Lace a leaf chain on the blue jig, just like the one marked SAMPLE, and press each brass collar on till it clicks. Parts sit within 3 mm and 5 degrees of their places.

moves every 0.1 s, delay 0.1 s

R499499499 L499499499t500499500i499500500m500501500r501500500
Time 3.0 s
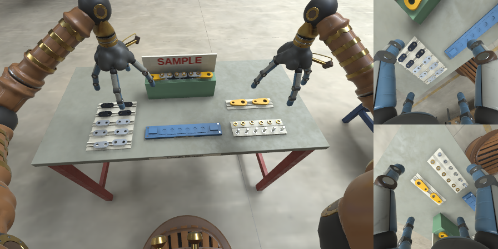C555 R600626397500600500400500491195t500390679i609500679m500609679r391500679e645596312 L438619388500600500600500509195t500610679i610500679m500390679r390500679e369590322

R496502497500498500500t500506500i494500500m500494500r506500500e501496501 L498501498500506500500t500494500i494500500m500506500r506500500e496492499
R492506494500495500500t500512500i489500500m500489500r511500500e505491498 L497505497500516500500t500488500i488500500m500512500r512500500e488479496
R487511489500492500500t500511500i489500500m500489500r511500500e508487495 L495509495500527500500t500489500i488500500m500512500r512500500e479462493
R481517486500489500500t500508500i489500500m500489500r511500500e510484494 L494514493500538499500t500492500i489500500m500511500r511500500e477450490
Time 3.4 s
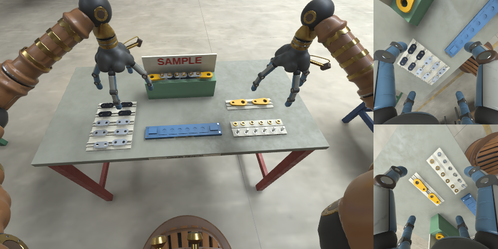C555 R598628395500600500401500486181t500400679i601500679m500601679r399500679e647594310 L438621387499600500600501491181t500600679i600500679m500400679r400500679e366586321

R478522483501487500500t500505500i489500500m500489500r511500500e511479494 L491517492500543499500t500495500i489500500m500511500r511500500e482468489
R476526481500487500500t500505500i489500500m500489500r511500500e511474494 L490519492500545499500t500495500i489500500m500511500r511500500e489496491
R475529480500487501500t500506500i489500500m500489500r511500500e508475497 L492522492500545499500t500494500i489500500m500511500r511500500e492508491
R474529481500486501500t500507500i489500500m500489500r511500500e502492500 L492523493500544499500t500492500i489500500m500511500r511500500e493509491
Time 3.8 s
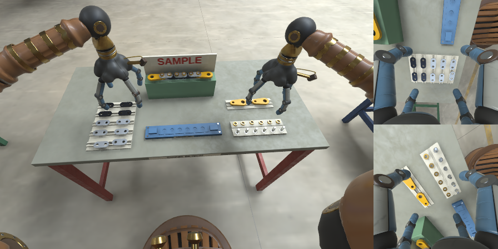C555 R589639388501600500406501467160t500408679i587500679m500587679r413500679e652585308 L435629385499600500572500431159t500592679i587500679m500413679r413500679e358573317

R473530480500486501500t500508500i489500500m500489500r511500500e496510502 L493523492500545499500t500492500i489500500m500511500r511500500e494510492
R473530480500487501500t500508500i489500500m500489500r511500500 L492522492500545500500t500491500i489500500m500511500r511500500e494507492
R474530480500487501500t500509500i489500500m500489500r511500500 L492522493500544500500t500491500i488500500m500512500r512500500e495506493
R474530480500487501500t500509500i489500500m500489500r511500500 L492522492500544500500t500491500i488500500m500512500r512500500e496508493
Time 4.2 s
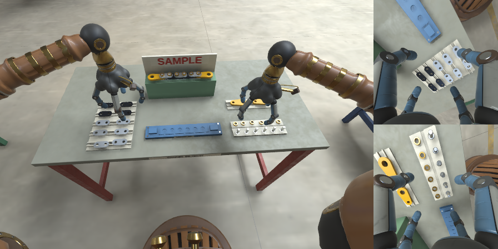C555 R577653380501600500415501448137t500418679i574500679m500574679r426500679e652586307 L432640382500600500511500401135t500581679i573500679m500427679r427500679e355576312

R476527481500487500500t500509500i488500500m500488500r512500500 L491522492500545500500t500491500i488500500m500512500r512500500e495507492
R479523482500487500500t500509500i488500500m500488500r512500500 L492522493500545500500t500491500i488500500m500512500r512500500e495504493
R483518485500488501500t500510500i488500500m500488500r512500500 L491522492500544500500t500489500i488500500m500512500r512500500e496503494
R487513489500490501500t500512500i487500500m500487500r513500500 L491522492500544500500t500488500i488500500m500512500r512500500e495505492
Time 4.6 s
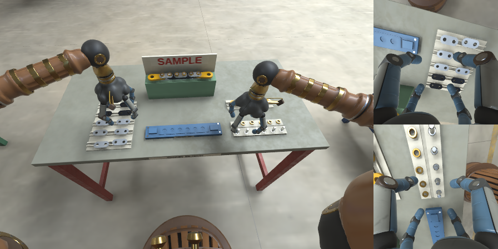C555 R567665372500600500427500432111t500430679i560500679m500560679r440500679e650592308 L428650379500600500444500417109t500570679i559500679m500441679r441500679e352579308

R492508493500494500500t500512500i487500500m500487500r513500500 L492522492500545500500t500488500i487500500m500513500r513500500e496503494
R496504496500497500500t500512500i487500500m500487500r513500500 L492523492500545500500t500487500i494500500m500506500r506500500e497503495
R498501498500498500500t500513500i487500500m500487500r513500500 L492522492500545500500t500487500i494500500m500506500r506500500e496502494
Rt500513499i487500499m500487499r513500499 L491522491500545500500t500487500i496500500m500504500r504500500e496501494
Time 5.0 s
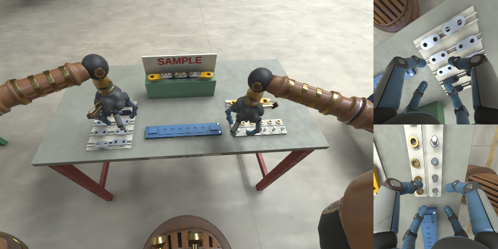C555 R564669370500600500433500425080t500445679i544500679m500544679r456500679e649594309 L424661376500600499404500473080t500553679i547500679m500453679r453500679e349580305

Rt500513499i486500499m500486499r514500499 L491520491500544500500t500498499i493500499m500507499r507500499e496501494
Rt500513500i492500500m500492500r508500500 L493516493500544500500t500496498i489500497m500511497r511500497e497497497
Rt500511500i495500500m500495500r505500500 L495512495500540500500t500498499i498500499m500502499r502500499e499505497
Rt500512500i496500500m500496500r504500500 L496510496500532500500t500497501i503500501m500497501r497500501
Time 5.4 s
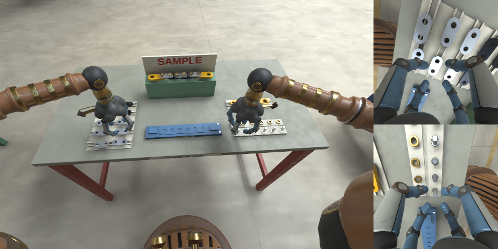C555 R564669370500600500434500425049t500462679i531500679m500531679r469500679e649594309 L421670373499600499409500541063t500545678i538500678m500463678r463500678e348579302

Rt500501499i495500498m500495498r505500498 L498507497501522500500
Rt500503498i490500496m500490496r510500496 L499503498501513500500
Rt500504500i499500500m500499500r501500500 L500501498500506500500
Rt500504500i499500500m500499500r501500500 Li501500500m500499500r499500500
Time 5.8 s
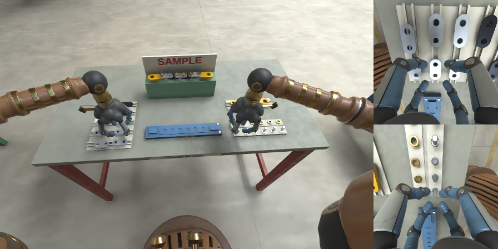C555 R564669370500600500434500425035t500469678i523500677m500523677r477500677e648594309 L420673372499600500425500566066t500543679i542500679m500458679r458500679e347581301

Rt500504498i496500498m500496498r503500498
Rt500501500i503500501m500503501r497500501
Rt500501500i499500500m500499500r501500500
Rt500503500i496500499m500496499r504500499
Rt500498501i502500501m500502501r498500501
R500498498t500501500i499500500m500499500r501500500 L500498498
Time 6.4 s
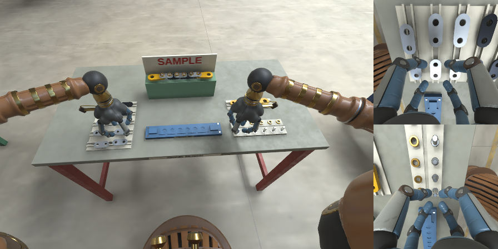C555 R564669370500600500434500425029t500474677i522500677m500523677r477500677e648594309 L420673372499600500425500566066t500543679i543500679m500457679r457500679e347581301

Rt500499501i506500502m500506502r495500502
Rt500500501
hold
Rr498500501
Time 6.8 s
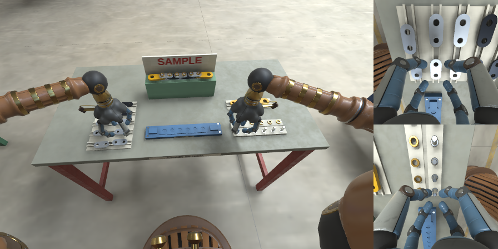C555 R564668370500600500434500425033t500473678i526500678m500526678r475500678e649594309 L420672372499600500425500566066t500543679i543500679m500457679r457500679e347581301

R500500500
R501502500
R501505501
R502508501
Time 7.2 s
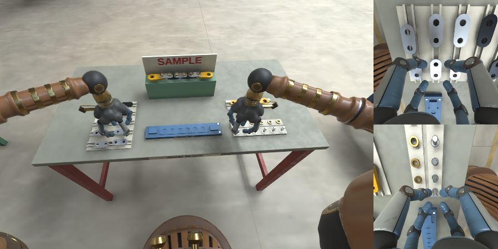C555 R564669370500600500434500425035t500473679i527500678m500527678r473500679e649594309 L420673372499600500425500566066t500543679i543500679m500457679r457500679e347581301

R502511501
R501511501
R499509500
R499505499
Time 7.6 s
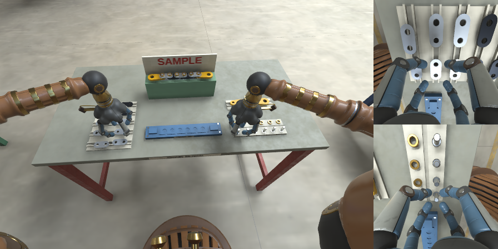C555 R565674371500600500434500425035t500473679i527500678m500527678r473500679e648597308 L420672372499600500425500566066t500543679i543500679m500457679r457500679e347581301

hold
hold
Rr501500500
Rt500505500i496500500m500496500r505500500
hold
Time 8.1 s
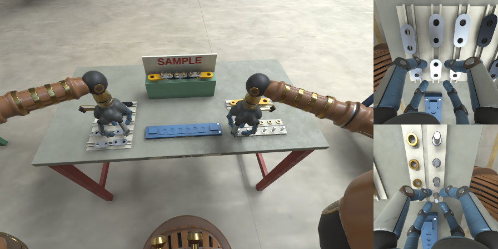C555 R564675371500600500434500425034t500473679i527500678m500527678r473500679e648597308 L420672372499600500425500566066t500543679i543500679m500457679r457500679e347581301

Rt500505500i496500500m500496500r505500500
Rt500505500i495500500m500495500r506500500
Rt500505500r505500500
Rt500505500i495500500m500495500r506500500
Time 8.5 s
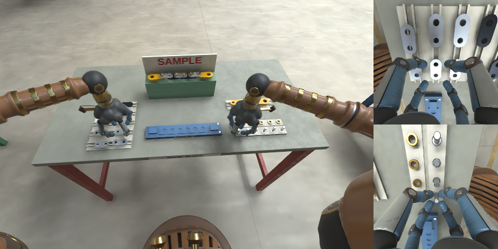C555 R564675371500600500434500425022t500480679i522500679m500522679r480500679e648597308 L420672372499600500425500566066t500543679i543500679m500457679r457500679e347581301

Rt500505500i495500500m500495500r506500500
Rt500505500i495500500m500495500r506500500
Rt500505500i495500500m500495500r506500499
Rt500505500i495500500m500495500r507500499
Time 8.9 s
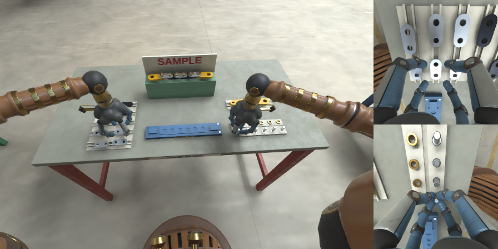C555 R564675371500600500434500425011t500486679i517500679m500517679r486500680e648597308 L420672372499600500425500566066t500543679i543500679m500457679r457500679e347581301

Rt500502499i497500498m500497498r504500498
Rt500505496i492500495m500492495r509500495
Rt500508494i488500492m500488492r513500491
Rm500488493
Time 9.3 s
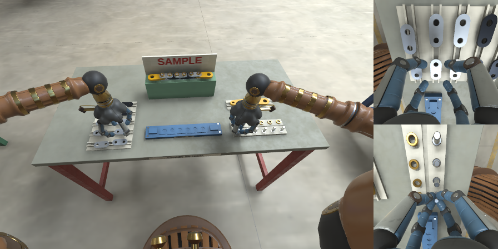C555 R564675371500600500434500425008t500488679i515500679m500515679r488500680e648597308 L420673372499600500425500566066t500543679i543500679m500457679r457500679e347581301

hold
Rr512500493
R500497500
R500495500
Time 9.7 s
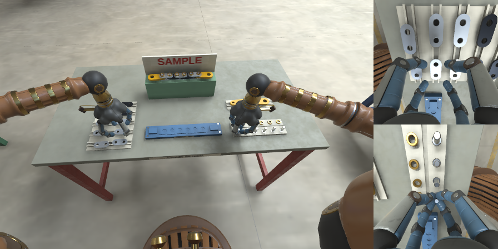C555 R564675371500600500434500425007t500488678i515500678m500515678r488500679e648597308 L420672372499600500425500566066t500543679i543500679m500457679r457500679e347581301

R500492499
R500489498
R494487498
R485486499
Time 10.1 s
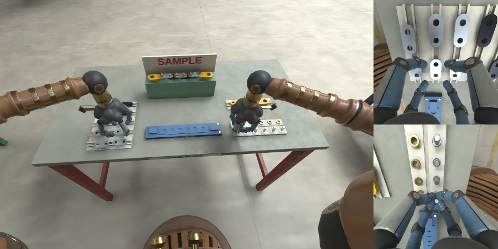C555 R564671371500600500433500425007t500488678i515500678m500515678r488500679e648596309 L420672372499600500425500566066t500543679i543500679m500457679r457500679e347581301

R474487500
R464488500
R455492499
R448496500e466504536
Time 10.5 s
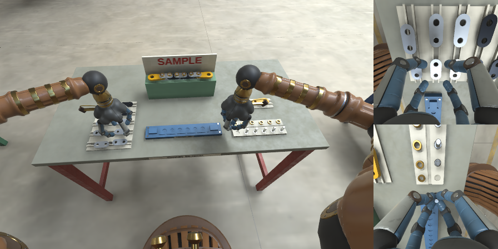C555 R551666371500600500434500425007t500488678i515500678m500515678r488500679e642595317 L420672372499600500425500566066t500543679i543500679m500457679r457500679e347581301

R445499500e461504537
R445500499e459506534
R446499498e458506531
R446499498e457506528
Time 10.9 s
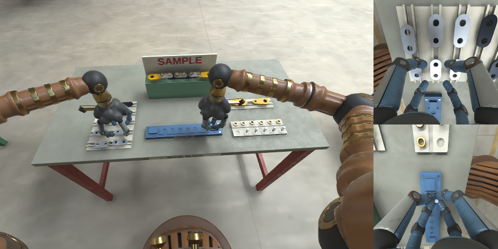C555 R527666371501600499434500425007t500488678i515500678m500515678r488500679e626597332 L420672372499600500425500566066t500543679i543500679m500457679r457500679e347581301

R446499498e454505526
R445500499501500501500e452504524
R444500499e450501523
R443499500
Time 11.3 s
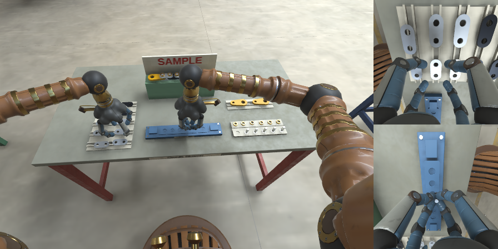C555 R502666372501600500434500425007t500488678i515500678m500515678r488500679e605599345 L420673372499600500425500566066t500543679i543500679m500457679r457500679e347581300

R447500500
R456503499
R467506499
R476508500
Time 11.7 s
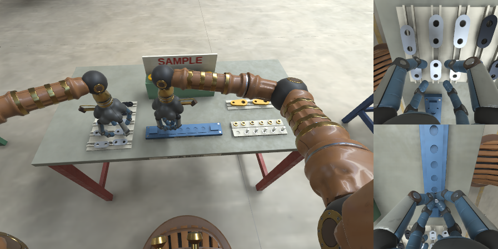C555 R480667372501600500434500425007t500488678i515500678m500515678r488500679e584599352 L421673372499600500425500566066t500543679i543500679m500457679r457500679e348581300

R485508500
R493505499
hold
R501499499
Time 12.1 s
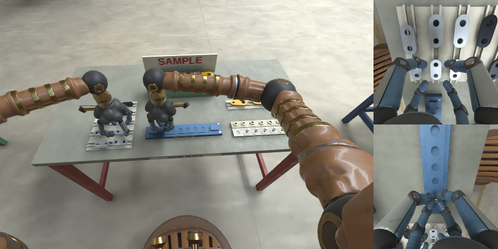C555 R474670372500600500434500425007t500488678i515500678m500515678r488500679e576601353 L421672372499600500425500566066t500543679i543500679m500457679r457500679e348581300

hold
hold
Ri488501494r511500494
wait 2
R502499499
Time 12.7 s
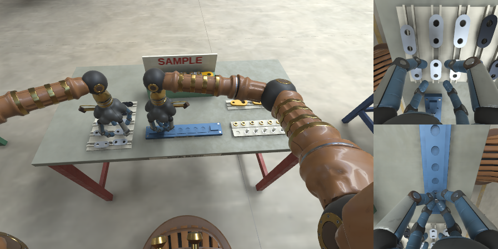C555 R474670372500600500434500425007t500488678i515500679m500515678r488500679e576601353 L421672372499600500425500566066t500543679i543500679m500457679r457500679e348581300

hold
hold
hold
R502500501
R502501502
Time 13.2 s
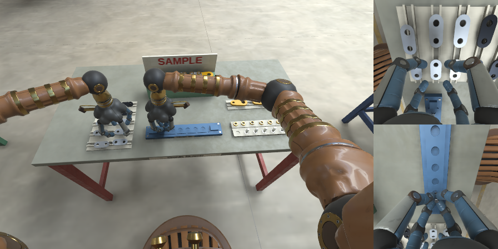C555 R474670372500600500434500425007t500488678i515500679m500515679r488500679e577601353 L421672372499600500425500566066t500543679i543500679m500457679r457500679e347581300

R502502501e499498501
R501504500
R501505500
R501505499
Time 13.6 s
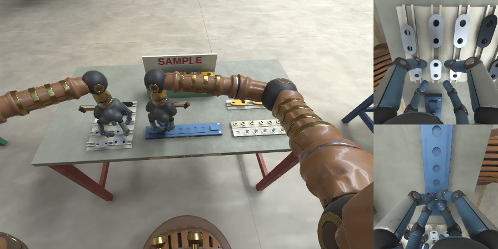C555 R474671373500600500434500425007t500488678i515500679m500515678r488500679e577601353 L421672372499600500425500566066t500543679i543500679m500457679r457500679e347581300

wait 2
Rt500505497i491501495m501491495r508500495
Rt500502499i497500498m500497498r503500498
Rt500499500i501500500m500501500r499500500
Rt500499500i501500500m500501500r499500500
Rt500498500i502500500m500502500r498500500
Rt500498500i502500500m500502500r498500500
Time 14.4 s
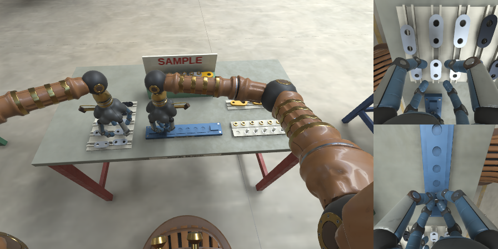C555 R474673373500600500434500425011t500486679i517500679m500517679r486500679e577601353 L421672372499600500425500566066t500543679i543500679m500457679r457500679e347581300

Rt500494500i506500500m500506500r493500500
Rt500488500i511500500m500511500r488500500
Rt500489500i509500500m500509500r489500500
Rm500505500
hold
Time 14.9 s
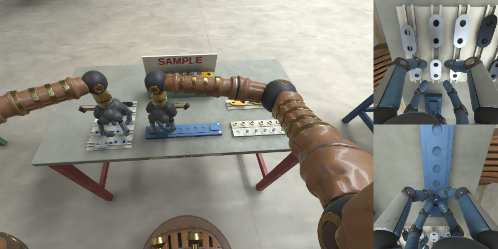C555 R474673373500600500434500425031t500475679i525500678m500526678r476500679e577602353 L421672372499600500425500566066t500543679i543500679m500457679r457500679e347581300

hold
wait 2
R501496499
R501491499
R501486499
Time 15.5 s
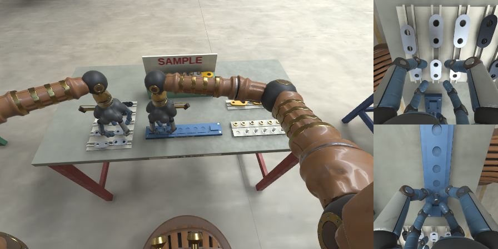C555 R474672373500600500434500425035t500473679i527500679m500527678r473500679e577601353 L421672372499600500425500566066t500543679i543500679m500457679r457500679e347581300

R502483499
R510486499
R521491500
R533495499e528497495
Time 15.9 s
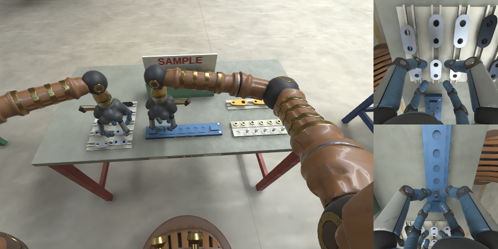C555 R476666373500600500434500425035t500473679i527500679m500527678r473500679e579599354 L421672372500600500425500566066t500543679i543500679m500457679r457500679e348581300

R542497497
R548499498
R551500499
R554502499e545499482
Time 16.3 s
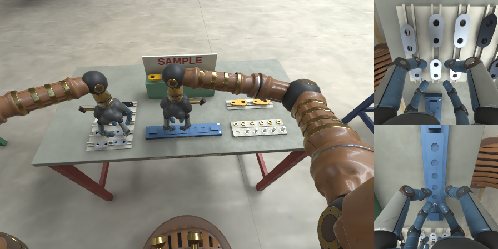C555 R493665373500600501434500425035t500473679i527500679m500527678r473500679e595599349 L421673372500600500425500566066t500543679i543500679m500457679r457500679e347581300

R555502498e546497479
R557501498e546498475
R558500497e546497472
R558500498e543496471
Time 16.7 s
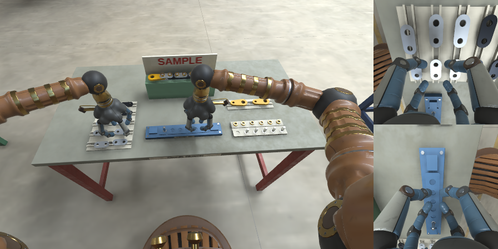C555 R517666372499600501434500425035t500473679i527500679m500527678r473500679e617599339 L420672372500600500425500566066t500543679i543500679m500457679r457500679e347581300

R556501499e539496470
R554500499e536494470
R553498498
R553498497
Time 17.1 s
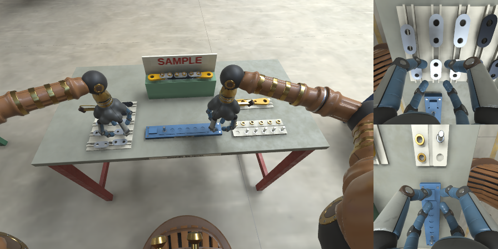C555 R542666372499600501434500425035t500473679i527500679m500527678r473500679e636597324 L420672372499600500425500566066t500543679i543500679m500457679r457500679e347581300

R552499497
R547500499
R541501500
R531504500 L500500499
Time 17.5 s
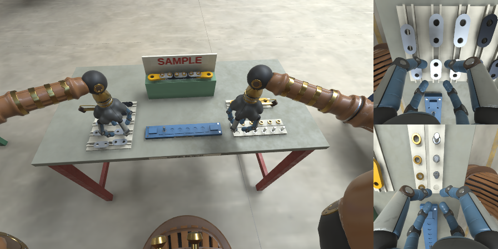C555 R564666371499600500434500425035t500473679i527500679m500527678r473500679e649594308 L420672372499600500425500566066t500543679i543500679m500457679r457500679e347581301

R522507499e507497489
R513506499
R507503500
hold
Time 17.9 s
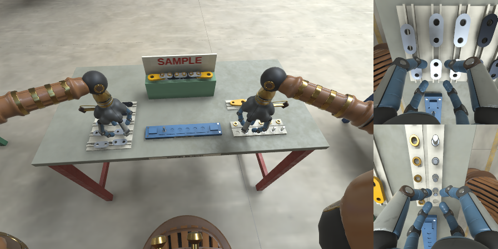C555 R575669371500600500434500425035t500473679i527500679m500527678r473500679e653593301 L420673372499600500425500566066t500543679i543500679m500457679r457500679e347581301

hold
hold
hold
hold
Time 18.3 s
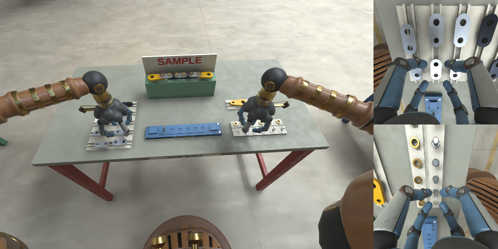C555 R576669371500600500434500425035t500473679i527500679m500527678r473500679e654593301 L420673372499600500425500566066t500543679i543500679m500457679r457500679e347581301

R498499499
hold
hold
hold
R500501499
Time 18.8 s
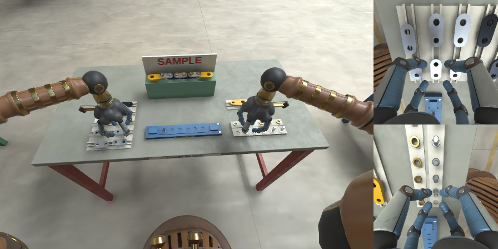C555 R575669371500600500434500425035t500473679i527500679m500527678r473500679e653593301 L420673372499600500425500566066t500543679i543500679m500457679r457500679e347581301

R499504499
R499508499
R499510500
R500511500
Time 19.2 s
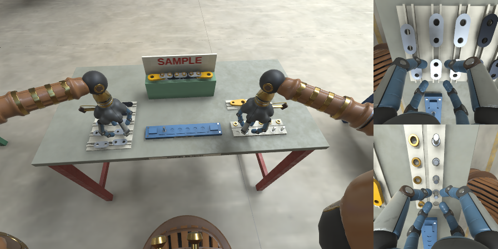C555 R575672371500600500434500425035t500473679i527500679m500527678r473500679e653594301 L420673372499600500425500566066t500543679i543500679m500457679r457500679e347581301

R500509499
R501504498
hold
R500500499
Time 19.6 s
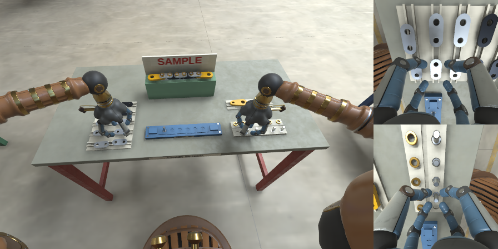C555 R575675371500600500434500425035t500473679i527500679m500527678r473500679e652596301 L420673372499600500425500566066t500543679i543500679m500457679r457500679e347581301

hold
R499499499
hold
R500499499t500505500i495500500m500496500r505500500
hold
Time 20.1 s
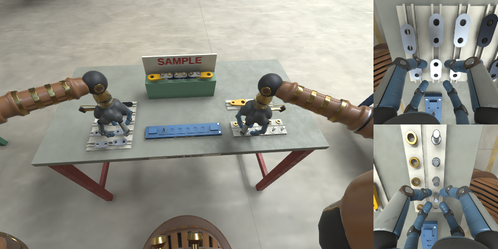C555 R575675371500600500434500425035t500473679i527500679m500527678r473500679e652596301 L420673372499600500425500566066t500543679i543500679m500457679r457500679e347581301

Rt500505500i495500500m500496500r505500500
Rt500505500i495500500m500495500r506500500
Rt500504500i495500500r506500500
Rt500505500i495500500m500495500r506500500
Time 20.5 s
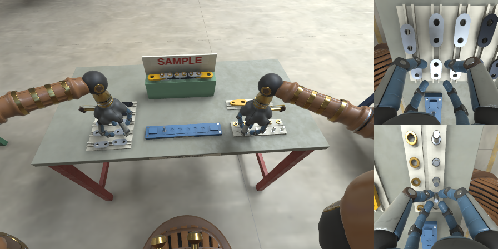C555 R575675371500600500434500425024t500479679i522500679m500523679r479500679e652596301 L420673372499600500425500566066t500543679i543500679m500457679r457500679e347581301

Rt500505500i495500500m500495500r506500499
Rt500505500i495500500m500495500r506500499
Rt500505500i494500500m500495500r506500500
Rt500503500i499500499m500495500r503500500
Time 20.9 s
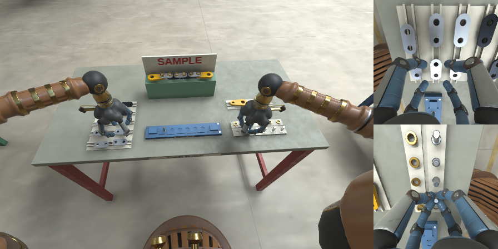C555 R575675371500600500434500425012t500485679i516500679m500517679r486500679e652596301 L420673372499600500425500566066t500543679i543500679m500457679r457500679e347581301

Rt500501499i497500498m500498499r502500499
Rt500504497i492500495m500494496r507500495
R500498499t500507495i487500493m500490493r511500493
R500495500t500506497i490500495m500492495r509500495
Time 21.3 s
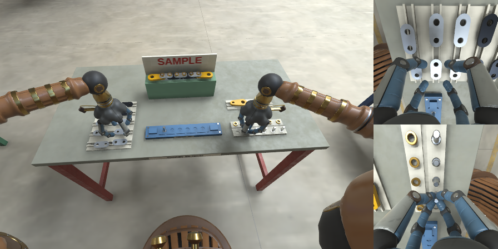C555 R575675371500600500434500425009t500487679i515500679m500515679r487500679e652596301 L420673372499600500425500566066t500543679i543500679m500457679r457500679e347581301

R500492500
R500489499
R496487499r509500495
R488486499
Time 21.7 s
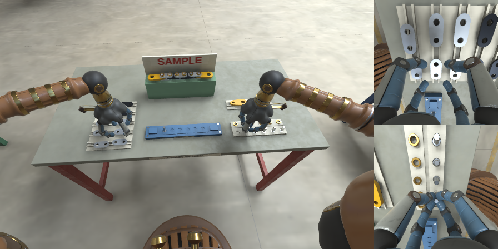C555 R575672372500600500433500425008t500487679i515500679m500515678r487500679e653595301 L420673372499600500425500566066t500543679i543500679m500457679r457500679e347581301

R477487499
R467489498t500506497i490500495m501491496r510500495
R459493498i489500495
R454497498t500507496i489500494m500490495r511500494e474503534
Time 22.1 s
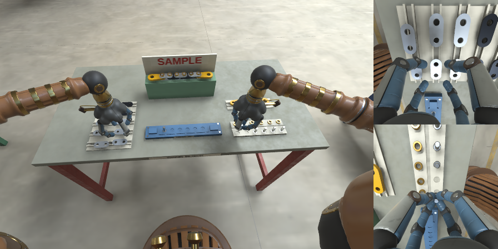C555 R564667371500600500433500425008t500487679i515500679m500515679r488500679e649594308 L420673372499600500425500566066t500543679i543500679m500457679r457500679e347581301

R452499499i488500494m500490494
R452499500m500489494r512500493
R452498500i488500493
R452498499t500507496i487500493
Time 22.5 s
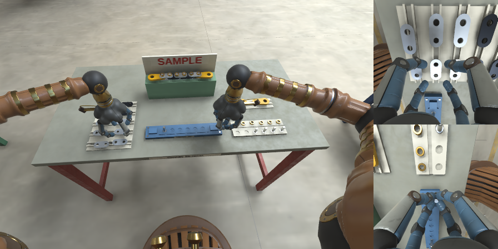C555 R542666372500600500433500425008t500487679i515500679m500515679r488500679e637596322 L420673372499600500425500566066t500543679i543500679m500457679r457500679e347581301

R451498499e462503531
R450499499m501489494e460502530
R449499500
R449498500
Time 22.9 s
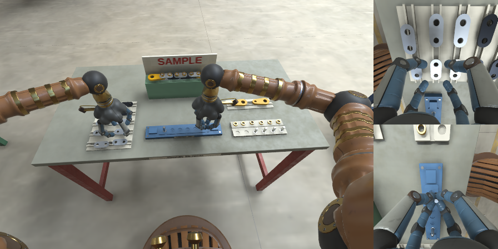C555 R520666372501600500434500425008t500488679i515500679m500515679r488500679e621598336 L420672372499600500425500566066t500543679i543500679m500457679r457500679e347581301

R450498500
R452500498
R456503497e460502516
R462506497e465502512
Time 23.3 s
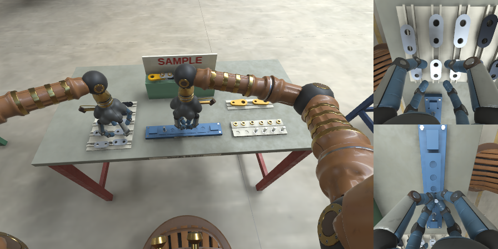C555 R498666372501600500434500425008t500487679i515500679m500515679r488500679e601600346 L420673372499600500425500566066t500543679i543500679m500457679r457500679e347581300

R470508498e471503508
R478508500
R485506501
R492503501
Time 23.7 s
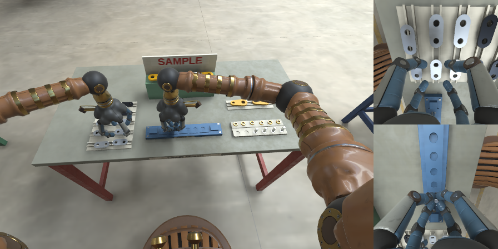C555 R485670372501600500434500425008t500487679i515500679m500515679r488500679e588601351 L421673372499600500425500566066t500543679i543500679m500457679r457500679e348581300

R497501500
hold
R501499499
hold
hold
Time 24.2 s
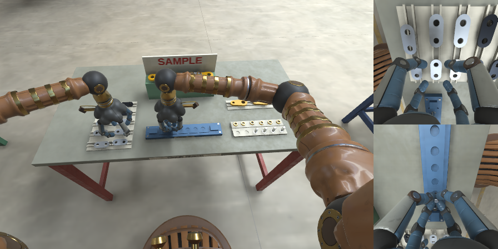C555 R483671373500600500434500425008t500487679i515500679m500515679r488500679e586601351 L421673372499600500425500566066t500543679i543500679m500457679r457500679e347581300

hold
hold
R502499499
R503499499
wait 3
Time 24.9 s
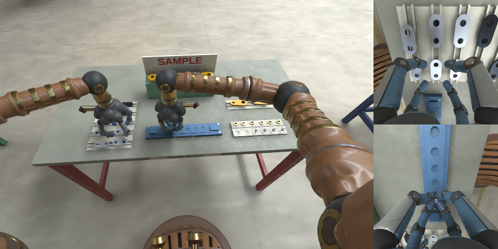C555 R484671373500600500434500425008t500487679i515500679m500515679r488500679e586601351 L420673372499600500425500566066t500543679i543500679m500457679r457500679e347581300

R500500501 L501502499
R500501503 L501505499
R501502502 L501509499
R501503500 L501511499
R501504499 L501511499
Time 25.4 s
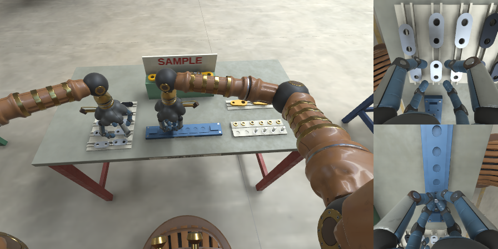C555 R484671374500600500434500425008t500487679i515500679m500515679r488500679e586602351 L421675372500600499425500566066t500543679i543500679m500457679r457500679e348583300

R501504500 L502510500
R501502500
L501501499
hold
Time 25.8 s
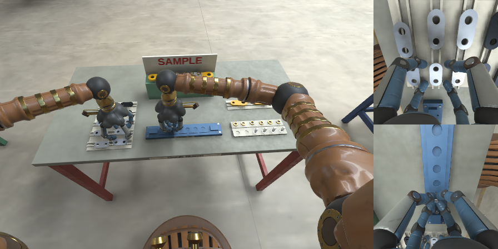C555 R484673374500600500434500425008t500488678i515500679m500515679r488500679e585602351 L421679372499600500425500566066t500543679i543500679m500458679r458500679e348585301

hold
R501500500t500504498i494500497m500494497r506500497 Lt500494500i494500500m500505500r505500500
Rt500499500i499500500m500499500r501500500 Lt500488500i489500500m500511500r511500500
Ri501500500m500501500r499500500 Lt500487500i488500500m500512500r512500500
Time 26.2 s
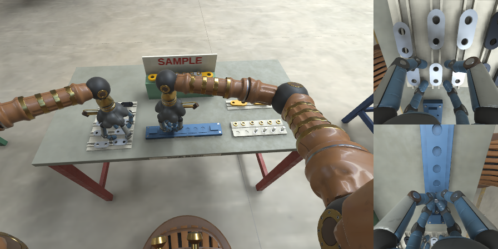C555 R483673374500600500434500425008t500488678i515500679m500515679r488500679e585602351 L421679372499600500425500566064t500542679i542500679m500458679r458500679e348585301

Rt500498500i501500500m500502500r498500500 Lt500497499i496500499m500504499r504500499
Ri502500499m500502499r498500499 Lt500497498i494500497m500506497r506500497
Rt500497500i503500500m500503500r497500500 Lt500494496i489500495m500510495r510500495
Rt500492500i509500499m500509500r491500500
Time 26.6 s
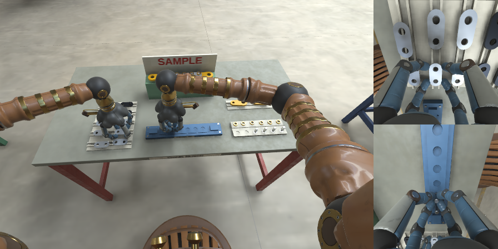C555 R483673374500600500434500425012t500485679i517500679m500517679r486500679e585602351 L421679372499600500425500566048t500534679i534500679m500466678r466500678e348585301

Rt500488500i510500500m500511500r488500500 Li490501496m499509496
Rm500508500 Lr508498497
Rm500503500 Li491502496
Ri501500500
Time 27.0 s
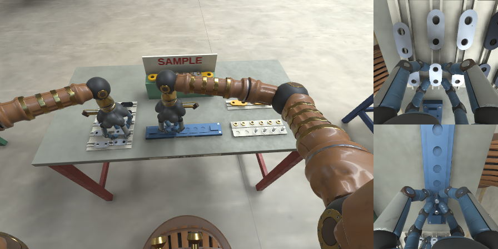C555 R484673374500600500434500425033t500474679i526500679m500527679r476500678e586602351 L420679372499600500425500566046t500533678i533499678m501467678r467501678e348585301

hold
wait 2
R501495499 L501499499
R501491499 L501497499
R500486498 L501494499
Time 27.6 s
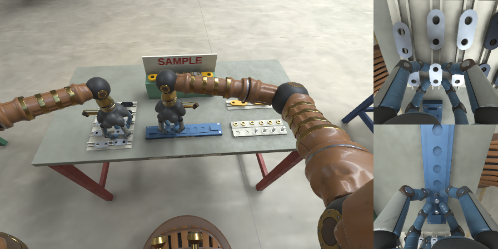C555 R484673374500600500434500425035t500473679i527500679m500527679r473500679e586602351 L420679372499600500425500566046t500533678i533499678m501467677r467501678e348585300

R501484498 L501491499i491503496m498507497r508497496
R509486499 L501488498
R519491500 L503487498
R529495498e525497494 L510486500
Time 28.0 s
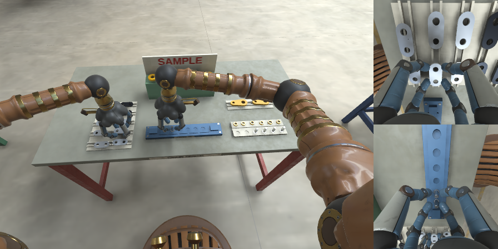C555 R485667374500600500434500425035t500473679i527500679m500527679r473500679e587600351 L421676372499600500425500566046t500533678i533500678m501467678r467501677e348583300

R538498496e532497491 L518485501e508493514
R545498497 L528485501500501500500e512492520
R548499499 L536485500
R550499498 L543486500i491504496m497508497
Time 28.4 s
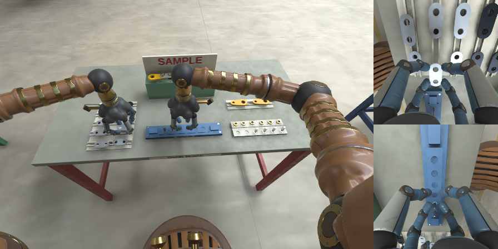C555 R500665373500600501434500425035t500473679i527500679m500527679r473500679e602599347 L428670372500600500425500566046t500533678i533500678m501467678r467501677e350580305

R550500496 L547488500
R551500497 L549492499
R552500499e538494475 L550495499e532503532
R552500501e536492475 L550498500e534502531
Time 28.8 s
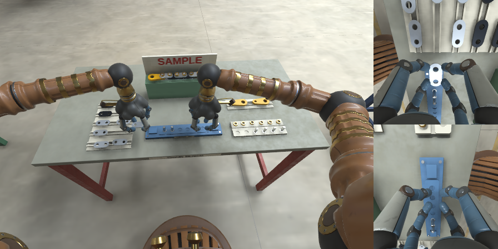C555 R522665372499600501434500425035t500473679i527500679m500527679r473500679e621599336 L448665372500600500425500567046t500533678i533500678m501467678r467501677e360581317

R551501501e534494473 L549498501e535504529
R550501500 L543501500e533507524
R550499499 L536503500e529507519
R549498499 L526506500e522507513
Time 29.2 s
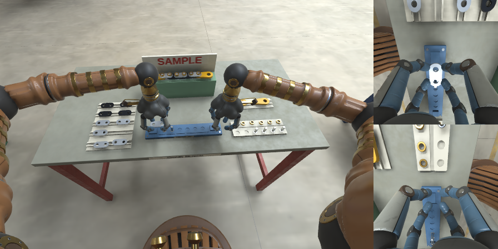C555 R545666372499600500434500425035t500473679i527500679m500527679r473500679e637596322 L469665373499600499425500567046t500533678i533500678m501467678r467501677e375582329

R549499499 L518507499
R549500498 L510506499
R547501498 L505503499
R542503497
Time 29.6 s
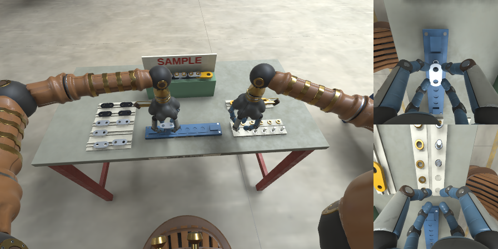C555 R567666372499600500434500425035t500473679i527500679m500527679r473500679e650593307 L478668373499600499425500567046t500533678i533500678m501467678r467501677e382585334

R535505497
R526506498 Li491505496m496508497r508497497
R518506499
R511504500
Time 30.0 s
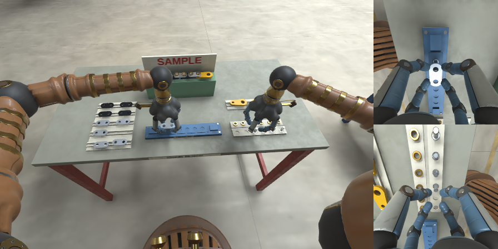C555 R583668372499600500434500425035t500473679i527500679m500527679r473500679e656593296 L478669373500600500425500567046t500533678i533500678m501467678r467501677e382585334

R505501501
R502499500
R500499499
hold
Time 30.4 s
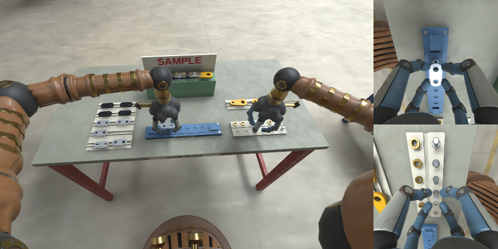C555 R587670372500600500434500425035t500473679i527500679m500527679r473500679e657593294 L478669373500600500425500567046t500533678i533500678m500467678r467501677e382585334

hold
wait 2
R498498499
R497498499
L498499499
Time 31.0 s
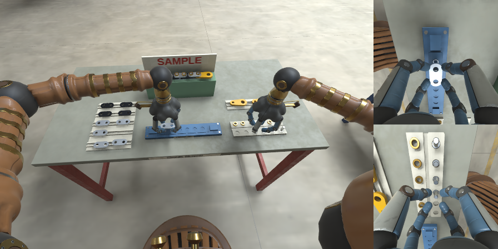C555 R587670372500600500434500425035t500473679i527500679m500527679r473500679e657593294 L478669373500600500426500567046t500533678i533500678m500467678r467501677e382585334

hold
hold
hold
R498501498 L498501499500499500500
R498504498 L497503499
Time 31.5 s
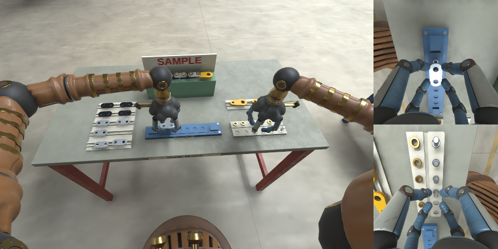C555 R587670372500600500434500425035t500473679i527500679m500527679r473500679e657593294 L478669373500600500425500567046t500533678i533500678m500467678r467501677e382585334

R498507499 L498504499
R498508500 L499505499
R499508499e497501505 L499507499
R500506498 L499508499
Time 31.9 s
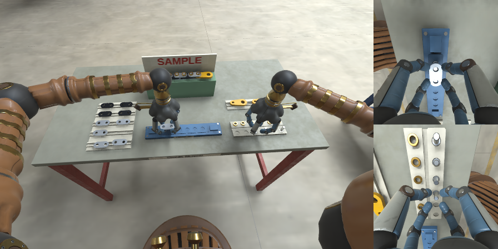C555 R586673372500600500434500425035t500473679i527500679m500527679r473500679e656595294 L477671373500600500425500566046t500533678i533500678m500467678r467501677e382586333

R500503498 L499510499
R499500498500500500500 L499510499
L499506499
L499501499
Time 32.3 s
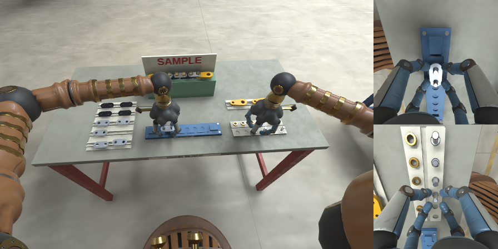C555 R586675371500600500434500425035t500473679i527500679m500527679r473500679e656595294 L477676373499600499425500566046t500533678i533500678m500467678r467501677e382589333

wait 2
Rt500505500i495500500m500496500r505500500 Lt500497499i495503498m498504499r504498499
Lt500501500i499500500m500501500r501500500
Rt500505500i495500500m500495500r505500500 Li501500500m500499500r499500500
Rt500505500i494500500m500495500r505500500 Lt500502500i502500500m500498500r498500500
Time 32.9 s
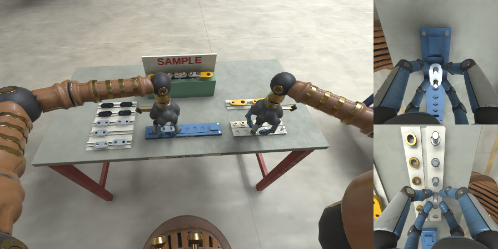C555 R586675372500600500434500425029t500476679i524500679m500525679r476500679e656595294 L477676373500600500425500566048t500534678i534500678m501466678r466501678e382589333

Rt500505500i494500500m500495500r505500500 Lt500502500i502501500
Rt500505500i494500500m500495500r505500500 Lt500503500i503501500m499497500r497500500
Rt500505500i494500500m500495500r505500500 Lt500506500i506500500m499494500r494499500
Rt500505500i494500500m500495500r506500500 Lt500506500i506500500m499494500r494499500
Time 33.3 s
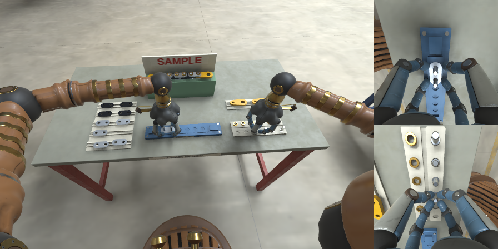C555 R586675372500600500434500425017t500482679i518500679m500519679r482500679e656595294 L477676373500600500425500566053t500536678i536500678m501464678r464501678e382589333

Rt500505500i494500499m500494500r506500500 Lr495499501
Rt500501500i498500499m500494500r501500500 Lm500497501
Rt500502498i495500497m500496498r505500497
Rt500506496i490500494m500493494r509500494 L499498499
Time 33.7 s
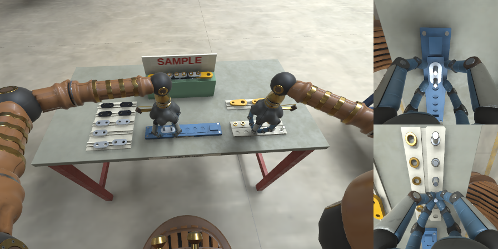C555 R586675372500600500434500425010t500486680i514500680m500515680r485500680e656594294 L477676373500600500425500566064t500542678i542500678m500458678r458500679e382589333

R499498499t500509495i486500492m500489492r513500492 L499497499
R499495499m500488493r513500493 L499495498
R498491499 L499492498
R498489498 L499490499
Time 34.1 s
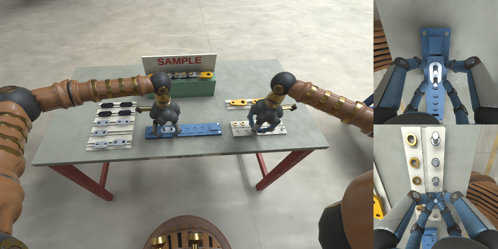C555 R586674372500600500434500425008t500487679i513500679m500514678r486500679e656594294 L477675373500600500425500566065t500542678i542500678m500457679r458500679e382589333

R494487498 L499487499
R486486497 L499484498e500489503
R476487498 L495484497
R466491500 L488486495
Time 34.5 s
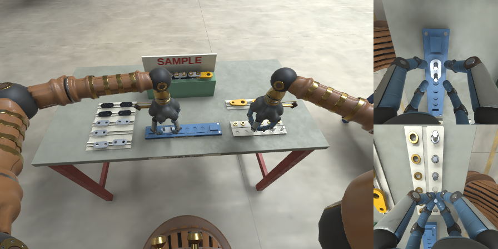C555 R583669371500600500434500425008t500487679i513500679m500514679r486500679e656592296 L477669373499600500425500566065t500542678i542500678m500457679r458500679e381585333

R457495500 L477492492
R452497500 L468498489
R450499499 L460501487
R449500498e472506535 L456501486e466496473
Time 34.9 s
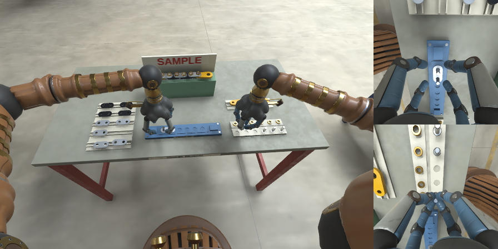C555 R566666372500600500434500425008t500487679i513500679m500514679r486500679e648594308 L468665370500600500425500566065t500542678i542500678m500457679r458500679e373583328

R449501499 L454501485e466493471
R450500501 L453501485
R450499502 L453501486
R450499502 L454502485
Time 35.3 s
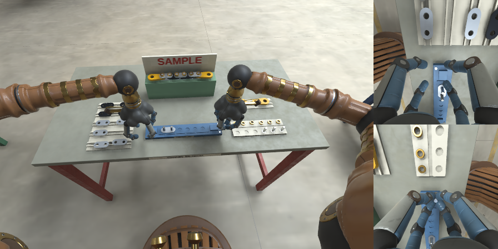C555 R544667372500600500433500425008t500487679i513500679m500514679r486500679e636597323 L448666364500600500425500566065t500542678i542500678m500457679r458500679e357581314

R451500501 L457506486
R451500500e460503528 L462511490e481499472
R450500500e458501527 L469513492e487499479
R449499501e456502525 L477510494
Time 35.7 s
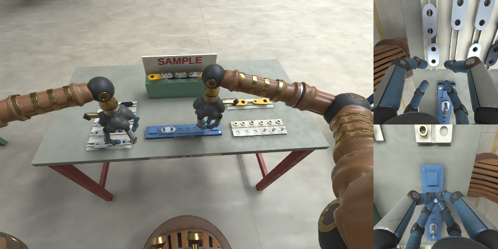C555 R521667373501600499433500425008t500487679i513500679m500514679r486500679e619599337 L429669359500600500425500566065t500542678i542500678m500457679r458500679e346580299

R453500501e458503521 L486506495
R460501499e463503516 L492502496
R469503498e471503511 L496500498
R477506499 L500499499
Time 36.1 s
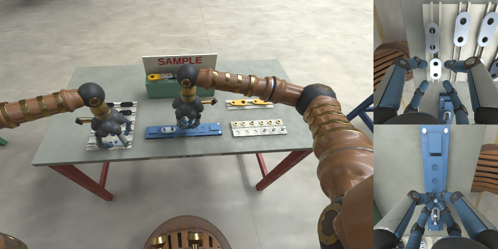C555 R501668374501600499434500425008t500487679i513500679m500514679r486500679e601600347 L422673357500600500425500566065t500542678i542500678m500457679r458500679e343581293

R485506500
R492503499
R498501499
hold
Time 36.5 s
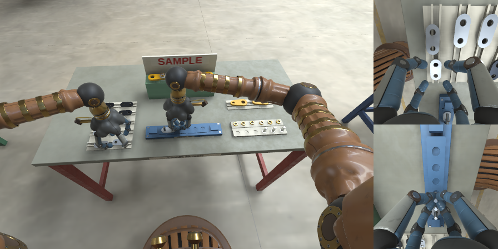C555 R493670374500600500434500425008t500487679i513500679m500514679r486500679e594601349 L421673357500600500425500566065t500542678i542500678m500457679r458500679e343580292

hold
R501499499
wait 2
Ri487499494r513499493
R503499499 L503499499
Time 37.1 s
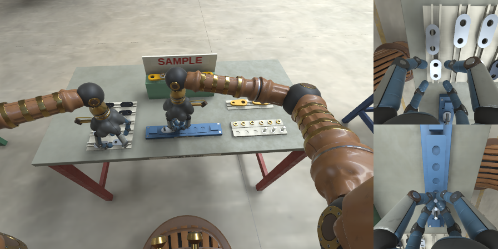C555 R492670374500600500434500425008t500487679i513500679m500514679r486500679e594601349 L421673357500600500425500566065t500542678i542500678m500457679r458500679e342580293

hold
hold
hold
R502500499
R503501499
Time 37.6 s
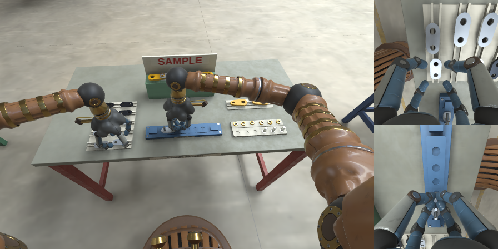C555 R493670374500600500434500425008t500487679i513500680m500514679r486500679e594601349 L422673357500600500425500566065t500542678i542500678m500457679r458500679e343581293

R502502499
R500504499
R500504499
R501504499
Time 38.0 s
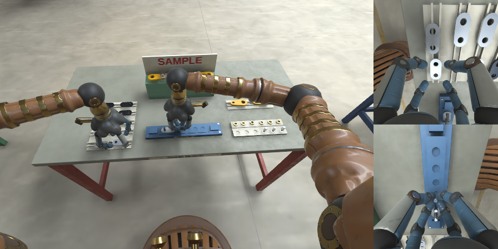C555 R493672374500600500434500425008t500487679i513500680m500514679r486500679e594602348 L422673357500600500425500566065t500542678i542500678m500457679r458500679e343581293

hold
hold
R501501499
hold
Rt500506497i490499495m500492496r510499495
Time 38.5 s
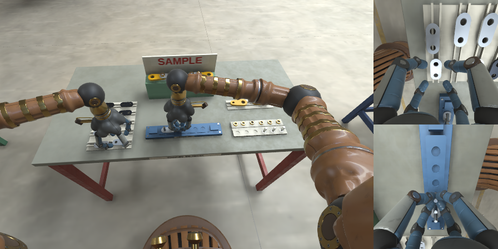C555 R493672374500600500434500425008t500487679i513500680m500514679r486500679e594603348 L422673357500600500425500566065t500542678i542500678m500457679r458500679e343581293

Rt500502499i497500499m500497499r503500499
Rt500499500i501500500m500501500r499500500
Rt500499500i501500500m500501500r499500500
Rt500498499i502500499m500502499r498500499
Rt500497500i502500500m500502500r498500500
Rt500494500i507500500m500506500r494500500
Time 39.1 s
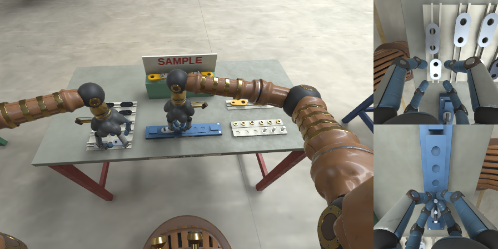C555 R493673374500600500434500425012t500485678i515500680m500516679r484500679e594603348 L422673357500600500425500566065t500542678i542500678m500457679r458500679e343581293

Rt500490500i512500499m500511500r490500500
Rt500491500r490500500
hold
Rr497500500
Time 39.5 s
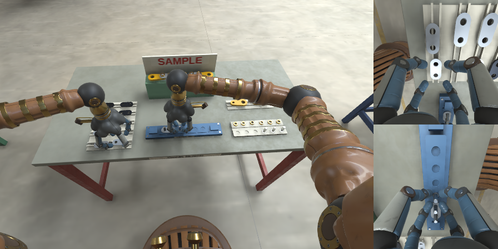C555 R493673374500600500434500425032t500474679i526500679m500526678r475500679e594603348 L422673357500600500425500566065t500542678i542500678m500457679r458500679e343581293

hold
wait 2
R501495499
R501491499
R500487499
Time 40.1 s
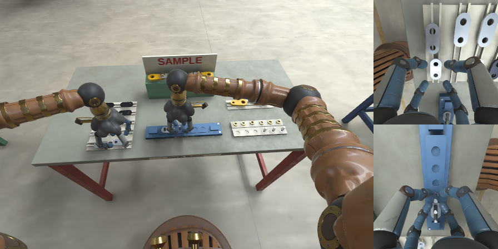C555 R493672374500600500434500425035t500473679i527500679m500527679r473500679e594603348 L422673357500600500425500566065t500542678i542500678m500457679r458500679e343581293

R502485499
R510487499
R520491499
R530496498e525496492
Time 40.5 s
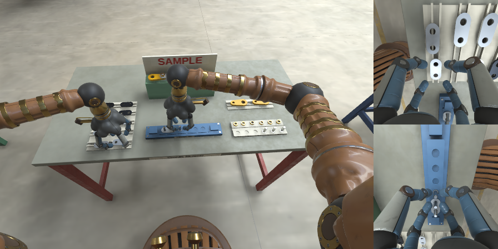C555 R495667374500600500434500425035t500473679i527500679m500527679r473500679e596600348 L422673357500600500425500566065t500542678i542500678m500457679r458500679e343581293

R539500498
R546500499
R550499500
R551499499
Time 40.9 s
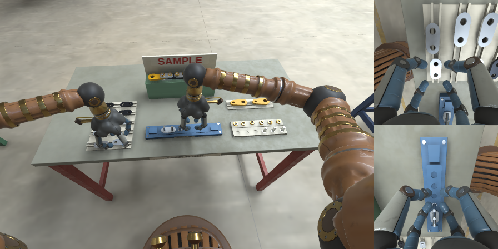C555 R511666373500600500434500425035t500473679i527500679m500527679r473500679e611599342 L422673357500600500425500566065t500542678i542500678m500457679r458500679e343580293

R551500498e537495476
R550500499e536493475
R550498500e534493474
R550498499e532493473
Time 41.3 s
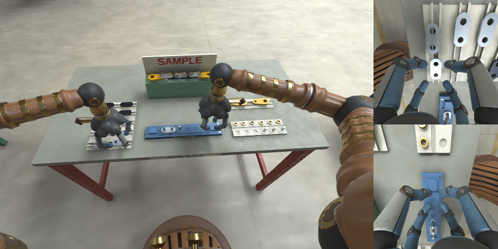C555 R533666373499600500434500425035t500473679i527500679m500527679r473500679e628598330 L422673357500600500425500566065t500542678i542500678m500457679r458500679e342581293

R550497498
R549497497
R550498497
R550500498
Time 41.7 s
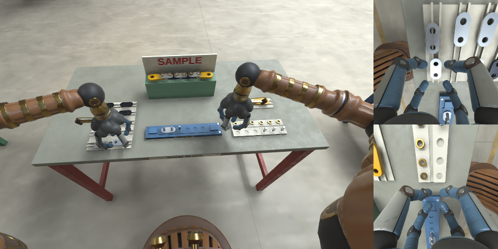C555 R555665373499600500434500425035t500473679i527500679m500527679r473500679e643595316 L422673357500600500425500566065t500542678i542500678m500457679r458500679e342581293

R549501498
R550501498e520492471
R550500498e519489472
R545500498
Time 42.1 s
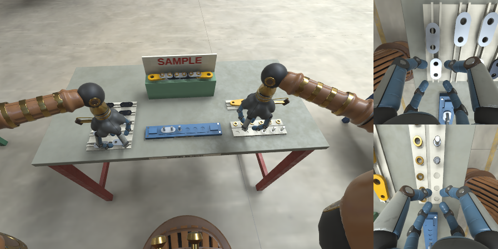C555 R577665372500600500434500425035t500473679i527500679m500527679r473500679e654593301 L422673357500600500425500566065t500542678i542500678m500457679r458500679e342581293

R538501499
R529505500
R521507501
R513505500
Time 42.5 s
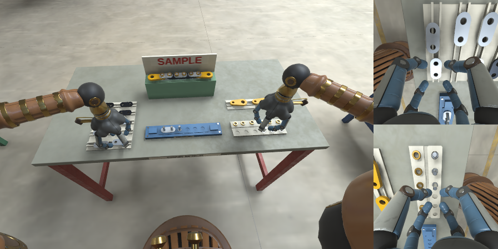C555 R595667372499600500434499425035t500473679i527500679m500527679r473500679e660590290 L421673357500600500425500566065t500542678i542500678m500457679r458500679e342581293

R507503500
hold
hold
hold
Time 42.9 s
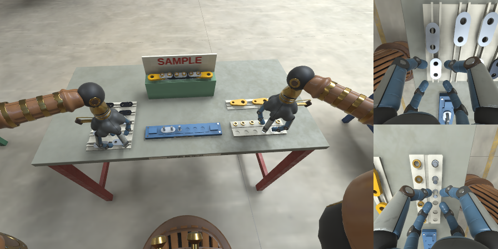C555 R599669372500600500434500425035t500473679i527500679m500527679r473500679e660591288 L422673357500600500425500566065t500542678i542500678m500457679r458500679e342581293

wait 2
R498499498
hold
R499499499
hold
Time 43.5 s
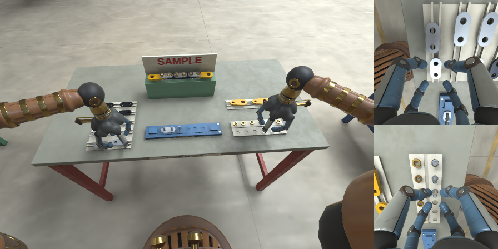C555 R598669372500600500434500425035t500473679i527500679m500527679r473500679e660591288 L422673357500600500425500566065t500542678i542500678m500457679r458500679e342581293

hold
R498501500
R497504501
R497508500
R498511499
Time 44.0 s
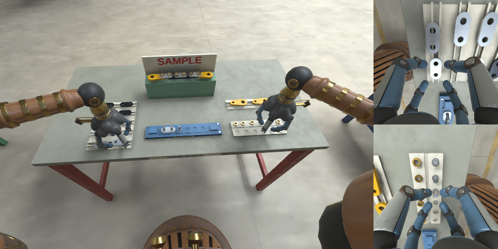C555 R598670373500600500434500425035t500473679i527500679m500527679r473500679e660591289 L422673357500600500425500566065t500542678i542500678m500457679r458500679e342581293

R499511499
R499509499
R499505499
hold
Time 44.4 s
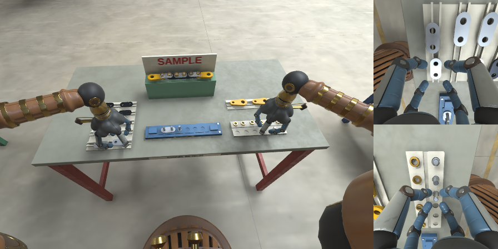C555 R597675373500600500434500425035t500473679i527500679m500527679r473500679e659594289 L422673357500600500425500566065t500542678i542500678m500457679r458500679e342581293

hold
R500499499t500503500i497500500m500498500r503500500
Rt500505500i495500500m500495500r505500500
Rt500505500i495500500r505500500
Rt500505500i495500500m500495500r505500500
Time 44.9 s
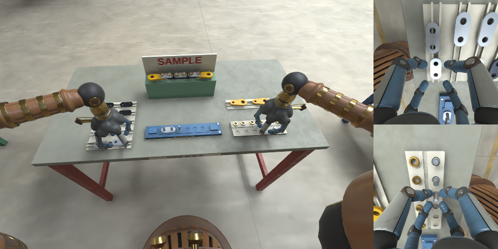C555 R597675373500600500434500425028t500477679i524500679m500525679r476500679e659594289 L422673357500600500425500566065t500542678i542500678m500457679r458500679e342581293

Rt500505500i495500500m500495500r505500500
Rt500505500i495500500m500495500r506500500
Rt500505500i494500500m500495500r506500500
Rt500505500i494500500m500495500r506500500
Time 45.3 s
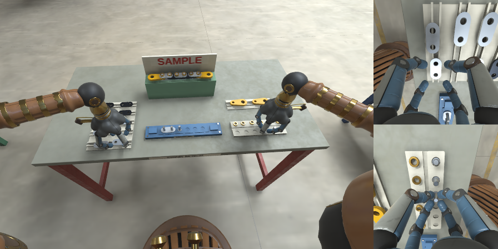C555 R597675373500600500434500425017t500483679i519500679m500519679r482500679e659594289 L422673357500600500425500566065t500542678i542500678m500457679r458500679e342581293

Rt500505500i494500500m500495500r506500500
Rt500500499i499500500m500494500r506500500
Rt500502499i496500498m500497498r503500498
Rt500505497i491500495m500494496r507500495
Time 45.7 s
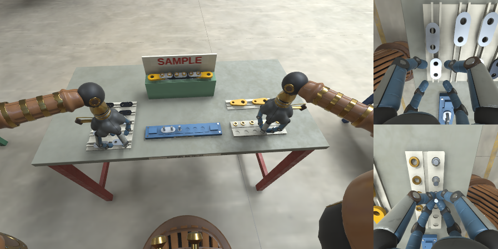C555 R597675373500600500434500425010t500485679i516500680m500515680r487500681e659594289 L422673357500600500425500566065t500542678i542500678m500457679r458500679e342581293

Rt500507497i488500494m500492495r509500494
R499496499i489500494m500492495
R499493499
R499490499
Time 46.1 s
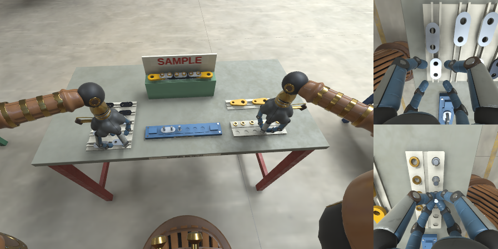C555 R597674373500600500434500425008t500487679i515500679m500515679r487500679e659594289 L422673357500600500425500566065t500542678i542500678m500457679r458500679e342581293

R497489499
R490487500
R482487500
R472489500e492496521
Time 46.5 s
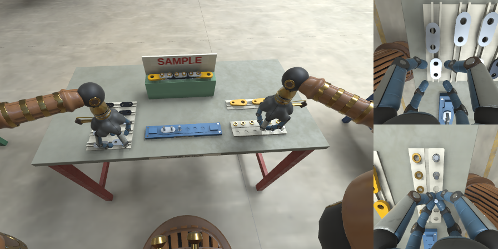C555 R594669373500600500434500425008t500487679i514500679m500515678r487500679e659593290 L421673357500600500425500566065t500542678i542500678m500457679r458500679e342581293

R463491500
R457494499
R453498498
R450498498
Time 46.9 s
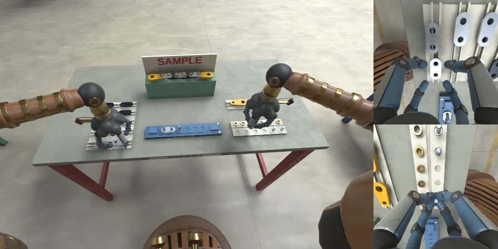C555 R577666373500600500434500425008t500487679i514500679m500515678r487500679e654592300 L422673357500600500425500566065t500542678i542500678m500457679r458500679e342581293

R448498498 L500499499
R449499499500499500500t500507496i488499493m501491495r511500494e471505537
R449501500t500506497i490499494m501492496r509500495e470504536
R449501500t500505497i490499495
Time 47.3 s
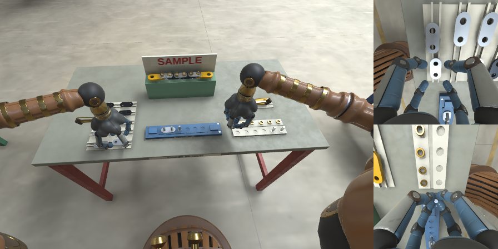C555 R555666373501600500434500425008t500487678i514500679m500515678r487500679e644596315 L422673357500600500425500566065t500542678i542500678m500457679r458500679e342581293

R448499500
R449498500
R451498500
R450498499e460503529
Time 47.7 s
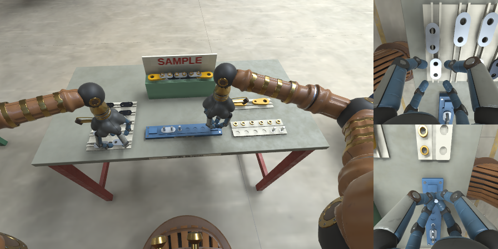C555 R532666374501600499434500425008t500487678i515500679m500515679r487500679e629598330 L422673357500600500425500566065t500542678i542500678m500457679r458500679e342581293

R450499498e460502527
R455502499e462504522
R461505500t500506497i489499494r510500495e466505517
R470507499t500507497i487499493m501490495r511500494
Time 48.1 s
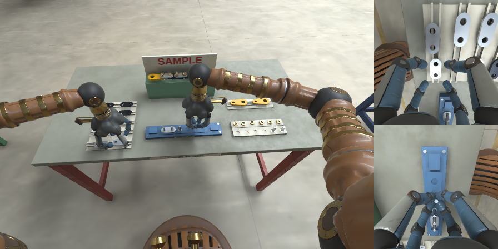C555 R511667374501600499434500425008t500487678i515500679m500515679r487500679e612599342 L422673357500600500425500566065t500542678i542500678m500457679r458500679e343580293

R480508499t500508496i486499492m501489494r512500493
R489506499t500506496i488499493m501491495r510500494
R495503499t500505497i490499494m501493496r508500495
hold
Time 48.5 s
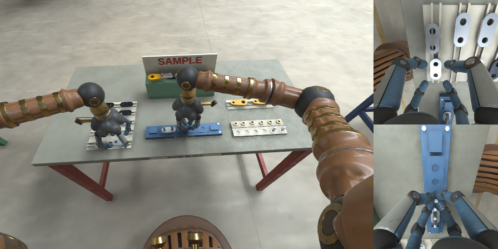C555 R502670374501600500434500425008t500487678i514500679m500515679r487500679e602602345 L422673357500600500425500566065t500542678i542500678m500457679r458500679e343580293

hold
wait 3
R502499499
hold
hold
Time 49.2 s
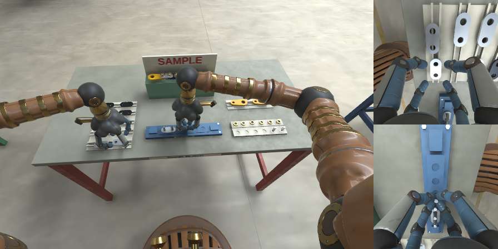C555 R502670374500600500434500425008t500487678i514500679m500515678r487500679e602602345 L422673357500600500425500566065t500542678i542500678m500457679r458500679e343580293

hold
R501500500 L500501500500501500500
R502501501 L500504500
R502503501 L500509499
R501504500 L500512499
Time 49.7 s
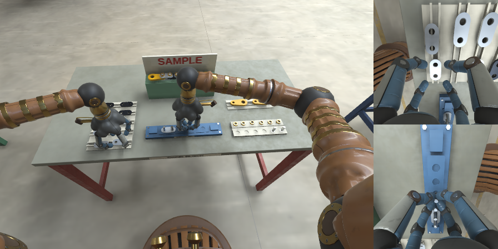C555 R502671374500600500434500425008t500487678i514500679m500515678r487500679e602602345 L422674357500600499425500567065t500542678i542500678m500457679r458500679e343581293

R501505499 L500512499
R502504499 L501510499
R502502499 L501505499
hold
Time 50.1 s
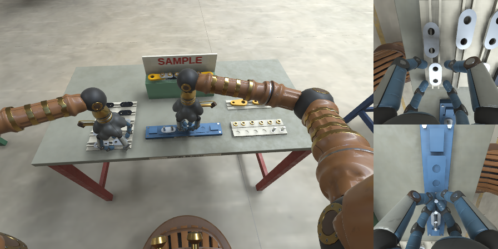C555 R502673375500600500434500425008t500487678i514500679m500515678r487500679e602603345 L422679357500600499426500567065t500542678i542500678m500458679r458500679e343584293

Lr499500500
Rt500506497i488499494m501491496r510499495 Lr498500500
Rt500505497i490500495m501493496r508500496 Lt500498500i498500500m500502500r502500500
Rt500502499i497500498m500498499r503500499 Lt500493500i493500500m500508500r508500500
Rt500499500i501500500m500501500r499500500 Lt500489500i489500500m500512500r511500500
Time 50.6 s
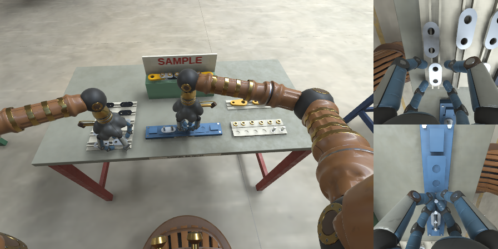C555 R502673375500600500434500425008t500487678i514500679m500515678r487500679e602603345 L421679357500600500426500567065t500542678i542500678m500458679r458500678e343584293

Rt500498500i501500500m500501500r499500500 Lt500489500i489500500m500511500r511500500
Rt500498500i502500500m500502500r498500500 Lt500499500i497500499m500503499r503500499
Rt500497500i502500500m500502500r498500500 Lt500498498i494500497m500506497r506500497
Rt500494500i506500500m500506500r493500500 Lt500496497i490500495m500510495r509500495
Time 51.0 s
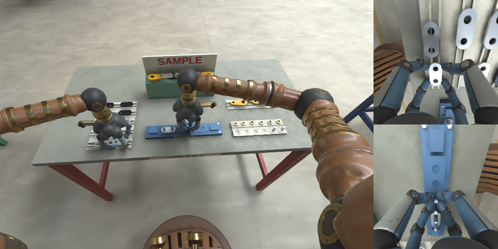C555 R502673375500600500434500425012t500485678i516500679m500517679r485500679e602603345 L421679358500600500426500567048t500533679i535500679m500466679r466500679e343584293

Rt500489500i510500500m500511500r488500500 Li491500496m500509496
Ri509500500m500509500 Lm499508496r508499496
Lt500496498i492501497r507498497
Rt500498500
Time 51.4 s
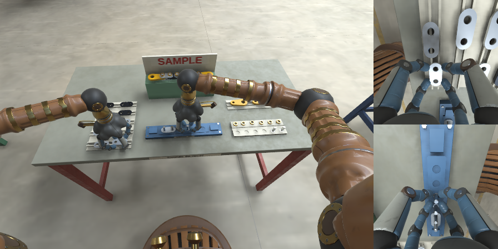C555 R503673375500600500434500425031t500475678i524500679m500525678r475500679e602603345 L421679357500600500425500567046t500533678i533499678m501467678r467501677e343584293

hold
hold
Li492502496m498507497
hold
hold
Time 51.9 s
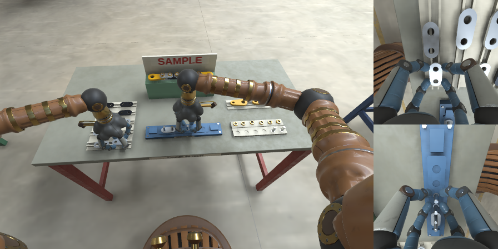C555 R503673375500600500434500425035t500473678i527500679m500527679r473500679e602603345 L421679357500600500426500567046t500533677i533499677m501467677r467501677e343584293

R501495499 L501498499i493503497r507497497
R501490500 L501496499
R501486499 L501494499
R503484498 L501492499
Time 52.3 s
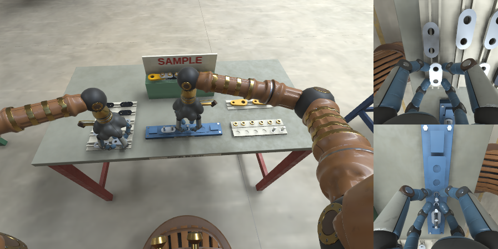C555 R503670375500600500434500425035t500473678i527500679m500527679r473500679e603602345 L421678357500600500426500567047t500534677i533500677m501467677r467501677e343584293

R510486499 L501490499
R519490500 L503487500
R530495499e523495490 L509485501
R538499498e530496485 L516484502
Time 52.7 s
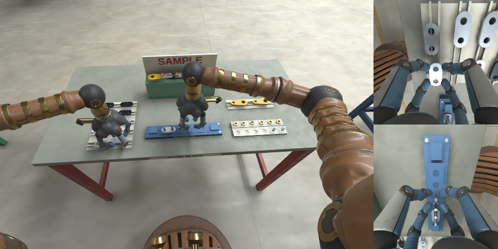C555 R508665375500600500434500425035t500473678i527500679m500527679r473500679e607600344 L422674358500600500425500567047t500534677i533500677m501467677r467501677e343582293

R545501498e535498480 L526484505
R549502498e537499476 L535484508i493504497m497506497
R551502499e537498474 L541485508
R552502499e536497472 L544488507
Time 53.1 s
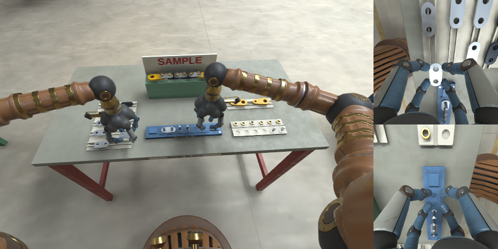C555 R528666374500600500434500425035t500473678i527500679m500527679r473500679e622599335 L434667361500600500425500567047t500534677i533500677m501467677r467501677e348580301

R552501499e534496471 L547494508
R551499499e531495471 L548498510
R551498499e530492471 L548500510
R551498498 L548499510
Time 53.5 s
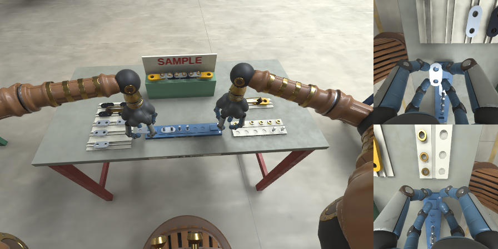C555 R551666374500600500434500425035t500473678i527500679m500527679r473500679e638597320 L455665365499600499425500567047t500534677i533501677m501467677r467501677e360581317

R551498498 L547498509e538502531
R551499499 L546498508
R551500500 L544498508
R551500499 L542499508
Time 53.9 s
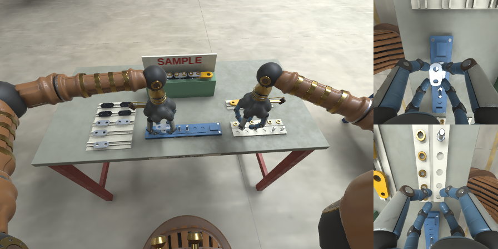C555 R574666374500600500434500425035t500473678i527500679m500527679r473500679e651594305 L476665369499600499425500567047t500534677i533501677m501467677r467501677e377583331

R550499498 L539502508t500495498m496506498
R548498497500501499500e515491474 L534504508e532503516
R543499497e512491478 L525506506e525502511
R537501498e509495481 L517506504
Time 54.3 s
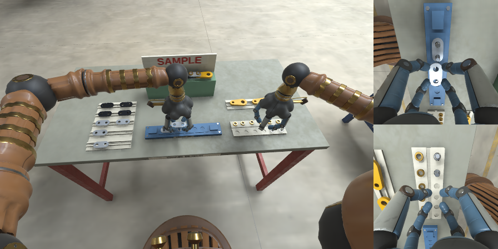C555 R596666373500600500434500425035t500473678i527500679m500527679r473500679e658591291 L493666373499600499426500567047t500534677i533501677m500467677r467501677e393585340

R528505498e505499487 L510505502
R520508499 L504503501
R511505500
R505502499
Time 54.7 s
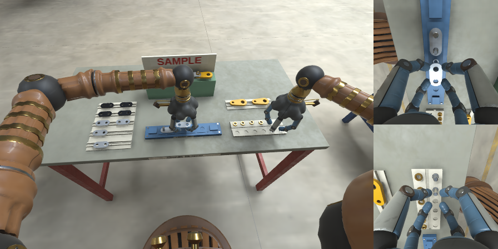C555 R608669373500600499434500425035t500473678i527500679m500527679r473500679e661590284 L497669374499600499425500567047t500534677i533501677m500467677r467501677e398586342

hold
L500499498
hold
hold
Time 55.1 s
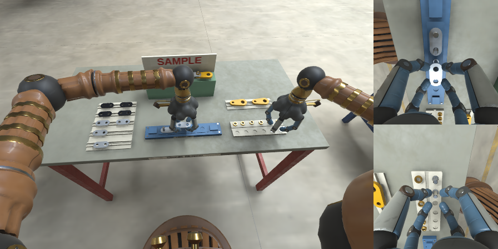C555 R609670373500600500434500425035t500473678i527500679m500527679r473500679e662590283 L497669374500600499425500567047t500534677i533501677m500467677r467501677e398586342

hold
hold
L498499499
R497498499 L497499499
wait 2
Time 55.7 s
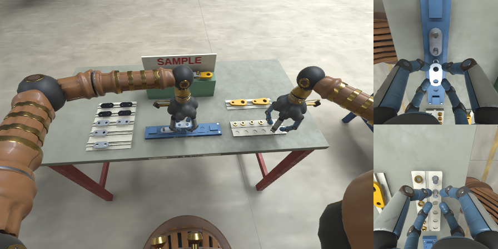C555 R609670373500600500434500425035t500473678i527500679m500527679r473500679e661590283 L497669374500600500426500567047t500534677i533501677m500467677r467501677e398586341

Lt500494497i493505497m496506498
hold
R499500499
R499502499 L499501498500499500500
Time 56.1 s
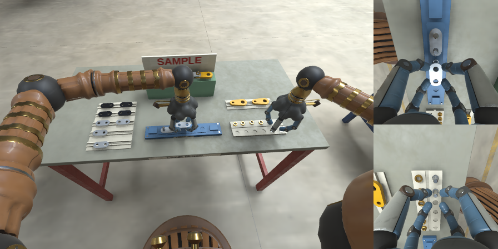C555 R608670373500600500434500425035t500473678i527500679m500527679r473500679e661590283 L497669374500600499426500567047t500533677i533501677m500467677r467501677e398586341

R499505499 L498503498
R499508500 L498505499
R499509500 L499506499
R499509499 L500507499
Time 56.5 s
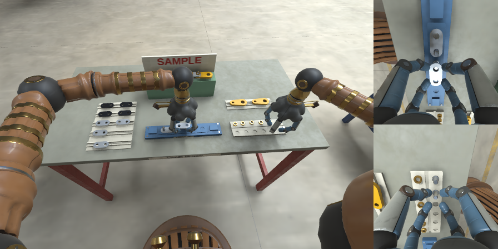C555 R608672373500600499434500425035t500473678i527500679m500527679r473500679e661591284 L496670374500600499425500566047t500533677i533501677m500467677r467501677e398587341

R500506498 L500508500
R500502498 L499510500
L499509499
R499499499
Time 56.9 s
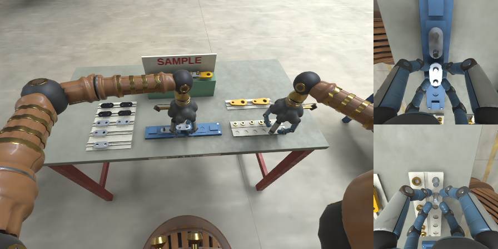C555 R608675373500600500434500425035t500473678i527500679m500527679r473500679e660593283 L497675374500600499425500566047t500533677i533501677m500467677r467501677e399590341

L499500499
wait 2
Rt500501501i497500500m500498501r503500500 Lt500496498i494504498m497505498r506498497
Rt500504501i494500500m500496501r506500500 Lt500498499i498502499m499502499r502499499
Rt500505500m500495500 Lt500501500i501500500m500499500r499500500
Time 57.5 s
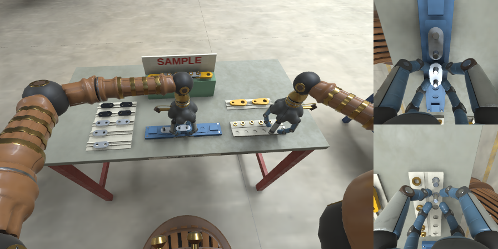C555 R608675373500600500434500425034t500473679i526500679m500527679r473500679e661593283 L496676374500600499425500566047t500534677i533501677m500467677r467501677e399590341

Rt500506499i494500499m500493499r506500499 Lt500501500i501500500r499500500
Rt500506499i494500499m500493499r506500499 Lt500502500i502500500m499498500r498500500
Rt500505500i495500500r506500500 Lt500502500i502501500m499497500r498500500
Rt500504500i495500500m500495500r505500500 Lt500504500i504501500m499496500r496500500
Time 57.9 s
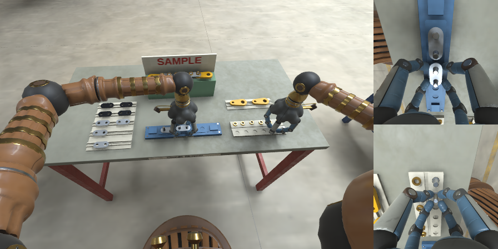C555 R608675373500600500434500425020t500480678i519500679m500520679r480500679e661593283 L497676374500600499425500566051t500535677i535500678m501465678r465501677e399590341

Rt500504500i495500500m500495500r505500500 Li504500500m500495500r495499500
Rt500505500i495500500m500495500r506500500 Lt500504501i504500501m500495501r495499501
Ri499500500m500495500r503500500 Lt500503501i504499501m500496501r496499501
Rt500501499i496500498m500497498r503500498 Lt500503501r497500501
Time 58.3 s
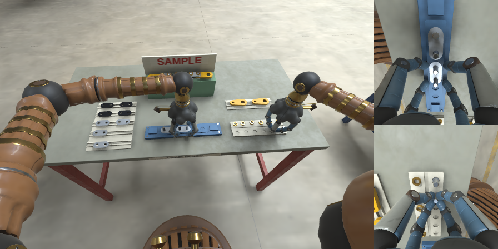C555 R608675373500600500434500425010t500485679i515500680m500515679r485500680e661593283 L497676374500600499425500566060t500540677i540501678m500460678r461500678e399590341

Rt500504497i491500495m500493495r508500495
Rt500507495i487500492m500489492r512500492
Rt500508495i487500492m500488493r513500492 Lm500499500
Rt500507496m500489494r512500493
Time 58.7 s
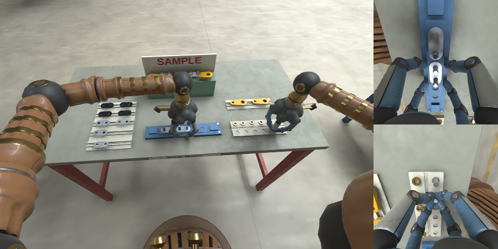C555 R608675373500600500434500425008t500486678i514500679m500514678r486500679e660593283 L497676374500600499425500566065t500542678i542500678m500458679r458500678e399590340

Ri488500493
L499497499
R499496499 L499495499
R500493498 L499494499
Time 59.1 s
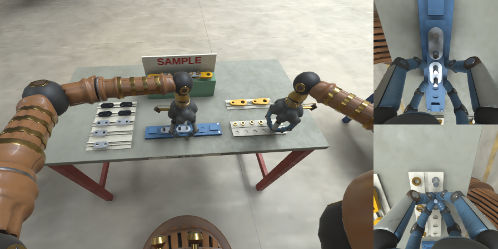C555 R608675373500600500434500425008t500486678i514500679m500514678r487500679e660593283 L497675374500600499425500566065t500542678i542500678m500457679r458500678e399590341

R500490498 L499492499
R498488499 L499489499
R491486500 L499485499e501491503
R482486500 L499482499e500489503
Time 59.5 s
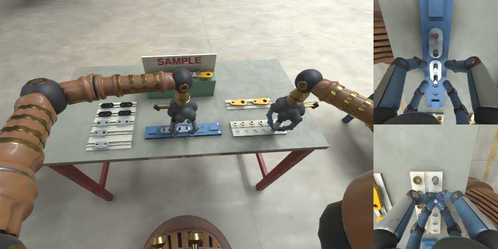C555 R608672373501600500434500425008t500486678i514500679m500514678r487500679e661591283 L496672374500600499425500566065t500542678i542500678m500457679r458500678e398589341

R472488499 L493485501e495492500
R463490498 L484490503e490495497
R454493499 L472494507e482496493
R448495500500500501500 L463496511e477496490
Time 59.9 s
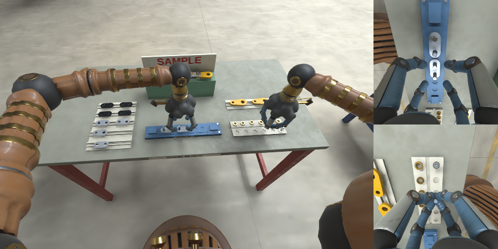C555 R597667373501600500434500425008t500486678i514500679m500514678r487500679e659591289 L493666375500600500425500566065t500542678i542500678m500457679r458500678e395585341

R446497501 L457499513e473497487
R445498500 L454501514e472498485
R445498498 L454501514e472497484
R446499497 L454499514e475496485
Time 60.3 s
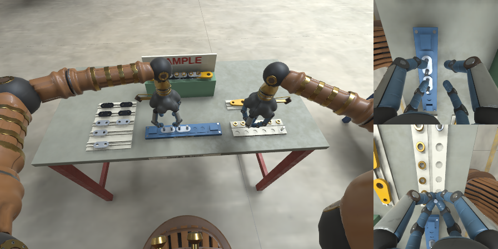C555 R574666374500600500433500425008t500486678i514500679m500514678r487500679e651594304 L476666381500600499425500566065t500542678i542500678m500457679r458500678e383583334

R447499497 L452499514e476498484
R448498498 L449499515e476497483
R448499500 L449500517e479497484
R448500501 L451501517e483498486
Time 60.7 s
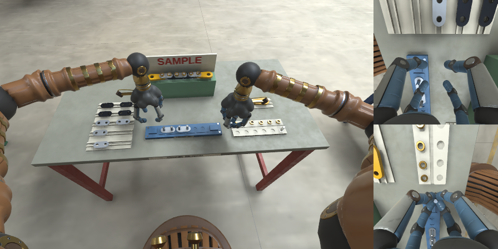C555 R550665373500600500433500425008t500486678i514500679m500514678r487500679e640597319 L454666388500600499425500566065t500542678i542500678m500457679r458500678e371581327

R448500501 L453502517e485499487
R449500501 L454503517e488500489
R454503501 L459507514e491502491
R461506501 L465511510e493504492
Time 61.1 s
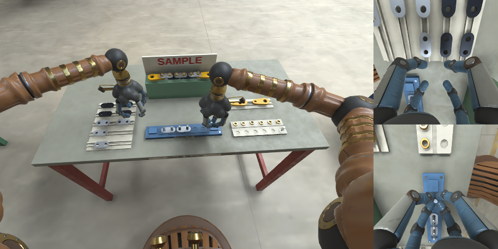C555 R528666374500600499434500425008t500486678i514500679m500514678r487500679e623599333 L433667396500600499425501566065t500542678i542500678m500457679r458500678e364580320

R470508499 L473512507e496504495
R479508497 L480509506501500501500
R488506497 L488504505
R494503499 L494501502
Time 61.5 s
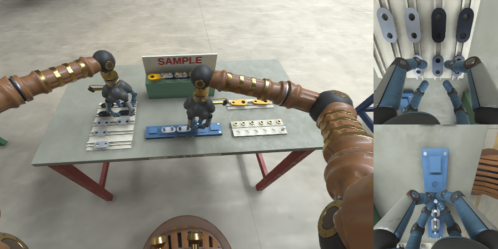C555 R513669374500600499434500425008t500486678i514500679m500514678r487500679e612602340 L421672401500600499425501566066t500542678i542500678m500457679r458500678e361582317

L499500500
R500500499
hold
L500499499
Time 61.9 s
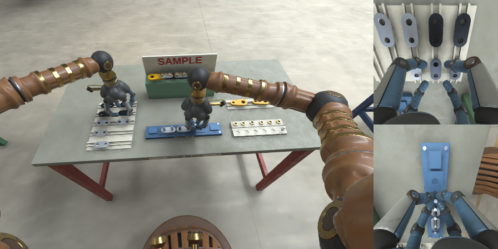C555 R511670374500600500434500425008t500486678i514500679m500514678r487500679e610602341 L419673402500600500425500566066t500542678i542500678m500457679r458500678e361582317

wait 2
R501499499 L502499499
R502499499
Rt500507496i488499493m500490495r512499493 L502499499
hold
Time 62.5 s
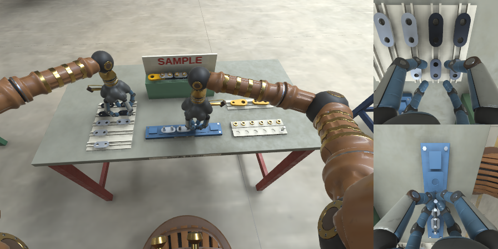C555 R512670374500600500434500425008t500486678i514500679m500514678r487500679e611602340 L419673402500600500425500566066t500542678i542500678m500457679r458500678e361582317

hold
hold
R501500499 L500501499
R501501500 L499505499
R501503500 L499509499
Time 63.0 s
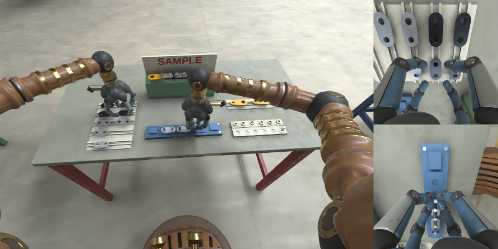C555 R512671374500600500434500425008t500486678i514500679m500514678r486500679e611602340 L419673402500600500425500566066t500542678i542500678m500457679r458500678e361582317

R501504500 L500511499
R501504500 L501510498
R501504499 L500509498501501500500
hold
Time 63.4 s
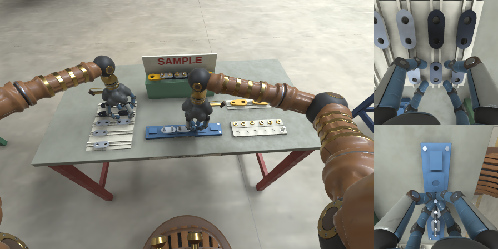C555 R512673375500600500434499425008t500486678i513500678m500514678r486500679e611603340 L419678402500600500425500566066t500542678i542500678m500457679r458500678e362585317

L501501499500500500500
L501500499
hold
Rt500506497i491499495m500493496r509500495 Lt500498501i498500501m500501501r502500501
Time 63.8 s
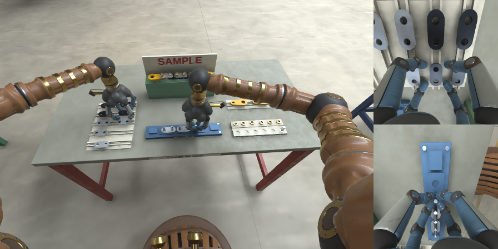C555 R512673375500600500434499425008t500486678i513500678m500514678r486500679e611604340 L419679402500600500425500567065t500542678i542500678m500458678r458500678e362586317

Rt500502499i497500499m500498499r503500499 Lt500493501i493500501m500507501r507500501
Rt500499500i501500500m500501500r499500500 Lt500488500i489500500m500511500r511500500
Rt500499500i501500500m500501500r499500500 Lt500494499i495500499m500506499r505500499
Rt500498500i502500500m500502500r498500500 Lt500496498i494500498m500506498r506500498
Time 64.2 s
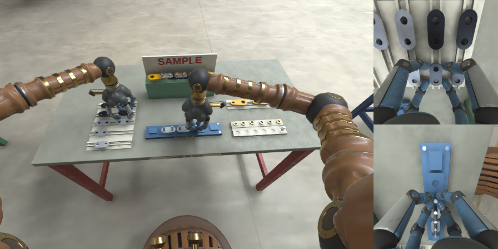C555 R512673375500600500434500425010t500485678i515500679m500515679r485500679e611604340 L418679402500600500425500567050t500534679i535500679m500465679r465500679e362586317

Rt500497500i502500500m500502500r498500500 Lt500494497i490500496m500510496r510500496
Rt500494500i506500500m500506500r494500500 Lt500492497i488500495m500512495r512499495
Rt500490500i511500500m500511500r489500500 Lr511499496
Li489501496m499510496
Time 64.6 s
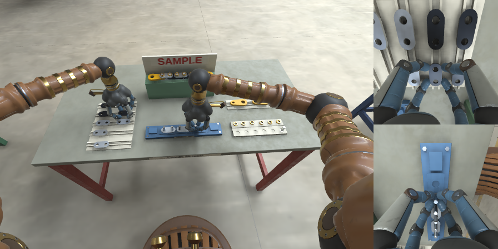C555 R512673375500600500434500425019t500480678i518500679m500519678r481500679e611604340 L418679402500600500425500567046t500532678i533499678m501467678r468501678e362586316

hold
Rt500498500 Li490502496r509498496
hold
Ri501500500
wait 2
R501496499 L501498499i490503496m498509496
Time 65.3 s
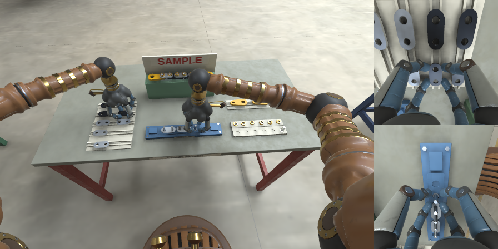C555 R512673375500600500434500425035t500473678i527500679m500527679r473500679e611604340 L419679402500600500425500567046t500532678i533499678m501467678r468501678e362586316

R501491499 L501496500
R501486499e499490505 L501493500
R502484499 L500491499
R509486499 L500489499
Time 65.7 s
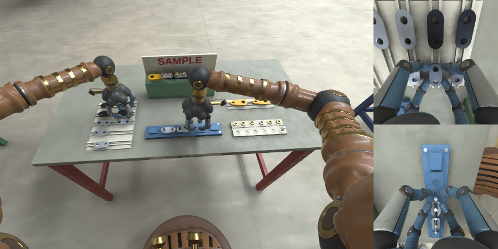C555 R512669375500600500434500425035t500473678i527500679m500527679r473500679e611601340 L419677402500600500425500567046t500532678i533499678m501467678r468501678e362585316

R518491499 L501487499
R528496499 L507486496i490504496m497509497r509497496e502493504
R537499498 L516486492e503493505
R545500498 L528486487e506496507
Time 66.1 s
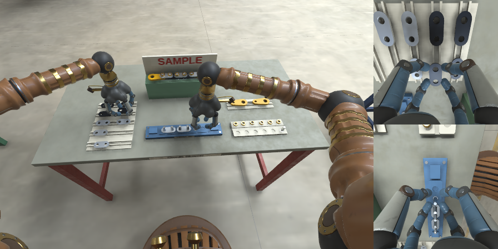C555 R522666375500600500434500425035t500473678i527500679m500527679r473500679e618599337 L421672401500600500425500567046t500532678i533500678m501467678r468501678e361583316

R549500498 L537486484e509496510
R552501499 L544486482e513495514
R554501499 L548487481
R554501499 L550491480
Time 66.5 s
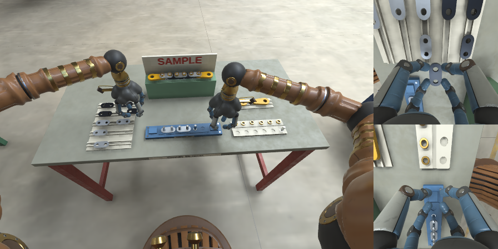C555 R544666374499600500434499425035t500473678i527500679m500527679r473500679e634598325 L437666394499600500425499567046t500532678i533500678m501467678r468501678e363580320

R553500499500500499500 L549495479
R552498498e526490470 L549496480e523503518
R551497497e525489470 L548497481e525502519
R552498498e522491470 L548499480e527504519
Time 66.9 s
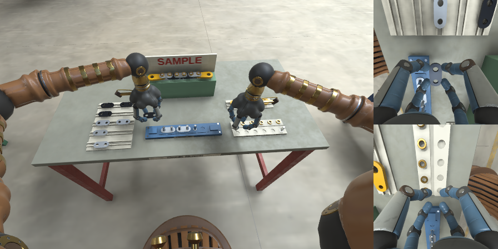C555 R567666374499600500434500425035t500473678i527500679m500527679r473500679e647595310 L459664385499600500425499567046t500532678i533500678m501467678r468501678e371581327

R552500499e519493471 L546501479i490505496m496509496e527507517
R550499500e516492473 L541502481e526507515
R549498499e514492474 L534503484e522508512
R550498499e513492475 L526506488e519507509
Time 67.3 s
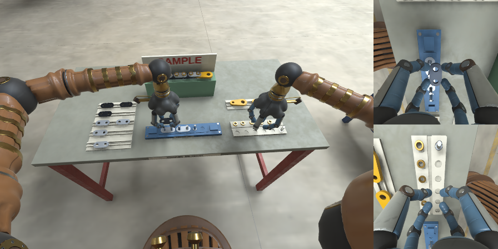C555 R590666374499600500434499425035t500473678i527500679m500527679r473500679e656591295 L479665377499600500425499567046t500532678i533500678m501467678r468501678e382583335

R550499499 L519509491
R544500499 L512506494500500499500
R537502499 L506502496
R528504499 L502500498
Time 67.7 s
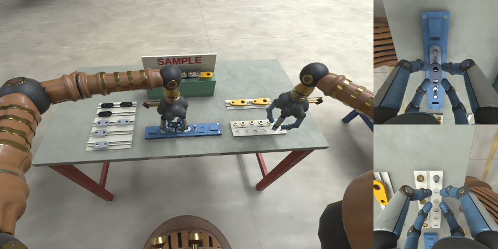C555 R611667373499600500434499425035t500473678i527500679m500527679r473500679e662589283 L487668374500600500425500566046t500533678i533500678m501467678r468501678e389586338

R519506499
R512505499
R506502500
hold
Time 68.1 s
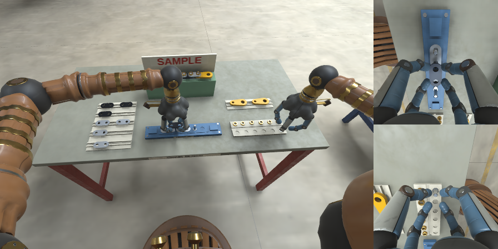C555 R620669373500600500434500425035t500473678i527500679m500527679r473500679e663589279 L487668374500600500425500567046t500533678i533500678m501467678r468501678e389586338

hold
hold
hold
Li490505496m495508497r509497497
R498498499 L498500499
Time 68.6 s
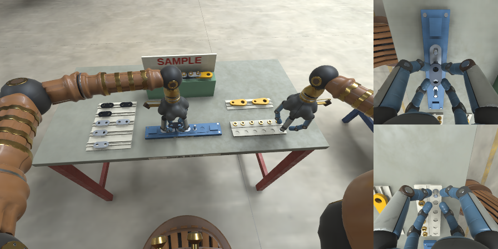C555 R620669374500600500434500425035t500473678i527500679m500527679r473500679e663589279 L487668374500600500425500567046t500533678i533500678m501467678r468501678e389586338

hold
hold
hold
R499501498 L499500498
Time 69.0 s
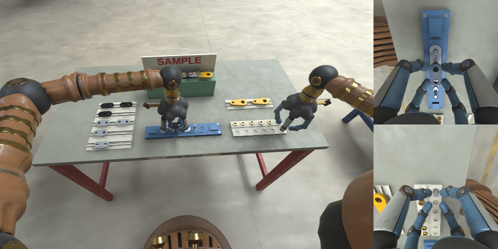C555 R620669374500600500434500425035t500473678i527500679m500527679r473500679e663589279 L487669374500600500425500567046t500532678i533500678m500467678r467501678e389586337

R499504498 L499501498500501500500
R500507499 L499504498
R500509499 L499506498
R499510498 L499507499
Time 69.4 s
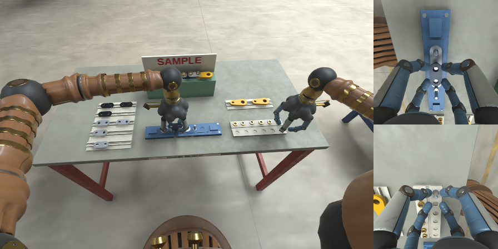C555 R620672374500600500434500425035t500473678i527500679m500527679r473500679e663590279 L487670373500600500426500567046t500532678i533500678m500467678r467501678e389587337

R499508499e498503504 L499508499
R500504499e499499504 L499510499
L499510499
L499506499
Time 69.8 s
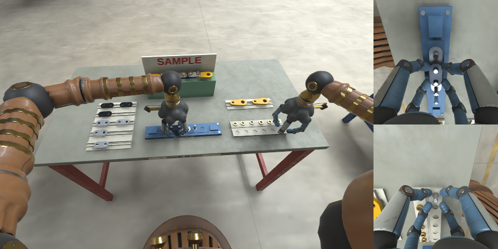C555 R620675373500600500434500425035t500473678i527500679m500527679r473500679e662591279 L487675373500600500426500567046t500533678i533500678m500467678r467501678e390589337

hold
hold
Rt500504501i495500500m500495500r506500500 Lt500496498i495503498m498504498r505498498
Lt500499500i499500500m500501500r501500500
Rt500505500i495500500m500495500r506500500 Lt500501500i501500500m500499500r499500500
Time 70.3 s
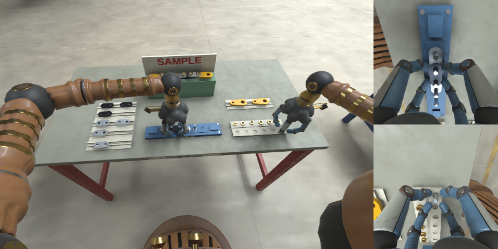C555 R620675374500600500434500425033t500474679i527500679m500526679r474500679e662591279 L487676373500600500426500567046t500533678i533500678m500467678r467501678e390590337

Rt500506500i494500500m500495500r506500500 Lt500502500i501500500m499499500r498500500
Rt500506500i495500500m500495500r506500500 Lt500503500i502501500m499498500r497500500
Rt500505500i494500500m500495500r506500500 Lt500503500i503501500m499497500r497500500
Rt500506500i494500500m500494500r507500500 Lt500508500i509501500m500492500r491499500
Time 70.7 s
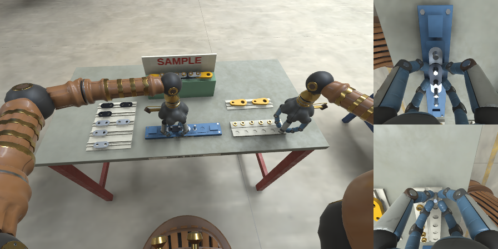C555 R620675374500600500434500425019t500481679i520500679m500520679r481500680e662591279 L487676373500600500426500567050t500535678i535499678m500465678r465502678e390590337

Rt500506500i494500500m500494500r507500500 Lm500492500r490498500
Rt500506500i494500500m500494500r507500499 Lr491498500
Rt500502499i497500499m500498499r504500498 Li501500500m500498500r497499500
Rt500505497i492500496m500493496r509500495 Lr501500500
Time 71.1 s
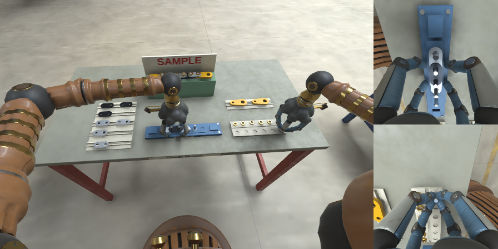C555 R620675374500600500434500425009t500486680i515500681m500515680r486500681e663591279 L487676373500600500426500567066t500542678i543500678m500457678r456500678e390590337

Rt500508494i488500492m500489493r513500492
Rt500510494i486500491m500487492r515500491
Rt500509495 Lr501500501
hold
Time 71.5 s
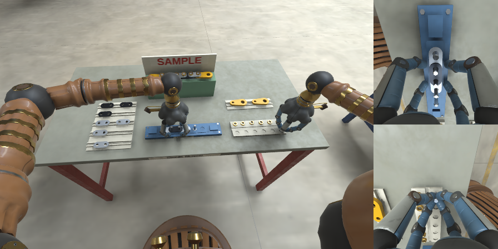C555 R620675374500600500434500425008t500487679i514500679m500514679r487500680e662591279 L487676373500600500426500567066t500543678i543500678m500457678r457500678e390590337

L499498499
R499497499 L499496499
R499494499 L499494499
R499491499 L499492499
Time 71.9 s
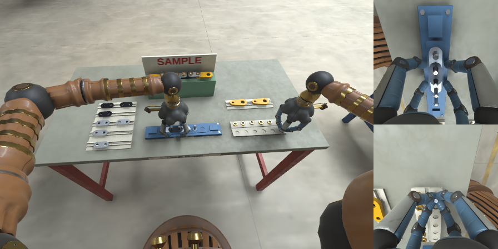C555 R620675374500600500434500425007t500487679i514500679m500514679r487500680e662591279 L487675373500600500426500567066t500543678i543500678m500457678r457500679e390590337

R499488499 L499490499
R494487499 L500487499
R485486499 L501483500e502489504
R474488499 L496484503
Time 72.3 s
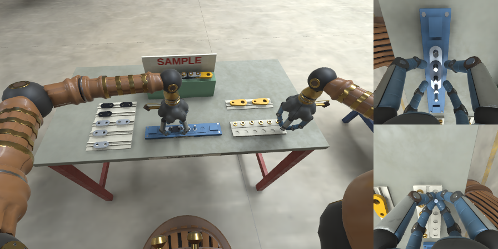C555 R619671374500600500434500425007t500487679i514500679m500514679r487500680e663589279 L487671373500600500426500567066t500543678i543500678m500457678r457500679e389588337

R464491498 L488488506
R455494499 L478493511
R448496500 L469498516
R447498501e485505533 L462500520
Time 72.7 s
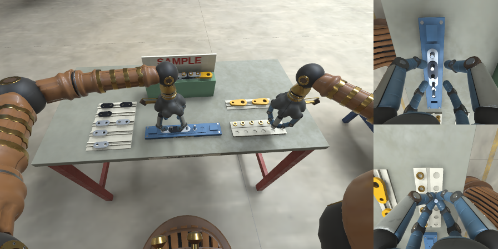C555 R604667374500600500434500425007t500487679i514500679m500514679r487500680e660590286 L482666377500600500426500567066t500543678i543500678m500457678r457500679e386584336

R448500501e483506534 L460498523
R449500501e481507534 L459497524
R449499500 L457498523
R447497500 L456498523e485494491
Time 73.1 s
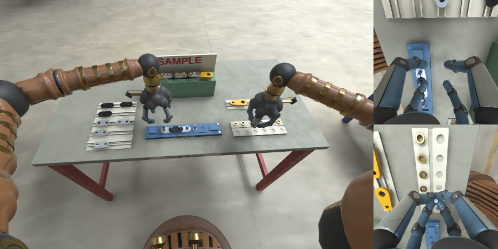C555 R581667375501600500434500425007t500487679i514500679m500514679r487500680e654592300 L465665387500600499426501567066t500543678i543500678m500457678r457500679e377582331

R445497501 L457498523e488493493
R445498502 L458499525e491496494
R445499501 L457500527501499500500e494498496
R445499500 L458501526
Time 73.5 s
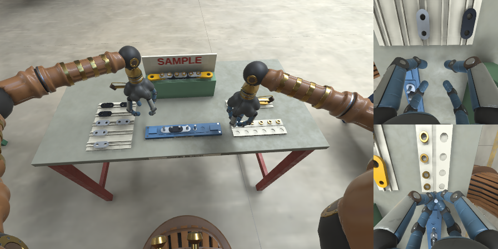C555 R557666376500600500434500425007t500487679i514500679m500514679r487500680e643595316 L446665398500600499426501567066t500543678i543500678m500457678r457500679e371580327

R446499500 L459500524
R450500499 L460504521
R457501498e468503525 L464511519
R466503498 L471514516
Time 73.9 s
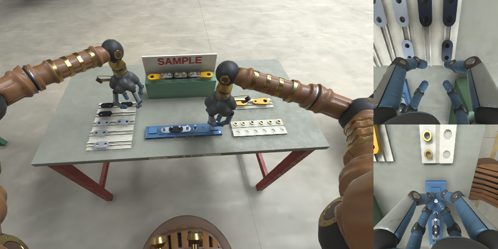C555 R534666376501600500434500425007t500487679i514500679m500514679r487500680e627598330 L428666410501600499426501567066t500543678i543500678m500457678r457500679e369580325

R474507498 L480512511
R483507498 L488508506
R492504498i487499493r514499492 L494504502
R497502498 L498501500
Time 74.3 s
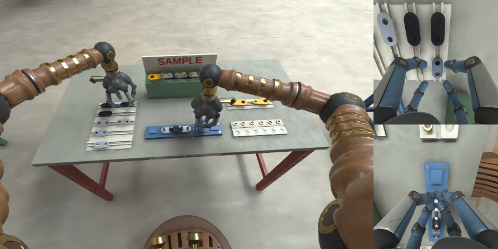C555 R522669376501600500434500425007t500487679i514500679m500514679r487500680e618600336 L418672416501600499426501567066t500543678i543500678m500457678r457500679e369583324

Le505498505
hold
L500499499
L500499499
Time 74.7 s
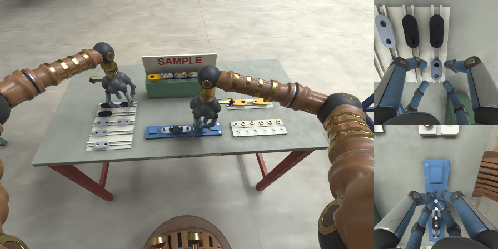C555 R521670376500600500434500425007t500487679i514500679m500514679r487500680e618601337 L417672416500600500425500567066t500543678i543500678m500457678r457500679e369583324

hold
hold
R502499499 L502499499
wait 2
R500500499
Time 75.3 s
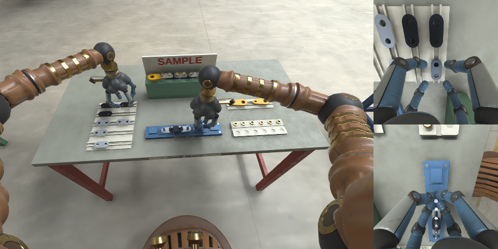C555 R521670376500600500434500425007t500487679i514500679m500514679r487500680e618601336 L418672416500600500425500567066t500543678i543500678m500457678r457500679e369583324

Rm500489494r514499492
hold
L501501499500499500500
R501500499 L501504499
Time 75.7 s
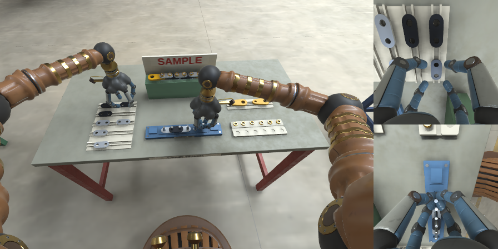C555 R521670376500600500434500425007t500487679i514500679m500514679r487500680e618601336 L418673416500600500425500567066t500543678i543500678m500457678r457500679e369583324

R501502499 L501507499
R501504499 L501510499
R501506498 L501512499
R500506498 L500511499e507505505
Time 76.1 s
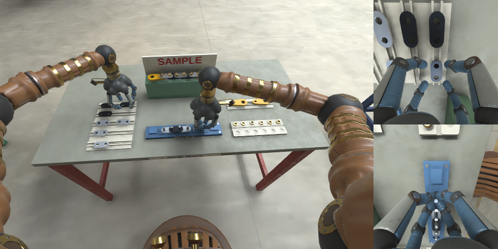C555 R521671376500600500434500425007t500487679i514500679m500514679r487500680e618602336 L418676416500600500425500566066t500543678i543500678m500457678r457500679e370585325

R500503498 L500506499
hold
hold
Rt500507496i490500494m500492495r511499494 Lt500498501i498500501m500502501r503501500
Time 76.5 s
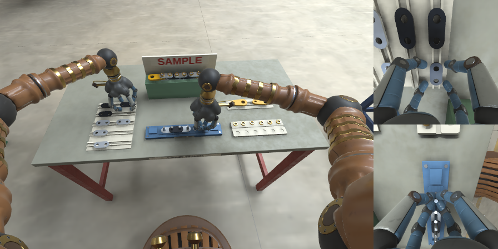C555 R521673375500600500434500425007t500487679i514500679m500514679r487500680e618602336 L418679416500600500425500566066t500543678i543500678m500457678r458499679e371586325

Rt500502499i497500498m500497499r504500498 Lt500493501i493500501m500507501r509501500
Rt500499500i501500500m500501500r499500500 Lt500489500i489500500m500512500r512500500
Rt500499500i501500500m500501500r499500500 Lt500494500i495500500m500506500r504500500
Rt500498500i502500500m500502500r498500500 Lt500495498i494500498m500507498r506500498
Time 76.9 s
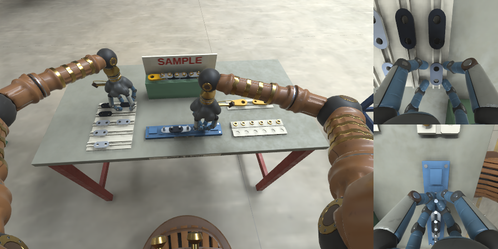C555 R521673375500600500434500425009t500486679i515500679m500515679r486500680e618603336 L418679416500600500425500566054t500536679i537500679m500463679r465500679e371586325

Rt500498500i502500500m500502500r498500500 Lt500494497i490500496m500510496r510500496
Rt500494500i505500500m500506500r493500499 Lt500492497i488500495m500512495r512500495
R500500499t500490500i510500500m500510500r489500499 Lt500493497
Rt500490500i510500500m500510500r489500499 Li490501496m499510496r510498496
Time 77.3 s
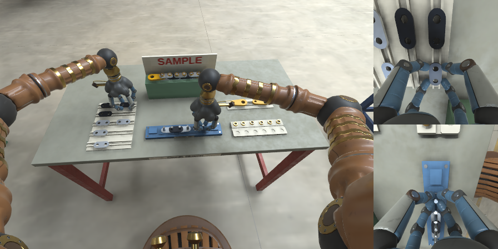C555 R521673375500600500434500425016t500483679i518500679m500518679r483500680e618603336 L418679416500600500425500566047t500533678i534499678m501467678r468501678e371586325

Ri507500500m500506500 Li490502496
Lm498509496
hold
hold
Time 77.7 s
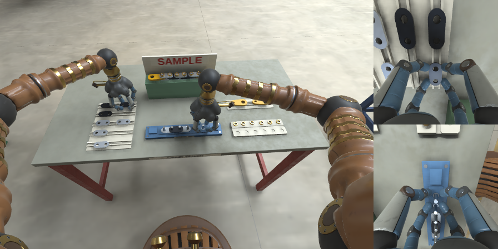C555 R521673375500600500434500425034t500473679i527500679m500527679r473500679e618603336 L418679416500600500425500566046t500533678i533499678m501467678r468501678e371586325

hold
R500495499t500495500i505500500m500505500r496500500 L501498498
R500491499t500489500i510500500m500511500r490500500 L501496499
R500488499t500485500i515500500m500515500r485500500 L500494500i490503496r510497496
R501486499500502500500t500483499i517500500m500518500r482500500 L500492500
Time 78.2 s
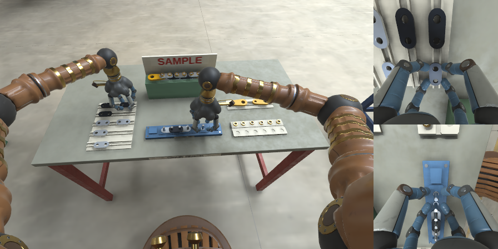C555 R521671375500600500434500425049t500465679i534500679m500533679r467500679e618602336 L418678416500600500425500566046t500533678i533499678m501467678r468501678e371586325

R506487503500509500500t500486499i516500500m500516500r484500500 L501489500
R511490507500519500500 L503487499
R517495512500531500500t500496500e505504495 L508485495
R522498516500540500500 L515485490i490504496m497509496
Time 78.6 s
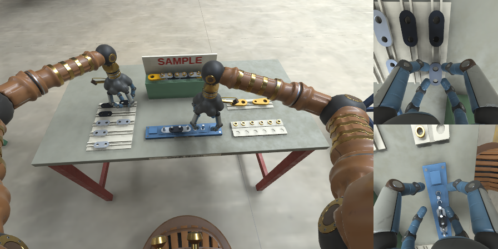C555 R524666378500600500419500441082t500449678i551500679m500551679r449500679e619601335 L419674416500600500425500566046t500533678i533499678m501467678r468501678e370584325

R526499519500543500500 L524485485
R528499520500543500500 L531485480e504494505
R529500521500543500500 L537485476e505492506
R529501521500543499500 L541487474e507495507
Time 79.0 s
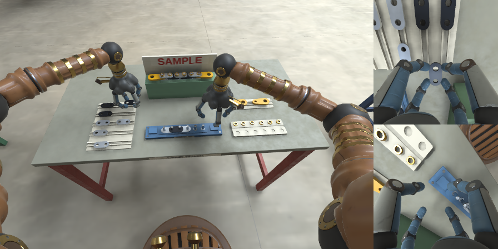C555 R536666387499600500400499504084t500448679i552500679m500552679r448500679e623606330 L430668409500600500425500566046t500533678i533500678m501467678r468501678e369581325

R530501522500543499500 L542493473
R529499522501543500500 L542498473499500500500
R528499522501543499500e502500498 L543500473i490504496m496509497r510496496
R527499522500543499500e505488504 L544500472
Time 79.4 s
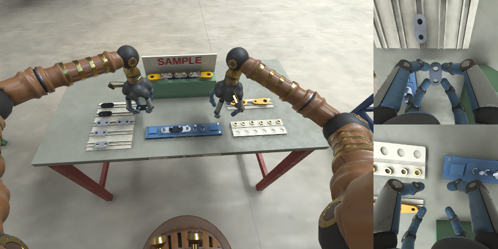C555 R549666397499600499425500566084t500448679i552500679m500552679r448500679e624611326 L449665397499600500425499566046t500533678i533500678m501467678r468501678e371580327

R528499524501543500500e503492503 L542500473
R529500524501543500500e498502501 L540500474
R529502524500543499500e494506501 L539499474
R528505523501543499500e492507502 L540499473
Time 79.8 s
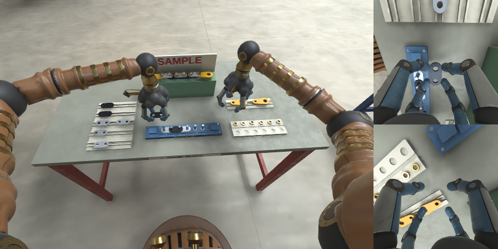C555 R562666408499600499483501599084t500448679i552500679m500552679r448500679e626609326 L467665386499600500425499566046t500533678i533500678m501467678r468500678e378582331

R524509521501543499500e491509501 L538501476
R520511517501542500500e490511501 L533503480
R515509512501535499500e492509500 L525505484i490505496m495509496
R511505507501527499500e493506501 L517506489
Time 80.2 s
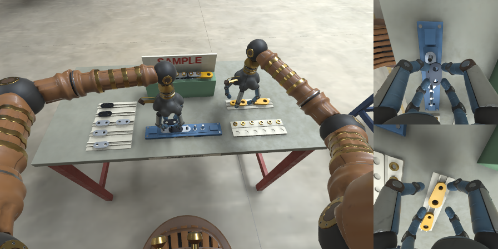C555 R573671417499600499547501588084t500448679i552500679m500552679r448500679e622613326 L483667376499600500425499566046t500533678i533500678m501467678r468500678e386584336

R506502503501518499500e495504501 L510504493
R502501501501509499500 L505502495
R500500500501503500500
hold
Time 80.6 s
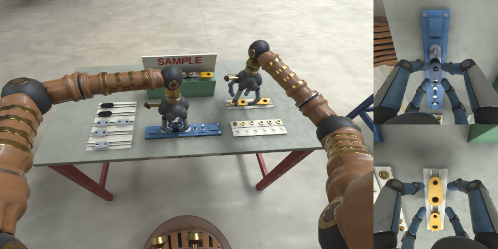C555 R576672419500600499566501575084t500448679i552500679m500552679r448500679e621615325 L487669373500600500425500566046t500533678i533500678m501467678r468501678e390586337

hold
L500499499
hold
hold
R498498498 L498499499
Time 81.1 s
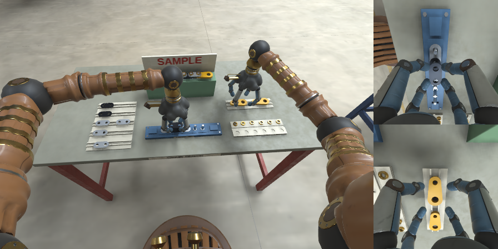C555 R576672419499600500566500575084t500448679i552500679m500552679r448500679e621615325 L488669374500600500425500566046t500533678i533500678m501467678r468501678e390586337

R497498498
R498498499
hold
hold
hold
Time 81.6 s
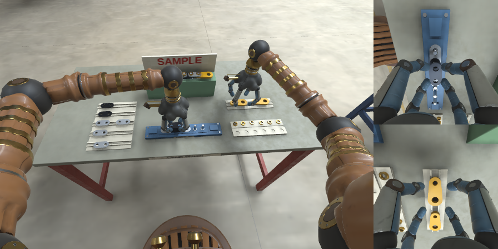C555 R575672419499600500566500575084t500448679i552500679m500552679r448500679e621615325 L487669374500600500425500566046t500533678i533500678m501467678r468501678e390586337

R500502498 L499501498
R501504497 L498502497
R501507497 L498504498i490505496m494509496
R501509498 L499505498
R501509499500501499500 L499506498
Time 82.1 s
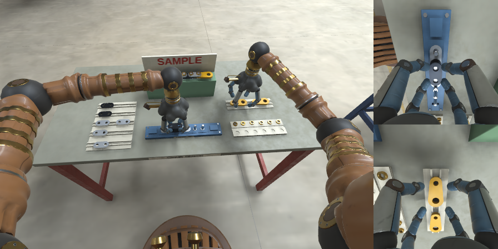C555 R576674418499600500566501575084t500448679i552500679m500552679r448500679e621617324 L487670373500600500425500566046t500533678i533500678m500467678r468501678e390587337

R500508498 L500506499
R499505498 L499508499
L499508499e501502500
L499505499
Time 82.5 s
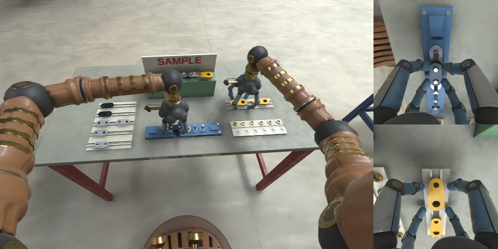C555 R576678418500600500567500574084t500448679i552500679m500552679r448500679e620618324 L487673373500600500425500566046t500533678i533500678m500467678r468501678e390589337

hold
hold
hold
Rt500505500i494500500m500495500r505500500 Lt500497499i495503498m497505498r505498498
Rt500511500i488500500m500489500r511500500 Lt500501500i499500500m500501500r501500500
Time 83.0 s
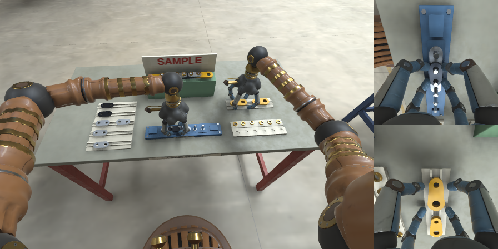C555 R576678418500600500567500574084t500448679i552500679m500552679r448500679e620618324 L487675373500600500425500566046t500533678i533500678m500467678r468501678e390589337

Rt500511500i488500500m500488500r512500500 Li501500500m500499500r499500500
Rt500512500i488500500m500488500r512500500 Lt500501500i502500500m500498500r499499500
Rt500502500i496500499m500497499r503500499 Lt500502500i502501500m499498500r498499500
Rt500504498i492500497m500493497r506500497 Lt500503500i503501500m499497500r497499500
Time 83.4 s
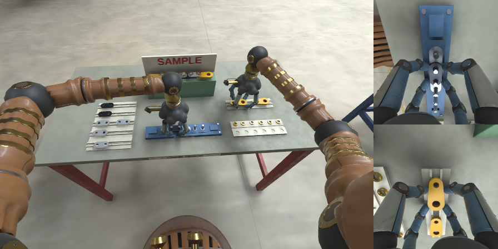C555 R576678418500600500567500574058t500462679i539500679m500540679r461500679e620618324 L487675373500600500425500566050t500535679i535499678m500465679r466501679e390589337

Rt500506497i489500495m500489496r510500496 Lt500509500i509501500m499491500r489499500
Rm500490496 Lt500511500i512500500m500488500r487499500
Ri491499497 Lt500509500
Ri492498497m499492497
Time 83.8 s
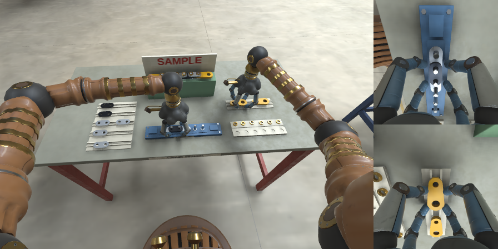C555 R576678418500600500567500574055t500462678i536501678m501537678r463500678e620618324 L487675373500600500425500566070t500545679i545500678m500455679r455500679e390589337

hold
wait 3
L499498499
L500495500
R499496499 L500492499
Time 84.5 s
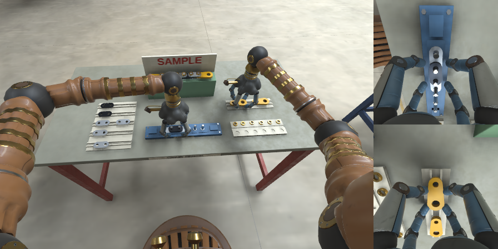C555 R576678418500600500567500574055t500462678i536501678m501537678r463499678e620618324 L487674373500600500425500566076t500548679i548500679m500452679r452500679e390589337

R498493499 L499490499
R498489499i492497497m498493497r508502497 L499487499
R499485499 L499483498
R496482497500495500500e502490505 L494484497
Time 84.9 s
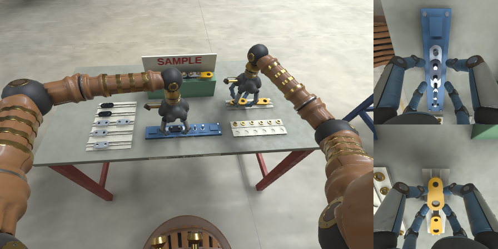C555 R576676418500600500567500574055t500462678i536501678m500537677r463499678e620618324 L487670373500600500425500566076t500548679i548500679m500452679r452500679e390587337

R489482493500488500500e502490506 L487488496
R478483490500480500500e500491507 L477492494
R466484486500471500500e496491510 L466495490
R457484483500465500500e493490512 L457498486
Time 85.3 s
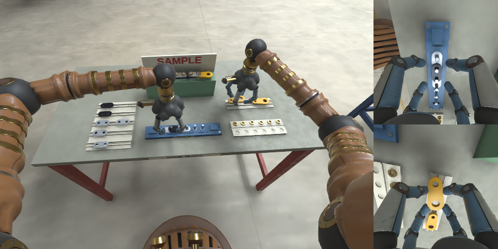C555 R569669415500600500547500588055t500462678i536500678m500537677r463500678e621614325 L480665371500600500425500566076t500548679i548500679m500452679r452500679e384584335

R453485479499464500500e491491513 L448500483e460496471
R452490477499465500500i492496497m497493498e488492513 L444501484e457495467
R451495478499465501500e486493514 L444499487e460494465
R451497480499464501500e483494516 L445498488e463494464
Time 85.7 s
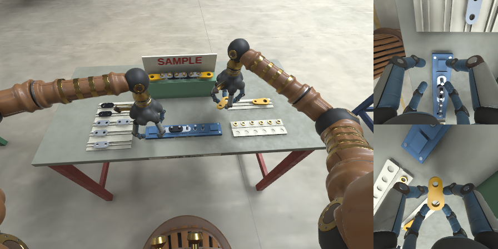C555 R549664406501600500493500600055t500462678i536500678m500537677r463499678e619611330 L457665365500600500425500566076t500548679i548500679m500452679r452500679e366582322

R451497479499464501500e481493517 L447497487e466493464
R451497479500465500500e479492517 L449498487e469493463
R451498480500465500500e476492518 L449499488e473493463
R451499481499465501500e474492519 L448500489e475493462
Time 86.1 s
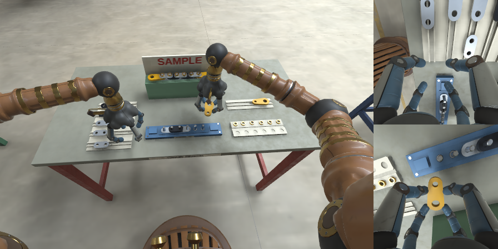C555 R527664398501600500441500581055t500462678i536500678m500537678r463499678e612608337 L434665360500600500425500566076t500548679i548500679m500452679r452500679e349579304

R452498482499465501500e472491519 L447500489e477493461
R453497481500465501500e471490518 L450505490e481496463
R453498478500464501500e470491517 L457514491e487502468
R453500477500464500500e467492516 L466518493e491505477
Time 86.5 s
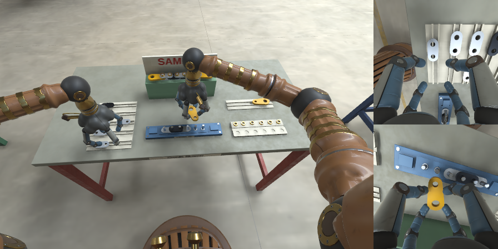C555 R505663390500600500407500537055t500462678i536500678m500537678r463499678e601603345 L411667356500600500425500566076t500548679i548500679m500452679r452500679e338576286

R453500479500465501500e464492515 L475513494
R452500481500465501500e462491514 L484507496
R451498481500465501500t500506497i493495497e458490514 L491503497
R454498481500465501500e459489512 L497501498
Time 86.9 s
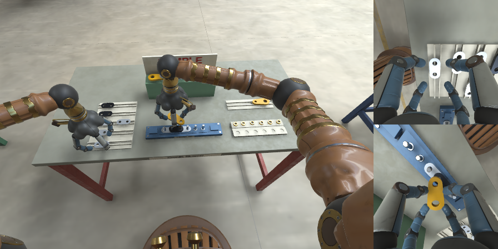C555 R483664381500600500402500482055t500462678i536500678m500537678r463499678e586599352 L401672354500600500425500566076t500548679i548500679m500452679r452500679e335577277

R462500482500465500500
R471502485500468501500
R478506487500474501500
R485506490500481501500
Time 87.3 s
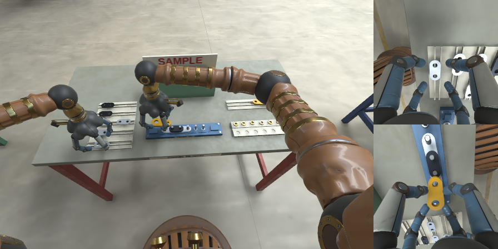C555 R467665374501600500423500436055t500462678i537500678m500537678r463499678e571595356 L400672354500600500425500566076t500548679i548500679m500452679r452500679e335577276

R492504493500489501500 L501499499
R498501496500495500500
R501500498
hold
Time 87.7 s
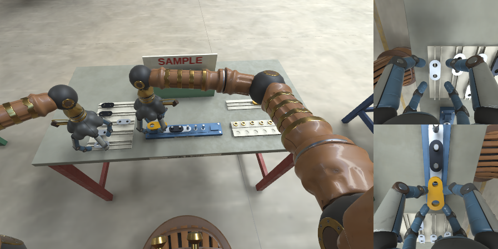C555 R463667372501600500434500425055t500462678i537500678m500537678r463499678e566595356 L400672354500600500425500566076t500548679i548500679m500452679r452500679e335577276

hold
R501498499
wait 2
R503498499 L502499499
L503498499
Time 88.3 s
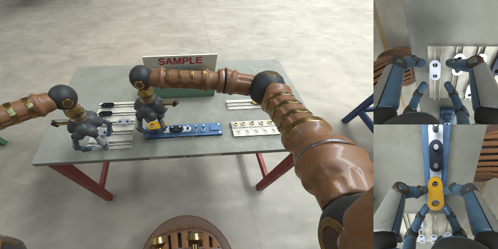C555 R463667372500600500434500425055t500462678i537500678m500537678r463499678e566595356 L400672354500600500425500566076t500548679i548500679m500452679r452500679e335577276

hold
R501499499
hold
L500500499
R501500499500501500500 L500502500500501500500
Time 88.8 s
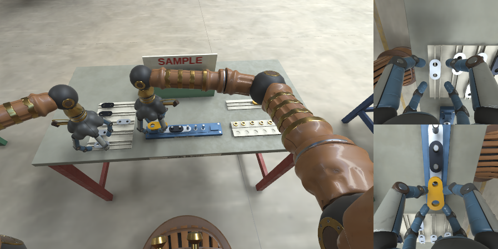C555 R463667372500600500434500425055t500462678i537500678m500537678r463499678e566596356 L401672354500600500425500566076t500548679i548500679m500452679r452500679e335577277

R501501499500502500500 L501505500
R501503499500502500500 L501509500
R501505499 L501512500
R501506498e499500500 L501512500
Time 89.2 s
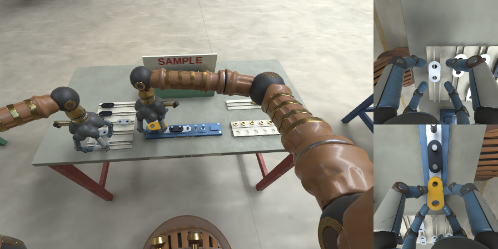C555 R463669372500600499432500427055t500462678i537500678m500537678r463499678e566596356 L400676355500600499425500567076t500548679i548500679m500452679r452500679e335579277

R501507498 L500510500
R502511499 L500505499
R502514498
R502509499 L501501498
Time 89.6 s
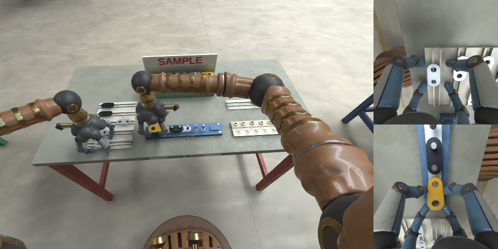C555 R463674372501600499432500427055t500462678i536500678m500537678r463500678e566598356 L400679355500600500425500567076t500547678i548500679m500452679r452499678e336582277

hold
hold
Lt500501501r499501501
Rt500505498i495496498m498495498r506501497 Lt500499500i498500500m500502500r502501500
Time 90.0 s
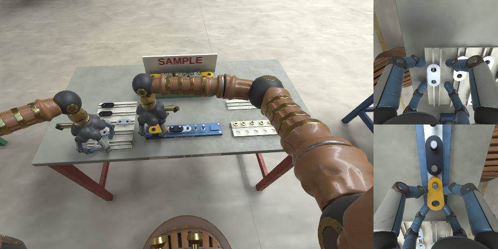C555 R463675372500600500432500427055t500462678i536500678m500537678r463500678e566599355 L400679355500600500425500567076t500547678i548500679m500452679r452499678e336582277

Rt500502499i498499499m499498499r502500499 Lt500493500i492500500m500508500r508501500
Rt500499500i501500500m500501500r499500500 Lt500488500i489500500m500512500r512500500
R501499498t500499500i501500500m500501500r499500500 Lt500489500i497500500m500508500r511500500
Rt500498500i502499500m500502500r498500500 Lt500489500i502501499m499498499r511500500
Rt500498500i502499500m500502500r498500500 Lt500500499i496501498m499505498r501500499
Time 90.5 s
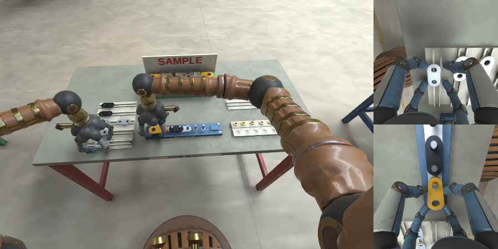C555 R463675372500600500432500427058t500461678i538500678m500538678r462499678e566599355 L400679355500600500425500567060t500537679i543499680m501458680r462500679e336582277

Rt500494500i507500500m500507500r494500500 Lt500500499i490501498m499510497r503500498
Rt500488501i512500501m500511501r489500501 Lt500498497i485501496m499515495r505500496
Rm500510501r490501501 Lt500496498i486501496m498514495r507500497
Rt500495501i507500501r493501501
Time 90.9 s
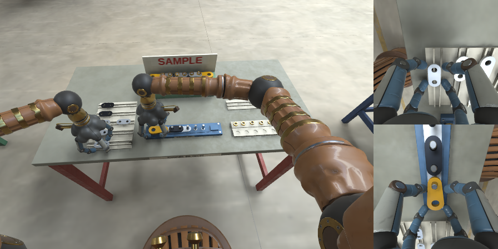C555 R463675372501600499432500427072t500453678i544500678m500545678r456499678e566599355 L400679355500600500425500567055t500534677i541498679m502460679r466501677e336582277

Rm500503500 Lr505499498
hold
Rm500501500r499500500
R501498500
hold
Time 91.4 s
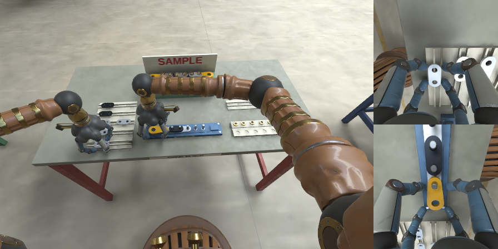C555 R463675372501600499432500427083t500448679i551500679m500551679r449500679e566599355 L400680355500600499425500567054t500534677i539497678m503461678r467501676e336582277

R501496499 L501498501
R501494499 L501495501
R501492500 L501492501
R501489499 L502490501m497510497r504499499
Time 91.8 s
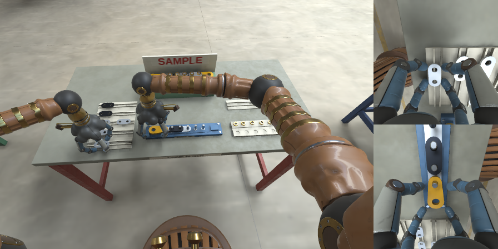C555 R463673372501600499432500427083t500448679i551500679m500551679r448500679e566599356 L400679355500600500425500567047t500532676i534498677m502466677r469501676e336581277

R501485499 L502489499t500497499r506498498
R502483500 L503487499
R509485501 L510486500
R519490503e516494501 L519486502
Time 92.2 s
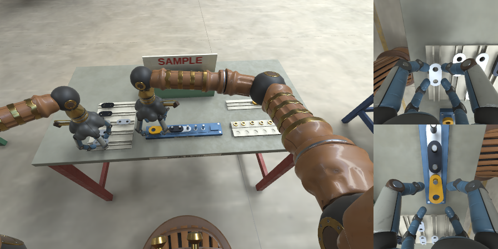C555 R464667372500600500432500427083t500448679i551500679m500551679r448500679e567596356 L401674355500600500425500567046t500532676i533499676m502467677r469502676e336579277

R530495508e525495499 L529485504m498506498
R539497513e532498496 L537485506
R546497515e538499494 L544487506t500498500i496500499m499505499r502500500
R550498516500499500500e541498492 L550488506t500505504i506500504m500494504r493500505
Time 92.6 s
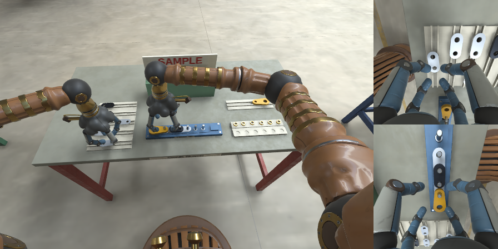C555 R478665376500600500432500427083t500448679i551500679m500551679r448500679e578594355 L415668357500600500425500567038t500530675i529500675m500472675r474500674e339578286

R552499517e541497490 L552492507t500502504i504500504m500497504r495500505
R554500518e540498488 L551496508t500500502i502500503m500499503r498500503
R554500517e540498486 L551499508t500497500i497500501m500502501
R553500516e538497485 L551500508i498500499m500502499r503500499
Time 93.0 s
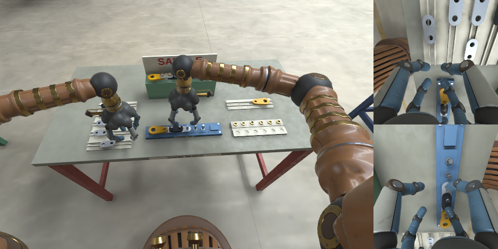C555 R501665384500600500433500426083t500448679i551500679m500551679r448500679e597593350 L437665361500600500425500567042t500531679i532500679m500470679r469500679e349579303

R553499516e536496484 L551500508t500495498i494500497m500507497r507500497
R553499517e533496484 L550500507t500499500i499500500m500502500r501500500
R553499518e530495484 L550499507t500497499i495500499m500505499r504500499
R552500518e528495484 L551499507t500495498i492500497m500507497r507500497
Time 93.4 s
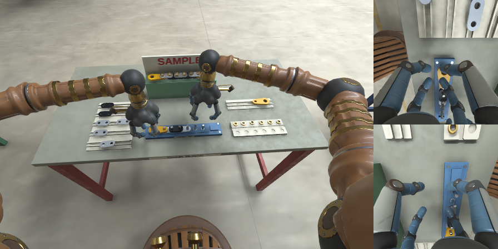C555 R524665392500600500433500426083t500448679i551500679m500551679r448500679e614591342 L459665365500600499425500566034t500528678i529500678m500474678r473500678e363582319

R552500518e525496484 L551499508t500502501i501500501m500497501r497500501
R553501518e523497484 L551499510m500494502
R554500517e523496483 L550499510t500504502
R554499515e521495484 L550500508
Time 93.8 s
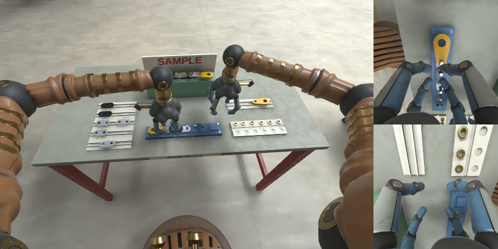C555 R548666400500600499433499426083t500448679i551500679m500551679r448500679e627589334 L482665369499600499425500567037t500529679i528500678m500473678r472500678e382584333

R553498515e519494485 L550498508
R552499515501499500500e516495487 L549498508
R550499516 L543500507
R549498517500500499500 L535502505e534502510
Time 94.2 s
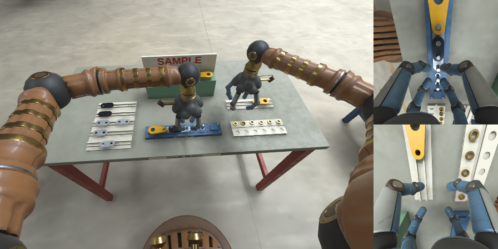C555 R572666407499600500433499425083t500448679i551500679m500551679r448500679e636587326 L504665373499600499425500567039t500529679i529500678m500471679r471500678e402585343

R549499518 L526505504e528502507
R550501518 L518507503e520504504
R545505516 L511506501
R538509513 L505503500
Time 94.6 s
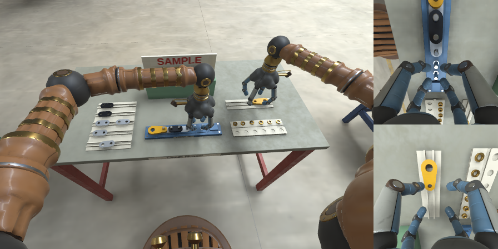C555 R594667416499600499433499425083t500448679i551500679m500551679r448500679e640585322 L515668375499600499425500567039t500529679i529500678m500471679r471500678e415586346

R528510510 L501500500
R520509507 L499499499
R512506503e497501502
R506503500
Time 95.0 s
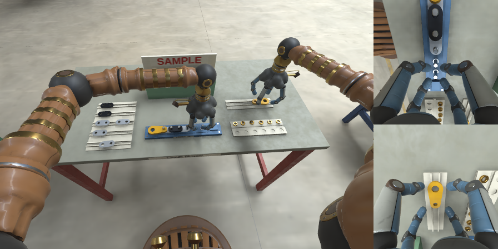C555 R606671420500600499433499425083t500448679i551500679m500551679r448500679e640587322 L516668375500600500425500567039t500529679i529500678m500471679r471500678e416587346

hold
R499499499
hold
hold
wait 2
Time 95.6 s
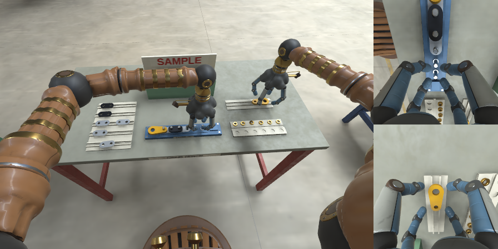C555 R607672420500600499433500426083t500448679i551500679m500551679r448500679e640587322 L516669375500600500425500567039t500529679i529500678m500471679r471500678e416587346

L498499499
R498498498 L497499499
hold
R498499499
hold
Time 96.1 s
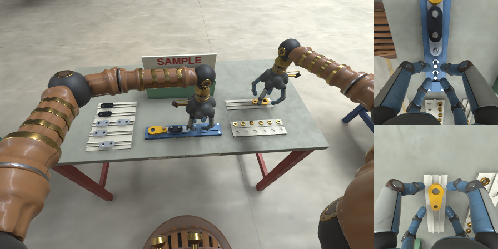C555 R607672420500600500433500426083t500448679i551500679m500551679r448500679e640587322 L516669375500600500425500567039t500529679i529500678m500471679r471500678e416587346

hold
L499497499t500506500i506500500m500494500r494500500
L497494499t500511500i512500500m500488500r489500500
L490492497t500515500i516500500m500484500r484500500
L481492495500499500500t500512500i513500501
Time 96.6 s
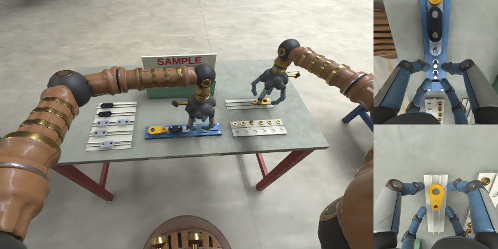C555 R607672420500600499433500426083t500448679i551500679m500551679r448500679e640587322 L515668375500600500425500567049t500535679i534500678m500466679r466500678e415586346

L470495492
L460498491500499500500i503500500m500497500e466499490
L451500490500499500500e459498486
L446499490500498500500e453499481
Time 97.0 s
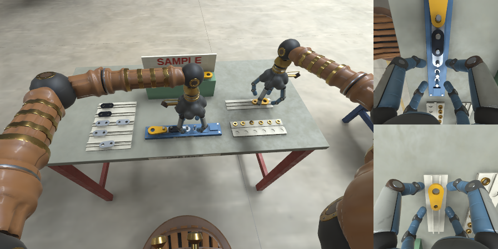C555 R607672420500600499433500426083t500448679i551500679m500551679r448500679e640587322 L503666372500600500425500566073t500547679i546500679m500454679r454500679e403586343

L444500490e454499478
L445500492499499500500e456498476
L447499493
L448499491499499501500
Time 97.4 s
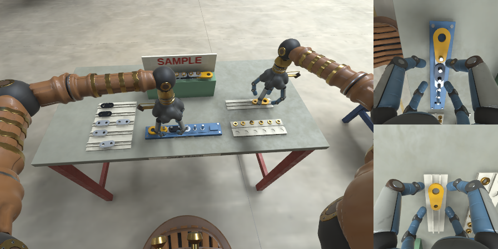C555 R607672420500600500433500426083t500448679i551500679m500551679r448500679e641587322 L479666369501600501423500564074t500547679i546500679m500454679r454500679e381585333

L447498489499498501500
L446498488e461493468
L445498488500499500500e463491466
L446498487e466493464
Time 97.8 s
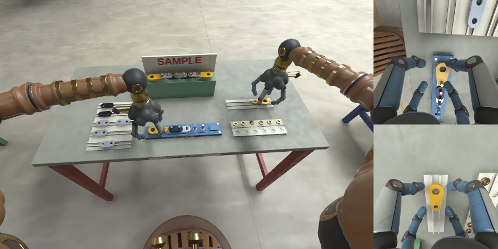C555 R607672420500600499433500426083t500448679i551500679m500551679r448500679e641587322 L456665365500600500422500563074t500547679i546500679m500454679r454500679e362583319

L446498487499498501500e467493462
L446498488e471494462
L447500488500499500500e474494461
L449503488500499500500e476494461
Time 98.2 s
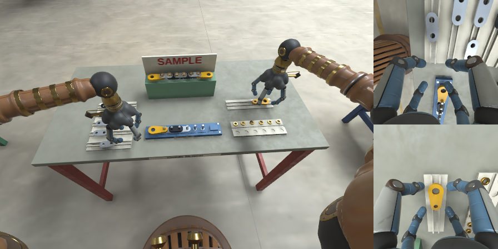C555 R608672420500600500433500426083t500448679i551500679m500551679r448500679e641587322 L432664360500600500421500561074t500547679i546500679m500454679r454500679e346580300

L453511490500498501500
L460518493
L470517495
L478510496500499500500
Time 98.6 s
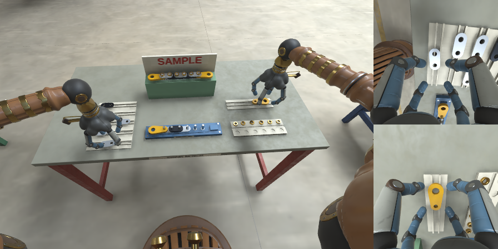C555 R608672421500600500433500426083t500448679i551500679m500551679r448500679e641587322 L411669356500600500420500559074t500547679i546500679m500454679r454500679e338579284

L486505496
L493503497
hold
hold
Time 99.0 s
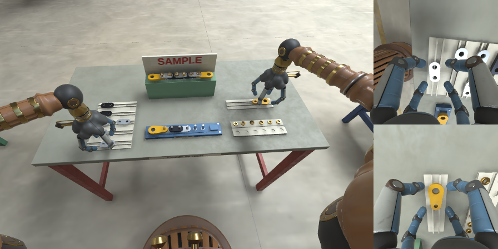C555 R608672421500600500433500426083t500448679i551500679m500551679r448500679e641587322 L404673355500600500419500559074t500547679i546500679m500454679r454500679e336580279

hold
hold
hold
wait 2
L504500500
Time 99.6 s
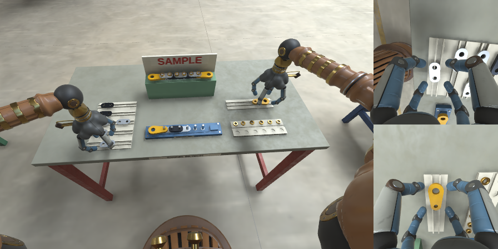C555 R608672421500600500433500426083t500448679i551500679m500551679r448500679e641587322 L404673355500600500419500559074t500547679i546500679m500454679r454500679e336580279

L507500500500499500500
L506502500
L503505500
L501509499
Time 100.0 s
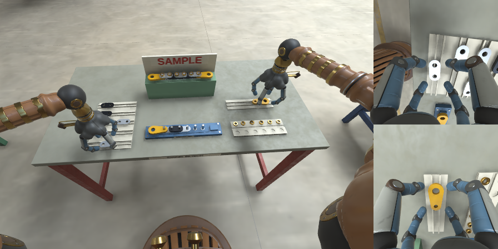C555 R608672421500600499433500426083t500448679i551500679m500551679r448500679e641587322 L407674355500600500419500558074t500547679i546500679m500454679r454500679e336581280

L500512498
L499512498
L500509499
L500505499
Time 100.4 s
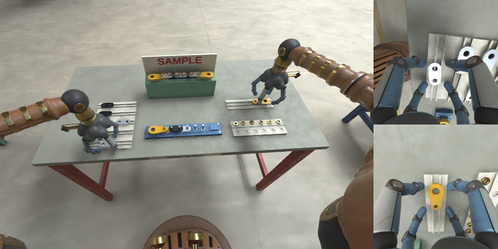C555 R608672421500600500433500426083t500448679i551500679m500551679r448500679e641587322 L407679355500600500419500558074t500547679i546500679m500454679r454500679e337584280

hold
hold
Lt500495500i495500500m500504500r505500500
Lt500489500i489500500m500510500r510500500
Lt500488500i488500500m500511500r511500500
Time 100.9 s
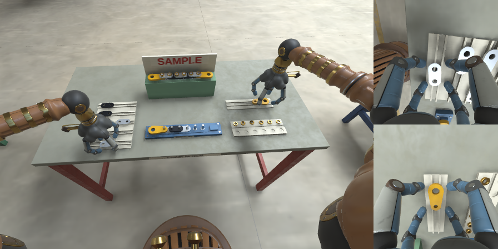C555 R608672421500600500433500426083t500448679i551500679m500551679r448500679e641587322 L406679356500600500419500558072t500546679i546500679m500454678r455500678e337585280

Lt500488500i488500500m500511500r511500500
Lt500500499i497501499m501500500r500500499
Lt500499498i494502496m500502498r502500498
L501501499t500496497i489502494m500505497r505500497
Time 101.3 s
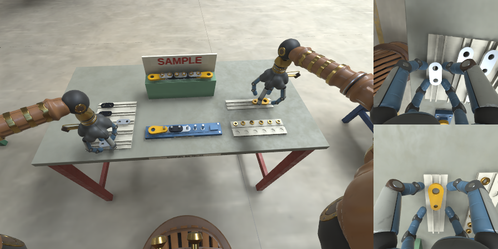C555 R608672421500600500433500426083t500448679i551500679m500551679r448500679e641587323 L406679356499600500419499558051t500535679i538498681m500465679r466500679e337585281

L500498499t500494498i487502495m500507497r508500497e501496504
L500495498e501495504
L501493498i488503495m499504498r504499498
L500491499500500500500t500494498i492502497m499505498r506499498
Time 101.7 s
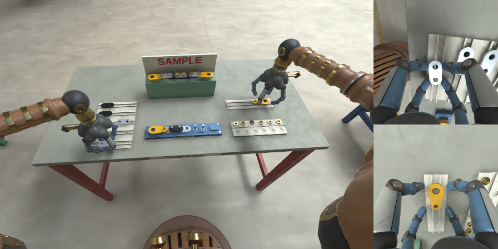C555 R608672421500600499433500426083t500448679i551500679m500551679r448500679e641587322 L407679355500600500419500558046t500534677i533498677m501469676r469501676e337583281

L499488500
L505486500
L514486501r506498498
R500499499 L525486503500501500500m498505498
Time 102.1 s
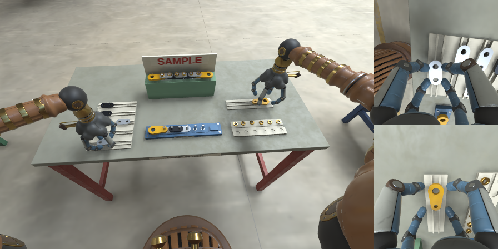C555 R608672421500600500433500426083t500448679i551500679m500551679r448500679e641587322 L407674355500600500419500558045t500533677i533498677m502469676r469502676e337581281

L535486505
L543486507500502500500
L549486509e524499543
L551489510500501500500e528500545
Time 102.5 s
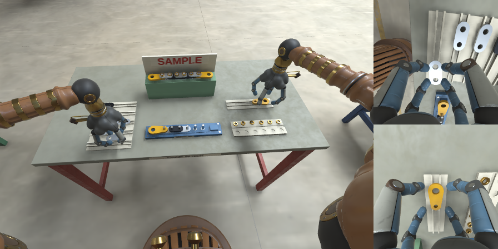C555 R608672421500600499433500426083t500448679i551500679m500551679r448500679e641587322 L422668358500600500420500560045t500533677i533498677m501469676r469501676e342581292

L551494511500501500500e531504544
L551499509500502500500e534507542
L551500509e535507539
L551500509500501499500e536507536
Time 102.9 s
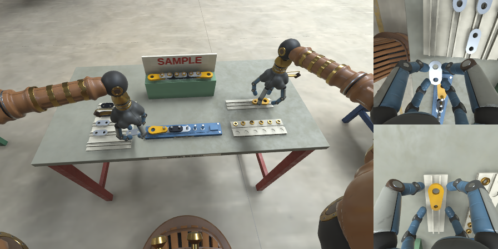C555 R608672420500600499433500426083t500448679i551500679m500551679r448500679e641587322 L445665362499600499421500561045t500533677i533498677m501469676r469501676e355582311

L551499508500501499500e538507534
L551499507e540507532
L551498507501502500500e542504531
L550498508e542503528
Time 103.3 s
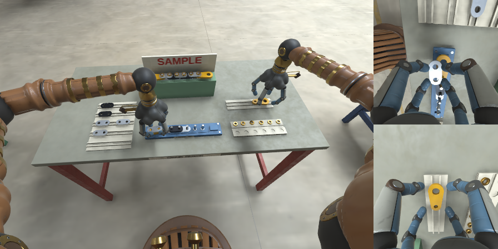C555 R608672420500600499433500426083t500448679i551500679m500551679r448500679e641587322 L468665366499600499422500562045t500533677i533498677m501469676r469501676e373584327

L549498510501501499500e543503525
L549498509501501499500e545503523
L550499507501502499500i493504497r506497497e546503521
L548500506e546503518
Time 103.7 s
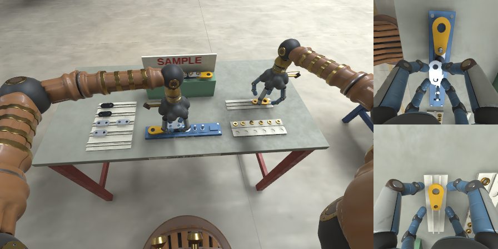C555 R607672420500600499433500426083t500448679i551500679m500551679r448500679e640587322 L491665371499600499423500564045t500533677i533498677m501469676r469501676e392585339

L543501505501501499500e542503514
L535503504501501499500
L525507503
L515507502501501499500
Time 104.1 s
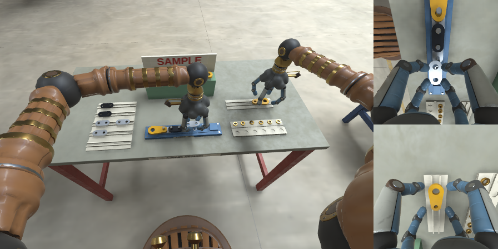C555 R607672420500600500433500426083t500448679i551500679m500551679r448500679e640587322 L510666373499600499425500566045t500533677i533498677m501469676r469501676e410586345

L507504501
L503501500
hold
hold
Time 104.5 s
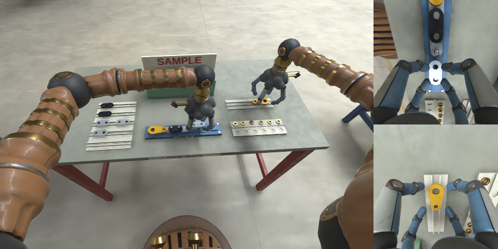C555 R607672420500600499433500426083t500448679i551500679m500551679r448500679e640587322 L515668374500600500425500566045t500533677i533498677m501469676r469501676e415588346

hold
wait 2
L498499499
hold
hold
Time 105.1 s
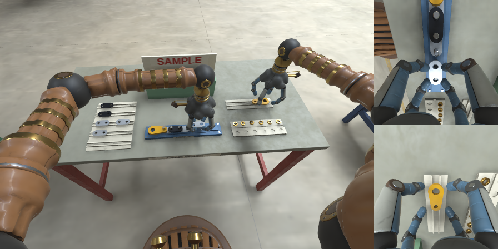C555 R607672420500600499433500426083t500448679i551500679m500551679r448500679e640587322 L515668374500600500425500566045t500533677i533498677m501469676r469501676e415588346

hold
R498501498500499500500 L502499499
R497504498 L504500500500501500500
R497507498 L503501500
R498509498 L501502500
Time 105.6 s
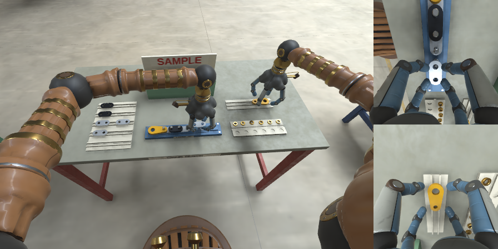C555 R607674420500600499434500425083t500448679i551500679m500551679r448500679e640588322 L517669375500600500426500567045t500533677i533498677m501469676r469501676e416588346

R499510499501500500500 L500504500
R499509499 L499505500
L499506499
R499500499 L499508499
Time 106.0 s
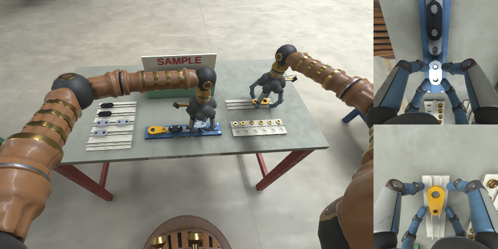C555 R606678420500600500434500425083t500448679i551500679m500551679r448500679e639590321 L517671375500600500426500567045t500533677i533498677m501469676r469501676e417589346

L499509499
L499509499e504503500
L499505499
L499501499
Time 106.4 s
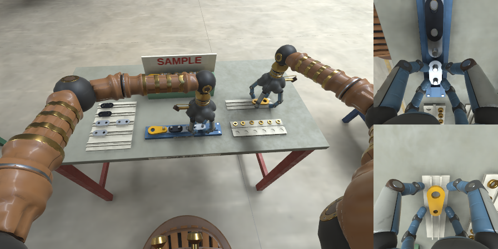C555 R606678420500600500434500425083t500448679i551500679m500551679r448500679e639591321 L517675375500600500426500567045t500533677i533498677m501469676r469501676e417591345

hold
hold
Rt500504500i497500500m500497500r503500500 Lt500496499i495502498m498504499r505498498
Rt500509500i491500500m500492500r508500500 Lt500499500i498501500m499501500r502499500
Rt500513500i487500500m500488500r512500500 Lt500501500i501500500m500499500r499500500
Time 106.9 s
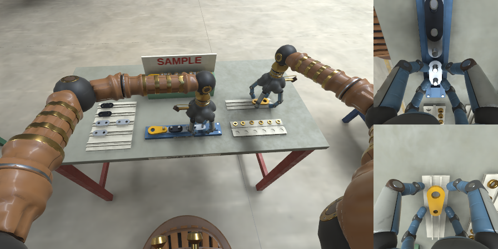C555 R606678420500600500434500425082t500449679i551500679m500551679r449500679e639591321 L517676375500600500426500567045t500533677i533498677m502469676r469501676e417591345

Rt500513500i487500500m500488500r512500500 Lt500501500r499500500
Rt500506500i494500500m500495500r506500500 Lt500502499i502501499m500498499r498500499
Rt500500499i500500499m500495500r505500500 Lt500503500i502501500m500498500r497500500
Rt500504498i494499498m500497499r503500499 Lt500505500i506501500m499495500r494500500
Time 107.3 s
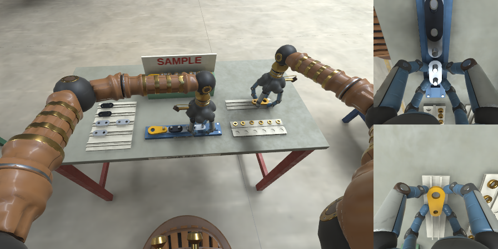C555 R606678420500600500434500425058t500462680i540501680m500539679r461500679e639591321 L517676375500600500426500567048t500535678i535497677m502467676r468501676e417591345

Rt500508497i489499496m500493497r507500497 Lt500506501i506501501m499494502r493499502
Rt500511497i485499495m500489496r510500496 Li505502501m499494502r493499502
Rm499489496r510500496 Lt500503501i503502501m499495502
Rt500509497i486497495r510501496 Li502501501r497500501
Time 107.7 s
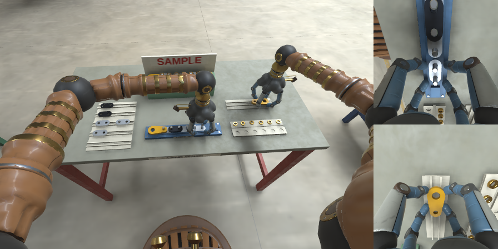C555 R606678420500600500434500425054t500463679i538502679m501537678r463499678e639591321 L517676375500600500426500567060t500541678i540499678m501461677r461501678e417591345

Ri487496495 Lm499498501r498500501
Ri487495495r509502496 L499498498
L499495498
L499493499m500499500
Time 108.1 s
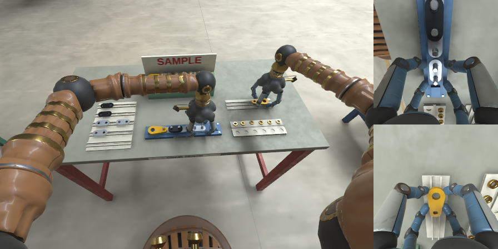C555 R606678420500600500434500425053t500464679i538502679m501536678r464499678e639591321 L517675375500600500426500567065t500542679i542500679m500458679r458500679e417591345

R499495498 L499491499
R499491498i487494495r509503497 L499489498
R499486498 L499485498
R497483497e500491504 L497483499
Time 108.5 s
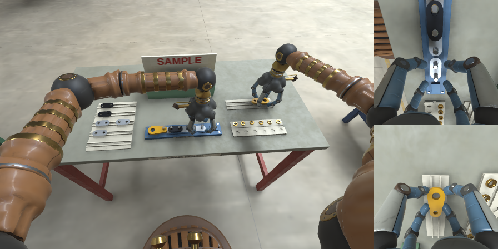C555 R606676420500600500434500425053t500464679i538502679m501536678r464499678e639590321 L517671375500600500426500567066t500542679i542500679m500457679r458500679e417589346

R490482493 L489485501
R482482489i487493495m498491496r509504496 L480489503
R473483484 L470494505e479494496
R467484479 L460498508e472495493
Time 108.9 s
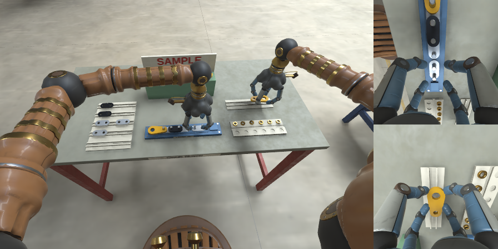C555 R601669417500600501434501425053t500464679i538501679m501536678r464500678e641586320 L511665376500600500426500567066t500542679i542500679m500457679r458500679e412586345

R462486476 L451499509e465498489
R458489474 L446499509e460499485
R455494473 L444500511e462498484
R453497472i487492495m496491496r508504497 L444500512e464497483
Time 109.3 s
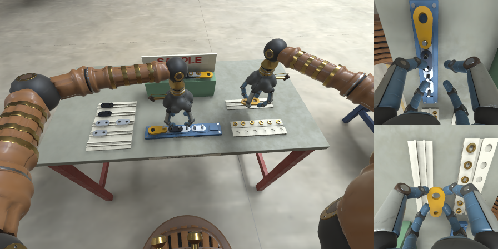C555 R584664406501600501434501425053t500464679i538501679m502536678r464500678e643585319 L489665381500600500426500567066t500542679i542500679m500457679r458500679e395585340

R452499471 L444499512e466497482
R452499471 L444498511e469497482
R453498472 L445499509e470497481
R454497473 L445500507e471497480
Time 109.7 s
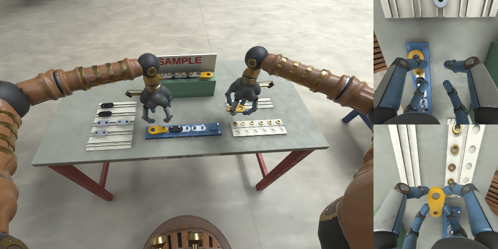C555 R563664394501600501434501425053t500463679i538501679m501536678r464500678e640588322 L464665387500600500426500567066t500542679i542500679m500457679r458500679e378583331

R454496472 L446500507e474498480
R455497472 L447501509500499501500e477497481
R460499476 L449501510e481496484
R467502481 L450500511e483499484
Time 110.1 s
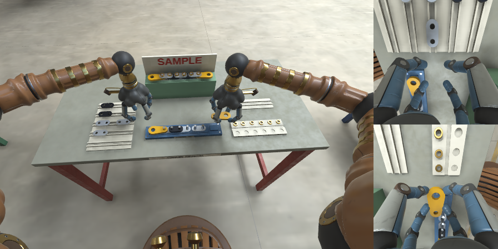C555 R543664382500600501434501425053t500464679i538501679m501536678r464500678e634591328 L441666391500600500425500567066t500542679i542500679m500457679r458500679e366582322

R475504484m495491497 L448498510e483496484
R482506487 L446496508
R489505491 L445496508
R494502495 L446500508e488499486
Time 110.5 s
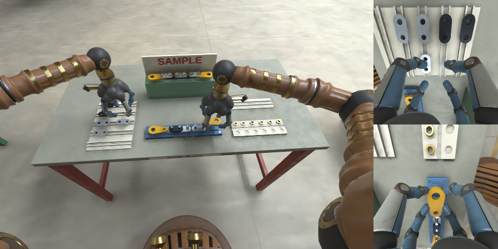C555 R533666376500600500434500425053t500464679i538501679m501537678r464500678e628593332 L417665396500600500425500567066t500542679i542500679m500457679r458500679e357579313

R498500498 L451509507e492501490
L459516506
R501499499 L470516504
L480511503
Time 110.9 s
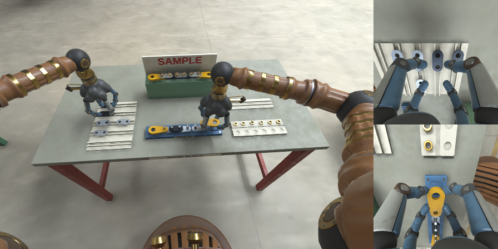C555 R532667376500600500434500425053t500464679i538501679m501536678r464500678e627594333 L397670400500600499425501567066t500542679i542500679m500457679r458500679e352580307

L489505502
L495502500
hold
hold
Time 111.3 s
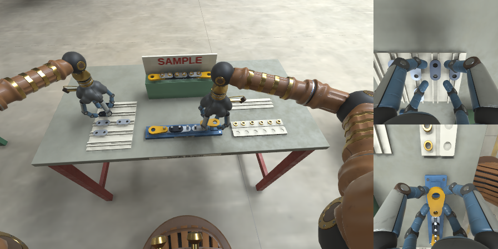C555 R532667376500600500434500425053t500464679i538501679m501536678r464500678e627594332 L392673401500600500425500567066t500542679i542500679m500457679r458500679e351582306

hold
Rt501509496m494491497
R501499499
R502499499 L502498499
R502499499
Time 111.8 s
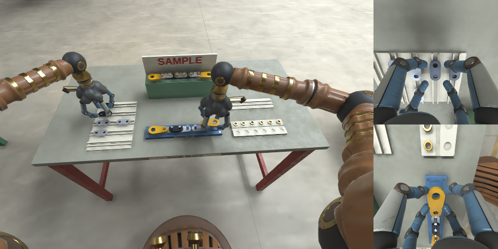C555 R532667376500600500434500425053t500464679i538501679m501537678r464500678e627595332 L392673401500600500425500566066t500542679i542500679m500457679r458500679e351582306

hold
hold
R500501500 L501502498
R499503500500499500500 L502505497
R499504499 L502509497
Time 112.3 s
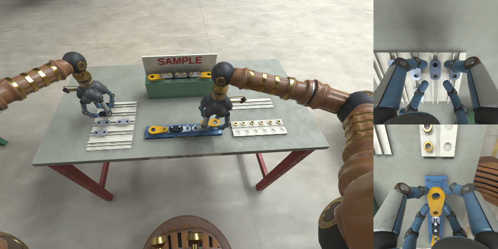C555 R532667376500600500434500425053t500464679i538501679m501537678r464500678e627595332 L393673401499600500425500566066t500542679i542500679m500457679r458500679e351583306

R500505499 L501512498
R501507499 L500512499
R501509499 L500508500e504503504
R500513499 L501504499
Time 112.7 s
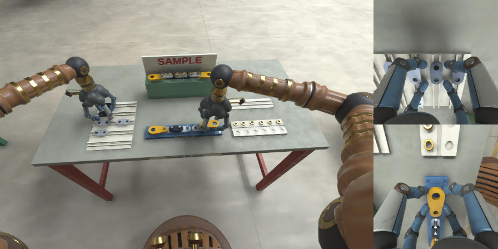C555 R532670376500600500435500424053t500464679i538501679m500537678r464500678e627596332 L393678400500600500425500566066t500542679i542500679m500457679r458500679e352586306

R500516499 Lr499500500
R500510499 Li501500500
R500502499
Rt501509496r508505497
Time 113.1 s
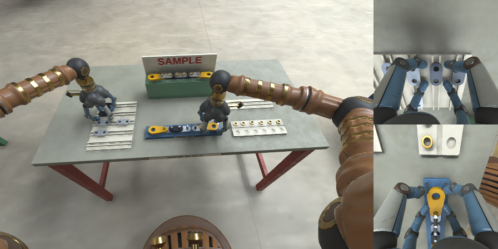C555 R532676376500600500435500424053t500464679i538501679m501536678r464500678e626599332 L393679400500600500425500566065t500542679i542500679m500457678r458501678e352585306

Lm500500501r499499501
Rt501507497i490496496m496493497r506504498 Lt500498500i498500500m500502500r501499500
Rt500502499i497498499m499498499r502501499 Lt500492500i492500500m500507500r507499500
Rt500499500i501500500m500501500r499500500 Lt500488500i489500500m500511500r511499500
Rt500499500i501499500m500501500 Lt500490500i489500500m500511500r511500500
Rt500498500i502499500m499502500r498500500 Lt500497499i496500499m500504499r504500499
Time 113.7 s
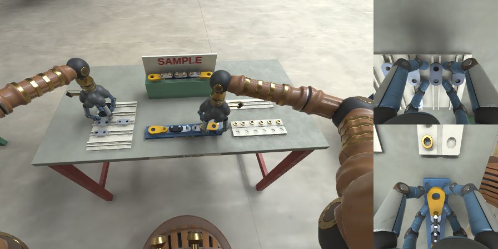C555 R532676377500600500435500424055t500463679i539502679m501537678r463499678e626599332 L393679401500600500425500566053t500535679i536500679m500463679r463500679e352585306

Rt500498500i502499500m499503501r497501500 Lt500496497i493500496m500506496r506500496
Rt500494500i505499500m499507501r494501500 Lt500493496i489500495m500510495r510500495
Rt500489500i510499500m499515502r488501501 Lt500494497m500509496
Rt500489500i510499500m498520502r489500501 Li491502496m499508497r508499497
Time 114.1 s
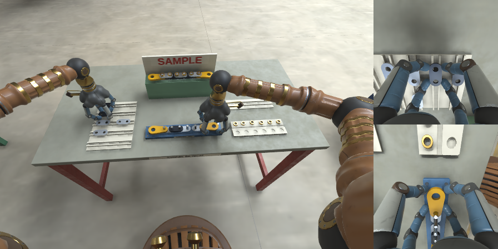C555 R532676376500600500435500424059t500459679i542501679m501538677r460500678e626599332 L393679400499600500425500566046t500533678i534499678m501467677r467500678e352585306

Ri509499500m499515501 Li491502496
R501500499i507499500m500503500
Rr498500500
Ri501500500m500497500
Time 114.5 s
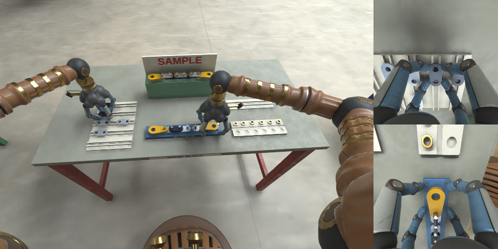C555 R532676376500600500435500424087t500448679i552500679m500555679r449500679e626599331 L393679400499600500425499566046t500532678i533499678m501467677r467501678e352585306

R501498499i499500500m500498500
R501497499 L501500499
R500495499 L501499499
R500493499i499500500e499494503 L500497499i491503496r508497497
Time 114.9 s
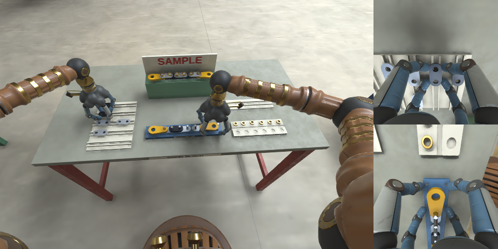C555 R532676376500600500435500424084t500448679i553500679m500552679r448500679e626599331 L393679400499600500425499566046t500532678i533499678m501467677r467501678e352585306

R501490499 L500494499
R501488499 L500491500
R500485499 L501488500
R501482500 L502485499
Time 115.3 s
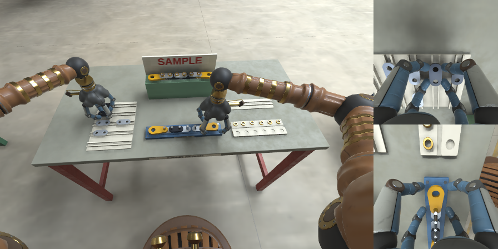C555 R532672376500600500435500424084t500448679i552500679m500552679r448500679e627597332 L393678400499600500425500566046t500532678i533500678m501467677r467500678e352585306

R509485501 L509485497
R519490502 L518486494i491504497m497508497
R531495503 L529485492
R541499504e524494481 L538484491e508493512
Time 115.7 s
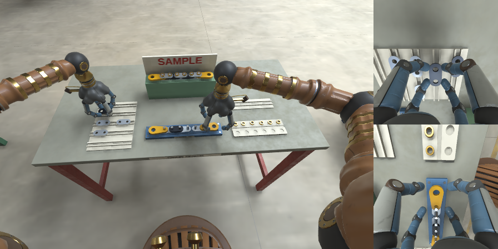C555 R536666377500600500435500424084t500448679i552500679m500552679r448500679e630594331 L397672399500600500425500566046t500532678i533500678m501467677r467500678e352582306

R548500504e527493476 L546485490e510494515
R552499503e528494473 L549488489e514497517
R553500504e526494472 L548494489e515502517
R552501505e522494474 L547499489e517505518
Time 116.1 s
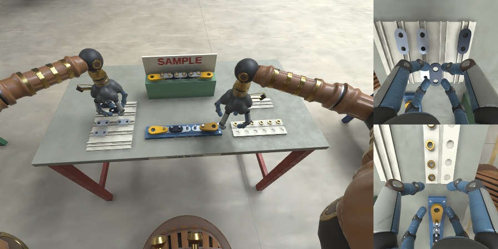C555 R556665379500600500435500424084t500448679i552500679m500552679r448500679e642591319 L415666395499600500425499566046t500533678i534500678m501467677r467500678e354579311

R551500507500501500500e519494476 L548501488e518506518
R552498508e517493477 L549500487e520506520
R554497506e516493478 L549498488499500499500e522504520
R555498505e515493478 L548497489e523504520
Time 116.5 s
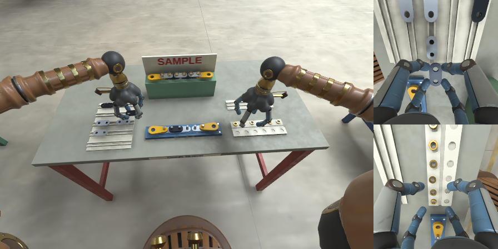C555 R579666382499600500434499425084t500448679i552500679m500552679r448500679e652588306 L437666390499600500425499566046t500533678i534500678m501467677r467500678e362581318

R554499504 L548497489e525503521
R553500503 L548497489i490504496m496507497
R548500503 L547497488
R541502503500501499500 L547498487
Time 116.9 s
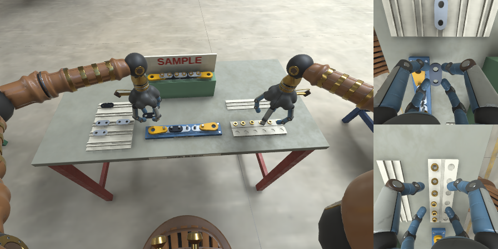C555 R604666384499600500434499425084t500448679i552500679m500552679r448500679e658585295 L458665385499600499425500566046t500533678i533500678m501467677r467500678e372582328

R531505502 L547499487e532503520
R521507502 L548499487
R512505501 L549499487
R505502500 L548501488
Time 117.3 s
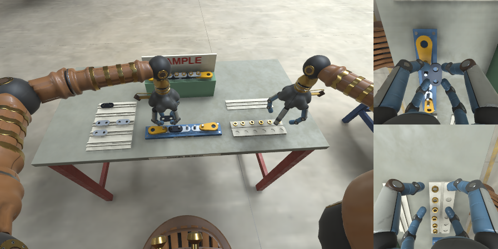C555 R618668386499600499434499425084t500448679i552500679m500552679r448500679e660585290 L480664380499600499425500566046t500533678i533500678m500467677r467500678e386584336

R501500499 L542503490e535504515
L534505491e529503511
L526506492501500499500
L519507494
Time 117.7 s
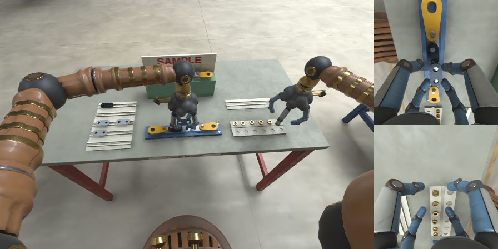C555 R620669386500600500434499425084t500448679i552500679m500552679r448500679e660586290 L499666376499600499425500566046t500533678i533500678m500467677r467500678e400586342

L512505496
L506502498
hold
Li490505495r508497497
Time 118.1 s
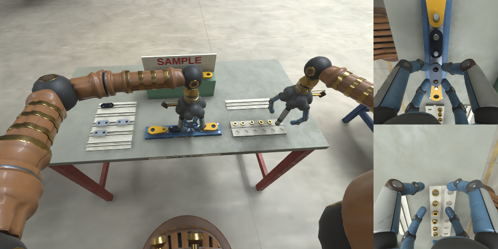C555 R620669386500600500434500425084t500448679i552500679m500552679r448500679e660586290 L505669374500600500425500566046t500533678i533500678m500467677r467500678e406588344

L499499499
hold
hold
hold
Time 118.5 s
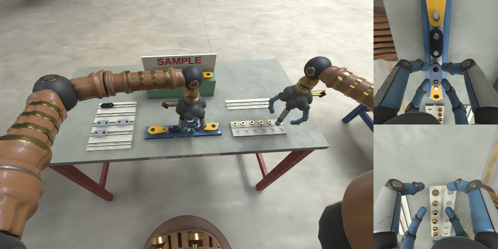C555 R620669386500600500434500425084t500448679i552500679m500552679r448500679e660586290 L506669374500600500425500566046t500533678i533500677m500467677r467500678e406588343

R498498499 L498499499
L497499499
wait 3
Rt500497501i505500501m500503501r495500501
Rt500483504i521500503m500517504r479500503
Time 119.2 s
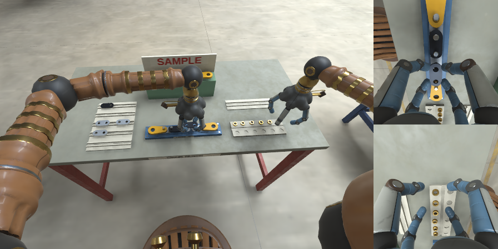C555 R620669386500600500434500425084t500448679i552500679m500552679r448500679e660586290 L505669374500600500425500566046t500533678i533500677m500467677r467500678e405588343

Rt500467505i553500501m500533504r447500501
Rt500453500i578500484m500548500r422500484
Rt500462496i569500476m500538497r431500476
Rm500525495
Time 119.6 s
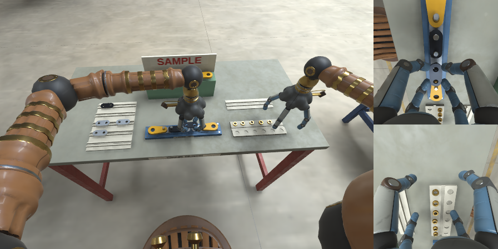C555 R620669386500600500434500425151t500414684i604500680m500585684r396500680e660586290 L505669374500600500425500566046t500533678i533500677m500467677r467500678e405588343

Rt500491498i517500488r483500488 Li491506496
Rt500494499i506500495
Rr498500498
Rt500499499
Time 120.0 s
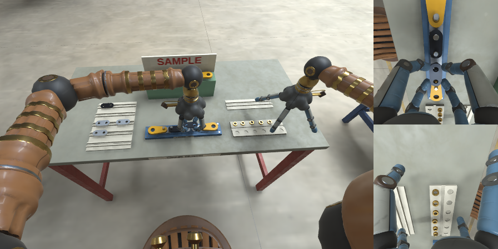C555 R620669386500600500434500425195t500390679i645500658m500609679r355500658e660586290 L505669374500600500425500566046t500533678i533501677m500467677r467500678e405588343

Rt500506500m500497500
Rt500511500m500491500 L500500499
Rt500513500m500488500 L501502499
Rt500510500m500489500 L501504500
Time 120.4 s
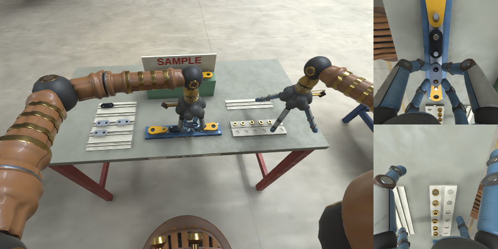C555 R620669386500600500434500425185t500397679i646500657m500602679r357500660e660586290 L505669374500600500425500566046t500533678i533501677m500467677r467500678e405588343

Rt500507500m500489500 L500505500
Rt500505500m500489500 L499506499
Rt500505500m500489500 L499508498
Rt500506500m500489500 L499509498
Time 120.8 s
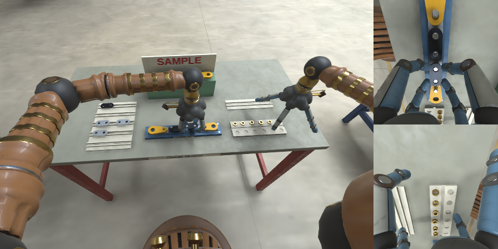C555 R620669386500600500434500425161t500408679i646500657m500588679r357500660e660586290 L506672375500600500425500566046t500533678i533501677m500467677r467500678e406590343

Rt500508500m500488500 L499509499
Rt500508500m500488500 L499505499
Rt500508500m500488500
Rt500508500m500488500
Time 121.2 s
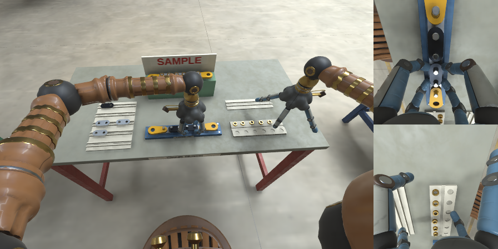C555 R620669386500600500434500425137t500417679i646500657m500574679r357500660e660586290 L506676374500600500425500566046t500533678i533501677m500467677r467500678e407592343

Rt500508500m500488500
Rt500508500m500488500
R499500499t500508500m500488500 L499499499t500496498i493503497m497505498r506498497
R498509499t500511500m500488500 Lt500498499i498501499m499502499r502499499
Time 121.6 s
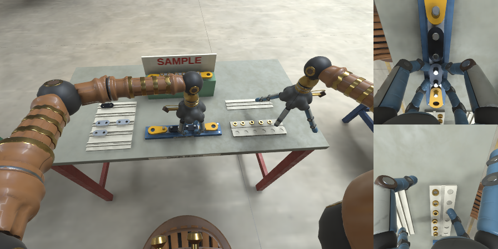C555 R620669386500600500434500425113t500427679i646500657m500559679r357500660e660586290 L506676374500600500425500566046t500533678i533501677m500467677r467500678e406592343

R497518500t500512500m500488499e496508505 L499498499t500501500i501500500m500499500r499500500
R497515499t500512500m500488494 L499496499t500501500i501500500m500499500r499500500
R499507499t500512500m500488490 L499493499t500502500i502501500m500498500r498500500
R499502499t500513500m500489488 L499490499t500502500i502501500m500498500r498499500e503492503
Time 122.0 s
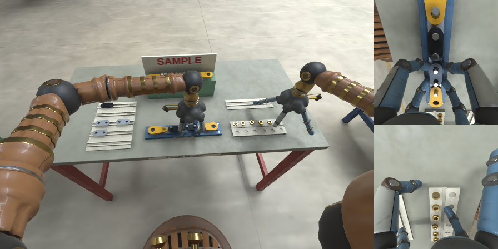C555 R619675386500600499434499425082t500442679i646500657m500544675r357500660e659588291 L506674374500600500425500566050t500535678i535500678m501466678r465501678e406592343

Rt500513496m500488489 L499488499t500506500i506501500m499494500r494499500
Rt500513491m500489494 L500485500t500506501i505500501m499494501r494499501
Rt500511488m500491497 L498483501i505499501r495500501
Rt500512488m500496499 L490486503t500502501m500497501
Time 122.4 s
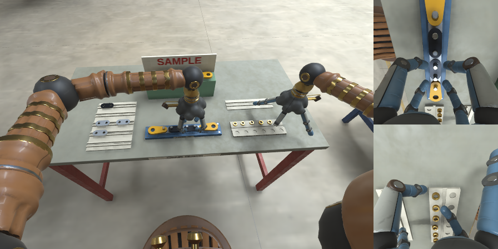C555 R619676386500600500434500425051t500460673i646500657m500530663r357500660e659589291 L506669375500600500425500566061t500541679i540501678m500460678r460500678e406588344

Rt500511493m500497500 L481491505r498500500
Rt500508496m500499500 L472495508t500501500
Rt500505499 L464498511m500499500r499500500e478495493
Rt500494503i499500500m500497498r498500498 L457499514
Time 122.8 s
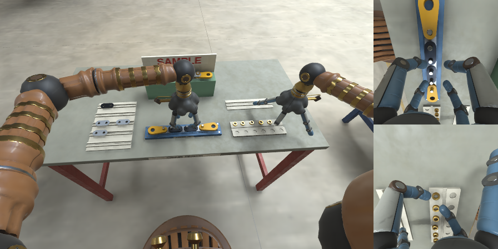C555 R619676386500600500434500425034t500472663i646500657m500526663r357500660e659588291 L496666378500600500425500566064t500542679i542500679m500458679r458500679e400586342

Rt500495502i497500503m500494497r501500500 L452498516
Rt500498499i500500499m500500501r497500497 L450498515
Rt500504497m500502501 L449499513e471495485
Rt500506497i500499500m500500499r495500495 L449500513500500501500e473494485
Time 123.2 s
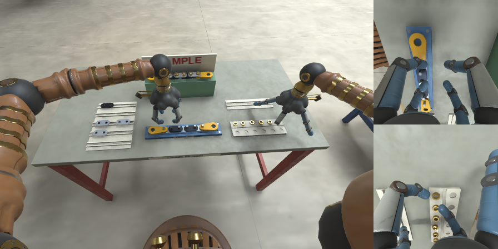C555 R619676386500600500434500425035t500469664i644500660m500523662r360500663e659588291 L475665386501600500425501566065t500542679i542500679m500458679r457500679e386585336

Rt500503500i504500497m500502501r495500495 L449501515e476497485
Rt500501500i504500496m500499500 L450502516e479497486
Rt500501499i501500499m500497499r497500497 L450501518e481496487
Rt500502500i501500499m500501500r495500496 L449500517e482496487
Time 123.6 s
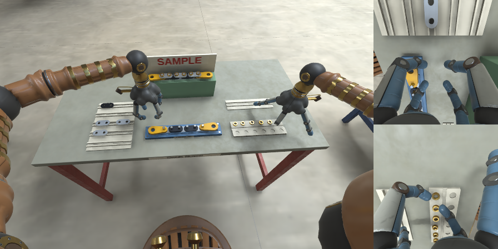C555 R619676386500600500434500425032t500473663i645500659m500524662r360500662e659589291 L453666393500600499425500567065t500542679i542500679m500458679r457500679e373583328

Ri501500499m500502501r492500493 L449501515
Rr495500496 L448500515
Rr497500497 L448498515
L450497515e489494491
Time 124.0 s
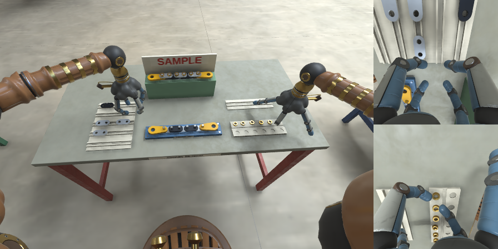C555 R619676386500600500434500425031t500475663i645500658m500525663r355500658e660588291 L430666401500600499425501566065t500542679i542500679m500458679r457500679e365582322

L451498516e493494495
L451498517e495497496
L452500516e497500497
L458507514e500503499
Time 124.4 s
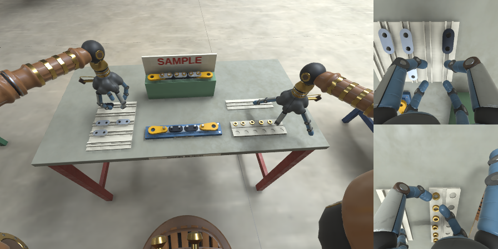C555 R619676386500600500434500425031t500475663i646500658m500525663r354500658e660588291 L409666409500600499425501566065t500542679i542500679m500458679r457500679e360579318

L465514512e503507501
L472514510e505508503
L479509507e505506504
L487505504e504503503
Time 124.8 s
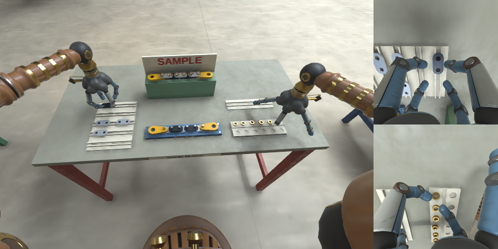C555 R619676386500600500434500425031t500475663i646500658m500525663r354500658e660589291 L394671414500600499425501566065t500542679i542500679m500458679r457500679e360582317

L494502501
L497500499
hold
L500500499
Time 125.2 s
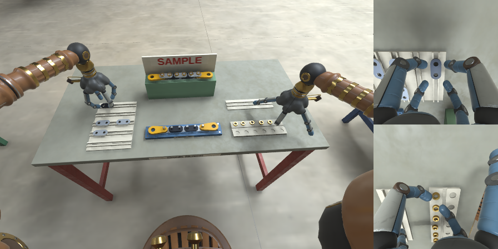C555 R619676386500600500434500425031t500475663i646500658m500525663r354500658e660588291 L391672415500600499425500566065t500542679i542500679m500458679r457500679e360582317

L500500499
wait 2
L499501498
L499504498
L499509498
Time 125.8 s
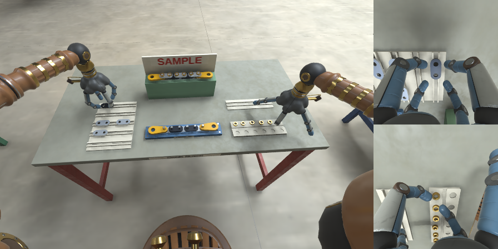C555 R619676386500600500434500425031t500475663i646500658m500525663r354500658e660588291 L391673415500600500425500566065t500542679i542500679m500458679r457500679e360582317

L499513498
L499513499
L499510499
L499505499
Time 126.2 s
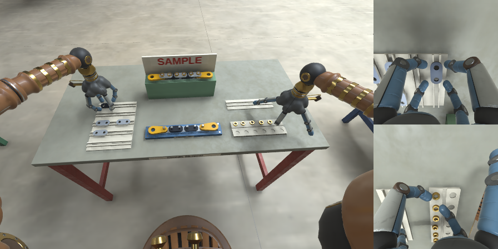C555 R619676386500600500434500425031t500475663i646500658m500525663r354500658e660588291 L391678415500600499425500566065t500542679i542500679m500458679r457500679e361585317

hold
hold
Lt500494500i495500500m500505500r505500500
Lt500489500i489500500m500511500r511500500
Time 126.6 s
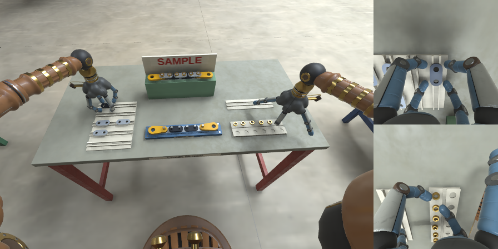C555 R619676386500600500434500425031t500475663i646500658m500525663r354500658e660588291 L391679415500600500425500566065t500542679i542500679m500458679r458500679e361586317

Lt500488500i488500500m500512500r512500500
Lt500498499i497500499m500503499r503500499
Lt500496498i494500497m500506497r506500497
L500498499t500493496i489500495m500510495r510500495
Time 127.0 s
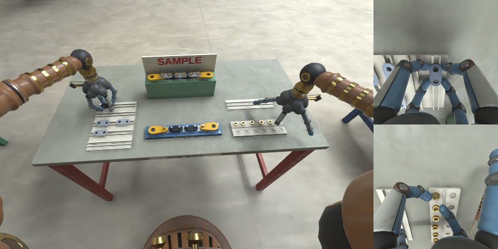C555 R619676386500600500434500425031t500475663i646500658m500525663r354500658e660588291 L391679415500600500425500566049t500534679i534500679m500465679r465500679e361586317

L500495499m500511496r511499496
L499493499i490501496
L499491499
L499488499i490502496m498508497
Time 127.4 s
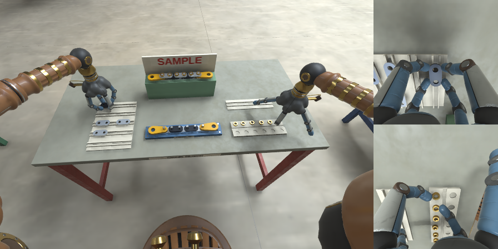C555 R619676386500600500434500425031t500475663i646500658m500525663r354500658e660588291 L391677415500600500425500566044t500532678i533499678m501468678r467501678e361586317

L504486497e500492502
L513486494i490503496m497508497e501492504
L522486491e501494502
L531486489e503496504
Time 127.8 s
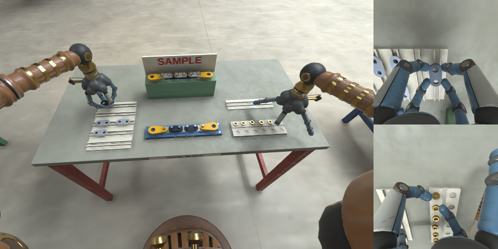C555 R619676386500600500434500425031t500475663i646500658m500525663r354500658e660588291 L395672414499600500425500566044t500532678i533499678m501468678r467501678e360582316

L538486487e505497506
L544486484e506496507
L547489482i490503496m497507497r510497496e508496509
L549494482e511502510
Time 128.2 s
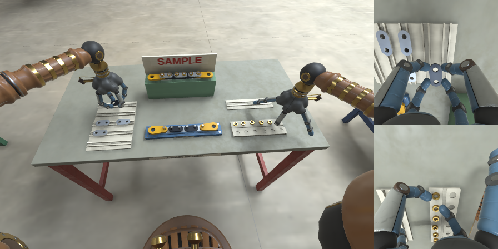C555 R619676386500600500434500425031t500475663i646500658m500525663r354500658e660588291 L413666408499600500425499566044t500532678i533499678m501468678r467501678e360580317

L550499482e514505512
L550500482e516504514
L549500481e517505514
L548500480i490504496m496507497e518506514
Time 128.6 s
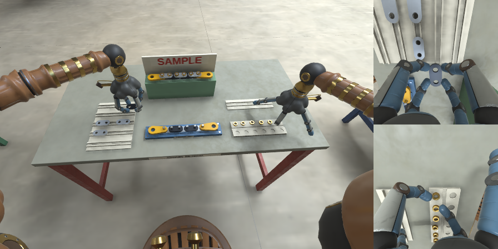C555 R619676386500600500434500425031t500475663i646500658m500525663r354500658e660588291 L435665400499600500425499566044t500532678i533499678m501468678r467501678e365580322

L548500481e520505515
L547500482e522505516
L548500482e524504517
L550499482
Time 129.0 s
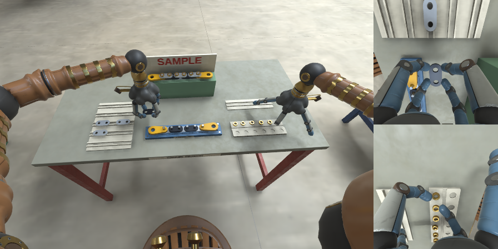C555 R619676386500600500434500425031t500475663i646500658m500525663r354500658e659588291 L457666392499600500425499566044t500532678i533500678m501468678r467501678e373582328

L550497482
L549497482
L548498481i490505496m495507497r510496496e532503517
L548499481e533503516
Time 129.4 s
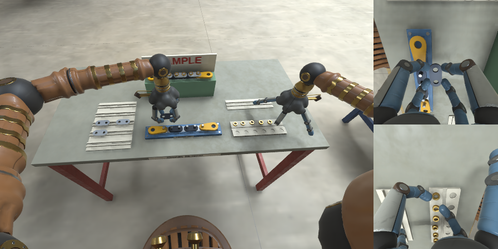C555 R619676386500600500434500425031t500475663i646500658m500525663r354500658e659588291 L479665384499600500425500566044t500532678i533500678m501468678r467501678e385584336

L544500483e532504514
L539502485e531505512
L531504488e526505509
L524506490
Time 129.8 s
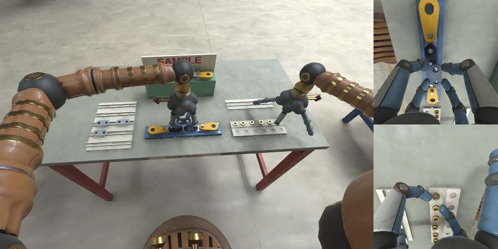C555 R619676386500600500434500425031t500475663i646500658m500525663r354500658e659588291 L498666377499600500425500566045t500532678i533500678m501468678r466501678e399585342

L516506492
L509504495
L504502497
hold
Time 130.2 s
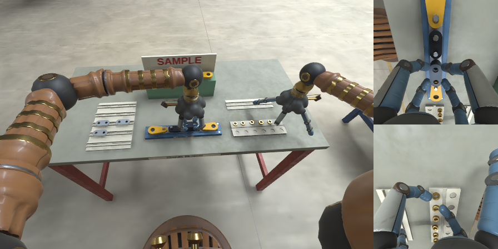C555 R619676386500600500434500425031t500475663i646500658m500525663r354500658e659588291 L505669374499600500425500566045t500532678i533500678m501468678r466501678e406587344

hold
Lm494507497
hold
L499499500500501500500
L500501500500502500500
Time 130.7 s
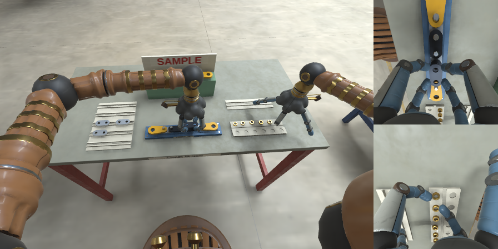C555 R619676386500600500434500425031t500475663i646500658m500525663r354500658e659588291 L505669374500600500425500567045t500532678i533500678m500468678r466501678e406588344

L500503500500502500500
L499505499
L499506498501501500500
L499507498i490506496r510495496
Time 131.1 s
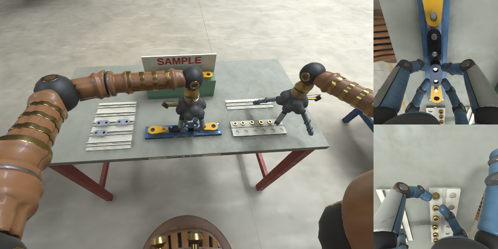C555 R619676386500600500434500425031t500475663i646500658m500525663r354500658e659588291 L505671375499600499427500568045t500532678i533500678m500468678r466501678e406588344

L499508499
L499509499
L499506499
L499502499
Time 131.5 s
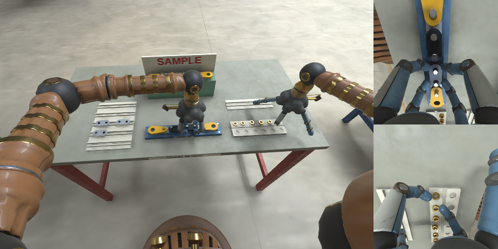C555 R619676386500600500434500425031t500475663i646500658m500525663r354500658e659588291 L505675374499600500427499569045t500532678i533501678m500468678r466500678e407590343

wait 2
Lt500496499i493504497m496506498r508497497
L499498499t500499499i497501499m498502499r503499499
L499496499t500501500i501500500m500499500r499500500
L499494499i501500500m500499500r499500500
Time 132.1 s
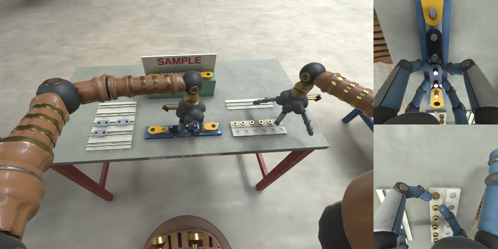C555 R619676386500600500434500425031t500475663i646500658m500525663r354500658e659588291 L505675375499600500427499569046t500533678i533500678m501467678r466501678e406591343

L500490499t500502500i502501500m500498500r498499500
L500487499t500502500i502501500m499498500r498499500
L500485498t500506500i506501500m499494500r494499500e502491503
L498484498t500507500i507500500m499493500r494500500e501490503
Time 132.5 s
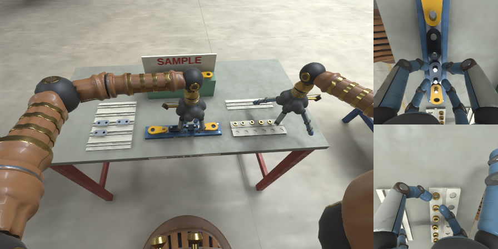C555 R619676386500600500434500425031t500475663i646500658m500525663r354500658e659588291 L505671375499600500427499569050t500535678i535501678m501465678r464500679e406589343

L491486500e494492500
L481490502t500503500e485495496
L470494503e477498492
L461498504499499500500m500499500r499500500e471499489
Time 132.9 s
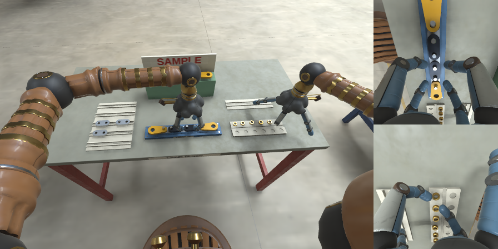C555 R619676386500600500434500425031t500475663i646500658m500525663r354500658e659588291 L501666375499600500427499569064t500542678i542501678m500459678r458500679e402585343

L453499505e465498485
L448499505e462497482
L446500505e462497480
L446501504500499500500e463498478
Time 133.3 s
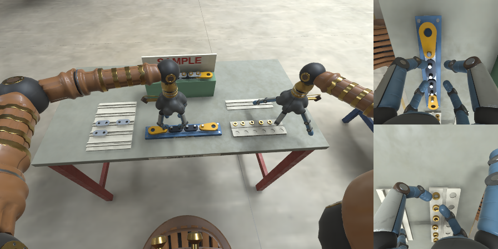C555 R619676386500600500434500425031t500475663i646500658m500525663r354500658e659588291 L482665378500600500427500568065t500542678i542501678m500458678r457500679e386584336

L446500505e466496478
L446499507
L446499508
L446500508
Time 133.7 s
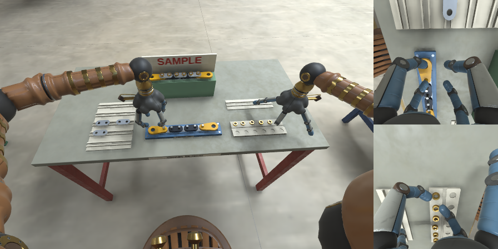C555 R619676386500600500434500425031t500475663i646500658m500525663r354500658e659588291 L458665381500600500426500567065t500542678i542501678m500458678r457500679e370583326

L447499507e476493479
L448499505500499500500
L453506504
L461514504
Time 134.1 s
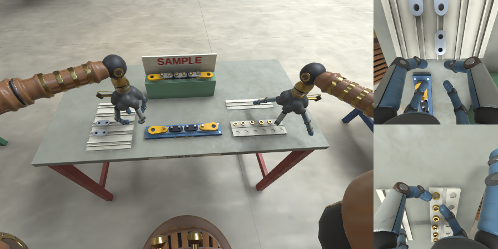C555 R619676386500600500434500425031t500475663i646500658m500525663r354500658e659588291 L435665385500600500426501567065t500542678i542501678m500458678r457500679e357581315

L470515504
L478512502e496503494
L486507501e498499498
L492503500501499501500
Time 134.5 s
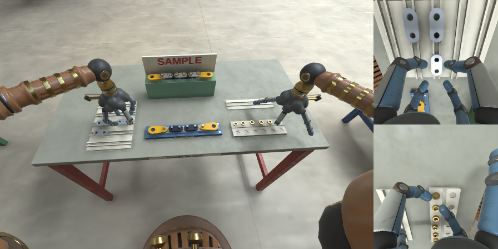C555 R619676386500600500434500425031t500475663i646500658m500525663r354500658e660589291 L421671387501600499426501567065t500542678i542501678m500458678r457500679e353583308

L497501499
hold
hold
hold
L500502499
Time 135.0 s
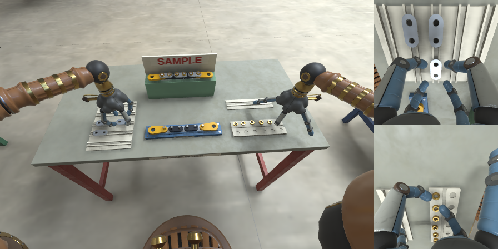C555 R619676386500600500434500425031t500475663i646500658m500525663r354500658e660588291 L419672387500600500425500566065t500542678i542501678m500458678r457500679e352583308

L500505499
L500509499
L500512500
L500513500
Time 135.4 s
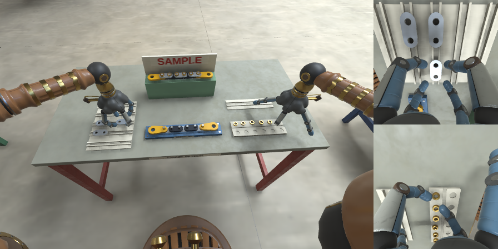C555 R619676386500600500434500425031t500475663i646500658m500525663r354500658e660588291 L419675387500600500425500566065t500542678i542501678m500458678r457500679e353584308

L499510499
L499505499
hold
Lm500500501
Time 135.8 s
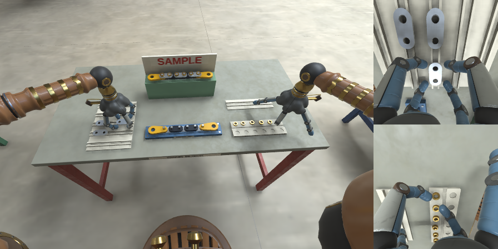C555 R619676386500600500434500425031t500475663i646500658m500525663r354500658e660588291 L419679387500600500425500566065t500542678i542500678m500458678r457500678e354587308

Li501499501
Lt500499501i499499501m500501501r502500501
Lt500493500i493500500m500507500r507500500
Lt500489500i488500500m500512500r512500500
Lt500494500i495500500m500505500r505500500
Lt500497499i495500498m500505498r505500498
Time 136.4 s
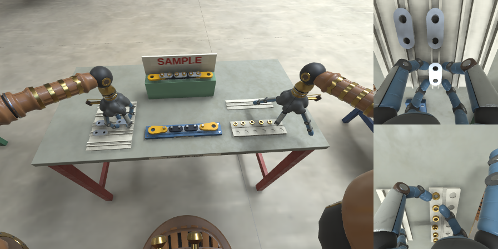C555 R619676386500600500434500425031t500475663i646500658m500525663r354500658e659588291 L419679387500600500425500566050t500534679i535500679m500465679r465500679e354587308

Lt500496497i492500496m500508496r508500496
Lt500494496i489500495m500510495r510500495
Lt500494497i491501496r509499496
Lm499508497r508499497
L499498499
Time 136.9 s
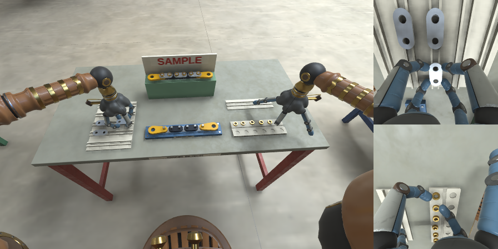C555 R619676386500600500434500425031t500475663i646500658m500525663r354500658e660588291 L419679387500600500425500566046t500533677i533499677m501467677r467501677e354587308

L499497499
L499494499i492502497
L498492498
L498489498
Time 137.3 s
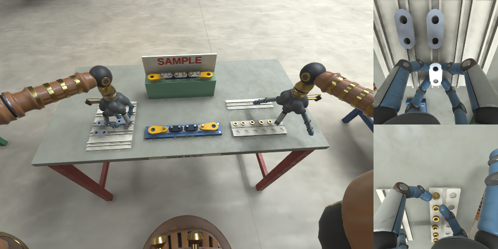C555 R619676386500600500434500425031t500475663i646500658m500525663r354500658e660588291 L419678387500600500425500566046t500533677i533500677m501467677r467501677e353586308

L500487498
L507486497
L515485495
L527484492e509493513
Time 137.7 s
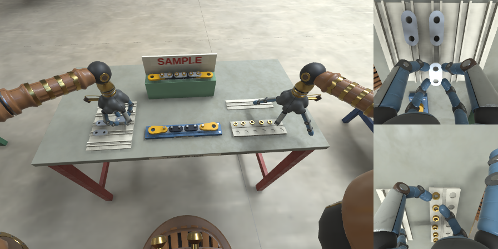C555 R619675386500600500434500425031t500475663i646500658m500525663r354500658e660588291 L421672386500600500425500566046t500533677i533500677m501467677r467501677e353584308

L537484490i492503497r507498497e513492518
L545486489
L548489487
L549494487
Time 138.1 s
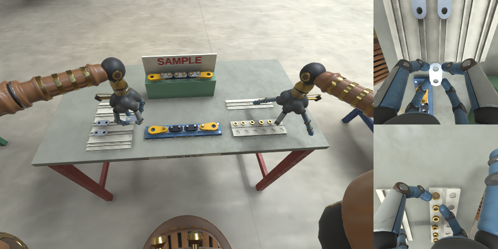C555 R619676386500600500434500425031t500475663i646500658m500525663r354500658e659588291 L439666382499600501425499566046t500533677i534500677m501467677r467501677e357581314

L548499487e526503524
L549501486
L549500487
L544501489
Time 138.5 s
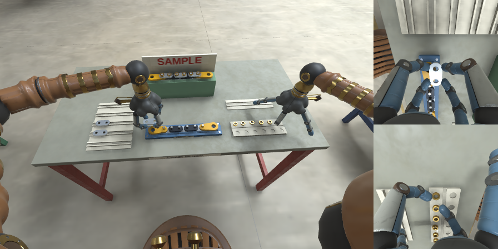C555 R619676386500600500434500425031t500475663i646500658m500525663r354500658e659588291 L461666376499600500425499566046t500533677i534500678m501467677r467501677e368583324

L536502490
L526505492i491504496m497507497r507497497e519504512
L517506494
L510505497
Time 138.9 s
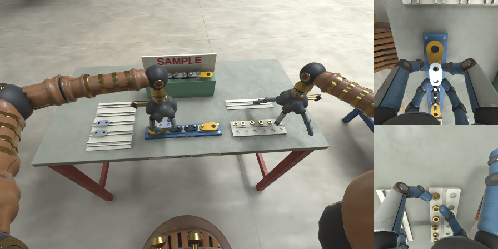C555 R619676386500600500434500425031t500475663i646500658m500525663r354500658e659588291 L475668373499600500425499566046t500533677i534500677m501467677r467501677e379586332

L506503498
L502501499500500499500
hold
hold
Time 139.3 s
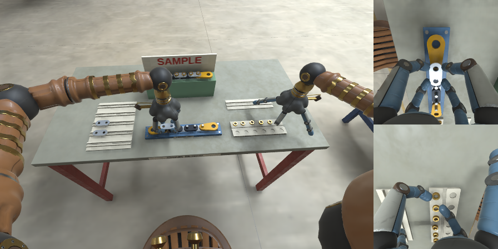C555 R619676386500600500434500425031t500475663i646500658m500525663r354500658e659588291 L478669372500600500425500566046t500533677i533500677m500467677r467501677e382587333

hold
L498500499
L497502500500501500500
L497504500
L498504500
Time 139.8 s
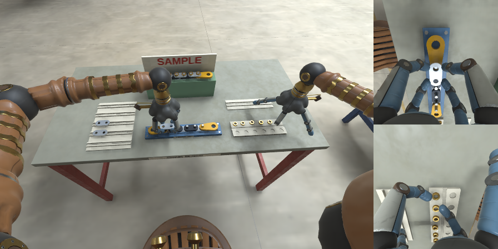C555 R619676386500600500434500425031t500475663i646500658m500525663r354500658e659588291 L478670373500600500426500567046t500533677i533500677m500467677r467501677e381587333

L499505500
L500507500
L499508500i492505497
R499499499 L499505500
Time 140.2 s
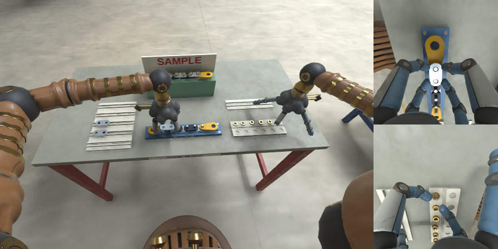C555 R619676386500600500434500425031t500475663i646500658m500525663r354500658e659588291 L477672373500600500426500567046t500533677i533500677m500467677r467500677e382589333

L499505499
hold
Li494505499r508498497
hold
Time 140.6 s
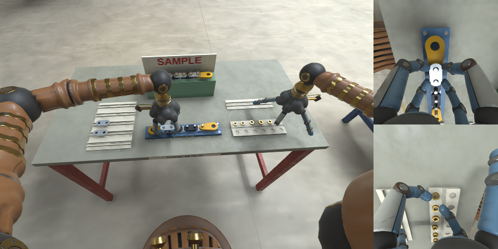C555 R619676386500600500434500425031t500475663i646500658m500525663r354500658e659589291 L477673373499600499426500567046t500533677i533500676m500467677r467500677e382589333

Lt500496498i495504499m498505498r506498497
L499504500t500499499i498501500m499502499r502499499
L499503500t500501500i501500500m500499500r499500500
L499500499t500501500m500499500r499500500
L499498499t500502500i502500500m500498500r498500500
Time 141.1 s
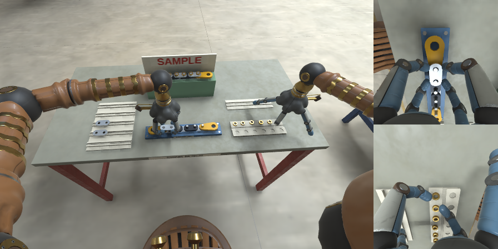C555 R619676386500600500434500425031t500475663i646500658m500525663r354500658e659588291 L477673373499600499426500567049t500534677i533500675m500466678r465501678e382589333

L498494499t500502500i503501501m500498500r498500500
L498490498t500504500i504501501m500496500r496500500
L499487498t500504500i504501501m500495500r496500500
L497486498t500504501i504500502m500495501r495499501
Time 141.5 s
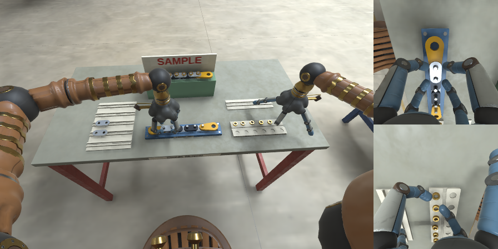C555 R619676386500600500434500425031t500475663i646500658m500525663r354500658e659588291 L477670373500600500426500567056t500538677i537500676m500463678r462501678e381588332

L490488499t500503501i504500502m500496501
L481492500t500503501e488493494
L471496499i503500501e481492489
L463498497r499500500
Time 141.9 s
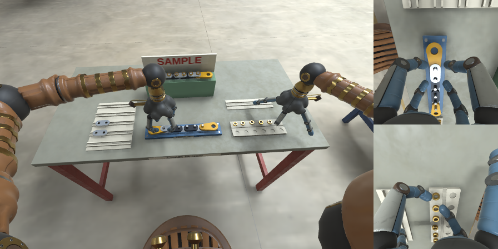C555 R619676386500600500434500425031t500475663i646500658m500525663r354500658e659588291 L471666373500600500426500567064t500542678i541500678m500458678r458500679e377585331

L455499498
L450499499m500499500
L449498498e471495474
L449497498e472493473
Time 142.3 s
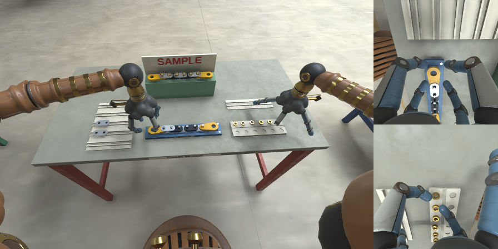C555 R619676386500600500434500425031t500475663i646500658m500525663r354500658e659588291 L451665373500600500426500567065t500542678i542500679m500458678r458500679e364584320

L449498498e473492472
L448500498500499501500
L448502498
L449502498
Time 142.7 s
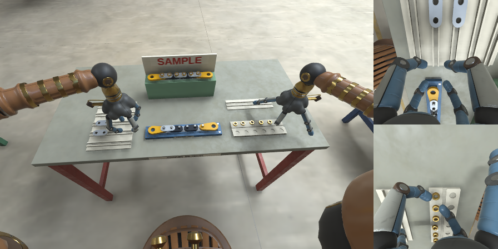C555 R619676386500600500434500425031t500475663i646500658m500525663r354500658e660589291 L429665373500600500425500567066t500542678i542500679m500457678r458500679e351580307

L450501497e482496473
L451502496e484493475
L456509496
L462515496
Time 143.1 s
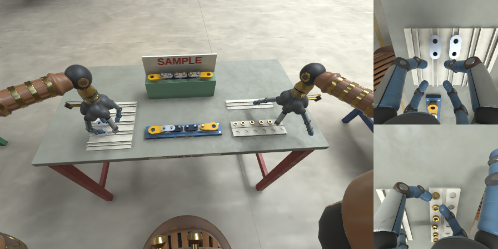C555 R619676386500600500434500425031t500475663i646500658m500525663r354500658e660589291 L407667372500600500425500566066t500542678i542500679m500457678r458500679e342579294

L471514497
L479509498
L487504498
L493501498
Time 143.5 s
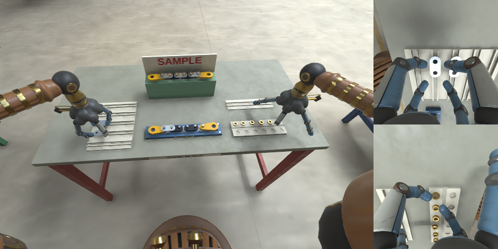C555 R620676386500600500434500425031t500475663i646500658m500525663r354500658e660589291 L395672371500600500425500566066t500542678i542500679m500457678r458500679e339581286

hold
hold
hold
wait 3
L500500499
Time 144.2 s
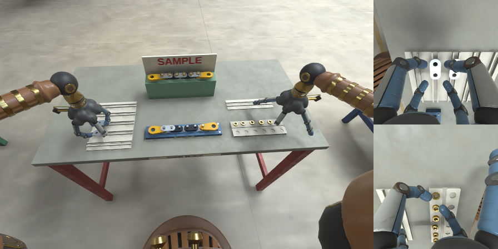C555 R619676386500600500434500425031t500475663i646500658m500525663r354500658e660589291 L394672371499600500425500566066t500542678i542500679m500457678r458500679e338581285

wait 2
L500499499
hold
L500502498
L499506498
L499510498
L499512498
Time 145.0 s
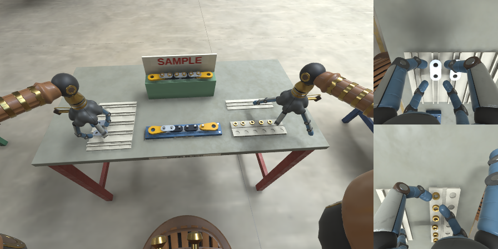C555 R619676386500600500434500425031t500475663i646500658m500525663r354500658e660589291 L394674371499600500425500566066t500542678i542500679m500457678r458500679e338582285

L500512499
L500510499e502504503
L500506498e501501502
hold
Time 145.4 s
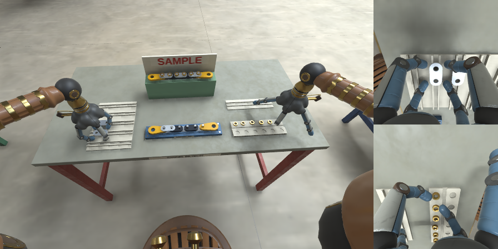C555 R619676386500600500434500425031t500475663i646500658m500525663r354500658e660588291 L394679371499600500425500566065t500542678i542500679m500457678r458500678e339584285

hold
L499501499m500500501
Lt500498501i498499501m500501501r502500501
Lt500493500i492500500m500507500r507500500
Lt500488500i488500500m500512500r512500500
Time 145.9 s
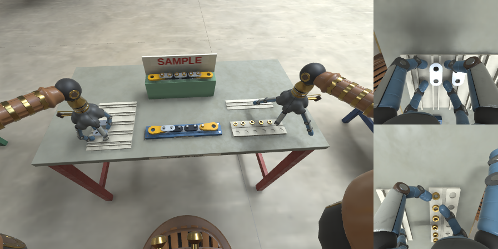C555 R619676386500600500434500425031t500475663i646500658m500525663r354500658e660589291 L394679371500600500425500566065t500542679i542500679m500458679r458500679e339584285

Lt500492500i492500500m500509500r508500500
Lt500497499i495500498m500505498r505500498
Lt500495497i492500496m500507496r508500496
Lt500493496i489500495m500510495r511500495
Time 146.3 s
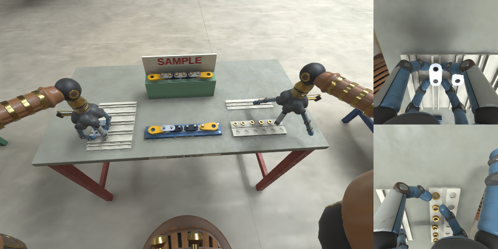C555 R619676387500600500434500425031t500475663i646500658m500525663r354500658e659589291 L394679371500600500425500566049t500534679i534500679m500465679r466500679e339584285

Lr509500496
Li490501496m499508497
L501498498i490502496r508499497
L501496499r508498497
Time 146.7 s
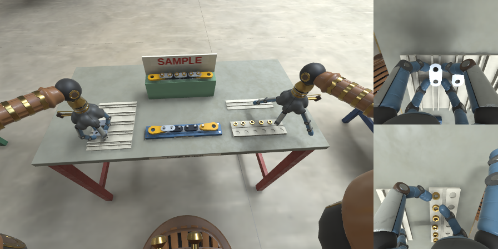C555 R619676386500600500434500425031t500475663i646500658m500525663r354500658e660589291 L394679371499600500425499566046t500533678i533499678m501467678r467501678e339584285

L500493500
L500491500
L500489499
L501488499
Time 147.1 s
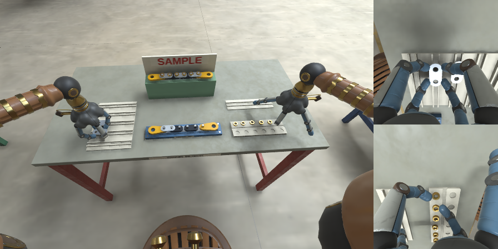C555 R619676386500600500434500425031t500475663i646500658m500525663r354500658e660588291 L394676371499600500425500566046t500533678i533499678m501467678r467501678e339583285

L508486499
L517485500
L528485501i490504496m498508497r508497497
L537486501e511496524
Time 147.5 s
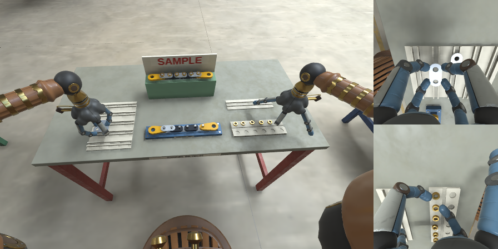C555 R620676386500600500434500425031t500475663i646500658m500525663r354500658e660589291 L400670371499600500425499566046t500533678i533499678m501467678r467501678e339581287

L544486501e514496528
L547487502e517498531
L548493501e520502532
L548498500e522506531
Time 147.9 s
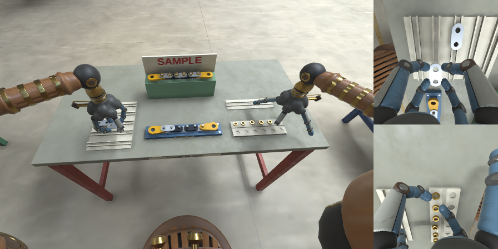C555 R619676386500600500434500425031t500475663i646500658m500525663r354500658e660588291 L419665372499600500425499566046t500533678i533500678m501467678r467500678e344579298

L548500500500500499500e524507531
L549500500e527508532
L549499499e528507531
L549498499e530505531
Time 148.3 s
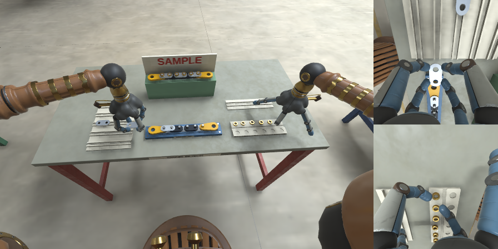C555 R619676386500600500434500425031t500475663i646500658m500525663r354500658e660588291 L442665372499600500425500566046t500533678i533500678m501467678r467500678e355581311

L549497500e532506530
L549497501e535505530
L548499502e536505528
L547500501i490505496m497508497r508497497e537506526
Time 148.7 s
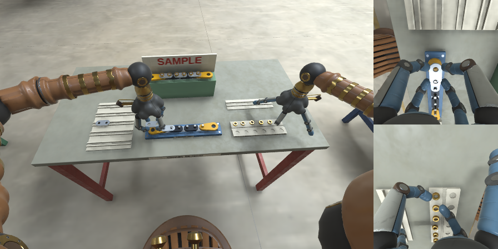C555 R619676386500600500434500425031t500475663i646500658m500525663r354500658e659588291 L464664373499600500425500566046t500533678i533500678m501467678r467500678e369583325

L547498501e538504525
L547497501e539504523
L541501501e536504519
L533506500
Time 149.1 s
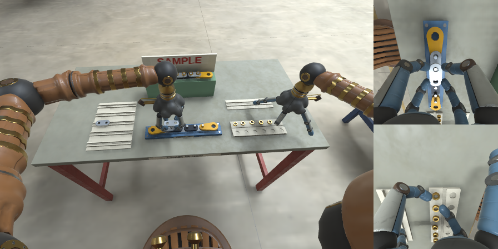C555 R619676386500600500434500425031t500475663i646500658m500525663r354500658e659588291 L485664373499600500425500566046t500533678i533500678m501467678r467500678e386585336

L526508499
L520508499
L512506499
L505503499
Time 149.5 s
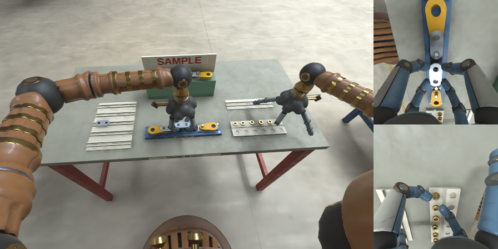C555 R619676386500600500434500425031t500475663i646500658m500525663r354500658e659588291 L496668373499600500425500566046t500533678i533500678m501467678r467500678e397587340

hold
hold
hold
Lm496508497r508496497
hold
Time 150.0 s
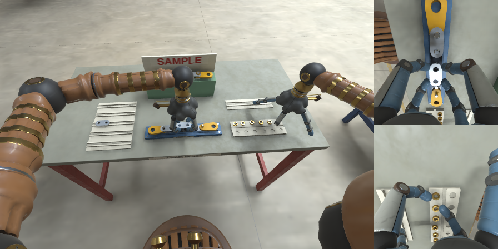C555 R619676386500600500434500425031t500475663i646500658m500525663r354500658e659588291 L497669374500600500425500566046t500533678i533500678m501467678r467500678e398588341

L499500500
L498502501500499500500
L498503500
L499504499
L499505498
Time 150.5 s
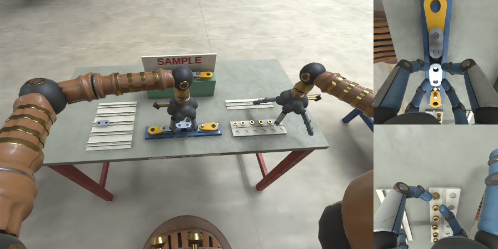C555 R619676386500600500434500425031t500475663i646500658m500525663r354500658e659588291 L496670374500600500425500566047t500533678i533500678m501467678r467500678e398589340

L499506498
L499507499
L499506499
L499502499
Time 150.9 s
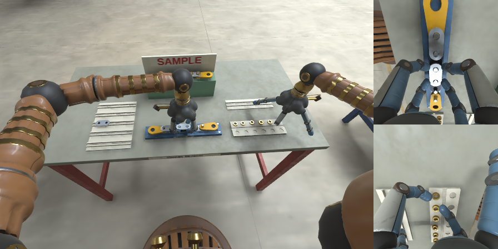C555 R619676386500600500434500425031t500475663i646500658m500525663r354500658e659588291 L496673374500600500425500566047t500533678i533500678m501467678r467500678e398591340

L499500499
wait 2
Lt500496498i493504497m496506498r506497497
L500498499t500499499i497501499m499502499r502499499
L500496499t500501500i501500500m500499500r499500500
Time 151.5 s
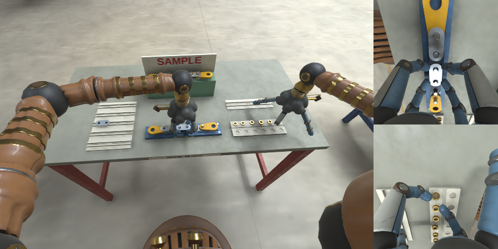C555 R619676386500600500434500425031t500475663i646500658m500525663r354500658e659588291 L496674374500600500425500566047t500533678i533500678m501467678r467500678e398591340

L499494499t500501500i501500500r499500500
L499493499t500501500i502500500m500498500r498499500e501494502
L499491499t500502500i502501500m499498500r498499500
L499488498t500506500i506501500m499494500r494499500
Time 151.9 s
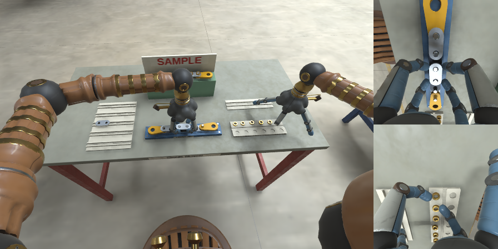C555 R619676386500600500434500425031t500475663i646500658m500525663r354500658e659588291 L496671374500600500425500566051t500535678i535500678m501465678r465500678e398590340

L498486499t500506500i507500500m499494500r493500500
L491488500t500505501m500495501r494500501
L482491501m500497501
L471495503
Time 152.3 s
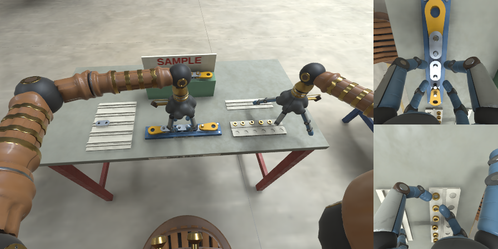C555 R619676386500600500434500425031t500475663i646500658m500525663r354500658e659588291 L494666374500600500425500566063t500542679i542500678m500459678r458500678e396587340

L463499503e473496488
L456501504e470496485
L453500504e468497482
L451499503e466497479
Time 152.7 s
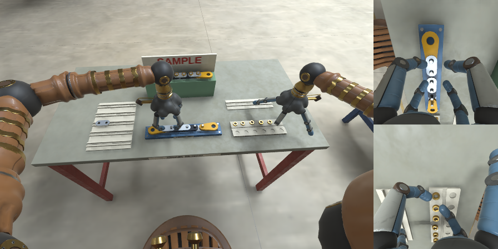C555 R619676386500600500434500425031t500475663i646500658m500525663r354500658e659588291 L477666377500600500425500566065t500542679i542500678m500458679r458500679e384585335

L450498503e469497479
L451496505e470493479
L452495506
L451497505
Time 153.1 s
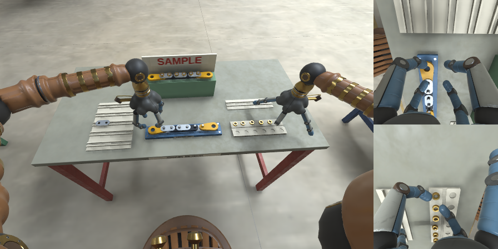C555 R619676386500600500434500425031t500475663i646500658m500525663r354500658e659588291 L455665379500600500425500566065t500542679i542500678m500458679r458500679e369583325

L450500503
L449501503500501500500e477496477
L449501504e479494478
L449500505e482494480
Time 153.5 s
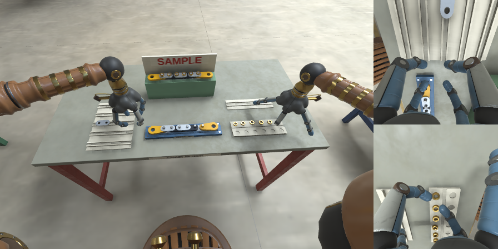C555 R619676386500600500434500425031t500475663i646500658m500525663r354500658e660588291 L433665381500600500425500566065t500542679i542500678m500458679r458500679e357581313

L450500505
L449500505
L449502504
L455509502e490500485
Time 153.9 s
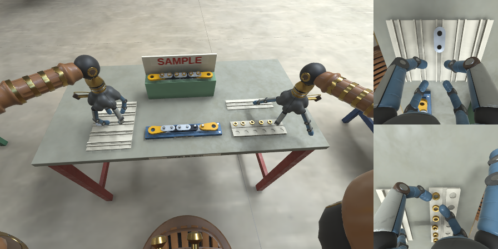C555 R619676386500600500434500425031t500475663i646500658m500525663r354500658e660588291 L411665384500600500425500567065t500542679i542500678m500458679r458500679e348580303

L463514501
L472513501
L480510501
L488506500
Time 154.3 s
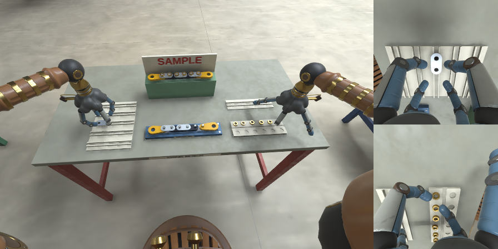C555 R619675386500600500434500425031t500475663i646500658m500525663r354500658e660588291 L396671386501600500425501567065t500542679i542500678m500458679r458500679e344581296

L494503500
L498500499
L499499499
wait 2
L500502498
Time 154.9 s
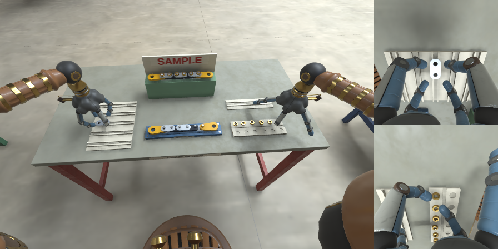C555 R619675386500600500434500425031t500475663i646500658m500525663r354500658e660588291 L393672386500600500425500566065t500542679i542500678m500458679r458500679e344582295

L500505498
L500509498
L500512498
L500512498
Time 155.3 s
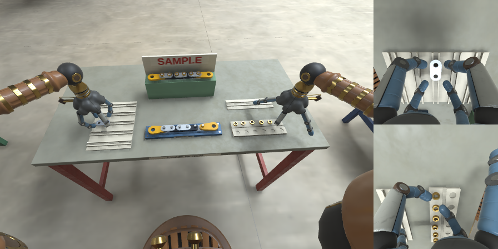C555 R619675386500600500434500425031t500475663i646500658m500525663r354500658e660588291 L393675386500600500425500566065t500542679i542500678m500458679r458500679e344583295

L499510499
L499506499
hold
Lt500501500
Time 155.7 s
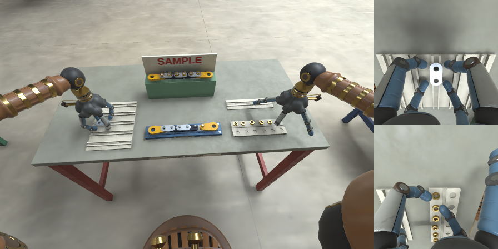C555 R619675386500600500434500425031t500475663i646500658m500525663r354500658e660588291 L393679385500600500425500566064t500542679i542500678m500458679r458500679e344586295

Lm500499500
Lt500497500i498500500m500502500r503500500
Lt500491500i493500500m500508500r508500500
Lt500488500i489500500m500511500r512500500
Lt500495500i489500500m500510500r510500500
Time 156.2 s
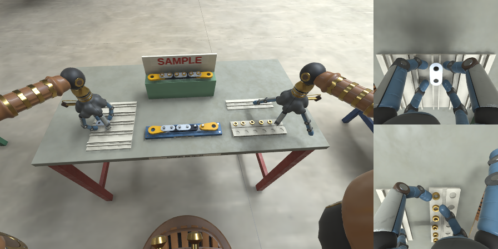C555 R619676386500600500434500425031t500475663i646500658m500525663r354500658e660588291 L393679385500600500425500566055t500537679i539500679m500462679r462500679e344586295

Lt500495500i496500500m500505500r505500500
L499499499t500497498i497500498m499503498r504500498
L499498499t500493497i493500496m499507496r508499496e502496505
L500495499t500491496i488501494m499512494r512499494
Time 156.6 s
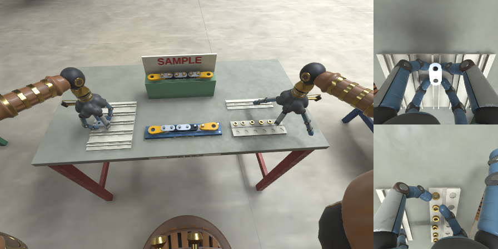C555 R619676386500600500434500425031t500475663i646500658m500525663r354500658e660588291 L393679385500600500425500566047t500533679i535499679m501466679r466500679e344586295

L500491499
L500489499t500493497i490502496
L502487500
L509486500m498510496
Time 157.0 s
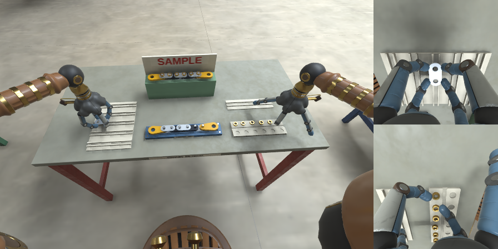C555 R619676386500600500434500425031t500475663i646500658m500525663r354500658e660589291 L393675385500600500425500566045t500532678i534499678m501467678r468501678e344583295

L519486499
L530486497
L538487496e511495519
L545488496i490503496r510497496e514495523
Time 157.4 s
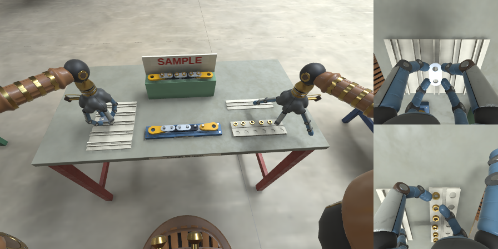C555 R619676386500600500434500425031t500475663i646500658m500525663r354500658e660589291 L404669385500600500425500566045t500532678i534499678m501467678r468501678e345582298

L550488495e517499525
L551492492e519503525
L551496491e520503525
L551499492
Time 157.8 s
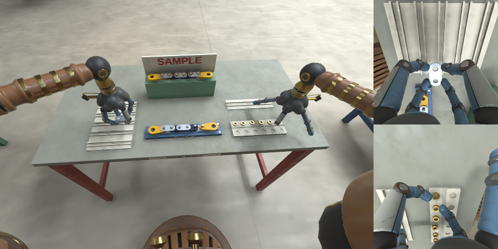C555 R619676386500600500434500425031t500475663i646500658m500525663r354500658e659588291 L426665382500600500425500566045t500532678i534499678m501467678r468500678e351580308

L552499494i490504496
L553499496
L553498497e533504530
L553498496e534502529
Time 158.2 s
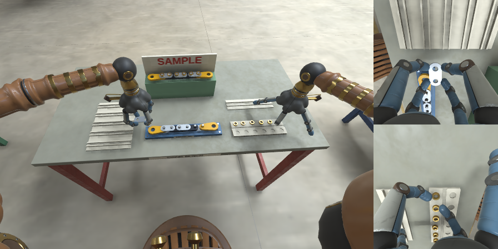C555 R619676386500600500434500425031t500475663i646500658m500525663r354500658e660588291 L450665380500600500425500566045t500532679i534499678m501467678r468500678e363583319

L552499494e537504528
L552499493e536505525
L551499494e538505524
L551500495e541505523
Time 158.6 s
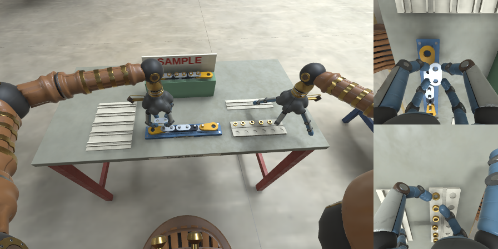C555 R619676386500600500434500425031t500475663i646500658m500525663r354500658e659588291 L473665378500600500425500566045t500532679i534499678m501467678r468500678e378584331

L552500495e544505522
L552500495e545505520
L551500496i490505496m496510496r510496496e546505518
L545501496e541504514
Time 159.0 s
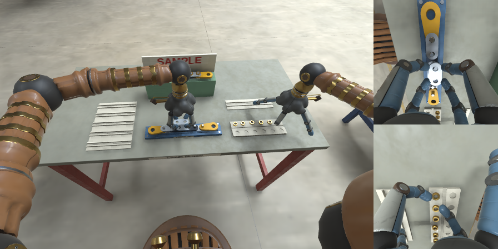C555 R619676386500600500434500425031t500475663i646500658m500525663r354500658e659588291 L497666376499600499425500566045t500532679i534500678m501467678r468500678e396585341

L538502496e535504510
L528505497
L519507498
L511505499
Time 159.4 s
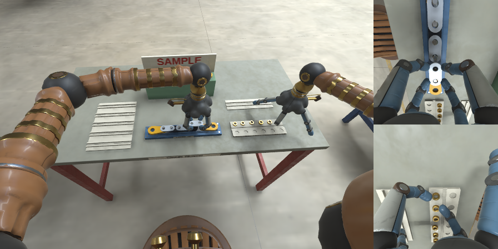C555 R619676386500600500434500425031t500475663i646500658m500525663r354500658e659588291 L513668375499600500425500566045t500532679i534500678m501467678r468500678e412587345

L506502499
hold
hold
hold
hold
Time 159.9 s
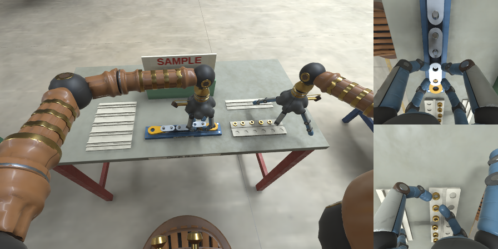C555 R619676386500600500434500425031t500475663i646500658m500525663r354500658e659588291 L515669375500600500425500566045t500532679i534500678m501467678r468500678e415588346

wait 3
R499501499 L499500499
R499504499 L499501499500501500500
R499509499 L500503499
R499512500 L500505499
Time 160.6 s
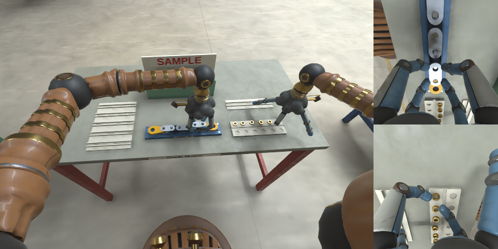C555 R619677386500600500434500425031t500475663i646500658m500525663r354500658e659589291 L515669375500600500426500567045t500532679i534500678m501467678r468500678e415589346

R499511499 L499506498t501492496i490505496m495510496
R499509499 L499506498
R499505499 L499506499
L499507499
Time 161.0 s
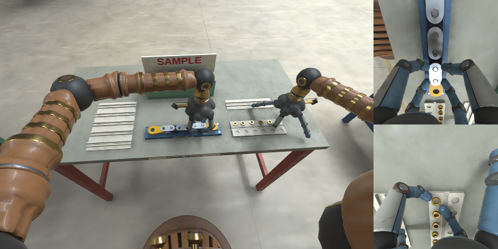C555 R619682386500600499434499425031t500475663i646500658m500525663r354500658e658592291 L516672375500600500426500567045t500532678i534500678m501467678r468500678e416590345

Rt500499501 Lm494510496r508496497
R499500499
Rm500501501
Rm500502501
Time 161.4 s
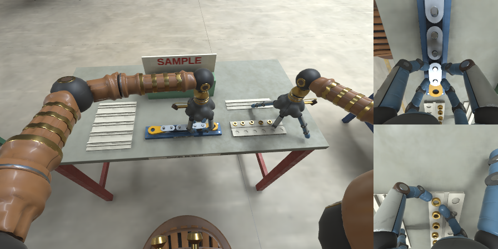C555 R619682387500600500434500425030t500475662i646500658m500525662r354500658e658592292 L516673376501600501426500567045t500531678i535500678m502467678r469500676e415591346

Rt500502501m500498501 Lt501494498i492504497m496508497r505498499
Rt500508501m500492501 Lt500498499i497501499m498503499r502499500
Rt500501500m500499500 Lt500501500i501500500m500499500r499500500
Rt500502499i498500502m500496498r503500502 Lt500501500i501500500
Rt500504498i492500506m500493496r508500506 Lt500502500i501500500m499498500r497500501
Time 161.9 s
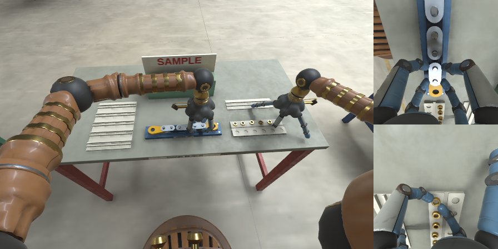C555 R619682387500600500434500425021t500480663i646500658m500520663r354500658e658592292 L516673376501600501426500567047t500532678i536500679m503466678r469500676e415591346

Rt500506498m500492496r508500506 Lt500502500i501501500m499498500r496500502
Rt500504498i492500506r508500506 Lt500507500i505501499m498494500r491500503
Ri492500506m500494497r508500506 Lt500512500i512501499m498487500r481500504
Ri492500505r508500505 Lt500513500i513500500m498487500r474500505
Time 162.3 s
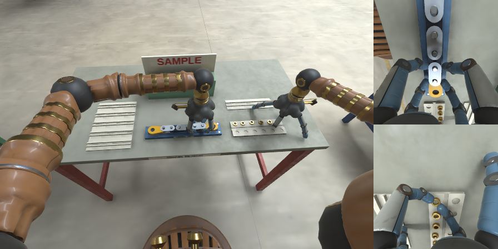C555 R619683386500600500434500425017t500482661i638500664m500518661r363500664e658592291 L516673376501600501426500567053t500536678i539500679m502463678r469500674e415591345

Ri492500505r508500505 L499503499i508500500r471500505
Ri492500505r508500505 Lt500505500r493500501
Ri492500505r507500504 Lr504500500
Ri492500504r507500504
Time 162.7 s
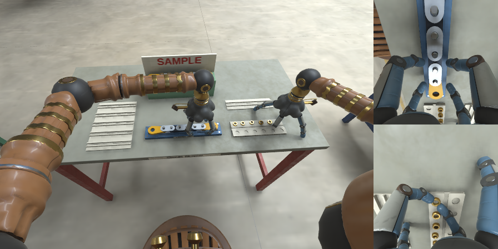C555 R619683386500600500434500425017t500481661i628500670m500518661r372500670e658592291 L516674375500600500426500567079t500549678i550500678m500451678r443500679e416592345

Ri492500504r507500504
Ri493500504r506500503 L499498499r502500500
R499496499t500502499i496500502m500497498 L500496499
R499493498i501500500r499500500 L500494499
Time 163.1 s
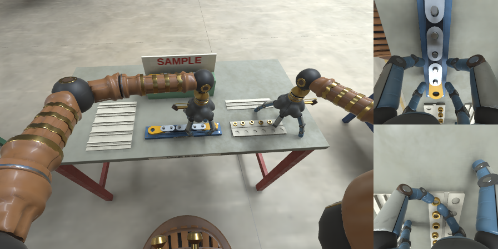C555 R619682386500600500434500425017t500481661i621500674m500518661r379500674e658592291 L516674375500600500426500567080t500550678i550500678m500450679r450500679e416591345

R499490498i506500497r495500498 L500492499
R497488498t500502499i508500496m500497498r493500497 L499490499e503492503
R489487498i506500497r494500497 L499487498
R479486497 L497485498
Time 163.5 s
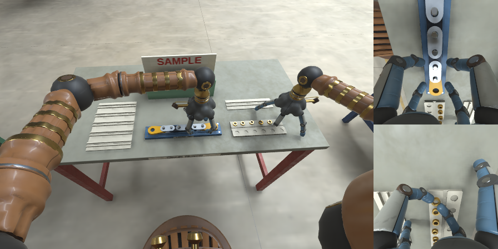C555 R618679386500600500434500425017t500481662i624500673m500518661r376500673e658590291 L516671375500600500426500567080t500550678i550500678m500450679r450500679e416589346

R469485496i502500498r497500498e496495513 L490484497
R460485495i501500499e494495517 L482483496
R454485494e491498520 L472482495
R450486494e488501523 L462482495
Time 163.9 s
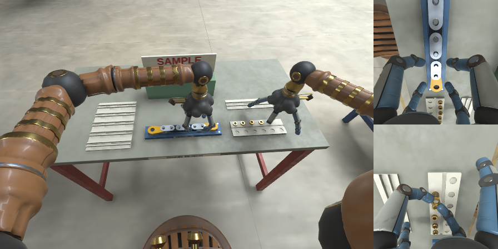C555 R605673385500600500433500425017t500481662i627500671m500518661r372500671e657588295 L512664375500600500426500567080t500550678i550500678m500450679r450500679e411585346

R448491496e485504526 L455482496
R447496497e482506529 L450483497
R447498495e480507529 L448485496
R447499493e479508528 L447489495
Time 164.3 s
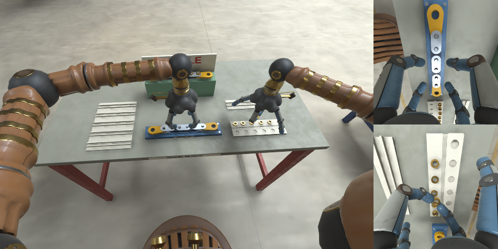C555 R583669383500600500433500425017t500481662i628500670m500518661r371500670e652589305 L493656373500600501426500567080t500550678i550500678m500450679r450500679e393581340

R446498492e476509529 L446493495
R444497492e473508531 L446497495
R446497492e472506531 L447499496
R449498491 L447500496
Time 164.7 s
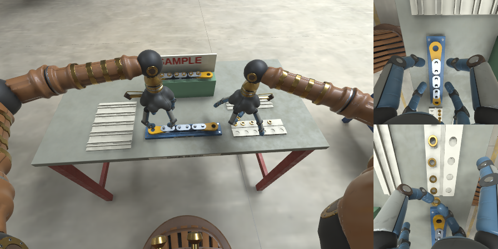C555 R559668381500600500433500425017t500481662i628500670m500518661r371500670e642592318 L470653372500600500426500567080t500550678i550500678m500450679r450500679e373579329

R450498493 L449499496e468495472
R449498495 L450499496
R447499495 L449501496
R445500494 L447502496
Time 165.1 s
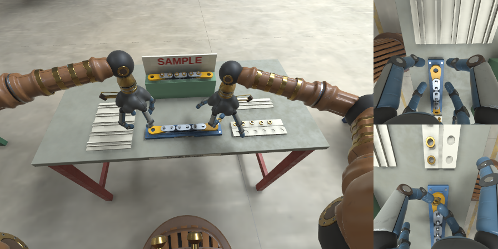C555 R537668378500600500433500425017t500481662i628500670m500518661r371500670e629595330 L447653371500600500426500567080t500550678i550500678m500450679r450500679e358578315

R446500494e457504528 L445501496e474495467
R447499494 L446500496e477493468
R448498494 L453499496e482496472
R448499493 L461498496e487497478
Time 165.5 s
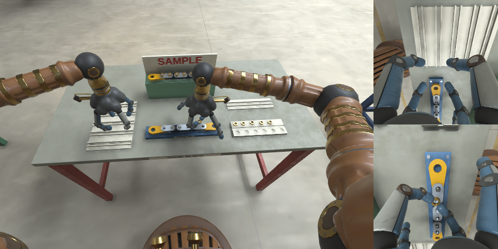C555 R513668376501600499433500425017t500481662i628500670m500518661r371500670e611596343 L423654369501600500426500567080t500550678i550500678m500450679r450500679e345576299

R449500494 L471498497
R451500495 L480497498
R456499496 L488498498
R463499497 L495499498
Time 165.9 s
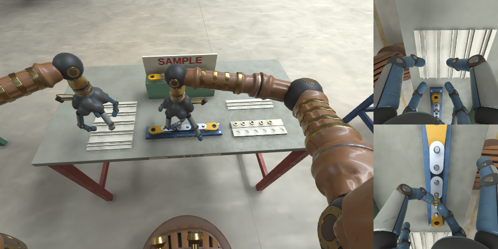C555 R490668374501600499433500425017t500481662i628500670m500518661r371500670e591598351 L409653369501600500426501567080t500550678i550500678m500450679r450500679e340575290

R472503497 L499499499
R480505497e479500504
R488504497
R494502498
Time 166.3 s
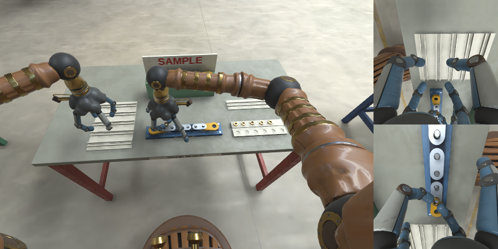C555 R476669373501600499434500425017t500481662i628500670m500518661r371500670e578598354 L407653368500600500426500567080t500550678i550500678m500450679r450500679e340575289

R498501498
hold
hold
hold
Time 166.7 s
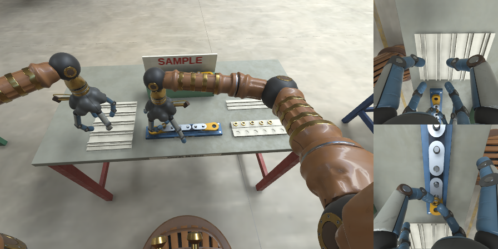C555 R474670373500600500434500425017t500481662i628500670m500518661r371500670e577599354 L407653368500600500426500567080t500550678i550500678m500450679r450500679e340575289

hold
hold
R503499499 L503499499
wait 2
L502498499
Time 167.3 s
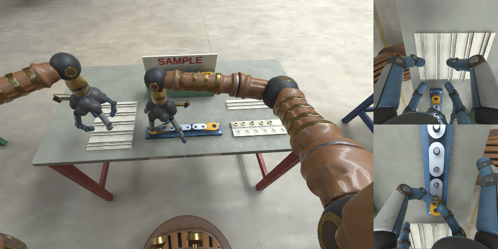C555 R474670373500600500434500425017t500481662i628500670m500518661r371500670e577599354 L408653368500600500426500567080t500550678i550500678m500450679r450500679e340575289

hold
L501499499
R501500499
R502501498
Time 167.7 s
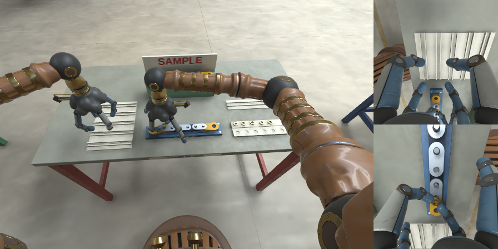C555 R474670373500600500434500425017t500481662i628500670m500518661r371500670e577599354 L408653368500600500426500567080t500550678i550500678m500450679r450500679e340575289

R501503497
R501504497
R501505498
R501506499
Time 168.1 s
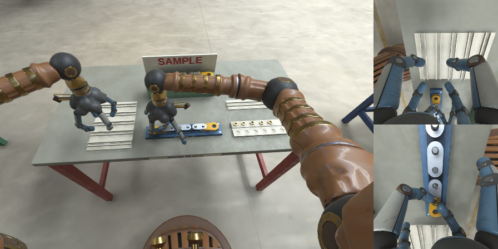C555 R474672372500600500434500425017t500481662i628500670m500518661r371500670e577600354 L408653368500600500426500567080t500550678i550500678m500450679r450500679e340575289

R501506499t500503498i501500500m500498499
R501505499
hold
hold
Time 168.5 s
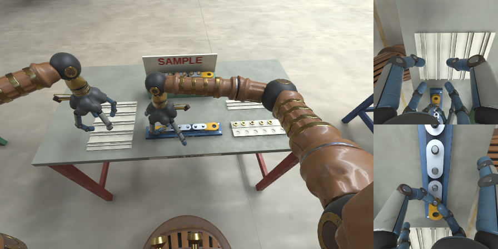C555 R474674372500600500434500425017t500482661i629500670m500518662r371500670e577601353 L408653368500600500426500567080t500550678i550500678m500450679r450500679e340575289

R501497499
R501494498
Rm500496498
R501497499i499500501r502500501
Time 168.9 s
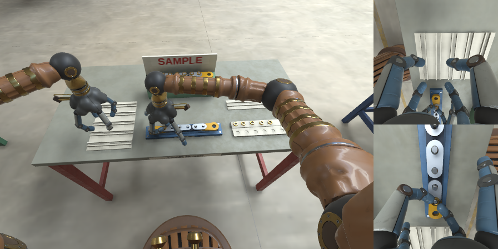C555 R474673372500600500434500425016t500482661i629500670m500518662r371500670e577601353 L408653368500600500426500567080t500550678i550500678m500450679r450500679e340575289

Rt500503498i497500502m500495497r505500503
Rt500504498m500494497r507500504
Ri497500502m500494496r508500504
R501498499i497500502r506500503
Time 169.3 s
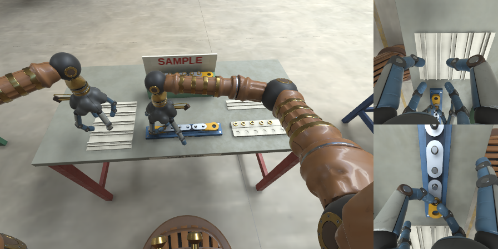C555 R474673372500600500434500425016t500482662i627500672m500518662r377500673e577601353 L408653368500600500426500567080t500550678i550500678m500450679r450500679e340575289

R501496499t500505497i497500502m500493496r505500502
R501494499i498500501r504500502
R501493499
hold
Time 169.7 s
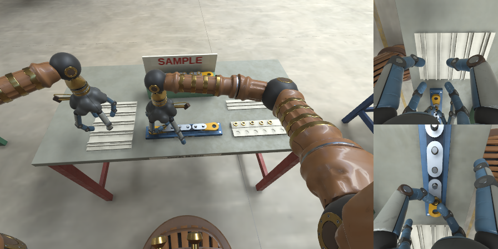C555 R474671372500600500434500425016t500483662i624500674m500518663r383500676e577600354 L408653368500600500426500567080t500550678i550500678m500450679r450500679e340575289

R501498499i499500500m500492495
hold
Ri497500501
R501499499500500499500i496500502
R501500500498500497500
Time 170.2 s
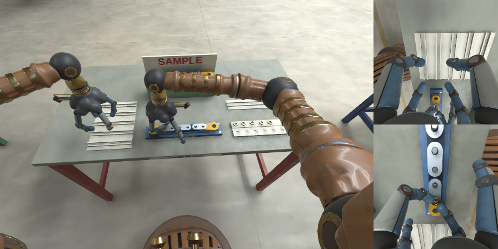C555 R474671372500600500434500425016t500483662i621500675m500518663r384500677e577600354 L408653368500600500426500567080t500550678i550500678m500450679r450500679e340575289

R500501501496500496500i496500502
R500503501497500497500
R501504500
R501505498
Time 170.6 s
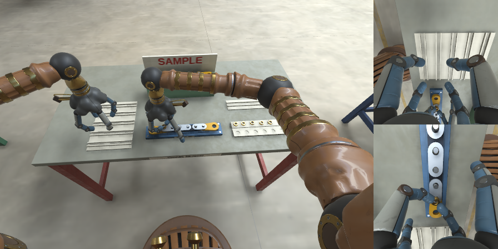C555 R474672373505600495434500425016t500483662i617500677m500518663r384500677e574599354 L408653368500600500426500567080t500550678i550500678m500450679r450500679e340575289

R502506498
R501508499
R501506500
R501505499
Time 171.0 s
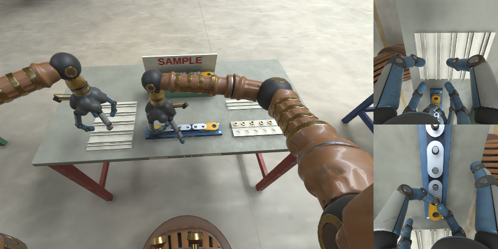C555 R474674373505600496434500425016t500482662i617500677m500518662r384500677e573600354 L408653369500600500426500567080t500550678i550500678m500450679r450500679e340575289

R501504499
R501500500
R502496500e498495502
R502496500
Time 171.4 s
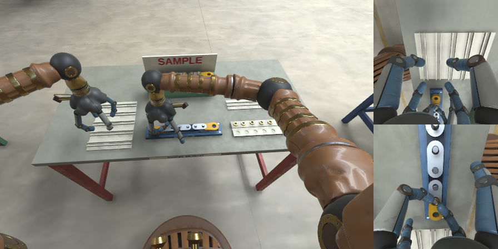C555 R474674373505600496434500425016t500482662i617500677m500518662r384500677e573600354 L408653369500600500426500567080t500550678i550500678m500450679r450500679e340575289

hold
R501497499t500504497i499500500m500491494
hold
hold
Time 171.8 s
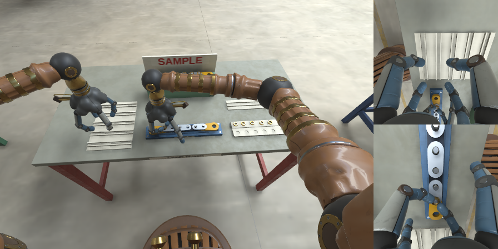C555 R474673373505600496434500425016t500483662i616500677m500518663r384500677e573599354 L408653368500600500426500567080t500550678i550500678m500450679r450500679e340575289

hold
Rt500503498m500495496
R502496499t500501500m500499500
R502494499t500499500m500501500
R503492499t500497500m500502500
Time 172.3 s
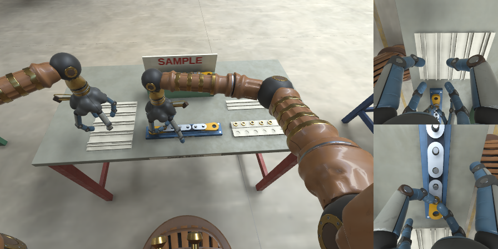C555 R475672373505600496434500425014t500483662i616500677m500517663r384500677e574599354 L408653368500600500426500567080t500550678i550500678m500450679r450500679e340575289

R510491499t500492500i514500493m500508500r486500493
R520489501t500493500i520500489m500508500r483500491
R531492503501500500500i522500486r483500490
R539497503501500501500i515500490r486500490e536499493
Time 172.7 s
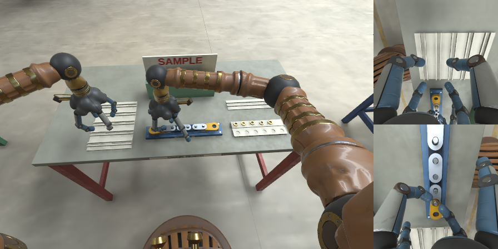C555 R481669373505600496434500425029t500476662i631500669m500524663r370500670e578598354 L408653368500600500426500567080t500550678i550500678m500450679r450500679e340575289

R547500504i510500492r487500490e542499490
R553500505i506500495r490500492e545500486
R554500505500500500500i503500497e546499483
R555501504i504500496r498500498e545498481
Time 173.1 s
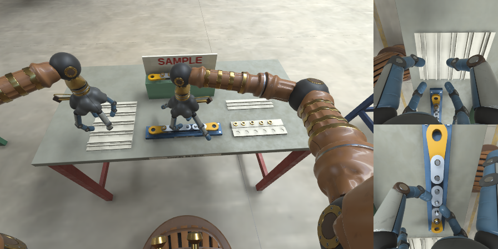C555 R502668375503600497434500425031t500475662i643500660m500526663r356500659e597597349 L408653368500600500426500567080t500550678i550500678m500450679r450500679e340575289

R555501505500500500500r499500499e544498479
R555500506501500501500i504500496e542497477
R556499507i503500497r497500497
R556499507
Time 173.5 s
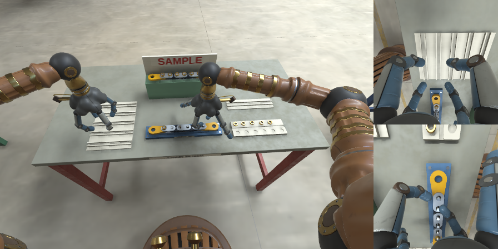C555 R526669378502600499434500425032t500475662i642500661m500526663r356500659e618596339 L407653368500600500426500567080t500550678i550500678m500450679r450500679e340575289

R555499508500500500500
R553500508i503500497e532493475
R548507506501500500500e526497476
R541515504i503500497e520503478
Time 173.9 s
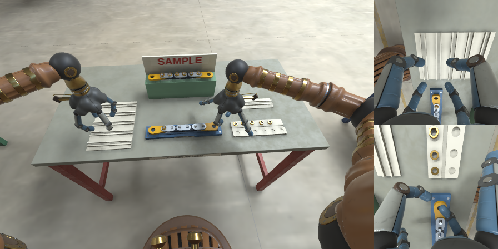C555 R550669382501600499434500425032t500475662i641500662m500526663r356500659e634594326 L407653369500600500426500567080t500550678i550500678m500450679r450500679e339575289

R531515503i503500497e513504484
R522511503i503500497e508504489
R513506501501500500500i503500497e504502494
R508503500i503500497e502501497
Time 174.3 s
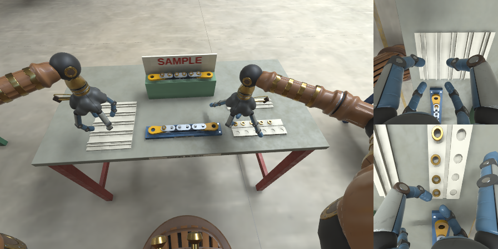C555 R562676383501600500434500425032t500475662i639500664m500526663r356500659e642596318 L407653369500600500426500567080t500550678i550500678m500450679r450500679e339575289

hold
hold
R500499499
Ri506500495
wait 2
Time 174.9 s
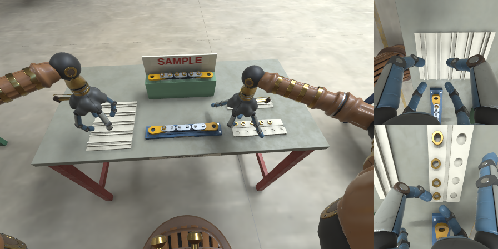C555 R563676383501600500434501425032t500475662i638500665m500526663r356500659e643596316 L407653369500600500426500567080t500550678i550500678m500450679r450500679e339575289

Ri505500496
R499499499i505500496
Ri505500496
Ri504500496
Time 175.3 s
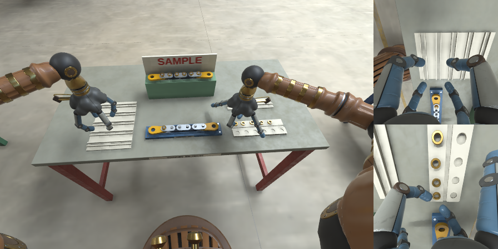C555 R563676383501600500434501425032t500475662i642500661m500526663r356500659e643596316 L407653369500600500426500567080t500550678i550500678m500450679r450500679e339575289

hold
hold
R501502498
R501505497500501501500
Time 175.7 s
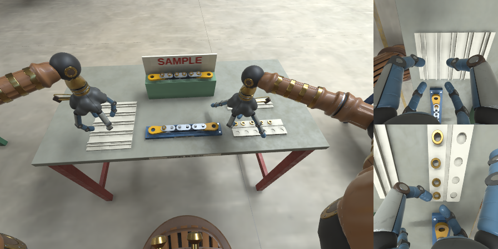C555 R563676383501600500434501425032t500475662i646500658m500526663r356500659e643596316 L407653369500600500426500567080t500550678i550500678m500450679r450500679e339575289

R501508497
R502511498500500500500
R502512499
R501509499
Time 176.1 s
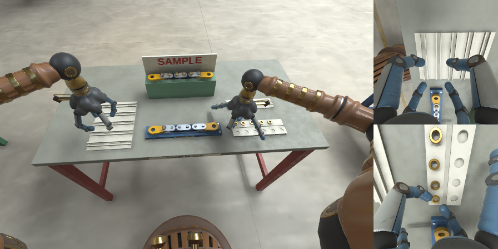C555 R564680383500600500434500425032t500475662i646500657m500526663r356500659e643598315 L407653369500600500426500567080t500550678i550500678m500450679r450500679e339575289

R500504498
hold
hold
Rt500499501
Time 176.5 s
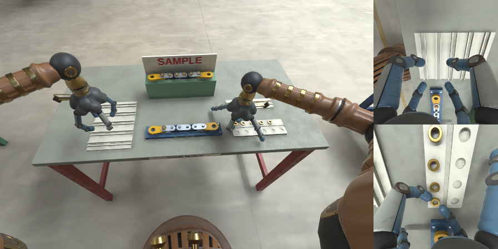C555 R564682383500600500434500425031t500475662i646500657m500525662r356500659e642599315 L407653369500600500426500567080t500550678i550500678m500450679r450500679e339575289

Rt500502501m500498501r498500498
Rt500508501m500492501
Rt500501500m500499500
Rt500503498i497500502m500495497r499500499
Rt500505497i493500506m500492496r503500502
R501497499t500507497i492500506m500491496r507500505
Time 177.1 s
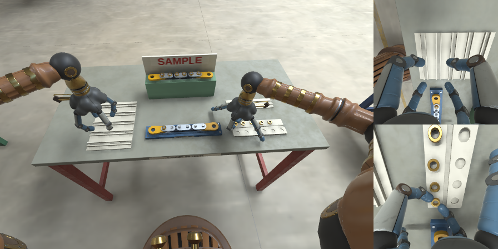C555 R564682383500600500434500425023t500479662i645500658m500521662r357500661e642599315 L407653369500600500426500567080t500550678i550500678m500450679r450500679e339575289

R501493499i492500506r508500506
R501489499t500503498i492500506m500495497r504500503
R499487498t500502499i492500505m500496498r499500499
R491485498i493500505m500495497
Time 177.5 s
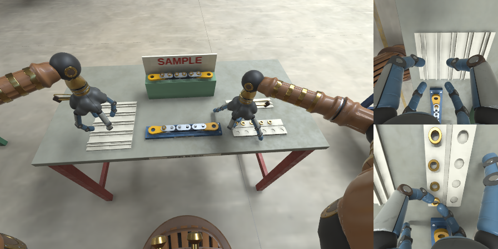C555 R564680383500600500434500425016t500482662i635500666m500518662r370500671e643598315 L407653369500600500426500567080t500550678i550500678m500450679r450500679e339575289

R482484497t500503498i493500505
R472485496t500504498i494500504m500494496r497500498e486493520
R464485494i492500505m500493496r497500498
R458484493i492500504r498500498
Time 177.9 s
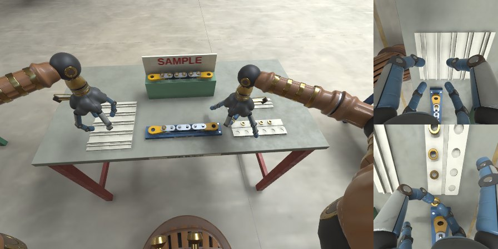C555 R556673382500600500434500425016t500482662i627500671m500518662r372500672e640596319 L407653369500600500426500567080t500550678i550500678m500450679r450500679e339575289

R453485493i493500503r499500499
R451491492t500505497i495500502
R451498491i496500502
R452500493e464504526
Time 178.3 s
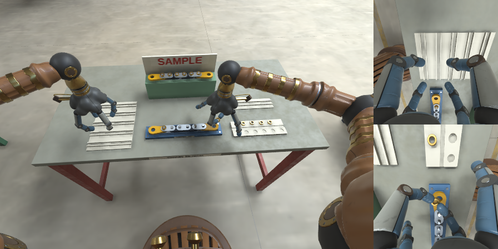C555 R536668379501600500434500425016t500482662i618500676m500518662r375500674e629596331 L407653369500600500426500567080t500550678i550500678m500450679r450500679e339575289

R452499494e463502525
R452497494e461503523
R451498494e459504521
R452499493e458502520
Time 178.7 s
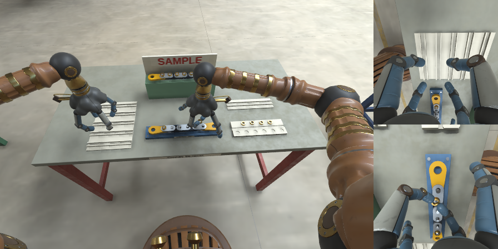C555 R514667377501600500434500425016t500482662i616500677m500518662r375500674e612597342 L407653369500600500426500567080t500550678i550500678m500450679r450500679e340575289

R454500493
R459501494
R466502495
R474503496
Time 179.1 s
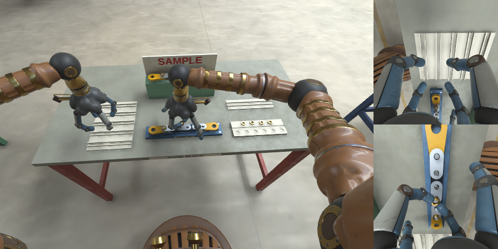C555 R494668374501600500434500425016t500482662i615500677m500518662r375500674e595598350 L408653368500600500426500567080t500550678i550500678m500450679r450500679e340575289

R481505496
R489504497
R495502498
hold
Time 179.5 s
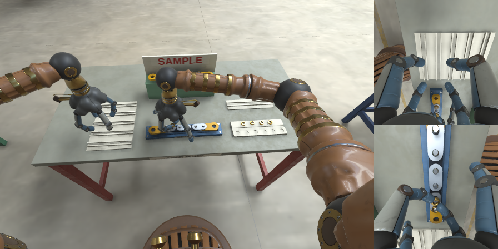C555 R484670373501600500434500425016t500482662i615500677m500518662r375500674e586600352 L408653368500600500426500567080t500550678i550500678m500450679r450500679e340575289

Rm500492494r496500497
hold
hold
hold
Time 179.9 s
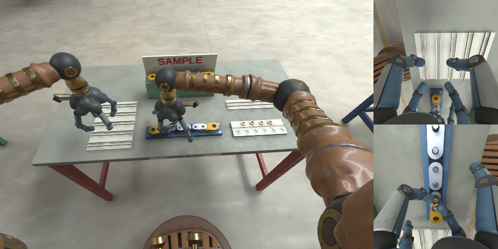C555 R484670373500600500434500425016t500482662i615500677m500518662r377500675e586600352 L408653368500600500426500567080t500550678i550500678m500450679r450500679e340575289

hold
R502500499
hold
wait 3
R501501499
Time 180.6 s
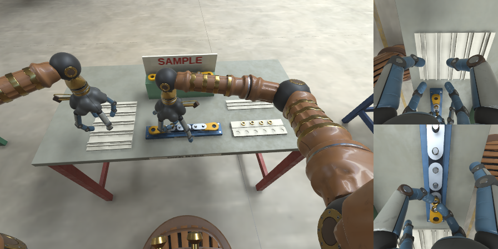C555 R484670373500600500434500425016t500482662i615500677m500518662r377500675e586600352 L408653368500600500426500567080t500550678i550500678m500450679r450500679e340575289

R501503499
R501505499
R501506499
R501507499
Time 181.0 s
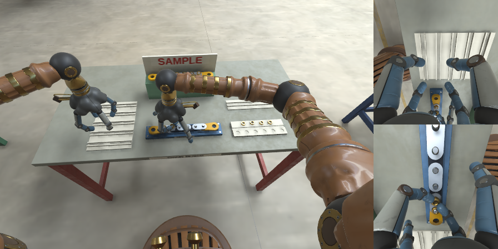C555 R484672373500600500434500425016t500482662i615500677m500518662r377500675e586601351 L408653368500600500426500567080t500550678i550500678m500450679r450500679e340575289

R501507499
R501506499
R501504499
hold
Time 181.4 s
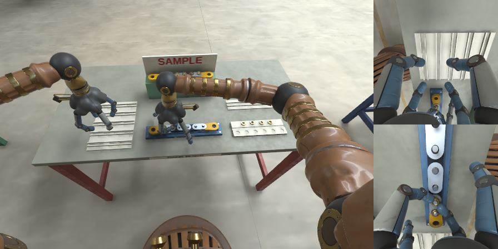C555 R484674373500600500434500425016t500482662i615500677m500517661r377500675e586602351 L408653369500600500426500567080t500550678i550500678m500450679r450500679e340575289

R501499499m500493497e498496502
R501495499
R501495499
hold
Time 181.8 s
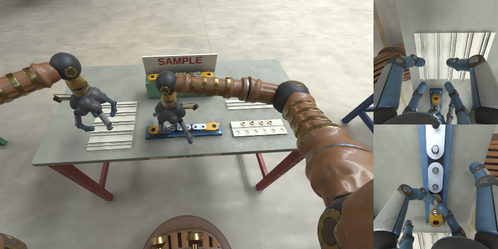C555 R484674373500600500434500425016t500482663i615500677m500517662r377500675e586601351 L408653369500600500426500567080t500550678i550500678m500450679r450500679e340575289

Rm500492495
hold
hold
hold
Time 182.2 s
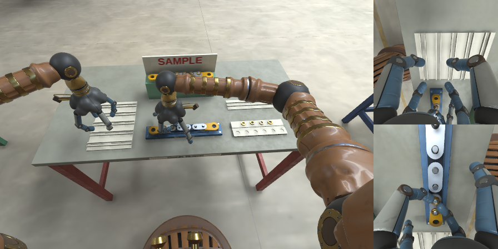C555 R484673373500600500434500425016t500482663i615500677m500517663r377500675e586601351 L408653368500600500426500567080t500550678i550500678m500450679r450500679e340575289

R501498499t500503498m500496497r497500498
R501497499t500500499m500499500r499500500
R501494499t500499500m500501500
R503491500t500498500m500502500
R511489501t500494500i513500494m500507500r490500494
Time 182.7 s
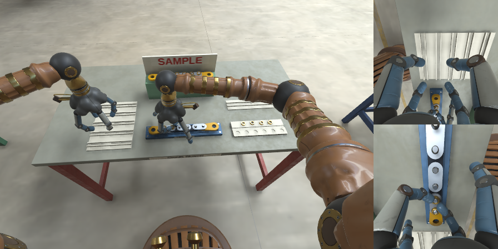C555 R484672373500600500434500425015t500482662i615500677m500517663r378500675e586601351 L408653368500600500426500567080t500550678i550500678m500450679r450500679e340575289

R520489502t500493500i519500489m500508500r484500489
R532492503i522500486r485500489
R542497504i517500488r487500490
R549500505i512500491r491500493e539497486
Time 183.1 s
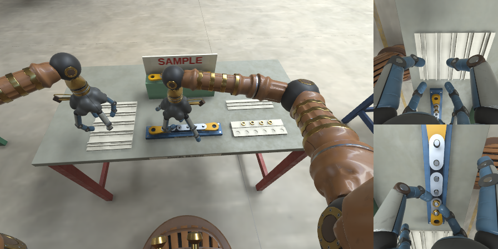C555 R492668374500600500434500425030t500475663i633500668m500524662r364500666e594599350 L408653368500600500426500567080t500550678i550500678m500450679r450500679e340575289

R552500505i506500495r494500495e540495484
R554500505i503500497r497500497e542497480
R555501504e541497477
R556501505i503500497r498500498e539496476
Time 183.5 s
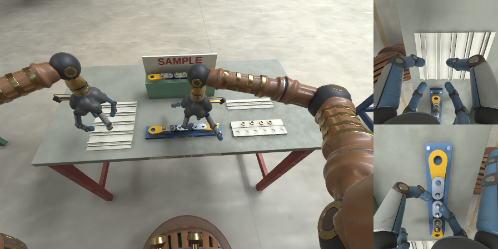C555 R514668377500600501434500425032t500474663i644500660m500526663r356500659e613598341 L408653368500600500426500567080t500550678i550500678m500450679r450500679e340575289

R557501507r496500497e537495475
R556500507e535493475
R555498506r498500498
R554498507i504500496
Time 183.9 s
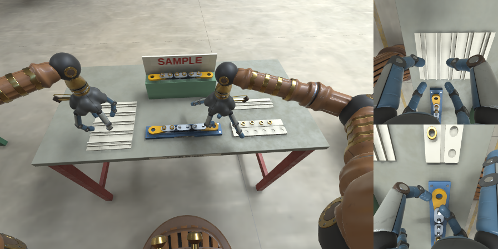C555 R539669380500600500434500425032t500474663i643500660m500526663r355500658e631595329 L407653369500600500426500567080t500550678i550500678m500450679r450500679e339575289

R554500507
R549507505
R542513503
R532514502
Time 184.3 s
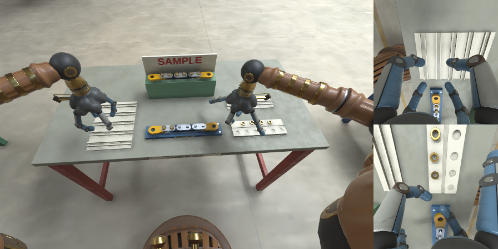C555 R562670383500600500434500425032t500474663i643500660m500526663r354500657e644594316 L407653369500600500426500567080t500550678i550500678m500450679r450500679e339575289

R523511502e506499492
R514507501
R507503501
hold
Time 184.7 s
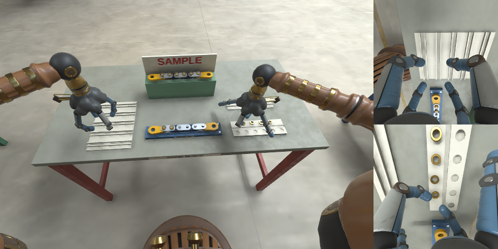C555 R573675384500600500434500425032t500474663i643500660m500526663r354500657e647594310 L407653369500600500426500567080t500550678i550500678m500450679r450500679e339575289

R500500499
hold
hold
hold
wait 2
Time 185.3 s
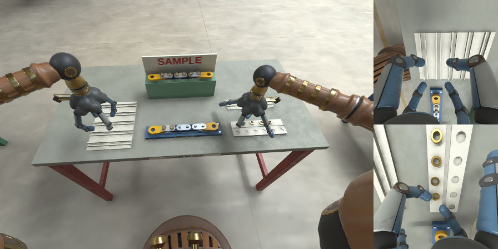C555 R574676384500600500434500425032t500474663i643500660m500526663r354500657e648594310 L407653369500600500426500567080t500550678i550500678m500450679r450500679e339575289

R499499499
hold
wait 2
R500502498
R500505498
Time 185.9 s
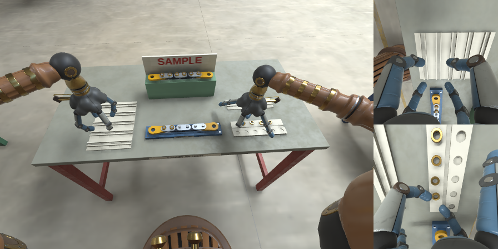C555 R574676384500600500434500425032t500474663i643500660m500526663r354500657e648594310 L407653369500600500426500567080t500550678i550500678m500450679r450500679e339575289

R500508498
R500511499
R500511500
R500509500500500500500
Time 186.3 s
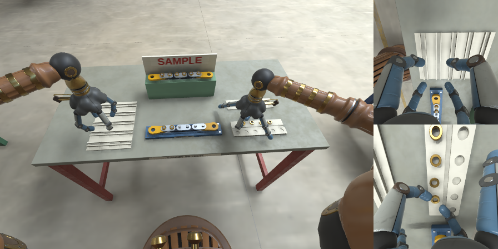C555 R574680384500600500434500425032t500474663i643500660m500526663r354500657e647596310 L407653369500600500426500567080t500550678i550500678m500450679r450500679e339575289

R500505499
hold
hold
Rt500505501i503500497m500495501
Rt500511501m500489501
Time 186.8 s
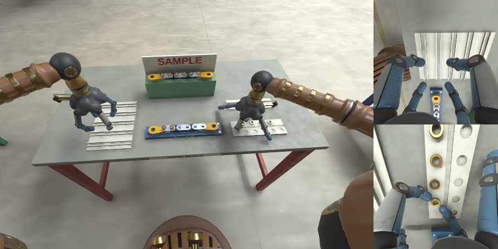C555 R574682384500600500434500425031t500474662i643500660m500525662r354500657e646598310 L407653369500600500426500567080t500550678i550500678m500450679r450500679e339575289

Rt500501499i503500498m500498499r501500501
Rt500504497i500500499m500494496r506500505
R500499500t500504496i495500504m500492494r507500506
R500495499i492500506r508500506
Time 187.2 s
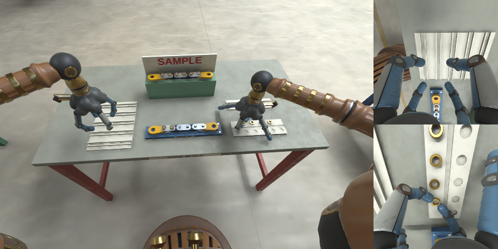C555 R574682384500600500434500425020t500480662i643500660m500520662r356500659e647598310 L407653369500600500426500567080t500550678i550500678m500450679r450500679e339575289

R501491499i492500506m500494497r508500506
R501488499i492500506r508500506
R496486498i492500505r508500505
R488485497t500504498i492500505r508500505
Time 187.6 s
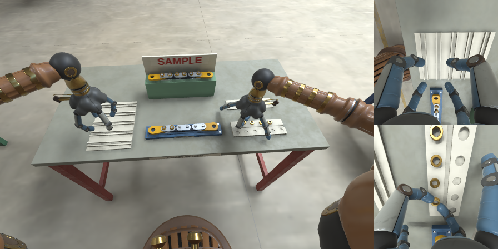C555 R574679384500600500434500425017t500481662i634500667m500518661r366500667e647596310 L407653369500600500426500567080t500550678i550500678m500450679r450500679e339575289

R477484496i492500505r508500505
R467483494i492500505r508500505
R460484494i491500505m500494496r509500505e482496525
R455484495e477496529
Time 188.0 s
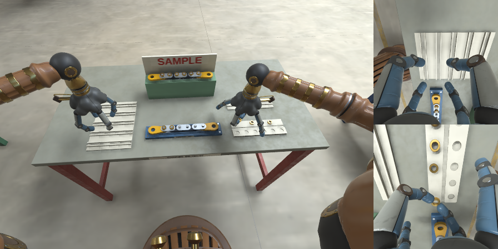C555 R564672382500600500434500425017t500482662i624500673m500518661r375500673e644595315 L407653369500600500426500567080t500550678i550500678m500450679r450500679e339575289

R452488495e473500530
R451496494i497500501r503500501e469505529
R451502493e467508527
R451502493e466507526
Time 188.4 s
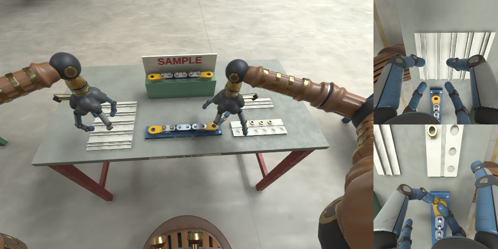C555 R543668380501600500434500425017t500482662i618500676m500518661r382500676e633594327 L407653369500600500426500567080t500550678i550500678m500450679r450500679e339575289

R451500491e464507525
R451499490e463506523
R450499491e460505523
R451500492e459506521
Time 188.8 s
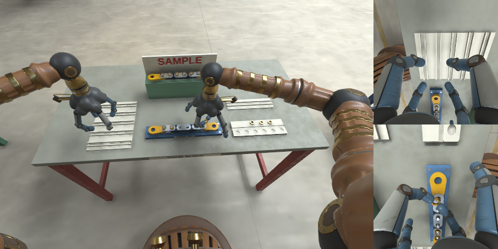C555 R521668377501600500434500425017t500482662i616500677m500518661r384500677e618597339 L407653368500600500426500567080t500550678i550500678m500450679r450500679e340575289

R455500493e461505518
R461499495e466502515
R469501496
R479504496
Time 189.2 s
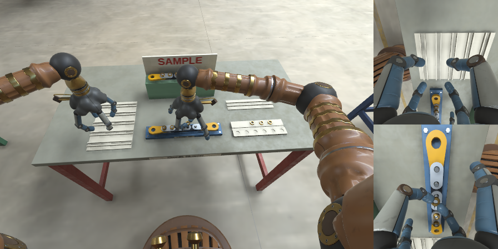C555 R501669375501600500434500425016t500482662i616500677m500518661r384500677e601599347 L408653368500600500426500567080t500550678i550500678m500450679r450500679e340575289

R487504497
R493503498
hold
R500500499
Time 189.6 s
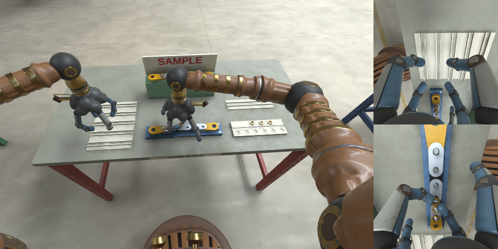C555 R493670374501600500434500425016t500482662i616500677m500518661r384500677e594600349 L408653368500600500426500567080t500550678i550500678m500450679r450500679e340575289

hold
hold
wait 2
R502499499
hold
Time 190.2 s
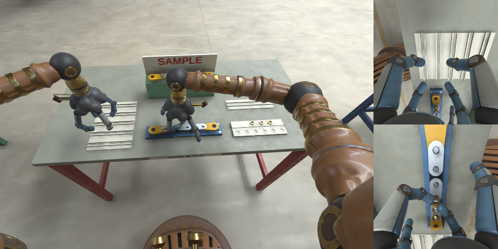C555 R493671374500600500434500425016t500482662i616500677m500518661r384500677e594600349 L408653368500600500426500567080t500550678i550500678m500450679r450500679e340575289

R502499500
hold
hold
hold
R501499498501500496500
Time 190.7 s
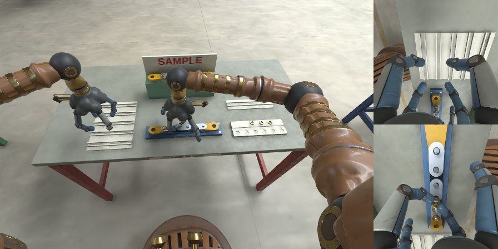C555 R493671374500600500434500425016t500482662i616500677m500518661r384500677e595600349 L408653368500600500426500567080t500550678i550500678m500450679r450500679e340575289

R500499498501500491500
R499500498501500489500
R499500498501500490500t500505497i499500500m499494497r501500500
R500499498501500493500
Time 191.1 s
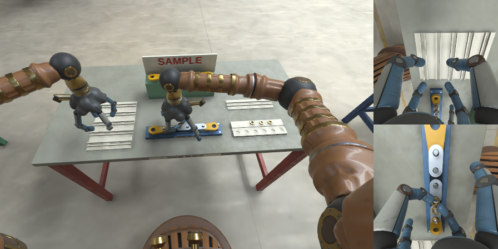C555 R493671374511599501434508425016t500482662i616500677m500518661r384500677e588597352 L408653368500600500426500567080t500550678i550500678m500450679r450500679e340575289

R500500498501500496500
R501502498501500498500
R501504499
R500505499
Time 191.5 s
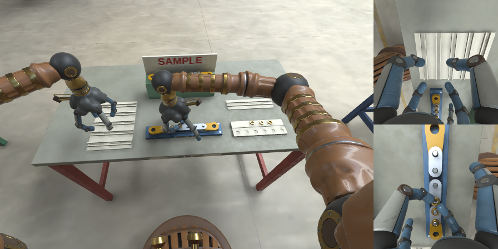C555 R493671373519598502435514425016t500482662i615500677m500518662r385500677e583596354 L408653368500600500426500567080t500550678i550500678m500450679r450500679e340575289

R500506499
R501506499
R502505499
R502502499
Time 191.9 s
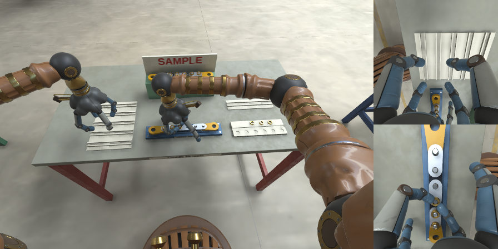C555 R493674373519598502435514425016t500482662i615500677m500518662r385500677e583597353 L408653368500600500426500567080t500550678i550500678m500450679r450500679e340575289

hold
R502497499
R502493499e499495502
R502493499e497493503
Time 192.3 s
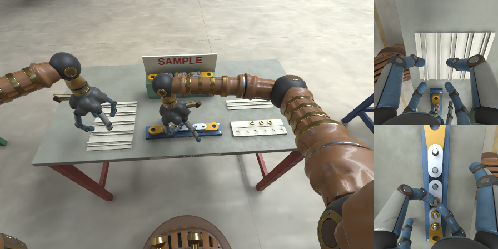C555 R493674373519598502435514425016t500482662i615500677m499518662r385500677e583597353 L408653369500600500426500567080t500550678i550500678m500450679r450500679e340575289

Rm500492495e498495502
Rm501494496
Rt500501500
Ri501500500r499500500
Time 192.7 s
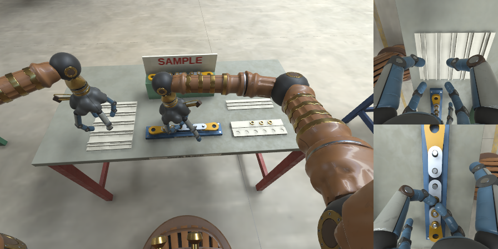C555 R494673373519598502435514425005t500487659i615500677m499511658r385500677e583595354 L408653368500600500426500567080t500550678i550500678m500450679r450500679e340575289

Rt500498502i508500496m500503502r492500496
R500498499t500492503i520500489m500510504r480500489
R501496499t500488503i522500487m500514505r481500489
R503493500t500490502i521500486m500512503r479500486
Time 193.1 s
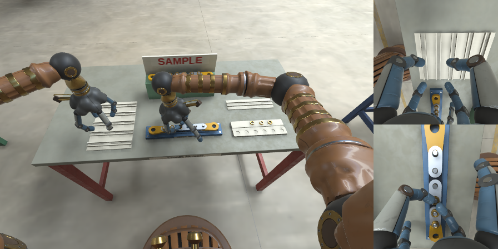C555 R493672373519598502435514425015t500482662i629500670m500516660r371500670e583595354 L408653368500600500426500567080t500550678i550500678m500450679r450500679e340575289

R510490501i513500490r487500490
R518489501500500501500i507500494r491500493
R528493502499500502500
R537498504499500503500i503500497r496500496
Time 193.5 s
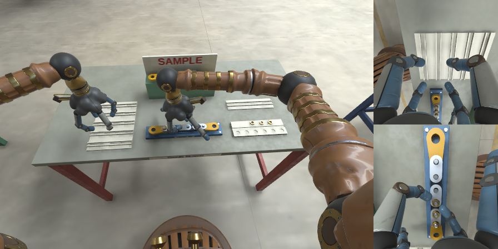C555 R499668374518598502435513425032t500474663i643500660m500525662r357500660e588594353 L408653368500600500426500567080t500550678i550500678m500450679r450500679e340575289

R544499505r497500497
R548498505500500502500i504500496
R549498505500500503500r497500497e545496480
R550500506499500503500i504500496
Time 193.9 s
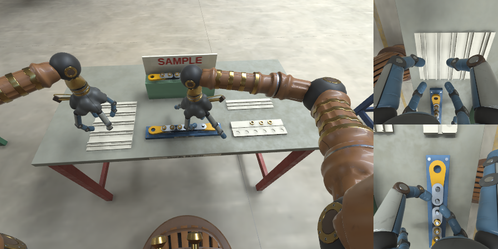C555 R518668376513599502435510425032t500474663i643500660m500526662r356500660e606594346 L408653368500600500426500567080t500550678i550500678m500450679r450500679e340575289

R551500506499500502500
R550500505499501502500
R551500505500501502500
R551501504500500502500e536495471
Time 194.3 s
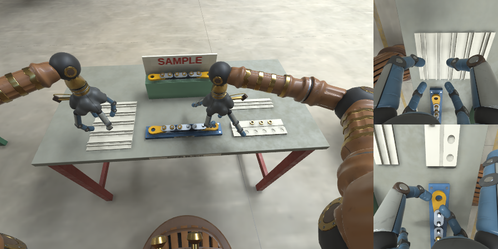C555 R540668379509600501434507425032t500474663i643500660m500526662r357500660e625593335 L407653368500600500426500567080t500550678i550500678m500450679r450500679e339575289

R551500505500500502500e532493472
R550499507499500502500e528495473
R550501508499500503500e525497473
R549504508500500503500e523498473
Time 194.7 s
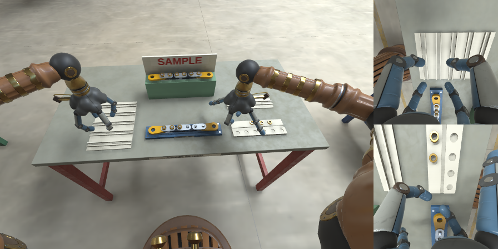C555 R562669382505600500434503425032t500474663i643500660m500526662r357500660e641591321 L407653369500600500426500567080t500550678i550500678m500450679r450500679e339575289

R544509505500500502500
R537513503500500502500
R529513502500501502500
R521510502
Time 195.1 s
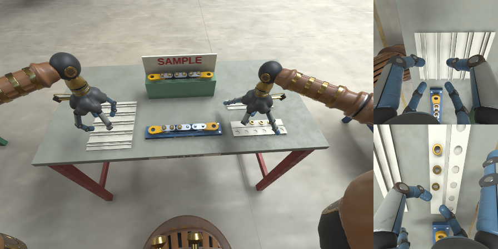C555 R581673385501600500434500425032t500474663i643500660m500526662r357500660e649591309 L407653369500600500426500567080t500550678i550500678m500450679r450500679e339575289

R513506501
R506502500500500500500
hold
hold
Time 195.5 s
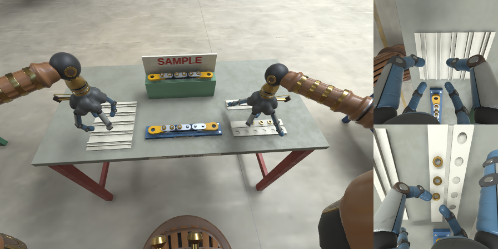C555 R586676385500600499434499425032t500474663i643500660m500526662r357500660e651593305 L407653369500600500426500567080t500550678i550500678m500450679r450500679e339575289

R500499499
hold
hold
hold
R499499499
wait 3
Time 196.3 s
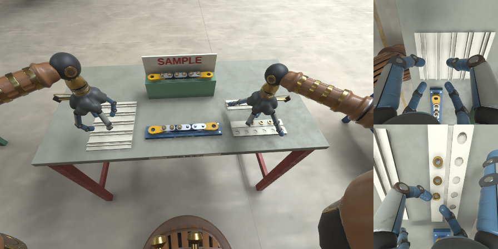C555 R585676385500600499434500425032t500474663i643500660m500526662r357500660e651593305 L407653369500600500426500567080t500550678i550500678m500450679r450500679e339575289

R499502498
R499505498
R500508498
R500510498
R500511498
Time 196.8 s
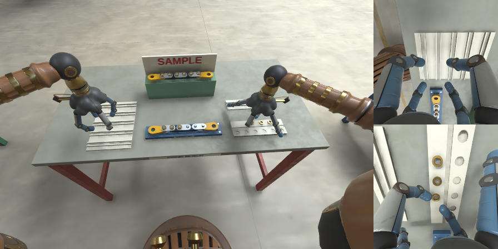C555 R585678385500600499434500425032t500474663i643500660m500526662r357500660e651594305 L407653369500600500426500567080t500550678i550500678m500450679r450500679e339575289

R500509499
R500504499
hold
hold
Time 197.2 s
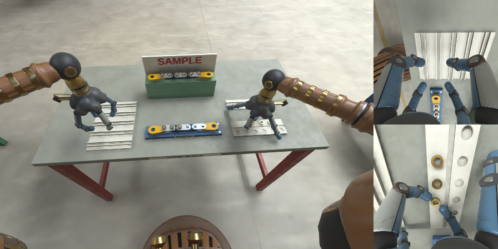C555 R585682385500600499434499425032t500474663i643500660m500526662r357500660e650596305 L407653369500600500426500567080t500550678i550500678m500450679r450500679e339575289

Rt500505500i503500497m500495500r497500497
Rt500511500m500489500
Rt500502499i502500498m500498499r498500498
R500500499t500504498i500501500m500494497r501500500
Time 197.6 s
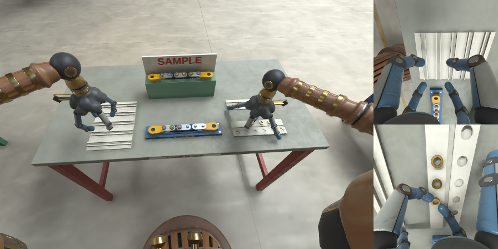C555 R585682385500600499434500425019t500481663i642500661m500520663r357500660e650596305 L407653369500600500426500567080t500550678i550500678m500450679r450500679e339575289

Rt500504496i496500503m500492494r505500504
Ri493500506m500492496r507500505
Rt500504498i493500505r506500504
Rt500503499i495500503m500496498r503500502
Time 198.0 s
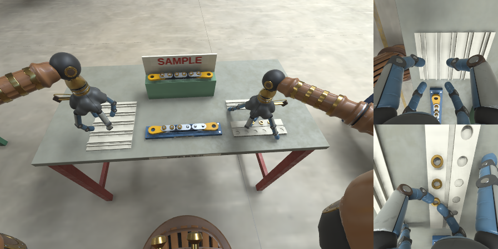C555 R585682385500600499434500425017t500482661i635500667m500518661r368500669e650596305 L407653369500600500426500567080t500550678i550500678m500450679r450500679e339575289

R500497499t500502500i498500501m500497499r497500498
R500495499i497500501r494500495
R500492499
R500489498t500503498i497500502m500496498r494500495e501492503
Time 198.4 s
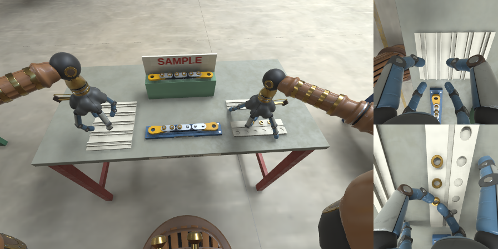C555 R585681385500600499434500425016t500482662i630500670m500518662r371500671e651596305 L407653369500600500426500567080t500550678i550500678m500450679r450500679e339575289

R496486497i498500501m500495497
R488485497t500504498i496500502m500494497r494500496
R477485496i494500503m500493496r496500497
R466483495t500505497i493500504m500492495r498500499
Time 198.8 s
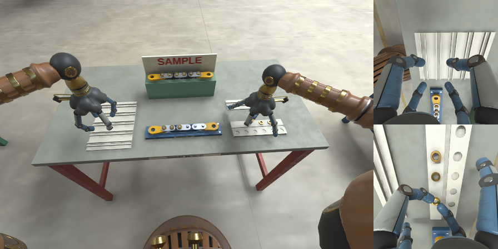C555 R581675384500600500433500425016t500482662i626500672m500518662r369500670e651593306 L407653369500600500426500567080t500550678i550500678m500450679r450500679e339575289

R457483495i493500504r501500501
R452484495i494500503r504500503e480498529
R451489494i496500502r503500502e478499529
R451495493e475504528
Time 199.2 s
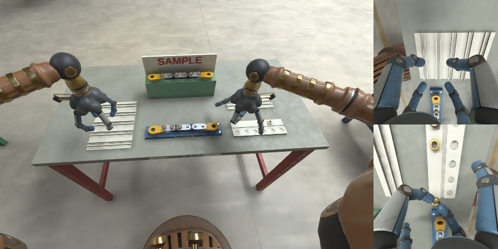C555 R562668382500600500433500425016t500482663i618500676m500518663r370500671e645592315 L407653369500600500426500567080t500550678i550500678m500450679r450500679e339575289

R451500492e472508527
R450501492e470508527
R449500493e468507527
R449500493e465506527
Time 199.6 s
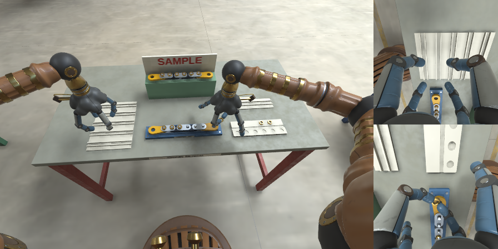C555 R540668379500600499433500425016t500482663i617500677m500518663r373500672e633594328 L407653369500600500426500567080t500550678i550500678m500450679r450500679e339575289

R449500492i499500501
R450499492
R453500492
R458500492
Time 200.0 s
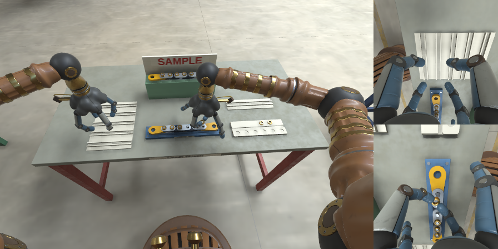C555 R517668377501600499433500425016t500482663i616500677m500518663r373500673e617597339 L408653368500600500426500567080t500550678i550500678m500450679r450500679e340575289

R466502493e472503514
R477505495
R486506497
R492504498
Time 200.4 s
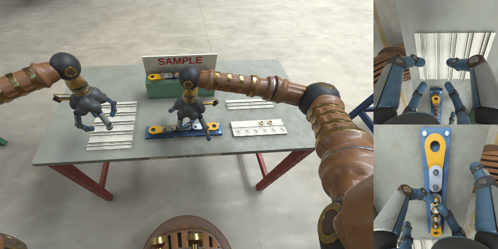C555 R504670374501600499434500425016t500482663i616500677m500518663r373500673e604598346 L408653368500600500426500567080t500550678i550500678m500450679r450500679e340575289

R497501499
hold
R501499499501500501500
hold
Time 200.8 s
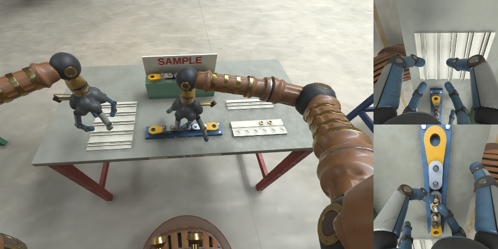C555 R502671374500600500433500425016t500482663i616500677m500518662r373500673e602599346 L408653368500600500426500567080t500550678i550500678m500450679r450500679e340575289

R501500499
R502500499498500501500
R503500499495500503500
R504501499495500503500
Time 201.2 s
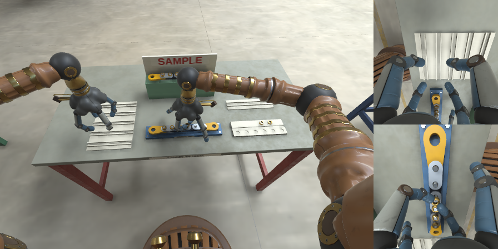C555 R502671374499600498434497425016t500482663i616500677m500518663r373500673e603600346 L408653368500600500426500567080t500550678i550500678m500450679r450500679e340575289

R504503499
R502505499
R501506499
R501507499
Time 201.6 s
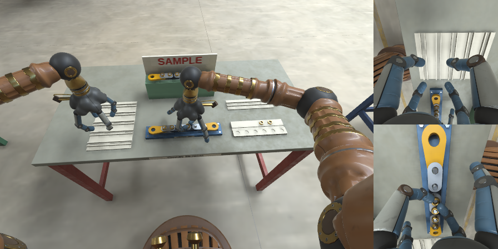C555 R503673374497600494434494425016t500482663i616500677m500518662r373500673e604602344 L408653368500600500426500567080t500550678i550500678m500450679r450500679e340575289

R500507499
R500505499
hold
R501501499
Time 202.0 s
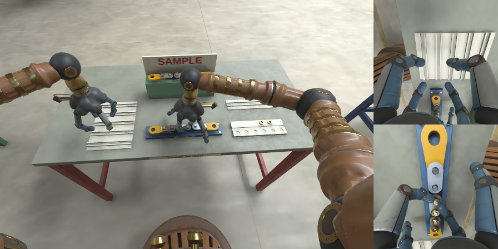C555 R502674374497600494434494425016t500482662i616500677m500518661r373500673e604603344 L408653369500600500426500567080t500550678i550500678m500450679r450500679e340575289

R501497500
R502495500
hold
R501497499
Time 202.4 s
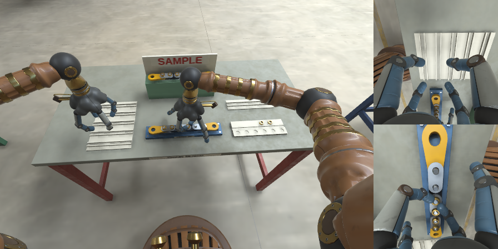C555 R503673374497600494434494425016t500483662i616500677m500518663r373500673e604602344 L408653368500600500426500567080t500550678i550500678m500450679r450500679e340575289

hold
hold
R501497499t500504498m500493496r498500499
R501496499t500501499m500498498r499500500
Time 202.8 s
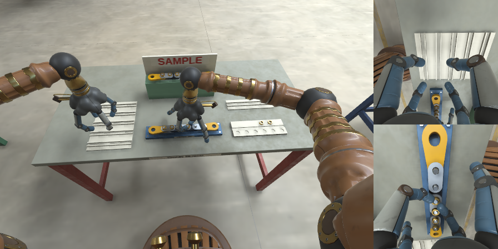C555 R503673374497600494434494425016t500483663i616500677m500518663r373500673e604602344 L408653368500600500426500567080t500550678i550500678m500450679r450500679e340575289

R501494500t500499500m500501500
R503491500t500498500m500503501r501500501
R510490500t500493500i514500493m500508501r492500494
R519490501t500492500i517500490m500508500r492500495e513492497
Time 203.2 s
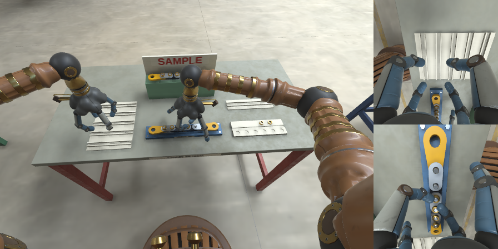C555 R503670375497600494434494425017t500481663i617500677m500518663r373500673e604601345 L408653368500600500426500567080t500550678i550500678m500450679r450500679e340575289

R529493502i516500490m500506500r487500490e522492492
R538497503i512500491r491500492
R545499504501500499500i514500490r495500496
R549499506i511500491
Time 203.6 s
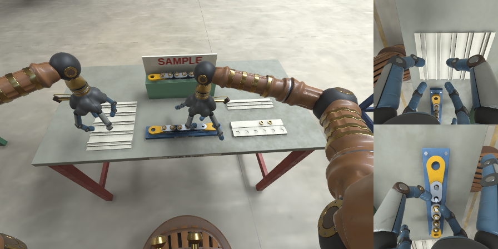C555 R517668376497600495434494425032t500474663i636500665m500525663r364500666e614599340 L408653368500600500426500567080t500550678i550500678m500450679r450500679e340575289

R551498506r495500496e533493479
R552497505r495500496e533491478
R552498504501500499500r495500496e531493476
R552500503r495500495e529494475
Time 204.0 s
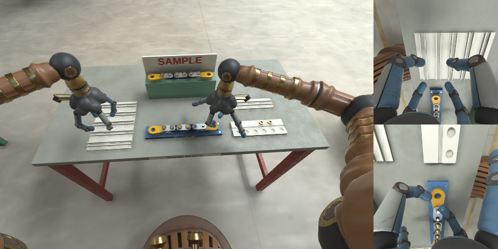C555 R540667379497600496434495425032t500474663i645500658m500525663r358500662e630596330 L407653369500600500426500567080t500550678i550500678m500450679r450500679e339575289

R551501505501500499500
R550502507r496500496
R550502508501500499500r497500497
R550501507r497500497
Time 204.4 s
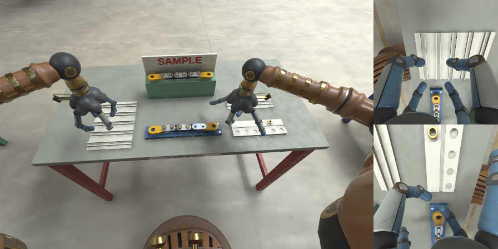C555 R562668382498600498434497425032t500474663i645500658m500525663r358500661e643594317 L407653369500600500426500567080t500550678i550500678m500450679r450500679e339575289

R549501505e518491479
R548503503501500499500r497500497
R545509503r497500497
R539514503501500499500r494500494
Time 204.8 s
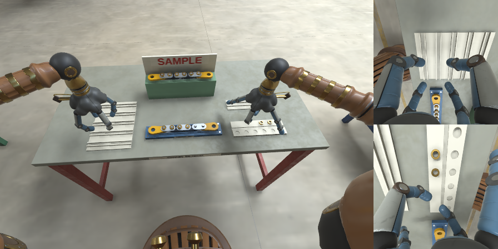C555 R584670384499600499434498425032t500474663i645500658m500525663r361500663e651591306 L407653369500600500426500567080t500550678i550500678m500450679r450500679e339575289

R530513503r493500494
R521509501501501499500
R513505500r496500497
R507502499501500499500r497500497
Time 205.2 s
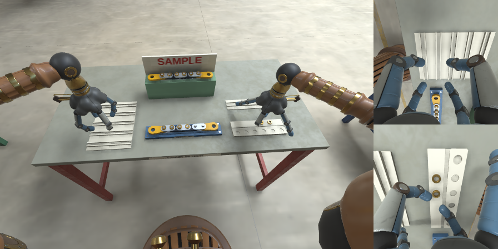C555 R596676385499600499434499425032t500474663i645500658m500525663r356500659e654593299 L407653369500600500426500567080t500550678i550500678m500450679r450500679e339575289

hold
hold
hold
R499502498
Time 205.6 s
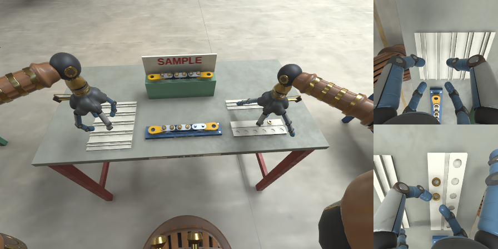C555 R598676385500600500434500425032t500474663i645500658m500525663r354500657e655593298 L407653369500600500426500567080t500550678i550500678m500450679r450500679e339575289

R499504498
R499507499
R499509499
R500510499
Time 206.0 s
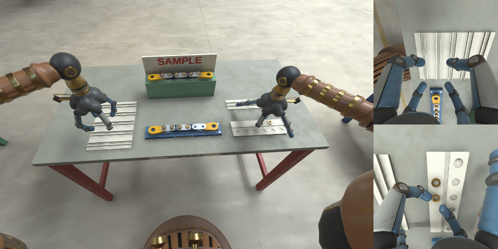C555 R597679385500600500434500425032t500474663i645500658m500525663r354500657e655594298 L407653369500600500426500567080t500550678i550500678m500450679r450500679e339575289

R500509499
hold
hold
R500499499
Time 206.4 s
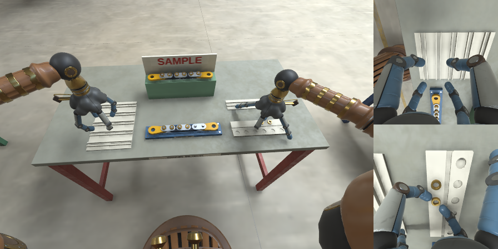C555 R597682385500600500434500425032t500474663i645500658m500525663r354500657e654596298 L407653369500600500426500567080t500550678i550500678m500450679r450500679e339575289

Re499497504
hold
hold
Rt500502500m500498500
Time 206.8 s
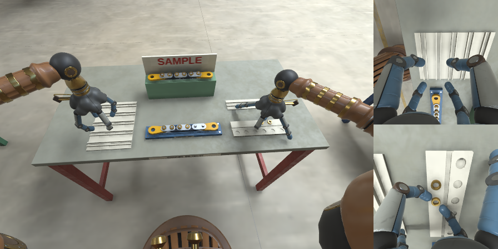C555 R597682385500600500434500425032t500474663i645500658m500525663r354500657e654595299 L407653369500600500426500567080t500550678i550500678m500450679r450500679e339575289

Rt500508500m500492500
Rt500503500m500498500
Rt500502499i498500502m500496498r503500503
Rt500502500i501500500m500498500r500500501
Rt500504501m500496501
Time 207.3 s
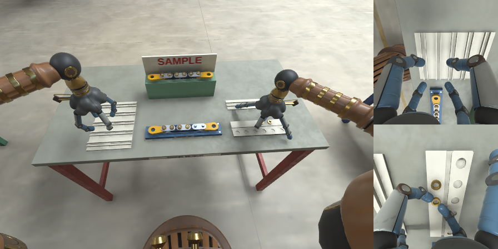C555 R597682385500600500434500425023t500479662i645500658m500521662r354500657e654595299 L407653369500600500426500567080t500550678i550500678m500450679r450500679e339575289

Rt500504501m500496501
Rt500500499m500499500
Rt500501498i500500499m500497497r500500499
Rt500504497i497500502m500494495r503500503
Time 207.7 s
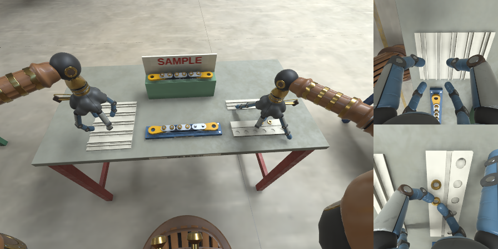C555 R597682385500600500434500425018t500481663i644500659m500519664r355500659e654595299 L407653369500600500426500567080t500550678i550500678m500450679r450500679e339575289

Rt500505497i493500506m500493495r507500506
Rt500503499i495500504m500497498r506500505
hold
R500496498
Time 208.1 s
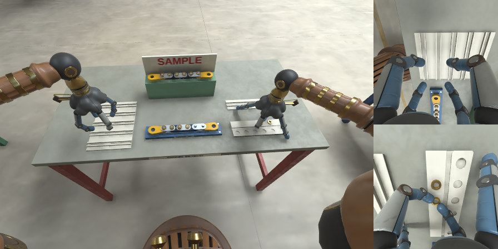C555 R597682385500600500434500425016t500482662i636500666m500518662r362500664e654595299 L407653369500600500426500567080t500550678i550500678m500450679r450500679e339575289

R500493498t500502498
R500490499t500503498i499500501m500496498
R498487499
R491486498i499500500
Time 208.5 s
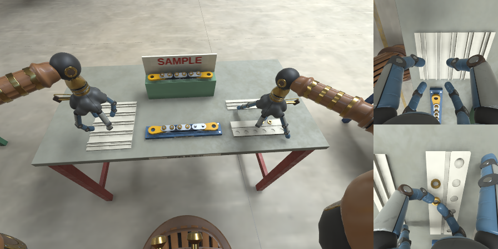C555 R597679385500600500434500425016t500482662i636500666m500518662r364500666e655594298 L407653369500600500426500567080t500550678i550500678m500450679r450500679e339575289

R482485497i501500499m500494497
R471484496t500503498i500500499m500493496r501500501
R462484495t500504497i501500499r503500502
R454485492t500505497i501500500m500492495r504500503e486497525
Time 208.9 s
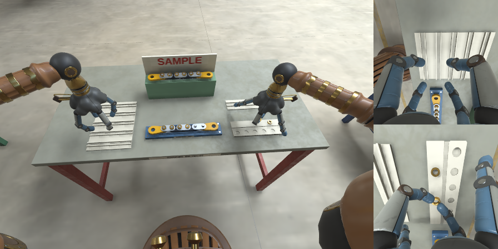C555 R590673384500600500434500425016t500482662i631500669m500518663r364500666e654592302 L407653369500600500426500567080t500550678i550500678m500450679r450500679e339575289

R450487490i501500499r504500502e483498528
R449492491i501500499r504500503e479503529
R448498493i497500502r504500502e475507530
R448499493i494500503m500491494r505500503
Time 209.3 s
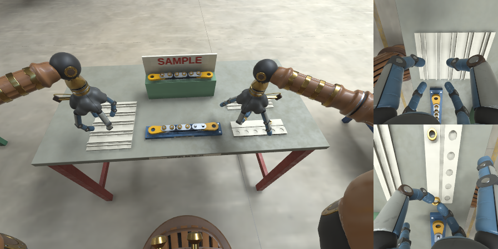C555 R568668381500600500434500425016t500483663i630500670m500518663r370500670e647592312 L407653369500600500426500567080t500550678i550500678m500450679r450500679e339575289

R449498492i495500503r503500502
R448498493i496500502r505500503
R448499493i495500502r503500502
R448500494i496500502r501500500e464505530
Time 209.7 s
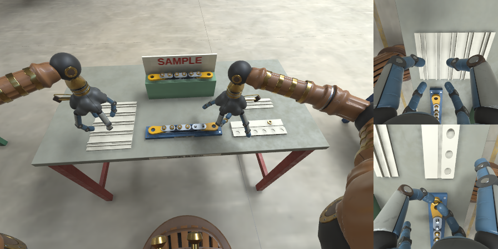C555 R545668378500600500434500425016t500483663i625500673m500518663r374500673e635595325 L407653369500600500426500567080t500550678i550500678m500450679r450500679e339575289

R449501494i496500502r501500500e462503529
R454501493i495500502
R462501493i496500501r503500502
R472503495i497500501r504500502
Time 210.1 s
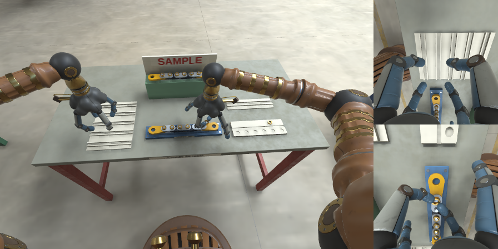C555 R523668376501600500434500425016t500483663i619500676m500518663r377500674e619597337 L408653369500600500426500567080t500550678i550500678m500450679r450500679e340575289

R480506497
R488505498
R495502499
R499500499i499500500r502500500
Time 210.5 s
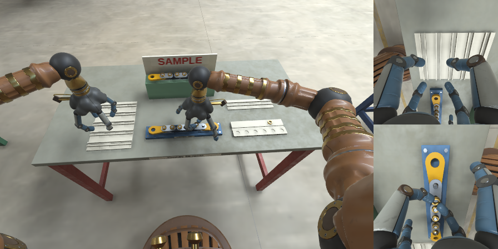C555 R512670375500600500434500425016t500483663i616500677m500518663r381500676e611600342 L408653368500600500426500567080t500550678i550500678m500450679r450500679e340575289

hold
Rr503500501
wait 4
R501500499
hold
hold
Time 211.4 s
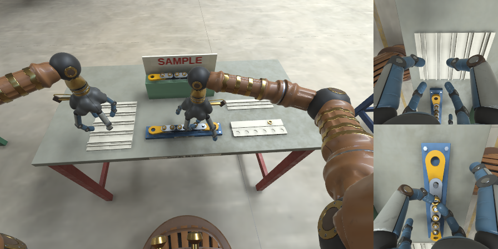C555 R512671375500600500434500425016t500483663i615500677m500518663r385500677e611600342 L408653369500600500426500567080t500550678i550500678m500450679r450500679e340575289

hold
R502499499497500502500
R503500500494500504500
R503503500495500503500
R503504500
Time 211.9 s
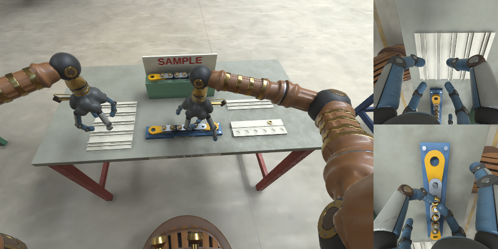C555 R512671375497600495434495425016t500483663i615500677m500518663r385500677e612601341 L408653369500600500426500567080t500550678i550500678m500450679r450500679e340575289

R502505499
R501506500
R501508500
R501509500
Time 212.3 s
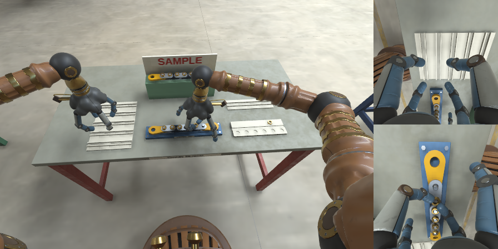C555 R512673375496600494434493425016t500483663i615500677m500518662r385500677e612603340 L408653369500600500426500567080t500550678i550500678m500450679r450500679e340575289

hold
R502502499
R502498499
R502495499
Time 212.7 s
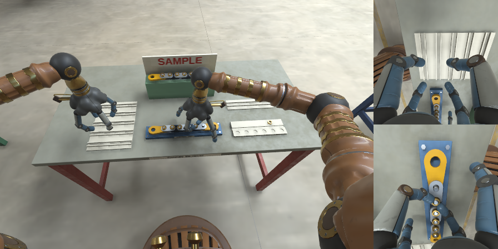C555 R512674375496600493434493425016t500483662i615500677m500518662r385500677e612603340 L408653369500600500426500567080t500550678i550500678m500450679r450500679e340575289

R502495499
hold
hold
hold
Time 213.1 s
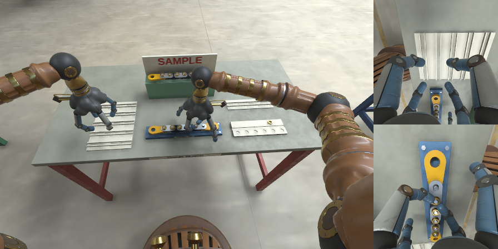C555 R512673375496600494434493425015t500483663i615500677m500518663r385500677e612603340 L408653368500600500426500567080t500550678i550500678m500450679r450500679e340575289

R501497499t500504497m500493495
R501496499t500501499m500498498
R501494499t500499500m500501500
R502492499t500497501i506500498m500504501r494500497
R509491500t500491501i515500492m500510501r484500491e507493499
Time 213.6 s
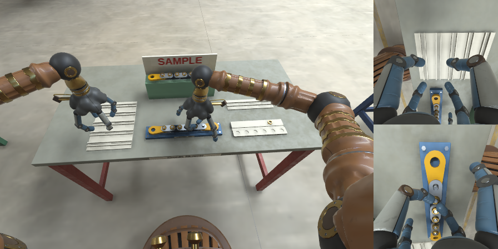C555 R512672375496600494434493425013t500484662i615500677m500516662r385500677e612602340 L408653368500600500426500567080t500550678i550500678m500450679r450500679e340575289

R519491501i517500491r480500488e514492495
R529494503501500500500i516500490r480500487e521494490
R538498504t500498500i514500490r485500489
R546499505501500500500i512500491
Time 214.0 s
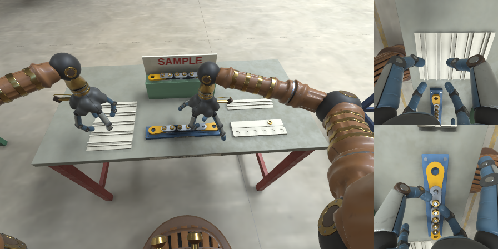C555 R520669376496600495434494425031t500475663i633500668m500525663r365500666e618599337 L408653368500600500426500567080t500550678i550500678m500450679r450500679e340575289

R551497505501500499500i509500493r494500496
R552497505
R551498506i502500498e528490478
R551499505501500499500
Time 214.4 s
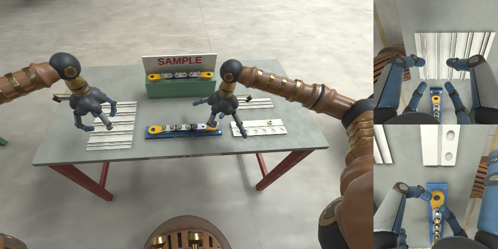C555 R541668378497600496434495425032t500474663i645500659m500526663r354500658e633598326 L407653369500600500426500567080t500550678i550500678m500450679r450500679e339575289

R551500503
R551501503501500499500
R551501504
R552500504501501499500e519491477
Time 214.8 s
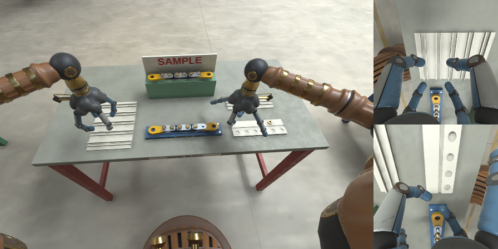C555 R564668381497600497434496425032t500474663i646500658m500526663r354500658e645595314 L407653369500600500426500567080t500550678i550500678m500450679r450500679e339575289

R553500505e518489478
R552501506501500499500
R550503507501500498500
R545510506
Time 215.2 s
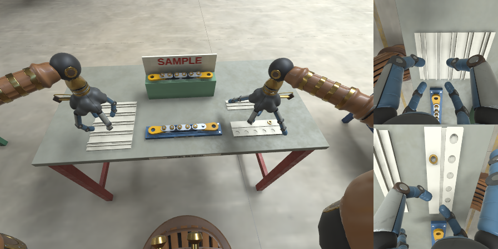C555 R587669383498600498434497425032t500474663i646500658m500526663r354500658e653591302 L407653369500600500426500567080t500550678i550500678m500450679r450500679e339575289

R538516504501500499500
R529514503
R521508502
R513504500501500499500
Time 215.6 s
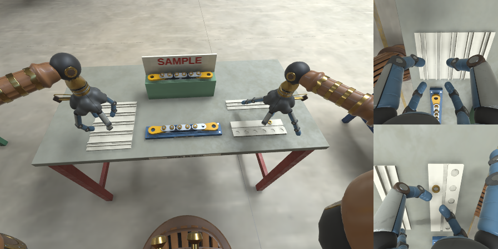C555 R605675386499600499434498425032t500474663i646500658m500526663r354500658e656593296 L407653369500600500426500567080t500550678i550500678m500450679r450500679e339575289

R507502499
Re500497502
hold
hold
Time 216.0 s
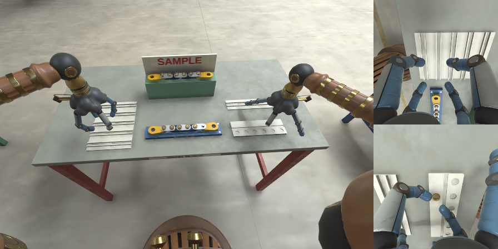C555 R609676386500600500434499425032t500474663i646500658m500526663r354500658e657592294 L407653369500600500426500567080t500550678i550500678m500450679r450500679e339575289

hold
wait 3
R499499498
hold
R499499499
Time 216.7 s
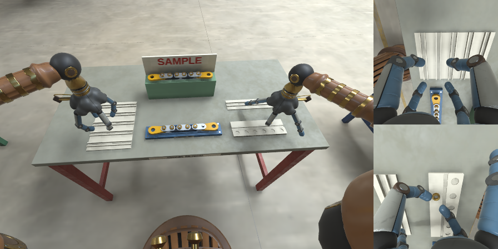C555 R609676386500600500434500425032t500474663i646500658m500526663r354500658e657592294 L407653369500600500426500567080t500550678i550500678m500450679r450500679e339575289

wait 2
R500501498
R499504498
R499508498
R500511498
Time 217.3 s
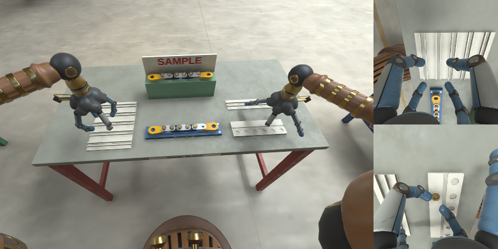C555 R608677386500600500434500425032t500474663i646500658m500526663r354500658e657593294 L407653369500600500426500567080t500550678i550500678m500450679r450500679e339575289

R500511498
R499508499
R500504499
hold
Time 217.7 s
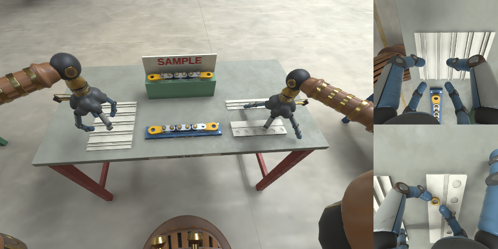C555 R608682385500600499434499425032t500474663i646500658m500526663r354500658e656595294 L407653369500600500426500567080t500550678i550500678m500450679r450500679e339575289

hold
hold
Rt500505500m500495500
Rt500511500m500489500
Rt500501499i500500501m500498499
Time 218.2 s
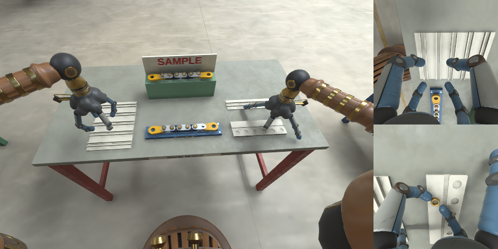C555 R609682385500600500434500425030t500476663i646500658m500525663r354500658e656596294 L407653369500600500426500567080t500550678i550500678m500450679r450500679e339575289

Rt500503498i495500504m500494497r504500504
R499498499t500504497i493500506m500493495r507500506
R499495500i490500509m500492496r508500506
R500491500i493500505m500495497r508500506
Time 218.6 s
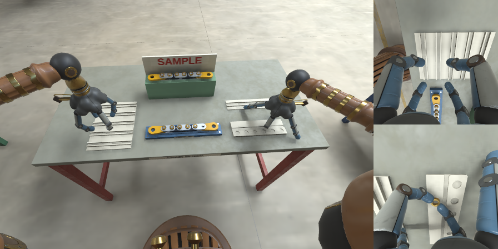C555 R608682385500600500434500425017t500481661i639500664m500518661r358500661e656595294 L407653369500600500426500567080t500550678i550500678m500450679r450500679e339575289

R500489500r508500506
R495487499t500504498i495500503m500494497r508500505
R486485498i493500504r508500505
R475484496i492500505r508500505
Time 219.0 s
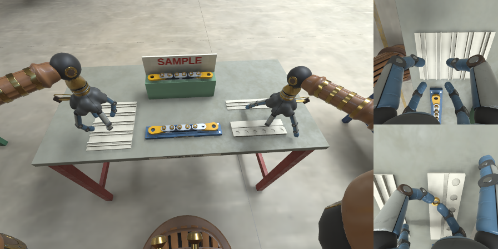C555 R608678386500600500434500425016t500482662i631500669m500518661r368500668e657594294 L407653369500600500426500567080t500550678i550500678m500450679r450500679e339575289

R465483495t500504497i492500504m499493496r508500505e494494517
R456483493i493500503r509500505
R450483491
R447487490500500500500t500505497i494500503
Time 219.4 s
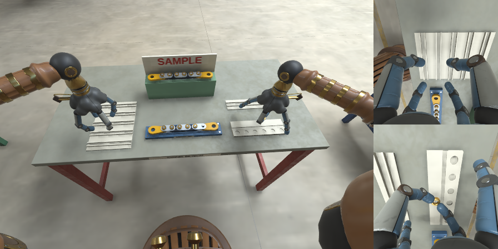C555 R593671384500600500434500425016t500482662i621500674m500518662r378500674e655591300 L407653369500600500426500567080t500550678i550500678m500450679r450500679e339575289

R446493491r503500501
R446498494e478505531
R448499495e475504532
R448499495m500492495r502500500e473506531
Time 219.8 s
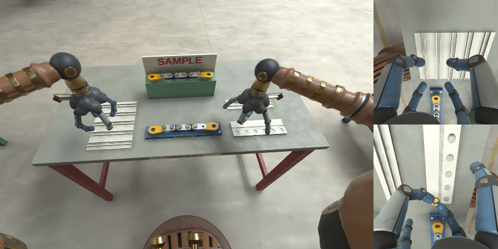C555 R569667381501600500434501425016t500482662i616500677m500518662r383500677e647593312 L407653369500600500426500567080t500550678i550500678m500450679r450500679e339575289

R447499494e471508531
R448499492e469508530
R449500491e468507528
R452500492
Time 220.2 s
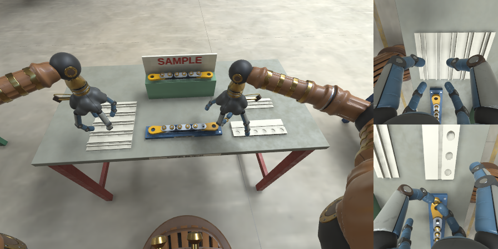C555 R546667378501600500434500425016t500482662i615500677m500518662r385500677e635596325 L407653369500600500426500567080t500550678i550500678m500450679r450500679e339575289

R457501492
R465502493
R474505495
R484506497
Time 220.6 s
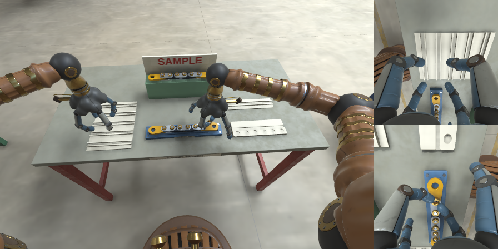C555 R527668375501600500434500425016t500482662i615500677m500518662r385500677e622599335 L408653369500600500426500567080t500550678i550500678m500450679r450500679e340575289

R492505498
R496502499
hold
R501499499
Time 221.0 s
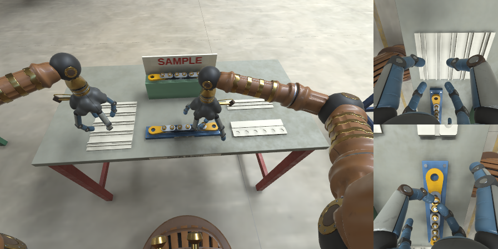C555 R521670375500600500434500425016t500482662i615500677m500518662r385500677e618601337 L407653368500600500426500567080t500550678i550500678m500450679r450500679e340575289

hold
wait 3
R502500499
hold
hold
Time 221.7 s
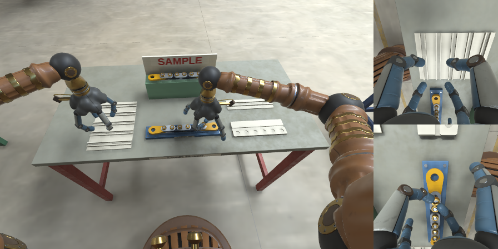C555 R522670375500600500434500425016t500482662i615500677m500518662r385500677e619601337 L407653369500600500426500567080t500550678i550500678m500450679r450500679e340575289

hold
R501499500497500503500t500504497m498492494
R502500501494500505500
R502503501
R501505500498500501500
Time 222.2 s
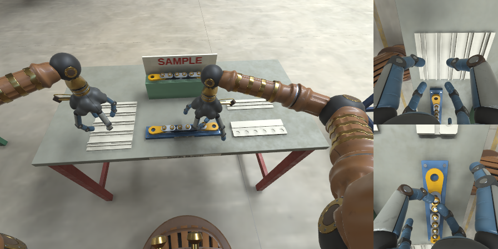C555 R522671375497600495434494425016t500482662i615500677m500518662r385500677e620602335 L408653369500600500426500567080t500550678i550500678m500450679r450500679e340575289

R500506499
R499507500
R500507500
R501506500
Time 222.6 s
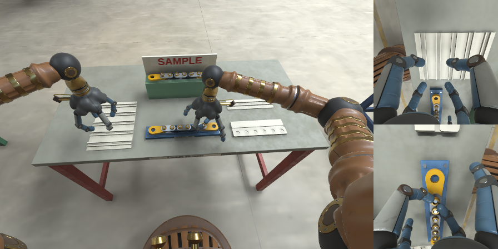C555 R521673375496600493434492425016t500482662i615500677m499518662r385500677e619604335 L407653369500600500426500567080t500550678i550500678m500450679r450500679e340575289

hold
R501501500501500500500m499492496
R501497499
R501493499e500494503
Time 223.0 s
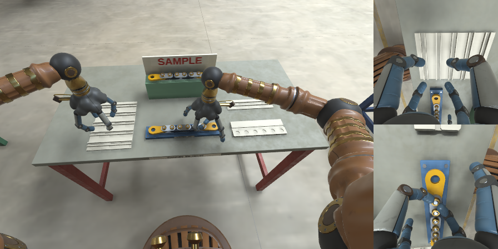C555 R521675376495600494434492425016t500482662i615500677m500518661r385500677e619604335 L407653369500600500426500567080t500550678i550500678m500450679r450500679e340575289

R501493499
hold
hold
Rt500502500m501498500r499500500
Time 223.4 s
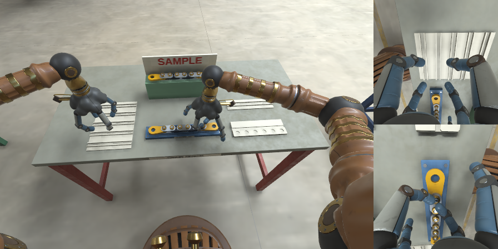C555 R521673375496600494434493425006t500486660i615500677m499512659r385500677e619603335 L408653368500600500426500567080t500550678i550500678m500450679r450500679e340575289

Rt500494503i524500486m501509505r474500485
Rt500488504m501515505r475500486
R501498499t500483503i519500487m500519504r480500487
R501495499i511500491m500514501r488500491
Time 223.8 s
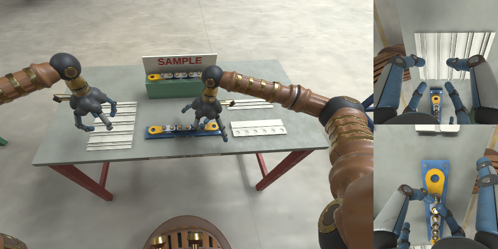C555 R521673375496600494434493425017t500481662i633500668m500518662r366500667e619603335 L407653369500600500426500567080t500550678i550500678m500450679r450500679e340575289

R502492499i509500493
R509487499
R517483499
R525479500
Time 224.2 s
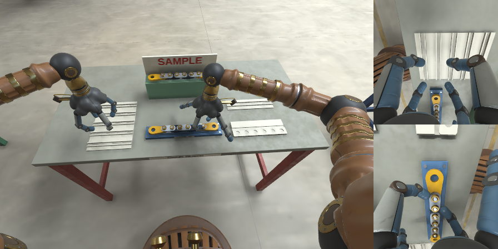C555 R523669375496600494434493425043t500469663i646500658m500531663r354500658e621601335 L408653368500600500426500567080t500550678i550500678m500450679r450500679e340575289

R532477501
R538476501i502500498
R541475502e527483484
R542479502e526483483
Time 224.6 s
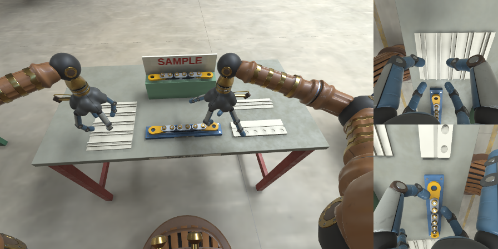C555 R536659376495600494434493425043t500469663i644500659m500531663r354500658e631596329 L407653369500600500426500567080t500550678i550500678m500450679r450500679e339575289

R542485502
R543492502
R543498503i503500497
R539501503
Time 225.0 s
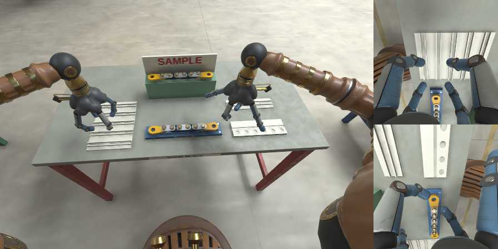C555 R555652377495600494434492425043t500469663i644500660m500531663r354500658e642591319 L407653369500600500426500567080t500550678i550500678m500450679r450500679e339575289

R532501501e513495485
R523500500
R516499500
R509499499
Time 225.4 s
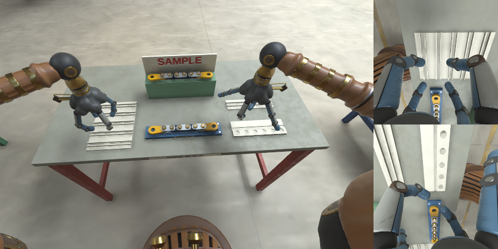C555 R569653378495600494434492425043t500469663i644500660m500531663r354500658e649589311 L407653369500600500426500567080t500550678i550500678m500450679r450500679e339575289

R504498499
R502499499
hold
hold
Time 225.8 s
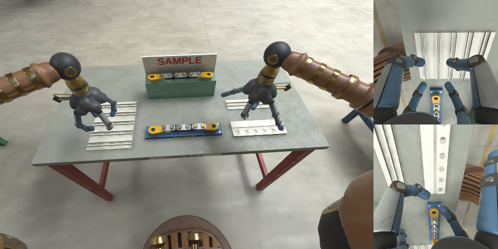C555 R572653378495600494434492425043t500469663i644500660m500531663r354500658e650589309 L407653369500600500426500567080t500550678i550500678m500450679r450500679e339575289

hold
hold
hold
R499499499
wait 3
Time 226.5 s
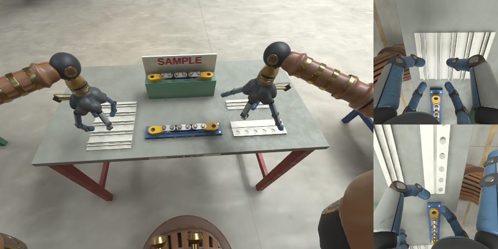C555 R572653378496600494434493425043t500469663i644500660m500531663r354500658e650589310 L407653369500600500426500567080t500550678i550500678m500450679r450500679e339575289

hold
hold
hold
hold
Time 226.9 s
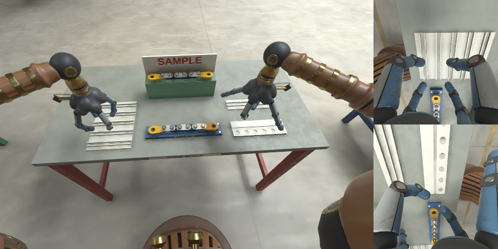C555 R572653378496600494434493425043t500469663i644500660m500531663r354500658e650589310 L407653369500600500426500567080t500550678i550500678m500450679r450500679e339575289

hold
hold
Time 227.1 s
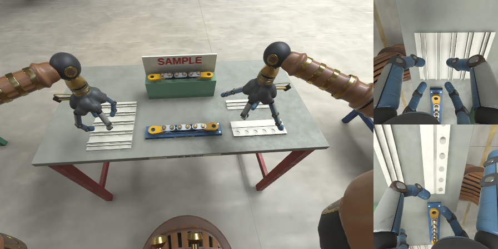C555 R572653378496600494434493425043t500469663i644500660m500531663r354500658e650589309 L407653369500600500426500567080t500550678i550500678m500450679r450500679e339575289

hold
hold
hold
hold
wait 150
done
